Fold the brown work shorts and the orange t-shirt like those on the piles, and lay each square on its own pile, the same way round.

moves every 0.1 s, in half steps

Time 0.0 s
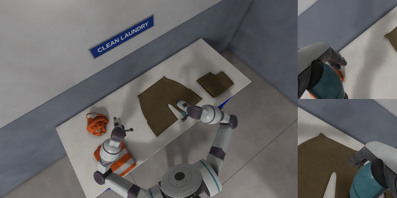C566 R546822367500600500456500590119t521487652i530630654m506630655e646841347 L421829336500600500545500411119t521514652i530370654m506370654e384854246

hold
R500494500e505494498 L500494500
R501480498e509474495 L501480498e503482499
R501462498e511452490 L501462498e504466497
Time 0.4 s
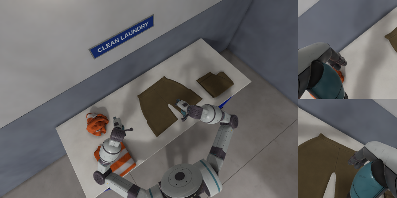C566 R546821367500600500455500590119t521487652i530630654m506630655e647839347 L421828336500600500545500411119t521514652i530370654m506370654e384852246

R502448496502500501500e511440490 L501448498502500501500e505454498
R501440498e505440494 L501438498e507450503
R500444500e503444495 L500444500e507452503
R499450502e503448495 L499450502e506454501
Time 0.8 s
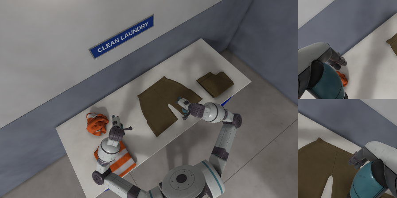C566 R546808366500600501455499590119t521487652i530630654m506630655e648826346 L421815336500600501545501410119t521514652i530370654m506370654e386843246

R499456502e503452493 L499458502e505456498
R500456500e503452493 L500454500e505456498
R500454500e505450494 L500454500e505456498
R500462500e506452492 L500462500e505462498
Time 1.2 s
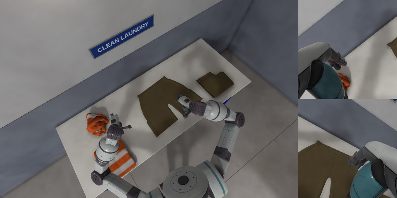C566 R546800367500600501455499590119t521487652i530630654m506630655e648816344 L421807336500600501545501411119t521514652i530370654m506370654e387834246

R499476502e509462491 L499478502e503472493
R499494502498500499500e508480493 L499494502498500499500
R499500502e504494497
hold
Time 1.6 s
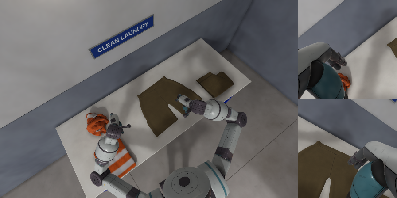C566 R546798367500600500455500589119t521487652i530630654m506630655e650812343 L421805336500600500545500411119t521514652i530370654m506370654e387830245

hold
hold
hold
B506500493
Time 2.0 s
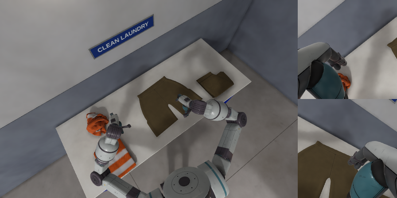C566 R546797367500600500455500590119t521487652i530630654m506630655e650812343 L421804336500600500545500411119t521514652i530370654m506370654e387830245

B519501477
B535501458
B545501447
B545501448
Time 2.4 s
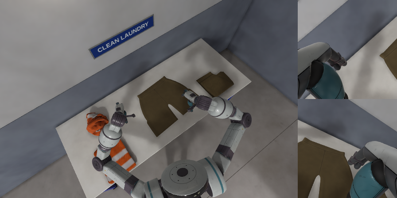C566 R557797375500600501464500593119t521486652i530630654m506630655e658811343 L429804357500600501536500407119t521514652i530370654m506370654e387830270

B535502460
B518501480
hold
hold
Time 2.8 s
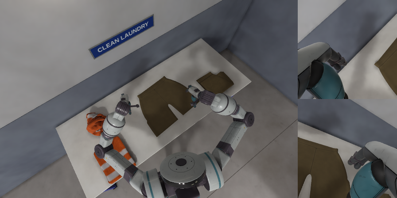C566 R565797384500600500471500596119t521486652i530630654m506630655e663812343 L437804375500600499529499404119t521514652i530370654m506370654e389830291

hold
hold
hold
hold
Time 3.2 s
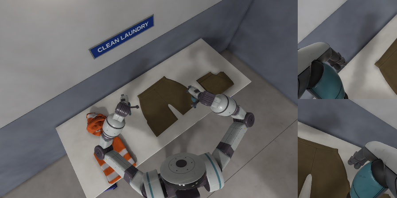C566 R565798384500600500471500596119t521487652i530630654m506630655e663812343 L437805375500600500529500404119t521514652i530370654m506370654e388830290

hold
hold
hold
hold
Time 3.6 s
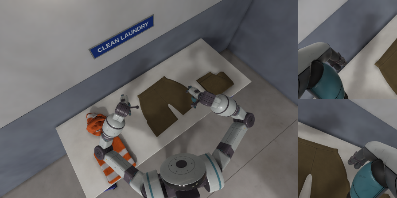C566 R565797383500600500471500596119t521486652i530630654m506630655e663812343 L437804374500600500529500404119t521514652i530370654m506370654e388830290

R484510492500504500500t500503501i500497501m500497500e498488504 L499506511500506500500t500497501i500503501m500503500e494496493
R465518481500510500500t500506501i500494501m500493500e494474508 L500510520500512500500t500494501i500506501m500507500e493490492
R443528467500516500500t500509501i500491501m500491500e487458514 L502518529500518500500t500491501i500509501m500509500e488486488
R430536461500520500500t500510500i500490500m500490500e477446520 L504526539500522500500t500490500i500510500m500510500e485484484
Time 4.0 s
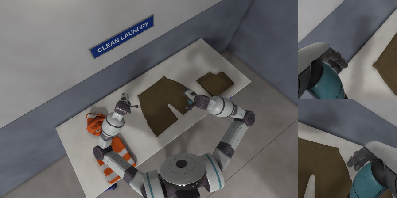C566 R557802379500600500479500598106t522495653i530621655m506622654e662807344 L437806378500600499520500402107t522505653i530379655m506378654e387828288

R423546457500522500500t500510500i500490500m500490500e468438525 L506532545501526498500t500490500i500509500m500510500e483482481
R422550459500524500500t500510500i500490500m500489500e461436531 L503534546501526498500t500490500i500510500m500511500
R423552462499524502500t500510500i500490500m500489500e452434533 L505536546501526498500t500490500i500510500m500511500
R424552464499524502500t500511500i500490500m500489500e443428533 L507540545503526499500t500489500i500510500m500511500e508516506
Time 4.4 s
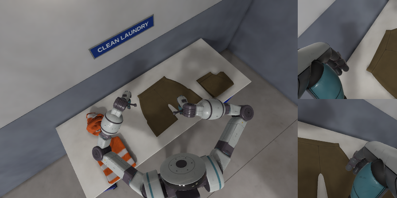C566 R542812371500600500495500600080t522508653i530607655m506608654e654794350 L438813388500600499502499400080t522493653i530393655m506392654e386827287

R429554467500522500500t500511500i500490500m500489500e437426530 L507544545503528499500t500489500i500510500m500511500e512524508
R431552468500522500500t500511500i500490500m500489500e431422530 L506544543503528499500t500489500i500511500m500511500
R436556468500524500500t500503500i500496500m500495500e425426529 L507550541501526498500t500497500i500504500m500505500
R437556469499524502500t500502500i500496500m500496500e419430526 L509548542503526499500t500498500i500504500m500504500
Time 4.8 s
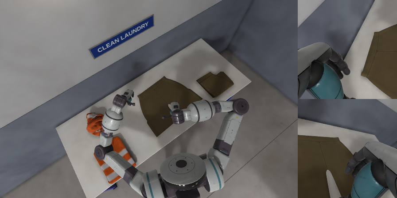C566 R528823364500600500512500599059t522517653i530597655m506597655e640779357 L439823396500600499483499401060t522483653i530403655m506403654e388832289

R440556468499522502500t500502500e414436524 L510550544503526499500t500498500
R443556467500522500500t500499500i500499500m500499500e404436521 L509554546500526500500t500501500i500501500m500501500e527534522
R443558467500524500500t500504500i500496500m500498500e397434518 L510552544500526500500t500496500i500504500m500502500e531534523
R445560467500524500500t500501500i500499500m500499500e392436514 L513552544501526498500t500499500i500501500m499500500
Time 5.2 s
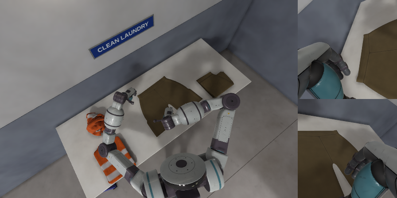C566 R517835357500600500528500596054t522519653i530594655m506595654e621766361 L442833405500600499465499406055t522481653i530406655m506405654e393837293

R448564469500524500500t500502500i500499500e393448512 L511554543502526501500t500498500i500501500m500501500
R452562471500522500500i500501500m500501500e394478514 L507554545502526501500i500499500m500499500
R455562473500524500500e396480511 L510556544502524501500
R462566473500524500500e399488508 L511564543501522498500
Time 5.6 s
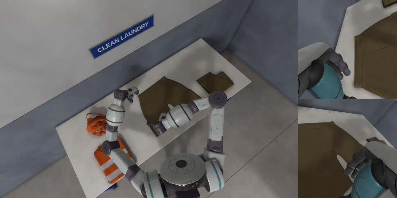C566 R508846352500600500542500591054t522520653i530594655m506595654e599759363 L443843413500600499451499413055t522480653i530406655m506405654e399841298

R461568471500524500500e400494506 L513568539501520498500
R462570469500524500500e397496503 L511572538502520501500
R463572470500526500500e402506503 L514574542502520501500
R467572471500526500500e411528507 L517578543502520501500
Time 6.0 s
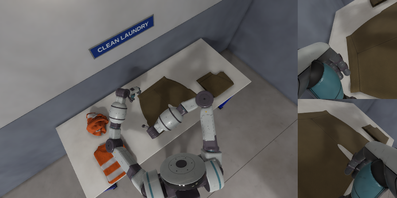C566 R500862345500600500559500581054t522520653i530595655m506595654e579758364 L446859422500600500437500422055t522480653i530405655m506405654e405845302

R473576468500526500500e422550512 L520584547500520500500
R477576469500526500500 L521584550500520500500
R481580469500524500500 L519590549500520500500
R482576472499524502500 L517588543502520501500
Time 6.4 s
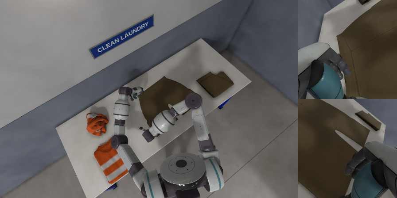C566 R495878339500600500572500569054t522520653i530595655m506595654e563770366 L450877432500600499427500432055t522480653i530405655m506405654e414848309

R487564476499520502500 L513572533502518501500
R491548482500514500500 L511550523502512501500
R496526489500508500500 L506524511502506501500
hold
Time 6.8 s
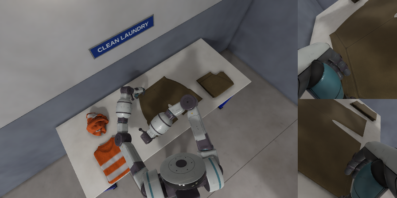C566 R494886336500600500579500562054t522520653i530595655m506595654e556779367 L452886436500600499421500438055t522480653i530405655m506405654e421849314

L498500499
hold
hold
R497510501 L499512502
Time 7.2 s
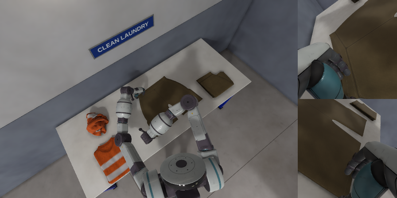C566 R494886336500600500579500562054t522520653i530595655m506595654e557779367 L451886436500600500422500438055t522480653i530405655m506405654e421849314

R498520499 L499524502
R498528499 L501532503
R497526501500498500500e487512499 L500530504
R498518499 L501518503
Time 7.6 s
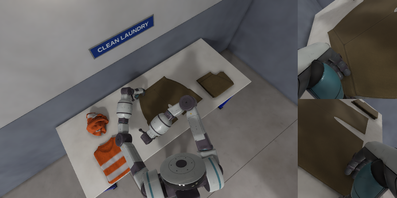C566 R493891336500600500578500563054t522520653i530595655m506595654e555782367 L451892437500600499422500438055t522480653i530405655m506405654e423851314

hold
hold
R500500500 L500500500
hold
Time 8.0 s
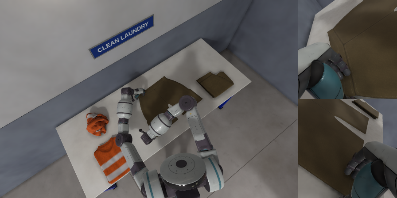C566 R493892336500600500578500563054t522520653i530595655m506595654e555782367 L451892437500600500422500438055t522480653i530405655m506405654e423851314

hold
R500502500 L500504500
R500504500 L500506500
R500506500 L500508500
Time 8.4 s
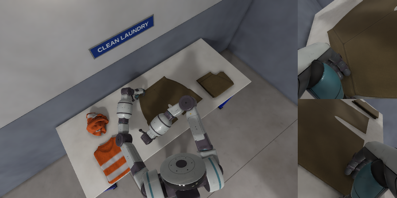C566 R493892336500600500578500563054t522520653i530595655m506595654e555782367 L451892437500600500422500438055t522480653i530405655m506405654e423851314

R500506500 L500508500
R500506500 L500508500
R500508500
R499506502 Li500499500
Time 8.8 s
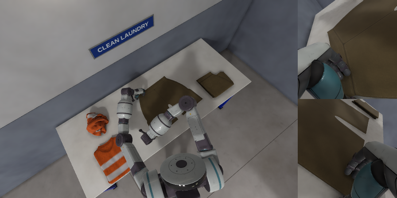C566 R493893336500600500578500563054t522520653i530594655m506595654e554783367 L451893437500600500422501438054t522480653i530406655m506405654e423852313

Ri500501500
hold
Ri500501499
Li500499499
Ri501501500
Ri501501500 Lm500499501
R500506500m499500501 L500508500i501499500
Ri500501500
L498510499i500499501
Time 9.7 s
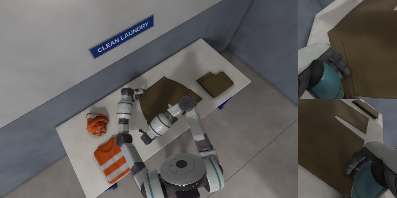C566 R493893336500600500578500563055t522520653i530595654m506595654e554783367 L452893437500600500422501438055t522480653i530405654m506405654e423852313

Rt500502500i500500501m500499501 Lt500498500i500500501m500501501
Rt500501500m500500501 Lt500499500i500499501m500500501
Rt500506499i500497500m500499500 Lt500494500i500503500m500502500
Rt500501500i500498500 Lt500499500i500501500
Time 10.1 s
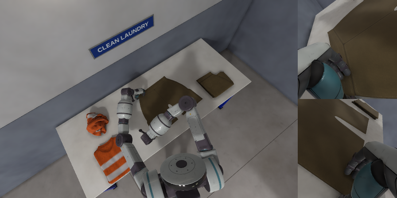C566 R493893336500600501578499563050t522524653i530594655m506594654e554783367 L452893437501600501422501438051t522477653i530406655m506406654e423852313

Rt500502500i500497500m500499500 Lt500498500i500502500
Rt500507499i500494499m500497500 Lt500494499i500506499m500503500
Rt500502500i500497500m500498501 Lt500490498i500507499m500504499
Rt500501500i500497500m500496501 L498510499t501483497i500512498m500507499
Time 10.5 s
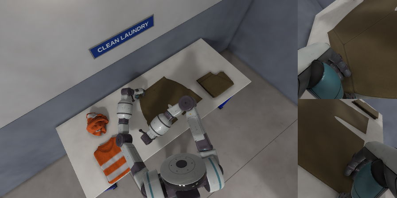C566 R493893336500600501578499563044t522527653i530591654m506592654e554783367 L452893437501600501422501438039t522469652i530410654m506409653e423852313

Rt500501500i500498500m500500501 Lt501483497i500512498m500507499
Rt500499500i500499500m500500501 L497510501t500489498
Rt500502500i500497500m500497500 L497510501t500496499i500506499m500504500
Rt500503500i500496500m500496500 Lt499501501i500504500
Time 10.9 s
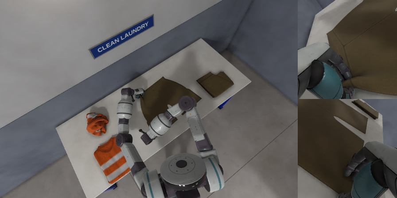C566 R493893336500600500578499563041t522528653i530589655m506590654e554783367 L452893437501600500422501438018t523457650i530419653m506417652e423852313

Rt499500500i500499500m500500501 Lt499504502i500501501
Rt500506499i500496499m500499500 Lt499505502m500500502
R498508499t500499500i500499500 Lt499504501
Rt500500501 L498512499i500500501m500501501
Rt500505499i500495499m500498500 Lt500502501i500499501
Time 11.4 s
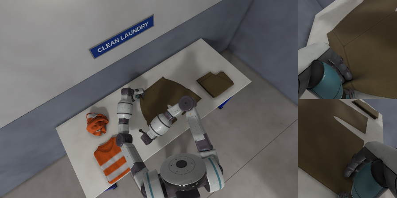C566 R493893336500600501578499563037t522530652i530587654m506588654e554783367 L452893437501600500422501438023t522462652i530420654m506418654e423852313

Rt501511498i500492499m500496500 Lt500502501
R499506502t501515497i499489498m500495499 L496512500
Rt501517496i499487497m500493499 Lt500501500
R500506500t501516496i500487497m500493499 L498510499i500500501m500500501
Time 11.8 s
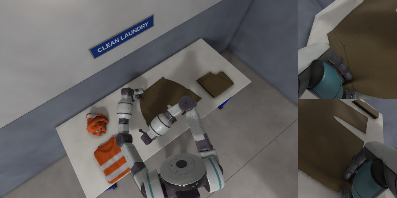C566 R493893336500600500578500563019t522542651i530579653m506583653e554783367 L452893437501600500422501438025t522465653i530420654m506418654e423852313

R500506500t501512496i500490497m500494499 L498510499t500499500i500499500m500499501
R500506500t500505499i500493499m500496500 Lt500495499i500501499m500500501
Rt500500501i500496500m500498501 Lt500491498i500504499m500502500
Rt499497502i500498501 Lt500491498
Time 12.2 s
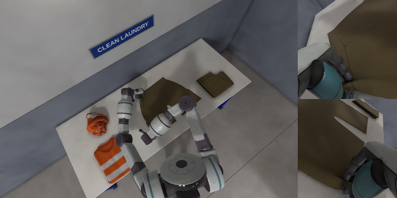C566 R493893336500600500578500563002t523552648i530572652m506576652e554783367 L452893437501600500422501438023t522463653i530420654m506419654e423852313

R498508499t499496502i500499500m500500501
R498508499t499495502m500500501 Lt500494499i500504499m500501500
Rt500495502i500501501 Lt501489497i499508498m500504499
Rt500497501 Lt501486496i499510497m500505499
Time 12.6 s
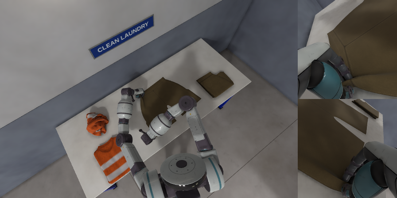C566 R493893336500600500578500563006t522547651i530572653m506575653e554783367 L452893437500600500422501438008t523452651i530425653m506422653e423852313

R500506500t500503499i500497499m500498500 L497510501t501484494i499512496m500506498
Rt501511496i500492497m500496499 L497510501t501485494i500512496
Rt502517494i500488496m500494499 Lm500505499
R498506499t502516494m500495499 Lt501485494i500513496
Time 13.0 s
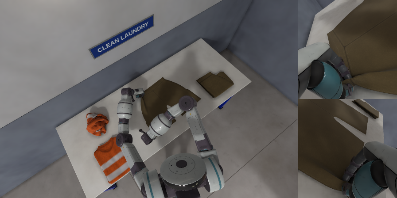C566 R493893336500600500578500563001t522550650i530570652m506572652e554783367 L452893437501600500422501438003t523449650i530427653m506426652e423852313

Ri499488496m500496499
Rt502516494i499487496m500496499 Lt501484494i500514496m500505499
R500508500i499487495m500496499 Lt501483494
R500508500498500499500t502517494i499486495m500496499
Rt502518493m500496499 Lt501482493i499515495m501505498
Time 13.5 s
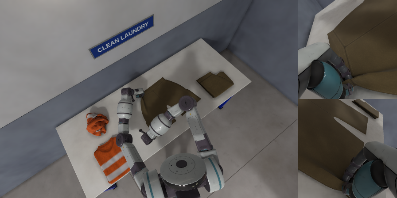C566 R493893336500600501578500563000t522551650i530570653m506569652e554783367 L452893437501600500422501438002t523450651i530428653m506427653e423852314

Ri500485495 Lt501481493m501506498
Rt502518493m501495499
R500508500t502519493m501495498
Ri499485494 Lt501480492i499516494m500506498
Rt502520492i499484494m500495498
hold
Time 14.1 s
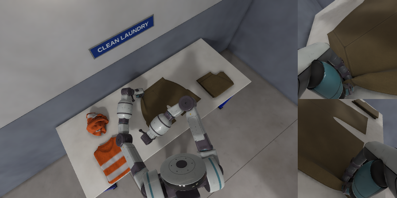C566 R493893336500600500578500563000t523551651i530569654m506568653e554783367 L452893437501600500422501438002t523450651i530428654m506428653e423852314

R500500500 L497508501
R500486500 L497500501
R503468504m500495498 L499488502m500506497
R508448506t502521492 L503474504
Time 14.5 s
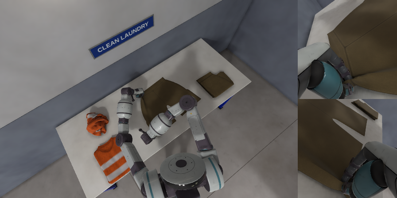C566 R493889336500600500578500563000t523551651i531569654m506567653e555781367 L451892437500600500422500438002t523450651i529428654m506429653e423851314

R514436509499500502500m500495498 L506464505
R516432512496500503500i498483493 L510460507498500504500
R521432516496500505500m500494497 L511464510495500506500
R526432521495502506500t502521491e570450497 L514464513494500508500
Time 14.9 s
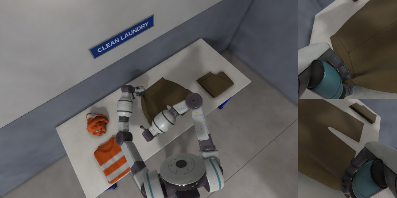C566 R497875339497600498578503563000t522552652i529570654m506567653e565773367 L453884439498600498422497438002t523450651i529428654m506429653e424847316

R529434523494500508500 L514468513494498508500
R530436525492500507500i500482493 L516468512495498506500
R532438526493500506500 L517468515495500506500
R534444531496500505500 L519468516495500506500
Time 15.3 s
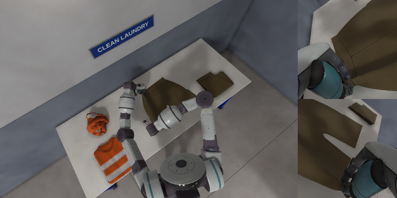C566 R503862344492600494578510562000t522551652i531569655m505567653e581765366 L456877441493600494422491438002t523450651i529428654m506429653e428841321

R535448534496500505500 L520468518495500506500
R539450536496500505500 L524468520497500507500
R543452536496500505500e582478485 L524470520497500507500
R546456535496500505500e583480484 L526472519495500506500
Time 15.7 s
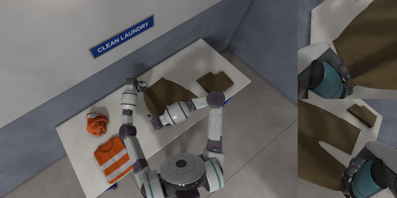C566 R511852351489599491577515562000t522551652i531569655m505567653e597761364 L461871445489599491423485438002t523450651i529428654m506429653e434834327

R546458535495500506500 L526474521496500505500
R546462535495500506500 L527476522497500505500
R548464538496500505500 L525480523497500507500
R551466542496500505500 L527480523495500506500
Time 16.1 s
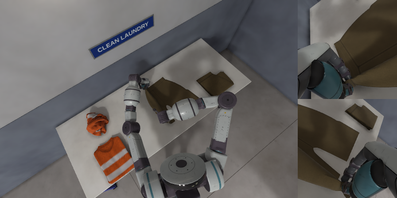C566 R519845357485598487577519561000t522551652i531569655m505567653e614759361 L465867449486598488423481438001t523450651i529428654m506429653e442826332

R548472538e572502478 L526482521496500505500i500516494
R539480529498500504500e558500481 L521486516497500505500
R521488516 L513492510
R508494506 L505498504
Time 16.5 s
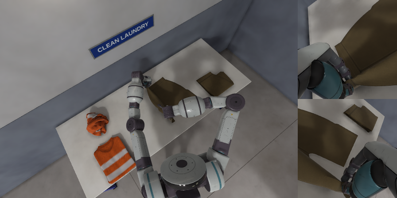C566 R527841363483597486576523561000t522551652i531569655m505567653e626760357 L470864452483597486424477439001t523450651i530428654m506429653e451818337

Li499516494
hold
hold
R500500500
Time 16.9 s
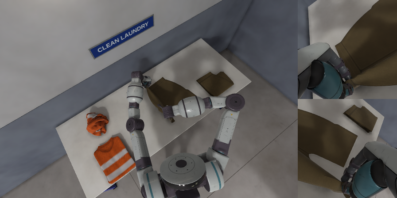C566 R527841364483598486576522561000t522551652i531569655m505567653e626760357 L469864452483597486424478439002t523450652i529428654m506429653e451818337

hold
hold
L501500503
hold
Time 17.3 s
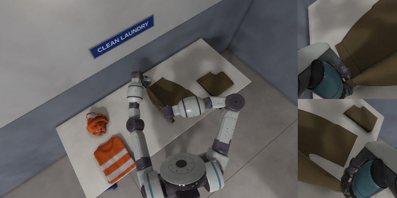C566 R527841364483598486576522561000t522551652i531569655m505567653e626760357 L469864452483597486424478439002t523450652i529428654m506429653e452818337

hold
hold
hold
L498500499
hold
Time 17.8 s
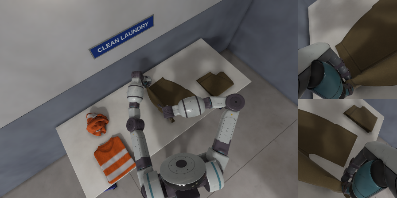C566 R527841364483598486576522561000t522551652i531569655m505567653e626760357 L469864452483597486424478439002t523450652i529428654m506429653e452818337

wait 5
R498500499 L498500499 B500499500
R495500496 L495500496
R495500496 L494500495 B501498499
R494500495 L492500494 B502497499
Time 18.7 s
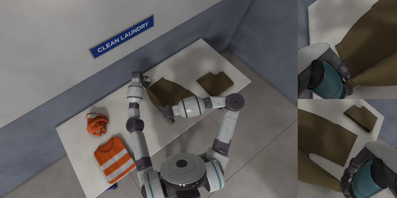C566 R526841363483598486576522561000t522551652i531569655m505567653e626760357 L469864452482597486424478439002t523450652i529428654m506429653e451819336

R492498494 L488500492 B503496499
R490500493 L486502491 B503495499
R489500490 L485500491 B503494498
R485500489 L485500489 B503494498
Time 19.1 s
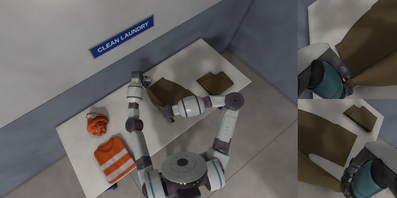C566 R526841364483598486576522561000t522551652i531569655m505567653e625759359 L469864452482597486424478439002t523450652i529428654m506429653e449821337

R486498487499498502500 L483498485500498500500 B504494498
R482500487 L479500484 B504493498
R480500486 L476500485 B505492497
R480500486 L477502483 B505491497
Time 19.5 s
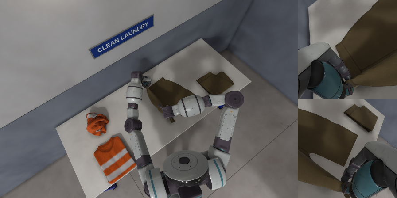C566 R526841363482597486576523561000t522551652i531569655m505567653e625759362 L469864452482597486424478439002t523450652i529428654m506429653e446824337

R481500484498498499500e474488503 L478500481498498499500 B506490497
R480500482 L472500480e464510483 B506489497
R476498480500498500500 L470498479e462506482 B506489497
R474500479 L469500477 B506489496
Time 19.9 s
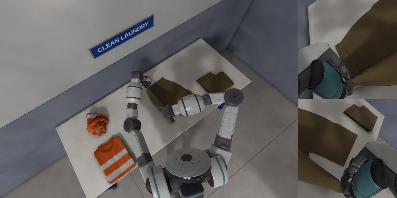C566 R527841363483597485576523561000t522551652i531569655m505567653e624757366 L469864452482597486424477439002t523450652i529428654m506429653e444827338

R473500478500498500500 L469500477500498500500 B506489496
R473500478 L465502475 B507488496
R471500477500498500500 L465502475 B507487497
R471500477 L464498474 B508486496
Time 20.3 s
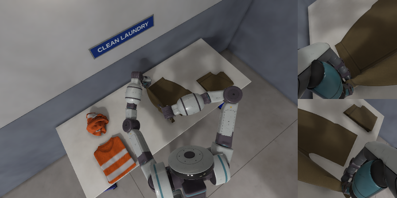C566 R526841363483597486576522561000t522551652i531569655m505567653e623756370 L469864452482597486424477439002t523450652i529428654m506429653e441830339

R469500477500498500500 L464500472498498499500 B508486496
R469498477 L463500471 B508486495
R468500474497498501500e459492503 L461502471500498500500 B508486496
R466500473499498502500e460488501 L461500471500498500500 B509485495
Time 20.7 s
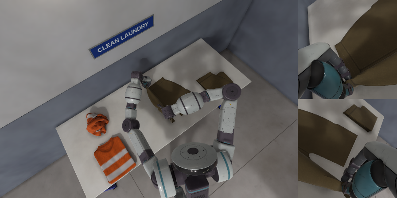C566 R526841363483597485576523561000t522551652i531569655m505567653e622755375 L469864452482597486424478439002t523450652i529428654m506429653e440833340

R466500473500496500500 L460498468 B509485495
R466500473 L462500469498498499500 B509484495
R466500473 L459500470 B509484496
R464498472499498502500 L457500469500496500500 B509484495
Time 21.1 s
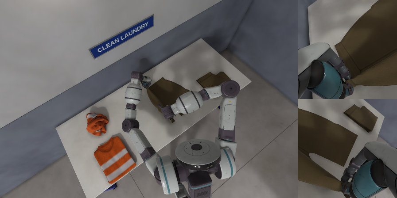C566 R526841363483597486576522561000t522551652i531569655m505567653e620753380 L469864451483597486424478439002t523450652i529428654m506429653e439836341

R464500472 L456500466 B509484495
R463500470500498500500 L456500466 B509484495
R463500470500498500500 L456498466498498499500 B509483495
R463498471500496500500e453492498 L456500466 B509483495
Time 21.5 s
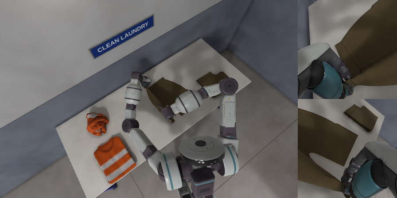C566 R526841363483597486576522561000t522551652i531569655m505567653e618753385 L468864451483597486424478439002t523450652i529428654m506429653e438838341

R464500472e453490496 L456500466498498499500 B509483495
R465500470 L457500469500498500500 B510484495
R463500470500498500500 L455500468500496500500e463502465 B510484495
R463500471 L458502467e463500465 B509484495
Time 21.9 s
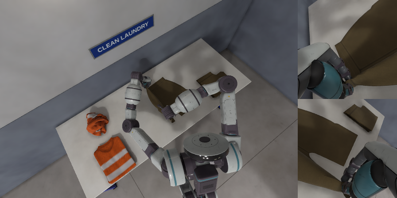C566 R526841363483597486576522561000t522551652i531569655m505567653e616751388 L468864451483597486424478439002t523450652i529428654m506429653e438840341

R464500472 L457500469 B509484495
R465498470499498502500 L458498467500498500500 B509484495
R467498471499496502500 L458498467 B509484495
R466500473 L458500467498498499500 B509484495
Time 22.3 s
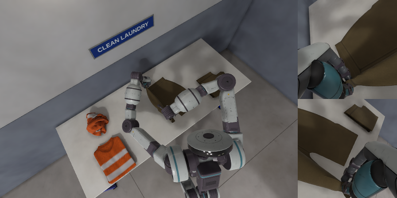C566 R526841362482597485575523562000t522551652i531569655m505567653e615751392 L468864451483598486424478438002t523450652i529428654m506429653e438840341

R466500473 L461500471498498499500 B509484495
R466500473500498500500 L461498471 B509485496
R468500474e457494489 L461500471500498500500 B508485496
R468500474500498500500e459490488 L462500469500498500500 B508486495
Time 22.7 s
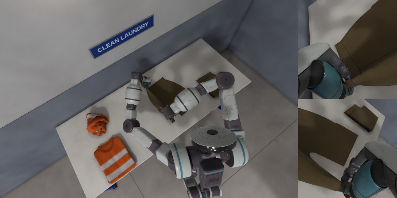C566 R526841363483597485575523562000t522551652i531569655m505567653e613751395 L468864451483598486424478439002t523450652i529428654m506429653e440841341

R468498474e460496490 L463500470 B508486495
R472498476500498500500e464498492 L464498472500498500500 B508487496
R473500478 L465502475 B507487496
R473500478500498500500 L467502476498498499500 B507487496
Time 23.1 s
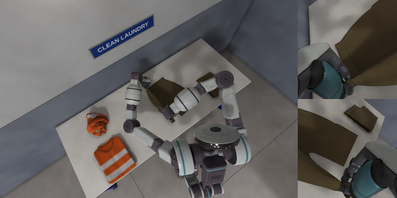C566 R526841362483597486576522562000t522551652i531569655m505567653e612750396 L468864450483598486424478438002t523450652i529428654m506429653e441841341

R473500478 L470498475 B507488496
R474500479499498502500 L469498477500498500500 B507488497
R475500482 L471500477 B506489497
R477500483500498500500 L472502480 B506490497
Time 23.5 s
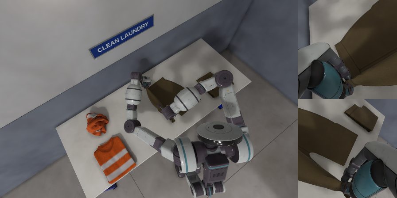C566 R526841362482597485576523561000t522551652i531569655m505567653e612750398 L468864450483598486424478438001t523450652i529428654m506429653e442841340

R480500482500498500500 L476500480500498500500 B505491497
R480500482 L475498482 B505491497
R481500484 L477498483 B505491497
R483500485500498500500 L481498484 B505492498
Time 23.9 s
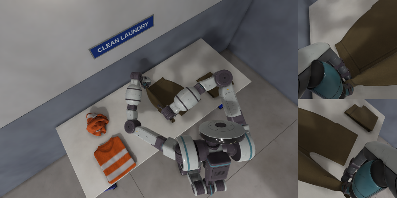C566 R526841362483597485575523562000t522551652i531569655m505567653e611750399 L468864450483598486424478438001t523450652i529428654m506429653e443841340

R485500489 L482502487 B504493498
R487500490 L482502487 B503494498
R487498490 L484500488500498500500 B503494498
R489498490 L487498490 B503495499
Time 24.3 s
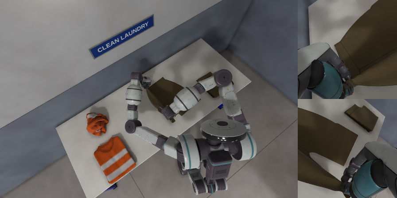C566 R526841362483597485575523562000t522551652i531569655m505567653e611751400 L468865450483598486424478438001t523450652i529428654m506429653e444841340

R493500492 L490498493 B503496499
R494500495 L492500494 B502497499
R493500497 L494500495 B501497499
L495500496
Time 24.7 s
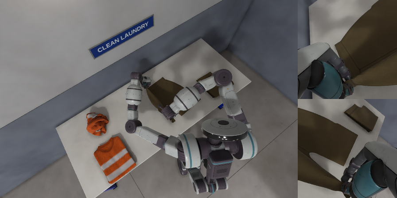C566 R526841362483597485576523561000t522551652i531569655m505567653e611751401 L468864450483598486425478438001t523450652i529428654m506429653e445841340

R498500495 L497498496
hold
R498500499
hold
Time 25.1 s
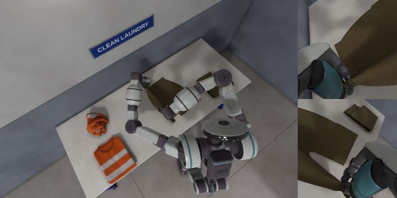C566 R526841362483597485576523562000t522551652i531569655m505567653e610751400 L468864450483598486424478438001t523450652i529428654m506429653e445841340

hold
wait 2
L500500500
hold
hold
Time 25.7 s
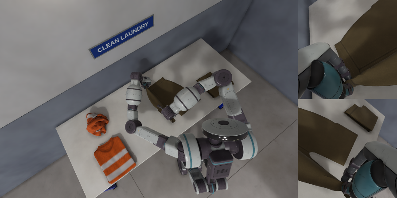C566 R526841362483597485576523561000t522551652i531569655m505567653e610751400 L468864450483598486424478438001t523450652i529428654m506429653e445841340

hold
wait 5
R511494510499500502500 L508494506499500502500
R524486520498500504500 L518490513496500503500
R541478535495500506500 L529486523495500506500
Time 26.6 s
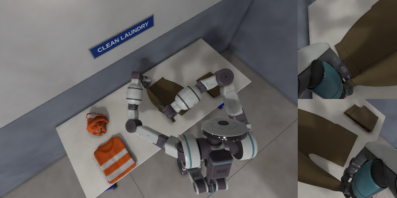C566 R528840364482597485575524561000t522551652i531569655m505567653e614751402 L469864451482597485425477438001t523450652i529428654m506429653e446840342

R554476545494500508500 L537486529494502508500
R560478552491500509500 L540486532493502510500
R560482552491500509500 L538486531493502510500t502479491
R558486551494502508500e600510518 L537490530491500509500
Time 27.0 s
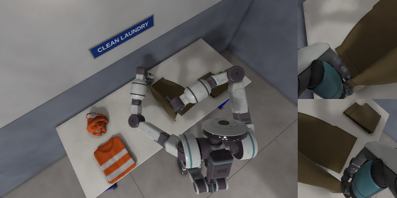C566 R539835373476595480574532560000t522551652i531569655m505567653e633753407 L476861457476595481426470441001t523450652i529428654m506429653e451838351

R557488549494502508500e601506512 L535494530491500509500
R560494550494500508500 L537496530493502510500
R565500550491500509500 L535496530493502510500
R565504550491500509500 L538498531493500510500
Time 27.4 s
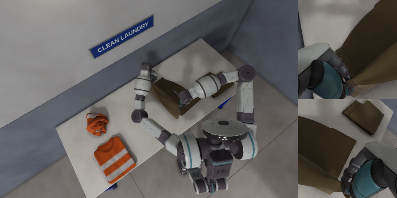C566 R552834384469592474571540557000t522551652i531569655m505567653e654756410 L484860463470592475428461443001t523451652i529428654m506429653e458836361

R564504552493500510500 L536502532492500512500m500505498
R562510551493500510500 L535506530492500512500i500516494
R563516549493500510500e601534492 L533508529493500510500
R563518545491500509500 L532508526493500510500m501505498
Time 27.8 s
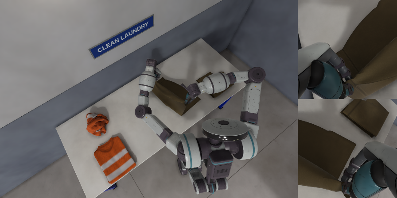C566 R564836394463588470568548555000t522551652i531569655m505567653e675764410 L490861469463588470431453445001t523451652i530429654m506430653e466833370

R561518544491500509500 L530508525492500512500
R558520545490500511500 L530510525492500512500
R556526546492500512500 L531514528490500511500t501478491
R556532546492502512500 L531518528490502511500
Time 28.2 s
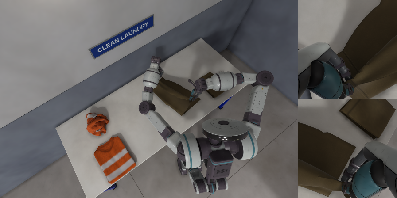C566 R574840402457583465565556552000t522551652i531569655m505567653e693773407 L495863473458584465435445448001t523451652i530429654m506430652e474831378

R556538546490502511500e575544476 L532520526492502512500
R553546542490500511500 L531524523491500514500m500505498
R551550537492500512500 L531524523491500514500
R548554534492500512500 L529528523492500512500i499516494
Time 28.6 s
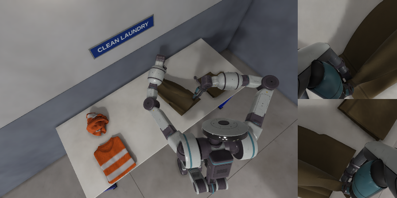C566 R584848410451577459560564548000t522551652i531569655m505567653e707783402 L501867478451577459439436452001t523451652i530429654m506430652e485829385

R546552535492500512500 L527528522492500512500
R543554536490500513500 L524530520490500513500
R539558534490502513500 L524532520490502513500
R540560532490502513500e538542476 L523536517490502513500
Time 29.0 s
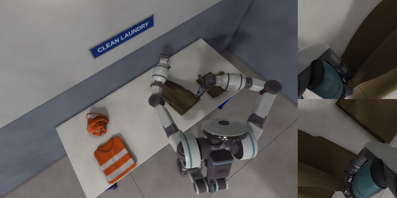C566 R593861418444568454554573543000t522551652i531569655m505567653e718794397 L507874482444569454446427458001t523451652i530429654m506430652e496827391

R535560530492500512500e538538476 L522534515491502514500
R527550523493500510500e529534480 L517530510493500510500
R519540516494500508500e517526488 L513520510497500507500
R510522507 L506512505498500504500
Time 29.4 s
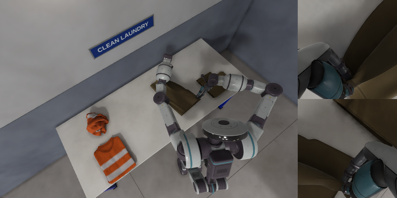C566 R598869422440562450549578539000t522551652i531569655m505567653e723800394 L510878484440563450450422461001t523451652i530429654m506431652e506826396

R504510502
hold
hold
hold
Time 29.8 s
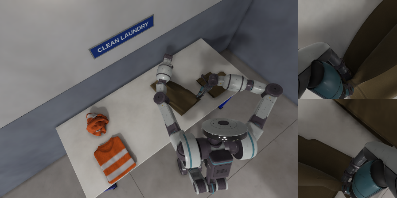C566 R599870422439562450548578539000t522551652i531569655m505567653e724801394 L510879484440563450451422461001t523451652i530429654m506431652e507827396

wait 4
L500500500
hold
hold
R495492496501500498500 L496496498
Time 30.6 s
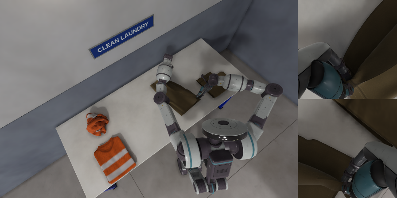C566 R599870422439562450548578539000t522551652i531569655m505567653e724801394 L510879485440563450451422461001t523451652i530429654m506431652e507827396

R487482490504500497500 L490492493501500498500e481494493
R472466480505500494500 L483486490503500493500
R458456472507500490500 L478480485506500492500
R453450465508500488500 L477480483507500490500
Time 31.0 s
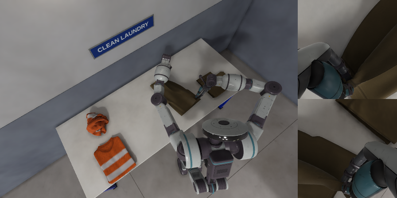C566 R594865419442566452552575541000t522551652i531569655m505567653e720797396 L507877483442566452448424460001t523451652i530429654m506431652e501827393

R454450465510500489500 L479478484507500490500
R456452466510500489500 L479478484507500490500
R454454467510500489500 L479478484507500490500
R452454466509500486500 L477482483507500490500
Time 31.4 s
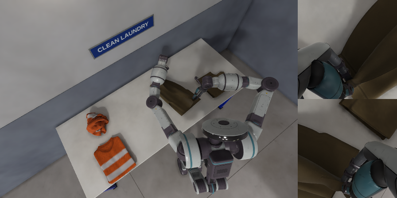C566 R585855412447573458557568546000t522551652i531569655m505567653e711789402 L503873480446572456443430456001t523451652i530429654m506431652e490829388

R450454466509500486500e438450528 L477484483507500490500m500505498
R451456464508500488500e431446525 L475486482507500490500
R453458463508500488500e433446521 L474488481507500490500
R452462462510500489500e426450521 L475488482507500490500
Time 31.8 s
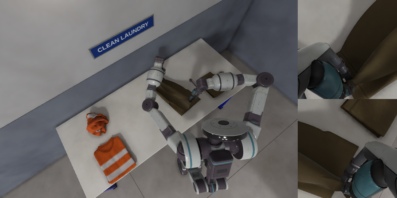C566 R576847405453580463563560550000t522551652i531569655m505567653e697779407 L499870476451578460439437453001t523451652i530429654m506431653e482831383

R450464461510500489500e423452519 L475488482506498492500
R447466458508500488500e419450517 L477486483507498490500
R450466457508498488500 L479488479507500490500
R449466458508498488500 L477490478507500490500
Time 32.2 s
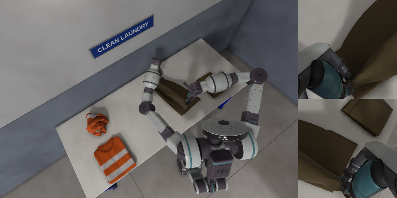C566 R565839396461587469568550554000t522551652i531569655m505567653e681769410 L494867472457583465434444449001t523451652i530429654m506430653e474832377

R451468459508500488500 L479490479507500490500
R455474464507500490500 L482494483506500492500
R467480471506500492500 L484494486505500494500
R481488484504500495500
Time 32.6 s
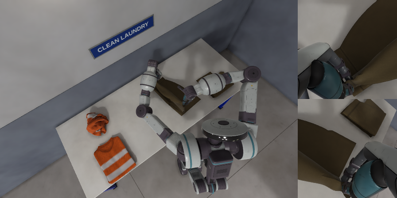C566 R557835390467591473571542556000t522551652i531569655m505567653e666761411 L491866469461587469432450447001t523451652i530429654m506430653e468834371

L496498498
R500500500
hold
L500500500
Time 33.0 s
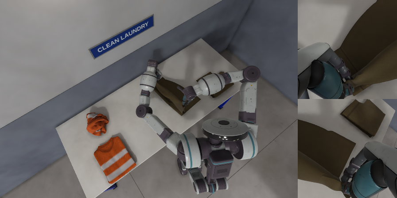C566 R557834389467591474571542556000t522551652i531569655m505567653e664760411 L491866469461587468432450447001t523451652i530429654m506430653e468835371

hold
hold
L498500499
hold
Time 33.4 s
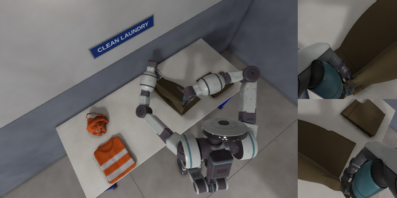C566 R556834389467591474571542556000t522551652i531569655m505567653e664760411 L491866469461587468432450447001t523451652i530429654m506430653e468835371

hold
hold
hold
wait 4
R501496498 L498498499
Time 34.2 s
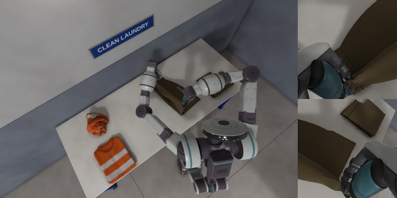C566 R557834389467591474571542556000t522551652i531569655m505567653e664760411 L490866469461587468432450447001t523451652i530429654m506430653e468835371

R496484494504500497500 L494490495502500496500
R493470488504500495500e483468490 L488480488505500494500
R490460484505498494500e475460486 L483472483507500490500
R492460483505498494500e480464486 L483474483507500490500
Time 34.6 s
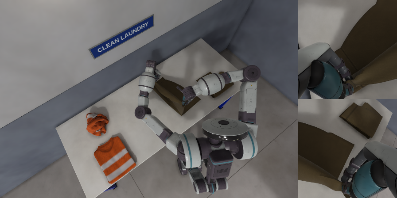C566 R556830388469592476572539557000t522551652i531569655m505567653e661755409 L489863467465589471430454445001t523451652i530429654m506430653e465835368

R496474489 L489482490
R500490496
hold
L501500503
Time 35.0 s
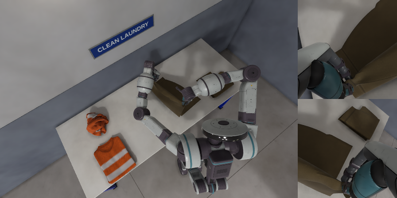C566 R555826386471593477572537558000t522551652i531569655m505567653e660753408 L487861466467590472429457445001t523450652i530429654m506430653e463835366

hold
hold
hold
hold
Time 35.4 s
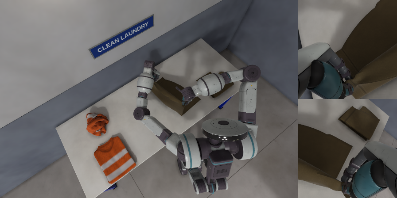C566 R555826386471593477572537559000t522551652i531569655m505567653e660753408 L487861466467590472429457445001t523450652i530429654m506430653e463835366

hold
hold
hold
hold
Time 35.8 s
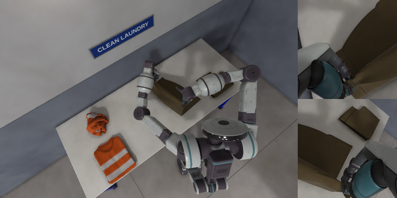C566 R555826386471593477572537558000t522551652i531569655m505567653e660753408 L487861466467590472429457445001t523450652i530429654m506430653e463835366

hold
hold
hold
hold
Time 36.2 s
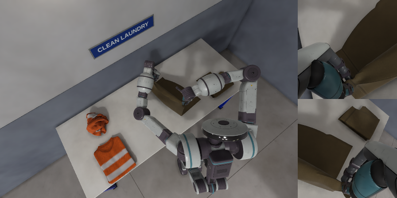C566 R555826386471593477572537558000t522551652i531569655m505567653e660753408 L487861466467590472429457445001t523450652i530429654m506430653e463835366

hold
hold
R505512504497500501500 L504502502498498504500
R509524509496500505500 L508508506497498505500
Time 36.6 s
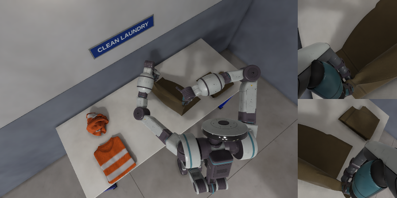C566 R555827387471593477572537558000t522551652i531569655m505567653e660753408 L487861466467590472429456444001t523450652i530429654m506430653e463835367

R518538517491502509500 L513514510494500508500
R527546523490502511500 L516520514492500512500t502478491
R535548530490500511500 L517520515492500512500
R538546531490500511500e575550504 L517520515492500512500
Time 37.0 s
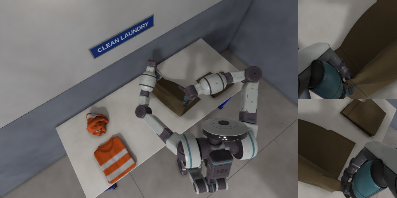C566 R560835391465589471570545555000t522551652i531569655m505567653e670763411 L490864468461586467433449446001t523451652i530429654m506430653e467834371

R544542534490500511500e576548498 L517516515493500510500
R544542534492500512500e582548494 L520516518491500509500
R541542535492500512500e576554494 L522516519491500509500
R539546534492500512500e570554491 L522520519493500510500
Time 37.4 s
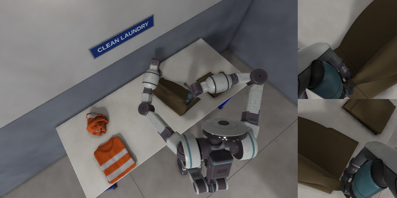C566 R568844397458584466566554552000t522551652i531569655m505567653e685773410 L494868471455581462436442450001t523451652i530429654m506430653e474833377

R537546530490502511500e565550488 L521520516493500510500
R536548526490502511500e564550486 L519522516493500510500
R539546525492500512500e564546481 L517520515493502510500i499517494
R542546528492500512500 L519518516493502510500
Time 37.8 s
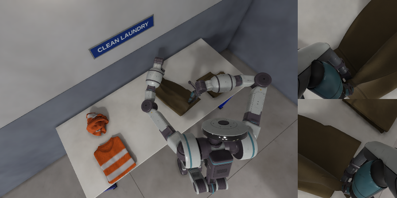C566 R574852402453579461562562548000t522551652i531569655m505567653e697783407 L497871474451577458440436452001t523451652i530429654m506431653e481832382

R542548528493500510500 L520522514493500510500
R537548529491500509500 L521520516493500510500t502476490m500506498
R535550530492500512500 L517522517493500510500
R535552530492502512500 L517524515491500509500
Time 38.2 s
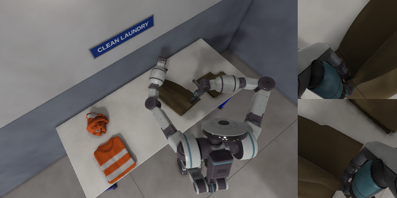C566 R582863409446572456556570544000t522551652i531569655m505567653e708793403 L501876477445570454445429456000t523451652i530430654m505432653e489831387

R536550528492502512500 L517524515492500512500i499517493m501505498
R536548528490500511500e542534476 L519520516492502512500
R536546528490500511500 L518522517493502510500i500517493
R536546528492500512500 L518522517493500510500
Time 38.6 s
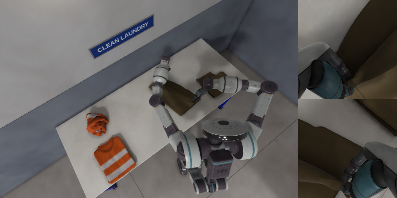C566 R589872414441564451551577539000t522551652i531569655m505567653e717801399 L504880480440563450450422461000t522451652i529430654m506432653e499830392

R536548528492502512500 L518522517493500510500
R537550529492502512500 L520522514492500512500
R539548529490500511500 L520524514490502511500
R540544532490500511500 L519522516493502510500
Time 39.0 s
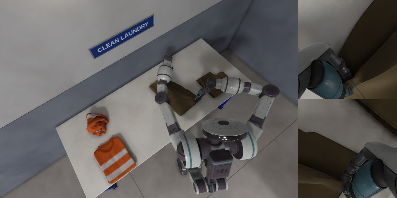C566 R595881419436557448545582535000t522551652i531569655m505567653e723809394 L507884483437557447456418465000t523452652i530430654m506432653e512828397

R533534524493500510500 L516518514494502508500
R523526517497502507500e516512485 L511512510497500507500
R510512507498500504500
R504504502499500502500 L501500503
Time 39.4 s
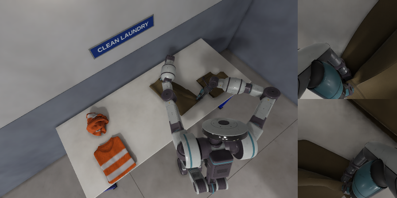C566 R601887424433550445540586531000t522551652i531569655m505567653e726812391 L510887485434551445460414469000t523452652i530430654m506432653e524825400

L497502501500502500500
hold
hold
hold
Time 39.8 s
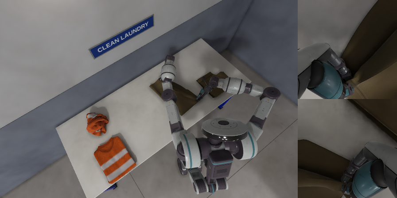C566 R601887423433550445540587531000t522551652i531569655m505567653e726812391 L510887485433551445460414469000t523452652i530430654m506432653e524825401

hold
hold
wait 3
R504498502 L502498501
R505496503t502518493i498485494m501496498 L504496502t501480492i499514494m500504498
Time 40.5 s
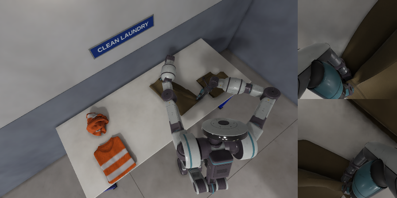C566 R601887424433550445540586531000t522551652i531569655m506567653e726812391 L510887485433551445460414469000t523452652i530430654m506432653e524825401

R506494505t501505498i499495497m501502500 L505494503t500493497i499504498m500498500
R506494505t500496501i499500499m500503501 L505494503t499502500i499499500m500497501
R508494506t500490502i500505500m500507502 L506494505t498509501i500494500m500493501
R509496504i500503501m500505502 L507494508t498507501i500496500m500496501
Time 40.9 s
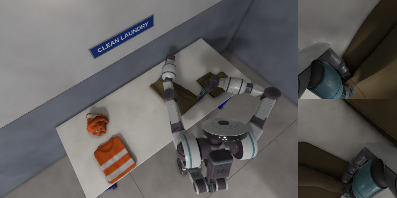C566 R602886425433550445540586531007t522545653i530572654m506572654e727812390 L511886486433551445460414469011t522457653i530426654m506426654e527824401

R512496508t500491501i500506501m500506501 L513494510t499509501i500494501m500495501
R516496512t500493500i500507500m500506500 L516494508t500507500i500493500m500494500e597462514
R520496518t500492500i500509500m500508500 L515496505500500500500t500508500i500492500m500491500e563474507
R524496520t500491500i500510500m500510500 Lt500508500i500492500m500491500e517492501
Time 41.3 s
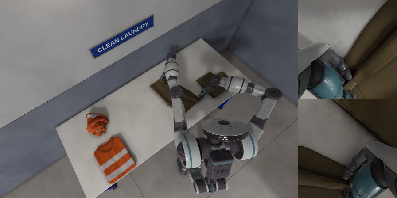C566 R606885427433550445539587531025t521535653i530581655m506581655e728811389 L514884487434550445460414469028t521466653i530418654m506418654e540817403

R516498514t500493500
Lt500503500
hold
hold
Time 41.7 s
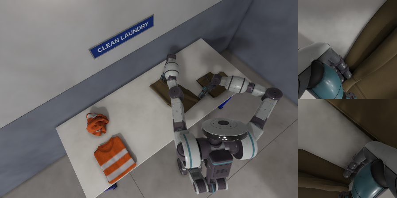C566 R607885429433550445540586531036t521530653i530586655m506586655e729811389 L513885487434551445460414469036t521470653i530414655m506414654e539818403

L502498501
hold
hold
R498490499504500495500 L501496503504500495500e435520494
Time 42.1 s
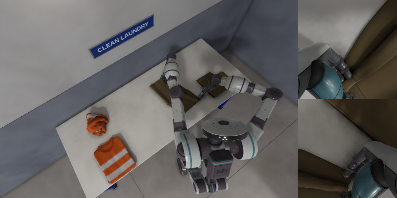C566 R607885429433550445540586531036t521530653i530586655m506586655e729811389 L514884487434551445460414469036t521470653i530414655m506414654e539818403

R496478498507500490500 L501486498509500491500e373538483
R490464498511500485500 L493476488514500484500
R482458496516500481500 L491468481517498477500
R480456495519498478500 L495466478518498475500
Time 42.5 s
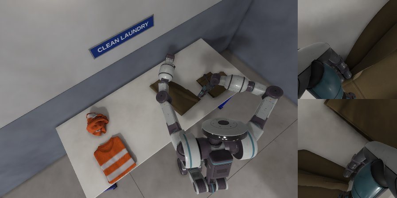C566 R605878428439562451549578538036t521530653i530586655m506587655e727806391 L514880486440563451450423460036t521470653i530414655m506413654e512826398

R478462494519498478500 L499466478519498474500
R477472493517498477500e461460531 L501476474518498475500
R470482493517498477500e453462535 L497484472520496476500
R461490493517498477500e444466540 L497492470518498475500
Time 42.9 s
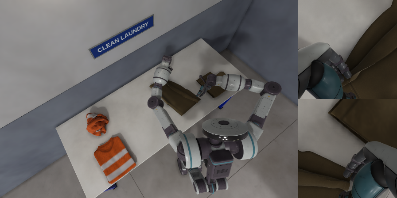C566 R602873428449575458558566547036t521530653i530586655m506587655e720798396 L515876482450577460441436451036t521470653i530414655m506413654e493833389

R456496490518500475500e433470544 L492496465518498475500e422538446
R447498491519500474500e415470551 L489500462518498475500
R438502486521500474500e405472553 L486504458518498475500
R430510485520498476500e391478553 L485510456516500475500
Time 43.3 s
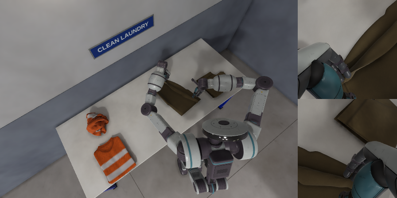C566 R592873426462587469568549555036t521530653i530586655m506587655e704792405 L514876475463588471432453443037t521470653i530414655m506413654e478841377

R428514484518500475500e381478550 L486512454516500475500
R429512487520500476500 L488508455518500475500
R432516484521500474500 L489512453518500475500
R437518484521500474500 L490514456518500475500
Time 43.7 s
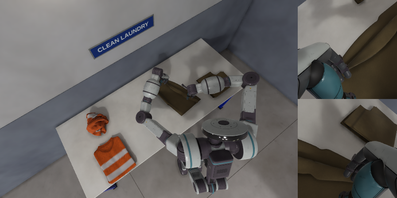C566 R578877423480597483575526561036t521530653i530586655m506587655e681789414 L512879465480597485425475439037t521470653i530414655m506413654e466850362

R441520485520500476500 L487520461518500475500
R450536488518500475500 L489534466517500477500
R458554487517500477500e380492512 L491546472515500476500
R472558489516500481500e392482505 L495550478513500482500
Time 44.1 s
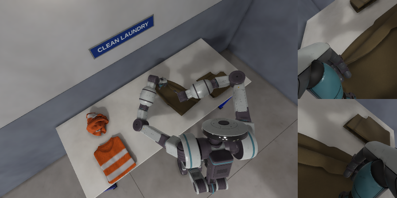C566 R569885421496600496577506563036t521530653i530586655m506587655e656788418 L511886459496600496423494437037t521470653i530414655m506413654e459858347

R483548494512498488500e425486500 L497544488511500485500
R495530497506500492500e458500500 L499528493
hold
R503502499500500500500
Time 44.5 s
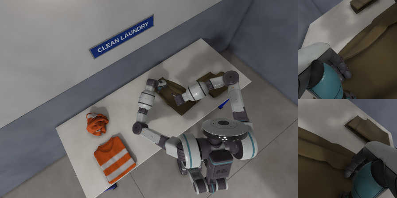C566 R568891421501600500577499563036t521530653i530586655m506587655e645787418 L511891458500600500423500437037t521470653i530414655m506413654e457863341

hold
hold
hold
R506498505 L506502505
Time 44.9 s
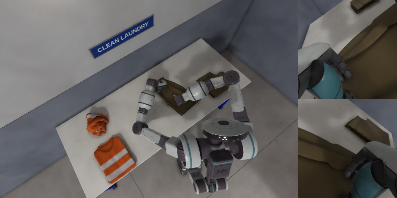C566 R568890421500600500577500564036t521530653i530586655m506587655e646786418 L511891458500600500423500437037t521470653i530414655m506413654e457863341

R513498510 L513500510
R523498517 L521498516
R528500520 L526498521
R529500523 L527500522
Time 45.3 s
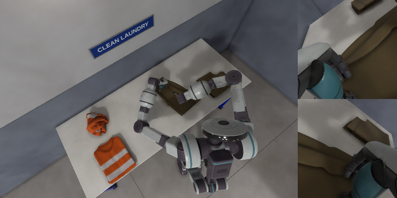C566 R572890424500600500577500564036t521530653i530586655m506587655e650786418 L515891462500600500423500437037t521470653i530414655m506413654e460863344

R527498522 L529500523
R527498522 L529498523
R529500523 L530498521
R529502523 L532498522
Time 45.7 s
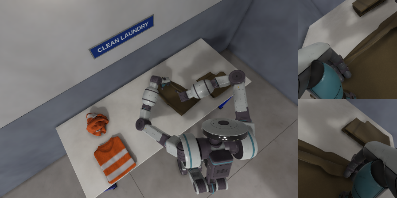C566 R578890429500600500577500564036t521530653i530586655m506587655e656785418 L521890466500600500423500437037t521470653i530414655m506413654e464864349

R530500525 L531498523
R530498525 L528496524
R529496527 L527496523
R532494526 L527496522
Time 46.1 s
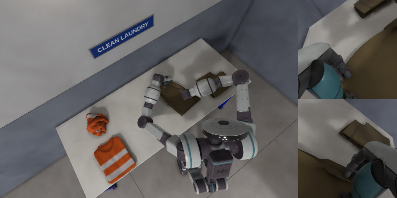C566 R583890433500600500577500563036t521530653i530586655m506586655e662784417 L526890470500600500423500437037t521470653i530414655m506413654e468864355

R533492524 L529494523501500498500
R531488523 L527490523
R526484521 L527484522
R517480515 L521480516
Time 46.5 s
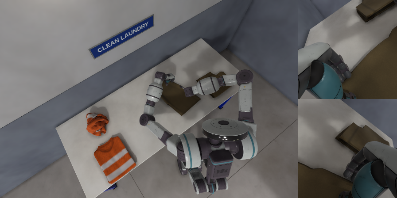C566 R589887438500600500577500563036t521530653i530586655m506586655e669782416 L532887475501600500423500437037t521470653i530414655m506413654e473863360

R512478508e510476493 L512476512
R507470503e505476494 L507470508
R503466504 L505466504
R504470502 L503468504
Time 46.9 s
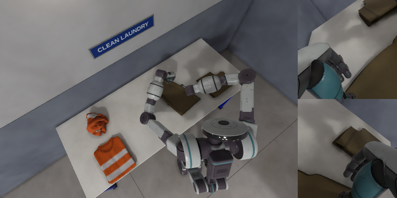C566 R591882439500600500577500564036t521530653i530586655m506586655e671778415 L534882477501600500423501437037t521470653i530414655m506413654e474860363

R504478502 L503476504
R504486502
L500496500
hold
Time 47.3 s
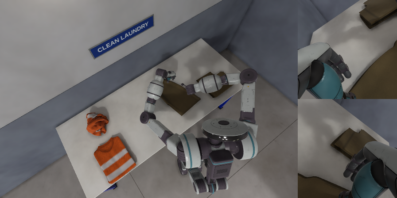C566 R591879439500600500577500563036t521530653i530586655m506586655e673776414 L534879477501600500423501437037t521470653i530414655m506413654e474859364

hold
hold
L489500499
L478500499
L461500497
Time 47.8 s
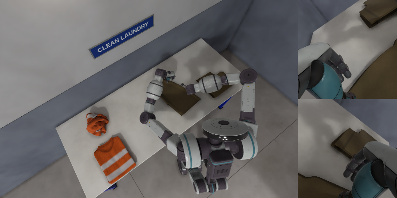C566 R591879439500600500577500564036t521530653i530586655m506586655e672776414 L532879477500600500423500437037t521470653i530414655m506413654e473859363

L453498498
L446498497e474488485
L445498494
L445500494
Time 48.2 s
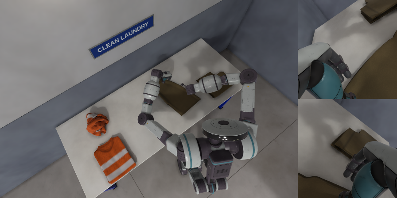C566 R591879439500600500577500564036t521530653i530586655m506586655e672777414 L522879476500600500423501437037t521470653i530414655m506413654e469857360

L449500496
L445504499
L441508499
L438514500
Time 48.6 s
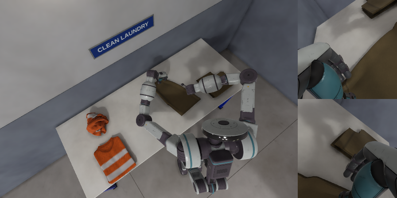C566 R591879439500600500577500564036t521530653i530586655m506586655e673776414 L513879476501600500423501437037t521470653i530414655m506413654e465856357

L438518500
L450524503
L466528506
R500500500 L485538508
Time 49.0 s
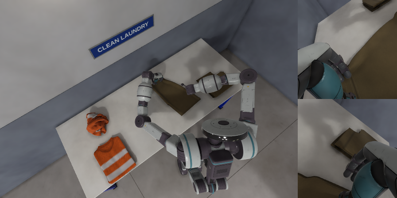C566 R591879439500600500577500564036t521530653i530586655m506586655e672777414 L501884476501600500423501437037t521470653i530414655m506413654e464856355

L498544510
L514536518
L526518525
L539502534
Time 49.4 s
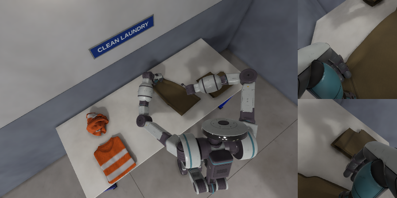C566 R591879439500600500577500564036t521530653i530586655m506586655e672776414 L502890479501600500423501437037t521470653i530414655m506413654e467858357

L547500537
L549500541
L548504540
L541502535
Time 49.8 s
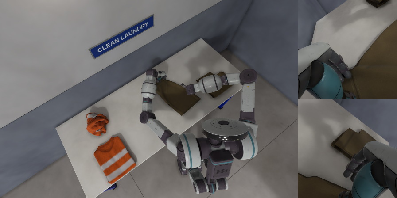C566 R591879439500600500577500564036t521530653i530586655m506586655e672776414 L512891487501600500423500437037t521470653i530414655m506414654e474857365

L535496525
L525480512
L518464504e498482508
L511454501
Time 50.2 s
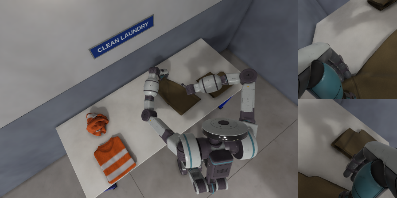C566 R591879439500600500577500564036t521530653i530586655m506586655e672776414 L517887491500600500423500437037t521470653i530414655m506414654e478855369

L505460498
L502480496
L500492500
hold
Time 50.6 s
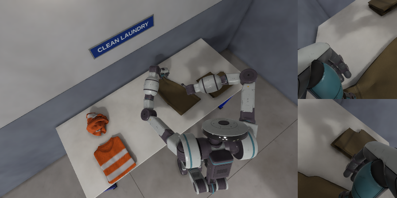C566 R591879439500600500577500564036t521530653i530586655m506586655e672776414 L518882490500600500423500437037t521470653i530414655m506414654e477853370

hold
hold
hold
R498496504500494500500t500497500i500503500m500502500 L502492490500492500500t500503500i500497500m500497500
R497490507500486500500t500494500i500506500m500506500 L505486480500484500500t500507500i500493500m500493500
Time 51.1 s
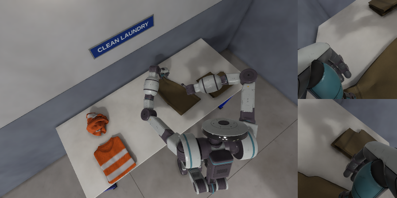C566 R591879440500600500576500565037t521529653i530587655m506587655e673776414 L518882490501600500424500435038t521471653i530413655m506413654e476853369

R493484510500476500500t500491500i500509500m500509500 L507478466500476500500t500510500i500490500m500491500
R492482512500470500500t500489500i500510500m500510500 L512474455500472500500t500511500i500489500m500490500
R491482514500468500500t500490500i500509500m500509500 L512472450500468500500t501509500i500492500m500492500
R493484514500468500500 L512474450500466500500
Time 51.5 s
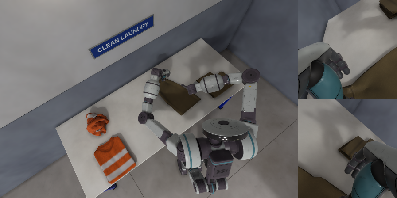C566 R589875442501600500563500578060t521518653i530598655m506599655e675773413 L520877482500600500437500422062t521483653i530400655m506401654e470856361

R493486514502466501500 L509480451500466500500t500502500
R491488514501466503500 L509484451500468500500
R491490515499466502500e525488490 L509486451500468500500
R492492518499468502500e520488490 L507486452498466499500
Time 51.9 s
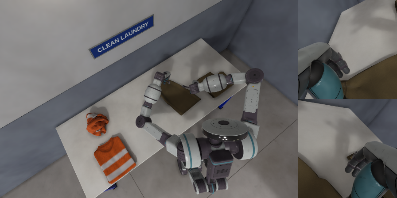C566 R588873445500600500543500590066t521515653i530601655m506601655e680771411 L522873472500600501457501410066t521485653i530399655m506399654e464859354

R492494518502466501500 L507488452498466499500
R491496515502466501500 L506492454500466500500
R490498517499466502500 L507496452499468502500e483504474
R489500519499468502500 L506500450497468501500
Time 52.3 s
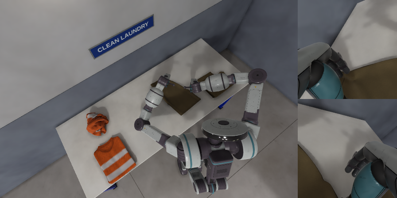C566 R586872448501600500523500597066t521515653i530601655m506601655e685770409 L523871464500600501478501403066t521485653i530399655m506399654e461861348

R489504519501468503500 L506502450498468499500
R488506516502466501500 L506504450500466500500
R486508516499466502500 L504506449499466502500
R482510514499466502500 L504508449497466501500
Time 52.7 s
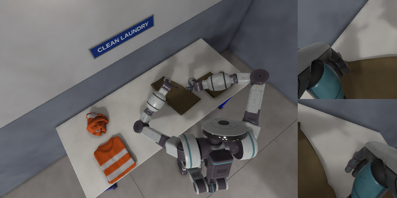C566 R583873452501600500497500600066t521515653i530601655m506601655e688771408 L525871452500600501504501400066t521485653i530399655m506399654e459864343

R480514515499468502500 L504512449497468501500
R480516515502466501500e504506500 L503516451497468501500
R477520516501466503500 L502520448499468502500
R472522513499466502500 L503524446499466502500
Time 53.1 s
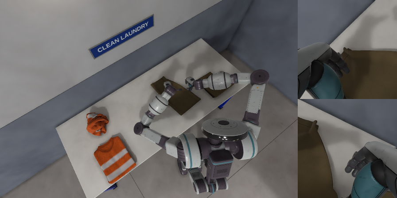C566 R579876455501600500474500596066t521515653i530601655m506601655e689773408 L525874442500600501527501404066t521485653i530399655m506399654e460867339

R472524513499468502500 L503528446497466501500
R471522515499468502500 L502530448497466501500
R471526515501468503500 L500532447497468501500e506522483
R472528513501468503500 L501532445497468501500e506520483
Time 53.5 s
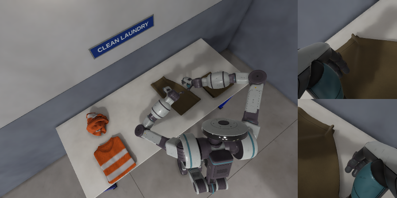C566 R573881458500600500452500588066t521515653i530601655m506601655e687776410 L526880431500600501549501413066t521485653i530399655m506399654e461873335

R475526510500472500500 L497530454497474501500
R481518509500480500500 L498524466497480501500
R489510506499490502500 L499516484
L501506494
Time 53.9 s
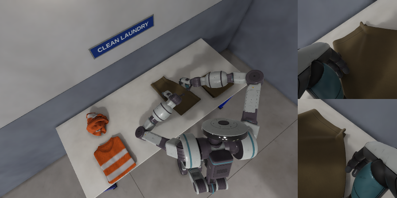C566 R569884459501600500440500580066t521515653i530601655m506601655e684778411 L525884424500600501561500421066t521485653i530399655m506399654e462876332

L500500500499500502500
hold
hold
Le492488503
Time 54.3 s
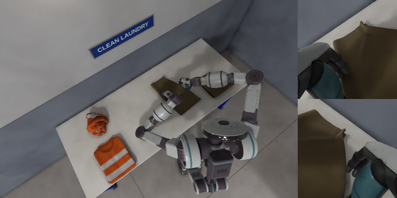C566 R569885459500600500440500580066t521515653i530601655m506601655e685778411 L525885424500600500561500421066t521485653i530399655m506399654e462876332

Le474466508
Le464448512
Le461440513
Le464438512
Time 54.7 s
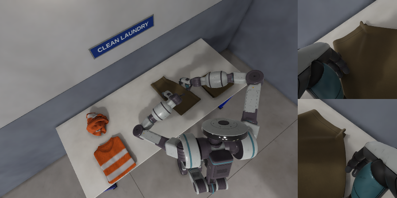C566 R569885459500600500440500580066t521515653i530601655m506601655e685778411 L525885424499600500561501421066t521485653i530399655m506399654e456867334

Le466438511
Le468438512
Le470440512
Le473440511
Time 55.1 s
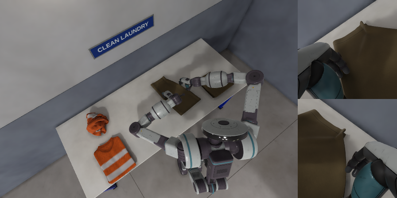C566 R569885459500600500440500580066t521515653i530601655m506601655e685778411 L525885424499600500561501421066t521485653i530399655m506399654e450855337

Le477440511
Le483452508
hold
hold
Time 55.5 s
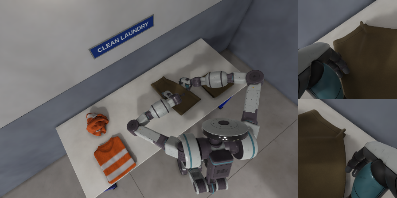C566 R569885459500600500440500580066t521515653i530601655m506601655e685778411 L525885424499600500561501421066t521485653i530399655m506399654e447846339

R496502494 L502502501
R493504488 L502504501
R490510484501498498500 L502510501501500498500
R490514484503498499500 L500514500
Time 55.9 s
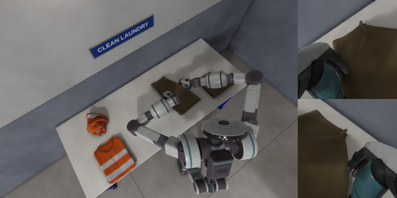C566 R568885458500600500440500580066t521515653i530601655m506601655e684779412 L526885424500600500561500421066t521485653i530399655m506399654e447847338

R490520484 L501520498
R493522488 L501522498
R495520491 L503520499
R497516496 L502516501
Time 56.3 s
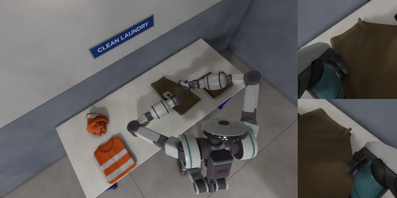C566 R566890455500600501439499579066t521515653i530601655m506601655e683782413 L526890424500600500561500421066t521485653i530399655m506399654e447848337

hold
R500502500
hold
hold
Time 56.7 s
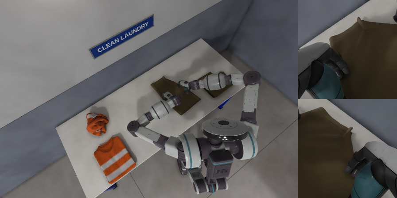C566 R566891455500600501439500579066t521515653i530601655m506601655e683783413 L526891424500600501561500421066t521485653i530399655m506399654e447849337

hold
R500502500 L498502499
R500506500 L500506500
R500510500 L500508500
R500510500 L500510500
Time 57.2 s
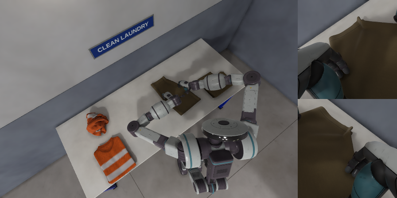C566 R566891455500600501439499579066t521515653i530601655m506601655e683783413 L526891424500600501561500421066t521485653i530399655m506399654e447849337

R500510500 L500510500
R500510500 L500510500
R500512500
L500508500
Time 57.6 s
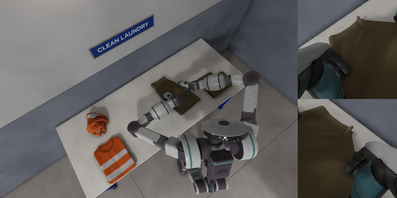C566 R566892455500600501439499579066t521515653i530601655m506601655e683784413 L526892424500600501561501421066t521485653i530399655m506399654e447850337

hold
hold
Rt501500500i500501500m500501500 L499510502m500500501
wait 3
Rt501502500i500499500m500498500 Lt500498500i500502500m500501500
Rt500503500i500498500m500499500 Lt500497500
Rt501510500i500494500m500497500 L500508500t501490500i500506500m500503500
Rt501516499i500490499m500495499 L500508500t501485499i500509499m500505500
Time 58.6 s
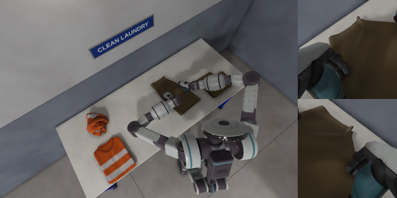C566 R566892455500600501439499579063t521517653i530600655m506600654e682785413 L526892424500600501561501421062t521483653i530401655m506400654e447850337

Rt501519498i500488499m500493499 Lt501482498i500512499m500507500
R502510501t501520496i500486498m500492499 Lt501482497i500513498m500509499
Rt501514497i500489498m500492499 Li500510499m500508500
R502510501t500507499i500492499m500494500 L500508500t500494499m500507500
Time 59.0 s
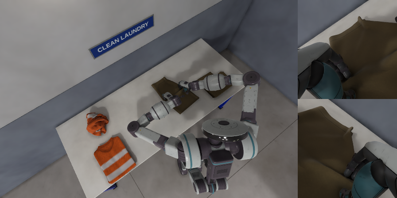C566 R566893455500600501439499579029t522538650i530586653m506590653e683785413 L526892424500600501561501421031t523463651i530416653m506408653e447850337

Rt500500501i500496500 L500508500t500499500m500505500
Rt500498502i500498501m500498501 Lt499502501i500500501m500504501
R502510501t500499501i500497501m500498501 Lt499501501i500500501m500504501
Ri500497500m500497500 L500510500t500499500i500502500m500504500
R503512499t500502500i500496500m500496500 L500510500t500496500i500504500m500505500
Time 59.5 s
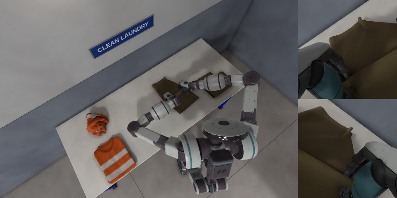C566 R566893455500600501439499579025t522539651i530583654m506585654e683785413 L526892424500600501561501421026t522462651i530418654m506413653e447850337

Rt500505499i500495499m500496500 Lt500492499i500506499m500506500
Rt500507499i500493499m500496500 Lt500489497i500507498m500506499
Rt501514496i500489497m500494498 Lt501484495i500510497m500508499
R500510500t501515495i500489497m500494498 Lt501484495i500510497m500507499
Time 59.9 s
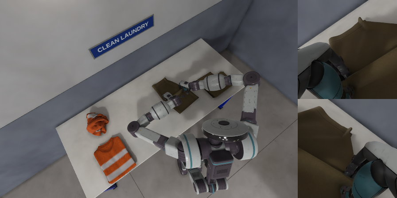C566 R566893455500600501439499579013t523545650i530577653m506580653e683785413 L526893424500600501561501421012t522454650i530425652m506420652e447850337

Rt501515495i500488497m500494499 Lt502486495i500509497m500506499
Rm500495499 Lt502486495i499510497m500505499
R502510501t501513496i500489497m500495499
Rt501515495i500488496m500494499 L500508500t502486495i499511497m500505499
Lt502485495i500511497
Rt501516495i499487496m500494499 L500510500m501506499
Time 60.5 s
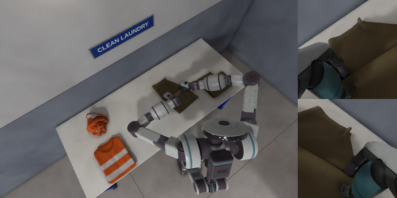C566 R566893455500600501439499579006t523549650i530575653m506575653e683785413 L526893424500600501561501421006t522452650i530427653m506425652e447850336

Rm501494498 Lt502484495i500512497
Rt501517494i499486496m501493498
Ri500485495 L500510500t503483494i500513496m500507499
Rm500493498 Lt503482493m500507498
Ri500485495 L500510500i499514495m500507498
R502510501t501518493 Lm500507498
Rm500493497
Ri499484494
Rt501519493 L500510500t503481493
Lm501507498
Li500514495
hold
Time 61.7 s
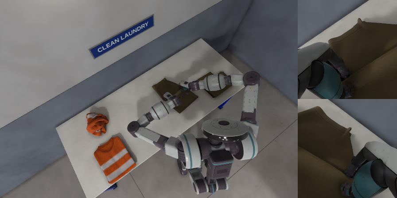C566 R566892455500600501439499579005t523549651i529574654m506574653e683785413 L526892424500600501561501421005t522452651i530428653m506426653e447850337

R501502503 L500502500
R503488504 L500488500
R501468503 L499466502m500507497
R500444500 L498442504t503480493i499515495m500507497
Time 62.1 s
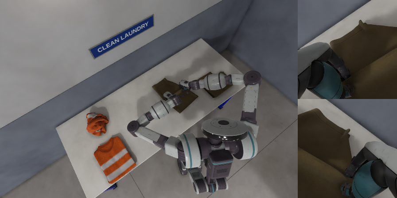C566 R566889455500600501439499579004t523549651i529574654m506572653e683783413 L526888424500600501561500421004t522452651i530428653m506427653e447849337

R499426497 L500424504
R498422499502500501500e509446485 L498420504e498466523
R496422503m501494498e505446485 L498420504501502503500t503479492i500516494m500508497
R495424506501500503500e505452485 L495422506
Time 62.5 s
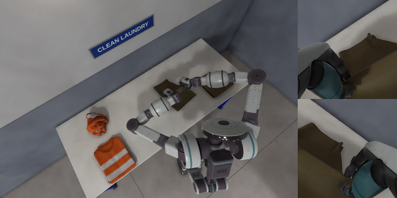C566 R565873455499600502439498579004t523549651i529574654m506572653e685773410 L525872425499600501560501420004t521452652i529428654m506428653e447843341

R494422508e505454485 L497422507501500503500
R495426506502500501500t501519493e505458485 L497424507501500503500e497452525
R495426506502500501500e505460485 L498424508e491426524
R497430507502500501500i500483494e505464485 L495426511501500503500e486410520
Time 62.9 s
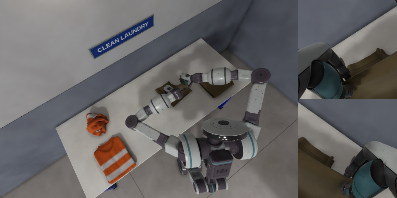C566 R564860456498600503439497579003t523549651i529574654m506572653e686765407 L525859426498600502560503420004t521452652i530428654m506428654e446833346

R497426512503500504500e505464485 L494424513504500502500e486406516
R497428516503500504500t501520492 L494426513504500502500e489420510
R494428522505500504500m500494497 L493424519505500504500e494424513
R492424532505500503500 L490422531505500504500e501434516
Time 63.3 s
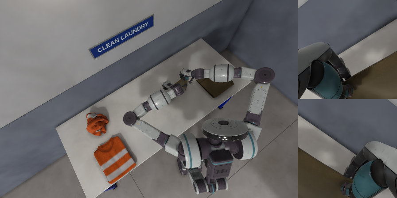C566 R563843460496600506439493579003t523549651i529574654m506572653e687758404 L523842430495600505560507421004t521452652i530428654m506428654e444816349

R491426538505502503500 L489426541505502504500e507452519
R489426548505502504500 L490432550505502503500e512468521
R488436554506500505500 L491440553505500503500e517476526
R488448558506500505500 L488448554506500505500e514478522
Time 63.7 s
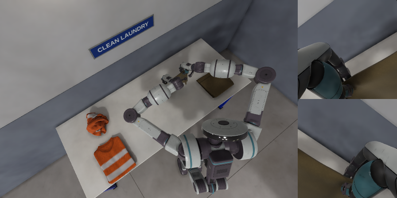C566 R561830470493599509440489579003t523549651i529574654m506572653e686753403 L521829440494599508560510421004t521452652i530428654m506428654e446808353

R487462556507500503500 L488458554506500505500e513480519
R484474552507500503500 L486470553506500505500
R487484551505500503500 L484482552505500503500
R490490555505502504500 L484490554505502503500
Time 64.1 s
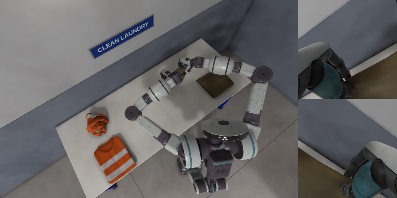C566 R558825480491599512440485579003t523549651i529574654m506572653e682754404 L518824450491599511559514421004t521452652i530428654m506428654e449805357

R490492559 L485492559505502503500
R486490562505500503500 L486492562505500503500e514494518
R484488563505500503500 L486494564505500503500e514492518
R484490563505500504500 L484496568505500503500e518496522
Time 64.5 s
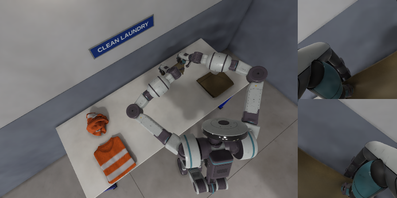C566 R555823494489598514441482579003t523549651i529574654m506572653e676758407 L515822464489598514559518421004t521452652i530428654m506428654e452804361

R485492566505502504500 L480498570505500503500e518500522
R484496572505502503500 L478500571505500503500e517500519
R480498577505500503500 L477500573507502503500e517500519
R476496579505500503500 L476500575e519500520
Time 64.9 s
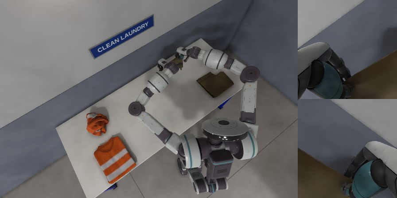C566 R551822508488598517441479578003t523549651i529574654m506572653e667763411 L510822478488598516558521421004t521452652i530428654m506428654e456804365

R473500580505500504500 L475500577505500504500e524502524
R472496584506502505500 L476496579505500504500e530508530
R478500576 L477498573505500503500
R483500560 L480500561505500503500
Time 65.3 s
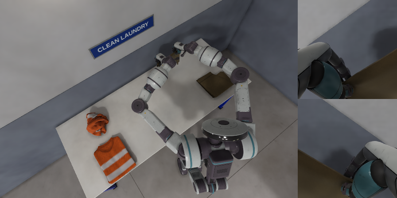C566 R546822522486597518442477578003t523549651i529574654m506572653e654772415 L506822492486598517558522421004t521452652i530428654m506428654e462805371

R489498537504500500500 L486498540
R495496515
R501496503504500502500
hold
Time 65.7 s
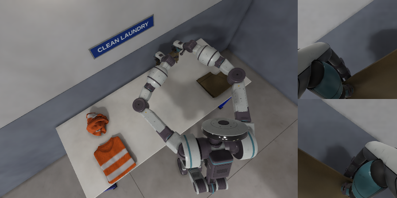C566 R545822527485597520442475578003t523549651i529574654m506572653e649775416 L504821497485597519557524422004t521452652i530428654m506428654e464805373

L500498500
hold
hold
hold
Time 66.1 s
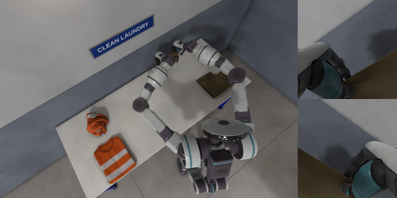C566 R545822528485597520442475578003t523549651i529574654m506572653e650775416 L504822498485597519557524422004t521452652i530428654m506428654e464805373

L501498498
R501498498
hold
hold
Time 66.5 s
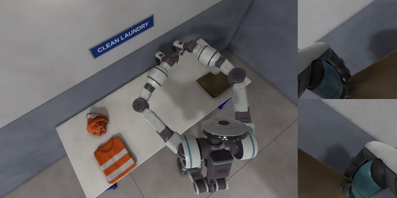C566 R545822527485597520442475578003t523549651i529574654m506572653e650775416 L504821497485597519557524422004t521452652i530428654m506428654e464805373

hold
hold
hold
hold
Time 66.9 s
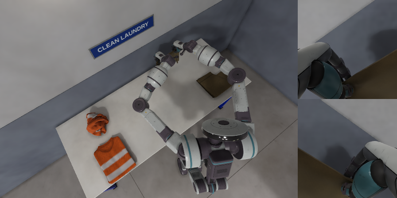C566 R545822527485597520442475578003t523549651i529574654m506572653e650775416 L504822497485597519557524422004t521452652i530428654m506428654e464805373

hold
hold
hold
hold
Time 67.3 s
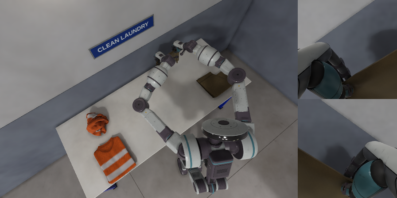C566 R545822527485597520442475578003t523549651i529574654m506572653e650775416 L504822497485597519557524422004t521452652i530428654m506428654e464805373

hold
hold
hold
hold
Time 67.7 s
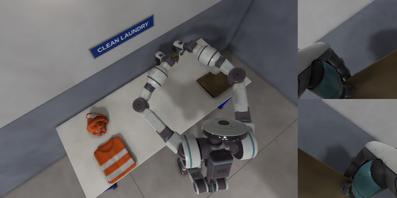C566 R545822527485597520442475578003t523549651i529574654m506572653e650775416 L504822497485597519557524422004t521452652i530428654m506428654e464805373

hold
hold
hold
hold
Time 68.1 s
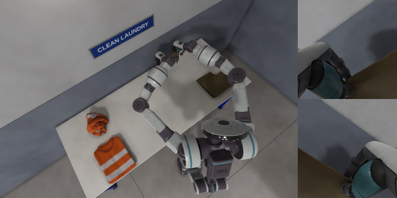C566 R545822527485597520442475578003t523549651i529574654m506572653e650775416 L504822497485597519557524422004t521452652i530428654m506428654e464805373

hold
hold
hold
hold
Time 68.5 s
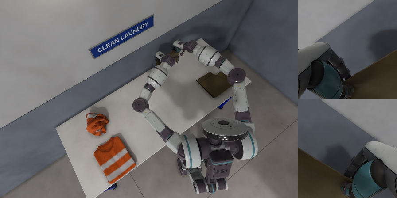C566 R545822527485597520442475578003t523549651i529574654m506572653e650775416 L504822497485597519557524422004t521452652i530428654m506428654e464805373

hold
hold
hold
hold
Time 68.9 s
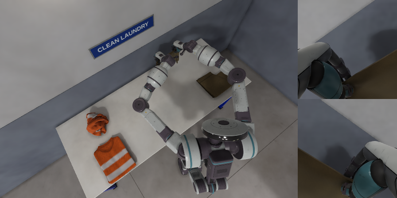C566 R545822527485597520442475578003t523549651i529574654m506572653e650775416 L504822497485597519557524422004t521452652i530428654m506428654e464805373

hold
hold
B499498500
B498495500
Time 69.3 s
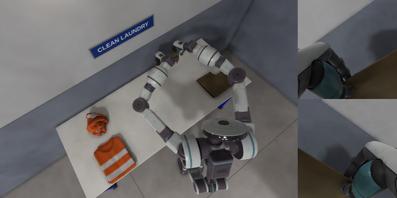C566 R545822527485597520442475578003t523549651i529574654m506572653e650775416 L504822497485597519557524422004t521452652i530428654m506428654e464805373

B497491500
B497487500
B496484500
B495481500
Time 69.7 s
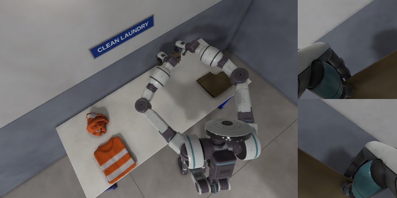C566 R549822527485597520442475578003t523549651i529574654m506572653e655775415 L509821497485597519557524422004t521452652i530428654m506428654e469805373

B493478500
B493475501
B492472501
B491470501
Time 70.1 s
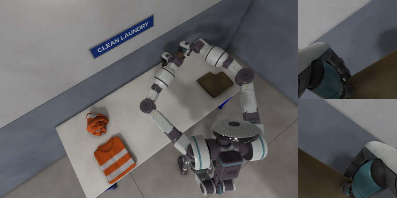C566 R560822525485597520442475578003t523549651i529574654m506572653e664775414 L520821495485597519558524422004t521452652i530428654m506428654e479805371

B490468500
B490466500
B490463500
B489462501
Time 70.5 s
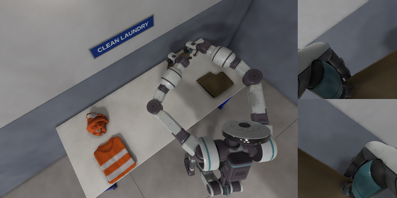C566 R575822523485597520442475578003t523549651i529574654m506572653e678775412 L534822493485597519558524422004t521452652i530428654m506428654e493805369

B489460501
B488459501
B488458500
B488458500
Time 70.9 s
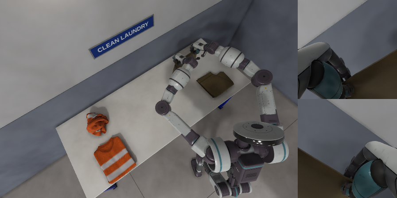C566 R589822521485597520442475578003t523549651i529574654m506572653e695775410 L549822491485597519558524422004t521452652i530428654m506428654e509805366

B488458500
B488457501
B488457501
B488458501
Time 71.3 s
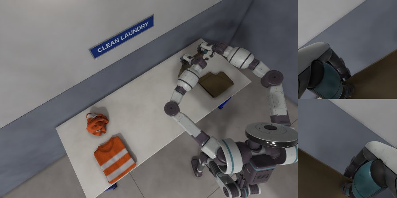C566 R609822518485597520442475577003t523549651i529574654m506572653e712775408 L568822488485597519558524422004t521452652i530428654m506428654e527805364

B488459500
B488460500
B488461501
B489462501
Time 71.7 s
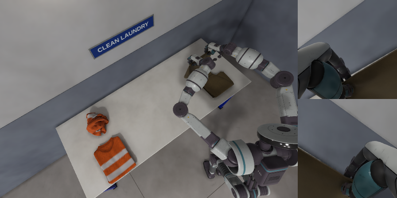C566 R625822516485597520442475577003t523549651i529574654m506572653e729775406 L584822486485597519558524422004t521452652i530428654m506428654e544805361

B490464501
B491466500
B491469500
B491471500
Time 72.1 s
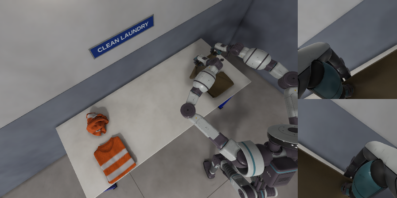C566 R639822514485597520442475577003t523549651i529574654m506572653e743775404 L598822484485597519558524422004t521452652i530428654m506428654e558805360

B492474501
B493476501
B494479500
B495482500
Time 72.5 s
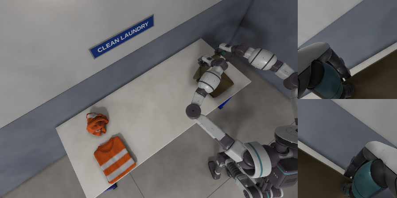C566 R648822513485597520442475577003t523549651i529574654m506572653e753775403 L607821482485597519558524422004t521452652i530428654m506428654e568805358

B496486500
B497489500
B498493500
B499496500
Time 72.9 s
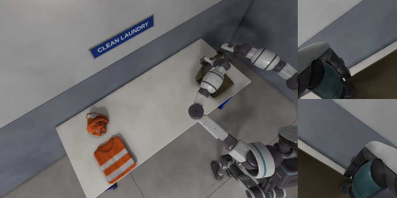C566 R652822512485597520442475577003t523549651i529574654m506572653e758775402 L612821482485597519558524422004t521452652i530428654m506428654e573805357

hold
hold
hold
hold
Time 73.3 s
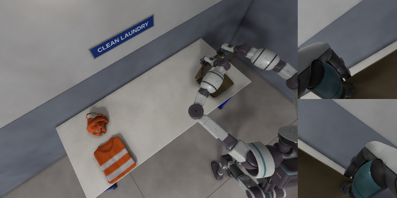C566 R652822512485597520442475577003t523549651i529574654m506572653e758775402 L611822482485597519558524422004t521452652i530428654m506428654e573805357

hold
hold
hold
hold
hold
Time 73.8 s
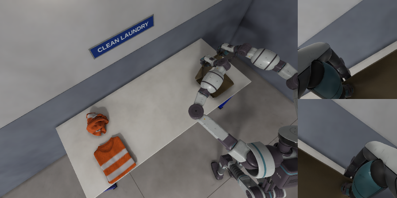C566 R652822512485597520442475577003t523549651i529574654m506572653e758775402 L612822482485597519558524422004t521452652i530428654m506428654e573805357

hold
hold
hold
hold
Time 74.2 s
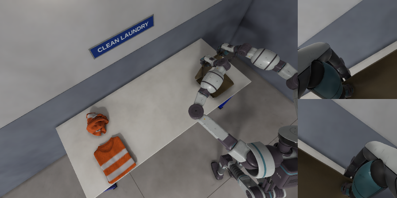C566 R652822512485597520442475577003t523549651i529574654m506572653e758775402 L612822482485597519558524422004t521452652i530428654m506428654e573805357

hold
hold
hold
hold
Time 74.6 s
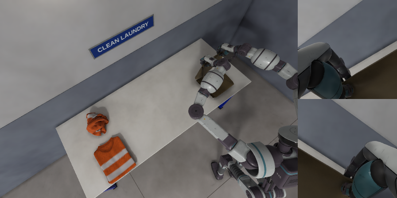C566 R652822512485597520442475577003t523549651i529574654m506572653e758775402 L612822482485597519558524422004t521452652i530428654m506428654e573805357

hold
hold
hold
R502500510504500502500 L502500510504500502500
R504502520506500505500 L504500520508500506500
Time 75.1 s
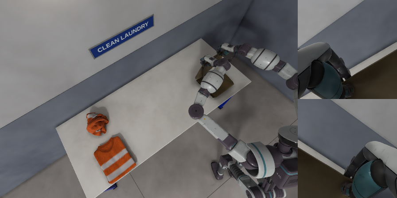C566 R652822513484596521442474577003t523549651i529574654m506572653e758775402 L612821483484597521558526423004t521452652i530428654m506428654e573806358

R507508528511500510500 L509508528513500510500
R511514529516502512500 L508516530516500512500t503478492
R510520525516502512500 L507524523516502512500
R509524513516502512500 L504528511517502510500
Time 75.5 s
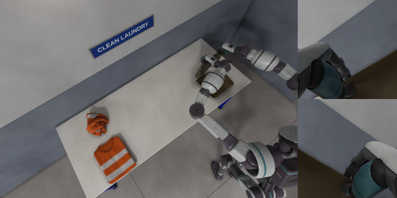C566 R654825519477593530445462574003t523549651i529574654m506572653e761778403 L613825489477593530555538426004t521451652i530428654m506427654e575808359

R505534503514502509500 L501536498515500509500m501508497
R506544492512500508500 L502548492512500508500i499517494e488524488
R510550489508500506500i500482494 L505552489508500506500m500509496
R515548487506500505500 L513548486508500506500t503478491
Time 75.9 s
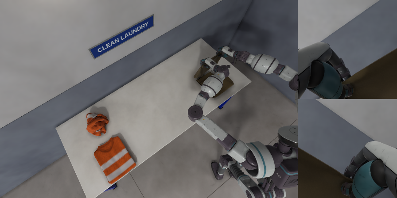C566 R655834518473589537447454572003t523549651i530574655m506572653e766780403 L613834488473589537553546429004t521451652i529428654m506428654e573813357

R517540482506500505500 L520542481506500505500i500518493
R523532475505500504500m500493497 L523536475505500504500
R522524473503500504500t501520492 L520524476
R515512476 L516516481502500501500
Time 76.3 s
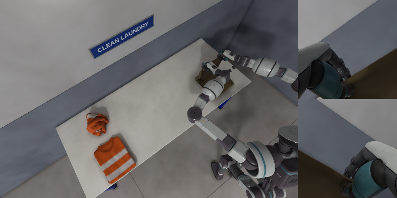C566 R659840513471587540449451570003t523549651i530574655m506571653e776786403 L618840484470587540552550430003t521451652i529428654m505428654e572818355

R509508486502498501500i499482493 L508506488
hold
hold
hold
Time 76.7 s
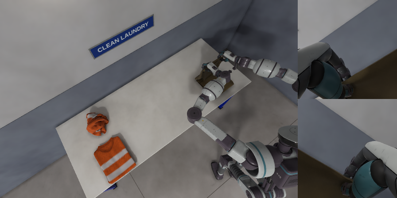C566 R659840512470587540448450570003t523549651i529574655m506571653e778788403 L618841483471587541552550431003t521451652i529428654m505428654e572819355

hold
hold
hold
hold
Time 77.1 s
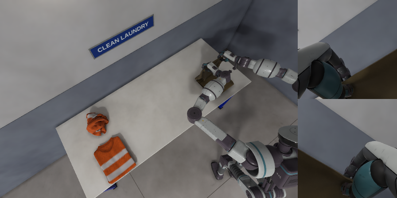C566 R659840512470587540448450570003t523549651i529574655m506571653e778788403 L618841483471587540552550431003t521451652i529428654m505428654e572819355

hold
hold
hold
hold
hold
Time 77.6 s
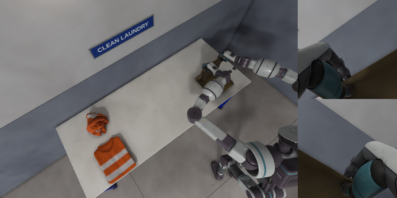C566 R659840512470587540448450570003t523549651i529574655m506571653e778788403 L618841483471587540552550431003t521451652i529428654m505428654e572819355

hold
hold
hold
hold
R499510497502500501500 L502508496501500503500e498496499
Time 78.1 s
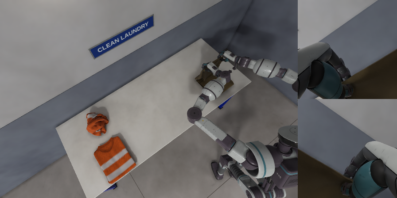C566 R659840512470587540448450570003t523549651i529574655m506571653e778788403 L618841483471587540552550431003t521451652i529428654m505428654e572819355

R500520496503502504500 L503516493503500504500
R505530489505502504500 L506524487505500504500
R509526485505500504500 L509524485505500504500
R515518478505500503500 L515520476503500504500
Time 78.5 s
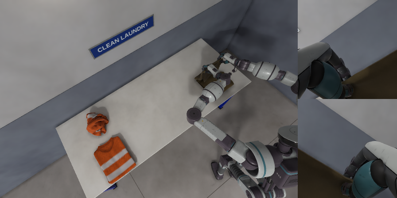C566 R660845511469585542450447569003t523549651i529574655m506571653e782795403 L619845481468585542550553432003t521451652i529428654m505428654e571821354

R518508471505500504500 L521512470503500504500
R523506465 L525508465
R527506462503500504500 L526506464503500504500e499504497
R526508464504500502500 L525508465e497502496
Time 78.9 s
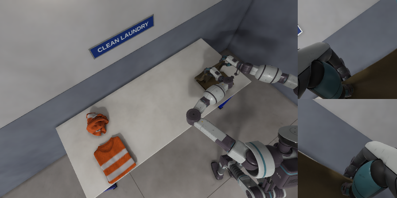C566 R665847503467583545451444567003t523549651i529574655m506571653e791802401 L624847473466583544549556433003t521451652i529428654m505428654e570823353

R526516468504498502500 L522512466504500502500e499504497
R525518470504498502500 L522514468504498502500
R523520469503500504500 L522516468503498504500
R523522469503500504500 L523518471503500504500
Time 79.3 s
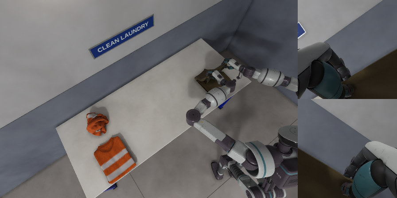C566 R669850498466582547452442566003t523549651i529574655m506571653e800808398 L628849468465582546549558434003t521451652i529428654m505428654e570824352

R523524471503500504500 L524520472505500504500
R523524475505500503500e533558480 L522522473
R521526474505500503500e530570479 L519526474503500504500
R516524479e523568480 L514522480503500504500
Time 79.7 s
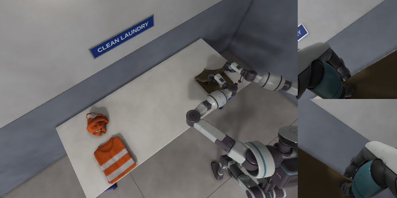C566 R674854492464580549453440564003t523549651i529574655m506571653e807819394 L633854462464580548547561436003t521451652i529428654m505428654e571828351

R509518485e515556483 L510518483
R504510491501500503500e507534490 L507508490
Re502514496
hold
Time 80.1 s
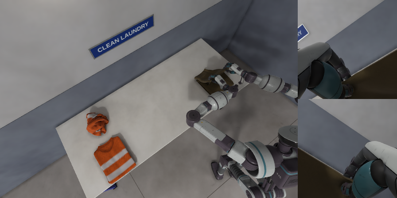C566 R675857490463579549454438564003t523549651i529574655m506571653e809826392 L634856460463579549547561436003t521451652i529428654m505428654e571829351

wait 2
L500500500
L501502498
R503504495e503524493 L503506495502500501500
R506510487502500501500e505552485 L507512490
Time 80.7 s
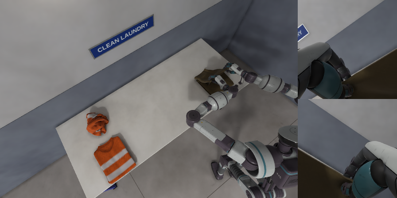C566 R675857490463579549454438564003t523549651i529574655m506571653e809827392 L635857460463579549546562437003t521451652i529428654m505428654e571829351

R512520479504500502500e508582473 L513518482504500502500
R515522476e508598464 L520522476504500502500
R518526475504500502500e505606456 L522526473505500504500
R517526473505498503500e502606453 L520526472
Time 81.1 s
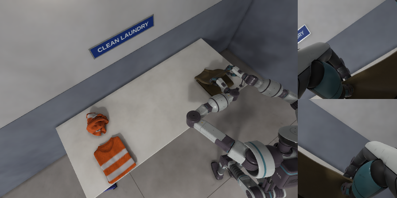C566 R678861485462577551454437562003t523549651i529574655m506571653e810845385 L638862455462577552545564438003t521451652i529428654m505428654e572832351

R517526473505500503500e500602449 L519528474504500502500
R517528473505500503500e496596447 L519528474504500502500
R519524474505500503500e494588446 L521526474
R520526472505500503500e494582446 L521526474503498504500
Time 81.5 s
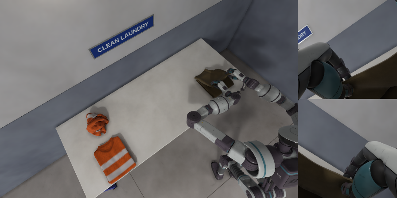C566 R681866480461575553455434560003t523549651i529574655m506571653e810863375 L642866451461575553545566440003t521451652i529428654m505428654e573836351

R520528472e492578446 L521528474503498504500
R519528474503500504500e492572446 L519528474505500504500
R520526476505500504500e494564446 L519526474
R520524476e495558449 L519526474504500502500
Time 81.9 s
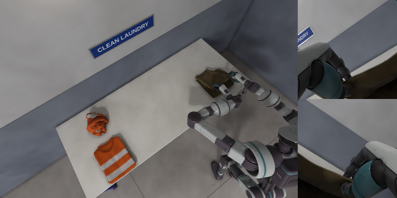C566 R686872475459573555456432558003t523549651i529574655m506571653e809877365 L646872445460573555543568441003t521451652i529428654m505428654e575840351

R518522475505502503500e494554451 L521526474504500502500
R518524475505502503500e492550450 L519526474503498504500
R519528474e494548446 L517524473505498504500
R519526474504500502500e495542449 L517522473
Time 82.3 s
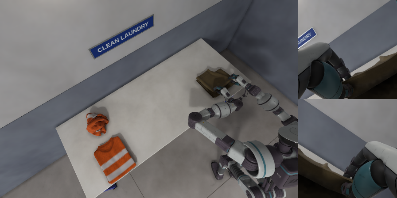C566 R690877470458571557457430557003t523549651i529574655m506571653e808887355 L650877440458570557542571444003t521451652i529428654m505428654e577843352

R516524479503500504500e497534459 L515522476503500504500
R510516487e499522473 L511514485
R504508495502500501500e500510487 L505510494
R501504498 L501502498500500500500
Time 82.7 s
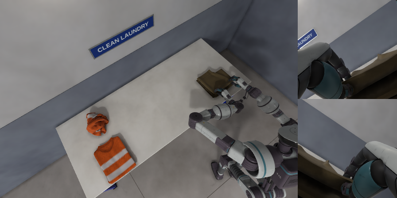C566 R692880467457569558458428556003t523549651i529574655m506571653e808892349 L652880437457569558541572444003t521451652i529428654m505428654e579846352

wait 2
L500500500
hold
R501500498 L501502498
R503504493501500503500 L503504495502500501500
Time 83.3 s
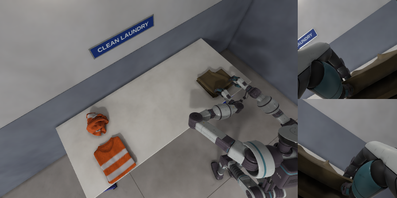C566 R692880467457569558458428556003t523549651i529574655m506571653e808892348 L652880437457569558541572444003t521451652i529428654m505428654e579846352

R507508490e496516480 L504508491
R507510490e493520477 L506508492502500501500
R505506494502502501500e492514483 L505506494502500501500
Re498506490
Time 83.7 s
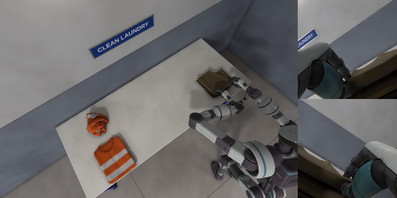C566 R693881466457569559459427555003t523549651i529574655m506571653e808895345 L652881436457568559541573445003t521451652i529428654m505428654e579847352

R501502498
hold
hold
hold
R501496498498498499500 L501496498t503479491
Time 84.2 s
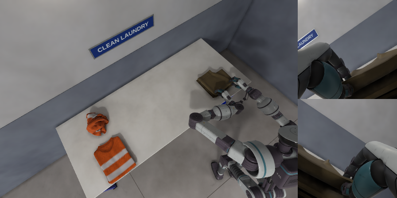C566 R693882466457568559460427555003t523549651i529574655m506571653e808895344 L653882436457568559541573445003t521451652i529428654m505428654e580847352

R504494497t500513496i500487496m500496499 L504492495498500499500t502486495i500512496m501506498
R508488493496498498500t499498500i500498498m500503500 L506490492495500497500t501501500i500502499m501499500
R508488488495500497500t498486502i500507500m500510501 L510488489495500496500t500513501i500492500m500492500e500492504
R509486485t498481502i500512500m500514501 L511486485495500496500t500517501i500487500m500487500
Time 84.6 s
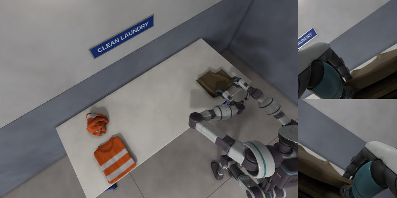C566 R694880464457570557458429557017t522541653i530578654m506578654e810893346 L654880434458570557542571443016t521459653i529424654m506423654e580847352

R508488484496500498500t499478500i500517500m500516500 L514488484t500520501i500482500m500485500
R509492485t500485500i500513500m500512500 L513490486496500498500t500514500m500488500
R509490485497500496500t500490500i500510500m500509500 L512490488t500511500i500490500m500490500
R511492485t500496500i500504500 L510490487498500499500t500506500e505520494
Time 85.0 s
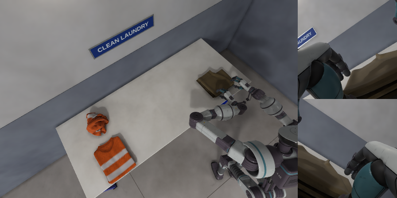C566 R696878461459572556457431558052t521522653i530594654m506594654e813892345 L656878431459572556543569442051t521478653i530407654m506407655e580846353

R509490485496500498500 L511490485496500498500e506542483
R509490485496498498500 L512490484e509558476
R509490486 L511488485499500497500e512558475
R510488487497500496500 L510488487499500497500e514554475
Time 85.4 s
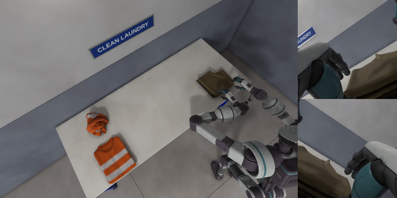C566 R698876458459573554456432559053t521521653i530595654m506595654e817890345 L659875428461574554544567440054t521479653i530405654m506405655e582856349

R510488487495500497500 L510488489496500498500e515548478
R510484489495500497500 L508486488496500498500e516544481
R509482491495500496500 L506486487496500498500e515540483
R507482490495500496500 L506484487497500496500e517540482
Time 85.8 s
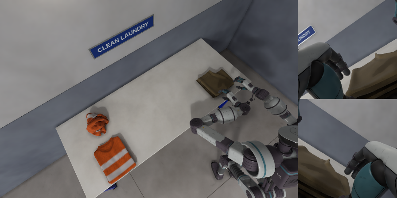C566 R700873455461576552454435561053t521521653i530595654m506595654e819887346 L660873426462577552545564438054t521479653i530405654m506405655e585865345

R507482490495500496500 L507482490495500496500e519542483
R507484490495500497500 L507482490e524544482
R507482490495500497500 L507482490496500498500e527544484
R507478490495500497500 L506480492496500498500e530542483
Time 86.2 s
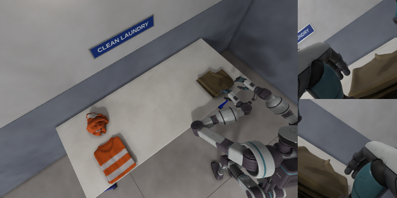C566 R701870453463578549453438563053t521521653i530595654m506595654e821884347 L662870424464579550547562437054t521479653i530405654m506405655e590874341

R507480490495500496500 L505480494495500497500e531538486
R505482494495500496500 L503484495e525530490
R502488496 L504488497499500497500e520522494
R500492500 L500492500e511512496
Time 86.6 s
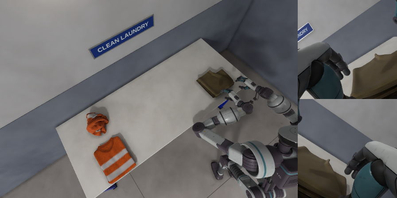C566 R702866452465581547452441565053t521521653i530595654m506595654e823881350 L663866423466581548548559435054t521479653i530405654m506405655e595880339

L500496500500500500500
hold
hold
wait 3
L502500501
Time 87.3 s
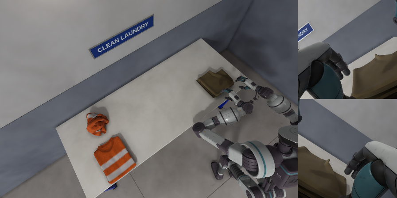C566 R702866452465581547452441565053t521521653i530595654m506595654e823881350 L663866422465581548548559435054t521479653i530405654m506405655e595881339

hold
hold
hold
R502498501
R504490502e505486503 L500492500e518518486
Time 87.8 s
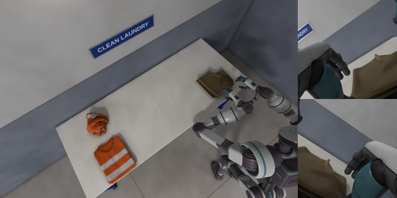C566 R702866452465581547452441565053t521521653i530595654m506595654e823881350 L663866423465581548548559435054t521479653i530405654m506405655e595881339

R504478502e514464507 L500480500e539532469
R502464501e518442508 L502466501e551532458
R502452501e518430508 L500454500502500501500e553518457
R500440500e515426509 L500444500e556508460
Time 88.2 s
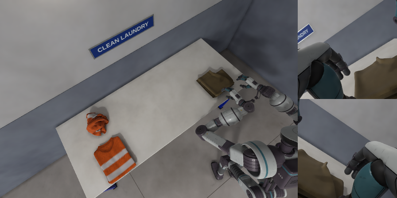C566 R703859452465581547452441565053t521521653i530595654m506595654e826872352 L663859423466581548548559435054t521479653i530405654m506405655e605886333

R500436500502500501500e515424511 L500438500e558500465
R500442500e513430506 L500442500502500501500e549490470
R500450500e508436502 L500450500e538482471
R498452499e506438501 L500454500e533476471
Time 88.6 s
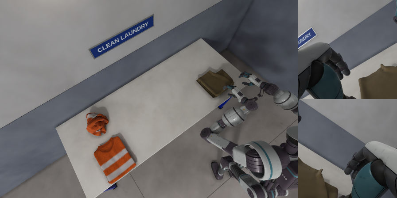C566 R703847452464580548452440564053t521521653i530595654m506595654e828857353 L663847423466581548548559435054t521479653i530405654m506405655e615884327

R500450500e505436498 L500452500502500501500e535474472
R500450500e505436498 L499450502e533472471
R500452500e506436496 L500452500502500501500e533470471
R500452500e504436495 L500456500e529466472
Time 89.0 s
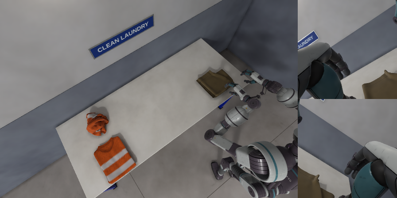C566 R703837452464580548452440564053t521521653i530595654m506595654e829844353 L663837423465580548548560435054t521479653i530405654m506405655e622878322

R500454500503500499500e505436494 L501456498e534466470
R501456498e504436491 L500456500e535466468
R502454501500500500500e504434491 L501454498e540466466
R501458498e502434490 L501458498e542466462
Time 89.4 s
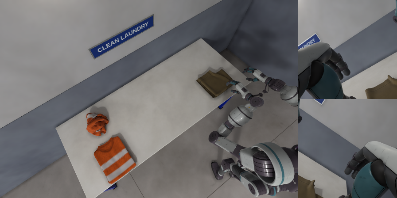C566 R703829452465580549452439564053t521521653i530595654m506595654e830831351 L663829423465580549548560435054t521479653i530405654m506405655e629871316

R499462497e501434489 L501462498e551468458
R501476498498500499500e500438485 L500474500e552470451
R500488500e499444484 L501486498498500499500e551474447
R500508500496500500500 L501504498e552494454
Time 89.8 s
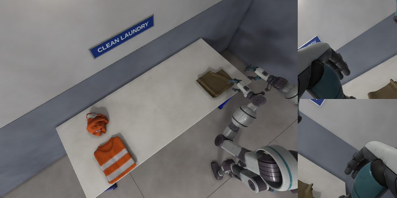C566 R703822452465580548452440564053t521521653i530595654m506595654e830819349 L663822423466581548548559435054t521479653i530405654m506405655e639865307

R498512499 L501512498e540508470
R501514498 Le521512488
hold
R501486503
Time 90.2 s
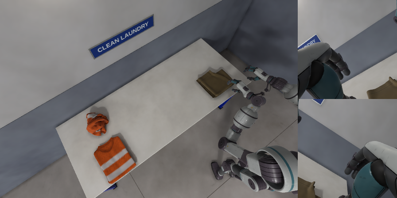C566 R703824452464581547452441565053t521521653i530595654m506595654e830818348 L663824423466581548548559435054t521479653i530405654m506405655e645866303

hold
hold
R498494499500500500500
R499496497496500503500
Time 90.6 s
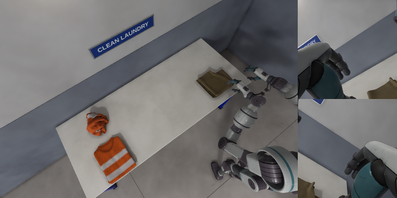C566 R703824452464581547452441565053t521521653i530595654m506595654e830818348 L663824423466581548548559435054t521479653i530405654m506405655e644866303

R498498495495500506500
R497496492490500511500
R496496489489498515500
R495494487484498519500
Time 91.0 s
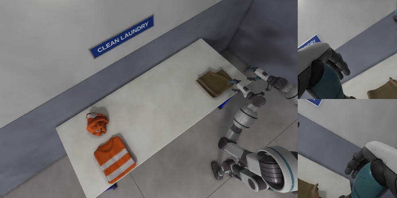C566 R702823450459581542456442568053t521521653i530595654m506595654e830818347 L663824423466581548548559435054t521479653i530405654m506405655e644866303

R497496483481500522500
R496492480477500527500e511498492
R496490480475500530500e513494491
R496486480471500533500
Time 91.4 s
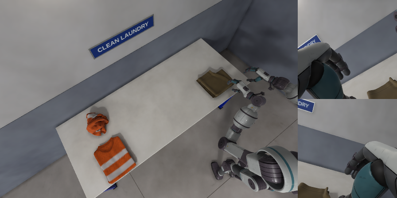C566 R701822446445578530466446577053t521521653i530595654m506595654e832818345 L663824423466581548548559435054t521479653i530405654m506405655e644866303

R496484476468500536500
R497478474466500539500
R498472475463502542500e516498485
R502468477459502545500e518494486
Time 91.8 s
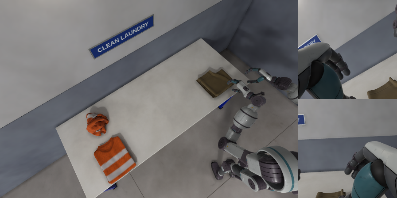C566 R699817440426566513479459589053t521521653i530595654m506595654e835818342 L663824423466581548548559435054t521479653i530405654m506405655e644866302

R506462478456502548500e520494485
R511460481454502551500e519500483
R514454484451504552500e519500483
R519448487448504555500e518498480
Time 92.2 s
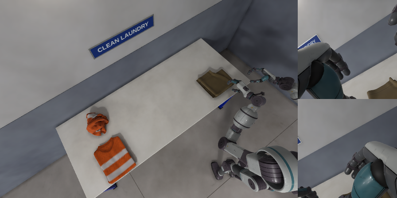C566 R700808436408538497491485598053t521521653i530595654m506595654e839818339 L663824423466581548548559435054t521479653i530405654m506405655e644866303

R526444492447504557500e519496478
R532442497445504560500e521494479
R537444502443504561500e521496479
R545440508440504562500e521496479
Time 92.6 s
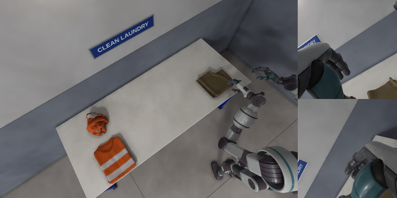C566 R706795435400496493493521598053t521521653i530595654m506595654e843817335 L663824422466581548548559435054t521479653i530405654m506405655e644866303

R552440511437504563500e520494476
R559446516436504565500e520494476
R565448522436504567500e520494476
R571456527436504567500e520496476
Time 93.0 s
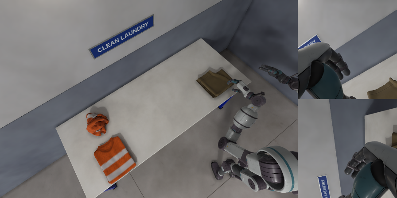C566 R716783438410458505481552583053t521521653i530595654m506595654e847815330 L663823423466581548548559435054t521479653i530405654m506405655e644866303

R576460531435504569500e520494476
R579470535435504569500e520492476
R581478535435502569500e520492476
R582488536434502571500
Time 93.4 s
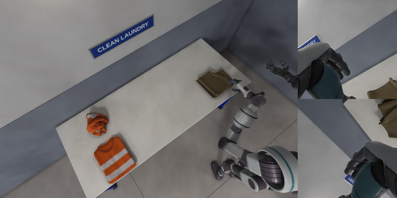C566 R735774447442428538449569551053t521521653i530595654m506595654e851814325 L663823423466581548548559435054t521479653i530405654m506405655e644866303

R585496535434504571500
R582502532436504571500
R579512530436504570500
R574522526436504570500
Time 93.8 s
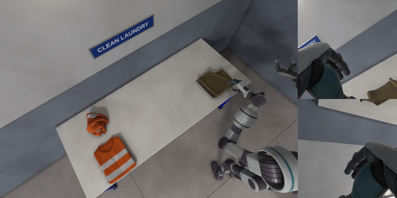C566 R753775455478435573418553523053t521521653i530595654m506595654e856812321 L663824423466581548548559435054t521479653i530405654m506405655e644866303

R569526521439504569500
R565532517439504569500
R558538514440504567500e516488481
R552536507443504566500e516488481
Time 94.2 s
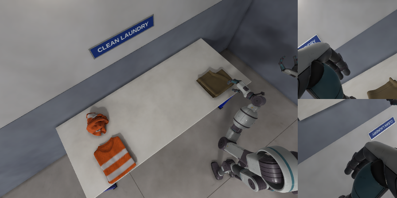C566 R768782460505468595402516510053t521521653i530595654m506595654e860808317 L663824423466581548548559435054t521479653i530405654m506405655e644866303

R544542501444506564500e514488480
R538540498446506563500
R532536493447506561500
R527542490449506558500
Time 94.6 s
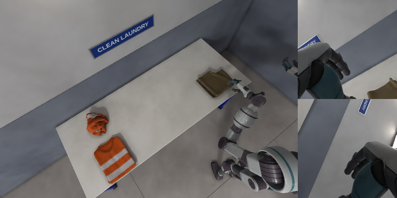C566 R775791460513505599403481514053t521521653i530595654m506595654e862805313 L663823423466581548548559435054t521479653i530405654m506405655e644866302

R522536486452508555500
R517534483453508553500
R511530481457506550500
R508524479458506547500e510490487
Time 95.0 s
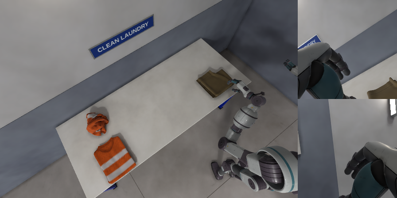C566 R779801456507546589419451532053t521521653i530595654m506595654e865802310 L663824423466581548548559435054t521479653i530405654m506405655e644866302

R506524478459506545500e508492488
R502520477463506542500e509490491
R501512478467506538500
R499516479469506534500
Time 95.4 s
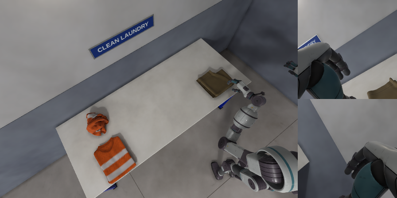C566 R780807451493568573437440550053t521521653i530595654m506595654e867800308 L663824423466581548548559435054t521479653i530405654m506405655e644866303

R498510481472506531500
R496510480474506528500
R496508480476504524500
R496504485479504521500
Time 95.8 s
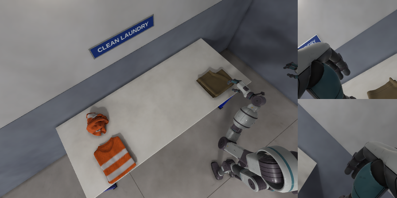C566 R778809446481578560452440563053t521521653i530595654m506595654e868798306 L663824423466581548548559435054t521479653i530405654m506405655e644866303

R497502488483504518500
R496504489486502516500
R498502490489502510500
R499502493492502507500
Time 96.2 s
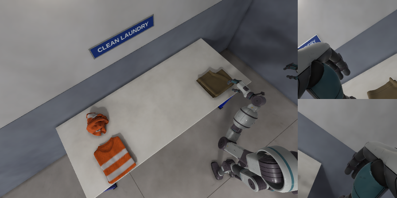C566 R777809444474581553459442570053t521521653i530595654m506595654e869797306 L663824423466581548548559435054t521479653i530405654m506405655e644866303

hold
hold
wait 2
B500501500
B500503501
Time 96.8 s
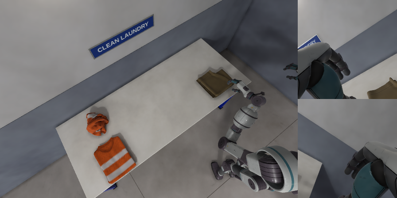C566 R777810443473582551461442572053t521521653i530595654m506595654e869797306 L663823423466581548548559435054t521479653i530405654m506405655e644866303

B501505502
B501506502
B501508502
B501510503
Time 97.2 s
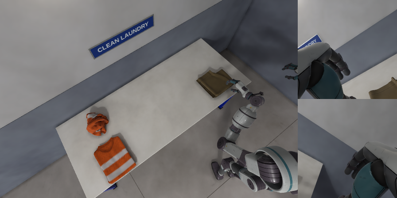C566 R774810444472582551460442572053t521521653i530595654m506595654e866797306 L660824422465581548548559435054t521479653i530405654m506405655e642866302

B501512504
B502513504
B502515505
B502517505
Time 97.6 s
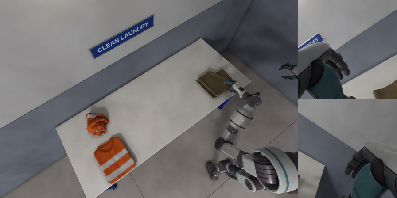C566 R767809444472582550460442571053t521521653i530595654m506595654e860797308 L653823421465581547549559436054t521479653i530405654m506405655e636866302

B502519506
B502520506
B503522507
B503524507
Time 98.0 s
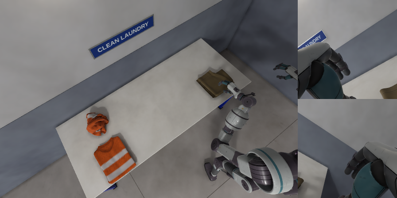C566 R755810445471582550458442570053t521521653i530595654m506595654e851797310 L642823420464581547550559437054t521479653i530405654m506405655e627866300

B503525508
B503526509
B503528509
B503530509
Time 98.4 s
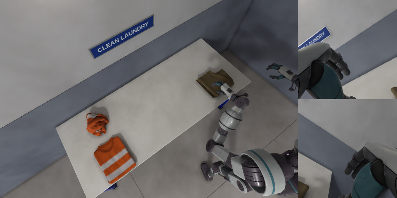C566 R740810445470582549457442569053t521521653i530595654m506595654e840797313 L627823418463581546552559438054t521479653i530405654m506405655e616866297

B504531509
B504532510
B504533511
B504535511
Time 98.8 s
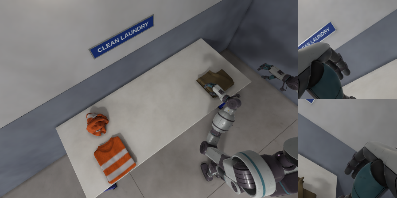C566 R722810446468582548455442568053t521521653i530595654m506595654e825797316 L610824415462581545553559439054t521479653i530405654m506405655e602866294

B504536511
B504537511
B504537512
B504539512
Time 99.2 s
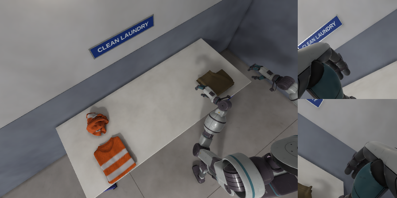C566 R704810445467582547453442567053t521521653i530595654m506595654e808797319 L593823412460581544555559441054t521479653i530405654m506405655e586866290

B504540513
B505541513
B505541513
B505542513
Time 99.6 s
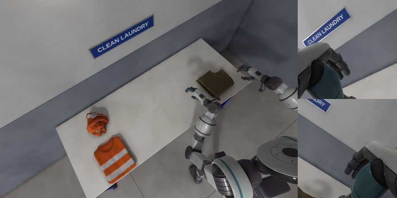C566 R678810444465582546450442565053t521521653i530595654m506595654e790797322 L568823406459581542557559443054t521479653i530405654m506405655e568866285

B504542513
B505543514
B505543514
B505544514
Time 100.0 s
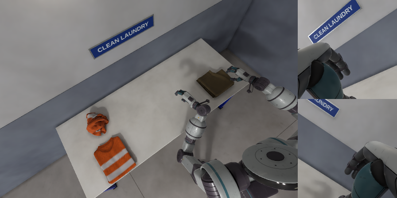C566 R654810442464582545448442563053t521521653i530595654m506595654e770797324 L546823400457581541559559445054t521479653i530405654m506405655e550866279

B505544513
B505545514
B505545514
B505545514
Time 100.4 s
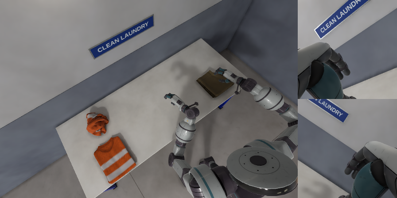C566 R629810439462582543445442561053t521521653i530595654m506595654e749797325 L522823392456581539561559448054t521479653i530405654m506405655e531866271

B505544514
B505544514
B505544514
B505545514
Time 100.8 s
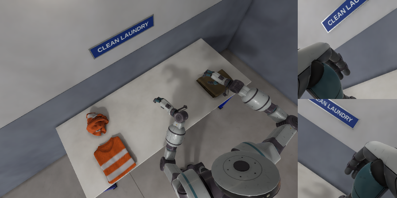C566 R604810435460582542443442559053t521521653i530595654m506595654e729797326 L499824384454581537563559450054t521479653i530405654m506405655e513866264

B505544514
B505544514
B504543513
B504543513
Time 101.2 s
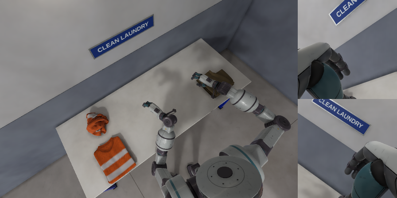C566 R579810429459582540441443556053t521521653i530595654m506595654e708797326 L476824375453581535565559453054t521479653i530405654m506405655e495866255

B505542513
B505541513
B505541513
B504540513
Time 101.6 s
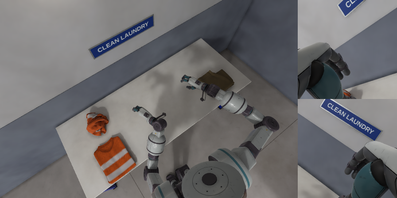C566 R559810424457582539439442555053t521521653i530595654m506595654e689797325 L458823367452581534567559455054t521479653i530405654m506405655e479866246

B504539512
B504538512
B504537512
B504536511
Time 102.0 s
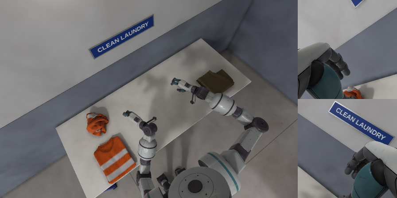C566 R538809418456582537437442552053t521521653i530595654m506595654e671797323 L439823357451581532568559457054t521479653i530405654m506405655e464866238

B504535511
B504534510
B504532510
B504531510
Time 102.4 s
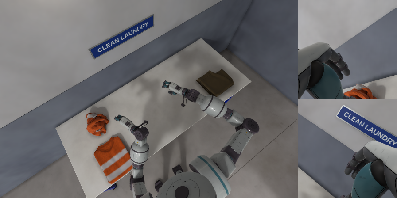C566 R517810411455582536435443550053t521521653i530595654m506595654e655797321 L420824347450581530570559459054t521479653i530405654m506405655e451866230

B504530510
B503528509
B503527508
B503525508
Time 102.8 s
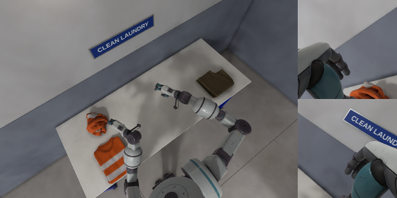C566 R501810406454582535434443549053t521521653i530595654m506595654e642797320 L406824339449581529571559461054t521479653i530405654m506405655e440866223

B503524507
B502522507
B502521507
B502519506
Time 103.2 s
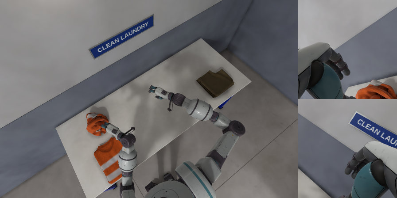C566 R489810402453582534433443547053t521521653i530595654m506595654e632797318 L395824333448581528572559463054t521479653i530405654m506405655e431866217

B502517505
B502515505
B502514505
B502512504
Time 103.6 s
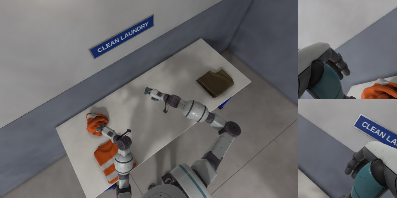C566 R481810398453582533433442546053t521521653i530595654m506595654e624797317 L388823328448581527572559464054t521479653i530405654m506405655e425866213

B501510503
B501508502
B501507502
B501505501
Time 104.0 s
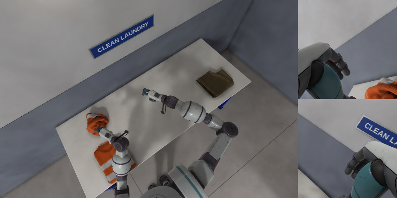C566 R476810396453582533432442546053t521521653i530595654m506595654e620797316 L384823326448581527572559464054t521479653i530405654m506405655e422866211

B500503501
hold
hold
hold
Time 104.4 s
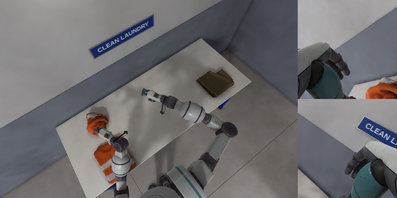C566 R475810396453582533432443546053t521521653i530595654m506595654e620797315 L383824325448581527572559464054t521479653i530405654m506405655e421866210

hold
hold
Lt500498500m500501500
L497500501498506499500t500497500e480496495
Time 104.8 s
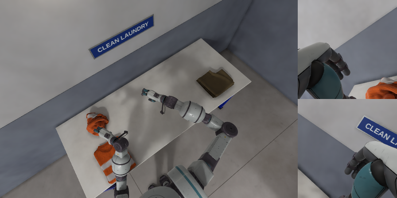C566 R475810396453582532432442546053t521521653i530595654m506595654e620797315 L383824325447581527572559464054t521479653i530405654m506405655e422866210

L496500505496514498500t501494500i500502500m500502500e458490487
L490500507494522495500t500499500i500501500e429482478
L488500507492528494500t500501500i500501500e413474473
L483502508492532494500i500501500e420476469
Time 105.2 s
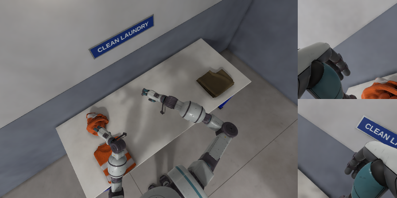C566 R475809396452582533432442546053t521521653i530595654m506595654e620797315 L382824326453583530568556453049t521476653i530406654m506407655e409863207

L485504508493534492500e439482469
L486504511493534492500
L488504512493534492500
L485508513493534492500
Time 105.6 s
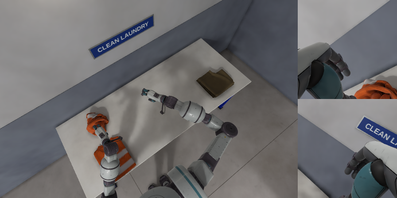C566 R475810396452582533432442546053t521521653i530595654m506595654e620797315 L380825329464587534557550435050t521477653i530407654m506407655e398859201

L483508512491532491500
L483508512492532494500
L486508511492534494500
L487512509493534492500
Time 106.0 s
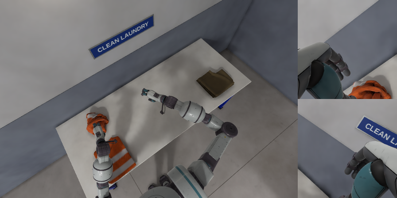C566 R475810396452582533432442546053t521521653i530595654m506595654e620797315 L377827331475590535543543421050t521477653i530407654m506407655e389855197

L484510510493534492500
L486512511493532492500
L484512510491532491500
L486514511491534491500
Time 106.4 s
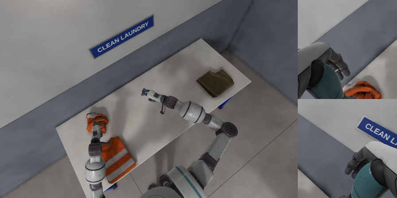C566 R475810396452582533432442546053t521521653i530595654m506595654e620797315 L375829333485593534528537411050t521477653i530407654m506407655e380849194

L482512511493534492500
L484516510492532494500
L486516511490532498500
L487520514488532501500
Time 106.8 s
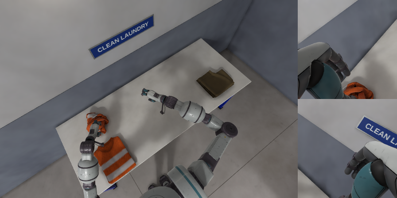C566 R475810396453582533432442546053t521521653i530595654m506595654e620797315 L373833335496595530509530405050t521477653i530407654m506407655e373842194

L484522515488532501500
L487530514488532501500
L485534513490532502500
L485540513489532504500
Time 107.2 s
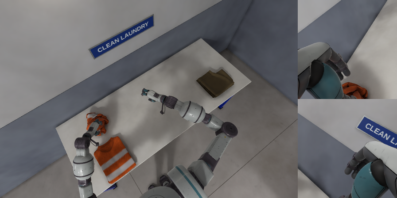C566 R475810396453582533432442546053t521521653i530595654m506595654e620797315 L370838337500598522486522403050t521477653i530407654m506407655e368836198

L485544513488530503500
L489546515488530503500
L489550515488532503500
L487548514488532503500
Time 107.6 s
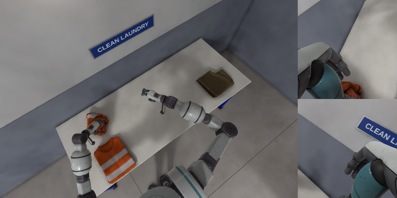C566 R475810396453582533432443546053t521521653i530595654m506595654e620797315 L367848340502599513462512408050t521477653i530407654m506407655e366832204

L485548513488530503500
L485550513488530503500
L487552514489530506500
L490544513489526504500
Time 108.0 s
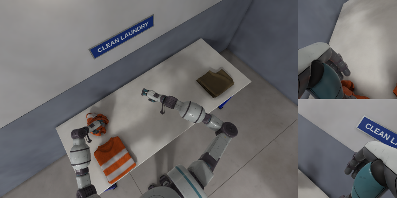C566 R475810396453582533432443546053t521521653i530595654m506595654e620797315 L364859342501600504443504418050t521477653i530407654m506407655e367828213

L491534509492518503500
L494518504
hold
L499500497500500500500
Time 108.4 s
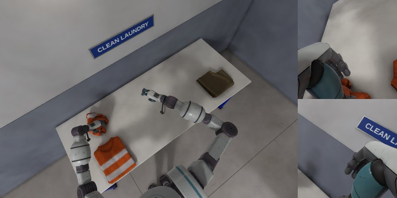C566 R475810396453582532432442546053t521521653i530595654m506595654e620797315 L363863343500600500437501423050t521477653i530407654m506407655e367826218

hold
hold
L503514499
L504532497
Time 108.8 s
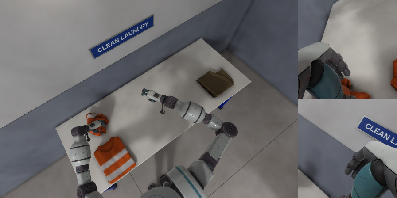C566 R475810396452582533432442546053t521521653i530595654m506595654e620797315 L363864343501600500437501423050t521477653i530407654m506407655e367826218

L505554494499502502500
L505566494
L503572495
L503574495
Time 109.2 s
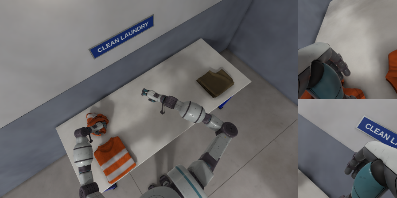C566 R475810396453582533432442546053t521521653i530595654m506595654e620797315 L364874342500600500436500423050t521477653i530407654m506407655e370830216

L500572500
L499570502
L499558502
L500542500
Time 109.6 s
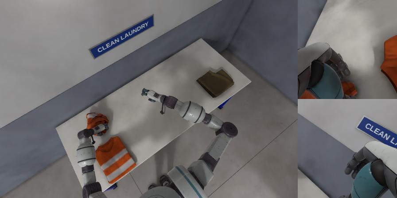C566 R475810396453582533432442546053t521521653i530595654m506595654e620797315 L364890341500600500436500423050t521477653i530407654m506407655e374834217

L500520500
hold
hold
hold
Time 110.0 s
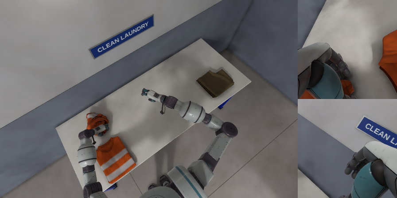C566 R475810396452582533432442546053t521521653i530595654m506595654e620797315 L364893341500600500436500423050t521477653i530407654m506407655e375835217

L500502500
L500504500
L500506500
L500506500
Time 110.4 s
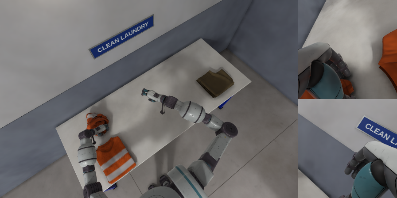C566 R475810396452582533432442546053t521521653i530595654m506595654e620797315 L364893341500600500436500423050t521477653i530407654m506407655e375835217

hold
L500508500
Lt500497500i500503500m500503500
L500506500t500494500m500502500
Lt501487498i500507499m500504499
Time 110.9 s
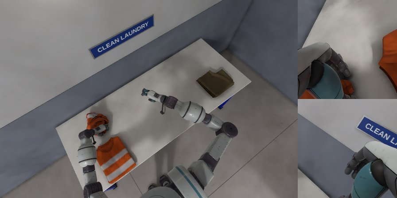C566 R475810396452582532432442546053t521521653i530595654m506595654e620797315 L364893341500600500436500423048t521476653i530408654m506409655e375835217

Lt501482497i500511499m500505499
Lt502478495i500514497m500508498
L498504499i500511498m500507499
L498502499t501486496i500511497m500508498
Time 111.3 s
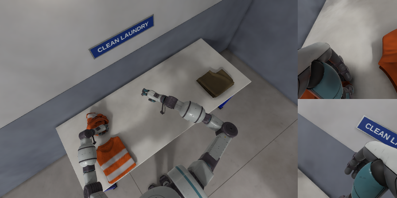C566 R475810396453582532432442546053t521521653i530595654m506595654e620797315 L364894341500600500436500423012t523452648i529424652m506418653e375835217

L498502499t500494499i500506499m500506499
L500502500t499500501i500502500m500503500
L500504500t499505503i500498502m500501501
Lt499507503i500497502
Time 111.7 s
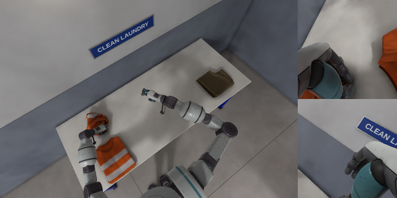C566 R475809396452582533432442546053t521521653i530595654m506595654e620797315 L364894341500600500436500423007t522452650i529427652m506422652e375835217

L500506500t499507502i500496502m500500501
Lt499506502m500500501
L500508500t499506502i500496502m500500501
hold
Lt500507502i500495502m500498501
L500508500
L500506500t500502501i500497501m500500501
Lt500497500i501500500m500502500
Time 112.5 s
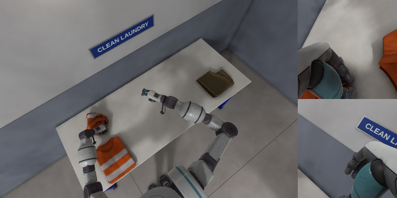C566 R475810396452582532432442546053t521521653i530595654m506595654e620797315 L364893342500600500436500423014t522458652i529425653m506422654e375835217

hold
L499506497t501491498i500505499m500503499
Lt501485495i499509497m500505498
L500504500t502481493i499512496m500507497
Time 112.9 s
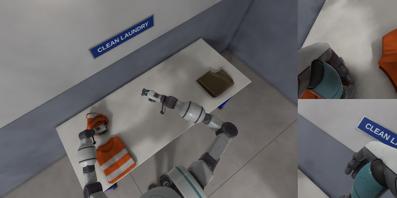C566 R475810396452582533432442546053t521521653i530595654m506595654e620797315 L364893341500600500436500423006t522452651i530428653m506424653e375835217

Lt502484494i500510497m500506498
Li500510497
L500504500t502483493i500511496m501505498
L500506500i499512496m501506498
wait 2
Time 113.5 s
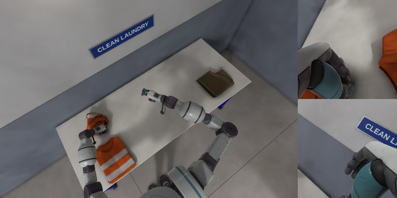C566 R475809396452582533432442546053t521521653i530595654m506595654e620797315 L364893342500600500436500423000t523449650i530430653m506427653e375835217

L498508499t502482493m500506498
Li500512495
Lt502481493m500506498
L500506500
L500506500m500507498
Li500513495
Lt502481492
Li499514495
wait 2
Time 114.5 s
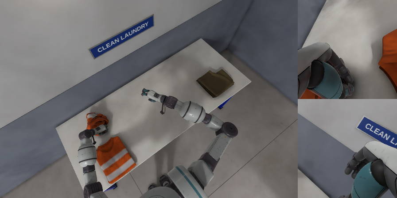C566 R475810396452582533432442546053t521521653i530595654m506595654e620797315 L364893341500600500436500423000t522450651i529430653m506429654e375835217

L499490502t502480492m501507497
L500474504
L500450509501498498500
L501434512504496497500
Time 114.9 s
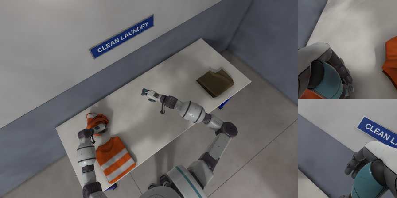C566 R475809396452582533432442546053t521521653i530595654m506595654e620797315 L364887343501600500437501423000t522450651i529430653m506429654e374834217

L505426513504496495500
L507428514507496494500
L508430515507498494500
L508430517507496494500
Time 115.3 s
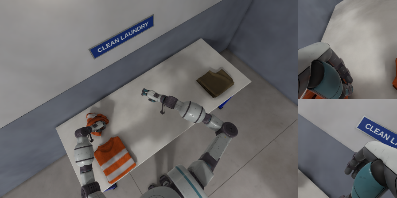C566 R475810396452582533432442546053t521521653i530595654m506595654e620797315 L366872346504600505438506421000t522449651i529430653m506429654e372832217

L509426519508496493500
L510424520508496493500
L509424519508496493500
L506424520507496494500
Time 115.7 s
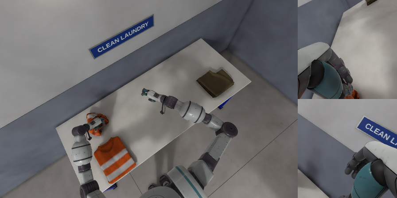C566 R475809396452582533432442546053t521521653i530595654m506595654e620797315 L367856350508599511441514420000t522449651i529430653m506429654e370829219

L504426520508496493500
L504424520510496493500t502480492
L504424515512496493500
L507424514512496493500
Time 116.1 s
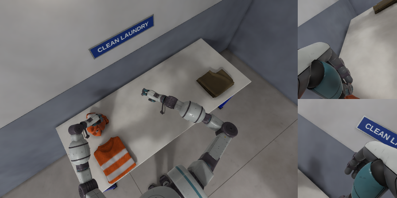C566 R475810396452582533432442546053t521521653i530595654m506595654e620797315 L368841354512598518444522420000t522449651i529430653m506429654e369826221

L506426511513494491500m500507497
L507426510513494491500
L507430510513496491500i500515494
L508428511513496491500e495490502
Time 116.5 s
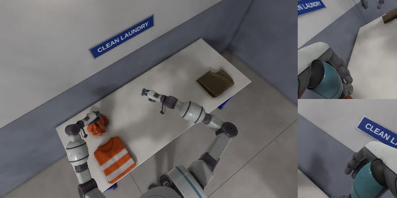C566 R475810396452582533432442546053t521521653i530595654m506595654e620797315 L370826356517595527449532420000t522449651i529430654m506429654e369825222

L508428511513496491500
L505426509512494493500
L507426510512494493500t502480492
L507428510512494493500
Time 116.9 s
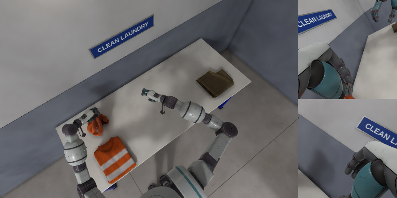C566 R475810396452582532432442546053t521521653i530595654m506595654e620797315 L371813358520591535453540421000t522449651i529430654m506429654e368822223

L507440508512496493500
L503456504509498495500
L501478503
hold
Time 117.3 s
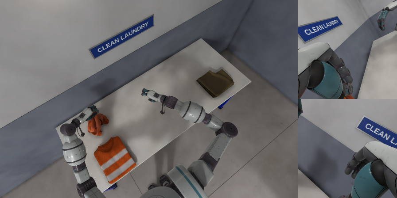C566 R475810396452582533432442546053t521521653i530595654m506595654e620797315 L372803360523589541456547423000t522449651i529430654m506429654e368821224

L500500500501500498500
hold
hold
hold
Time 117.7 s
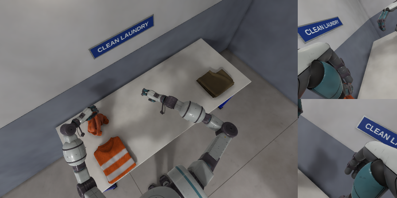C566 R475810396452582533432442546053t521521653i530595654m506595654e620797315 L372803360523588541457547423000t522449651i529430654m506429654e368822224

hold
hold
hold
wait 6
L500484504503498499500
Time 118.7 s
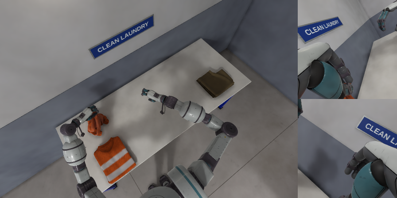C566 R475810396453582533432442546053t521521653i530595654m506595654e620797315 L372803360523588541457547423000t522449651i529430654m506429654e368822224

L503466508505498498500
L504444511509498495500
L503434512511496494500
L504428515514496493500
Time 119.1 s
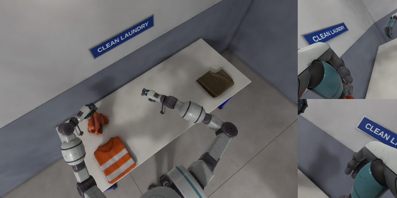C566 R475810396453582533432442546053t521521653i530595654m506595654e620797315 L373793362525585546460552425000t522449651i529430654m506429654e368820227

L508426517514496493500
L510426516514496493500
L509428513514496493500
L507428512514496493500
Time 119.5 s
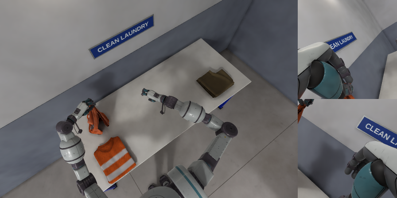C566 R475810396453582533432442546053t521521653i530595654m506595654e620797315 L374778366527579555464561429000t522449651i529430654m506429654e369817231

L507426514514496493500
L511426514514496493500
L514430513514496493500
L515432509514494493500
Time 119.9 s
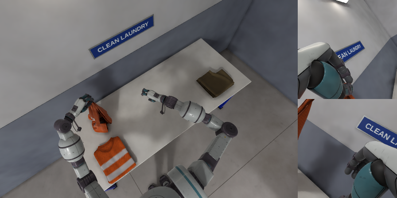C566 R475810396453582533432442546053t521521653i530595654m506595654e620797315 L376764369529573562469569434000t522449651i529430654m506429654e370814235

L515428509514494493500
L516428508514496493500
L514426509514496493500
L514428509514494493500
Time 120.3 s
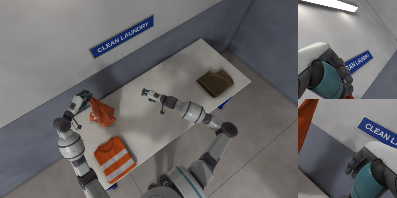C566 R475810396453582533432442546053t521521653i530595654m506595654e620797315 L380747371530564571475577441000t522449651i529430654m506429654e371811239

L514428509516494494500
L513440506513496495500
L507456503511498496500
L504476502
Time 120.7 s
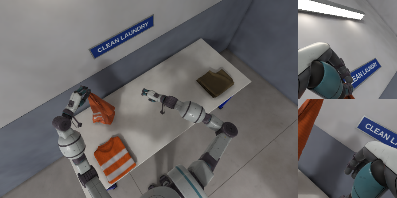C566 R475810396452582533432442546053t521521653i530595654m506595654e620797315 L382736372531557576479582447000t522449651i529430654m506429654e373808243

hold
hold
hold
hold
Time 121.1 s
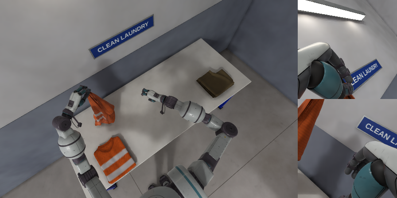C566 R475810396453582532432442546053t521521653i530595654m506595654e620797315 L382735373531557576479582447000t522449651i529430654m506429654e373808244

hold
hold
hold
hold
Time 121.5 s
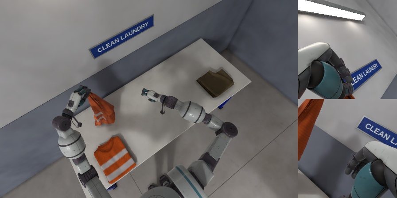C566 R475810396452582533432442546053t521521653i530595654m506595654e620797315 L382735373531557576479582447000t522449651i529430654m506429654e373808244

hold
hold
hold
hold
hold
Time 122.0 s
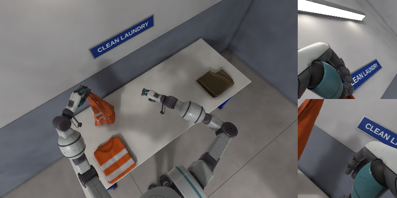C566 R475810396453582533432442546053t521521653i530595654m506595654e620797315 L382735373531557576479582447000t522449651i529430654m506429654e373808244

hold
hold
hold
hold
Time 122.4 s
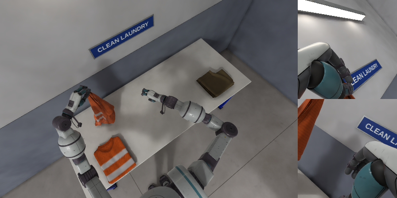C566 R475810396453582533432442546053t521521653i530595654m506595654e620797315 L382735373531557576479582447000t522449651i529430654m506429654e373808244

hold
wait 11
L500480500503498499500
L500460500505498498500
L502434501511496496500
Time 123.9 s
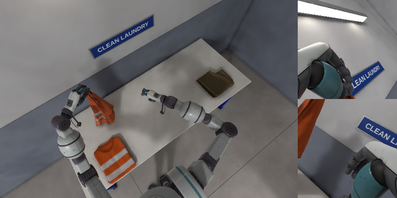C566 R475810396453582532432442546053t521521653i530595654m506595654e620797315 L382731373530555578480583448000t522449651i529430654m506429654e373807245

L504422502513496495500e488466507
L506412501516496494500e477458502
L503406499516494494500e483456508
L504408500516494494500
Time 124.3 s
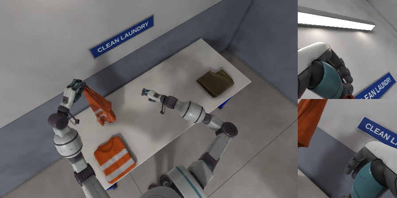C566 R475810396453582533432442546053t521521653i530595654m506595654e620797315 L382712373529545584485589457000t522449651i529430654m506429654e370799246

L505406503518494495500
L506404505518496495500e487450509
L504408506516496494500e482446505
L500406500515494496500
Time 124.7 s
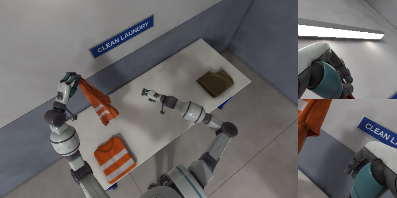C566 R475810396452582533432442546053t521521653i530595654m506595654e620797315 L383692375528535589490594467000t522449651i529430654m506429654e368789249

L504410497518494495500
L504408500518494495500e492450507
L507410503518496495500e489446504
L502404501517494497500
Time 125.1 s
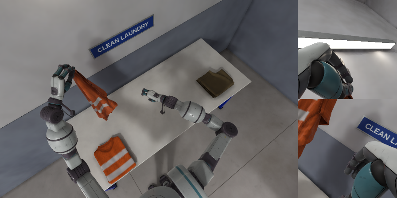C566 R475810396452582533432442546053t521521653i530595654m506595654e620797315 L384676375526525593493597476000t522449651i529430654m506429654e368779252

L499410502518494495500e500448513
L500408500518494495500e493442506
L501412498517496497500e498446508
L504424495514496498500e507458512
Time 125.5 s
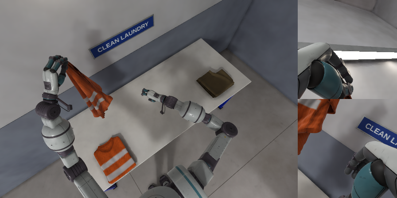C566 R475810396453582533432442546053t521521653i530595654m506595654e620797315 L384655375524513596496599488000t522449651i529430654m506429654e367768254

L503446499511496496500e504468506
L502470501e496478498
L498488499
L498500499502500501500t502480492
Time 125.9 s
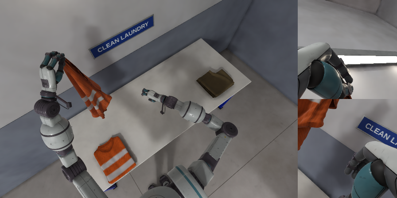C566 R475810396453582532432443546053t521521653i530595654m506595654e620797315 L384650375523509597498600491000t522449651i529430654m506429654e367763254

hold
hold
Lm500507497
hold
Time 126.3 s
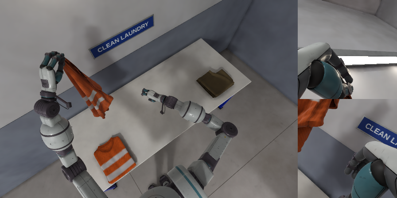C566 R475810396453582533432442546053t521521653i530595654m506595654e620797315 L384650375523509597498600492000t522449651i529429654m506429654e367763254

hold
hold
hold
Lm501507497
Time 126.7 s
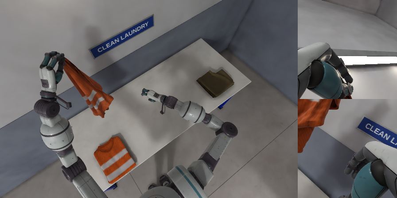C566 R475810396453582532432442546053t521521653i530595654m506595654e620797315 L384650375523509597498600492000t522449651i529430654m505429654e367763254

hold
hold
hold
hold
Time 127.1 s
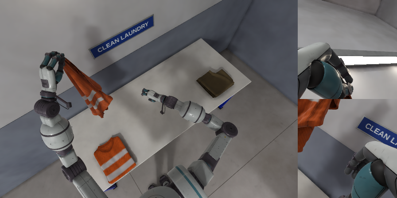C566 R475810396452582533432442546053t521521653i530595654m506595654e620797315 L384650375523509597498600492000t522449651i529430654m506429654e367763254

hold
hold
hold
hold
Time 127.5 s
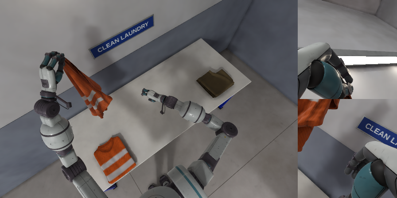C566 R475810396453582532432442546053t521521653i530595654m506595654e620797315 L384650375523509597498600492000t522449651i529430654m506429654e367763254

hold
hold
hold
hold
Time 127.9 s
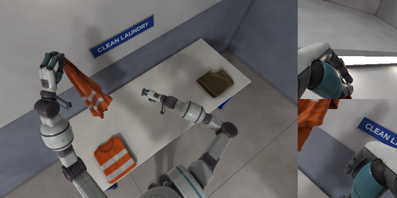C566 R475810396452582532432442546053t521521653i530595654m506595654e620797315 L384650375523509597498600492000t522449651i529430654m506429654e367763254

hold
hold
hold
hold
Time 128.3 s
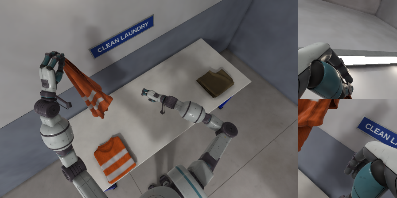C566 R475810396452582532432442546053t521521653i530595654m506595654e620797315 L384650375523509597498600492000t522449651i529430654m506429654e367763254

hold
hold
hold
hold
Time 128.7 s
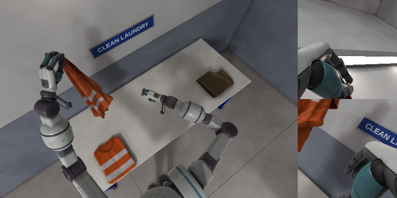C566 R475810396453582532432442546053t521521653i530595654m506595654e620797315 L384650375523509597498600492000t522449651i529430654m506429654e367763254

hold
hold
hold
hold
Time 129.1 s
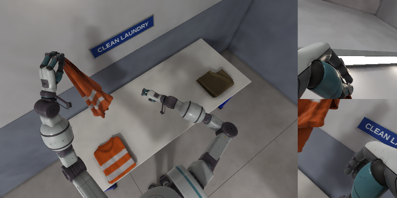C566 R475810396453582532432442546053t521521653i530595654m506595654e620797315 L384650375523509597498600492000t522449651i529430654m506429654e367763254

hold
hold
hold
hold
hold
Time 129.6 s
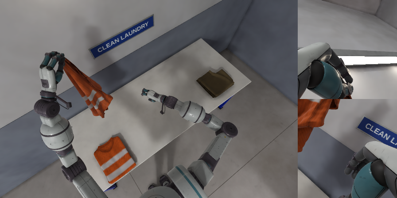C566 R475810396453582532432442546053t521521653i530595654m506595654e620797315 L384650375523509597498600492000t522449651i529430654m506429654e367763254

hold
hold
hold
hold
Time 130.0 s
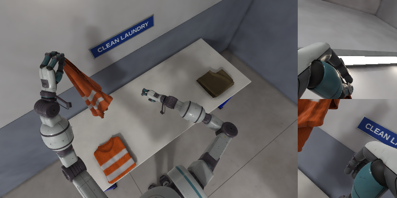C566 R475810396453582532432442546053t521521653i530595654m506595654e620797315 L384650375523509597498600492000t522449651i529430654m506429654e367763254

hold
hold
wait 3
R493494497497504505500t500502500i500499500m500498500
R486490491493506510500t500504500m500499500
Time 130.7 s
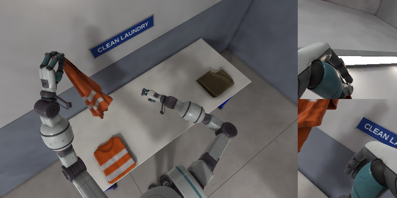C566 R475809396452581532433442547053t521521653i530595654m506595654e619798315 L384650375523509597498600492000t522449651i529430654m506429654e367763254

R477484487488510516500t501507500i500497500m500498500
R474476485485514522500t500500501i501500500m501500500
R472472485484516525500t500498500i500499500m500499500 L501498498
R471470486484516525500
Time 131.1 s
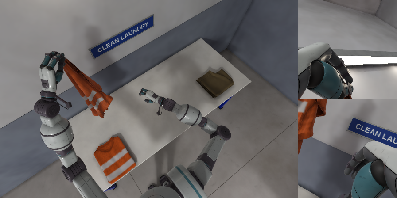C566 R469804392442576528448439559049t521524653i530593654m506593654e613812313 L384650375523509597498600492000t522449651i529430654m506429654e367763254

R468472483484516525500
R466476478485516524500
R468476478485518524500m500501500
R470474479485518524500i500501500
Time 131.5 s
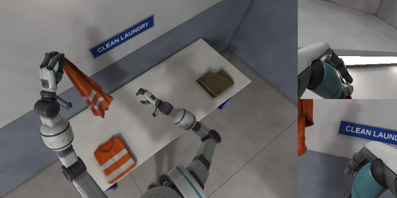C566 R463799389434570527464439570049t521523653i530593654m506593654e601829310 L384650375523509597498600492000t522449651i529430654m506429654e367763254

R471474482484516525500
R470476484484516525500
R470476484484516525500
R469476481485516524500
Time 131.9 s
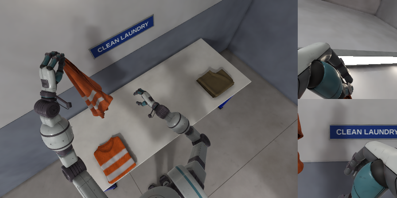C566 R457794386425561527483443580050t521523653i530593654m506594654e584844305 L384650375523509597498600492000t522449651i529430654m506429654e367763254

R469476481485516524500
R469474481485518524500
R468474478484518525500
R466476478484516525500
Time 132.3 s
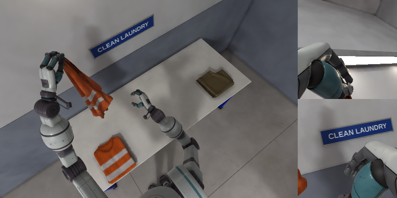C566 R450788382419550529502452588050t521523653i530594654m506594654e565856300 L384650375523509597498600492000t522449651i529430654m506429654e367763254

R468476478484516525500
R469474481485516524500
R469476481485518524500
R467476480485516524500e396520467
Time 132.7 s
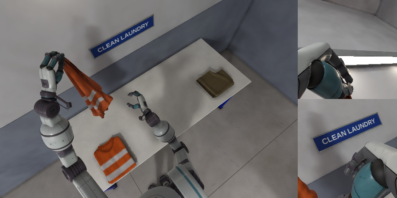C566 R443782378414538534521466592050t521523653i530594654m506594654e543863293 L384650375523509597498600492000t522449651i529430654m506429654e367763254

R466476478484516525500e415510478 L500500500
R468474478484516525500e435500492
R468476478483518523500e444496498
R468474478483516523500e446492503
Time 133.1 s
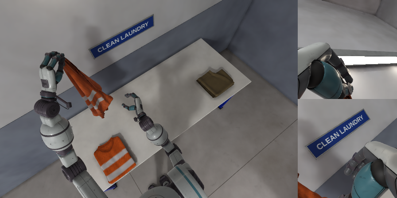C566 R437776373413528540536482591050t521523653i530594654m506594654e529864289 L384650375523509597498600492000t522449651i529430654m506429654e367763254

R468474478485516524500e447490504
R468476478485516524500e449490505
R471478482486514520500e456488508
R477482487491510515500e467488509
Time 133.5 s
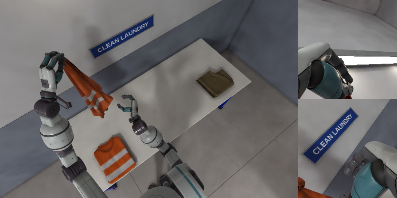C566 R431771370413518547547498588050t521523653i530594654m506594654e519862290 L384649375523509597498600492000t522449651i529429654m506429654e368763254

R487492494
R496496498
hold
hold
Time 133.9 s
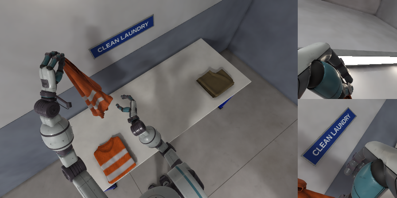C566 R430770369414517548548499588050t521523653i530594654m506594654e516861291 L384650375523509597498600492000t522449651i529430654m506429654e367763254

hold
hold
R500500500
hold
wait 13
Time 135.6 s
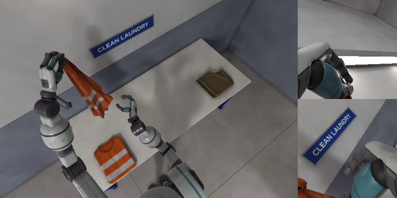C566 R430771369414517547548499588050t521523653i530594654m506594654e516861291 L384650375523509597498600492000t522449651i529430654m506429654e367763254

R491488496499504502500t500503500i500497500m500497500e497486521
R479474492499508502500t500505500i500496500m500495500e495472544
R465458490501514503500i500496500m500495500e485454566
R453452491501518503500t500499500i500501500m501500500e475442577
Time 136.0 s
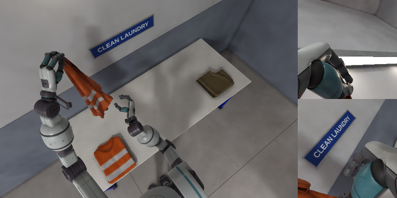C566 R427766368416516552553500585042t521527653i530590654m506589654e515856298 L384649375523509597498600492000t522449651i529430654m506429654e368763254

R451448492503518504500t500505500i500497500m500499500e471432581
R455450497504518502500t500500501i500499500m500499500e473426582
R457456502502518501500t500501500m500499500e469428571
R459460507501520503500t500507498i500495499m500496499e462432557
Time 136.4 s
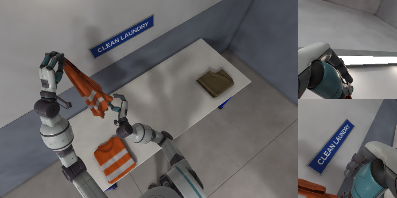C566 R418756368424513563564499577040t521528654i530589654m506588654e509842314 L384650375523509597498600492000t522449651i529430654m506429654e367763254

R459466512503520504500t500501500i500499500m500499500e451444534
R460474514503520504500e445460514
R463484518501518503500e446472501
R466488521501518503500e453474500
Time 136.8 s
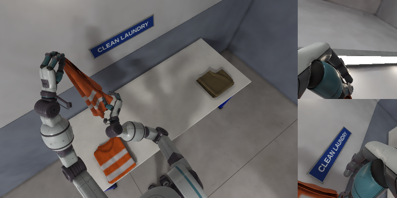C566 R411751371432511572573500568037t521529653i530587654m506587654e499833318 L384650375523509597498600491000t522449651i529430654m506429654e368763254

R473494529501514503500
R478498534
R484500534
R488500530
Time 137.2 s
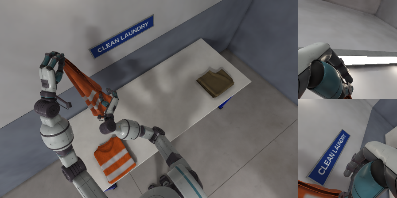C566 R405750378438509578578501563038t521529653i530587654m506587654e494830318 L384650375523509597498600492000t522449651i529429654m506429654e368763254

R496500518
hold
R501498498
hold
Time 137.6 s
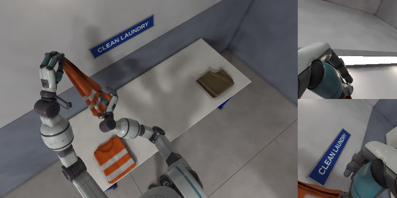C566 R405750380437509577578501563038t521529653i530587654m506587654e494830318 L384650375523509597498600492000t522449651i529430654m506429654e368763254

hold
hold
hold
hold
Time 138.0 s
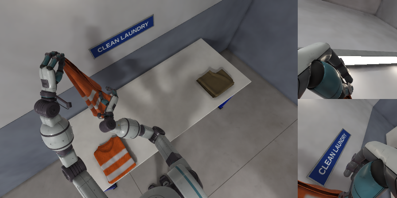C566 R405750380437509577578501563038t521529653i530587654m506587654e493830318 L384650375523509597498600492000t522449651i529430654m506429654e368763254

hold
hold
hold
hold
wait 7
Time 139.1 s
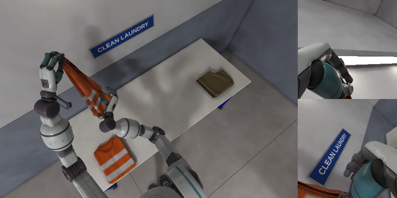C566 R405750380437509577578501563038t521529653i530587654m506587654e493830318 L384650375523509597498600492000t522449651i529429654m506429654e368763254

hold
hold
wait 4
R499500502502504501500
R496500505502508501500
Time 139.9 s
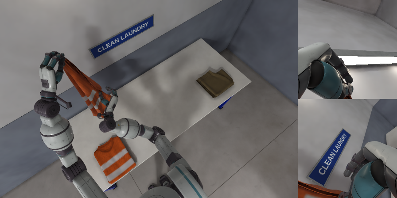C566 R405750380438509578578501563038t521529653i530587654m506587654e493830318 L384650375523509597498600492000t522449651i529430654m506429654e368763254

R489500508501512498500e485486504
R487500509501514498500
R488502512500514500500
R490502513500514500500
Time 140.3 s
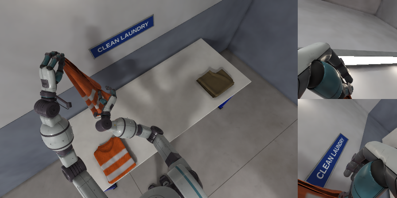C566 R403750382445509583584500555038t521529653i530587654m506587654e489827318 L384650375523509597498600492000t522449651i529430654m506429654e368763254

R495498515500516500500
R498496514500516500500
R499498513500512500500
R498500510500510500500
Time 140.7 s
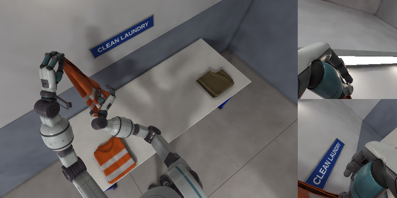C566 R402749385454509588589500546038t521529653i530587654m506587654e485824318 L384650375523509597498600492000t522449651i529430654m506429654e368763254

hold
hold
R502498501
hold
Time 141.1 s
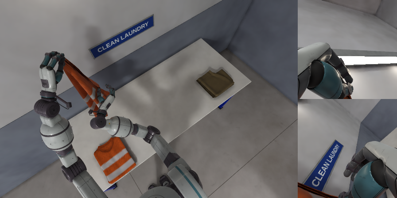C566 R402750386456509589590500544038t521529653i530587654m506587654e484823318 L384650375523509597498600492000t522449651i529429654m506429654e368763254

hold
hold
hold
hold
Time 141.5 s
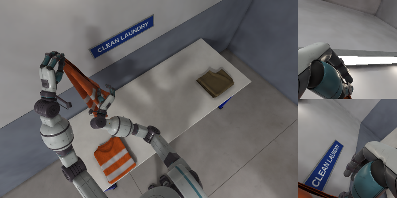C566 R402749386456509589590500544038t521529653i530587654m506587654e484823318 L384650375523509597498600492000t522449651i529429654m506429654e368763254

hold
R501500498
hold
hold
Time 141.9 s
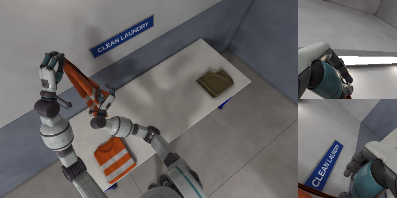C566 R402749386456509589590500544038t521529653i530587654m506587654e484823318 L384650375523509597498600492000t522449651i529429654m506429654e368763254

hold
hold
hold
hold
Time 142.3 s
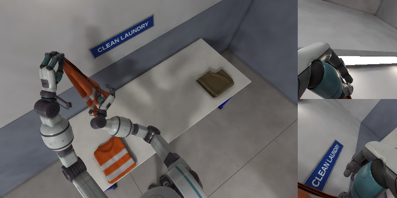C566 R402749386456509589590500544038t521529653i530587654m506587654e484823318 L384650375523509597498600492000t522449651i529429654m506429654e368763254

hold
hold
R517502492500496500500 L501502498
R534504483498490499500e539522507 L499504497
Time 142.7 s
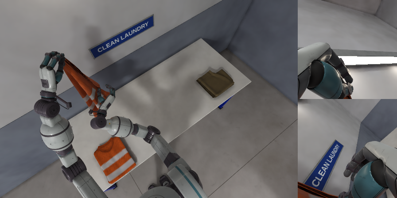C566 R402749386456509589590500544038t521529653i530587654m506587654e485824318 L384650375523509597498600492000t522449651i529429654m506429654e367763254

R560504471497484496500e562534509 L501508498
R575498462497478496500e572540507 L504506500
R582502461496476498500e578544503 L506508501
R579508464496476498500e580542504 L504512500
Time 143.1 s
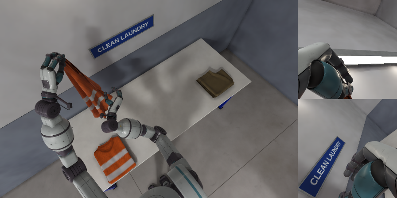C566 R416750379444511582582500557038t521529653i530587654m506587654e498831319 L384651375523509597498600492000t522449651i529429654m506429654e367764254

R567510474497476496500e580534504 L502512501
R559508481501478494500e584528504 L502514501
R554508488509478491500e596524507 L504512502497500501500
R553510490515476487500 L504514502
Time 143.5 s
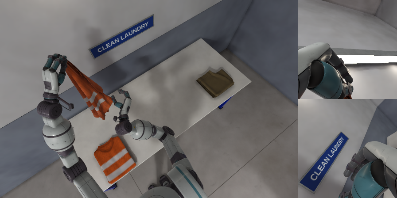C566 R428752374432513572572496569038t521529653i530587654m506587654e515837321 L385654375523509597498600491000t522449651i529429654m506429654e367766253

R553514491518476484500 L503516504496502500500
R552508493519476487500 L505514504496502500500
R546508495519476487500 L503512504
R544512496518476486500e636492502 L501520503496500503500
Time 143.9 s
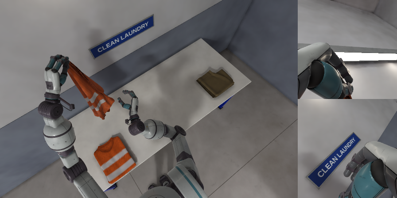C566 R438754372422512561559480578038t521529653i530587654m506587654e540840322 L386657376523512597498599488000t522449651i529430654m506429654e367768253

R541512497518476484500 L501520503495500502500
R542512500518476486500 L504518502
R541514502518474486500 L505520503496502500500
R539514501518474486500 L505520504496502503500
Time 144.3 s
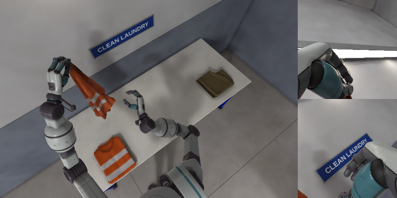C566 R445757371414514549542464583038t521529653i530587654m506587654e567836321 L386662376524515596497599486000t522449651i529430654m506429654e366770252

R538514500519474487500e638450487 L505516504496502503500
R536516499519476487500e634442483 L507520503
R535518501518476486500e627438480 L506524505496500500500
R534514503518476486500 L507520503496500500500
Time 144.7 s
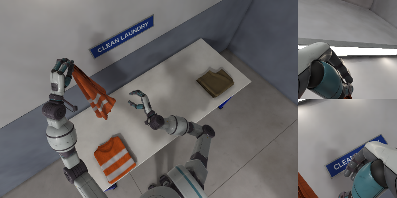C566 R452760370408517536524450583038t521529653i530587654m506587654e593825318 L387666377524517596496599483000t522449651i529430654m506429654e366772252

R533516505518474486500 L505524504495500502500
R531518505518474486500 L504530506495502502500
R530518507518476486500 L506526505
R532520506518476484500 L507524503497502501500
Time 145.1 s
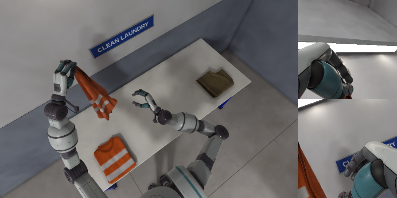C566 R458763370405522523504438579038t521529653i530587654m506587654e612812314 L388671378525520595495598480000t522449651i529430654m506429654e366774251

R535522505518476484500 L506526505496500500500
R537516506519476487500 L506522505495500502500
R535516505518476486500 L508524506
R533518505518476486500 L508528506497502501500
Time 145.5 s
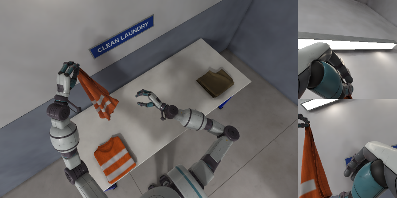C566 R465768371405530510485429569038t521529653i530587654m506587654e624799310 L390676379525523594494597478000t522449651i529430654m506429654e366776251

R532518506518476486500 L510530507496502500500
R533520509518476486500 L510530507
R536518508518474486500 L513528506495500502500
R537522506518474484500 L513530506
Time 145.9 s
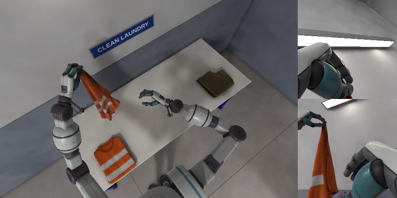C566 R472772371408538499468423555038t521529653i530587654m506587654e630790308 L392682381525526593494597475000t522449651i529430654m506429654e366780250

R539522507518476484500 L511530505495500502500
R534520507516478485500e508468502 L511532505
R522514506509486491500e504484502 L507520503
R508506502 L504508502500502500500
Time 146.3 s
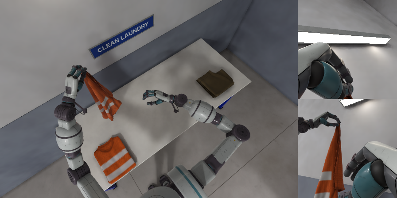C566 R479776372412547491454422541038t521529653i530587654m506587654e632784307 L394688382525528593493596473000t522449651i529430654m506429654e367783250

hold
hold
hold
hold
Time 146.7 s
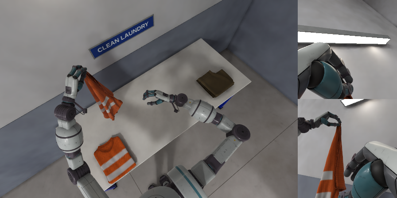C566 R479776372412547490453422541038t521529653i530587654m506587654e632783307 L394688381526528593493596473000t522449651i529430654m506429654e367783250

hold
hold
L500500500
hold
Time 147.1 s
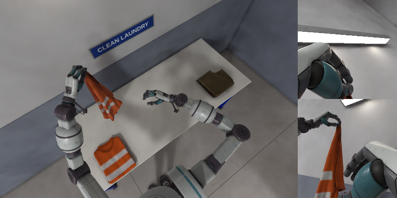C566 R479776372412547490453422541038t521529653i530587654m506587654e632783307 L394688382526528593493596473000t522449651i529430654m506429654e367783250

hold
hold
R517510501507490494500 L504514502497500501500
R532522502514480489500 L506526505
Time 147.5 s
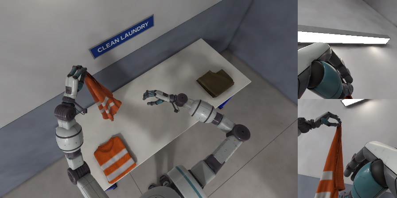C566 R480777372413548489452422539038t521529653i530587654m506587654e632783307 L394689382526528592493596473000t522449651i529430654m506429654e367783250

R544526505518476484500 L512536508497500501500
R546526506518476484500t500498500i500502500m500502500 L515534509496500500500
R547526504516484485500t500494500i500505500m500505500 L518534508495502502500
R548530501512492484500t500491500i500508500m500508500 L520534505492502503500
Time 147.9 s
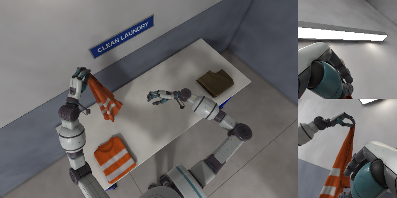C566 R489782373420558484440423522042t521527654i530590654m506590654e633779307 L397696383526531592492595470000t522449651i529430654m506429654e368787249

R555534499510498483500t500491500i500508500m500509500 L527540504492502503500
R562534500510502483500 L535540501492504503500
R566544505508504484500i500503500 L544548501489504504500
R566552509508504484500 L549552499489502504500
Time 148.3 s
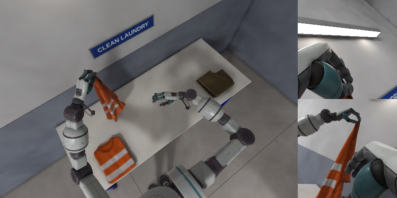C566 R499789373426566488433428517059t521518654i530597654m506598654e638783300 L402704384527536589490593465000t522449651i529430654m506429654e368790249

R571556509510504483500 L556554498491502505500
R573558503510504483500 L557558500492504503500
R573556503508504482500 L560554499492504503500
R569554508508504482500 L565556497490504502500
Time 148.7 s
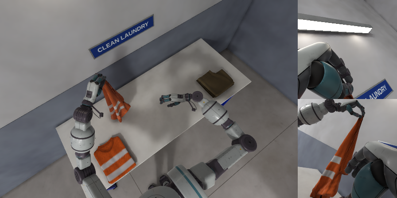C566 R514801375434575495426435515060t521518654i530598654m506598654e641789291 L413715384527542587487591460000t522449651i529430654m506430654e372797249

R565554506508504482500 L568552496489502504500e514520502
R565556504509504485500 L571550495489502504500e498504495
R559554501509504485500 L570548493489504504500e500504496
R553550500508504482500 L567550494490504502500e508512502
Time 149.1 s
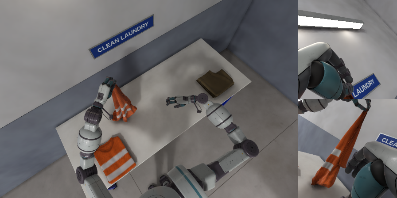C566 R529814377443582503419443513060t521518654i530598654m506598654e644793283 L429728383528549583484587453000t522449651i529430654m506430654e373800249

R547544500508502484500 L567550498492504503500e502504501
R544540501505502485500 L560550504492502503500e497496501
R543538502503502488500 L558550503492504503500
R540534503500500491500 L561546498492504503500
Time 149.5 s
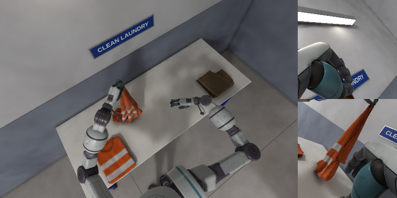C566 R538822377452587508414451513060t521518654i530598654m506598654e646794278 L441738383529554579482584449000t522449651i529430654m506430654e374802250

R540534503499500493500 L562546494492504503500
R538534504499500493500 L564546495492504503500
R534536503500500491500 L566544496494504504500
R532534502498500490500 L563542497494502504500
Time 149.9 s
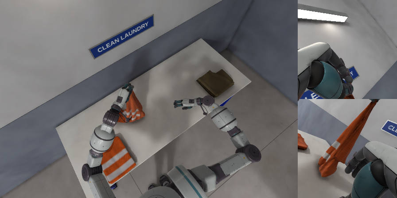C566 R545829378455589507412455513060t521518654i530598654m506598654e647795276 L453746382530558576479581446000t522449651i529430654m506430654e380806252

R530532501497500492500 L565546497492502503500
R530528501499500493500 L568550496492504503500
R529528500499500493500 L571548495494504504500t502479491
R529528500499500493500 L573548495494502504500
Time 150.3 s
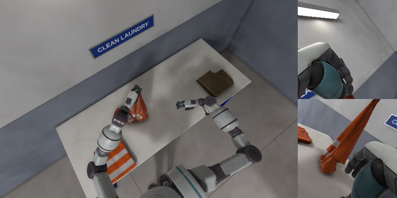C566 R553836378460592506409460513060t521518654i530598654m506598654e647794275 L468757381530563572476578442000t522449651i529430654m506430654e387812255

R525530498499500493500 L573544495492502503500
R521528497499500493500 L571540494493504501500
R515522496499500493500 L560530495495502502500
R510516498 L544520496496502503500
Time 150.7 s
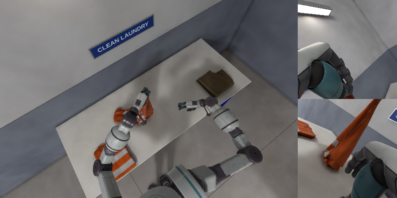C566 R557841378464593506408464514060t521518654i530598654m506598654e648794274 L480765380530566569474575439000t522449651i529430654m506430654e395816258

R504508500 L524508496
hold
R500500500501500498500
hold
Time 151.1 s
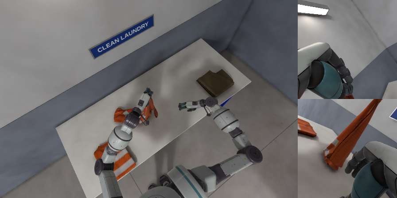C566 R558842378466594506407465513060t521518654i530598654m506598654e648794274 L485767380530567568473574439000t522449651i529430654m506430654e397817259

hold
hold
hold
hold
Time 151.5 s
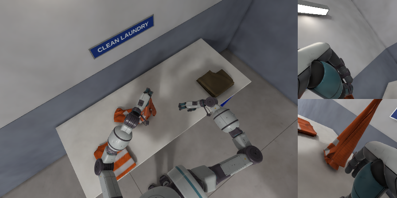C566 R558842378466594506407466513060t521518654i530598654m506598654e648794274 L485767380530567568473574439000t522449651i529430654m506430654e397817259

hold
hold
hold
hold
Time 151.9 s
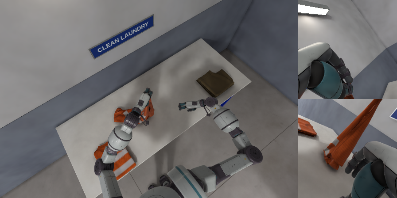C566 R558842378466594506407466513060t521518654i530598654m506598654e648794274 L485767380530567568473574439000t522449651i529430654m506430654e397817259

hold
hold
hold
hold
hold
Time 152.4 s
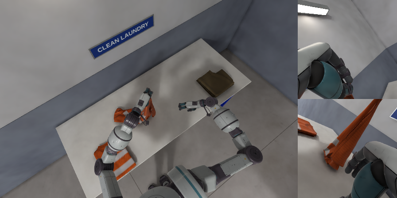C566 R558842378466594506407466513060t521518654i530598654m506598654e648794274 L485767380530567568473574439000t522449651i529430654m506430654e397817259

hold
hold
hold
hold
hold
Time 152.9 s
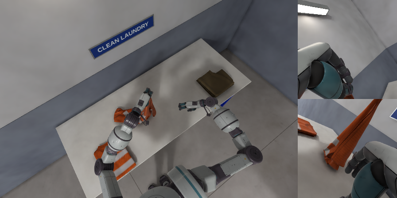C566 R558842378466594506407466513060t521518654i530598654m506598654e648794274 L485767380530567568473574439000t522449651i529430654m506430654e397817259

hold
hold
hold
hold
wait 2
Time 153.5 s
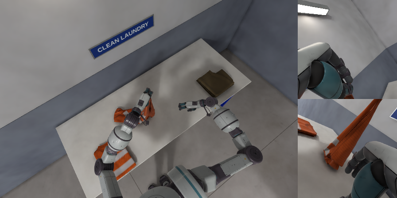C566 R558842378466594506407466513060t521518654i530598654m506598654e648794274 L485767380530567568473574439000t522449651i529430654m506430654e397817259

hold
hold
hold
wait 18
R488502492494502504500t500502500i500498500m500498500
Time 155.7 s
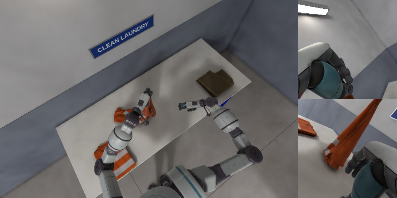C566 R558842378466594506407466513060t521518654i530598654m506598654e648794274 L485767380530567568473574439000t522449651i529430654m506430654e397817259

R474504485489504508500t500504499m500499500
R456510477482506514500t501507499i500496500m500498500
R444512474478506518500t500501500i500499500m500499500
R440512472475508519500t500498500
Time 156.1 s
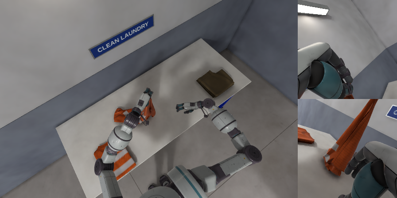C566 R550844373458591497411460521052t522523653i530595654m506597654e647795275 L485767380530567568473574439000t522449651i529430654m506430654e397817259

R442508473475508519500
R445508472475508521500t500498500
R447510475475508521500
R453512478475508521500
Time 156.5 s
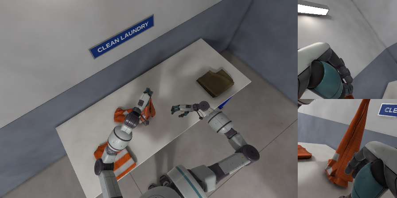C566 R539845368448584485417454532056t521520653i530596654m506596654e645798276 L485767380530567568473574439000t522449651i529430654m506430654e397817259

R457512482475510519500
R465512486482516516500
R469512486486524511500
R472510485489530508500
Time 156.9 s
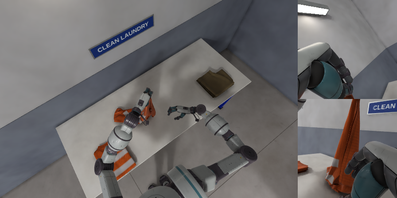C566 R530847364436574479428451548056t521520653i530596654m506596654e645803273 L485767380530567568473574439000t522449651i529430654m506430654e397817259

R473510483490532507500 L501498498
R475510484493532506500
R475512484493532506500
R475510484490532507500
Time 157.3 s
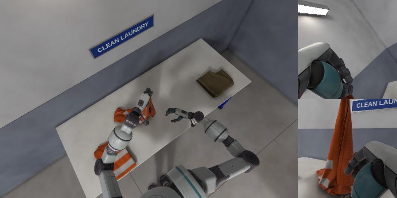C566 R525849361430570487440452564056t521520653i530596654m506596654e647804265 L485767380530567568473574439000t522449651i529430654m506430654e397817259

R474508485490532507500
R475506486490532507500
R475506488490530507500
R475506488491530505500
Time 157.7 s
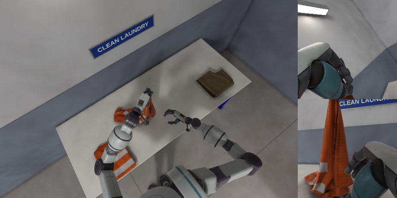C566 R519850359425566498458455579056t521520653i530596654m506596654e649801262 L485767380530567568473574439000t522449651i529430654m506430654e397817259

R475510488491530505500
R474508490490532507500
R474510490490532507500e500482524
R474508490491532505500e497480534
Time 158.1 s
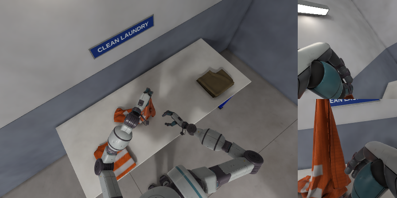C566 R514852358423563510478460589056t521520653i530596654m506596654e650796266 L485767380530567568473574439000t522449651i529430654m506430654e397817259

R475508493491530505500e495488535
R474506494490530507500e487500538
R475504497490530507500e483510536
R478510496491530505500e481518535
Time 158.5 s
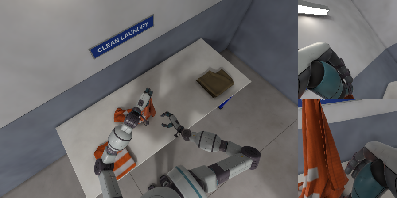C566 R509853357424561523502466594056t521520653i530596654m506596654e647796272 L485767380530567568473574439000t522449651i529430654m506430654e397816259

R479508497491530505500e477528531
R478508499489532504500
R478504499489532506500
R479508497489530504500
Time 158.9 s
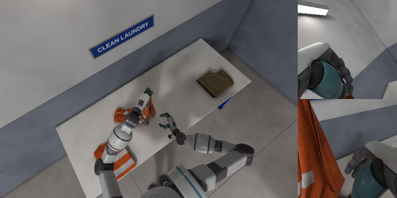C566 R505855357428560535524474593056t521520653i530596654m506596654e642804277 L485767380530567568473574439000t522449651i529430654m506430654e397816259

R480508500491530505500e464578496
R479506501491530505500e454584494
R479506501490530507500e448590489
R479504503490530507500e441594485
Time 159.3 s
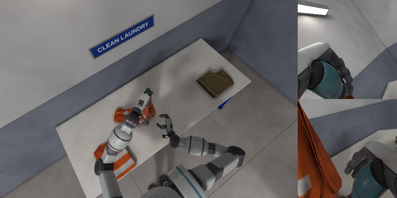C566 R501856358435560546544481588056t521520653i530596654m506596654e634821275 L485767380530567568473574439000t522449651i529430654m506430654e397816259

R480508504489530506500e435592487
R480504504489530506500e428588488
R482504505489530506500e425584489
R486504507491532505500e421580490
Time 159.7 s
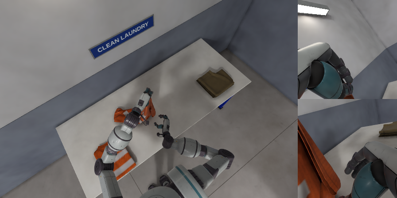C566 R498857359442561554562490578056t521520653i530596654m506596654e620839272 L485767380530567568473574439000t522449651i529430654m506430654e397816259

R486504507491532505500e417576492
R487502509491530505500e417568494
R489506508489530506500e418562495
R491504509491526505500e432546499
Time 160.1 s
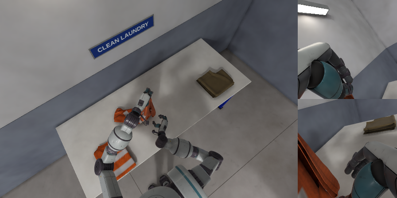C566 R496858360452563561577497563056t521520653i530596654m506596654e604853271 L485767380530567568473574439000t522449651i529430654m506430654e397817259

R492500507494518504500e448532502
R498502504497510501500
hold
hold
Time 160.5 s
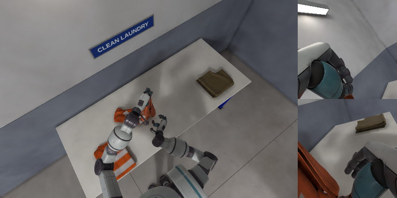C566 R495859361457564563583500556056t521520653i530596654m506596654e597857271 L485767380530567568473574439000t522449651i529430654m506430654e397817259

R500498500
hold
hold
hold
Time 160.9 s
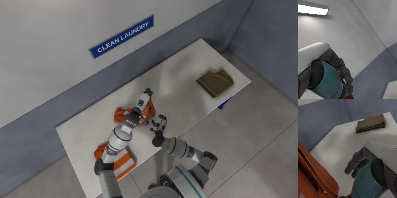C566 R495859361457564563583500556056t521520653i530596654m506596654e597857271 L485767380530567568473574439000t522449651i529430654m506430654e397817259

hold
hold
hold
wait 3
R499502502
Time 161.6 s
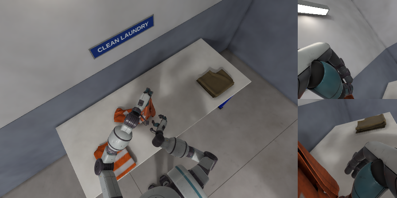C566 R495859361457564563583500556056t521520653i530596654m506596654e597857271 L485767380530567568473574439000t522449651i529430654m506430654e397817259

R493504506500504500500
R487508509500510500500
R479514517500516500500
R474518523500520500500
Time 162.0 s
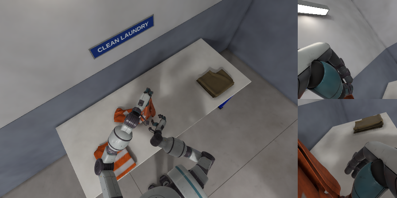C566 R493860363460564565586500551056t521520653i530596654m506596654e591860271 L485767380530567568473574439000t522449651i529430654m506430654e397817259

R474520528501520498500e427526514
R475518526501520498500e431522516
R481516522500522500500
R486516520500522500500e425528491
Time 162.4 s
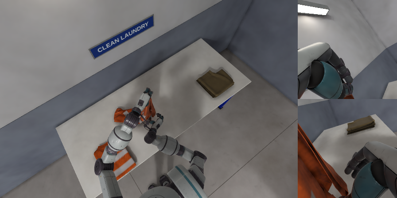C566 R489864369471564571592500538056t521520653i530596654m506596654e577865273 L485767380530567568473574439000t522449651i529430654m506430654e397817259

R489514519500522500500e417532474
R492514518500522500500e412532466
R496508518500522500500e411528465
R498508519501522498500e416524467
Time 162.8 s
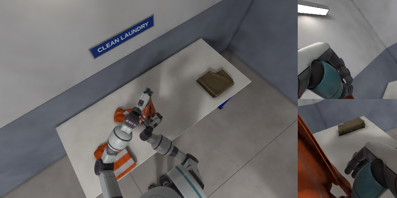C566 R487867373481565574597500524056t521520653i530596654m506596654e560871267 L485767380530567568473574439000t522449651i529430654m506430654e397817259

R500506515501518498500e429516473
R499506511500514500500e448510480
Re472504489
hold
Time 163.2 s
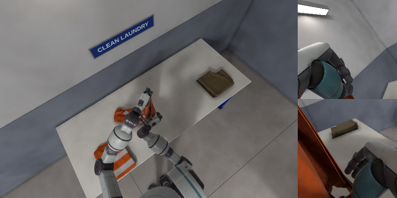C566 R488867375489565575599500515056t521520653i530596654m506596654e549874263 L485767380530567568473574439000t522449651i529430654m506430654e397816259

hold
hold
hold
hold
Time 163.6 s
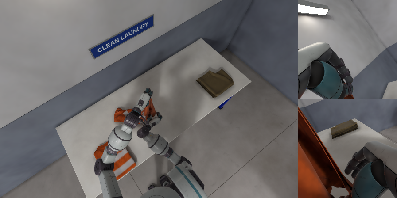C566 R488868375489565575599500515056t521520653i530596654m506596654e549874263 L485767380530567568473574439000t522449651i529430654m506430654e397816259

hold
hold
hold
hold
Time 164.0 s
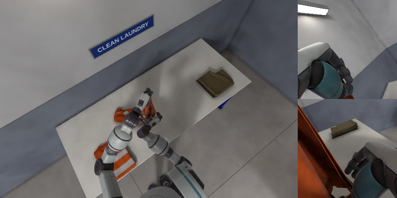C566 R488868375489565575599500515056t521520653i530596654m506596654e549874263 L485767380530567568473574439000t522449651i529430654m506430654e397816259

hold
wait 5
R500500504t500501500
R498502508t500504500i500496500m500496500
Rt500507500i500493500m500493500
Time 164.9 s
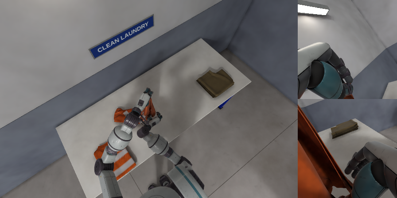C566 R488868376489565575599500515054t521521653i530595654m506595654e549874264 L485767380530567568473574439000t522449651i529430654m506430654e397816259

Rt500504500i500495500m500495500
Rt500504500i500496500m500495500
Rt500503500i500496500m500496500
Rt500503500
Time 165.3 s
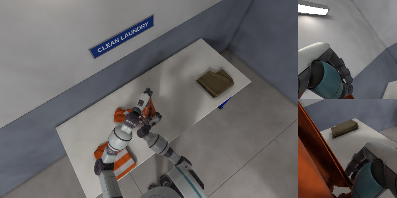C566 R487868376489565575599500515042t521526653i530589654m506589654e548874264 L485767380530567568473574439000t522449651i529430654m506430654e397816259

Rt500499500i501500500m499500500
Rt500504500i500498500m500498500
Rt500501500i500499500m500499500
hold
Rt500506499i500496499m500498499
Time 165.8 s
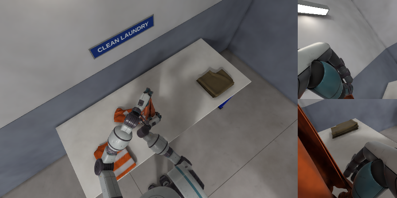C566 R487868376489565575599500515036t522529653i530586654m506586654e548874264 L485767380530567568473574439000t522449651i529430654m506430654e397816259

Rt500503500i500498500m500497500
Rt500504500i500497500m500496500
Rt500503500m500499500
Rt501514497i500492498m500496499
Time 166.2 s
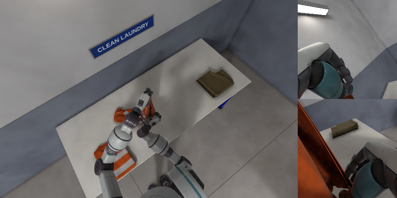C566 R487868376489565575599500515028t522534653i530582654m506582654e548874264 L485767380530567568473574439000t522449651i529430654m506430654e397816259

Rt502521494i500487496m500494498
Rt502519494i500487496m500493498
Rt501514495i500490497m500494498
Rt500509497i500493499m500495499
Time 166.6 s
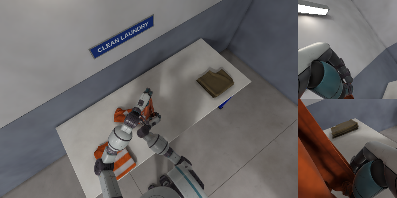C566 R487868376489565575599500515000t523552648i530571651m506574652e548874264 L485767380530567568473574439000t522449651i529430654m506430654e397816259

Rt501509497
Rt502510497i499491498m500496500
Rt502511497i499489497m500496500
Rm500496500
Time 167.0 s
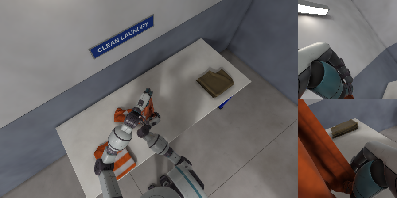C566 R487868376489565575599500515000t521555648i530571653m506570652e548874264 L485767380530567568473574439000t522449651i529430654m506430654e397816259

Rt503512496i500487495m500496499
Rt503513495i500486495m500496499
hold
Rm501496499
Rt502514495i499485495
hold
Rt502515494m500496498
Rt502516494i498484494m500495498
R502500501501498498500
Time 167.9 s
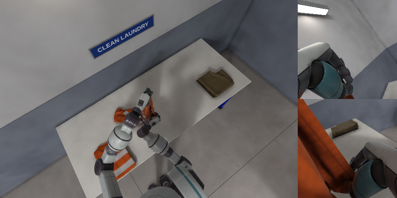C566 R487868376489565575599500515000t522554650i530570654m506568652e548874264 L485767380530567568473574439000t522449651i529430654m506430654e397816259

R505500503502494496500m500495498
R508500506501488494500t503517493i499483493m500494498 L498500499
R514498509502480490500 L496500498
R518496513503472488500 L495500496
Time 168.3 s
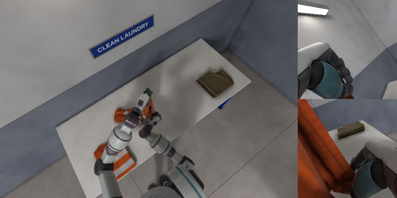C566 R489868377486565575597495522000t521555650i530570654m506567653e554873264 L484767380530567568473574439000t522449651i529430654m506430654e396816259

R522494515504468486500 L494500493
R523492517504468486500e587478517 L494498493
R521490516502470486500e587474521 L492498494
R520490518502470486500e586470520 L491500496
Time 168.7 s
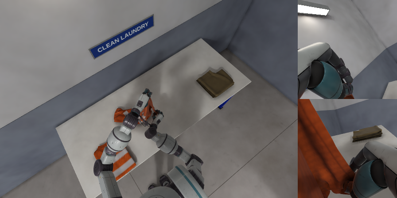C566 R492867380477565572590485542000t521555650i530570654m505567653e571869267 L483767378530567568473574439000t522449651i529430654m506430654e395817258

R520488518504468486500e585466517 L489500495
R520490518504468486500e586462518 L489500495
R520490518501470487500e585458522 L488500492
R520486523501470487500e582452527 L486496491
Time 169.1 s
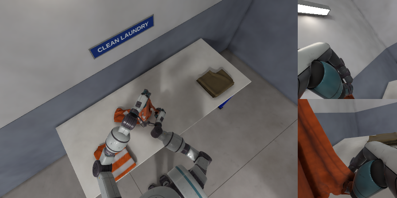C566 R496865384468566568577476559000t521555650i530570654m505567653e587862271 L481767377530567568473574439000t522449651i529430654m506430654e393817256

R519484525504468486500e584446528 L484496492
R522486524504468486500e584442528 L483498494
R522482524502470486500e580436531 L484496492
R522478524502470486500e578430532 L485494491
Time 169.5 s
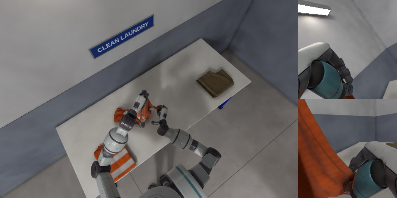C566 R500861389461569561558467575000t521555650i530570654m505567653e603851278 L477766375530567568473574439000t522449651i529430654m506430654e391817255

R521478525504468486500e575424533 L483494490
R521484525502468486500e574420535 L482498492
R520482527501470487500e569414537 L482496492
R520476529501470487500 L482494492
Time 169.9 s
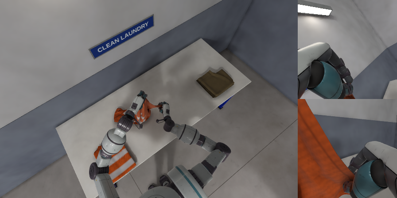C566 R503858394455572553537461584000t521555650i530570654m505567653e617835285 L474765374530567568473574439000t522449651i529430654m506430654e388816253

R520476527504470486500 L482494492
R521478525504470486500 L480500491
R522472528506474487500 L479494492501498498500
R522456533507478490500e539408534 L477488493501496498500
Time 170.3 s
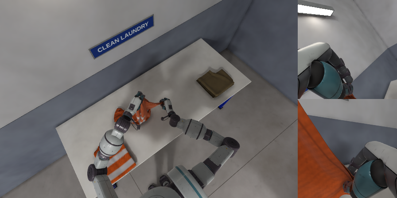C566 R507853399453574548519456588000t521555650i530570654m505567653e627818291 L470764372530567568474575439000t522449651i529430654m506430654e385816250

R521446532508480488500e537402535 L471486495
R521434534508480488500e534394536 L467482495502496501500
R522426537508480488500e530388534 L464476496
R523422540510480489500e524384533 L464474496503496499500
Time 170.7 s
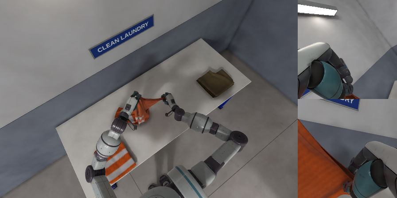C566 R512839406452576545501449586000t521555650i530570654m505567653e634797298 L463761371528566570476575439000t522449651i529430654m506430654e382815249

R523412541510480489500e520386527 L463470498
R519418535507482490500e515414516 L468474498500496500500
R510448520e509456504 L478484499
R504482506501496498500 L494494499500498500500
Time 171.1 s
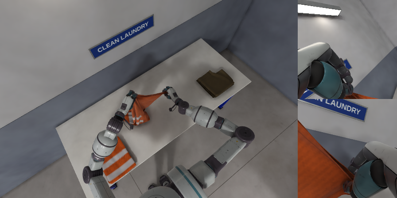C566 R514826412452576543489446583000t521555650i530570654m505567653e637780302 L458756371527566571477576439000t522449651i529430654m506430654e379812248

L500498500
hold
hold
R500498500
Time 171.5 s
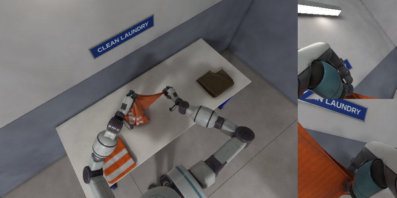C566 R515826412452576543489446583000t521555650i530570654m505567653e637780302 L458756371527565571477576439000t522449651i529430654m506430654e379812248

R500496500 L498498499
R506470507504494495500 L489492499
R511438518508486493500 L476484500503498499500
R512418526509484491500 L469476501503496499500
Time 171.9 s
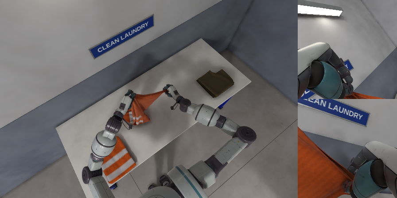C566 R516818414452576543483443581000t521555650i530570654m505567653e638777302 L455754371526564572478576439000t522449651i529430654m506430654e378811247

R508420526509484491500 L470476499503496499500
R502422523511486494500 L473474501504496500500
R502424523512490497500 L474476503504496500500
R504424524512492497500 L476478504505496498500
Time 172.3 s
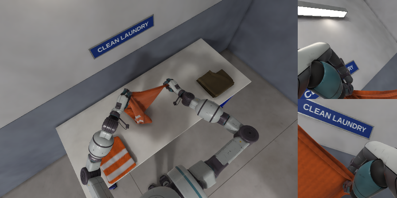C566 R517802419451575545474438574000t521555650i530570654m505567653e638772302 L449749371525563574480578441000t522449651i529430654m506430654e376809246

R506420525512492497500 L477476502505496498500
R503420521512492499500 L478478501505496498500
R500420520513492500500 L479474501505496498500
R499420517513492500500 L479476501505496498500
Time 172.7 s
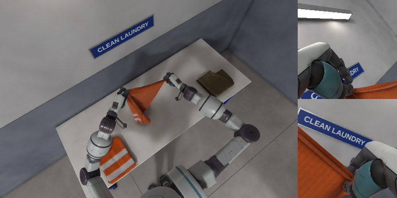C566 R517788423450572548469433568000t521555650i530570654m505567653e638768303 L445745372524560577482580443000t522449651i529430654m506430654e375808246

R499420517512492497500 L479476501505494498500
R500420518512494497500 L479476501505494498500
R500418515512492499500 L483472503505496498500
R502418514512492499500 L482472505504496500500
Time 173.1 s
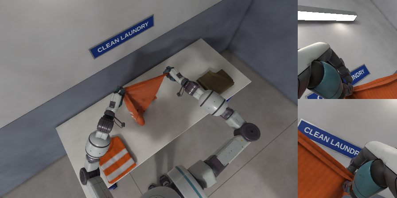C566 R517772427448569551465429560000t521555650i530570654m505567653e637764305 L441740372522557579485582445000t522449651i529430654m506430654e375808246

R501416516513492500500 L485470504506496501500e494486504
R500418515514492498500 L487470505507496499500
R497420516512492497500 L486470507505496498500
R497418516511494501500 L485468508505496498500
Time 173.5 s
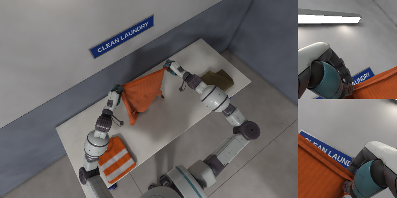C566 R516753430446565554460424551000t521555650i530570654m505567653e635760308 L438733374520553582488585448000t522449651i529430654m506430654e375805248

R497420516511494505500 L485464508507494499500
R498422514511494505500 L487464509507494499500e494476508
R500420513511496505500 L489458508507494499500e479458503
R499418513510496507500 L488456507507496499500e481456502
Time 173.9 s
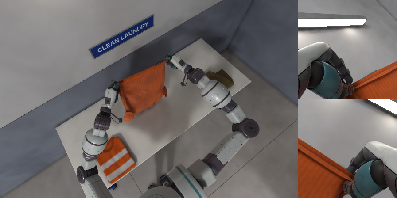C566 R516737433442559557461419544000t521555650i530570654m505567653e633757311 L435725376518549585490587452000t522449651i529430654m506430654e373800249

R496418514510496507500 L486458507507496499500
R496416514510494507500 L487458509505496498500
R496420514511494505500 L490456511505494498500e496470514
R496422514511496505500 L495450511507494499500e485454508
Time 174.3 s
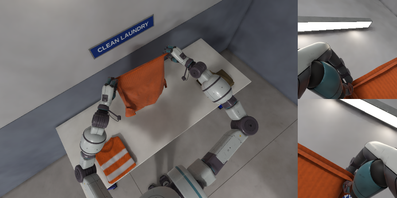C566 R514720436438552558463415537000t521555650i530570654m505567653e629751315 L433716378516546588493589455000t522449651i529430654m506430654e373795251

R493420514510496507500 L494450508506494501500e488454507
R493428510508496506500 L496456505506496501500
R497446505507496503500 L497468501504498500500
R501474503 L499484502503498499500
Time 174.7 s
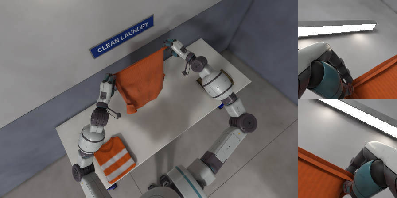C566 R513707438434547559464412531000t521555650i530570654m505567653e626747318 L432708379514543589494590458000t522449651i529430654m506430654e372788253

hold
hold
R501500498
hold
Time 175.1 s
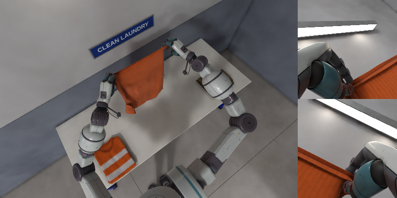C566 R513707438434547559464412531000t521555650i530570654m505567653e626746318 L432708380513542590494591458000t522449651i529430654m506430654e372788254

hold
R500500500
hold
hold
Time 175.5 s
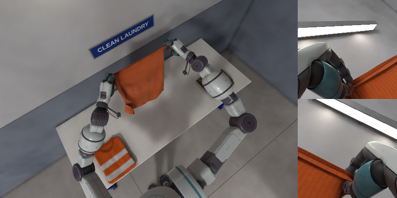C566 R513707438434547559464412531000t521555650i530570654m505567653e626746318 L432708379513542590494591458000t522449651i529430654m506430654e372788254

hold
hold
hold
hold
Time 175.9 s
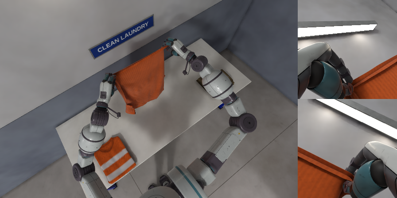C566 R513707438434547559464412531000t521555650i530570654m505567653e626746318 L432708379513542590494591458000t522449651i529430654m506430654e372788254

hold
hold
hold
hold
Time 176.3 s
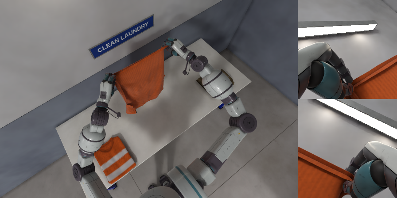C566 R513707438434547559464412531000t521555650i530570654m505567653e626746318 L432708380513542590494591458000t522449651i529430654m506430654e372788254

hold
hold
hold
hold
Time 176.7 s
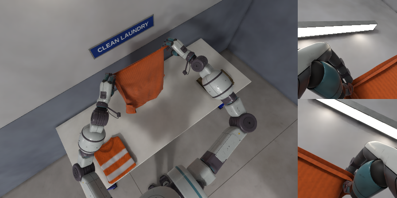C566 R513707438434547559464412531000t521555650i530570654m505567653e626746318 L432708379513542590494591458000t522449651i529430654m506430654e372788254

hold
hold
hold
hold
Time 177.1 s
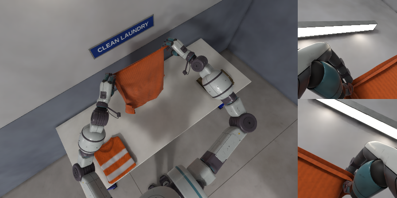C566 R513707438434547559464412531000t521555650i530570654m505567653e626746318 L432708380513542590494591458000t522449651i529430654m506430654e372788254

hold
hold
hold
hold
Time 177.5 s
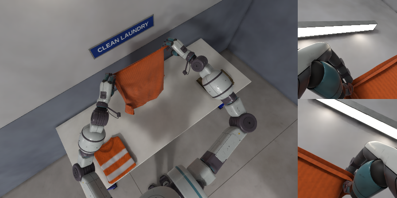C566 R513707438434547559464412531000t521555650i530570654m505567653e626746318 L432708380513542590494591458000t522449651i529430654m506430654e372788254

hold
hold
hold
hold
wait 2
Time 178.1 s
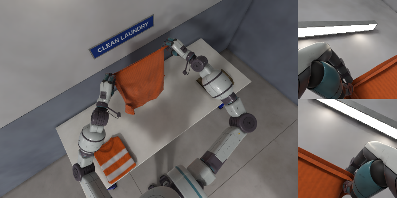C566 R513707438434547559464412531000t521555650i530570654m505567653e626746318 L432708379513542590494591458000t522449651i529430654m506430654e372788254

hold
hold
hold
hold
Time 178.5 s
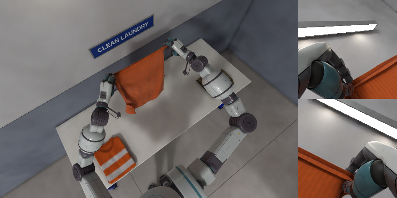C566 R513707438434547559464412531000t521555650i530570654m505567653e626746318 L432708380513542590494591458000t522449651i529430654m506430654e372788254

hold
hold
hold
hold
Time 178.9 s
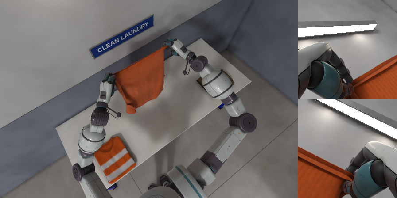C566 R513707438434547559464412531000t521555650i530570654m505567653e626746318 L432708380513542590494591458000t522449651i529430654m506430654e372788254

hold
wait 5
R498500499 L498500499
R496500500 L494500499 B499499500
R489498499 L487500499 B497496500
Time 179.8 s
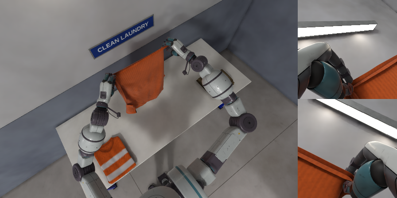C566 R513707438434547559464412531000t521555650i530570654m505567653e626746318 L432708379513542590494591458000t522449651i529430654m506430654e372788253

R485498500e490498507 L483500499 B496494500
R481498498e490500507 L481498498 B494491500
R478502501 L478498499 B493490499
R471498500 L471498500 B492488499
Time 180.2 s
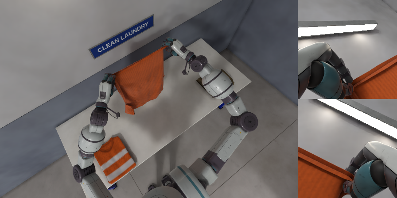C566 R513707438434547559464412531000t521555650i530570654m505567653e628746320 L431708379513542590494591458000t522449651i529430654m506430654e374787252

R468500498 L468500498 B491488499
R465500499 L463500498 B491487500
R465498499 L466498497 B491487500
R468496498 L468498498 B491487500
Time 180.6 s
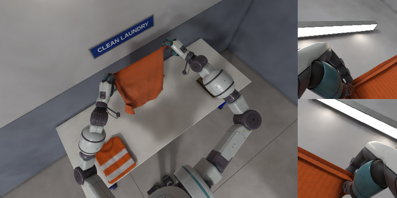C566 R512707438434547559464412531000t521555650i530570654m505567653e632742322 L431707379513542590494591458000t522449651i529430654m506430654e377786249

R471502500 L470502499 B491488500
R474500499 L474500499 B492490500
R477498498 L477498498 B494492499
R481498498 L481500498 B496494499
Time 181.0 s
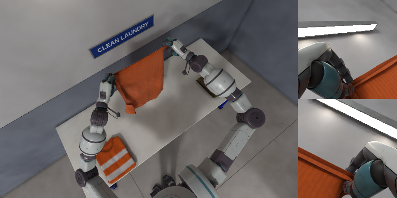C566 R513707438435547559465412531000t521555650i530570654m505567653e635739323 L432707379513542590494591458000t522449651i529430654m506430654e379785246

R487498500 L486500498 B497496500
hold
R497502501 L497500501
hold
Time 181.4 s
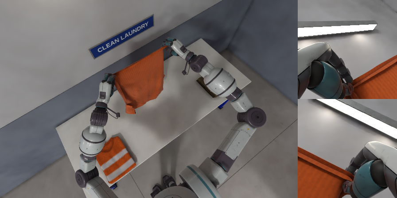C566 R512707438435547559465412531000t521555650i530570654m505567653e635738323 L431708379513542590494591458000t522449651i529430654m506430654e380785245

hold
hold
hold
hold
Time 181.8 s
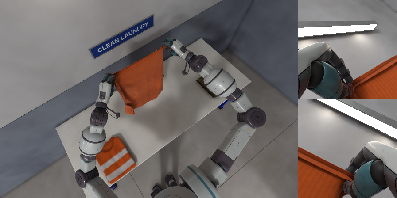C566 R512707438435547559465412531000t521555650i530570654m505567653e635738323 L431708379513542590494591458000t522449651i529430654m506430654e380785245

hold
hold
hold
hold
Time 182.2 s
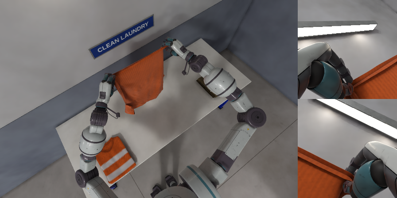C566 R512707438435547559465412531000t521555650i530570654m505567653e636738323 L431708379513542590494591458000t522449651i529430654m506430654e380785245

hold
hold
hold
hold
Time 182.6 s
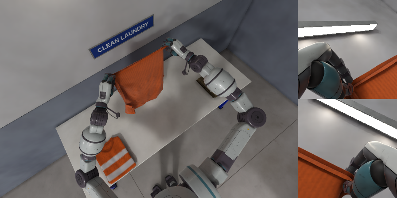C566 R512707438435547559465412531000t521555650i530570654m505567653e636738323 L431708379513542590494591458000t522449651i529430654m506430654e380785245

hold
hold
hold
hold
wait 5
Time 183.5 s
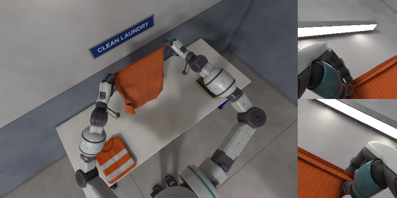C566 R512707438435547559465412531000t521555650i530570654m505567653e636738323 L431708379513542590494591458000t522449651i529430654m506430654e380785245

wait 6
Re499510502
Re497518505 Le498504504
hold
Re497516505 Le501496498
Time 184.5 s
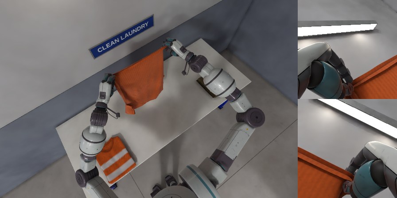C566 R512708438435547559464412531000t521555650i530570654m505567653e635741324 L431708379513543590494591458000t523449651i529430654m506430654e380786246

hold
Re496522505
hold
Re498518504
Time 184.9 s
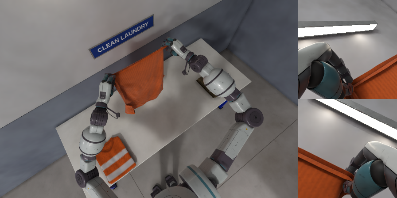C566 R512706438435547559465412531000t521555650i530570654m505567653e635743325 L431708379513542590494591458000t523449651i529430654m506430654e380785245

hold
Re495520506
hold
Re495518506
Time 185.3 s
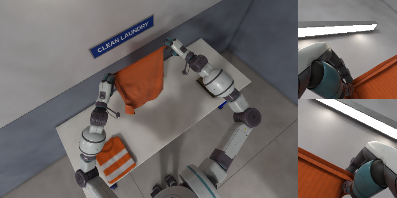C566 R512706438434547559465412531000t521555650i530570654m505567653e634746326 L431707379513542590494591458000t523449651i529430654m506430654e380785245

hold
Re496518505
hold
hold
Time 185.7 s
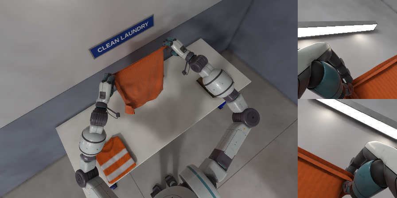C566 R512707438435547559464412531000t521555650i530570654m505567653e633749327 L431707379513542590494591458000t523449651i529430654m506430654e380785245

hold
hold
hold
hold
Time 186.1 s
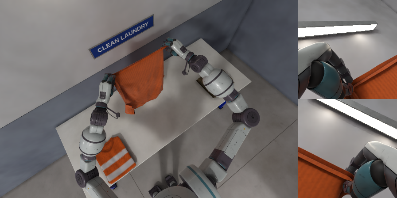C566 R512707438435547559465412531000t521555650i530570654m505567653e633749327 L431708379513542590494591458000t522449651i529430654m506430654e380785245

hold
hold
hold
B498497500
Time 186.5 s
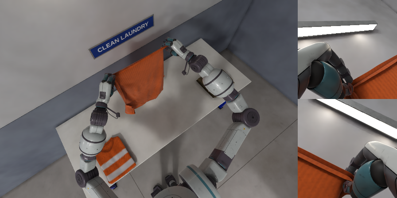C566 R512707438435547559465412531000t521555650i530570654m505567653e633749327 L431708379513542590494591458000t523449651i529430654m506430654e380785245

B495493500
B491488499
B489484499
B486480499
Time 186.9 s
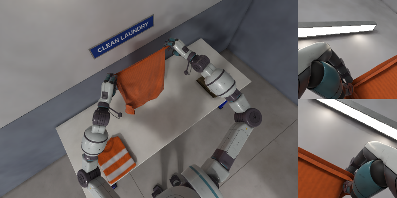C566 R517707438435547559464412531000t521555650i530570654m505567653e639749327 L436708379514542590494591458000t522449651i529430654m506430654e385785245

B484476499
B481473499
B479470499
B477468498
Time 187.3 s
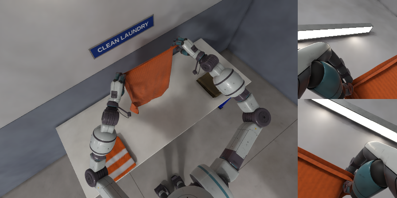C566 R531707438435547559465412531000t521555650i530570654m505567653e652749326 L449708380514542590494591458000t522449651i529430654m506430654e398785246

B475465498
B474463498
B473461498
B472460498
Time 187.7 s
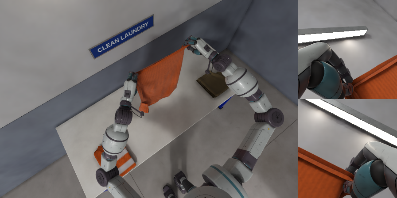C566 R550707438435547560465412531000t521555650i530570654m505567653e670749326 L469708380514542589493591458000t523449651i529430654m506430654e416785247

B471459498
B471458498
B471458498
B471458498
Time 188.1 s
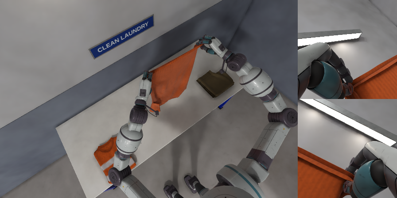C566 R569707439436547560465412532000t521555650i530570654m505567653e691749325 L487708381515542589493591458000t523449651i529430654m506430654e437785248

B471459498
B472461498
B473463498
B475464498
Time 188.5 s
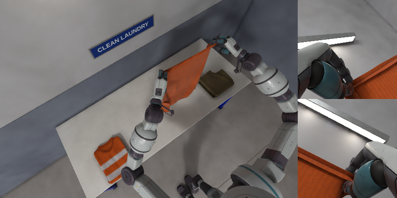C566 R593707439436547561465412532000t521555650i530570654m505567653e712749325 L511708382515542589493591458000t523449651i529430654m506430654e457785249

B477466499
B479469499
B480472499
B483475498
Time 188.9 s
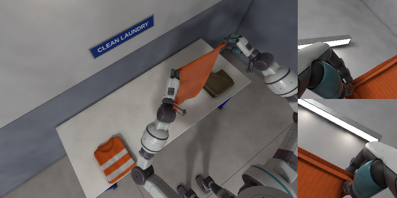C566 R610707439436547561465412532000t521555650i530570654m505567653e728749324 L527708382516542589493591458000t523449651i529430654m506430654e472785249

B485479499
B488483499
B491487500
B494491499
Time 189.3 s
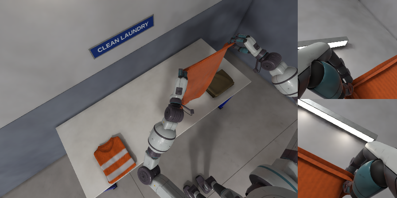C566 R620707438436547561466412532000t521555650i530570654m505567653e737749324 L537707382516542589493591458000t523449651i529430654m506430654e481785249

B496495500
hold
hold
hold
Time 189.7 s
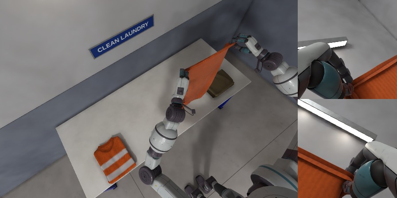C566 R621707438436547561465412532000t521555650i530570654m505567653e739749324 L538708382516542589493591458000t523449651i529430654m506430654e483785249

hold
hold
hold
hold
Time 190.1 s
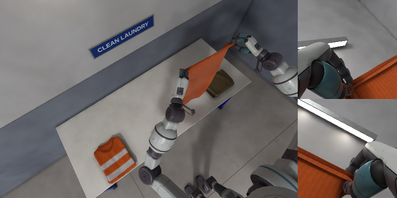C566 R621707438436547561465412532000t521555650i530570654m505567653e739749324 L538708382516542589493591458000t523449651i529430654m506430654e483785249

hold
hold
hold
hold
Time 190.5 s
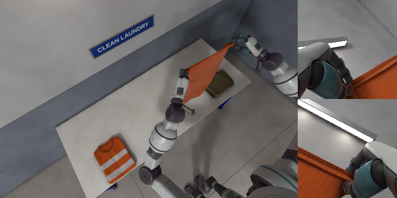C566 R621707438436547561465412532000t521555650i530570654m505567653e739749324 L538708382516542589493591458000t523449651i529430654m506430654e483785249

hold
hold
hold
hold
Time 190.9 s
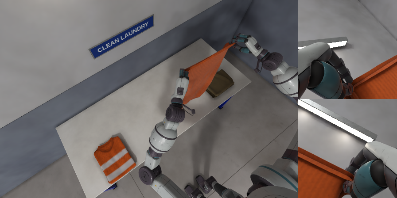C566 R621707438436547561465412532000t521555650i530570654m505567653e739749324 L538708382516542589493591458000t523449651i529430654m506430654e483785249

hold
hold
hold
hold
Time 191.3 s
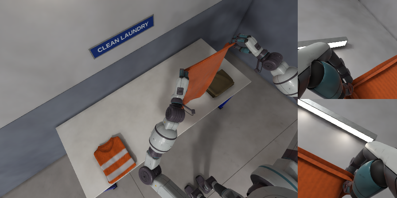C566 R621707438436547561465412532000t521555650i530570654m505567653e739749324 L538708382516542589493591458000t523449651i529430654m506430654e483785249

hold
hold
hold
hold
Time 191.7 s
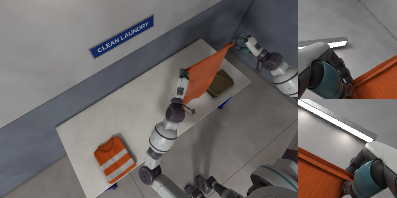C566 R621707438436547561465412532000t521555650i530570654m505567653e739749324 L538708382516542589493591458000t523449651i529430654m506430654e483785249

hold
hold
hold
hold
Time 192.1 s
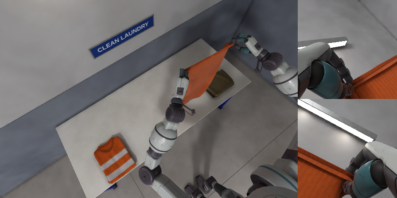C566 R621707438436547561465412532000t521555650i530570654m505567653e739749324 L538708382516542589493591458000t522449651i529430654m506430654e483785249

hold
hold
hold
hold
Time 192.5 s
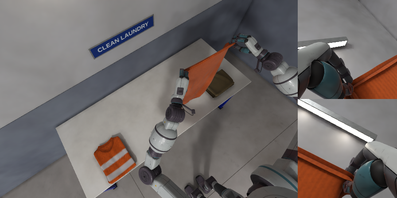C566 R621707438436547561465412532000t521555650i530570654m505567653e739749324 L538708382516542589493591458000t522449651i529430654m506430654e483785249

hold
hold
hold
hold
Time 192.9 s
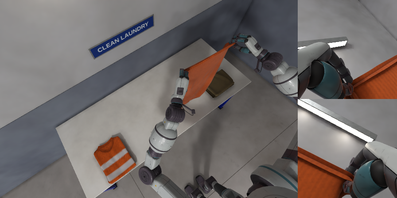C566 R621707438436547561465412532000t521555650i530570654m505567653e739749324 L538708382516542589493591458000t522449651i529430654m506430654e483785249

hold
hold
hold
hold
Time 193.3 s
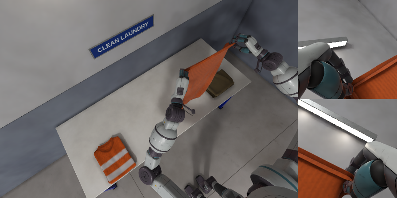C566 R621707438436547561465412532000t521555650i530570654m505567653e739749324 L538708382516542589493591458000t522449651i529430654m506430654e483785249

hold
hold
hold
hold
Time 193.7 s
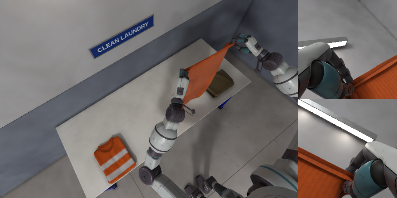C566 R621707438436547561465412532000t521555650i530570654m505567653e739749324 L538708382516542589493591458000t522449651i529430654m506430654e483785249

hold
hold
hold
hold
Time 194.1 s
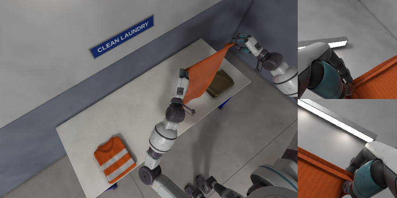C566 R621707438436547561465412532000t521555650i530570654m505567653e739749324 L538708382516542589493591458000t522449651i529430654m506430654e483785249

hold
hold
hold
hold
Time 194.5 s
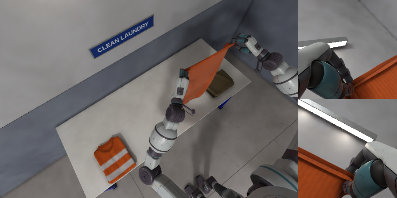C566 R621707438436547561465412532000t521555650i530570654m505567653e739749324 L538708382516542589493591458000t522449651i529430654m506430654e483785249

hold
hold
hold
hold
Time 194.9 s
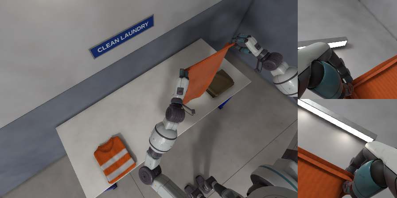C566 R621707438436547561465412532000t521555650i530570654m505567653e739749324 L538708382516542589493591458000t522449651i529430654m506430654e483785249

hold
hold
hold
hold
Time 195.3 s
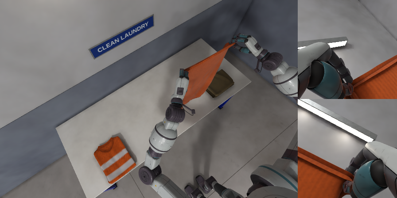C566 R621707438436547561465412532000t521555650i530570654m505567653e739749324 L538708382516542589493591458000t522449651i529430654m506430654e483785249

hold
hold
hold
hold
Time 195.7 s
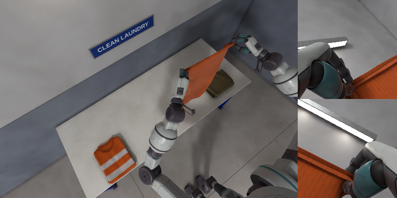C566 R621707438436547561465412532000t521555650i530570654m505567653e739749324 L538708382516542589493591458000t522449651i529430654m506430654e483785249

hold
hold
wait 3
R508500484502496501500 L507498486
R517502464502492501500 L513498468500498500500
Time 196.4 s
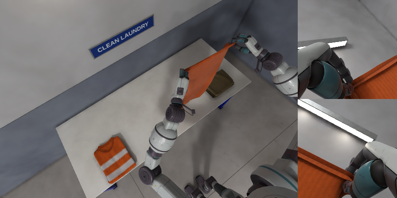C566 R621707438436547561465412531000t521555650i530570654m505567653e739749323 L538708381516542589493591458000t522449651i529430654m506430654e483785249

R531502444499488502500e543504460 L522498448
R538500429499484502500e545504455 L529498434497496501500
R538498423501480503500e546510453 L532500427
R533502425502478501500 L531502429497496501500
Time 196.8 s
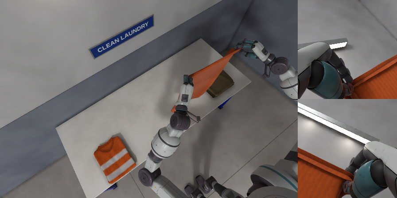C566 R627707425430546555463411527000t521555650i530570654m505567653e748751315 L543707369514543589493590458000t522449651i529430654m506430654e482789246

R529506429500478500500 L529506434497496501500
R526506430499480502500 L525504437496498500500
R521506431499482502500 L522502435496498500500
R517502426500484500500e527522466 L521500432
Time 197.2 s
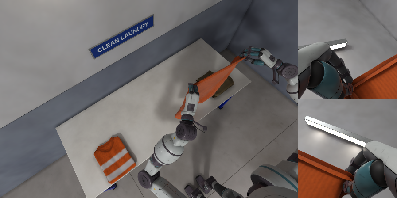C566 R632709411423545545461411522000t521555650i530570654m505567653e755754307 L549709356512545589494590456000t522449651i529430654m506430654e481791243

R508500422498488499500e523530471 L517500426497498501500e480498477
R502504421 L509504425
R491500412i499483493 L498494420499500502500
R481518403 L488508422
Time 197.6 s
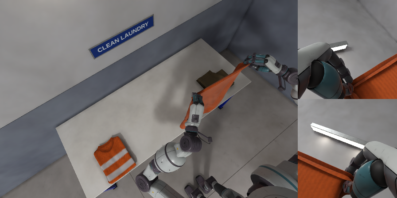C566 R634707399421545542460411520000t521555650i530570654m505567653e759759300 L551708343511545589494589456000t523449651i529430654m506430654e477792238

R476506405499498497500 L479504417497500501500
R476498414 L476498420
R479502433 L473502434
R484502453498500499500 L480502453
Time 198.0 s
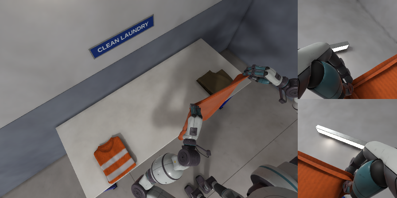C566 R629709379422546542459411521000t521555650i530570654m505567653e763763295 L547709325511546588494589455000t522449651i529430654m506430654e470792227

R492500479 L490500475
L496500494
L501502503497500501500
hold
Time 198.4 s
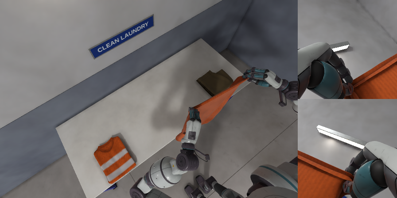C566 R628710376422547542459412522000t521555650i530570654m505567653e763764294 L545709322511546588494589454000t523449651i529430654m506430654e469792224

hold
hold
hold
Re500506504
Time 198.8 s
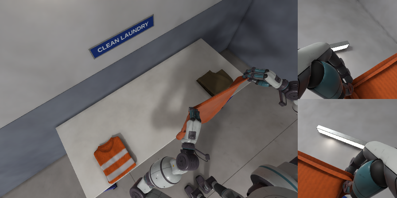C566 R628709376422547541459412522000t521555650i530570654m505567653e763764294 L545709322511547588494588454000t523449651i529430654m506430654e469792224

R502500501
Re494516508 Le500500500
hold
Re492516507
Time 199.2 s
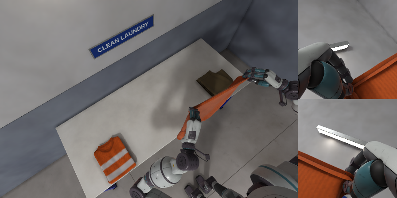C566 R628710376422547541459412522000t521555650i530570654m505567653e763766295 L545709322511547588494588454000t523449651i529430654m506430654e468791224

hold
Re492516507
Re491514509
Re490520511
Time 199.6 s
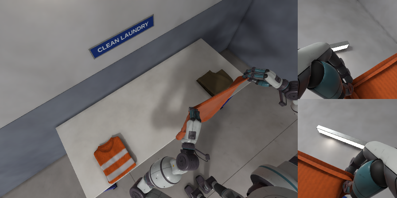C566 R628709376422547542459411521000t521555650i530570654m505567653e761769296 L545709322511547588494588454000t523449651i529430654m506430654e469791224

hold
Re491516509
hold
Re491516509
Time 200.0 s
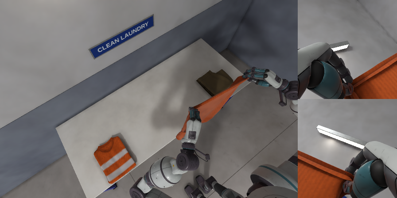C566 R628709376422547541459412522000t521555650i530570654m505567653e760772298 L545709322511547588494588454000t523449651i529430654m506430654e469791224

Re491518509
Re488520512
Re488518512
Re488520512
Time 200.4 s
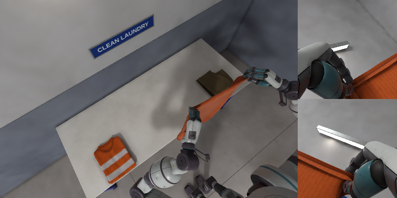C566 R628709376422547541459412521000t521555650i530570654m505567653e758775300 L545709322511547588494588454000t523449651i529430654m506430654e469791224

Re488520512
Re488520512
Re488520512 Le497496496
Re485524513
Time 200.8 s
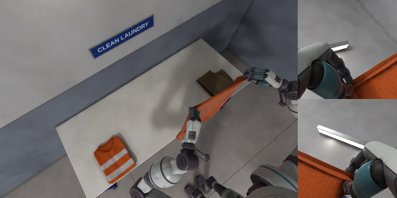C566 R628710376422547541458412522000t521555650i530570654m505567653e756780302 L545709322511547588494588454000t523449651i529430654m506430654e468792224

Re482524516
Re482526516
Re479528517
Re479528517
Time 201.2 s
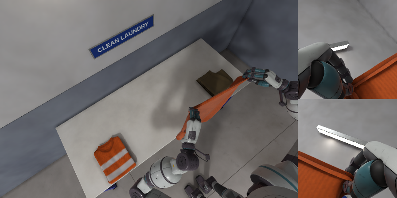C566 R628710376422547541458412522000t521555650i530570654m505567653e752785305 L545709322511547588494588454000t523449651i529430654m506430654e468791224

Re476530518
Re473534520
Re470534521
Re465536523
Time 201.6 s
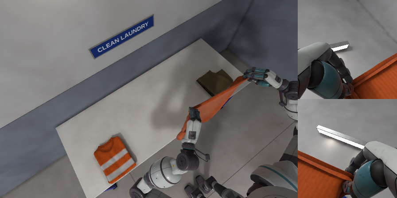C566 R628710376422547541458412522000t521555650i530570654m505567653e747791309 L545709322511547588494588454000t523449651i529430654m506430654e468791224

Re462536524
Re459536525
Re457538526
Re452538528
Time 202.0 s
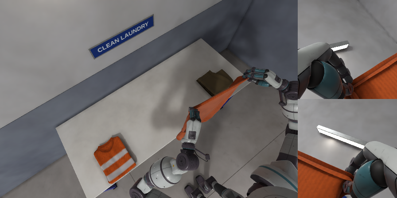C566 R628710376422547541459412522000t521555650i530570654m505567653e739799314 L545709322511547588494588454000t523449651i529430654m506430654e468791223

Re449536529
Re447536528
Re451530524
hold
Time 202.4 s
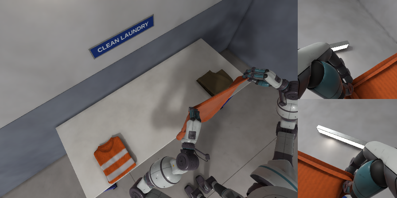C566 R628710376422547541459412522000t521555650i530570654m505567653e729806319 L545709322511547588494588454000t523449651i529430654m506430654e468791224

hold
hold
hold
hold
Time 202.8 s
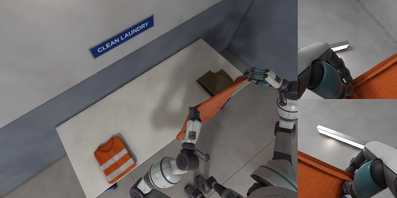C566 R628709376422547541459412522000t521555650i530570654m505567653e728807319 L545709322511547588494588454000t523449651i529430654m506430654e468791223

hold
hold
hold
hold
R485500491 L487500490
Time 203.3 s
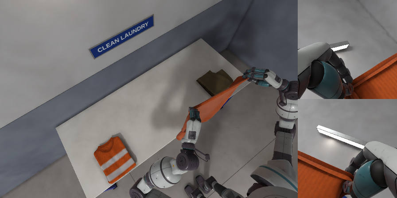C566 R628710376422547541458412522000t521555650i530570654m505567653e728807319 L545709322511547588494588454000t523449651i529430654m506430654e468791223

R467502480 L470502479
R448500465 L448502465
R435498454 L434502456498500499500
R425500447499498497500 L429502449
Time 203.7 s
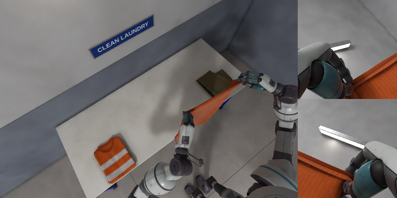C566 R617710369422547541458412522000t521555650i530570654m505567653e728804321 L535710315511547587494588453000t523449651i529430654m506430654e464792212

R423504447e493474519 L429502449
R425508447e485476522 L432506453
R425510447e480482524 L432508457498500499500
R427504448498500499500e476476528 L427508457
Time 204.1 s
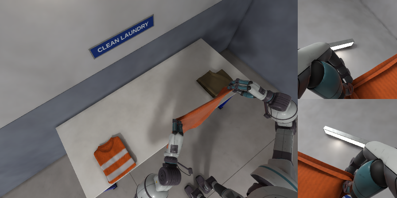C566 R602711358422548541457412522000t521555650i530570654m505567653e726799325 L521711306511548587494588453000t522449651i529430654m506430654e459793193

R432500448e467476533 L426508454498500499500
R433500449e457480535 L429506449
R435504450e450488536 L431504450497502501500
R434502452501498498500e439488540 L431498450
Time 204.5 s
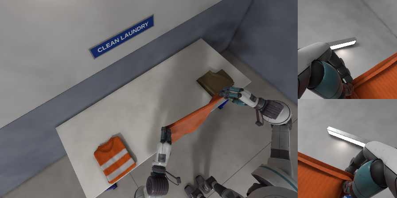C566 R589712348423549540457413523000t521555650i530570654m505567653e718796332 L507712296512549587493587452000t523449651i529430654m506430654e457792171

R438502453e433490539 L429498454498500499500
R447500462 L439502460
R464498472498500499500 L454504472498500499500
R483498485 L476502485
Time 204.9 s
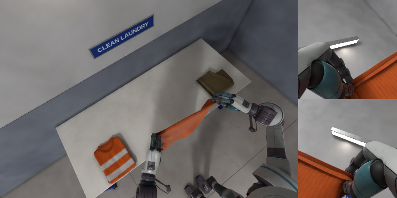C566 R579712341423550540456413523000t521555650i530570654m505567653e706794338 L496712289512549586494587451000t523449651i529430654m506430654e458790155

hold
hold
hold
hold
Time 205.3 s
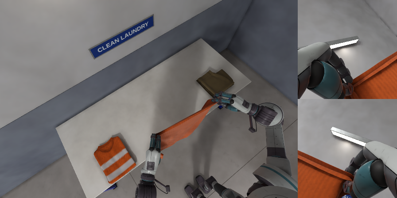C566 R579712341423550540456413523000t521555650i530570654m505567653e705793339 L496712288512550586494587451000t523449651i529430654m506430654e458789153

hold
hold
hold
hold
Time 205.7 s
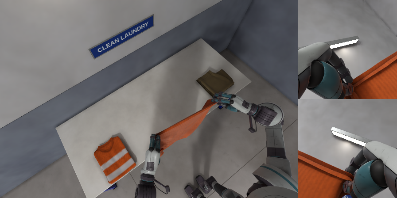C566 R579712341423550540455414523000t521555650i530570654m505567653e705794339 L496712288512550586494587451000t523449651i529430654m506430654e458789153

hold
hold
hold
hold
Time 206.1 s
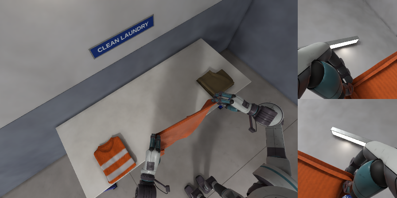C566 R579712341423550540455413523000t521555650i530570654m505567653e705794339 L496712288512550586494587451000t523449651i529430654m506430654e458789153

hold
hold
hold
hold
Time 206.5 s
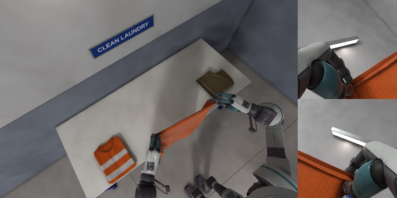C566 R579712341423550540455413523000t521555650i530570654m505567653e705794339 L496712288512550586494587451000t523449651i529430654m506430654e458789153

hold
hold
hold
hold
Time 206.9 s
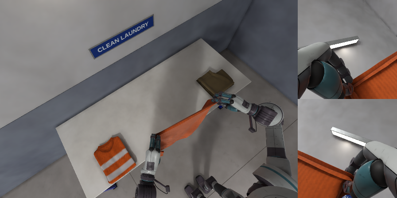C566 R579712341423550540455414523000t521555650i530570654m505567653e705794339 L496712288512550586494587451000t523449651i529430654m506430654e458789153

hold
hold
hold
hold
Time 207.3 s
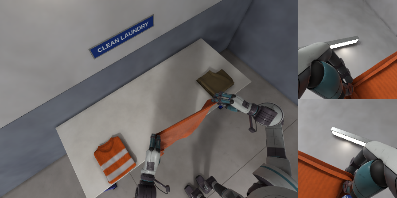C566 R579712341423550540455413523000t521555650i530570654m505567653e705794339 L496712288512550586494587451000t523449651i529430654m506430654e458789153

hold
hold
hold
hold
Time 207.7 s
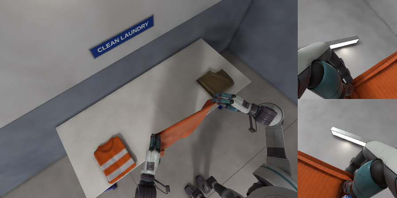C566 R579712341423550540455413523000t521555650i530570654m505567653e705794339 L496712288512550586494587451000t523449651i529430654m506430654e458789153

hold
hold
hold
hold
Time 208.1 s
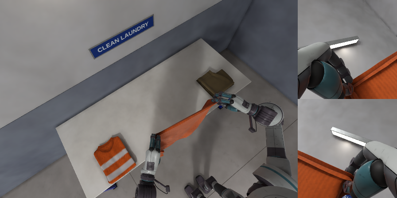C566 R579712341423550540455413523000t521555650i530570654m505567653e705794339 L496712288512550586494587451000t523449651i529430654m506430654e458789153

hold
hold
hold
hold
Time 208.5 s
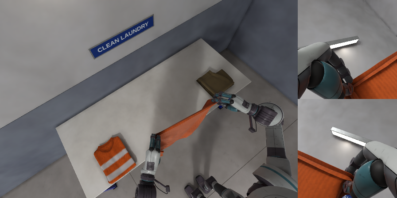C566 R579712341423550540455413523000t521555650i530570654m505567653e705794339 L496712288512550586494587451000t523449651i529430654m506430654e458789153

hold
hold
hold
hold
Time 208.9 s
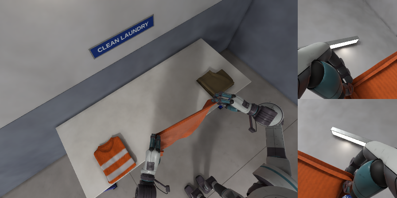C566 R579712341423550540455413523000t521555650i530570654m505567653e705794339 L496712288512550586494587451000t523449651i529430654m506430654e458789153

hold
hold
hold
hold
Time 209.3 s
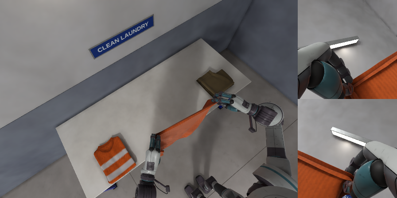C566 R579712341423550540455413523000t521555650i530570654m505567653e705794339 L496712288512550586494587451000t523449651i529430654m506430654e458789153

hold
hold
hold
hold
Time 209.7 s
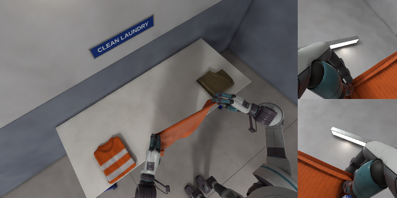C566 R579712341423550540455413523000t521555650i530570654m505567653e705794339 L496712288512550586494587451000t523449651i529430654m506430654e458789153

hold
hold
hold
hold
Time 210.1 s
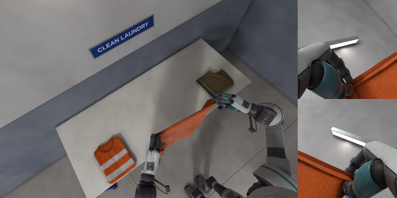C566 R579712341423550540455413523000t521555650i530570654m505567653e705794339 L496712288512550586494587451000t523449651i529430654m506430654e458789153

hold
hold
hold
hold
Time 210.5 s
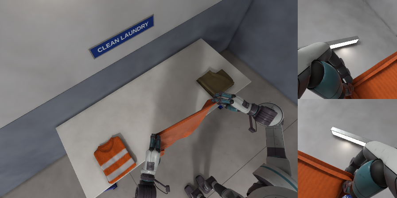C566 R579712341423550540455413523000t521555650i530570654m505567653e705794339 L496712288512550586494587451000t523449651i529430654m506430654e458789153

hold
hold
hold
hold
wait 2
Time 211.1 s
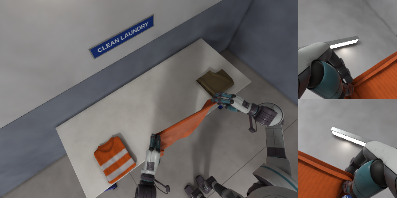C566 R579712341423550540455413523000t521555650i530570654m505567653e705794339 L496712288512550586494587451000t523449651i529430654m506430654e458789153

hold
hold
hold
hold
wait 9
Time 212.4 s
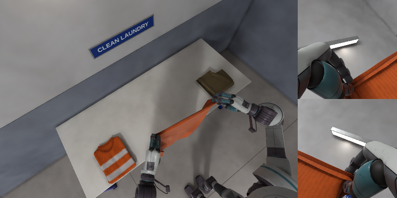C566 R579712341423550540455414523000t521555650i530570654m505567653e705794339 L496712288512550586494587451000t523449651i529430654m506430654e458789153

hold
hold
hold
hold
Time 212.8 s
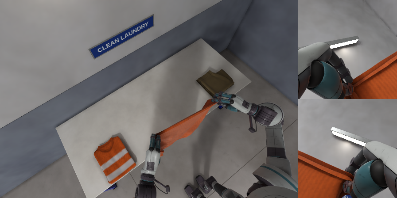C566 R579712341423550540455413523000t521555650i530570654m505567653e705794339 L496712288512550586494587451000t523449651i529430654m506430654e458789153

hold
hold
hold
hold
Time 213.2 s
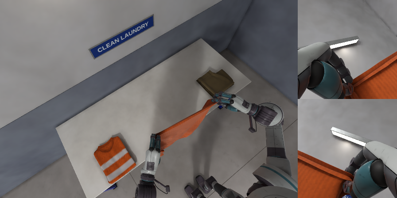C566 R579712341423550540455414523000t521555650i530570654m505567653e705794339 L496712288512550586494587451000t523449651i529430654m506430654e458789153

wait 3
R509508509 L508506506
R520516518 L518514513497500501500
R533528529499500497500 L532526522
R541534535 L540532528496498503500
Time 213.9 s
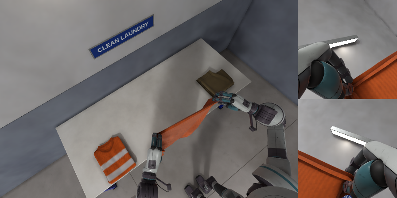C566 R582715344424551540455414523000t521555650i530570654m505567653e711796335 L498715290512551585494586450000t523449651i529430654m506430654e458790156

R545540536497500496500 L543540531
R542540533 L539542529497500501500
R538540531497500496500 L536546528496500500500
R533544529e542526458 L530546525495500502500
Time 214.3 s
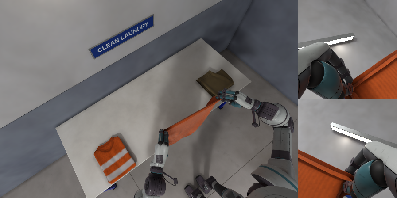C566 R591723351425553539453415524000t521555650i530570654m505567653e724800326 L507724296511553584493585448000t523449651i529430654m506430654e459796163

R529546527499500497500e535530459 L529546523495500502500
R528548526499500497500e527532462 L527546522
R525548523498500495500e521532464 L526546521497500501500
R524552520 L524550520495500502500
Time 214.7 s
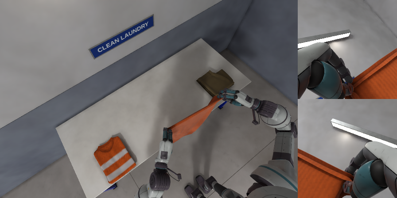C566 R596731355425554539452416525000t521555650i530570654m505567653e730806318 L512732300511554583493584446000t523449651i529430654m506430654e461801167

R520554518497500496500 L519552516
R517560517498500495500 L517556515496498500500
R513560515498500495500 L515558516496498500500
R514560513498500495500 L515558516493500501500
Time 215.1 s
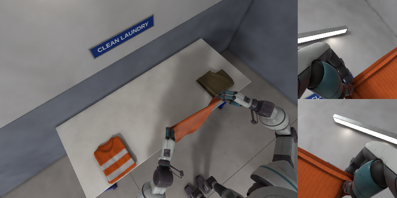C566 R600744359427557538449418526000t521555650i530570654m505567653e733814311 L516744304510557581493582443000t523449651i529430654m506430654e463807169

R512566512496500494500 L515566516493500501500
R509566513496500494500 L512564512495500502500
R506562511 L507562510495500502500
R500554509497500496500 L499554506495500502500
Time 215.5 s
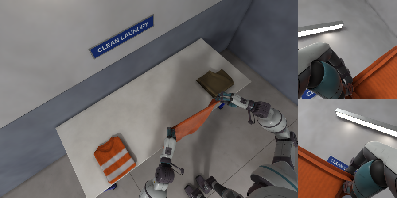C566 R602757362429560537447420527000t521555650i530570654m505567653e734821303 L518757307510560579492580440000t523449651i529430654m506430654e466813167

R484548501496500494500 L486546498494500499500
R468540494496500494500 L469540490496500500500
R452532484498500495500e474512519 L452534480495500502500
R443528476498500495500e463518522 L443530476495500502500
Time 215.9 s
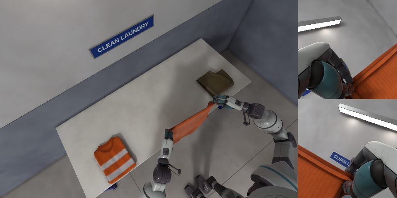C566 R598765361431563536444422529000t521555650i530570654m505567653e732823303 L515765306510563577492578438000t523449651i529430654m506430654e467812158

R441520470 L442522473
R446512468 L442514473
R450514470 L446516475
R449508472 L446512475
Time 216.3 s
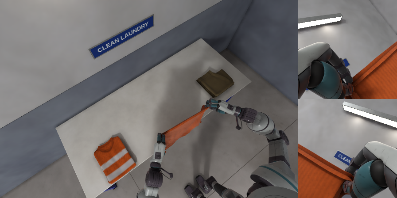C566 R585770355432564535443423529000t521555650i530570654m505567653e723828307 L502770300509564576491577436000t523449651i529430654m506430654e466803142

R444506474 L444508474
R439506474 L443506471
R447504477 L450504474
R460504481 L463500480
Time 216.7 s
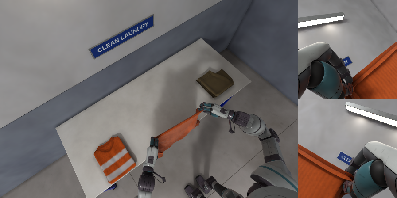C566 R574771350432564535443423529000t521555650i530570654m505567653e711833312 L491771295509564576491577436000t523449651i529430654m506430654e465788129

R481502489 L481498489
hold
hold
hold
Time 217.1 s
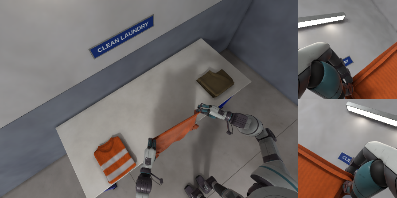C566 R572772348432564535443423529000t521555650i530570654m505567653e708834313 L489771293509564576491577436000t523449651i529430654m506430654e465784126

hold
hold
hold
hold
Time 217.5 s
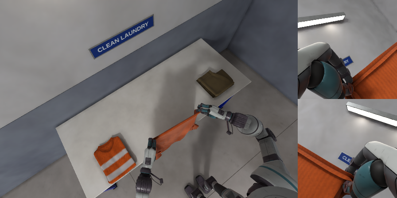C566 R571772348432564535443423529000t521555650i530570654m505567653e708834313 L489771293509564576491577436000t523449651i529430654m506430654e465784127

hold
hold
hold
hold
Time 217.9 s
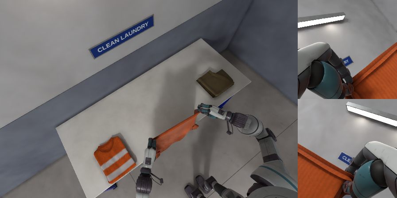C566 R572772348432564535443423529000t521555650i530570654m505567653e708834313 L489771293509564576491576436000t523449651i529430654m506430654e465784127

hold
hold
hold
hold
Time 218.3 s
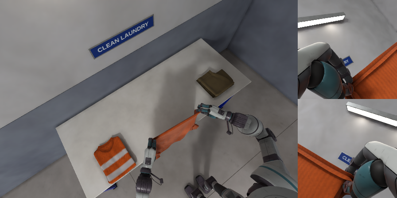C566 R571772348432564535443423529000t521555650i530570654m505567653e708834313 L489771293509564576491577436000t523449651i529430654m506430654e465784127

hold
hold
hold
hold
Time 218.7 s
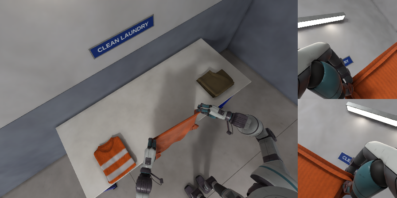C566 R571772348432564535443423529000t521555650i530570654m505567653e708834313 L489771293509564576491576436000t523449651i529430654m506430654e465784127

hold
hold
hold
hold
hold
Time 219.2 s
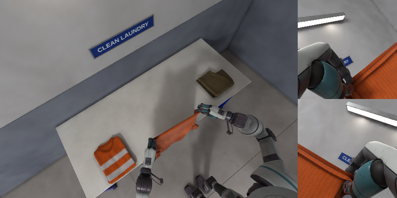C566 R571772348432564535443423529000t521555650i530570654m505567653e708834313 L489771293509564576491576436000t523449651i529430654m506430654e465784127

hold
hold
hold
hold
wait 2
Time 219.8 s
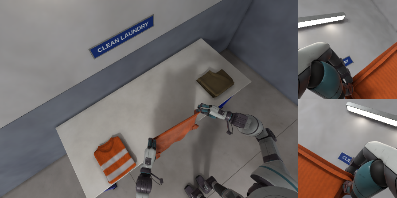C566 R571772348432564535443423529000t521555650i530570654m505567653e708834313 L489771293509564576491576436000t523449651i529430654m506430654e465784127

hold
hold
hold
hold
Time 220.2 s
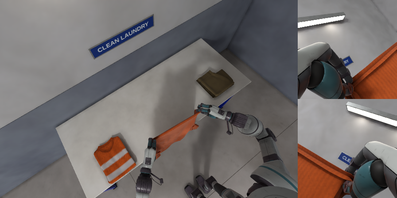C566 R571772348432564535443423529000t521555650i530570654m505567653e708834313 L489771293509564576491576436000t523449651i529430654m506430654e465784127

hold
hold
hold
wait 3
B503500500
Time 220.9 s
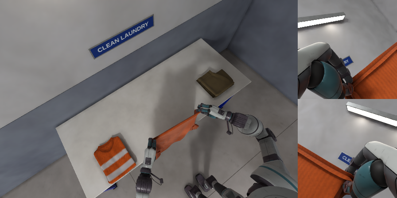C566 R571772348432564535443423529000t521555650i530570654m505567653e708834313 L489771293509564576491576436000t523449651i529430654m506430654e465784127

B512500500
L497500501 B526500500
B541500501
B553500501
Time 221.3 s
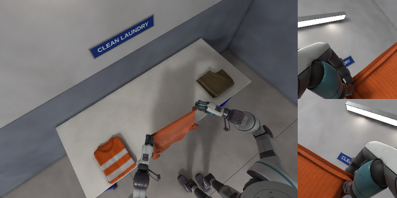C566 R566771356432564536443423529000t521555650i530570654m505567653e703834320 L483770301509564576491577437000t523449651i529430654m506430654e461784133

B562500501
B566500501
B566500501
B562500501
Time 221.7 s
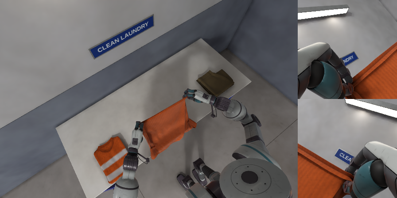C566 R549772380432564535443423529000t521555650i530570654m505567653e688834341 L467771324509564576491576436000t523449651i529430654m506430654e446784154

B554500501
B543500501
B529500500
B514500500
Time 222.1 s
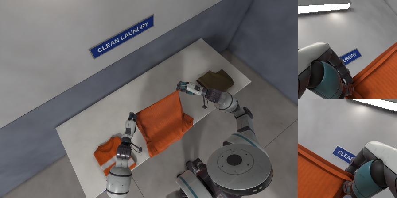C566 R539772394432565534442424529000t521555650i530570654m505567653e677834357 L457772338509565576492576436000t523449651i529430654m506430654e436784169

hold
hold
hold
hold
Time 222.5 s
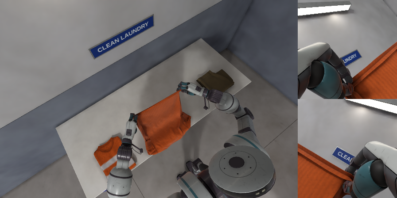C566 R541771391432564535443423529000t521555650i530570654m505567653e677834357 L458770336509564576491577436000t523449651i529430654m506430654e436784170

hold
hold
hold
hold
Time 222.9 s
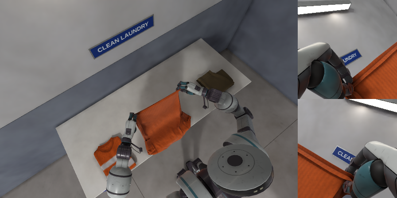C566 R540772392432564535443423529000t521555650i530570654m505567653e677834357 L458771337509564576492576436000t523449651i529430654m506430654e435784170

hold
hold
hold
hold
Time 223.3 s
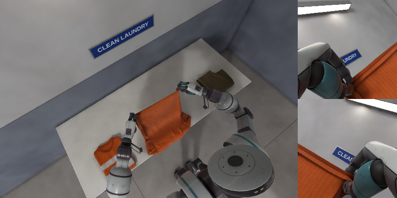C566 R540772392432564535443423529000t521555650i530570654m505567653e677834357 L458771337509564576492576436000t523449651i529430654m506430654e435784170

R499514502e500510500 L499514502498500499500e497506501
R498536504498500499500e501528503 L498536504e495516502
R498558504496500498500e501548507 L498558504496500498500e491528500
R499552502e498554514 L497554501e491530496
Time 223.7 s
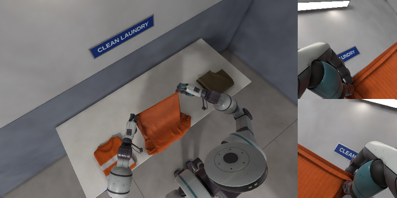C566 R540780393433566534442425530000t521555650i530570654m505567653e677839357 L457780337510566575492575434000t523449651i529430654m506430654e435787170

R501538498e495550520 L498538499502500501500e492524494
R502518496504500502500e492536521 L502516496e494514495
R504496495e495516515 L504496495504500502500
R504488495504500502500e498500508 L504490495
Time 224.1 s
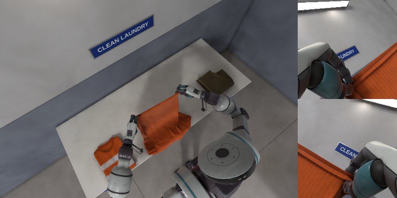C566 R540783392432564535443423529000t521555650i530570654m505567653e676847361 L458782337509565576492576436000t523449651i529430654m506430654e433791169

L502496496502500501500
L500506500
hold
hold
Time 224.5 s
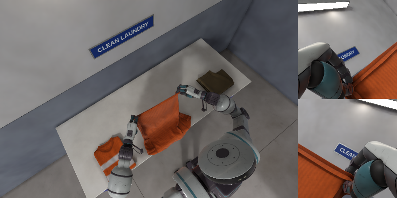C566 R540783392432564535443423529000t521555650i530570654m505567653e676847361 L458782337509564576491577436000t523449651i529430654m506430654e433791169

hold
hold
R500500500
hold
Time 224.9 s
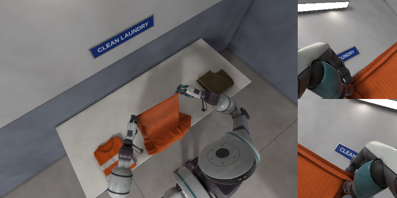C566 R540783392432564535443423529000t521555650i530570654m505567653e676847361 L458782337509564576491577436000t523449651i529430654m506430654e433791169

hold
hold
hold
hold
hold
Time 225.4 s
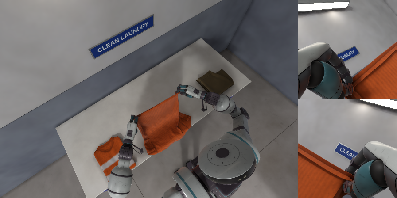C566 R540783392432564535443423529000t521555650i530570654m505567653e676847361 L458782337509564576491577436000t523449651i529430654m506430654e433791169

hold
hold
R495512506498500499500 L494510508498500499500
R489524515497502496500 L488524516496498500500
R478540527496504494500 L482540529493496501500
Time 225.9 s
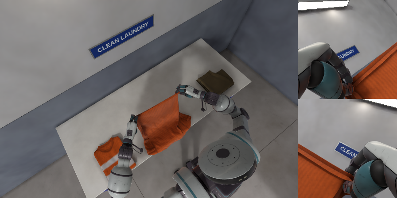C566 R539785393433565535442424530000t521555650i530570654m505567653e675848361 L457784338509565575492576435000t523449651i529430654m506430654e433793171

R472546536494506493500 L477550535491494500500
R468554540494506493500 L472552540491494500500
R470552541494506493500 L470550541491494500500
R472550540495506491500 L469548543491494500500
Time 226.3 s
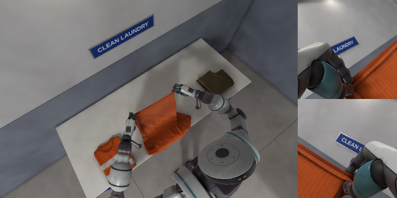C566 R533795401438570535440428535000t521555650i530570654m505567653e670851361 L452795346506570571494572430000t523449651i529430654m506430654e432806180

R475548539495506491500 L469550543490494502500
R474550541495506491500 L472550542490494502500
R472554540494506493500 L472550542491494500500
R469556538494506493500 L472550540491494500500
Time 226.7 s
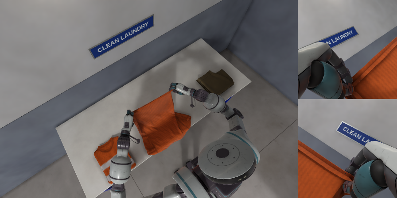C566 R528806409443575535437433540000t521555650i530570654m505567653e665853362 L446805354503574567497567426000t522449651i529430654m506430654e432815190

R470556537494506493500 L471552537491494500500
R472552536495506491500 L471552537490496502500
R473552534495504491500 L473552538490496502500
R475550539495504491500 L474550541491496500500
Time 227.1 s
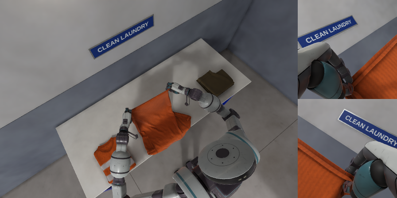C566 R522817416449579534435439545000t521555650i530570654m505567653e659855362 L440816362501579562498562421000t522449651i529430654m506430654e432821199

R473552543494502493500 L472550540491496500500
R473550545494502493500 L471552539491496500500
R470552541494502493500 L472552542491498500500
R472550542494502493500 L474554541491498500500
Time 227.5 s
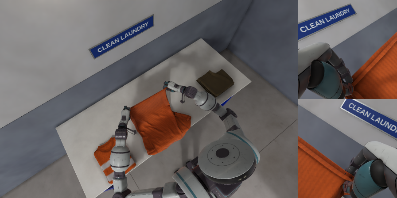C566 R518826424453583532432444548000t521555650i530570654m505567653e653855364 L435825369501582557500557418000t522449651i529430654m506430654e433826208

R473552543494502493500 L474554541490498502500
R475552544496502494500 L472554540490496502500
R473552543496502494500 L469550543491496500500
R472552540494502493500 L469550543491498500500
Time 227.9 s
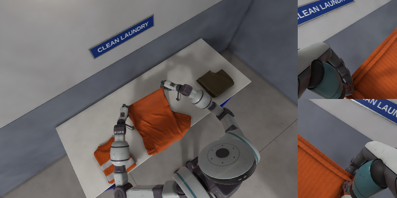C566 R512837432458586529430449550000t521555650i530570654m505567653e647856366 L429836377500586552501552414000t522449651i529430654m506430654e434829218

R471552539494502493500 L468552545491498500500
R471552537494502493500 L471552544491498500500
R473554538496502494500 L472554540491496500500
R473554538494502493500 L474550536490496502500
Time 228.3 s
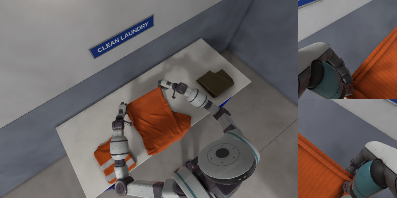C566 R506848440463589526428455553000t521555650i530570654m505567653e640855367 L423847386500589546502546411000t522449651i529430654m506430654e435832228

R471556539494502493500 L476550537490498502500
R472554540495502491500 L474548541490498502500
R473552538495502491500 L472556540490496502500
R473552538495504491500 L472556540491496500500
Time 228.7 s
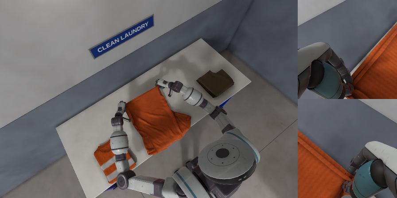C566 R500861449469592523426462556000t521555650i530570654m505567653e632854370 L417859394499592539504539408000t522449651i529430654m506430654e437833239

R471552539494504493500 L473554538489498499500
R469556538493502492500 L472552540488498501500
R472554542493502492500 L473556543490498502500
R473558543495502491500 L473556545491496500500
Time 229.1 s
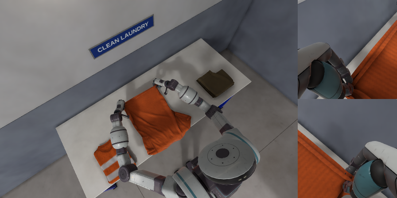C566 R494872456475595518425469559000t521555650i530570654m505567653e622852372 L412870402499595532505532405000t522449651i529430654m506430654e440834251

R474558541495502491500 L473554545489496499500
R473554543494502493500 L475554544488498501500
R473544543493502492500 L477554540488498501500
R477538535494502493500 L480546533490498502500
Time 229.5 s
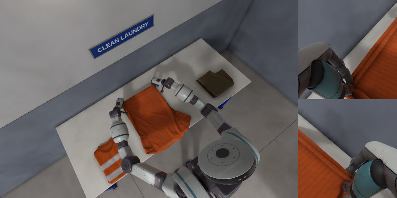C566 R489883465481597514424476561000t521555650i530570654m505567653e611848374 L407882411500597524507524403000t522449651i529430654m506430654e444832266

R480528524496502494500 L485532524492498503500
R490518511 L491516514
hold
hold
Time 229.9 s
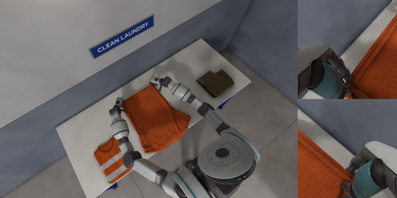C566 R487887468484598512424480562000t521555650i530570654m505567653e605846375 L405886414499598521507521402000t522449651i529430654m506430654e446831272

hold
hold
hold
hold
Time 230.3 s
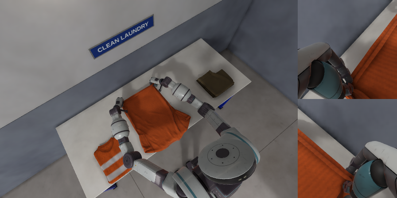C566 R487887468484598513424479562000t521555650i530570654m505567653e605846375 L405886414498598521507521403000t522449651i529430654m506430654e446831272

hold
hold
R499492497503500495500
R496482494507500490500
R488472488512500484500
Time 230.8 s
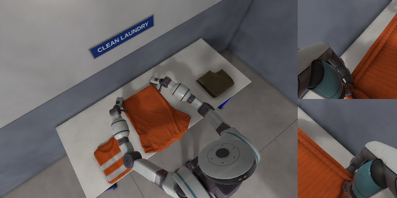C566 R487885468487598515424480562000t521555650i530570654m505567653e605845376 L405886414498598521507521403000t522449651i529430654m506430654e446831272

R482472483514500480500
R474472481515500476500
R471476482515500476500
R464482479514500475500 L500500500
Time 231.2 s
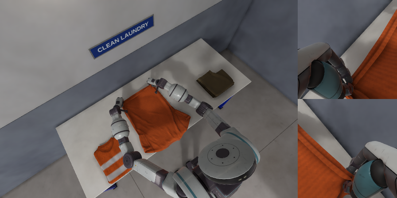C566 R483880464501597525421485560000t521555650i530570654m505567653e600843376 L404886414498598521507521403000t522449651i529430654m506430654e446831272

R460488477514500475500
R456488475515500476500
R458494472515500476500
R458500472515500476500
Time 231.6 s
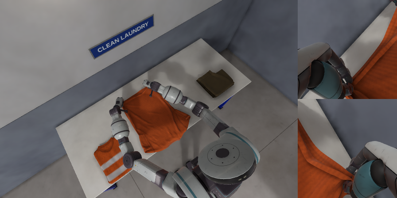C566 R476878460516592535419492559000t521555650i530570654m505567653e590840376 L405886414498598521507521402000t522449651i529430654m506430654e446831272

R458508472515500476500
R459514474518500475500
R460518477517500477500
R464524479515500476500
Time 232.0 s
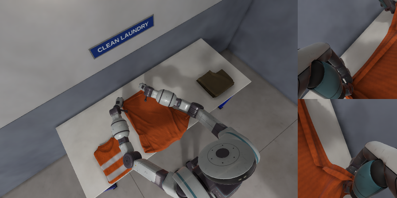C566 R468880455531584545419499558000t521555650i530570654m505567653e578837372 L405886414498598521507521402000t522449651i529430654m506430654e446831272

R468528478515500478500
R469532477514500480500
R472536476513500482500
R475532482509498485500
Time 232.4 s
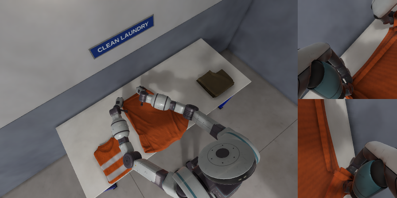C566 R463885452541575551419504559000t521555650i530570654m505567653e567835367 L405886414498598521507521402000t522449651i529430654m506430654e446831272

R484526488507498490500
R493514497504500495500
hold
hold
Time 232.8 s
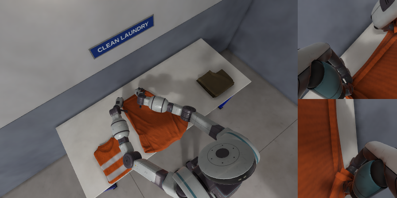C566 R460889450546570555419507559000t521555650i530570654m505567653e563834365 L405886414498598521507521403000t522449651i529430654m506430654e446831272

hold
hold
hold
R503500504t503514494i499484494m501496498
R506498505t502505499i500491497m501499500
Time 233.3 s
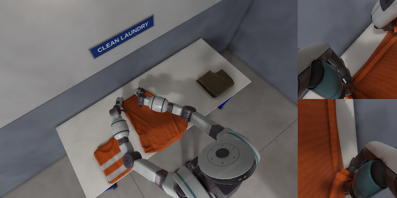C566 R460889450546570555419507559000t521555650i530570654m506567653e563834365 L405886414498598521507521403000t522449651i529430654m506430654e446831272

R510496507t501490502i500502499m500506501
R509492504t500490503i500502500m500505501e511496510
R504490502t500486503i499505500m500508501
R495488497t500488502i500508501m500508501
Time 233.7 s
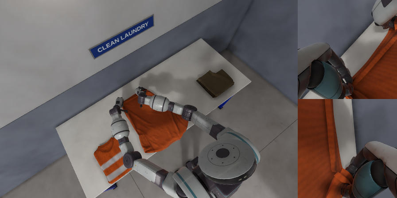C566 R462887451545570555419506559012t521542653i530574654m506575654e565834366 L405886414498598521507521403000t522449651i529430654m506430654e446831272

R494492495t500489500i500510500m500509500
R492490494t500490500i500510500m500510500
R494486495t500493500i500508500
R491486496i500504500
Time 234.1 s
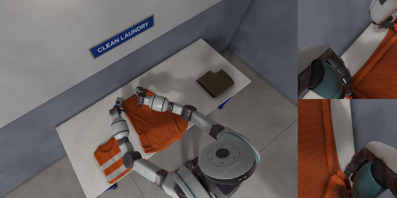C566 R461885450546570555419507559034t521531653i530585655m506586654e564833366 L405886414498598521507521403000t522449651i529430654m506430654e446831272

R493486497
R493486497
R495488497
R496492498
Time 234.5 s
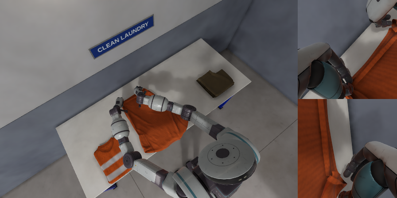C566 R459883449545570555419507559035t521530653i530586654m506586654e563832366 L405886414498598521507521403000t522449651i529430654m506430654e446831272

hold
R500498500
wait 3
R504488497496500505500
R509474495492500512500
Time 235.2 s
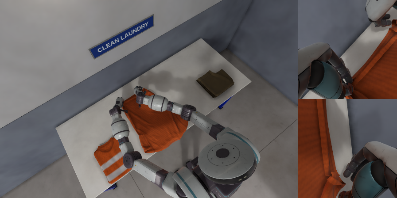C566 R459882449545571554419506559035t521530653i530586654m506586654e563832366 L404886414498598521507521403000t522449651i529430654m506430654e446831272

R520458496487500518500
R529454494485500524500
R536450493481500526500
R542456491481498526500t500499500i500501500m500501500
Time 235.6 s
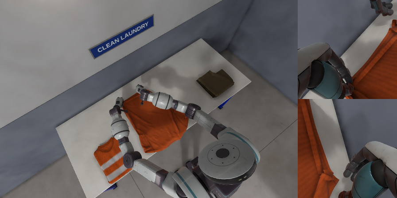C566 R464873447533582547418500558035t521530653i530586654m506586654e575836371 L405886414498598521507521403000t522449651i529430654m506430654e446831272

R550466488479494521500t500496500i500504500m500504500e580524522
R558474485480488515500i500504500e585520522
R568478483482482511500
R573478481482478509500
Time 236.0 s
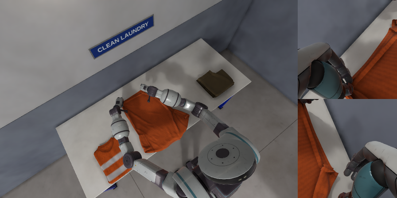C566 R474867444519591538414497551043t521527653i530590654m506590655e592841375 L404886414498598521507521403000t522449651i529430654m506430654e446831272

R583480484481476507500t500499500
R590480487480476506500
R597484486480478506500
R602488479480478506500
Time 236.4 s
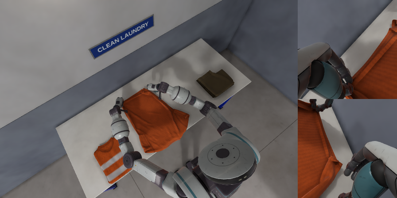C566 R488864441510595530408498539044t521526653i530590654m506590655e612844378 L405886414498598521507521403000t522449651i529430654m506430654e446831272

R609488476481476507500
R613488476481476509500
R613490476479478508500
R613494476480478506500
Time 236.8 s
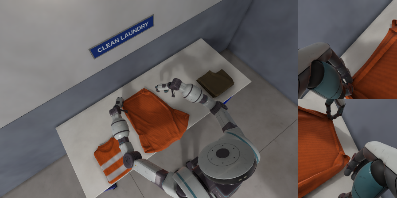C566 R512861435500598519403496522044t521526653i530590654m506590655e635845377 L405886414498598521507521403000t522449651i529430654m506430654e446831272

R611494475480476506500
R609496474480476506500
R603496469480476506500
R598500466481476507500
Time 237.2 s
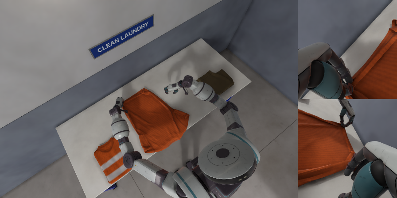C566 R534860429493600506400493506044t521526653i530590654m506590655e656843374 L405886414498598521507521403000t522449651i529430654m506430654e446831272

R591502461487474505500
R587502461493474501500
R582502457496472498500
R580504456496472498500
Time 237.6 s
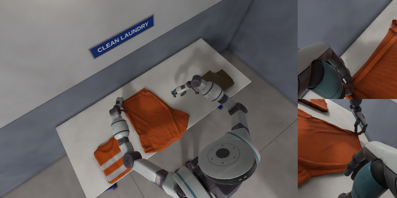C566 R551860420491600500401491489044t521526653i530590654m506590655e672840370 L405886414498598521507521403000t522449651i529430654m506430654e446831272

R581510450496472498500
R582514448496472498500
R582514443498472499500
R579514444498472499500
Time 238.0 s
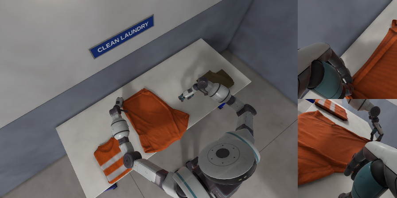C566 R567862410491600498405491470044t521526653i530590654m506590655e687835364 L405886414498598521507521403000t522449651i529430654m506430654e446831272

R566514454498478499500
R547512467496484498500
R526510483496490498500
R510506493
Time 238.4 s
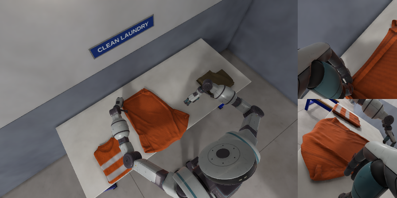C566 R577864402492600497409491459044t521526653i530590654m506590655e696832359 L405886414498598521507521403000t522449651i529430654m506430654e446831272

hold
R500500500
hold
R491500496500504500500t500497500i500503500m500503500
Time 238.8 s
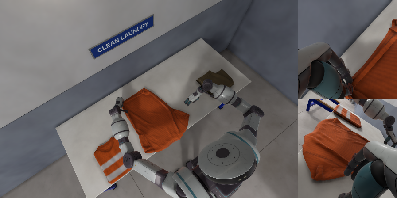C566 R578864402492600496410491458044t521526653i530590654m506590655e696831359 L405886414498598521507521403000t522449651i529430654m506430654e446831272

R475500488500508500500t500494500i500506500m500506500
R451500477499514502500
R429500467501522503500
R418500459500526504500
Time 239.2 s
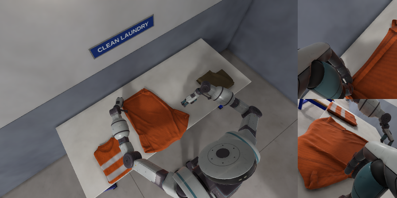C566 R569864398491600496406490467055t521520653i530596655m506596655e692835359 L405886414498598521507521402000t522449651i529430654m506430654e446831272

R418502453500528504500
R419504451500528504500
R419506451502528505500
R416506452501526507500
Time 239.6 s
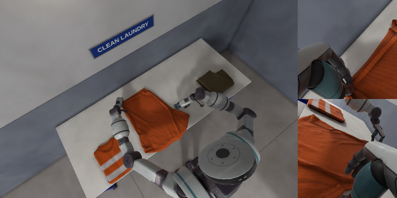C566 R553865389489599498402489486055t521520653i530596655m506596655e685843358 L405886414498598521507521402000t522449651i529430654m506430654e446831272

R418508448501526507500e445560481
R417508446500528504500e438566477
R419508447500528504500e431566472
R420502449502528505500
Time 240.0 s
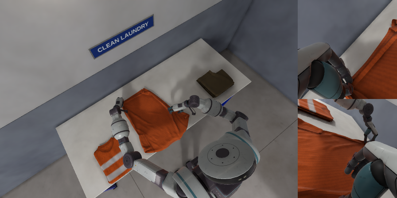C566 R536866379486599501401486505055t521520653i530596655m506596655e673855355 L405886414498598521507521402000t522449651i529430654m506430654e446831272

R424500449502526505500
R427500448502524505500
R431504445502520505500
R432508442503518504500
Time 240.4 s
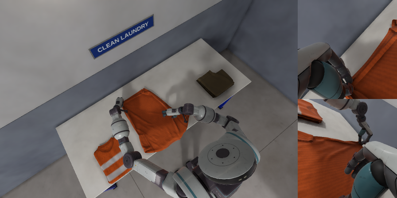C566 R521866369483598504404482521055t521520653i530596655m506596655e658866348 L405886414498598521507521403000t522449651i529430654m506430654e446831272

R434508438503516504500
R434504434503516504500
R436504430503516504500
R437504426503516504500
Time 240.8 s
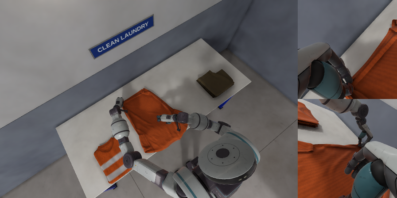C566 R508868356481598507407480532055t521520653i530596655m506596655e642875339 L405886414498598521507521402000t522449651i529430654m506430654e446831272

R442504426501516503500
R445506424501516503500
R446508422503516504500
R449510416503516504500
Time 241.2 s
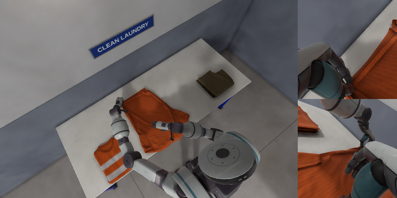C566 R497869341480598510412478542055t521520653i530596655m506596655e628883326 L405886414498598521507521402000t522449651i529430654m506430654e446831272

R448510414503516504500e446512468
R446512413503514504500e448496511
R445512419503514504500e446496503
R448516423501514503500e442508459
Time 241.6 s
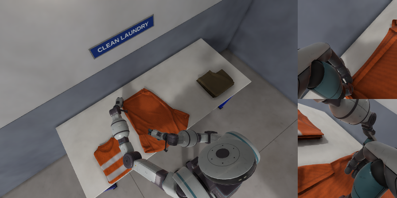C566 R486871324479597514418475551055t521520653i530596655m506596655e617884322 L404886414498598521507521402000t522449651i529430654m506430654e446831272

R448520423499514502500e443512433
R451526422500514500500e446512431
R452530422500514500500e451508431
R459530432500512500500e459506437
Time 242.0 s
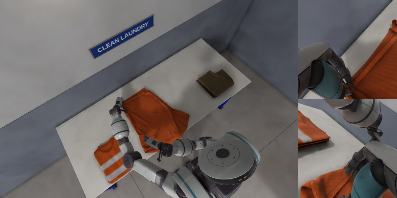C566 R477875310480597515423474558055t521520653i530596655m506596655e606886308 L404886414498598521507521403000t522449651i529430654m506430654e446831272

R467524447500510500500e470504451
R480514467502506501500
R492506483
R499502497
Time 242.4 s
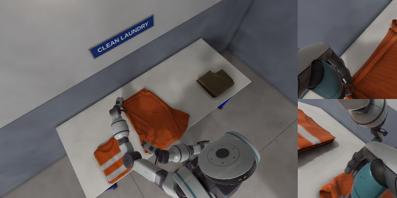C566 R471879301481597517426474563055t521520653i530596655m506596655e601887301 L404886414498598521507521403000t522449651i529430654m506430654e446831272

hold
hold
R500522500t500501500i500499500m500499500
R501544498497500501500
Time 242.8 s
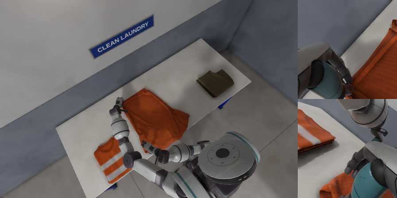C566 R471880301480597517426474562055t521520653i530596655m506596655e602887301 L405886414498598521507521403000t522449651i529430654m506430654e446831272

R501556498
R500548500e522504501
R499530502e513502506
Re507500503
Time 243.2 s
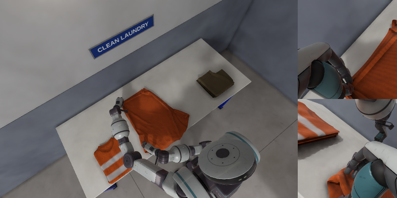C566 R472890301480597516426475563054t521521653i530595655m506595655e606888301 L405886414498598521507521403000t522449651i529430654m506430654e446831272

hold
hold
hold
hold
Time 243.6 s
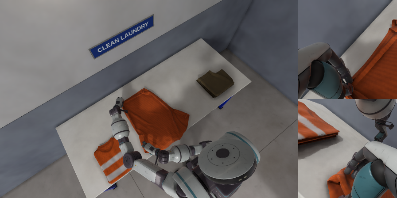C566 R471890301480597516426474563053t521522653i530595655m506595655e606887301 L405886414498598521507521403000t522449651i529430654m506430654e446831272

Rt500502500i500498500m500498500
Ri500499500m500499500
R500502500t501507499i500496499m500498499
Rt500502500i500498500m500498500
Rt500504499i500497500m500498500
Rt500499500i500501500m500500501
Rt500503500i500497500m500497500
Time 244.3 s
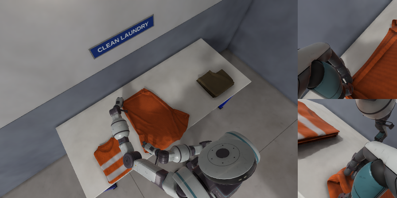C566 R471890301480597516426474563045t522526653i530591654m506592654e607888301 L405886414498598521507521403000t522449651i529430654m506430654e446831272

R500502500i500496500m500495500
Rt500503501i500495501m500495500
R500502500t500503500i500496500m500495500
R500502500t500505500i500495500m500495500
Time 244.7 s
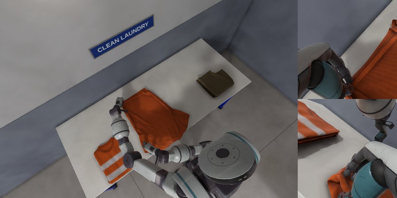C566 R471890301480597516426474563037t522529653i530587655m506587655e607888301 L405886414498598521507521403000t522449651i529430654m506430654e446831272

Ri500494500m500495500
R499502502t500505500i500494500m500495500
Ri500495500m500495500
Rt500505500i500495500m500495500
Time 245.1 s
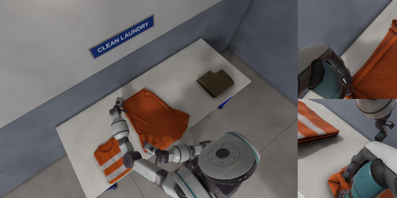C566 R471891301480597516426474563025t522534653i530579655m506580655e607888301 L405886414498598521507521403000t522449651i529430654m506430654e446831272

R501502498t499507500i500495500m500495500
Rt499505500i500494500m500495500
Rt500505500i500494500m500495500
R500502500t500505500i500494500m500495500
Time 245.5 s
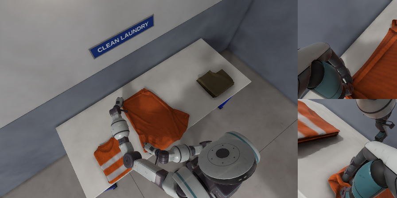C566 R471891301480597516426474563012t521541653i530573655m506574655e607888300 L405886414498598521507521403000t522449651i529430654m506430654e446831272

Rt500505500i500494500m500495500
Rt500505500i500494500m500495500
Rt500505500i500493500m500494500
Rt500506500i500493499m500494500
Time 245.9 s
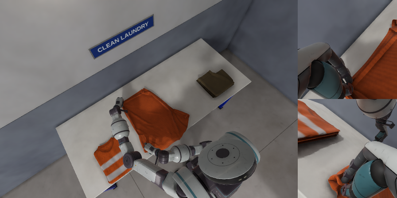C566 R471891301480597516426474563001t521546654i530566656m506567655e607888300 L405886414498598521507521403000t522449651i529430654m506430654e446831272

Rt500507499m500494499
Rt500505498m500498499
Rt501517494i499487495m500494497
Rt502526490i499481492m501491495
Rt503532488i498478491m501489495
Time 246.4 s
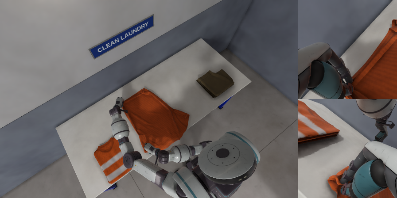C566 R471891301480597516426474563000t521546654i531564655m506564655e607888300 L405886414498598521507521403000t522449651i529430654m506430654e446831272

hold
Rt504531488
Ri495482492
hold
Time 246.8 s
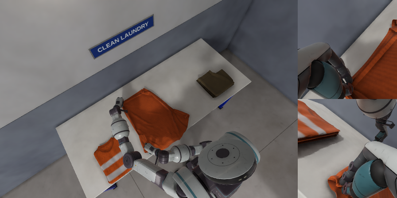C566 R471891301480597516426474563000t520548654i532561655m506563655e607888300 L405886414498598521507521403000t522449651i529430654m506430654e446831272

hold
Rt506530488
Ri500480491
hold
hold
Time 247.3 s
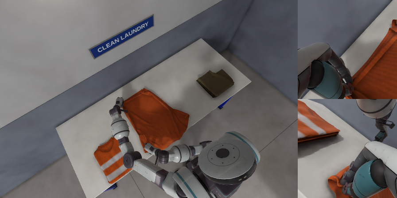C566 R471891301480597516426474563000t519548654i530562655m506564655e607888300 L405886414498598521507521403000t522449651i529430654m506430654e446831272

hold
R502494501
R501486503
R503476504
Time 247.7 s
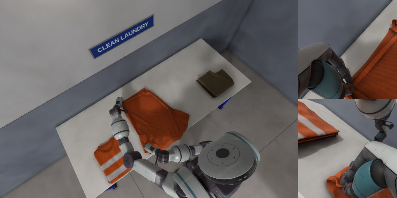C566 R472890301480597516426474563000t519548654i531562655m506564655e607888300 L405886414498598521507521403000t522449651i529430654m506430654e446831272

R504470506501498498500
R506468507499496497500e491496515
R507470508499496497500e490496517
R506474507
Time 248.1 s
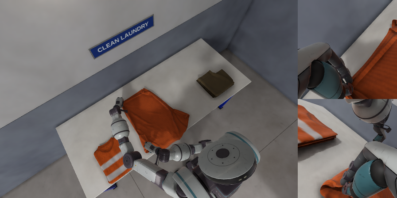C566 R473883302481597516425475561000t519548654i531562655m506564655e605887303 L405886414498598521507521403000t522449651i529430654m506430654e446831272

R505482503
R502490501
hold
hold
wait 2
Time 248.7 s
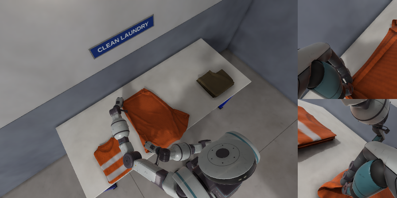C566 R473882302481597515425476561000t519548654i531562655m506564655e604887303 L405886414498598521507521403000t522449651i529430654m506430654e446831272

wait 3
R502494505500496500500 L499498502496500503500
R505488513498494499500 L501494503495500506500
R510480525498492499500 L504488506492500512500
R514476531499492497500 L507488508491500515500
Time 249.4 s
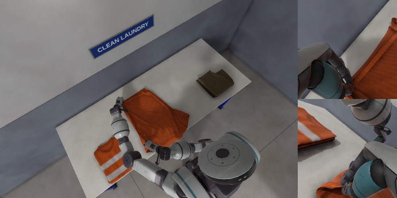C566 R474880305481597514422476559000t519548654i531562655m506564655e605887306 L405885414494598518506518402000t522449651i529430654m506430654e446830273

R517474534499490497500 L509486509487500518500e492478512
R518476533499490497500 L509488509487498518500
R522482533499492497500 L509488509487500518500
R526484530498494499500e521494534 L512492508488500516500
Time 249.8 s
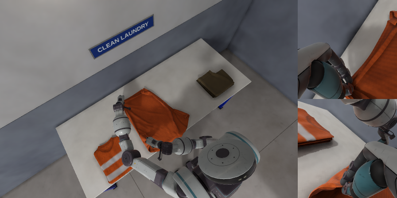C566 R478875311482597513419478554000t519548654i531562655m506564655e607886312 L406883415482598510505511401000t522449651i529430654m506430654e445826275

R528490531497494496500 L514492509488500516500
R529492531497494496500 L512492512488500516500
R532496530497494496500 L514494513488500516500
R535496530499494497500 L512496512489500515500
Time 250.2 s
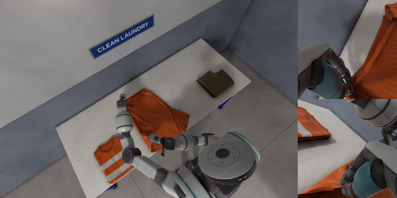C566 R484873317483598510416480550000t519548654i531562655m506564655e612884319 L408881417471596501504503400000t523449651i529430654m506430654e446824280

R537496530499494497500 L514492513491500515500
R539496529499494497500 L514492513490500517500
R541498530497494496500e543492531 L518496513490500517500
R540498528e543490531 L518498513489500515500
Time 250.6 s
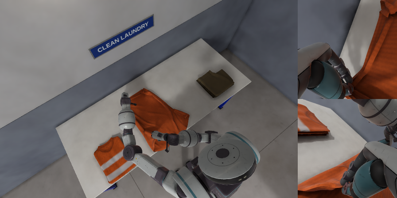C566 R492873323484598509413482547000t519548654i531562655m506564655e620883324 L410880419461592495504496400000t523449651i529430654m506430654e448822284

R535498525499496497500e536492526 L514498513491500514500
R527498517 L509498509493500510500
R514498507498498499500 L506500505
R505498503
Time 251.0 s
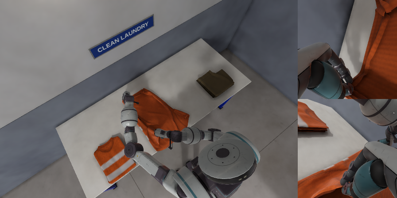C566 R497872327485598508412483545000t519548654i531562655m506564655e626882328 L412879421455589490505492400000t523449651i529430654m506430654e450821288

hold
hold
hold
hold
hold
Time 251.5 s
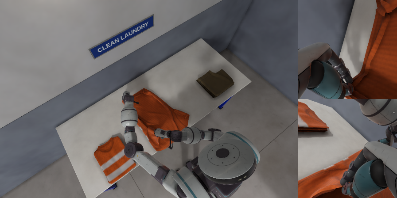C566 R497872327485599508412483545000t519548654i531562655m506564655e626882328 L412879421455589490505492400000t523449651i529430654m506430654e450821288

hold
R508502506500498500500 L505502503498500504500
R519504511500496500500 L512504508494500508500
R531508519500494500500 L521506516491500514500
R537510524500494500500 L526506521490500517500
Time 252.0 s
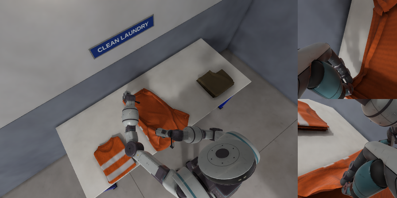C566 R500873328485599507412483544000t519548654i531562655m506564655e631881329 L413880422452587488505489401000t523449651i529430654m506430654e452820291

R539512525500492500500 L528506520489500519500
R538512522500492500500 L526506519487500518500
R536514521500492500500 L526506519487500518500
R536518521500492500500 L526508519487500518500
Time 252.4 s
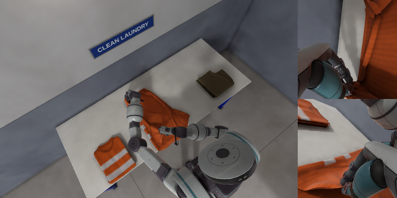C566 R508875333484599507409483538000t519548654i531562655m506564655e642878333 L419881426441578481507481402000t523449651i529430654m506430654e458819299

R536522521500492500500e565478522 L526512519490500517500
R536524521500492500500 L526516519490500517500
R534528522500492500500 L526520519491500515500
R531530519500492500500 L526520519489502515500
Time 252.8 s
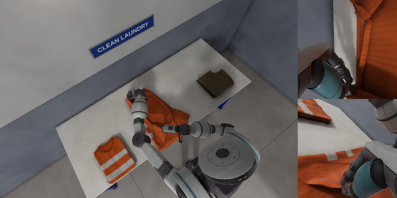C566 R515880338484599506407483533000t519548654i531562655m506564655e654874337 L423884429432569475510475404000t523449651i529430654m506430654e466819307

R524526515499494502500 L521516516491502514500
R517520510499494502500 L516512512493500510500
R508512506 L509508504497500505500
hold
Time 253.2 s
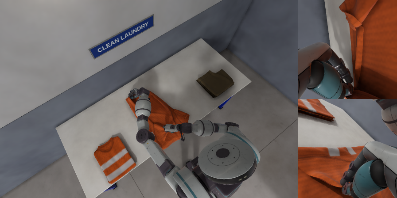C566 R519884340483598506406482529000t519548654i531562655m506564655e662871338 L427886432428563472511471405000t523449651i529430654m506430654e472819312

hold
hold
hold
hold
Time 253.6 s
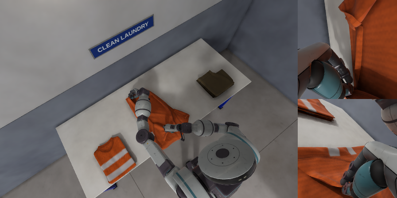C566 R519885340483598505406482529000t519548654i531562655m506564655e662871338 L427886432427563472511471405000t523449651i529430654m506430654e472819312

hold
hold
R504504502
R507506503 L500504500
R511512505 L501506503
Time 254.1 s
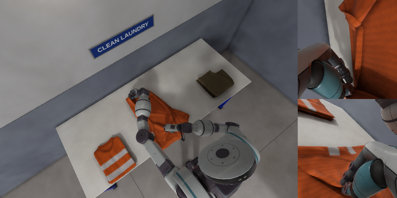C566 R519885340483598506406482529000t519548654i531562655m506564655e663871338 L427887432427563472511471405000t523449651i529430654m506430654e472819312

R513514506501500503500 L501508503
R514516507 L501506503
R514516507501502503500 L500506500
R512514508501502503500 L502506501
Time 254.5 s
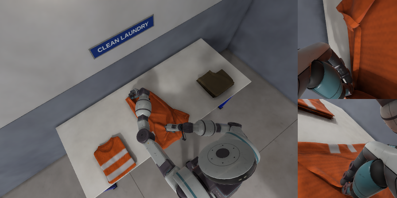C566 R522888342482598506406481530000t519548654i531562655m506564655e667869337 L427888432427563472511471405000t523449651i529430654m506430654e473819312

R508512506
L501502503
hold
hold
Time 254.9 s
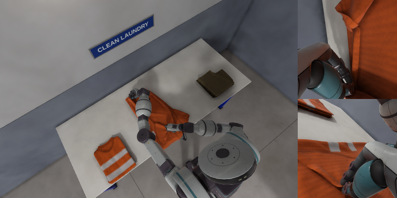C566 R523890343481598506407480530000t519548654i531562655m506564655e669869336 L427889432427563472511471405000t523449651i529430654m506430654e474819313

hold
Ri498481492m501490495
Rt505521492i498488495m500495496 Lt501486495i500511496m500504498
Rt503505497i499502499m500504498 Lt499500499i500502499m500499499
Rt503494499i500509500m500511499 L500500500499498497500t499509502i500496501m500495501
Rt504492500i501513500m500511500 Lt499510502i500495501m500495501
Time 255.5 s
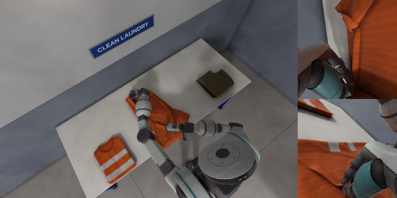C566 R523890343481598506407480530000t519548652i529566655m506569653e669869336 L427889432428563472511471405004t522452652i529429654m506428654e474819313

Rt503491501i501512500m500509501 L500500500500500500500t499510502i501495501m500496501
Rt501496501i500506500m500503501 Lt499504500i500498500m500499500
Ri500501500 Lt500501500
Rt500499500i500501500m500501500 Li500499500m500499500
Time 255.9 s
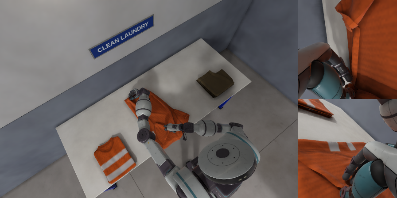C566 R523890343481598506407480530017t522540653i530577655m506577655e669869336 L427889432428563472511471405016t521460653i530425654m506424654e474819313

Rt500495500i500504500m500504500 Lt500504500i500495500m500495500
Rt500494500i500506500m500506500 Lt500506500i500493500m500493500
Ri500504500 Li500495500m500495500
Rt500498500
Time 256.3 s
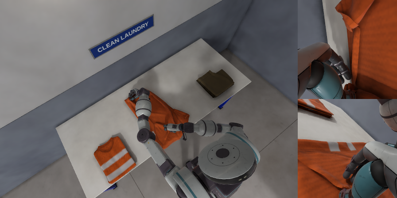C566 R523890343481598506407480530027t522534653i530582655m506582655e669869336 L427889432428563472511471405027t521465653i530418654m506418654e474819313

hold
Rt500499500i500501500 Lt500501500i500499500m500499500
Rt500496500i500504500m500504500 Lt500505500i500495500m500496500
Rt500494500i500506500m500506500 Lt500506500i500494500m500494500
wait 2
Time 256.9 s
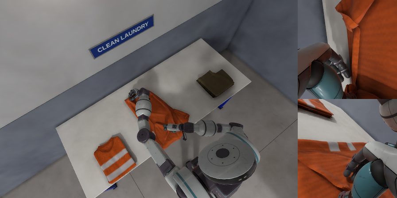C566 R523890343481598506407480530037t521530653i530587655m506587655e669869336 L427889432428563472511471405038t521471653i530413654m506413654e474819313

hold
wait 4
R502492501 L506492505
R504484502499498502500 L511482510
R509472504 L520470514e498482508
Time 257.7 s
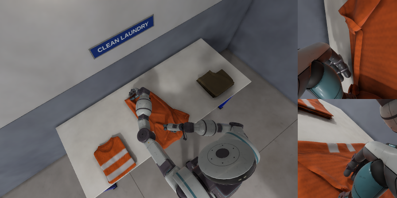C566 R523888343481598506407480530040t521528653i530588655m506588655e670868337 L428887433428563472511471405040t521472653i530412654m506412654e474819313

R513468506 L522464510502500496500e490484502
R514466509 L521462508508500488500e476490489
R512466512 L512462503513500482500
R514470518 L507464499515500476500
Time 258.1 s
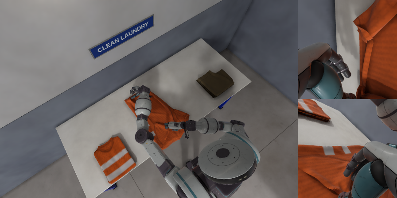C566 R526881345480598506407479529040t521528653i530588655m506588655e671866340 L432879435433571477509476403040t521472653i530412654m506412654e470816312

R514472522 L509466495516498475500
R516474527 L510468493516498475500
R517476530 L510472493515500476500
R516482527 L502478492514500480500
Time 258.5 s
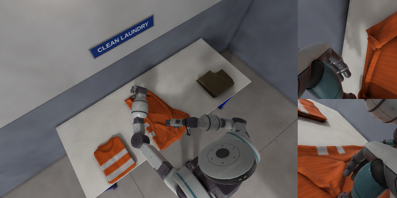C566 R529875350480598506407479529040t521528653i530588655m506588655e674861345 L435873434446583485506486401040t521472653i530412654m506412654e463818304

R510488520 L501482494509500485500
R506494511 L500490496506500492500
L501496498502500496500
hold
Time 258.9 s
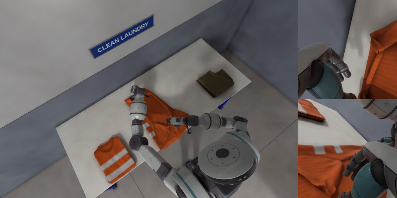C566 R531874352480598506407479529040t521528653i530588655m506588655e676859347 L435872434451586488505489401040t521472653i530412654m506412654e460819301

hold
hold
R509496519500498500500t500497500i500502500m500502500 L493496486504500495500t500503500i500498500m500498500
R520490542500496500500t500494500i500506500m500506500 L490492469507500490500
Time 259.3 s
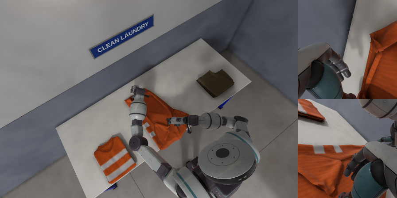C566 R531874353480598506406479529041t521528653i530589655m506589655e676858347 L435871433451587489505490401041t521472653i530411654m506411654e459819300

R536486574500494500500t500491500i500509500m500509500 L485484447512500484500
R543484593500494500500t500491500i500509500m500508500 L487480434515500478500e441520413
R543482602500492500500 L486480425515500476500
R535484596500492500500 L492482423515500476500
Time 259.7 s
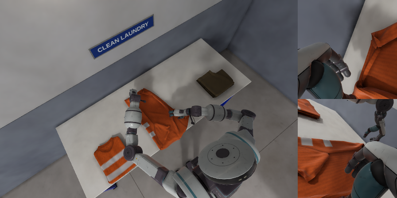C566 R539871373480598505405479523061t521517653i530599655m506599655e686844356 L433867420464593499504500400044t521474653i530410654m506410654e448823284

R530488591500492500500 L500486425516500475500
R526488591500492500500 L501484428515500474500
R517488592500492500500 L506484430515500474500
R504490590500492500500 L510486432516500475500
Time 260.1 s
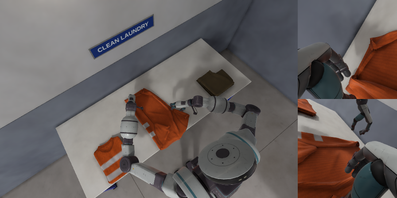C566 R543868389480598504404479519062t521517653i530599655m506599655e691833363 L434865407478597508505509401045t521474653i530410654m506410654e441829264

R492492589500494500500 L514494432516500475500
R483490587502494501500 L514496432516500475500e481516407
R476494579502492501500 L520498434512500479500
R471498572504490502500 L528498436508500484500
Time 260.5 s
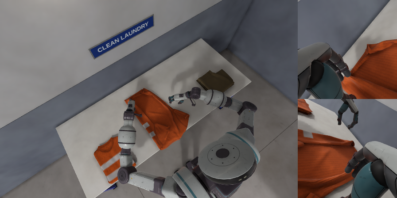C566 R540867406479598503403479513062t521517653i530599655m506599655e685831369 L438863394493598519507519402045t521475653i530410654m506410654e438832246

R461500570506490501500 L540500439505500489500
R452498570507488503500 L546500440
R440498571507488503500 L552502440501498498500
R433500572507488503500 L558504443
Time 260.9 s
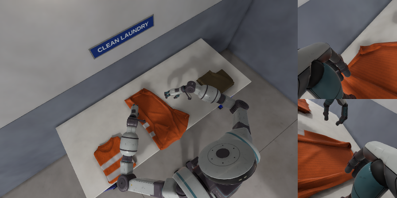C566 R529866422476597505403476503062t521517653i530599655m506599655e671834374 L448863381497598522509522403045t521475653i530410654m506410654e437835233

R429500571508488502500 L565508446498498499500
R428500568508488502500 L569508446
R427502565507488503500 L572506450
R426502565509490504500 L575506453e507512470
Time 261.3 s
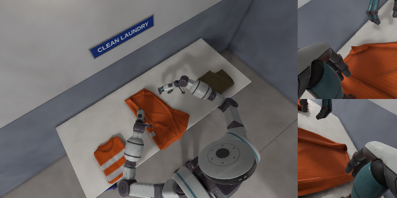C566 R514867435474596507404474493062t521517653i530599655m506599655e652837380 L463865370497598521510522403045t521475653i530410654m506410654e439838224

R423502561509490504500 L575504458498498499500e508514477
R422502558508488502500 L576504460
R422502554507488503500 L578504466
R425502551509488504500 L578508470500500500500
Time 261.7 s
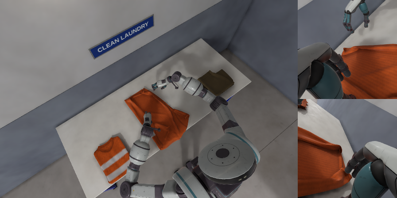C566 R500867446471595508405473485062t521517653i530599655m506599655e631835385 L476865363497598521511521403045t521475653i530410654m506410654e442842221

R427508543510490502500 L578508475500498500500
R425510538508490502500 L581508478501496498500
R424516531508490502500 L586506485503496499500
R422522525508492502500 L592508492502496501500
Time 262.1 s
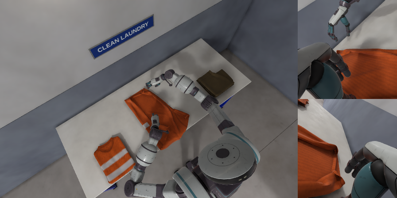C566 R483869454468594511407472475062t521517653i530599655m506599655e610832386 L495867359497597522513523404045t521475653i530410654m506410654e448850221

R418530519508492502500 L598508504502496501500e547550542
R415532516508492502500 L600508509502496501500e552550549
R427530510506492501500 L583508510502496501500e549542543
R446520506506494501500 L561506506502498501500e538532531
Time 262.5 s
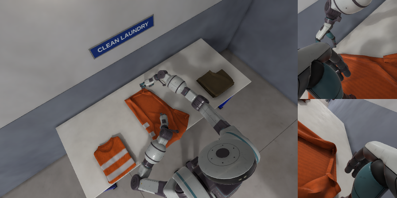C566 R467875457467593512410472468062t521517653i530599655m506599655e589825384 L512869361495597524516524404045t521475653i530410654m506410654e458860230

R472510503 L530502503
hold
L502498501
hold
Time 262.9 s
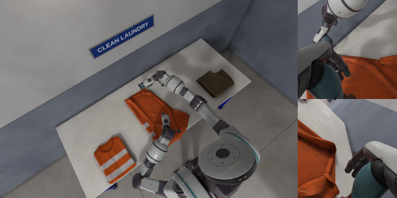C566 R465876457466593513410472467062t521517653i530599655m506599655e584823384 L515869361495597524516524404045t521475653i530410654m506410654e461862232

hold
hold
R499510502t500501500i500499500
R499520502
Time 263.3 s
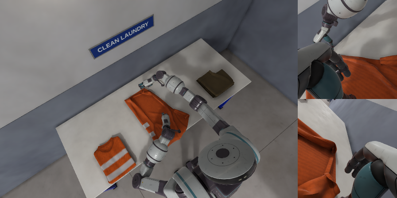C566 R465877457466593514410472467061t521517653i530599655m506599655e584824383 L515869361495597524516524404045t521475653i530410654m506410654e461862232

R500532500
R500536500
R500542500
R497540501501500498500
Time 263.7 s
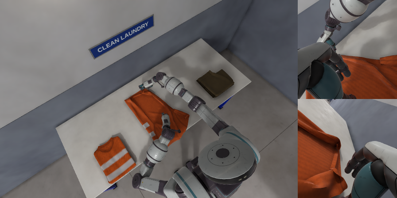C566 R465885457466593513410472467061t521518653i530599655m506599655e581824382 L515869361495597524516524404045t521475653i530410654m506410654e461862232

R497532501
R497520501
R498510499
R500504500
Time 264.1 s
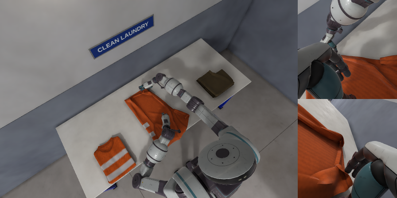C566 R465889457467593514410473467061t521518653i530599655m506599655e577823381 L515869361495597524516524404045t521475653i530410654m506410654e461862232

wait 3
Rt500503500i500496500m500496500
R500502500t500505500i500497500m500498500
Rt500501500i500499500
Rt500502500i500498500m500498500
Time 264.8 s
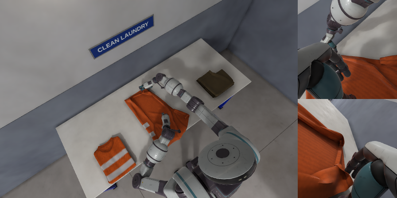C566 R465889457467593514410473467055t521521653i530596655m506596655e577823381 L515869361495597524516524404045t521475653i530410654m506410654e461862232

Rt500501500i500499500
Rt500503500i500496500m500496500
Ri500498500m500499500
Rt500508499i500494499m500497499
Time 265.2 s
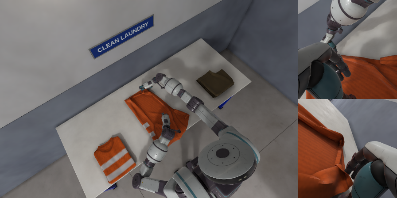C566 R465889457467593514410473467049t522523653i530593655m506593655e577823381 L515869361495597524516524404045t521475653i530410654m506410654e461862232

Rt500502500i500499500m500498500
Rt500505499i500496499m500497499
Rt500499500i500500501m500499500
Ri500501500
Rt500506499i500496500m500498500
Rt500500501i500498500m500499500
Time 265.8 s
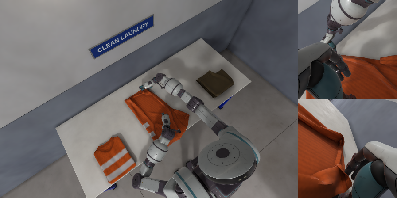C566 R465889457467593514410473467042t522528653i530589654m506590654e577823381 L515869361495597524516524404045t521475653i530410654m506410654e461862232

Rt500501500i500499500
R499502502t500507499i500495499m500497500
Rt501518496i500489498m500494499
Rt502521495i500486497m500492498
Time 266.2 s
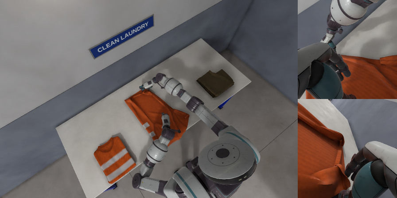C566 R465889458467593514410473467033t522533652i530585654m506588654e577823381 L515869361495597524516524404045t521475653i530410654m506410654e461862232

Rm500493499
Rt501509497i500493498m500494499
Rt500504500i500496500m500496500
Rt500506499i500494499m500495499
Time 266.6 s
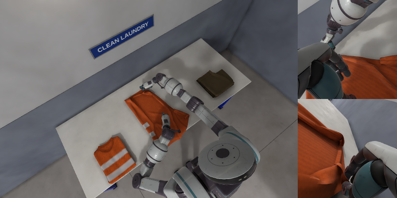C566 R465889458467593514410473467003t524552648i530572651m506578652e577823381 L515869361495597524516524404045t521475653i530410654m506410654e461862232

Rt500506499m500496499
Rt501509497i499492498m500494499
R503502499
Rt501510496i499490497m500496499
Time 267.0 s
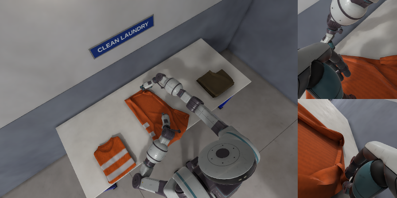C566 R465889458467593514410473467000t522553648i530570652m506573651e577823381 L515869361495597524516524404045t521475653i530410654m506410654e461862232

R500502500t502512496i500490497m500497500
Ri500489497m500497500
Rt502513496m500497500
Rt502513495i500487495m500497499
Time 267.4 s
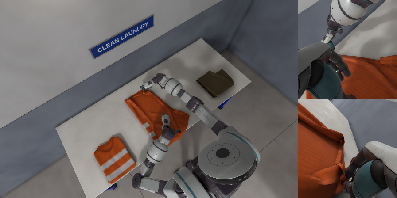C566 R465889458467593514410473467000t522555649i530570653m506568651e577823380 L515869361495597524516524404045t521475653i530410654m506410654e461862232

Rt502514494m501497499
Ri499486495
Rm500498500
Rt502514495
Rm500498500
Rt503516494i500486495m500498500
Ri500485494m500497499
Ri500484494
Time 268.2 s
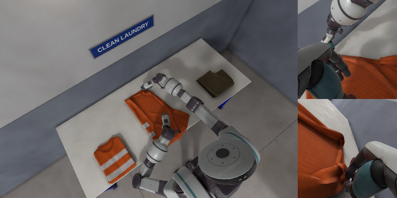C566 R465889458467593514410473467000t521555650i529569654m506565651e577823380 L515869361495597524516524404045t521475653i530410654m506410654e461862232

Rt503516493
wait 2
R502500501
R505496503497504501500
R510490507497508501500
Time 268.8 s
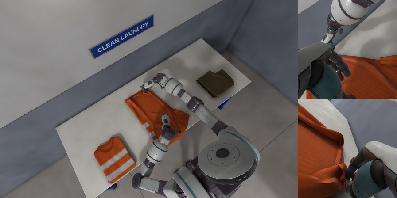C566 R465889458467593513409473468000t521555650i530569654m506564651e577823381 L515869361495597524516524404045t521475653i530410654m506410654e461862232

R516484512497512501500
R521480516496514503500e545514512
R525480518495516502500e547512513
R525484518495516502500
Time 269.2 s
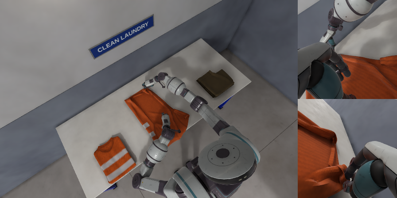C566 R469885461468594514407471478000t521555650i530569654m506564651e586826383 L515869361495597524516524404045t521475653i530410654m506410654e461861232

R523492517495516502500
R523494522495516502500
R524496524496516500500
R525500523496516500500
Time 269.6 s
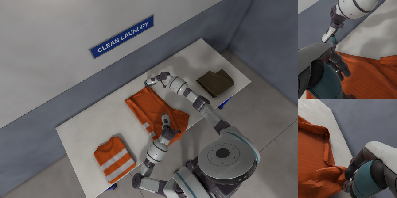C566 R474884465469594514405470489000t521555650i530569654m506564651e592828384 L515869361495597524516524404045t521475653i530410654m506410654e461862232

R527504522498514499500
R528506520498514499500
R526506519496516498500
R528508520496516498500
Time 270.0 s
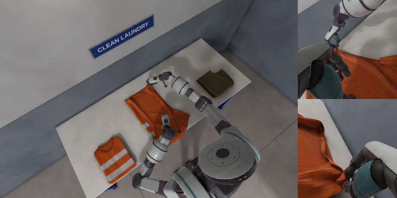C566 R479885469471595515404471500000t521555650i530569654m506564651e597830384 L515869361495597524516524404045t521475653i530410654m506410654e461862232

R523506517498512499500
R516508512498508499500
R508504506
R503500504500502500500
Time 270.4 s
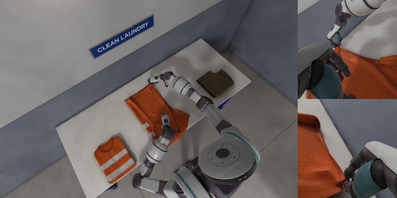C566 R483886472473595515404472506000t521555650i530569654m506564651e600831385 L515869361495597524516524404045t521475653i530410654m506410654e461862232

hold
hold
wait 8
L517500501500498500500t500499500i500501500m500501500
L537500506498496499500
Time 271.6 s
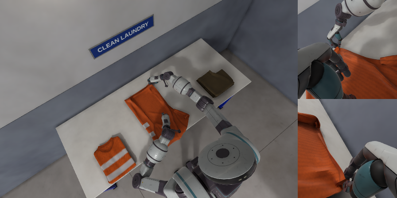C566 R483886472473595516404472507000t521555650i530569654m506564651e600831385 L516869361495597524516524404044t521474653i530410654m506410654e461862233

L563502512498494499500
L574504517498492499500
L581506520496490498500e566536562
L580506522496490500500e567530564
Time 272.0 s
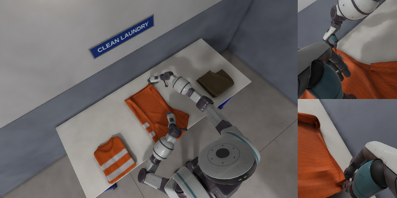C566 R483886472473595516404472507000t521555650i530569654m506564651e600831385 L529869364496597522522523405043t521474653i530411654m506411654e473869243

R500500500 L580510522497490501500e570528564
L583514521498492499500e573528556
L579514519496492498500e573526552
L577512520496492498500e572518549
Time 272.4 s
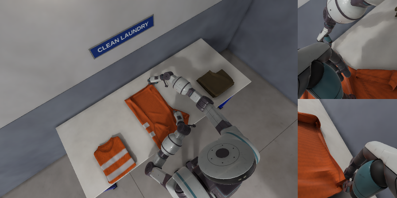C566 R483887472473595516404472507000t521555650i530569654m506564651e600831385 L545872368495598520528520406043t521474653i530411654m506411654e487874255

L575516520498490499500e570514544
L572522520497490501500
L570528520498490499500
L568534516498492499500
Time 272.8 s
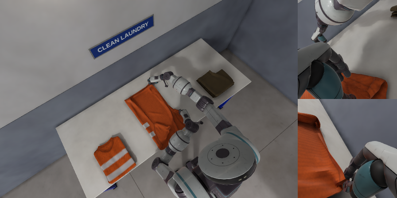C566 R483886472473595516404472507000t521555650i530569654m506564651e600831385 L558875372494598517534519408043t521474653i530411654m506411654e501878263

L555534515498494499500
L541526512500496500500e533504515
L520512509
L507504503500498500500
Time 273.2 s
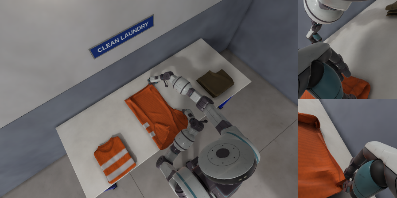C566 R483886472473595516404472507000t521555650i530569654m506564651e600831385 L569881375493598517538518409043t521474653i530411654m506411654e509879266

L500500500
hold
hold
L499518502
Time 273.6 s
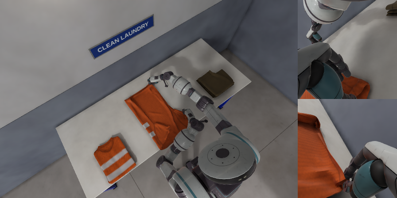C566 R483886472473595516404472507000t521555650i530569654m506564651e600831385 L569881375493598516538518409043t521474653i530411654m506411654e509879266

L497536505500502500500
L496546505
L494540504
L495528502
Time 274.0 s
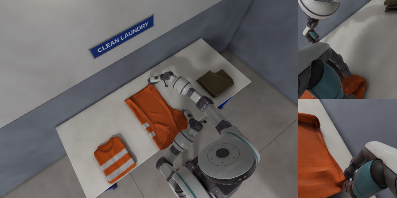C566 R483886472473595516404472507000t521555650i530569654m506564651e600831385 L568889376493598516537517409043t521474653i530411654m506411654e508880263

hold
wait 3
Lt500498500i500501500m500502500
Lt500499500i500500501m500501500
Lt501494499i500503500m500502500
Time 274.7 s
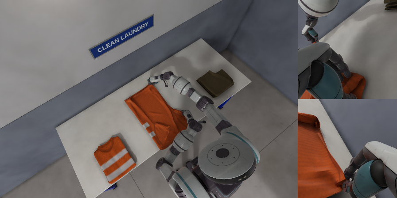C566 R483886472473595516404472507000t521555650i530569654m506564651e600831385 L568890376494598516537518409041t521473653i530411654m506412654e508880262

Lt500499500i500501500
Lt500498500i500503499
Lt500494499i500506499m500502499
L500502500t500498500i500502500m500503500
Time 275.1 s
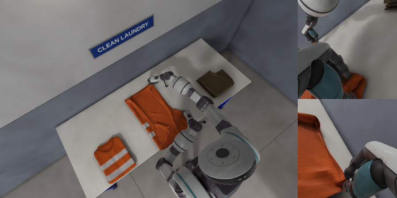C566 R483886472473595516404472507000t521555650i530569654m506564651e600831385 L568890376494598516537518409032t522467653i530416654m506414654e508880262

Li500499500m500501500
L502504501t500494499i500503500m500503500
Lt501486497i500509498m500505499
Rm500498500 Lt501485497i500510498
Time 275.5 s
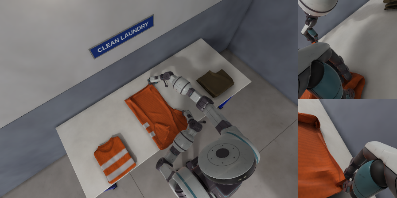C566 R483886472473595516404472507000t521555650i530569654m506564651e600831385 L568891376494598516537517409023t522461652i530420654m506417654e508880261

Lt501492498m500504499
Lm500503500
Rt503517493i499484494
L500502500t500498500i500502500m500502500
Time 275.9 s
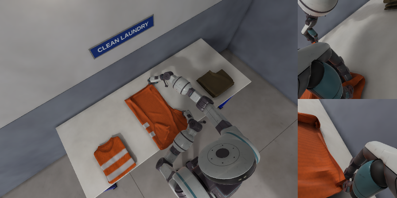C566 R483886472473595516404472507000t521555650i530569654m506564651e600831385 L568891376494598516537518409009t523453650i530426652m506422653e508880261

Lt500492498i500506499m500504499
Rm501498499 Lt501489497i500508498m500505499
Rt503518493i499483493 L500502500t501487496i500510497m500506498
Lt501488496i500509497m500505499
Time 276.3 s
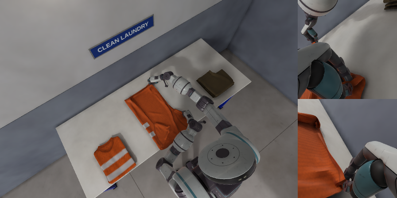C566 R483886472473595516404472507000t521555650i530569654m506563651e600831385 L568891376494598516537518409000t523448649i530429652m506427652e508880261

Rm500498499 Lt501487496i499511497m500504499
L499502502t502487495m501504499
Rt503518492m500497499 Lt502487495i499513496e494496504
L500502500t503486494i500514495m500504499
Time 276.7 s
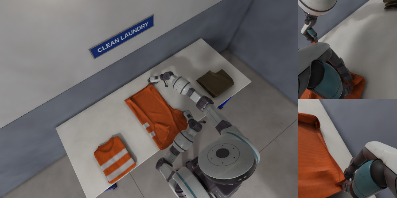C566 R483886472473595516404472507000t521556650i530569654m506563652e600831385 L568892376493598516537518409000t521447649i529429653m506431651e508880261

hold
Ri499482493 Lt503485494
hold
Li499514495
Lt502484494m500503499
hold
Li500515494m501504499
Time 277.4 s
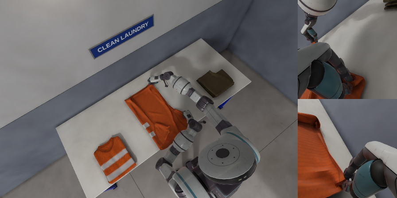C566 R483886472473595516404472507000t522556651i531568655m506563652e600831385 L568892376494598516537518409000t521447650i529429654m506432652e508880262

Li500516494
Lt503483493
L498496499
L496492498m500504499
L494484499500502500500
L489476499i500516494
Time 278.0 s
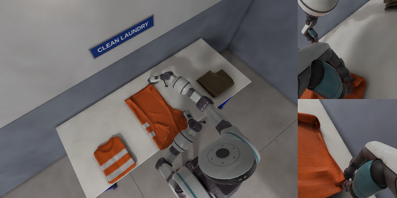C566 R483886472473595516404472507000t522556651i531568655m506563652e600831385 L568891376494598516537518409000t521447650i529430654m506433652e507880262

L487472499500504500500t503482493i500516494m500505498
L489472495
L491472496i499516494
L493476497499502502500t503481492
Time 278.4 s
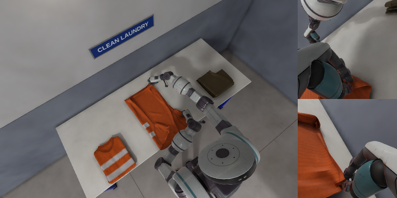C566 R483886472473595516404472507000t522556651i531568655m506563652e600831385 L565885375494598517535518408000t521447651i530430654m506433653e505879262

L496486500
L498494499i499517493
hold
hold
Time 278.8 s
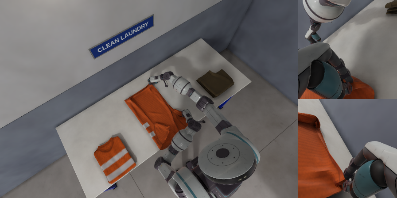C566 R483886472473595516404472507000t522556651i531568655m506563652e600831385 L565883375493598516535518408000t521447651i529431654m506433653e505879263

hold
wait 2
R496498498501502498500 L494492499500502500500e488496503
R492494498502502496500 L488484497e483494503
R486490496503504495500 L480474495501504498500e477492502
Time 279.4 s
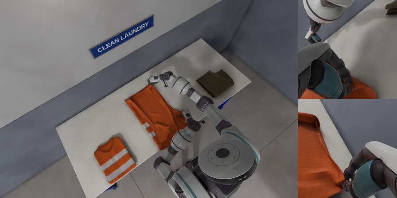C566 R482886472474595516404473507000t522556651i531568655m506563652e600831385 L564881375493598516534518408000t521447651i529431654m506433653e503878264

R485488495505506494500 L477470493501504498500
R486490493506508492500 L473466492500506500500
R486488493506506492500 L472466489498506499500
R484488492506506492500 L469470486498506499500
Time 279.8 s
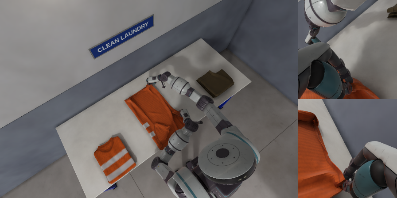C566 R479883471481596521403478511000t522556651i531569655m506563652e600830385 L558874373495598517530517406000t521447651i529431654m506433653e498876263

R482488492506506492500 L468476483500506500500
R480490491507504490500 L468478483500506500500
R482490492508502488500e489482506 L466480484500504500500e463488485
R482492492509500486500e486480507 L466482484500504500500
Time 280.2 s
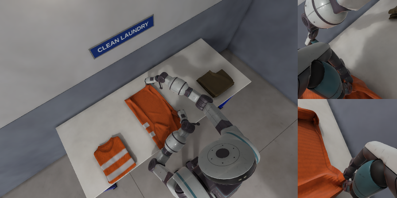C566 R476882469488596527402484512000t522556651i531569655m506563652e598828386 L551870369496598517527518405000t521447651i529431654m506433653e492875260

R483492494510500487500e484482506 L465486481500506500500
R480494491508500488500 L465486481498506499500
R483492490508500488500 L463484480498506499500
R481490489509500486500 L465482479500506500500
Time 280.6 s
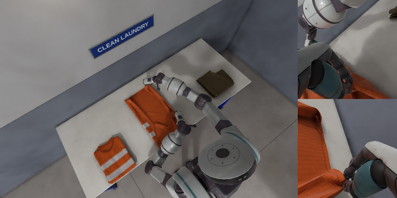C566 R473880468495595531401491512000t522556650i531568655m506563652e595824387 L545867366496599517523517404000t521447651i529431654m506433653e485873256

R484494488509500486500 L465486477500504500500
R482492487509500486500 L464488474500504500500
R485494489510500487500 L461490475500506500500
R483494490510500487500 L462492473500506500500e457484464
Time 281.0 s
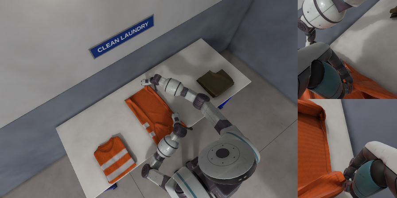C566 R470879466504593538401500511000t521556650i531568655m506563652e591822387 L538864361497598517520518404000t521447651i529431654m506433653e478871250

R483496490509500486500 L464494472498506499500
R485494489507500490500 L469496477
R491496491506500492500 L477500483500502500500
L490502489500502500500
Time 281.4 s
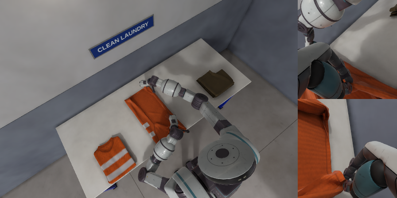C566 R468878464511590543401507511000t521556650i531568655m506563652e587821386 L531864356497598517517517403000t521447651i529431654m506433653e472868243

R498498499
R500498500
hold
hold
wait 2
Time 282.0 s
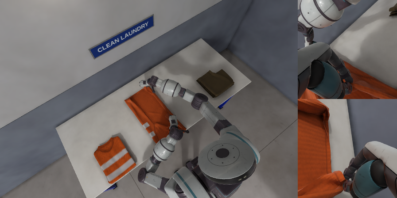C566 R468878464511590543401507511000t521556650i531568655m506563652e587820386 L531864356498599517516517403000t521447651i529431654m506433653e471868242

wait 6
R496500498502500496500 L489500495500502500500
R491502496503500493500 L479500488
R485502491508500488500 L465500477500504500500
R479504488509500485500 L459502470500506500500
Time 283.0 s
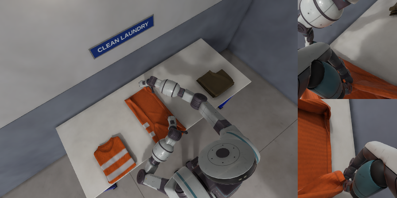C566 R467878463515588545401511512000t521556650i531568655m506563652e584819386 L528864353498599517515517403000t521447651i529431654m506433653e468867238

R477504487512500484500 L454502470502508501500e455472441
R477504487512500484500 L457506473500508500500e456470442
R482506487512500484500 L461508475500506500500e462470445
R484506486510500483500 L463510476500506500500e466472445
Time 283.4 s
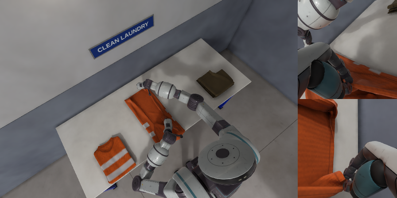C566 R462878461524582552403520513000t521556650i531568655m506563652e576817383 L519865348498598517510518402000t521447651i529431654m506433653e460861227

R486510487509500485500 L465512475500506500500
R481510484509500486500 L465514475501508498500
R480510486509500486500 L469518477501506498500
R479510488510500487500 L469526477500506500500
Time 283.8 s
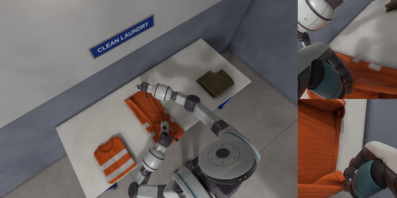C566 R460880459532576557406529514000t521556650i531569655m506563652e568815380 L512867343499598518505518402000t521447651i529431654m506433653e454856216

R483512490510500489500 L473536478500506500500
R485514491508500488500 L474540481500508500500
R485516491509500486500 L476548480500508500500
R487516490509500486500 L476548480500506500500
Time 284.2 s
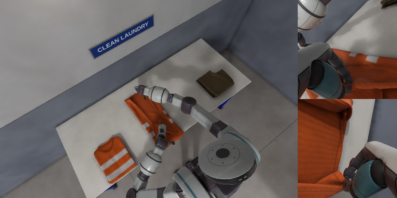C566 R457883457538569561408536516000t521556650i531569655m506563652e560814375 L507875339499598518500518402000t521447651i529431654m506433653e452851205

R489516490507500490500 L483542483501504498500
R494512495505500494500 L490530489501504498500
L496516494
hold
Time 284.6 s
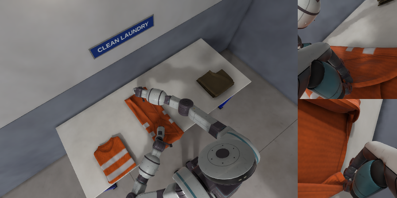C566 R455885456542565564410540518000t521556650i531569655m506563652e555814371 L505882336500598518498518402000t521447651i529431654m506433653e451849199

R500500500 L501500503
hold
hold
hold
hold
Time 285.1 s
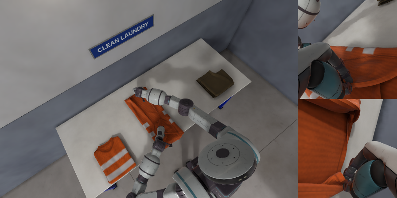C566 R455885456542565564410540518000t521556650i531569655m506563652e555814371 L505882336501598518498518402000t521447651i529431654m506433653e451849199

R500502500 L499502497
R498504499 L496506494
R495506497 L494512489502500501500
R489506495 L494518489
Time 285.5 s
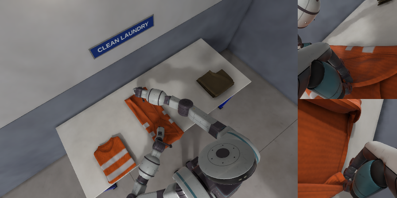C566 R455886455542565564410540518000t521556650i531569655m506563652e554814371 L504884335500598519498519402000t521447651i529431654m506433653e451848198

R489506495503500499500 L495520487504500502500
R489506495 L494520489
R495508497 L493516490503500499500
R495504496e496492500 L495512496
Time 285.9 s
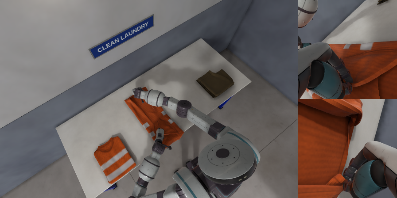C566 R453887454542564564410541518000t521556650i531569655m506563652e551814368 L503887333500598520497520402000t521447651i529431654m506433653e452848193

L497508496
R500500500
hold
hold
hold
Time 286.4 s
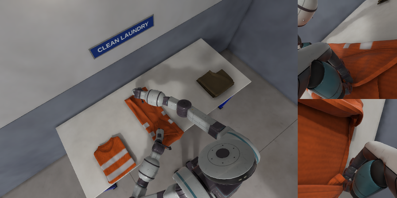C566 R453887454542564564410541518000t521556650i531569655m506563652e551813369 L503888333500598520498520402000t521447651i529431654m506433653e452847192

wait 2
Li500516493
Rt502510496i498488495m500501500 Lt503488495i500511495m500502499
Rt501496501i499498498m500507502 Lt501501500i500502499m500497501
Rt500487503i499505500m499510503 Lt500510502i500496500m500493501
Rt501485503i500505500m499509502 Lt500512503i500495501m500493502
Rt501487502i500505500m500505501 Lt501511502i500495501
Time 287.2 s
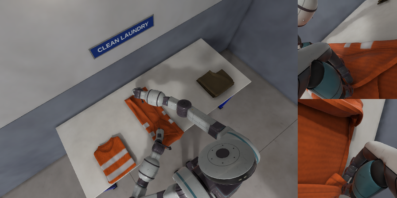C566 R453887454542564564410541518002t521548652i530571654m506571654e551813369 L503888333500598520498520402004t521453652i530429654m506428654e452847192

Rt500495500i500502500 Lt500504501
Rt500499500
Rt500499500i500502500m500502500 Li500499500m500499500
Rt500496500i500505500m500506500 Lt500504500i500496500m500495500
Rt500495500i500505500 Lt500505500i500495500m500494500
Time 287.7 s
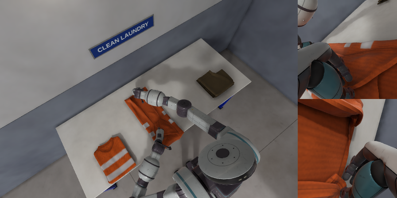C566 R453887454542564564410541518019t521538653i530578654m506578654e551813369 L503888333500598520498520402018t521461654i530423655m506423655e452847192

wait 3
Rt500498500i500502500m500502500
Rt500497500i500503500m500503500 Lt500503500i500497500m500497500
Rm500503500
hold
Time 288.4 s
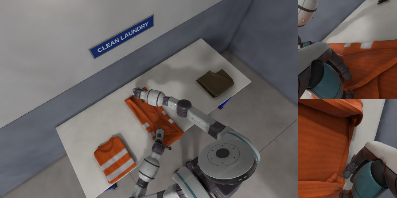C566 R453887454542564564410541518029t521533653i530583654m506583654e551813369 L503888333500598520498520402029t521466654i530418655m506417655e452847192

hold
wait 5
R493494506496500503500 L496492500
R487488509495498506500 L490482498502500501500
R480476515492498512500e489470504 L486472496e481476498
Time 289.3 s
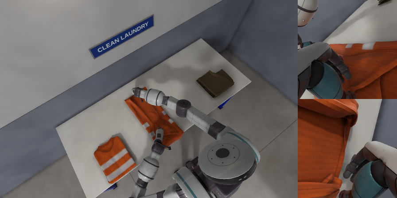C566 R451886455540567563409539517030t521533653i530583654m506583654e550811368 L502885332500598521497521402030t521467654i530417655m506417655e451846192

R481474517491500515500e497468512 L488470492
R486464520486500520500e515472525 L486464491
R497468516483500523500e539486538 L485466489
R506462516482500525500e557492549 L483466485
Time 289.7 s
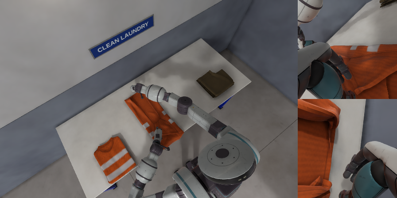C566 R448881458532576557405529514030t521533653i530583654m506583654e552806372 L499880331500598521498521402030t521467654i530417655m506417655e447841191

R507458512485500524500e560496546 L489468482
R509464509486500520500e553500538 L491474481
R506474505491500515500 L494480484
R504488502494500508500 L496490489
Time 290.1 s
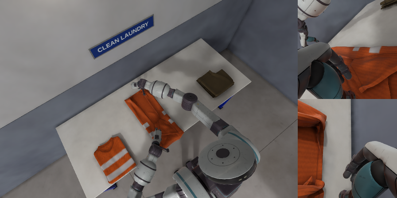C566 R449874460520584550402516512030t521533653i530583654m506583654e562806380 L497874327500598521497521402030t521467654i530417655m506417655e444835187

R502496501 L497496496
hold
hold
hold
R503498504496502503500t500496500i500504500m500503500 L486496516t500502500i500498500m500498500
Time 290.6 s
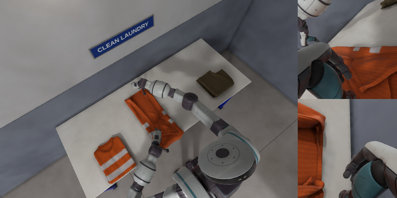C566 R449874460520585549402516512030t521533653i530583654m506583654e563806381 L497874327500598521497521402030t521467654i530417655m506417655e444835187

R506498507493506506500t500493500i500507500m500507500 L471494533498498499500t500506500i500494500m500495500
R511500510489510510500t500493500i500507500m500507500 L453492553498494499500t500508500i500492500m500493500
R513504510485512513500 L443494566496492500500
R517502510482514514500i500502500 L437490574496492500500
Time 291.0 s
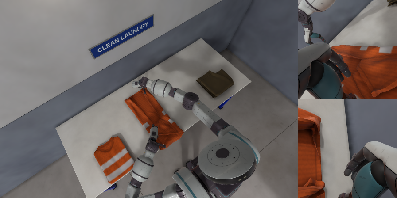C566 R451874461517589542402511517044t521526653i530590654m506591654e565807382 L489872336500598520501520402044t521474654i530410655m506410655e442836195

R515498509482514514500 L436488576496492500500
R516498508482514514500 L437492574497492501500
R517500506484514515500 L435496573497492501500
R515500505483514517500 L434496575497492501500e494502565
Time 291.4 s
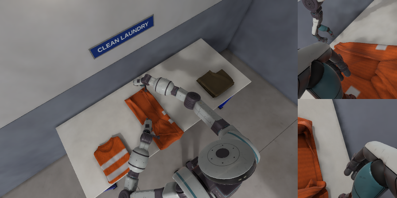C566 R453873462513594531403505524045t521525653i530591654m506591654e569808384 L477871349499599517505517402046t521475653i530409655m506409655e441839208

R514498504483514517500 L433494577497492501500e493500567
R514498504482514514500 L438494577497492501500e496502571
R516504503482514514500 L441498574496492498500e500506571
R514504504482514514500 L441500578496492500500e503504574
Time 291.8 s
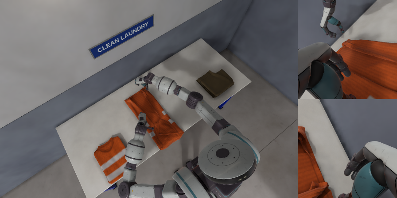C566 R456874462504599517406498535045t521525653i530591654m506591654e574811385 L463870366499599513511513402046t521475653i530409655m506409655e440839222

R513498506484514515500 L442500581497492501500e504502577
R510502502482514514500 L442500581497492501500e506498578
R509506500482514514500 L439500578497492501500
R507502499489512508500 L438498577497492501500
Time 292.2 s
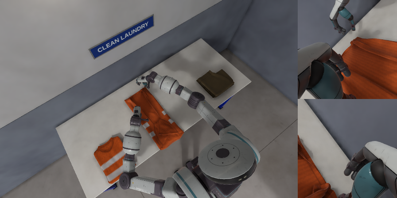C566 R458874462495600505411494544045t521525653i530591654m506591654e578813386 L451870382499599511516511402046t521475653i530409655m506409655e440838238

R508502497496510503500 L440504576497492501500
R506506496498510499500 L444512578497494501500
R504506495498510499500 L447514581499494502500
R503510493498508499500 L449518580499494502500
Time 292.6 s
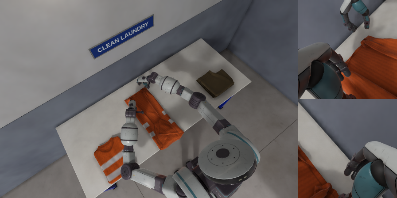C566 R459875461495600503414494551045t521525653i530591654m506591654e581815386 L439872397499600508521508402046t521475653i530409655m506409655e443837254

R505512494499508497500 L451520581497494501500
R505512494499508497500 L448518582497494501500e521476587
R505512494499510497500 L448518584497494501500e524470591
R508514493498510499500 L447520585499494502500e529466593
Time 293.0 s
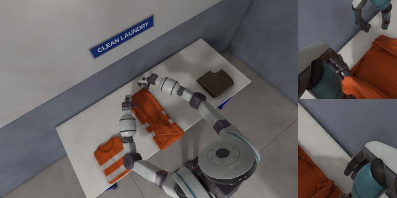C566 R461877460496600502417496556045t521525653i530591654m506591654e582817386 L428875413500600505524505403046t521475653i530409655m506409655e447832272

R505514494500508500500 L452520584499494502500
R504512495501506498500 L457516568499494502500
R502510496499506497500 L469512547
L480508524501498503500
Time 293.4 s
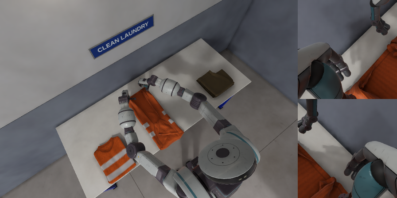C566 R462880459497600502420497560045t521525653i530591654m506591654e583818386 L420878427500600503528503404046t521475653i530409655m506409655e454825290

hold
R501498498
hold
hold
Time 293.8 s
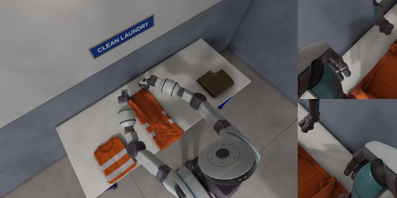C566 R462880459498600502421497561045t521525653i530591654m506591654e583818386 L419879428499600504528504404046t521475653i530409655m506409655e454824291

R499510502 L501510503
R497518501 L500520504
R497530501 L499534506
R496534503 L497540505
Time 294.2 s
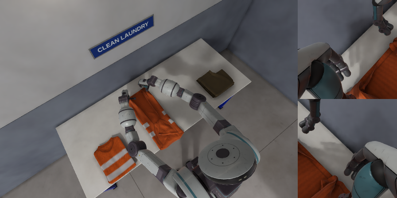C566 R461883459497600502421497561045t521525653i530591654m506591654e582819385 L419882429499600504528504404046t521475653i530409655m506409655e456825292

R495540502e487506490 L496544505499498502500
R495540502e486506491 L496542505
R497532501502500501500e488506492 L496534505
R497522501e491506491 L494524504
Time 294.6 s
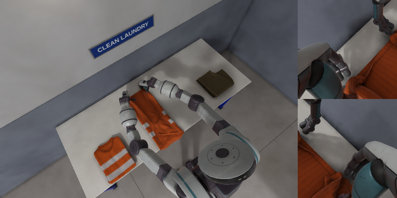C566 R460891459497600502421497561045t521525653i530591654m506591654e579820383 L418891430499600503529503404046t521475653i530409655m506409655e459826295

R497512501e494502495
L500506500
R500502500 Lt501500500
Rt501499500
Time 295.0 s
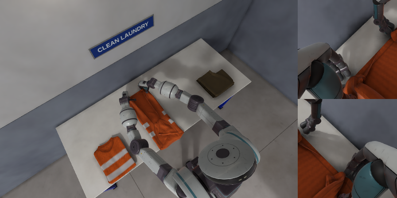C566 R460892459497600502421496561045t521525653i530591654m506591654e578821382 L418892430499600503529504404046t521475653i530409655m506409655e460826296

hold
Lt501501500
hold
R500502500t500499501
R500504500 L500504500
R500506500 L500506500
hold
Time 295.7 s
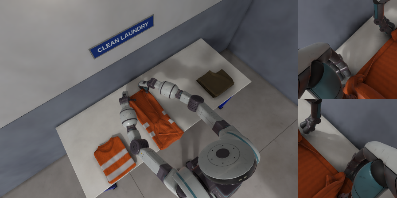C566 R460892459497600502421496561046t521525654i530591654m506591654e578821382 L417892430498600503529503404046t521475653i530409655m506409655e460826296

hold
R499508502
L499506502t501502500
Rt501499500
hold
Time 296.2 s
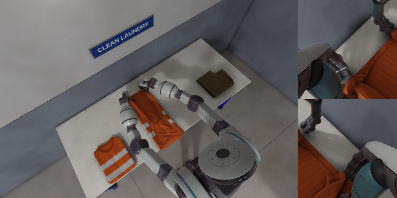C566 R460892459497600502421497561046t521525653i530591654m506591654e577821382 L417892430499600503529503404046t521475653i530409655m506409655e460826296

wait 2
Rt500503500i500497500m500498500 Lt500498501i500503500m500502500
Rt501504499i500498500m500499500 Lt500497500m500502499
Rt500502500i500499500m500499500 Lt500499500i500502500m500502500
Rt500502500 L499508502t500498500i500501500m500501500
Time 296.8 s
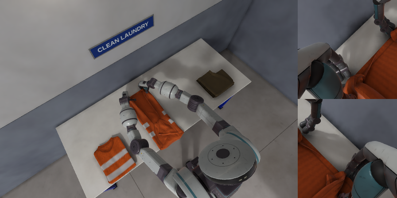C566 R460892459497600502421497561042t521527653i530589654m506590654e577821382 L418892430499600503529503404042t521474653i530412655m506411654e460826296

Rt501511498i500494499m500497499 Lt501493499i500505499m500502499
Rt502520495i500488497m500493498 Lt500499500i500502500m500502500
Rt502524494i500485497m500492498 L499506502t500497500i500502500m500503500
R499506502t501515496m500494499 Lt501495500i500503500m500501500
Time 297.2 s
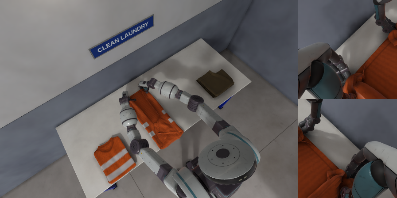C566 R460893459497600502421496561016t523544649i530578652m506583653e577821382 L418892430499600503529503404038t521472653i530414655m506413654e460826296

Rt500504500i500496500 L500506500t501500500i500501500m500501500
R499504502t499496502i500501501m500498501 Lt500499500i500501500
R499506502t499494503i500503502 Li500498500
R499508502t499494503
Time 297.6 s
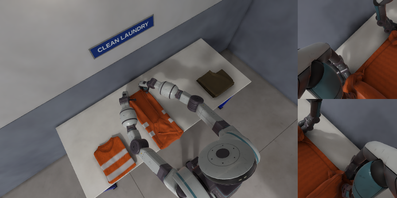C566 R460893459497600502421496561011t522547650i530576653m506580653e577821382 L418892430499600503529503404035t521470653i530416654m506414654e460826296

R500508500t499494503i500502501
Rt500494503m500499501 L499508502
Rt500493502m500500501 Lt500498500i500503500m500503500
Rt500491502i500503501m500501501 Li500501500m500501500
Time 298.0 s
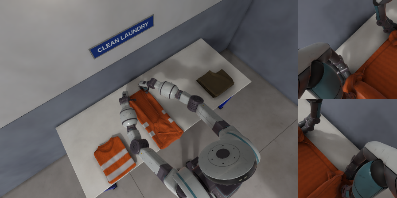C566 R460893459497600503421496561013t522545651i530577654m506579654e577821382 L418892430499600503529503404034t521470653i530415654m506415654e460826296

Rt499489502i500504501m500503500 Lt501491499i500505499m500502499
Rt499489502i500504501 Lt501498500i500501500m500501500
Rt500489502m500502500 Lt501498500i500502500
R502510501t500489502 Lt501494499i500504500m500503500
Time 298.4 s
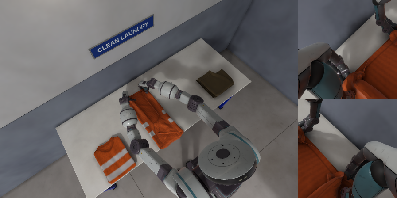C566 R460893459497600502421496561022t521539652i530582655m506582654e577821382 L418892430499600503529503404028t521466653i530418654m506417654e460826296

R502510501t500489502 Lt501490498i500507498m500504499
R502510501t500490501 Lt501492498i500505499m500504499
Rt500497501i500499500 L499506502t501490498i500506499m500505499
R502510501t500504500i500496499m500499500
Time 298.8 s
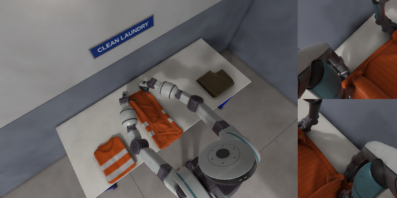C566 R460892459497600502421496561028t521534653i530582655m506582654e577821382 L418893430499600503529503404014t522457651i530425653m506422653e460826296

R502508501t500500501i500498499 L499506502t500495499
Rt500501500i500499500 Lt500499500m500502500
Rt500505499i500497500m500498500 L499506502t500502501i500500501m500501501
Rt501508498i500494499m500497499 Lt499503502i500499501m500500501
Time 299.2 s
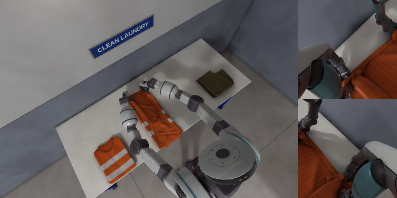C566 R460892459497600502421496561023t521536653i530579654m506581654e577821382 L418893430499600503529504404009t522455651i530427653m506425653e460826296

Rt501508498 Lt499504502
Rt500504499 L500508500m500501500
R499508502t500506499i500496499m500498500 Li500499500
Rt501510497i500494498m500496499 L498510499t500504501i500498500m500500501
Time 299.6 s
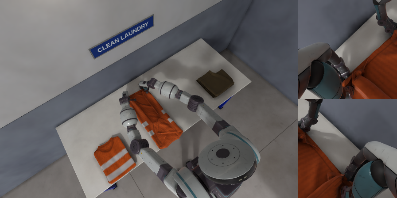C566 R460893459497600502421496561013t522543651i530574653m506579653e577821382 L418892430498600503529504404010t522456652i530426654m506425654e460826296

Ri500494498 Lt500505502i500498501m500499501
Rt501505499 Li500498501m500498500
R499506502t500501500i500498500m500499500 Lt499506502
R499508502t500500501i500499501 L499508497t499507501
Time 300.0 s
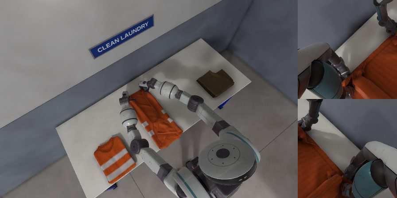C566 R460893459497600502421496561003t523549650i530570652m506575653e577821382 L418892430498600503529504404013t522456653i530424655m506423654e460826296

Rt500498501m500500501 Lt499507501
Rt499497501i500500501 L498510499t499507501
Rt500501500i500497499m500498500 Lt499500501i500503500m500503500
Rt500502500 Lt500497500i500504499m500501500
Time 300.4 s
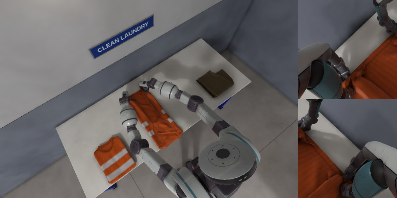C566 R460893459497600502421496561002t522549650i530570653m506574653e577821382 L418892430499600503529504404014t521459653i530425655m506424654e460826296

R500508500 Lt501490498i500508498m500503499
Rt500501500 L498508499t501485496i499510497m500505498
Rt501506498i499494498m500497499 L499508502t502481494i499512496m500507498
Rt501512496i499490497m500496499 Lt502484494
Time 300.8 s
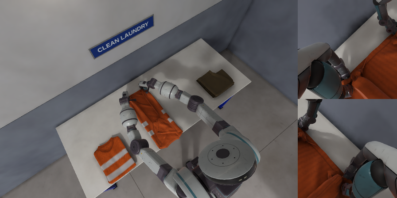C566 R460893459497600502421496561001t522550650i530570653m506573653e577821382 L418893430499600503529503404002t521452652i529430653m506428653e460826296

Rt502516494i499487495m500495498 Lt503481492i500513495m501506498
Rt502517494i500486495m500495499 Lt503480492i500514495
Rt502518493m500496499 Lt503480492
Ri500485494 L499508502t503479492i499515494m500505498
R499510502t502518493i499484494m500497499
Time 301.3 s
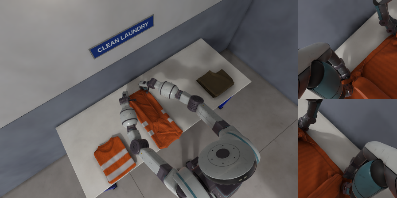C566 R460893459497600502421496561000t522551650i530570654m506568652e577821382 L418893430498600503529504404000t522451651i530430654m506430653e460826296

Lm500505498
Rm500497499 Li500516494
Rt503519493i499483494
Rm500497499
Lm500506498
Rt503520492i500482493m501496499
R501510503t503521492 Lt503478492
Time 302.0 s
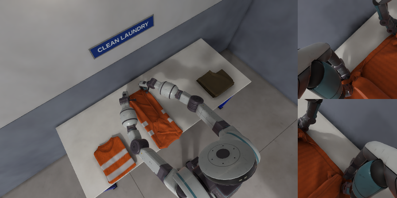C566 R460893459497600503421496561000t522551651i530569655m506566652e577821382 L418893430498600503529504404000t521451652i529430654m506431653e460826296

R502508501
R503500499m500496498 L501500498t503478491i500517494
R504490495i499481492m500495498 L502490496t503477491
R507472490 L503474493503500499500m501506498
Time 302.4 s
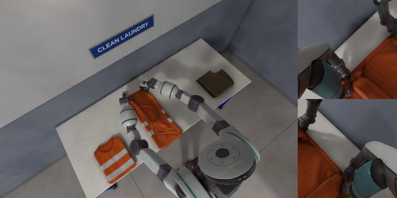C566 R461892459497600502421496561000t522552652i531569655m506565652e579821383 L418891430499600503529504404000t522451652i530431654m506431653e459827295

R507456486501500503500t502521491 L505460489i499517493
R510450487 L506454483504500500500
R512454488 L509456480i499518493m500506497
R514458484501498503500 L510460478503500499500
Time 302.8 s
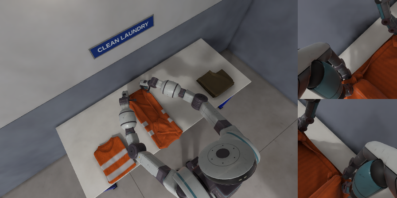C566 R463882456496600503421495561000t522552651i532569655m506565652e586821386 L419882426498600506529506404000t522451652i531431655m506432653e455828289

R515460478 L512460479502500501500
R519462474501500503500 L515462476504500502500t503476490m500506497
R520460472501500503500e546496515 L519462474504500500500
R523462471501500503500 L519462469504500500500
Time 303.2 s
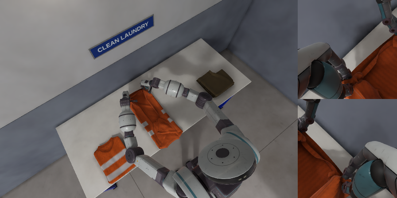C566 R466874451493600505421492560000t522552651i532569655m506565652e596822389 L422874422497600509529510405000t522451652i532431655m506433653e451830281

R521462470503500504500 L523464469
R521468470 L524466467503502499500
R521470470501500503500 L525468465503502499500e478504457
R523468469501500503500 L522466462504500500500
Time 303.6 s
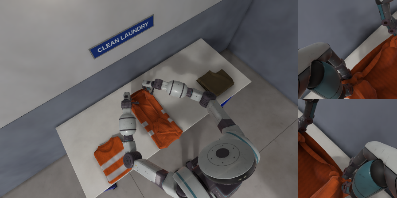C566 R470867445491599507421488560000t522552651i532569655m506565652e605822391 L427866415497599512528512405000t522451652i532431655m506433653e447832272

R526470464501500503500 L525472461504500502500
R522478468501500503500 L522480468
R515484476 L515484478
R508494488 L507494490501500498500
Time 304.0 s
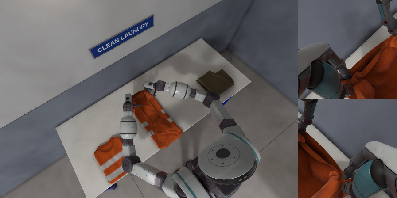C566 R475862439489599509421486560000t522552651i532569655m506565652e612823391 L431862409496599514528514405000t522451652i532431655m506433653e444833265

L502500496
L500502500
hold
hold
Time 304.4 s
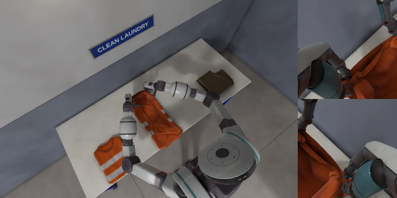C566 R475862439490599508421487560000t522552651i532569655m506565652e612823391 L431862409496599514528515405000t522451652i532431655m506433653e444833264

hold
R500500500
R500500500
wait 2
R505492494501500503500 L503494493
R511484485503500504500 L509484485502500501500
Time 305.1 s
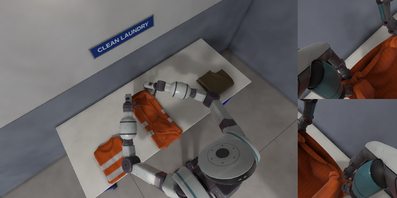C566 R475862439489599508421486560000t522552651i532569655m506565652e613823391 L432862409496599514528514405000t522451652i532431655m506433653e444833264

R518474475503500504500 L516474475504500502500
R524468467505500504500 L522466468506500501500
R529464467504500506500e544496505 L523462465506500501500
R529464467504498506500 L521462464505500503500
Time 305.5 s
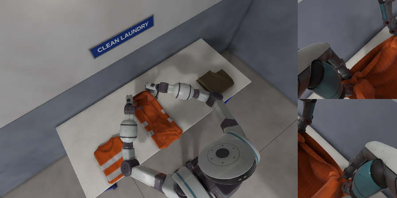C566 R479856433486598511422482560000t522552651i532569655m506565652e620823392 L435856403495598518528518406000t522451652i532431655m506433653e442834257

R528462469504500506500 L522464466505500503500
R527464466504500506500 L521464465506500501500
R527464466505500504500 L523464465506500501500
R527464466505500504500 L522462462506500501500e487494463
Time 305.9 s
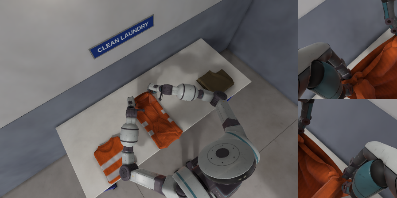C566 R485848427481597514423476559000t522552651i532569655m506565652e628823392 L440848396493597522528523407000t522451652i532431655m506433653e440835250

R526466464503500504500 L521462464505500503500
R526466464502500505500 L521464464505500503500
R524464467504500506500 L522464466506502501500
R522464468504500506500 L522464468506502501500
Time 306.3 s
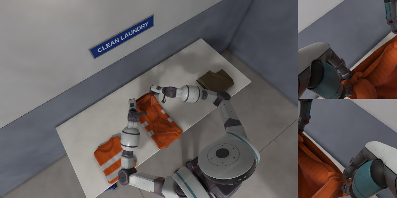C566 R490841420477596517424471558000t522552651i532569655m506565652e635823392 L444841389492596527527528408000t522451652i532431655m506433653e438834243

R520472472503500504500e523490502 L516468470
R515480478 L513476477502500501500
R507488490502498501500 L506488487
hold
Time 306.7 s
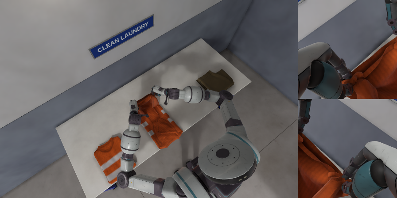C566 R493836415475595519424469558000t522552651i532569655m506565652e638822392 L447835385491595529527531409000t522451652i532431655m506433653e437833239

R499502502500500500500
R500500500 L499500502
hold
hold
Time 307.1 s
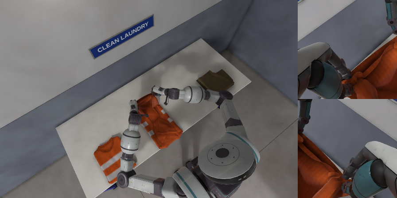C566 R492836416475595519424469558000t522552651i532569655m506565652e638822392 L447835385491595529527530409000t522451652i532431655m506433653e437833240

hold
L500498500
hold
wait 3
B499500500
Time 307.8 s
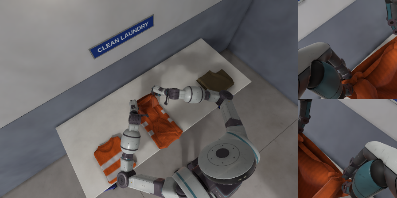C566 R493836415475595519424469558000t522552651i532569655m506565652e638822392 L447835385491595529527530409000t522451652i532431655m506433653e437833240

B492500500
B478500500
B462500500
B449500500
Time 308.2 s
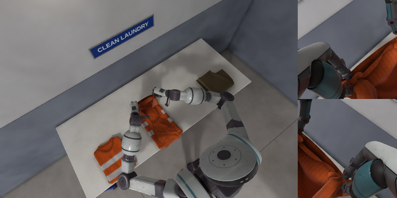C566 R494837413476595518424469558000t522552651i532569655m506565652e642822386 L449837382492596528527529408000t522451652i532431655m506433653e441833234

B441500501
R505494494 B437500501
B440500501
B448501500
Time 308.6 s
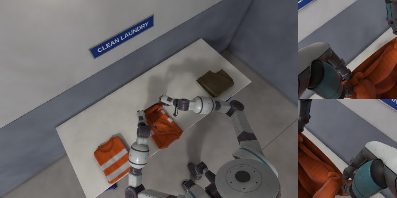C566 R511835389475595519424469557000t522552651i532569655m506565652e656822366 L465835358491595529527530409000t522451652i532431655m506433653e455833213

B460501500
B474500500
hold
hold
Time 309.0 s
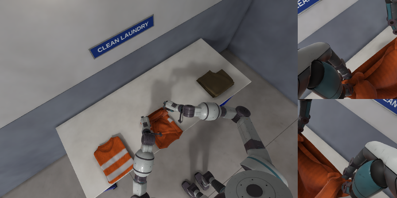C566 R518835378475595519424468557000t522552651i532569655m506565652e663822356 L472834347491595529527531409000t522451652i532431655m506433653e462833203

hold
hold
hold
hold
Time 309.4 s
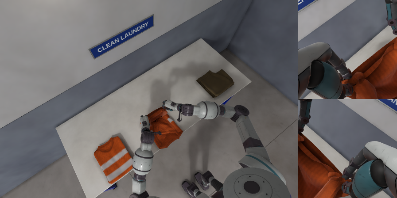C566 R516836380475595519424469557000t522552651i532569655m506565652e662822357 L471835349491595529527530409000t522451652i532431655m506433653e461833204

hold
hold
hold
hold
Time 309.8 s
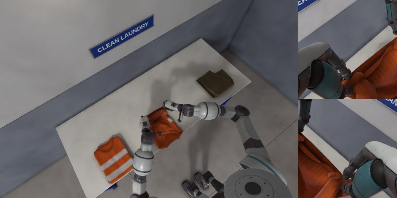C566 R517836380475595519424469557000t522552651i532569655m506565652e663822356 L471835349491595529527530409000t522451652i532431655m506433653e461833204

hold
hold
hold
hold
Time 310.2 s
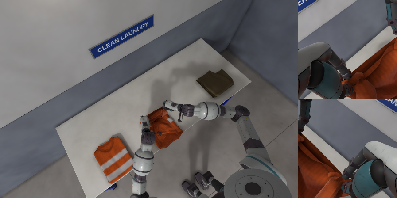C566 R517836380475595519424469557000t522552651i532569655m506565652e663822356 L471835349491595529527530409000t522451652i532431655m506433653e461833204

hold
hold
hold
hold
R501502498 L501502498
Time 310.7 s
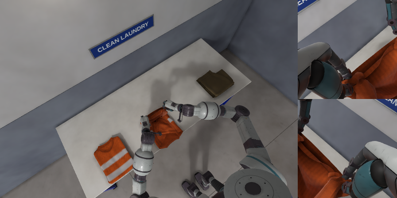C566 R517836380475595519424469557000t522552651i532569655m506565652e663822356 L471835349491595529527530409000t522451652i532431655m506433653e461833204

R505508494501500503500 L505508494504500502500
R512514488505500504500 L511514485505500503500
R522520477507500508500 L520522476510500502500
R527522471508500511500 L525526470514500504500
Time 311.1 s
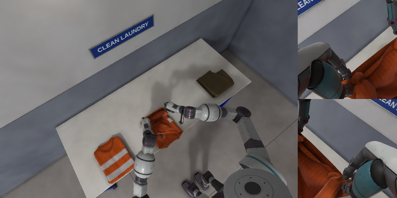C566 R519838378472594521425465557000t522552651i532569655m506565652e666824355 L473837346490594532527534410000t522451652i532431655m506433653e462835199

R530530465509500513500 L528534464515500505500
R530532465509500513500 L524534463515500505500
R528536464510500511500 L525536465516500503500
R528536469510500511500e546530468 L526536468516500503500
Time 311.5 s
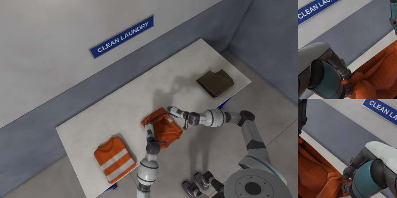C566 R524844371464589527429455554000t522552651i532569655m506565652e676831348 L478844340487590542526544414000t522451652i532431655m506433653e467842187

R526536468510500511500e544530468 L526538468515500505500
R524536467507500512500e541532464 L524536467515500505500
R524538467508500511500e538536461 L524538467515500505500
R523540469508500511500e537536458 L523538469515500505500
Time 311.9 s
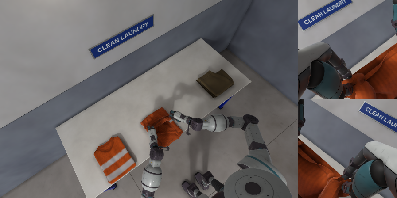C566 R530852364457584533433445550000t522552651i532569655m506565652e685838342 L484852333484583553524555420000t522450652i532431655m506433653e473849175

R523540469508500511500e538536456 L525542470514500504500
R523540469508500511500e537536453 L523542471514500504500
R526540468510500511500e536536451 L523542471514500504500
R525542470510500511500e535536448 L524542472514500504500
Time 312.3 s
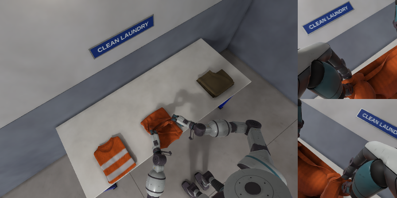C566 R534858359451579537437439547000t522552651i532569655m506565652e693845333 L488859328482578559522562425000t522450652i532431655m506433653e482856165

R523542471508502511500e532536446 L524542472514500504500
R520540472507502512500e529538443 L522540473514500504500
R517542473509500513500 L519542474514498504500
R518544475510500511500 L520546472514498504500
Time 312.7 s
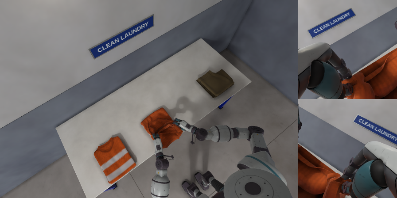C566 R538866353445572542443431544000t522552651i532569655m506565652e699852322 L492866323480572566521569431000t522450652i532431655m506433653e495864155

R520544476510500511500 L523544471515500505500
R521546474509500513500 L523544469515500505500
R522548473509500513500e523544418 L523546471515500505500
R521544474509502513500e517542415 L518544475515500505500
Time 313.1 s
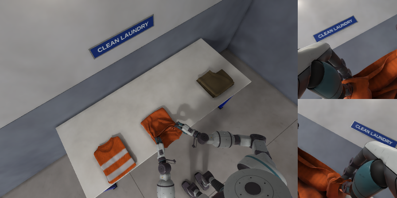C566 R542875348439565546448424539000t522552651i532569655m506565652e704860307 L497875317478564573518577438000t522450652i532430655m506433653e515873147

R516536479508502511500e512534426 L513536482514500504500
R510528483507500508500 L510528489510498502500
R506518492505500504500 L505518494
hold
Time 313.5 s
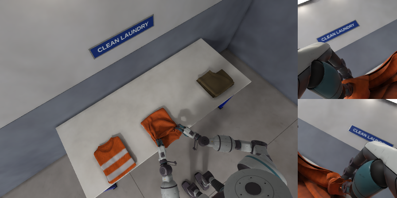C566 R545880345436559549453419536000t522552651i532569655m506565652e706865295 L499880314477558578517581444000t522450652i532430655m506433653e532878145

hold
hold
hold
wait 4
R501504498 L502504496502500501500
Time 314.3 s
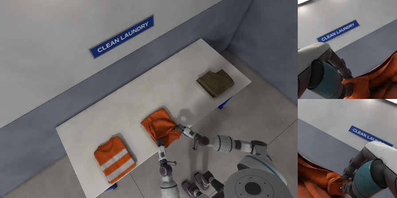C566 R544880345436559549453419536000t522552651i532569655m506565652e706865295 L499881314477559578517581444000t522450652i532430655m506433653e532878145

R504510495501500503500 L503510493
R506518492503500504500 L507518490504500502500
R509522491505500504500 L508518488506500501500
R509522491504500506500 L510524487508500502500
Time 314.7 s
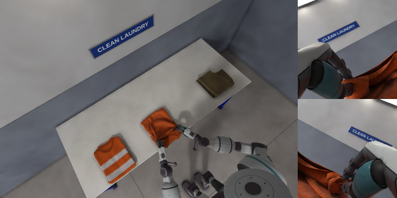C566 R545883344435557550455418534000t522552651i532569655m506565652e706867290 L500883313476557579516582446000t522450652i532430655m506433653e539879144

R510522489504500506500 L510524487
R509520491 L509520491505500503500
R505514494503500504500 L504514491
hold
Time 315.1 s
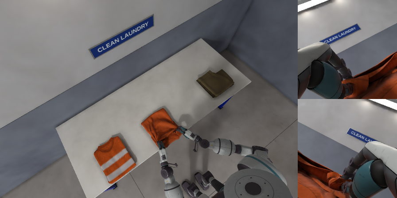C566 R547887342433553551458415533000t522552651i532569655m506565652e707869284 L501887310476553581515585449000t522450652i532430655m506433653e550881144

hold
R500502500
hold
hold
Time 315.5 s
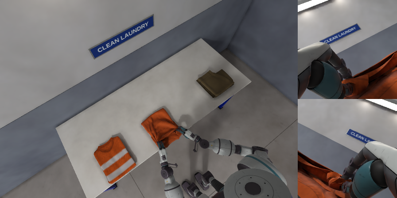C566 R547887342432553551458415532000t522552651i532569655m506565652e707870284 L501888310476553581515585449000t522450652i532430655m506433653e550881144

hold
Ri497482493 Lt502478491
Rt501513495i497487495m500499499 Lt501485495i498512495m500502499
Rt500500499i498497498m500504501 Lt500498499i498503498m500498501
Rt500492502i499503500m500507502 Lt500506502i498497500m500495502
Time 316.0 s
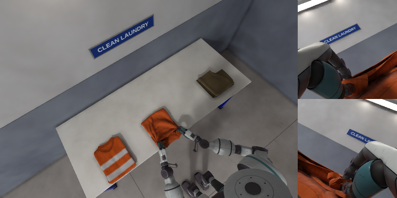C566 R547887342432553551458415532000t521551651i530570655m506567653e707870284 L501888310476553581515585449000t521450652i531430655m506432653e550881144

Rt501491502i500503500m500507502 Lt500507502i499497500m500495502
Rt501491502i500503500 Lt500507501m500496501
Rt500496501i500502500 Lt500503500m500498500
Rt500497500i500503500m500503500 Lt500503500i500497500m500497500
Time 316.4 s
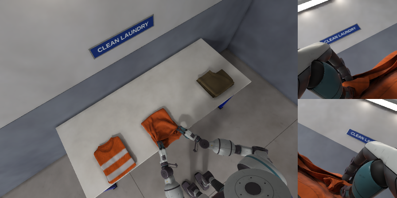C566 R547887342432553551458415532011t521542653i530573655m506573655e707870284 L501888310476553581515585449011t521458653i530427655m506427655e550881144

Ri500503500
hold
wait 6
R502500496 L502500496
R506502492 L505502494
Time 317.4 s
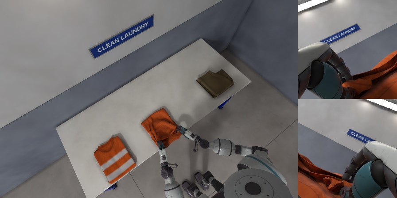C566 R547887342432553551458415532015t521540653i530576655m506576655e707869283 L501888310476553581515585449015t521459654i530424655m506424655e550881144

R509504486 L509502486
R512506484 L510502483
R513504482 L511500481
R513502482 L510500483
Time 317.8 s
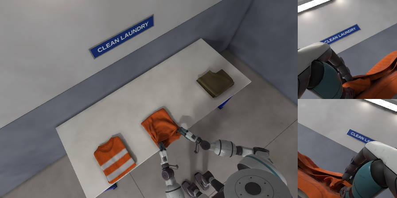C566 R549888339433553551458415532015t521540653i530576655m506576655e709869281 L503888307476553581515585449015t521459654i530424655m506424655e553880141

R512500484 L510502483
R514502484 L510502483
R514500484 L511498481
R513498482501500498500e515492496 L511498481
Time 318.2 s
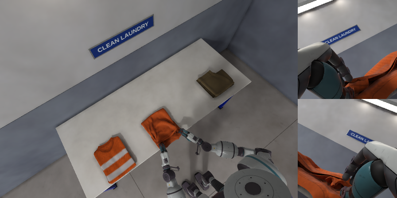C566 R552888336433553551458415532015t521540653i530576655m506576655e712868280 L506888303476553581515585449015t521459654i530424655m506424655e556879138

R513496482499500497500e515492496 L511496481498502499500
R512496484497500496500e515492496 L510496483
R513496486e514492493 L510496483496500498500
R512494484499500497500e513492495 L511498481
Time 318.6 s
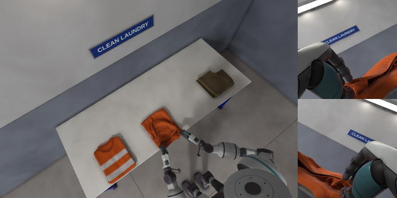C566 R555888332434555551456416533015t521540653i530576655m506576655e715866279 L508887300476555580516584448015t521459654i530424655m506424655e556877134

R511496485e511492494 L509494485498500499500
R507498490498500499500e508496497 L508498488498500499500
R504498495 L503498495
hold
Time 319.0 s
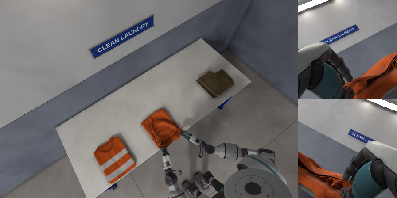C566 R556887330434556550456417534015t521540653i530576655m506576655e717865278 L509887297477556580516583447015t521459654i530424655m506424655e557876131

hold
hold
R495476502496502494500t500498500i500502500m500502500 L498478499494500499500
R489450506493504490500t500495500i500505500m500505500e494492537 L496452500488498497500t500504500i500496500m500496500
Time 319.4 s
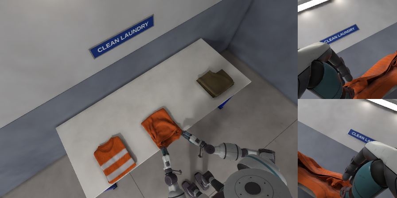C566 R557886330435557550455418535016t521540653i530576654m506576654e717865278 L509886297477557579516582446015t521459654i530424655m506424655e554875130

R482428514489506486500t500492500i500508500m500508500e491474586 L492430507483496494500t500508500i500493500m500493500e358466487
R483432523484506482500t500490500i500510500m500510500e482464613 L488432516477494493500t501510500i500490500m500490500
R476442537480504477500t500492500 L478442532473494492500t501509500i500491500m500491500
R468462545477504474500 L469462543469496490500
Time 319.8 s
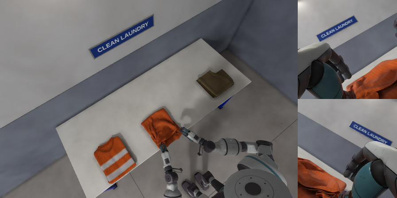C566 R554874333443566548449425543035t521531653i530586654m506586654e713860297 L507874299476567571521575437032t521468654i530416655m505415655e523868131

R456472557477504474500 L456474557468496489500e367482590
R446474568477504474500 L444478567468496489500e417506611
R440476580478504476500 L442482581468496487500e460530633
R437482588476502476500 L437484592470496488500e477538653
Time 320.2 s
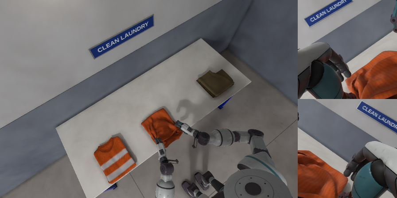C566 R543869347459583537438445556040t521528653i530588655m506588655e697855318 L496870312481584551530555422040t522472654i530412655m505412655e504869152

R437486592476504476500 L435484597470498488500e466522658
R434486593476504476500 L431486596470498488500
R437490588478504476500e398466572 L433490590470496488500
R439496584478504476500e400464562 L439498584470494488500
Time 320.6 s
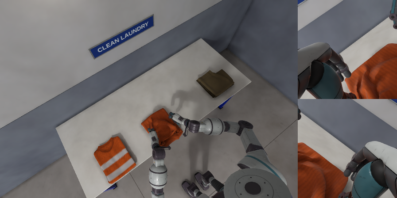C566 R533867363473593525432463564040t521528653i530588655m506588655e676850335 L485868328486593535534537414040t522472654i530412655m505412655e495869183

R445508580477504478500e403468552 L447506581470494488500
R447514577477504478500e404470541 L448510582470496488500
R449524576477506478500e402474534 L450518583471496486500
R447526575477506478500e401472529 L448520584471494486500
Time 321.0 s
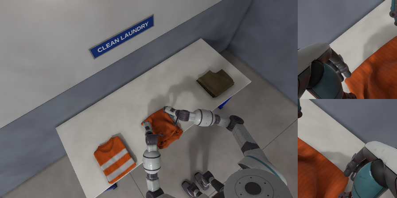C566 R521870380492599509430488570040t521528653i530588655m506588655e656843344 L473870346495599511540512409040t522472654i530412655m505412655e488862209

R450536574477506478500e401472522 L451532581471494486500
R453536573479504479500 L455538578472496489500
R460530563482504483500 L461532564477496492500
R470526546486504487500 L473526545483496494500
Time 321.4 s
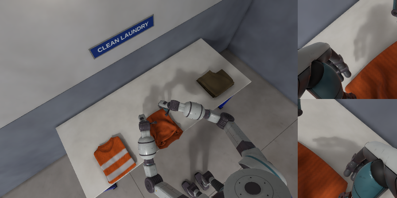C566 R512877393507599493432510573040t521528653i530588655m506588655e636837348 L464877360504599491543490410040t522472654i530412655m505412655e487852232

R483516523 L484512521493498497500
L495504506
R501500498502500501500
hold
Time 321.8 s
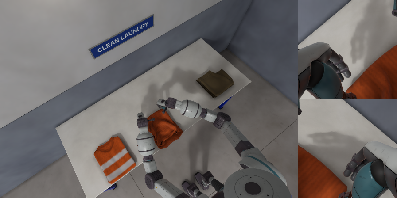C566 R509879396510599490433514573040t521528653i530588655m506588655e631836348 L462879363506599487544486411040t522472654i530412655m505412655e487850237

hold
hold
hold
R499500502 L499502502
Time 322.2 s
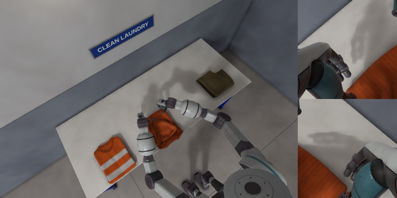C566 R509879396510599490433514573040t521528653i530588655m506588655e631836348 L462879363506599488544486411040t522472654i530412655m505412655e487850237

R499502502 L499504502
R499502502
hold
hold
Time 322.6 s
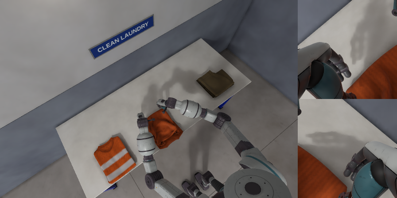C566 R509879396510599490433514573040t521528653i530588655m506588655e631836347 L462879363506599488544486411040t522472654i530412655m505412655e487850237

hold
R500508500 L501506498
R500518500 L501516498
R498532499 L500530500
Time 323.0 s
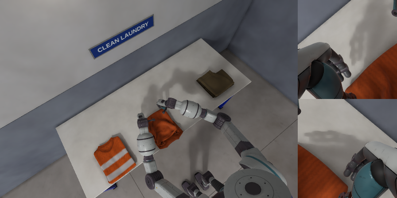C566 R509882396510599490433514573040t521528653i530588655m506588655e631836347 L462881363506599488544486411040t522472654i530412655m505412655e488851237

R496538500 L499536502500498500500
R496542500 L499542497
R497540501 L500542496
R499532502 L499534497
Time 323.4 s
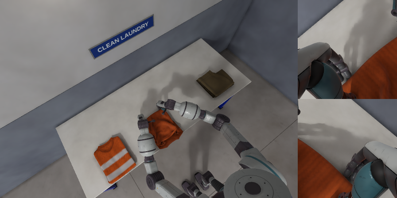C566 R509889396510599490433514573040t521528653i530588655m506588655e630839345 L462889363506599488544486411040t522472654i530412655m505412655e489853235

R497522501 L500522500499500502500
hold
L500506500
hold
hold
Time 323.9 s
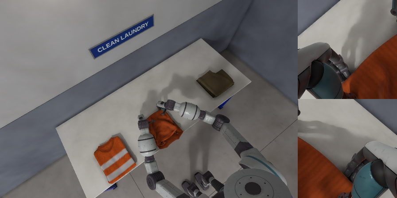C566 R508892396510599490433514573040t521527653i530588655m506588655e629840344 L462892363505599487545486412040t522472654i530412655m505412655e490853235

Rt500501500
hold
hold
L502498501t499501499
R502500501t501501500
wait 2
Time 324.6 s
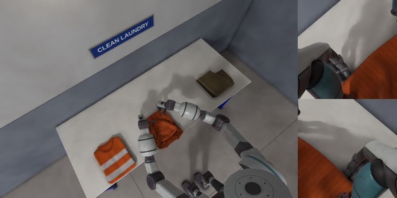C566 R508891397510599490433514573040t522528653i530588655m506588655e629840344 L462891363505599487545486412041t521473653i530412655m505412655e490853236

Rt500501500
hold
R498502499 L500502500
L500504500t500500501
R500504500 L501506498t501500501
hold
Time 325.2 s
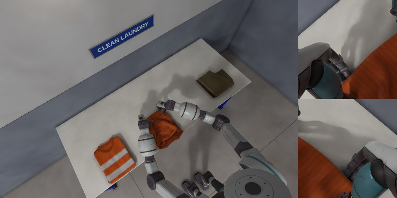C566 R508892396510599490433514573040t522528653i530588655m506588655e629840344 L462892363505599487545486412041t521473653i530412655m505412655e490854235

R500504500 L500506500
R500504500 L500506500
hold
Lt500499500
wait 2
Rt499501499 Lt501500500
Rt500503500i500498500m500497500 Lt500497500i500502500m500503500
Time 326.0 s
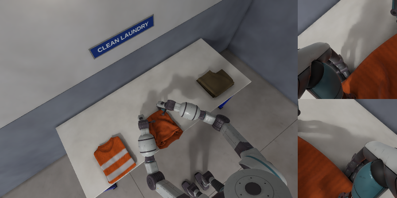C566 R508892396509599490433514573040t521528653i530588654m506588655e629840344 L462892363505599488545487411040t521472653i530412655m505412655e490854235

R500504500t500504500i500499500m500499500 Lt501496499m500502499
Rt501508499i500495499m500498499 Lt501490498i500506499m500503499
Rt501512498i500493499m500497499 Lt501487498i500508499m500504499
Rt501509498 Lt500491499i500506499
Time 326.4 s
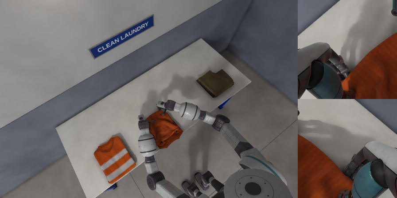C566 R509892396510599490433514573027t522536652i530582654m506584654e629840344 L462892362506599487545486412025t522463652i530419654m506416654e490854235

R499504502i500497500 L498504499
Rt500502500m500499500 Lt500499500
Rt500499500i500501500 Lt500501500i500500501
R500504500t500498501 L499506502i500499501m500501501
Rm500500501 Lt500502501
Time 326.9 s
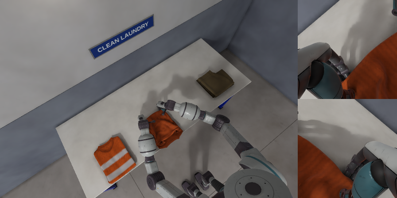C566 R509892396510599490433514573026t522536652i530582654m506583654e629840344 L462892362506599487545486412024t522463652i530420654m506417654e490854235

R500506500t500498501i500501501 L500506500
hold
Rt500501500i500499500m500498500
R500506500 Lt500502500i500499500
Rt500504499i500498499m500498499 Lt499501500i500501500m500502500
Rt500509498i500495499m500497499 Lt500498500m500501500
Rt501514496i500492498m500495498 Lt500494499i500504499m500502499
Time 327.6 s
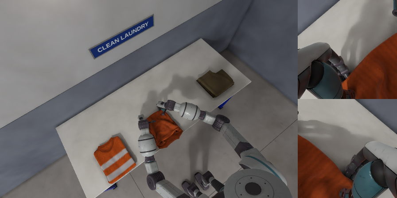C566 R509892396510599490433514573020t522539652i530578653m506580654e629840344 L462892362506599487545486412023t522463653i530420654m506419655e490854235

Rt501513497 Lt501490498i500506499m500503499
Rt502515496i500491498m500495499 L500504500t501487497i500508498m500504499
R499504502t502516495i500490497m500495499 Lt502482495i500511497m501506498
Rt502517494i500489497m500494499 L497506501t502480493i500512496m501507498
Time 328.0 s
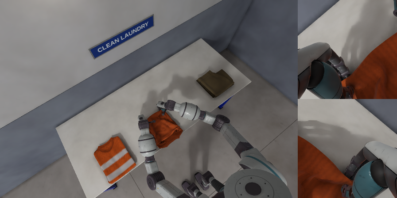C566 R509892396510599490433514573007t522547650i530573652m506576653e629840344 L462892362506599487545486412007t522453651i530427653m506424653e490854235

Rt502517494i500489497m500494499 Lt502481493i499512496m500507498
R500506500t502517494 Lt502483494
Rt502518494i499488496m500494498 Li500511497m500505499
Rm500493498 Lt502482493i500512496
Rt502519493i499487496 Li500513496m500506498
Lt502481493
Ri500486495m501493497 Li500513495
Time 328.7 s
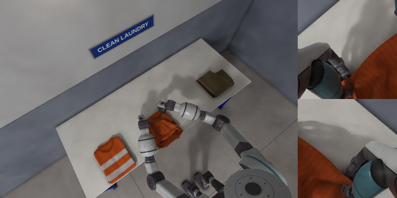C566 R509892396509599490433514573005t522547651i530572653m506573653e629840344 L462892362505599487545486412004t522452651i530428653m505427653e490854235

Rt502520493i500486495 Lt502480493i499514495m501506498
Li499514495
R500506500
Rt502521492i499485495m500493497 L500508500t502480492i500515495m500506498
Lt502479492
Rm500492497 Lm500507498
hold
Li500515494
Li499516494m500507497
R500502500 L498502499t502478491
R501492498 L499490497
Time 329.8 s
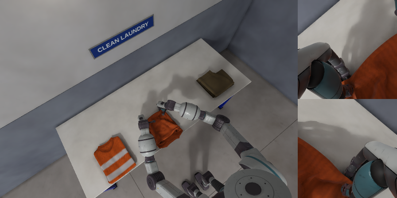C566 R509892396509599490433514573005t522547652i529572654m506573653e629840344 L462892362505599487545486412003t522452652i529428654m505428653e490854235

R503474495t502522492 L498474495m501507497
R504452495i500485494 L497454492501500498500
R504438495 L500438491
R508438497i500484494m500492497 L502434492
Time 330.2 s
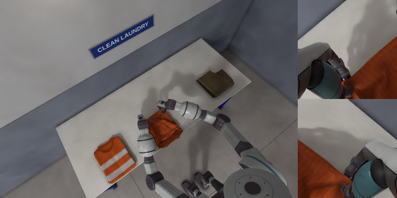C566 R509884395509599490433514573004t522548652i530572654m506572653e631838346 L462884361506599488544486411003t522452652i529429654m506429653e488852235

R507442494i499484494 L503438495
R506442496500500500500 L500440496500500500500
R504440495502500501500t502522491 L501440494502500501500
R507442494504500502500m501492497e513480515 L503442493504500502500
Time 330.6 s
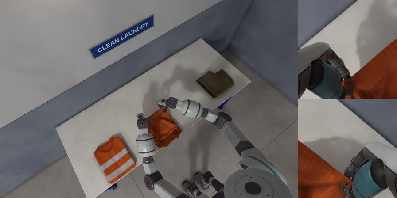C566 R510872394509599491433513573004t522548652i529572654m505572654e632835348 L462871360506599489544487411003t522452652i529429654m506429653e486850235

R507442494503500504500 L507442494504500502500
R507440494503500504500 L508440493504500502500
R505438494 L508438493504500502500
R503438493504500502500 L506440492504500502500
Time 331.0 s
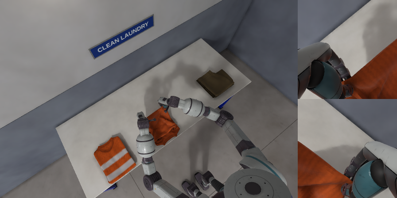C566 R512860393506600493433509573004t522548652i529572654m506572654e634832351 L464859359504600492545491411003t522452652i529429654m506429653e484848235

R503436493504500502500 L503440493504500502500
R503436493503500504500 L502440492504500502500
R504434495503500504500 L503438495
R504436497e500472515 L501440498504500502500
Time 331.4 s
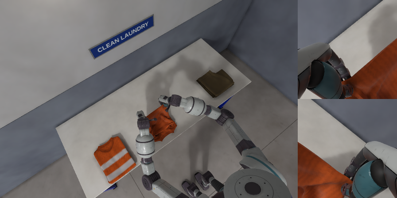C566 R512846392504600496433506574004t522548652i529572654m506572654e634828353 L464847357503600495545494411003t522452652i529429654m506429653e482845236

R503436499504500502500 L500440500504500502500
R500440500503500504500 L498442499504500502500
R498442499505500504500 L500438500505500503500
R496440503505500504500 L500436500507500503500e485476508
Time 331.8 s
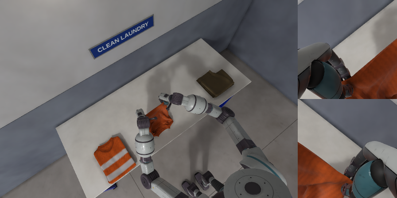C566 R512834392502600498433502574004t522548652i529572654m506572654e634823355 L464835358501600498545498411003t522452652i529429654m506429653e480841239

R496440505506500505500 L500436500507500503500
R493438506506500505500 L496436503507500503500
R496438505506500505500 L495438506507500503500
R497440505506500505500 L494440508507500503500
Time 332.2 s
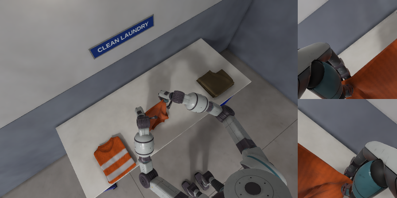C566 R511822393498600503433496574004t522548652i529572654m506572654e632819357 L463822358498600503545504411003t522452652i529428654m506429653e477836241

R498442508506500505500 L494440508507502503500
R496442509506500507500 L494442508507502503500
R493442510506500507500e493470510 L493440510507500503500
R493440510506500505500 L491440514507500503500
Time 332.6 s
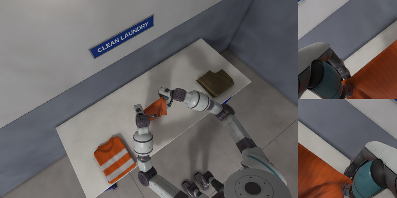C566 R510810395493600507433490573004t522548652i529572654m506572654e631814359 L462810360496600508544509411003t522452652i529428654m506429653e476831245

R494440513506500505500 L491438515509500504500
R492442512506500505500 L491440514509500504500
R490448511506500505500 L492446512507500503500
R494458508505500504500 L494454508505500503500
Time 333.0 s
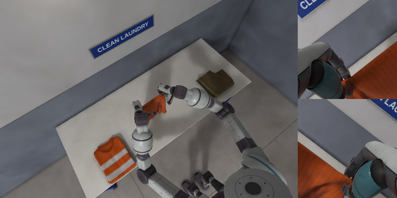C566 R508798397490599511433485573004t522548652i529572654m506572654e629808360 L460798363493599514544515411003t522452651i529428654m506429653e474825249

R497472507503500504500 L497472505504500502500
L499486502
hold
L500500500
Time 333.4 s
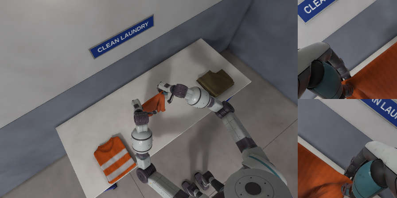C566 R508795398489599512433483573004t522548652i529572654m506572654e628807361 L460794364493599515544517412003t522452651i529428654m506429653e474823250

hold
hold
hold
hold
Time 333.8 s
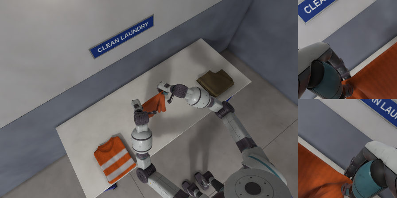C566 R508795398489599513433483573004t522548652i529572654m506572654e628807361 L460794364493599515544517412003t522452651i529428654m506429653e474823250

R503498499
hold
hold
R500500500
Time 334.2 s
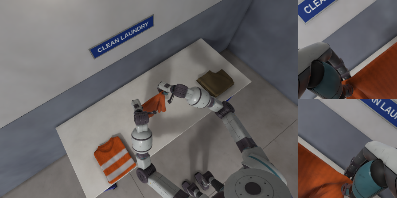C566 R508794398489599513433483573004t522548652i529572654m506572654e628807361 L460794364493599515544517412003t522452651i529428654m506429653e474823250

hold
hold
hold
hold
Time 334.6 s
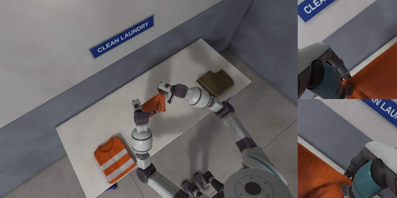C566 R508795398489599512433483573004t522548652i529572654m506572654e628807361 L460794364493599515544517412003t522452651i529428654m506429653e474823250

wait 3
L499500502
R495498506502500501500 L492498507502500501500
R489498515 L485498517504500502500
R479500526503500504500 L477498529505500503500
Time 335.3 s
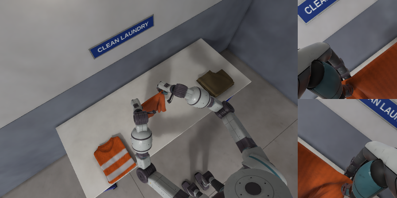C566 R507794399488598513433482573004t522548652i529572654m506572654e627807361 L459794365492598516544518412003t522452651i529428654m506429653e474822250

R473500534505500504500 L475500539505500503500
R473498538506500505500 L469502543505498504500
R474494541506500505500 L467500542506498505500
R474496541506500505500 L469498538507500503500
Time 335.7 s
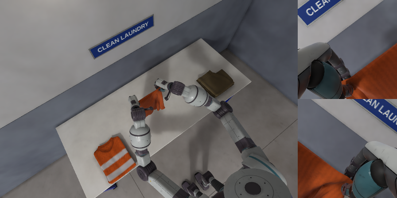C566 R501794407486598516434478572004t522548652i529572654m506572654e624805360 L452794374490598519544521413003t522452651i529428654m506429653e475820254

R472498540506500507500 L473496538509500504500
R471498539506500507500e485490500 L475496539509500504500
R473498543506500505500 L474498541507500503500
R473496543506500505500 L474498541507500503500
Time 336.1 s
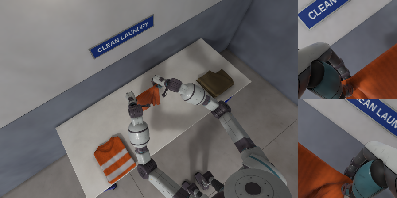C566 R495793415482597519435474571004t522548652i529572654m506572654e620803360 L447793382488596524543526414003t522452651i529428654m506429653e476817257

R475498539506500505500 L475500539506500505500
R479500530505500504500 L478500532506500505500
R487498523505500504500 L483498523505500503500
R494498513 L490498511
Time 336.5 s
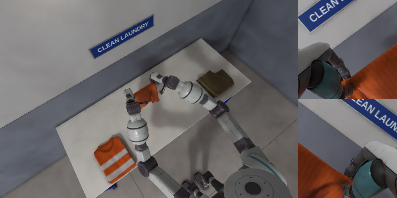C566 R491793422480595522435470570004t522548652i529572654m506572654e616802360 L442793389486595527542530415003t522451651i529428654m506429653e477815260

hold
hold
L501500498502498501500
hold
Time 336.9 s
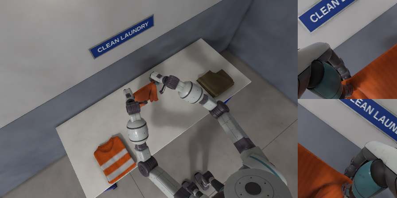C566 R491793423479595523435469570004t522548652i529573654m506572654e616802359 L442793390486595527542531415003t522451651i529428654m506429653e477815260

hold
hold
hold
hold
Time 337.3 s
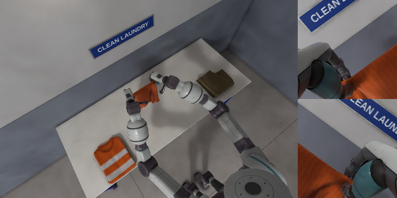C566 R491793423479595523435469570004t522548652i529572654m506572654e616802359 L442793390486595528543531415003t522451651i529428654m506429653e478815260

B500502500
B500504500
B500507500
B500510500
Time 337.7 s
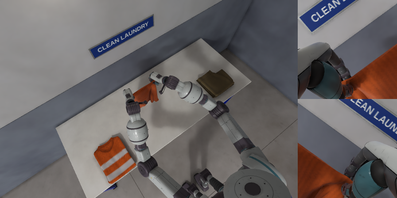C566 R490793422479595523435469570004t522548652i529573654m506572654e615802359 L441793389486595528543531415003t522451651i529428654m506429653e476815259

B500513500
B500516500
B500518500
B500520500
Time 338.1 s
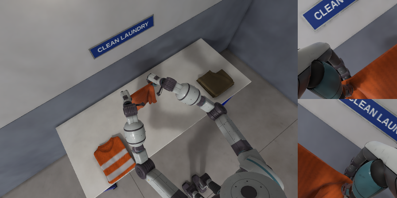C566 R486793419479595523435469570004t522548652i529573654m506572654e610802355 L437793386486595528543531415003t522451651i529428654m506429653e471815256

B500523500
B501525500
B501528500
B500530500
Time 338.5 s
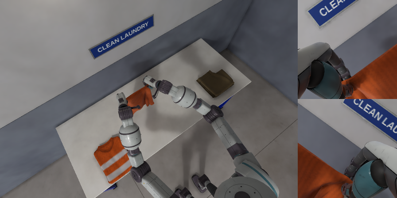C566 R477793413479595523435469570004t522548652i529573654m506572654e602802350 L428793380486595528543531415003t522451651i529428654m506429653e463815250

B500532500
B500533500
B500535500
B500537500
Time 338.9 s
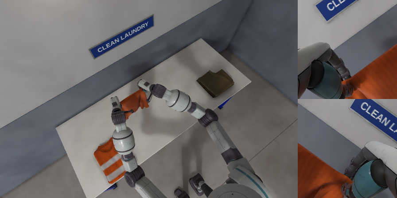C566 R467793407479595523435469570004t522548652i529573654m506572654e591802342 L418793373486595528543531415003t522451651i529428654m506429653e452815243

R500500500 B501539500
B501540500
B500541500
B500541500
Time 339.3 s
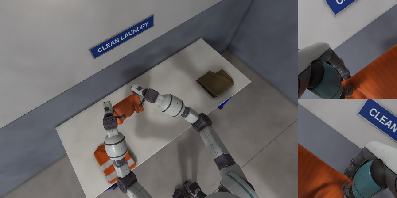C566 R454793398479595523435469570004t522548652i529573654m506572654e578802333 L405793365486595528543531415003t522451651i529428654m506429653e439815234

B500542500
B501543500
B500544500
B500544500
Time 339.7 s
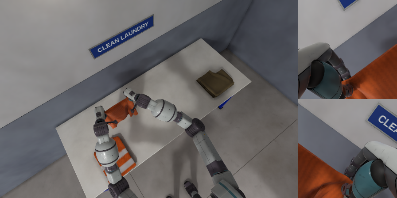C566 R439793387479595523435469570004t522548652i529573654m506572654e564802324 L390793354486595528543531415003t522451651i529428654m506429653e425815224

B500543500
B501543500
B501543500
B501543499
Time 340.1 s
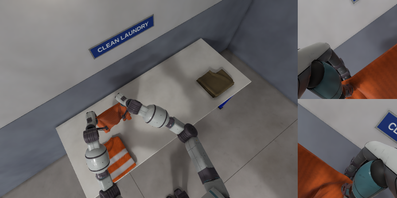C566 R424793377479595523435469570004t522548652i529573654m506572654e549802314 L375793344486595528543531415003t522451651i529428654m506429653e411815214

B500542499
B500541500
B500539501
B500538500
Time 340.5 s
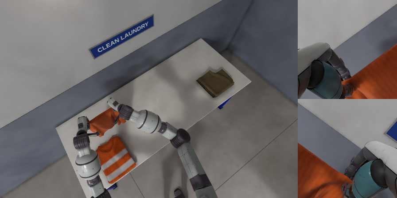C566 R412793369479595523435469570004t522548652i529573654m506572654e536802304 L363794336486595528543531415003t522451651i529428654m506429653e397815205

B500537500
B500536500
B501534500
B501532500
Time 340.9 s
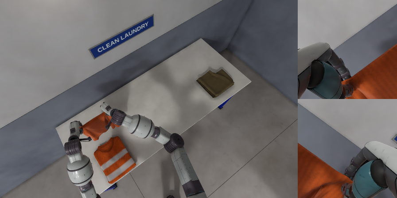C566 R400793361479595523435469570004t522548652i529573654m506572654e524802296 L351793327486595528543531415003t522451651i529428654m506429653e385815197

B500529500
B500527500
L502498501 B500525500
B500523500
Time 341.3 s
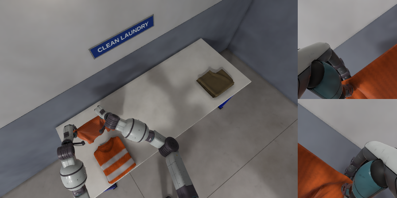C566 R389793353479595523436469570004t522548652i529573654m506572654e515802290 L340793320486595528543531415003t522451651i529428654m506429653e376815191

B500521500
B500518500
B501515500
B500512500
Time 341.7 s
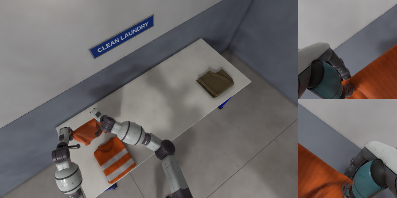C566 R383793349479595523435469570004t522548652i529573654m506572654e508802286 L334793316486595528543531415003t522451651i529428654m506429653e370815186

B500510500
B500508500
hold
hold
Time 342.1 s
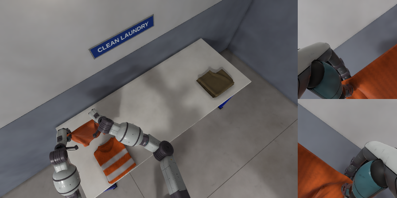C566 R380793347479595523436469570004t522548652i529573654m506572654e506802284 L331793314486595528543531415003t522451651i529428654m506429653e367815185

hold
hold
hold
hold
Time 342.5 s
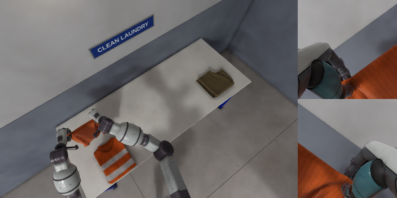C566 R381793348479595523436469570004t522548652i529573654m506572654e506802284 L332793315486595528543531415003t522451651i529428654m506429653e367815185

hold
hold
hold
hold
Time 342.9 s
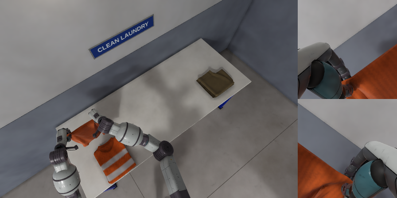C566 R380793347479595523435469570004t522548652i529573654m506572654e506802284 L331793314486595528543531415003t522451651i529428654m506429653e367815185

hold
hold
hold
hold
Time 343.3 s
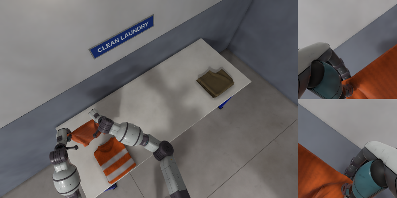C566 R380793348479595523435469570004t522548652i529573654m506572654e506802284 L331793314486595528543531415003t522451651i529428654m506429653e367815185

hold
hold
hold
hold
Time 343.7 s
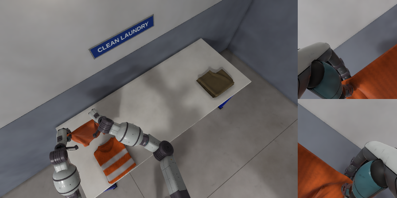C566 R380793348479595523435469570004t522548652i529573654m506572654e506802284 L331793314486595528543531415003t522451651i529428654m506429653e367815185

hold
hold
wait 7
R501502498 L501502498
R504508497 L504508495
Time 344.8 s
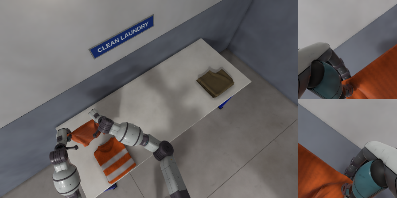C566 R380793347479595523435469570004t522548652i529573654m506572654e506802284 L331793314486595528543531415003t522451651i529428654m506429653e367815185

R508520493502500501500 L509518491502500501500
R512532488 L515530487
R517540482503500504500 L519538483504500502500
R518542480 L521542479504502502500
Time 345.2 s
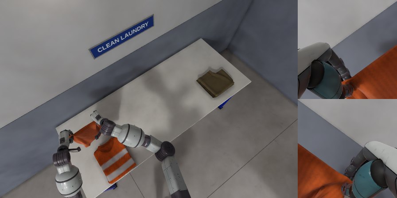C566 R382798346479595524436468570004t522548652i529573654m506572654e510807283 L333798312485595529543532416003t522451651i529428654m506429653e367821181

R520544476503500504500 L520542476504502502500
R521542474 L519538474504500502500
R524542472503500504500 L522538473504500502500
R524540472503500504500 L522540473504500502500
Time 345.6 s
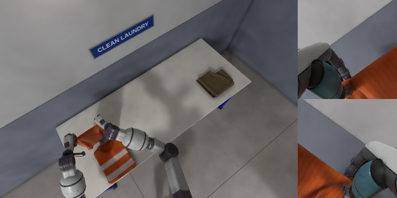C566 R387807340476594526437465569004t522548652i529573654m506572654e517816282 L338807307484593532542536417003t522451651i529428654m506429653e368830174

R525538470503500504500 L523538471504500502500
R525530465504500502500e540528494 L523532469504500502500
R529522463504500502500e542524495 L525524465504500502500
R528514460503500504500e538522494 L528520460504500502500
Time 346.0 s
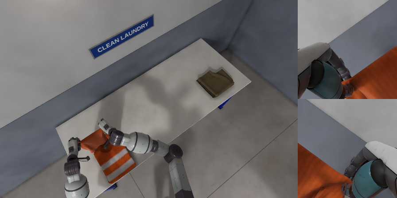C566 R392814334474592529438461568004t522548651i529573654m506573654e525823280 L343814301482592534541539418003t522451651i529428654m506429653e370839167

R527512457503500504500 L531514457504500502500
R529514456 L532514455504500502500
R532514455502500501500 L531514457504502502500
R530514459503500504500 L528516458504502502500
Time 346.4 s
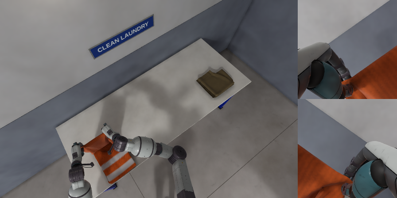C566 R398816325472591531438459567004t522549651i529573654m506573654e533828278 L349816292481591537540542419003t522451651i529428654m506429653e371846158

R527518462503500504500 L528518460504500502500
R526520464503500504500 L528522460504500502500
R526522464505500504500 L525526461504500502500
R527528462505500504500e541522484 L525528461505500503500
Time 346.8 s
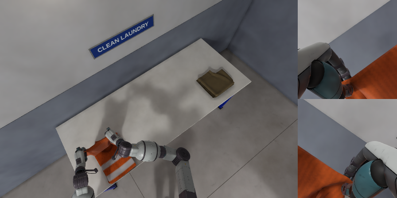C566 R402819319470590533440456566004t522549651i529573654m506573654e540833275 L354820285480589540540545420003t522451651i529428654m506429653e373853150

R525532461505500504500 L526530464505500503500
R527534462505500503500 L525528465505500503500
R525538461505500503500 L523530465505500503500
R524536463505500504500 L521534464505500503500e512528446
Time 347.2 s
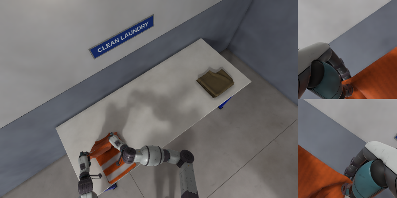C566 R408827310467587536441451564004t522549651i529573654m506573654e548839271 L359826277478587544539549422003t522451651i529428654m506429653e377859140

R523532465505500504500 L522534462505500503500
R523530465505500504500 L523534465505500503500
R523530465505500504500 L525532465507500503500
R524534467505500504500 L524534467507500503500
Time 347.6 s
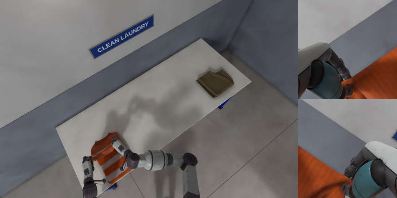C566 R412832304464585539443447563004t522549651i529573654m506573654e555844266 L363832271476585547538553424003t522451651i529428654m506429653e380865129

R523536471506500505500e539520474 L523536469507500503500
R523536471506500505500 L523536469505500503500
R524538472506500505500 L522538468505500503500
R525540470505500504500 L522538466507500503500
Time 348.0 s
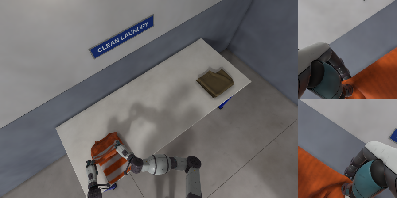C566 R418840297461582543445442560003t522549651i529573654m506573654e563849260 L369840264474582552536558427003t522451651i529428654m506429653e386870118

R524538472505500504500 L520536467507500503500
R518530475505500504500 L517530473505500503500
R513520482505500504500 L511522481504500502500
R506510492 L506514492
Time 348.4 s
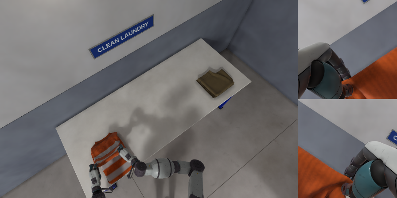C566 R421846292458579545447439558003t522549651i529573654m506573654e569853254 L372846259473579555535561429003t522451651i529428654m506429653e392874109

R502504496 L503506499502500501500
hold
L500502500
R500500500
hold
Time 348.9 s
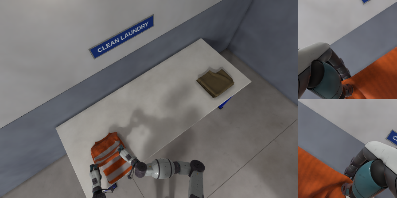C566 R422846292458579545447438558003t522549651i529573654m506573654e570853254 L372847259472579555535562430003t522451651i529428654m506429653e393875108

hold
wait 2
R503502493502500501500 L505500494
R509504486 L509502485504500502500
R517508477505500504500e523506484 L518506475505500503500
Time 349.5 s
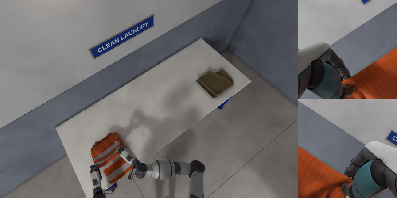C566 R423847290458578546447438558003t522549651i529573654m506573654e571854253 L373847257472578556535563430003t522451651i529428654m506429653e394875107

R523510471506500505500 L523510469507500503500
R524514467506500505500 L527512466507500503500e529512456
R523514469506500505500 L526514468507500503500e532510455
R521516470506500505500 L524516467507500503500e535510453
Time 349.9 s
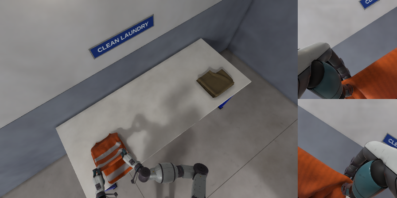C566 R427849284455574549449433555003t522549651i529573654m506573655e577856248 L379849250471574560533567433003t522451651i529428654m506429653e400877098

R519520469506500505500 L522518466507500503500
R521522470506500507500 L522522466507500503500
R520522472506500505500 L521520470506500505500
R517520477505500504500 L518520475505500503500
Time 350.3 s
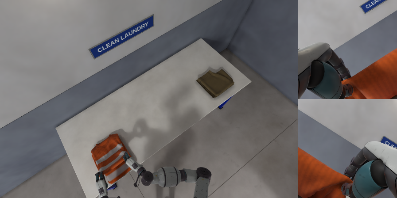C566 R431853279452571552452429552003t522549651i529573654m506573655e583859240 L383853244469571563531571437003t522451651i529428654m506429653e408879088

R513516482 L514516484504500502500
R507508490 L506510492
hold
hold
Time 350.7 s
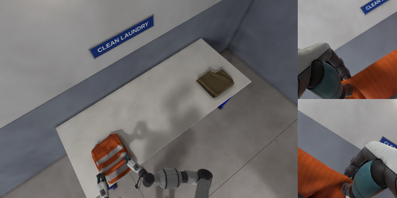C566 R432855277452570553453428551003t522549651i529573654m506573655e585861237 L384855243468570564531572438003t522451651i529428654m506429653e412880085

L500502500
hold
hold
R505504494502500501500e507498494 L504502495502500501500
R509508486503500504500e513500486 L510508489504500502500
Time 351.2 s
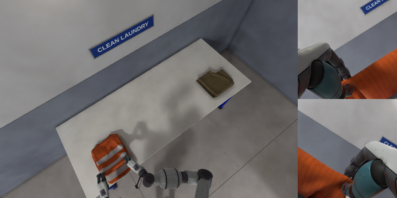C566 R432855277452570553453428551003t522549651i529573654m506573655e585860237 L384855242468570564531572438003t522451651i529428654m506429653e413880085

R515516478505500504500e520506476 L516514481505498503500
R519522474505500504500 L521520474505498503500
R522526473505500504500 L522524473505500503500
R521524474505500504500 L521524474505500503500
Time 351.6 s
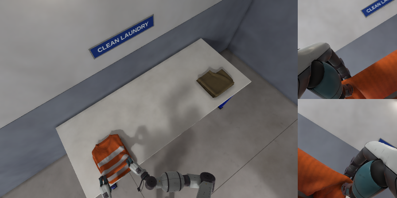C566 R436859271449566555455425549003t522549651i529573654m506573655e590862231 L388859237467566567530575441003t522451651i529428654m506429653e422881078

R519526478505500504500 L517528477505500503500
R517528482506500505500 L516530479505500503500
R517530483506500505500 L514532480507500503500
R515530483505500504500i500483493e520506467 L513534482507500503500
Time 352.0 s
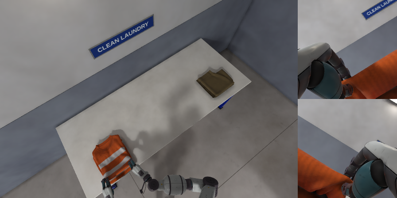C566 R440865268447563557457422546003t522549651i529573654m506573655e595864224 L392865233465563570528578444003t522451651i529428654m506429653e433881072

R512532484505500504500e516506470 L513534482507500503500
R511534485506500505500e513508467 L512532484505500503500
R511540485506502505500e512510461 L511536485505500503500
R509538486505500504500e510508465 L510536489507500503500
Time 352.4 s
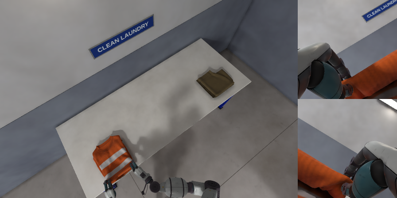C566 R442872265445559560460419543003t523549651i530573654m506573655e598865217 L394872230464559572527581447003t522451651i529428654m506429653e446881068

R507534490503500504500e506508472 L506532492
R505526494503500504500e505506480 L505526494504498502500
R502514496e502504490 L504514497
Re500500496
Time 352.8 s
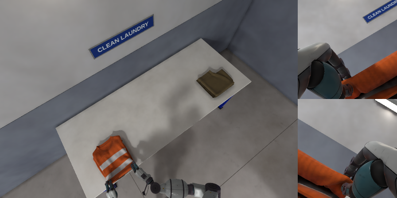C566 R443876263444557561462418542003t523549651i530573654m506573655e599866213 L395876229463557573526582449003t522451651i529428654m506429653e456882068

hold
hold
hold
hold
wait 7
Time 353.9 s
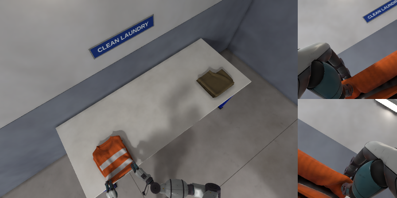C566 R443876263444557561462418542003t523549651i530573654m506573655e599866213 L395876229463557573526582449003t522451651i529428654m506429653e456881068

R501504498 L498504499502502501500
R502508496502500501500 L499508497
R501514494 L499516497504500502500
R501518494503500504500 L499518497504500502500
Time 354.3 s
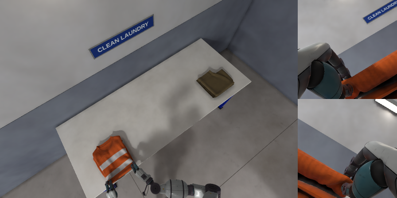C566 R443878263444556561462417541003t523549651i530573654m506573655e599867211 L395877229463556574525583450003t522451651i529428654m506429654e458881068

R501522494503500504500 L500524496504500502500
R503522495504500502500 L501522494503502504500
R500518496504500502500 L500518496504500502500
R502514496 L499514497504500502500
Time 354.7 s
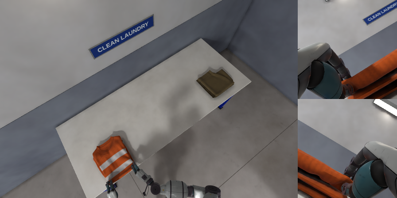C566 R443882262443554562464416539003t523549651i530573654m506573655e599868208 L394882228463553576524585452003t522451651i529428654m506429654e463881069

L501508498
hold
L498500499
hold
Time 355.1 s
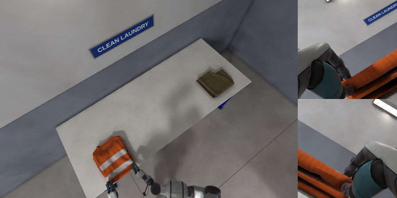C566 R443882261443554562464416539003t523549651i530573654m506573655e599868208 L394882228462553576523585453003t522451651i529428654m506429654e465881070

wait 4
Rt501517494i499485495m501492497 Lt502483494i501514495m500505498
Rt500505498i499493497m500497498 Lt501495498i501506497m500501499
Rt499494501i500500499m500501499 Lt500506502i501499500m500497501
Rt499492502i500502500m500502500 Lt499508502i500497500m500497501
Rt499493502m500502500 Lt499509502m500497501
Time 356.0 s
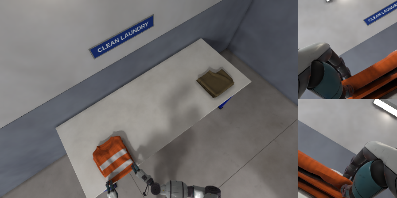C566 R443882261443553562464416539008t522546652i530573654m506574654e599868208 L394882228462553576523585453007t522453652i530426654m506426654e465881070

Rt499493502i500502501m500502500 Lm500499500
Rt499491501i500503500m500503500 Lt499511502i500497501m500497500
Rt499491501 Lt499512502i500498501
Rt499491501 Lt499513502i500499500
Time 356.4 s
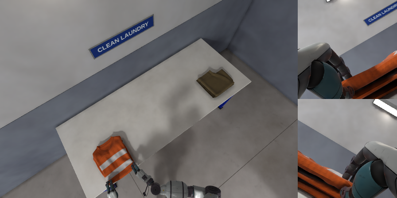C566 R443882261443553562464415539018t521539653i530577655m506578655e599868208 L394882228462552576523585453014t522457652i530422655m506423655e465881070

Li500501500m500501500
Rt500492501i500502500m500502500 Lt499515502i500498500m500498500
Lt499516502i500498500
Rt500498500
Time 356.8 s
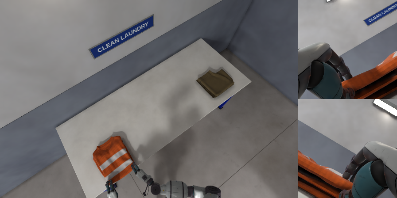C566 R443882261443554562464416539028t521531654i530579655m506579655e599868208 L395882228462552576523585453019t522460653i530421655m506421655e465881070

Rt500504499 Lt499516502
hold
Rt500504500 Lt499516502
hold
hold
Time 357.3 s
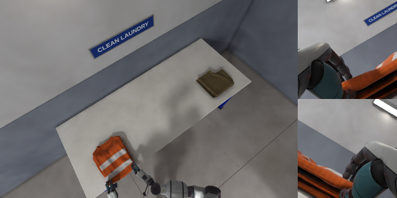C566 R443882261443554562464416539024t521536654i530580655m506580655e599868208 L394881228462552576523585453022t522463653i530421655m506420655e465881070

Rt500501500
Lt498515502
hold
R499500502
R496500503 Lt498516502
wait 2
R500502500
Rt500500499
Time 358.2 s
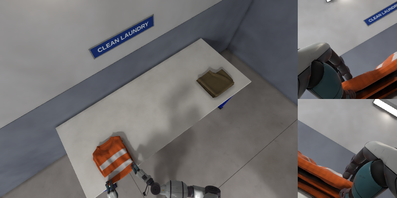C566 R443882262443553562464416539023t521536654i530580655m506580655e599868208 L395881228462552577523585453023t522464653i530421655m506420655e465881070

Rt500498499i500502500m500502500 L501510498t498518502i500497500m500497500
R502502496t500496500i500503500m500503500 L504510495t498520502i500496500
R504502491i500503500m500503500 L510512489m500497500
R510502483 L516514481497500501500t498521502
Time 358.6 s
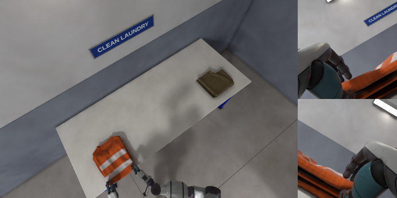C566 R444883260443554562464416539029t521533653i530583655m506583655e599868207 L396882227462552577523585453028t521466653i530417655m506417655e466881069

R515500478t500498500i500502500m500502500 L519514474496500500500t499522502i500499500
R517500477t500497500i500503500m500503500 L517510473t500514500i500497499m500497499
R517500477 L515500474498500499500t501493499m500497500
R517498477e518490495 L515498474t501487499i500498500m500498500
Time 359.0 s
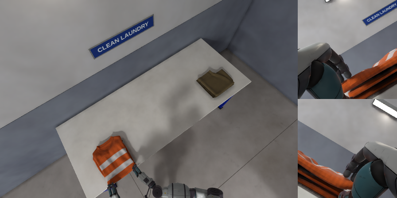C566 R447883256443554562464416539035t521530653i530586655m506586655e603867205 L399883221462554575523584451045t520479654i530414654m506414654e470878064

R517494477498500499500 L515494474498500499500t501488499
R519494478 L515494474
R519494478496500498500 L513492473496500498500
R519492478 L514490471
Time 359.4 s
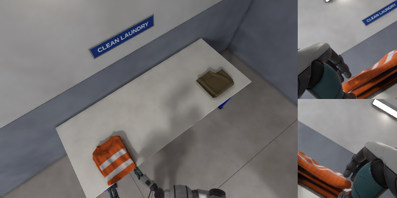C566 R451881251443555561463416541035t521530653i530586655m506586655e607865203 L402882216463556574524583450037t521471653i530414655m506414655e473875059

R518490480499500497500 L515490474
R515492483 L512490479498500499500
R511492490498500499500 L509492486
R505498494
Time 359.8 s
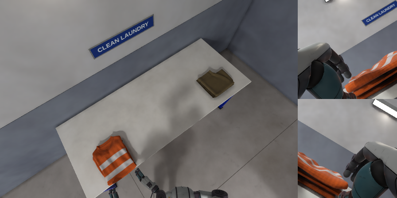C566 R454879248444556561462417541035t521530653i530586655m506586655e610862202 L404880212463556574525583449037t521471653i530414655m506414655e474872054

hold
hold
hold
L480490495495498497500t500501500i500499500m500499500
L455478488490496493500t500504500i500495500m500495500
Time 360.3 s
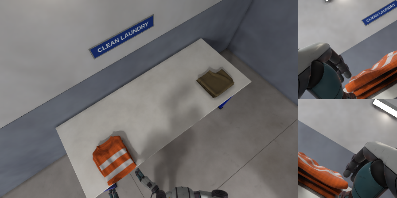C566 R454880248444556561462417542035t521530653i530586655m506586655e610862202 L403879212463558573525582448037t521471653i530414655m506414655e472872053

L426466483483494490500t500507500i500492500m500492500
L411464483479494488500t500510500i500490500m500490500
L409464493475492486500t500511500i500490500m500489500
L414472504474492485500t500511500i500489500m500489500
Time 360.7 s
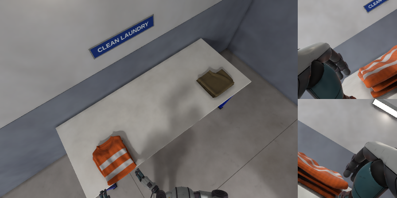C566 R454879248444556561462417541035t521530653i530586655m506586655e610862202 L387873208466570563534572439058t521481653i530403655m506402655e440870047

L426482521474492485500t500511500i500489500m500489500
L437492535474492485500t500511500i500489500m500490500
L440496553472492485500t500511500i500490500m500490500e371502587
L437498568472492485500t500511500i500490500m500489500
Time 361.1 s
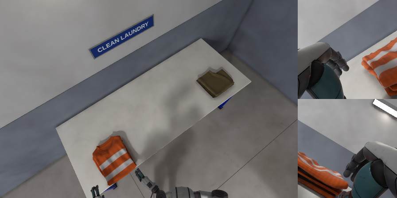C566 R454879248444556561462417541035t521530653i530586655m506586655e610862202 L374872214471583548545556430086t521495653i530388655m506389655e411868058

L437500579473492483500t500510500i500491500m500490500e406516630
L440504585475492484500m500494500e426518640
L442504590475494484500
L446508592475494484500
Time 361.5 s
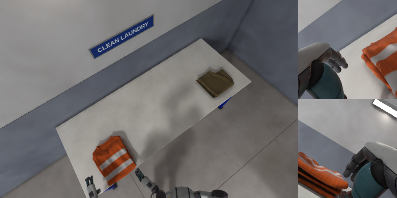C566 R454880248444556561462417542035t521530653i530586655m506586655e610863202 L361873230479593530554536424106t521505653i530379655m505379655e393871085

L451512590475492482500
L460518585477492483500
L467526584478494485500
L474536585480494486500
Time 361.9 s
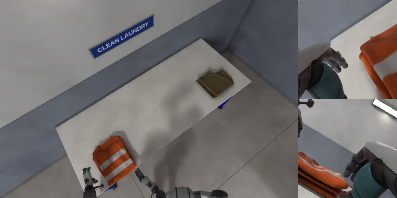C566 R454880248444556561462417542035t521530653i530586655m506586655e610863202 L353877246490599513561516422106t521505653i530379655m505379655e385870112

L480538572484496488500
L486532553489496490500
L492518527
L498506510
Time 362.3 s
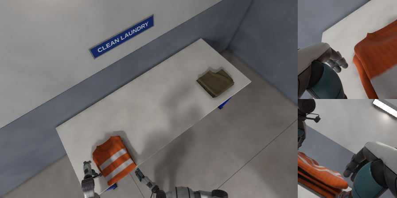C566 R454880248444556561462417542035t521530653i530586655m506586655e610863202 L350883258497600504564505423106t521505653i530379655m505379655e384868128

L498500499
hold
L500500500500500500500
hold
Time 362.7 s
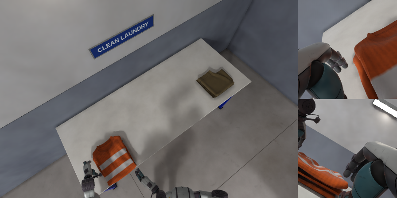C566 R454880248444556561462417541035t521530653i530586655m506586655e610862202 L350883257497600504564505423106t521505653i530379655m505379655e385868127

L500500500
L500502500t500498500i499502500m500503500
L500504504t500496500i499504500m500504500
L500506509i500504500m500504500
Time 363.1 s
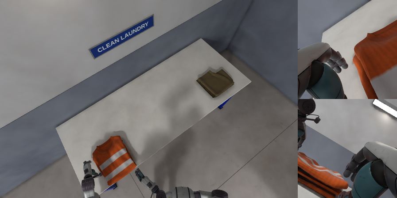C566 R454879248444556561462417541035t521530653i530586655m506586655e610862202 L350884258497600504564505423101t521503654i530382655m505382655e385868128

L503506512t500496500i500503500m500504500
L504504511t500499500i500499500m501500500
L504502511t500501500i500499500m501500500
L505502509t500498500i500502500m500501500
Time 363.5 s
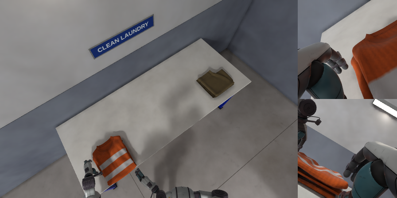C566 R454880248444556561462417542035t521530653i530586655m506586655e610862202 L350884260497600504564505423096t521500654i530383655m506384655e385868130

L507502508t500493501i500504501m500503500
L509504509t501485501i500508501m500505500
L509502509t500502500i500499500m500501500
L509502509t500504499
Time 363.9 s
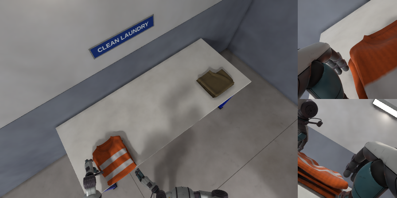C566 R454880248444556561462417542035t521530653i530586655m506586655e610862202 L352885262497600504564505423083t522491654i530389656m506388655e386869131

L510500507t500507499i500497499
L512500508t500502499m500499500
L512500508
L510500507t500497500m500502500
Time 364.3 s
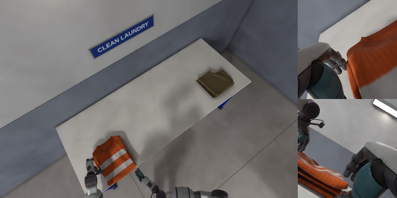C566 R454880248444556561462417541035t521530653i530586655m506586655e610862202 L354885263497600504564505423092t521498653i530386655m506386655e387869133

L511500505t500495500i500501500
L511498505t500496500m500503500
L513500506
L512500508i500501500m500502500
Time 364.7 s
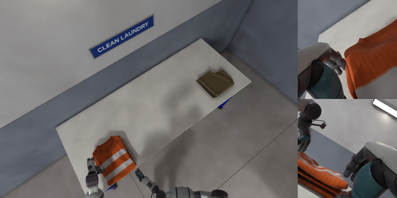C566 R454880248444556561462417542035t521530653i530586655m506586655e610862202 L356885264497600504564505423086t522494653i530386655m506389655e388870134

L512500508
L512500508
L513502506m500501500
hold
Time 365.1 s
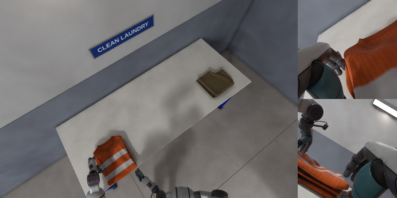C566 R454880248444556561462417541035t521530653i530586655m506586655e610862202 L358885266497600504564505423085t521493653i529386655m506390655e389870135

Li501502500
L500500500
hold
Lm500501500
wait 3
L488500492
L476498485
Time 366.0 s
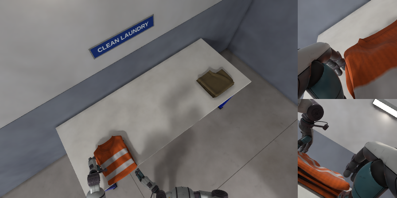C566 R454880248444556561462417542035t521530653i530586655m506586655e610862202 L358885266497600504564505423084t521493653i530387655m506391655e389870135

L464494474
L464490468499500502500
L471486467503502504500t500504500i500499500m500496500
L481482469506504505500t500505500i500498500m500494500
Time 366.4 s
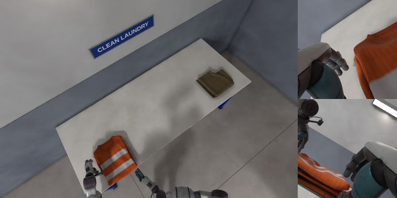C566 R454880248444556561462417541035t521530653i530586655m506586655e610862202 L352883260496600505563506423085t521494653i530388655m506391655e386869130

L488474468510506507500
L491468463512506508500
L497462459512506508500
L504456458510506507500
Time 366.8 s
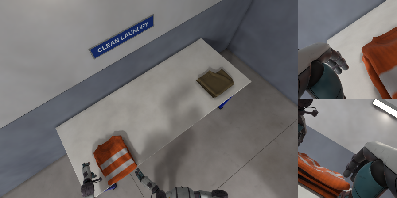C566 R454880248444556561462417541035t521530653i530586655m506586655e610862202 L350877253491599512559515421092t521498653i530386655m506386655e384869119

L509450458510506507500
L511450459509504509500
L511458463508504506500
L510468469506504505500
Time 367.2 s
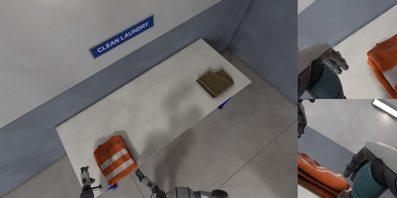C566 R454880248444556561462417541035t521530653i530586655m506586655e610862202 L352867245486597520556524420092t521498653i530386655m506386655e383868109

L506482483
L503494493
hold
hold
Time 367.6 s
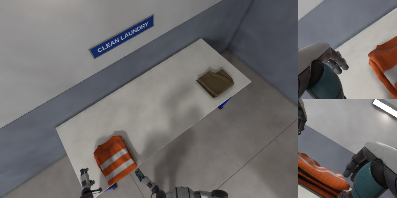C566 R454880248444556561462417541035t521530653i530586655m506586655e610862202 L352864243485597521554526420092t521498653i530386655m506386655e383868107

hold
R510494507498500499500t500497500i500503500m500503500 L500498491t500504500i500496500m500497500
R521488516497498496500t500493500i500506500m500506500 L501494483500502500500t500507500i500493500m500493500
R538482531495498496500t500491500i500509500m500509500 L503486470500504500500t500510500i500491500m500491500
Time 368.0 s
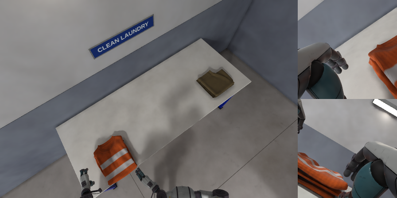C566 R456878249444557560461418542041t521527653i530589655m506589655e612860203 L352864241485597521554526420100t521502653i530382655m506382655e383868105

R550480539494498493500t501489500i500510500m500510500 L504480464500506500500t500509500i500492500m500490500
R554476545494498493500t501489500i500511500m500511500e552428553 L503478460t500508499i500495500m500491500
R553474547493498492500t500489500i500511500m500511500e550422559 L504480458499504497500i500495499
R553472547492498494500t500489500i500511500m500511500e549416556 L505480460499506497500
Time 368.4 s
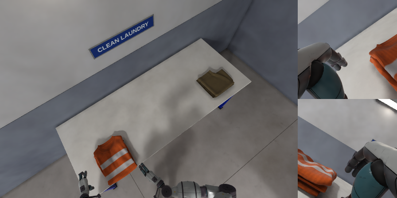C566 R466874258446562556457422545068t521514653i530603655m506603655e622847213 L353860234486597522551526418119t521512652i530372654m506371655e381865097

R554474545493498492500t500489500i500511500m500511500e548410553 L505482460498506499500
R556474542494498493500t500489500i500510500m500511500e546404552 L504480458500506500500
R556476542494498493500t500489500i500510500m500510500 L502480457500506500500e485478451
R553478542494498493500t500489500i500510500m500510500 L502482457501506498500e485476451
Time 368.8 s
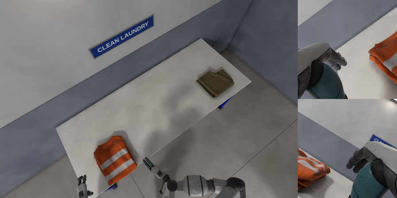C566 R476870266447567552453426547093t521502653i530615655m506615655e631827224 L354857226487597522548526416119t521513652i530371654m506370655e378862088

R549476543493498492500t500489500i500509500m500510500 L503478461501506498500
R547480542493498492500t500490498m500510499 L503486460499506497500
R548480540494498493500i500506499 L503482461500506500500
R541484535496500494500 L503486466
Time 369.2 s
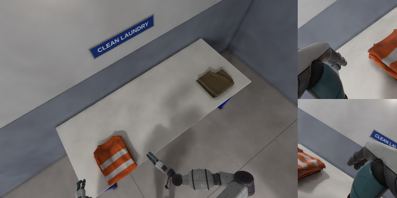C566 R487865275450572547448431550119t521487652i530627654m505629654e636804234 L355852217488597523544526414119t521513652i530371654m506370655e377857079

R530486525496500494500 L501488474500502500500
R516492514 L500494487498502499500
R506496507
hold
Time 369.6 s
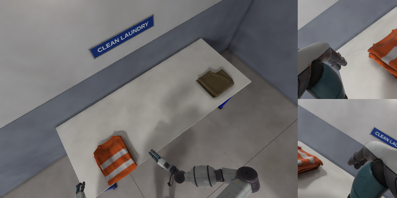C566 R491863278451574546446433551119t521486651i530628654m505630654e636792239 L355851214489597523543526414119t521513652i530371654m506370655e376855075

hold
hold
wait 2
R503502499
hold
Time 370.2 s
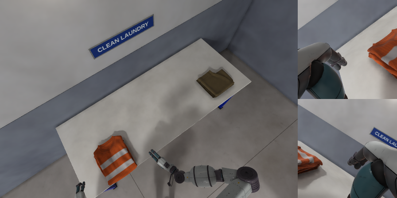C566 R491863278452574546446433551119t521486651i530628654m505630654e636792239 L355851214489597523543526414119t521513652i530371654m506370655e376855075

hold
hold
hold
hold
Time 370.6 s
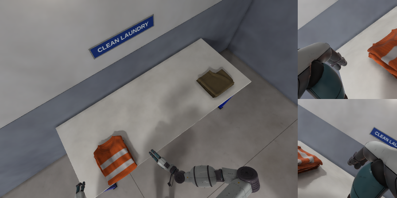C566 R491863278452574546446433551119t521486651i530628654m505630654e637792239 L355851214489597523543526414119t521513652i530371654m506370655e376855075

hold
hold
hold
hold
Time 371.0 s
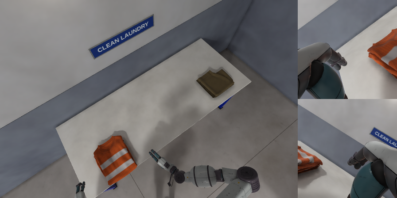C566 R491863278452574546446433551119t521486651i530628654m505630654e637792239 L355851214489597523543526414119t521513652i530371654m506370655e376855075

hold
hold
hold
hold
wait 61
done
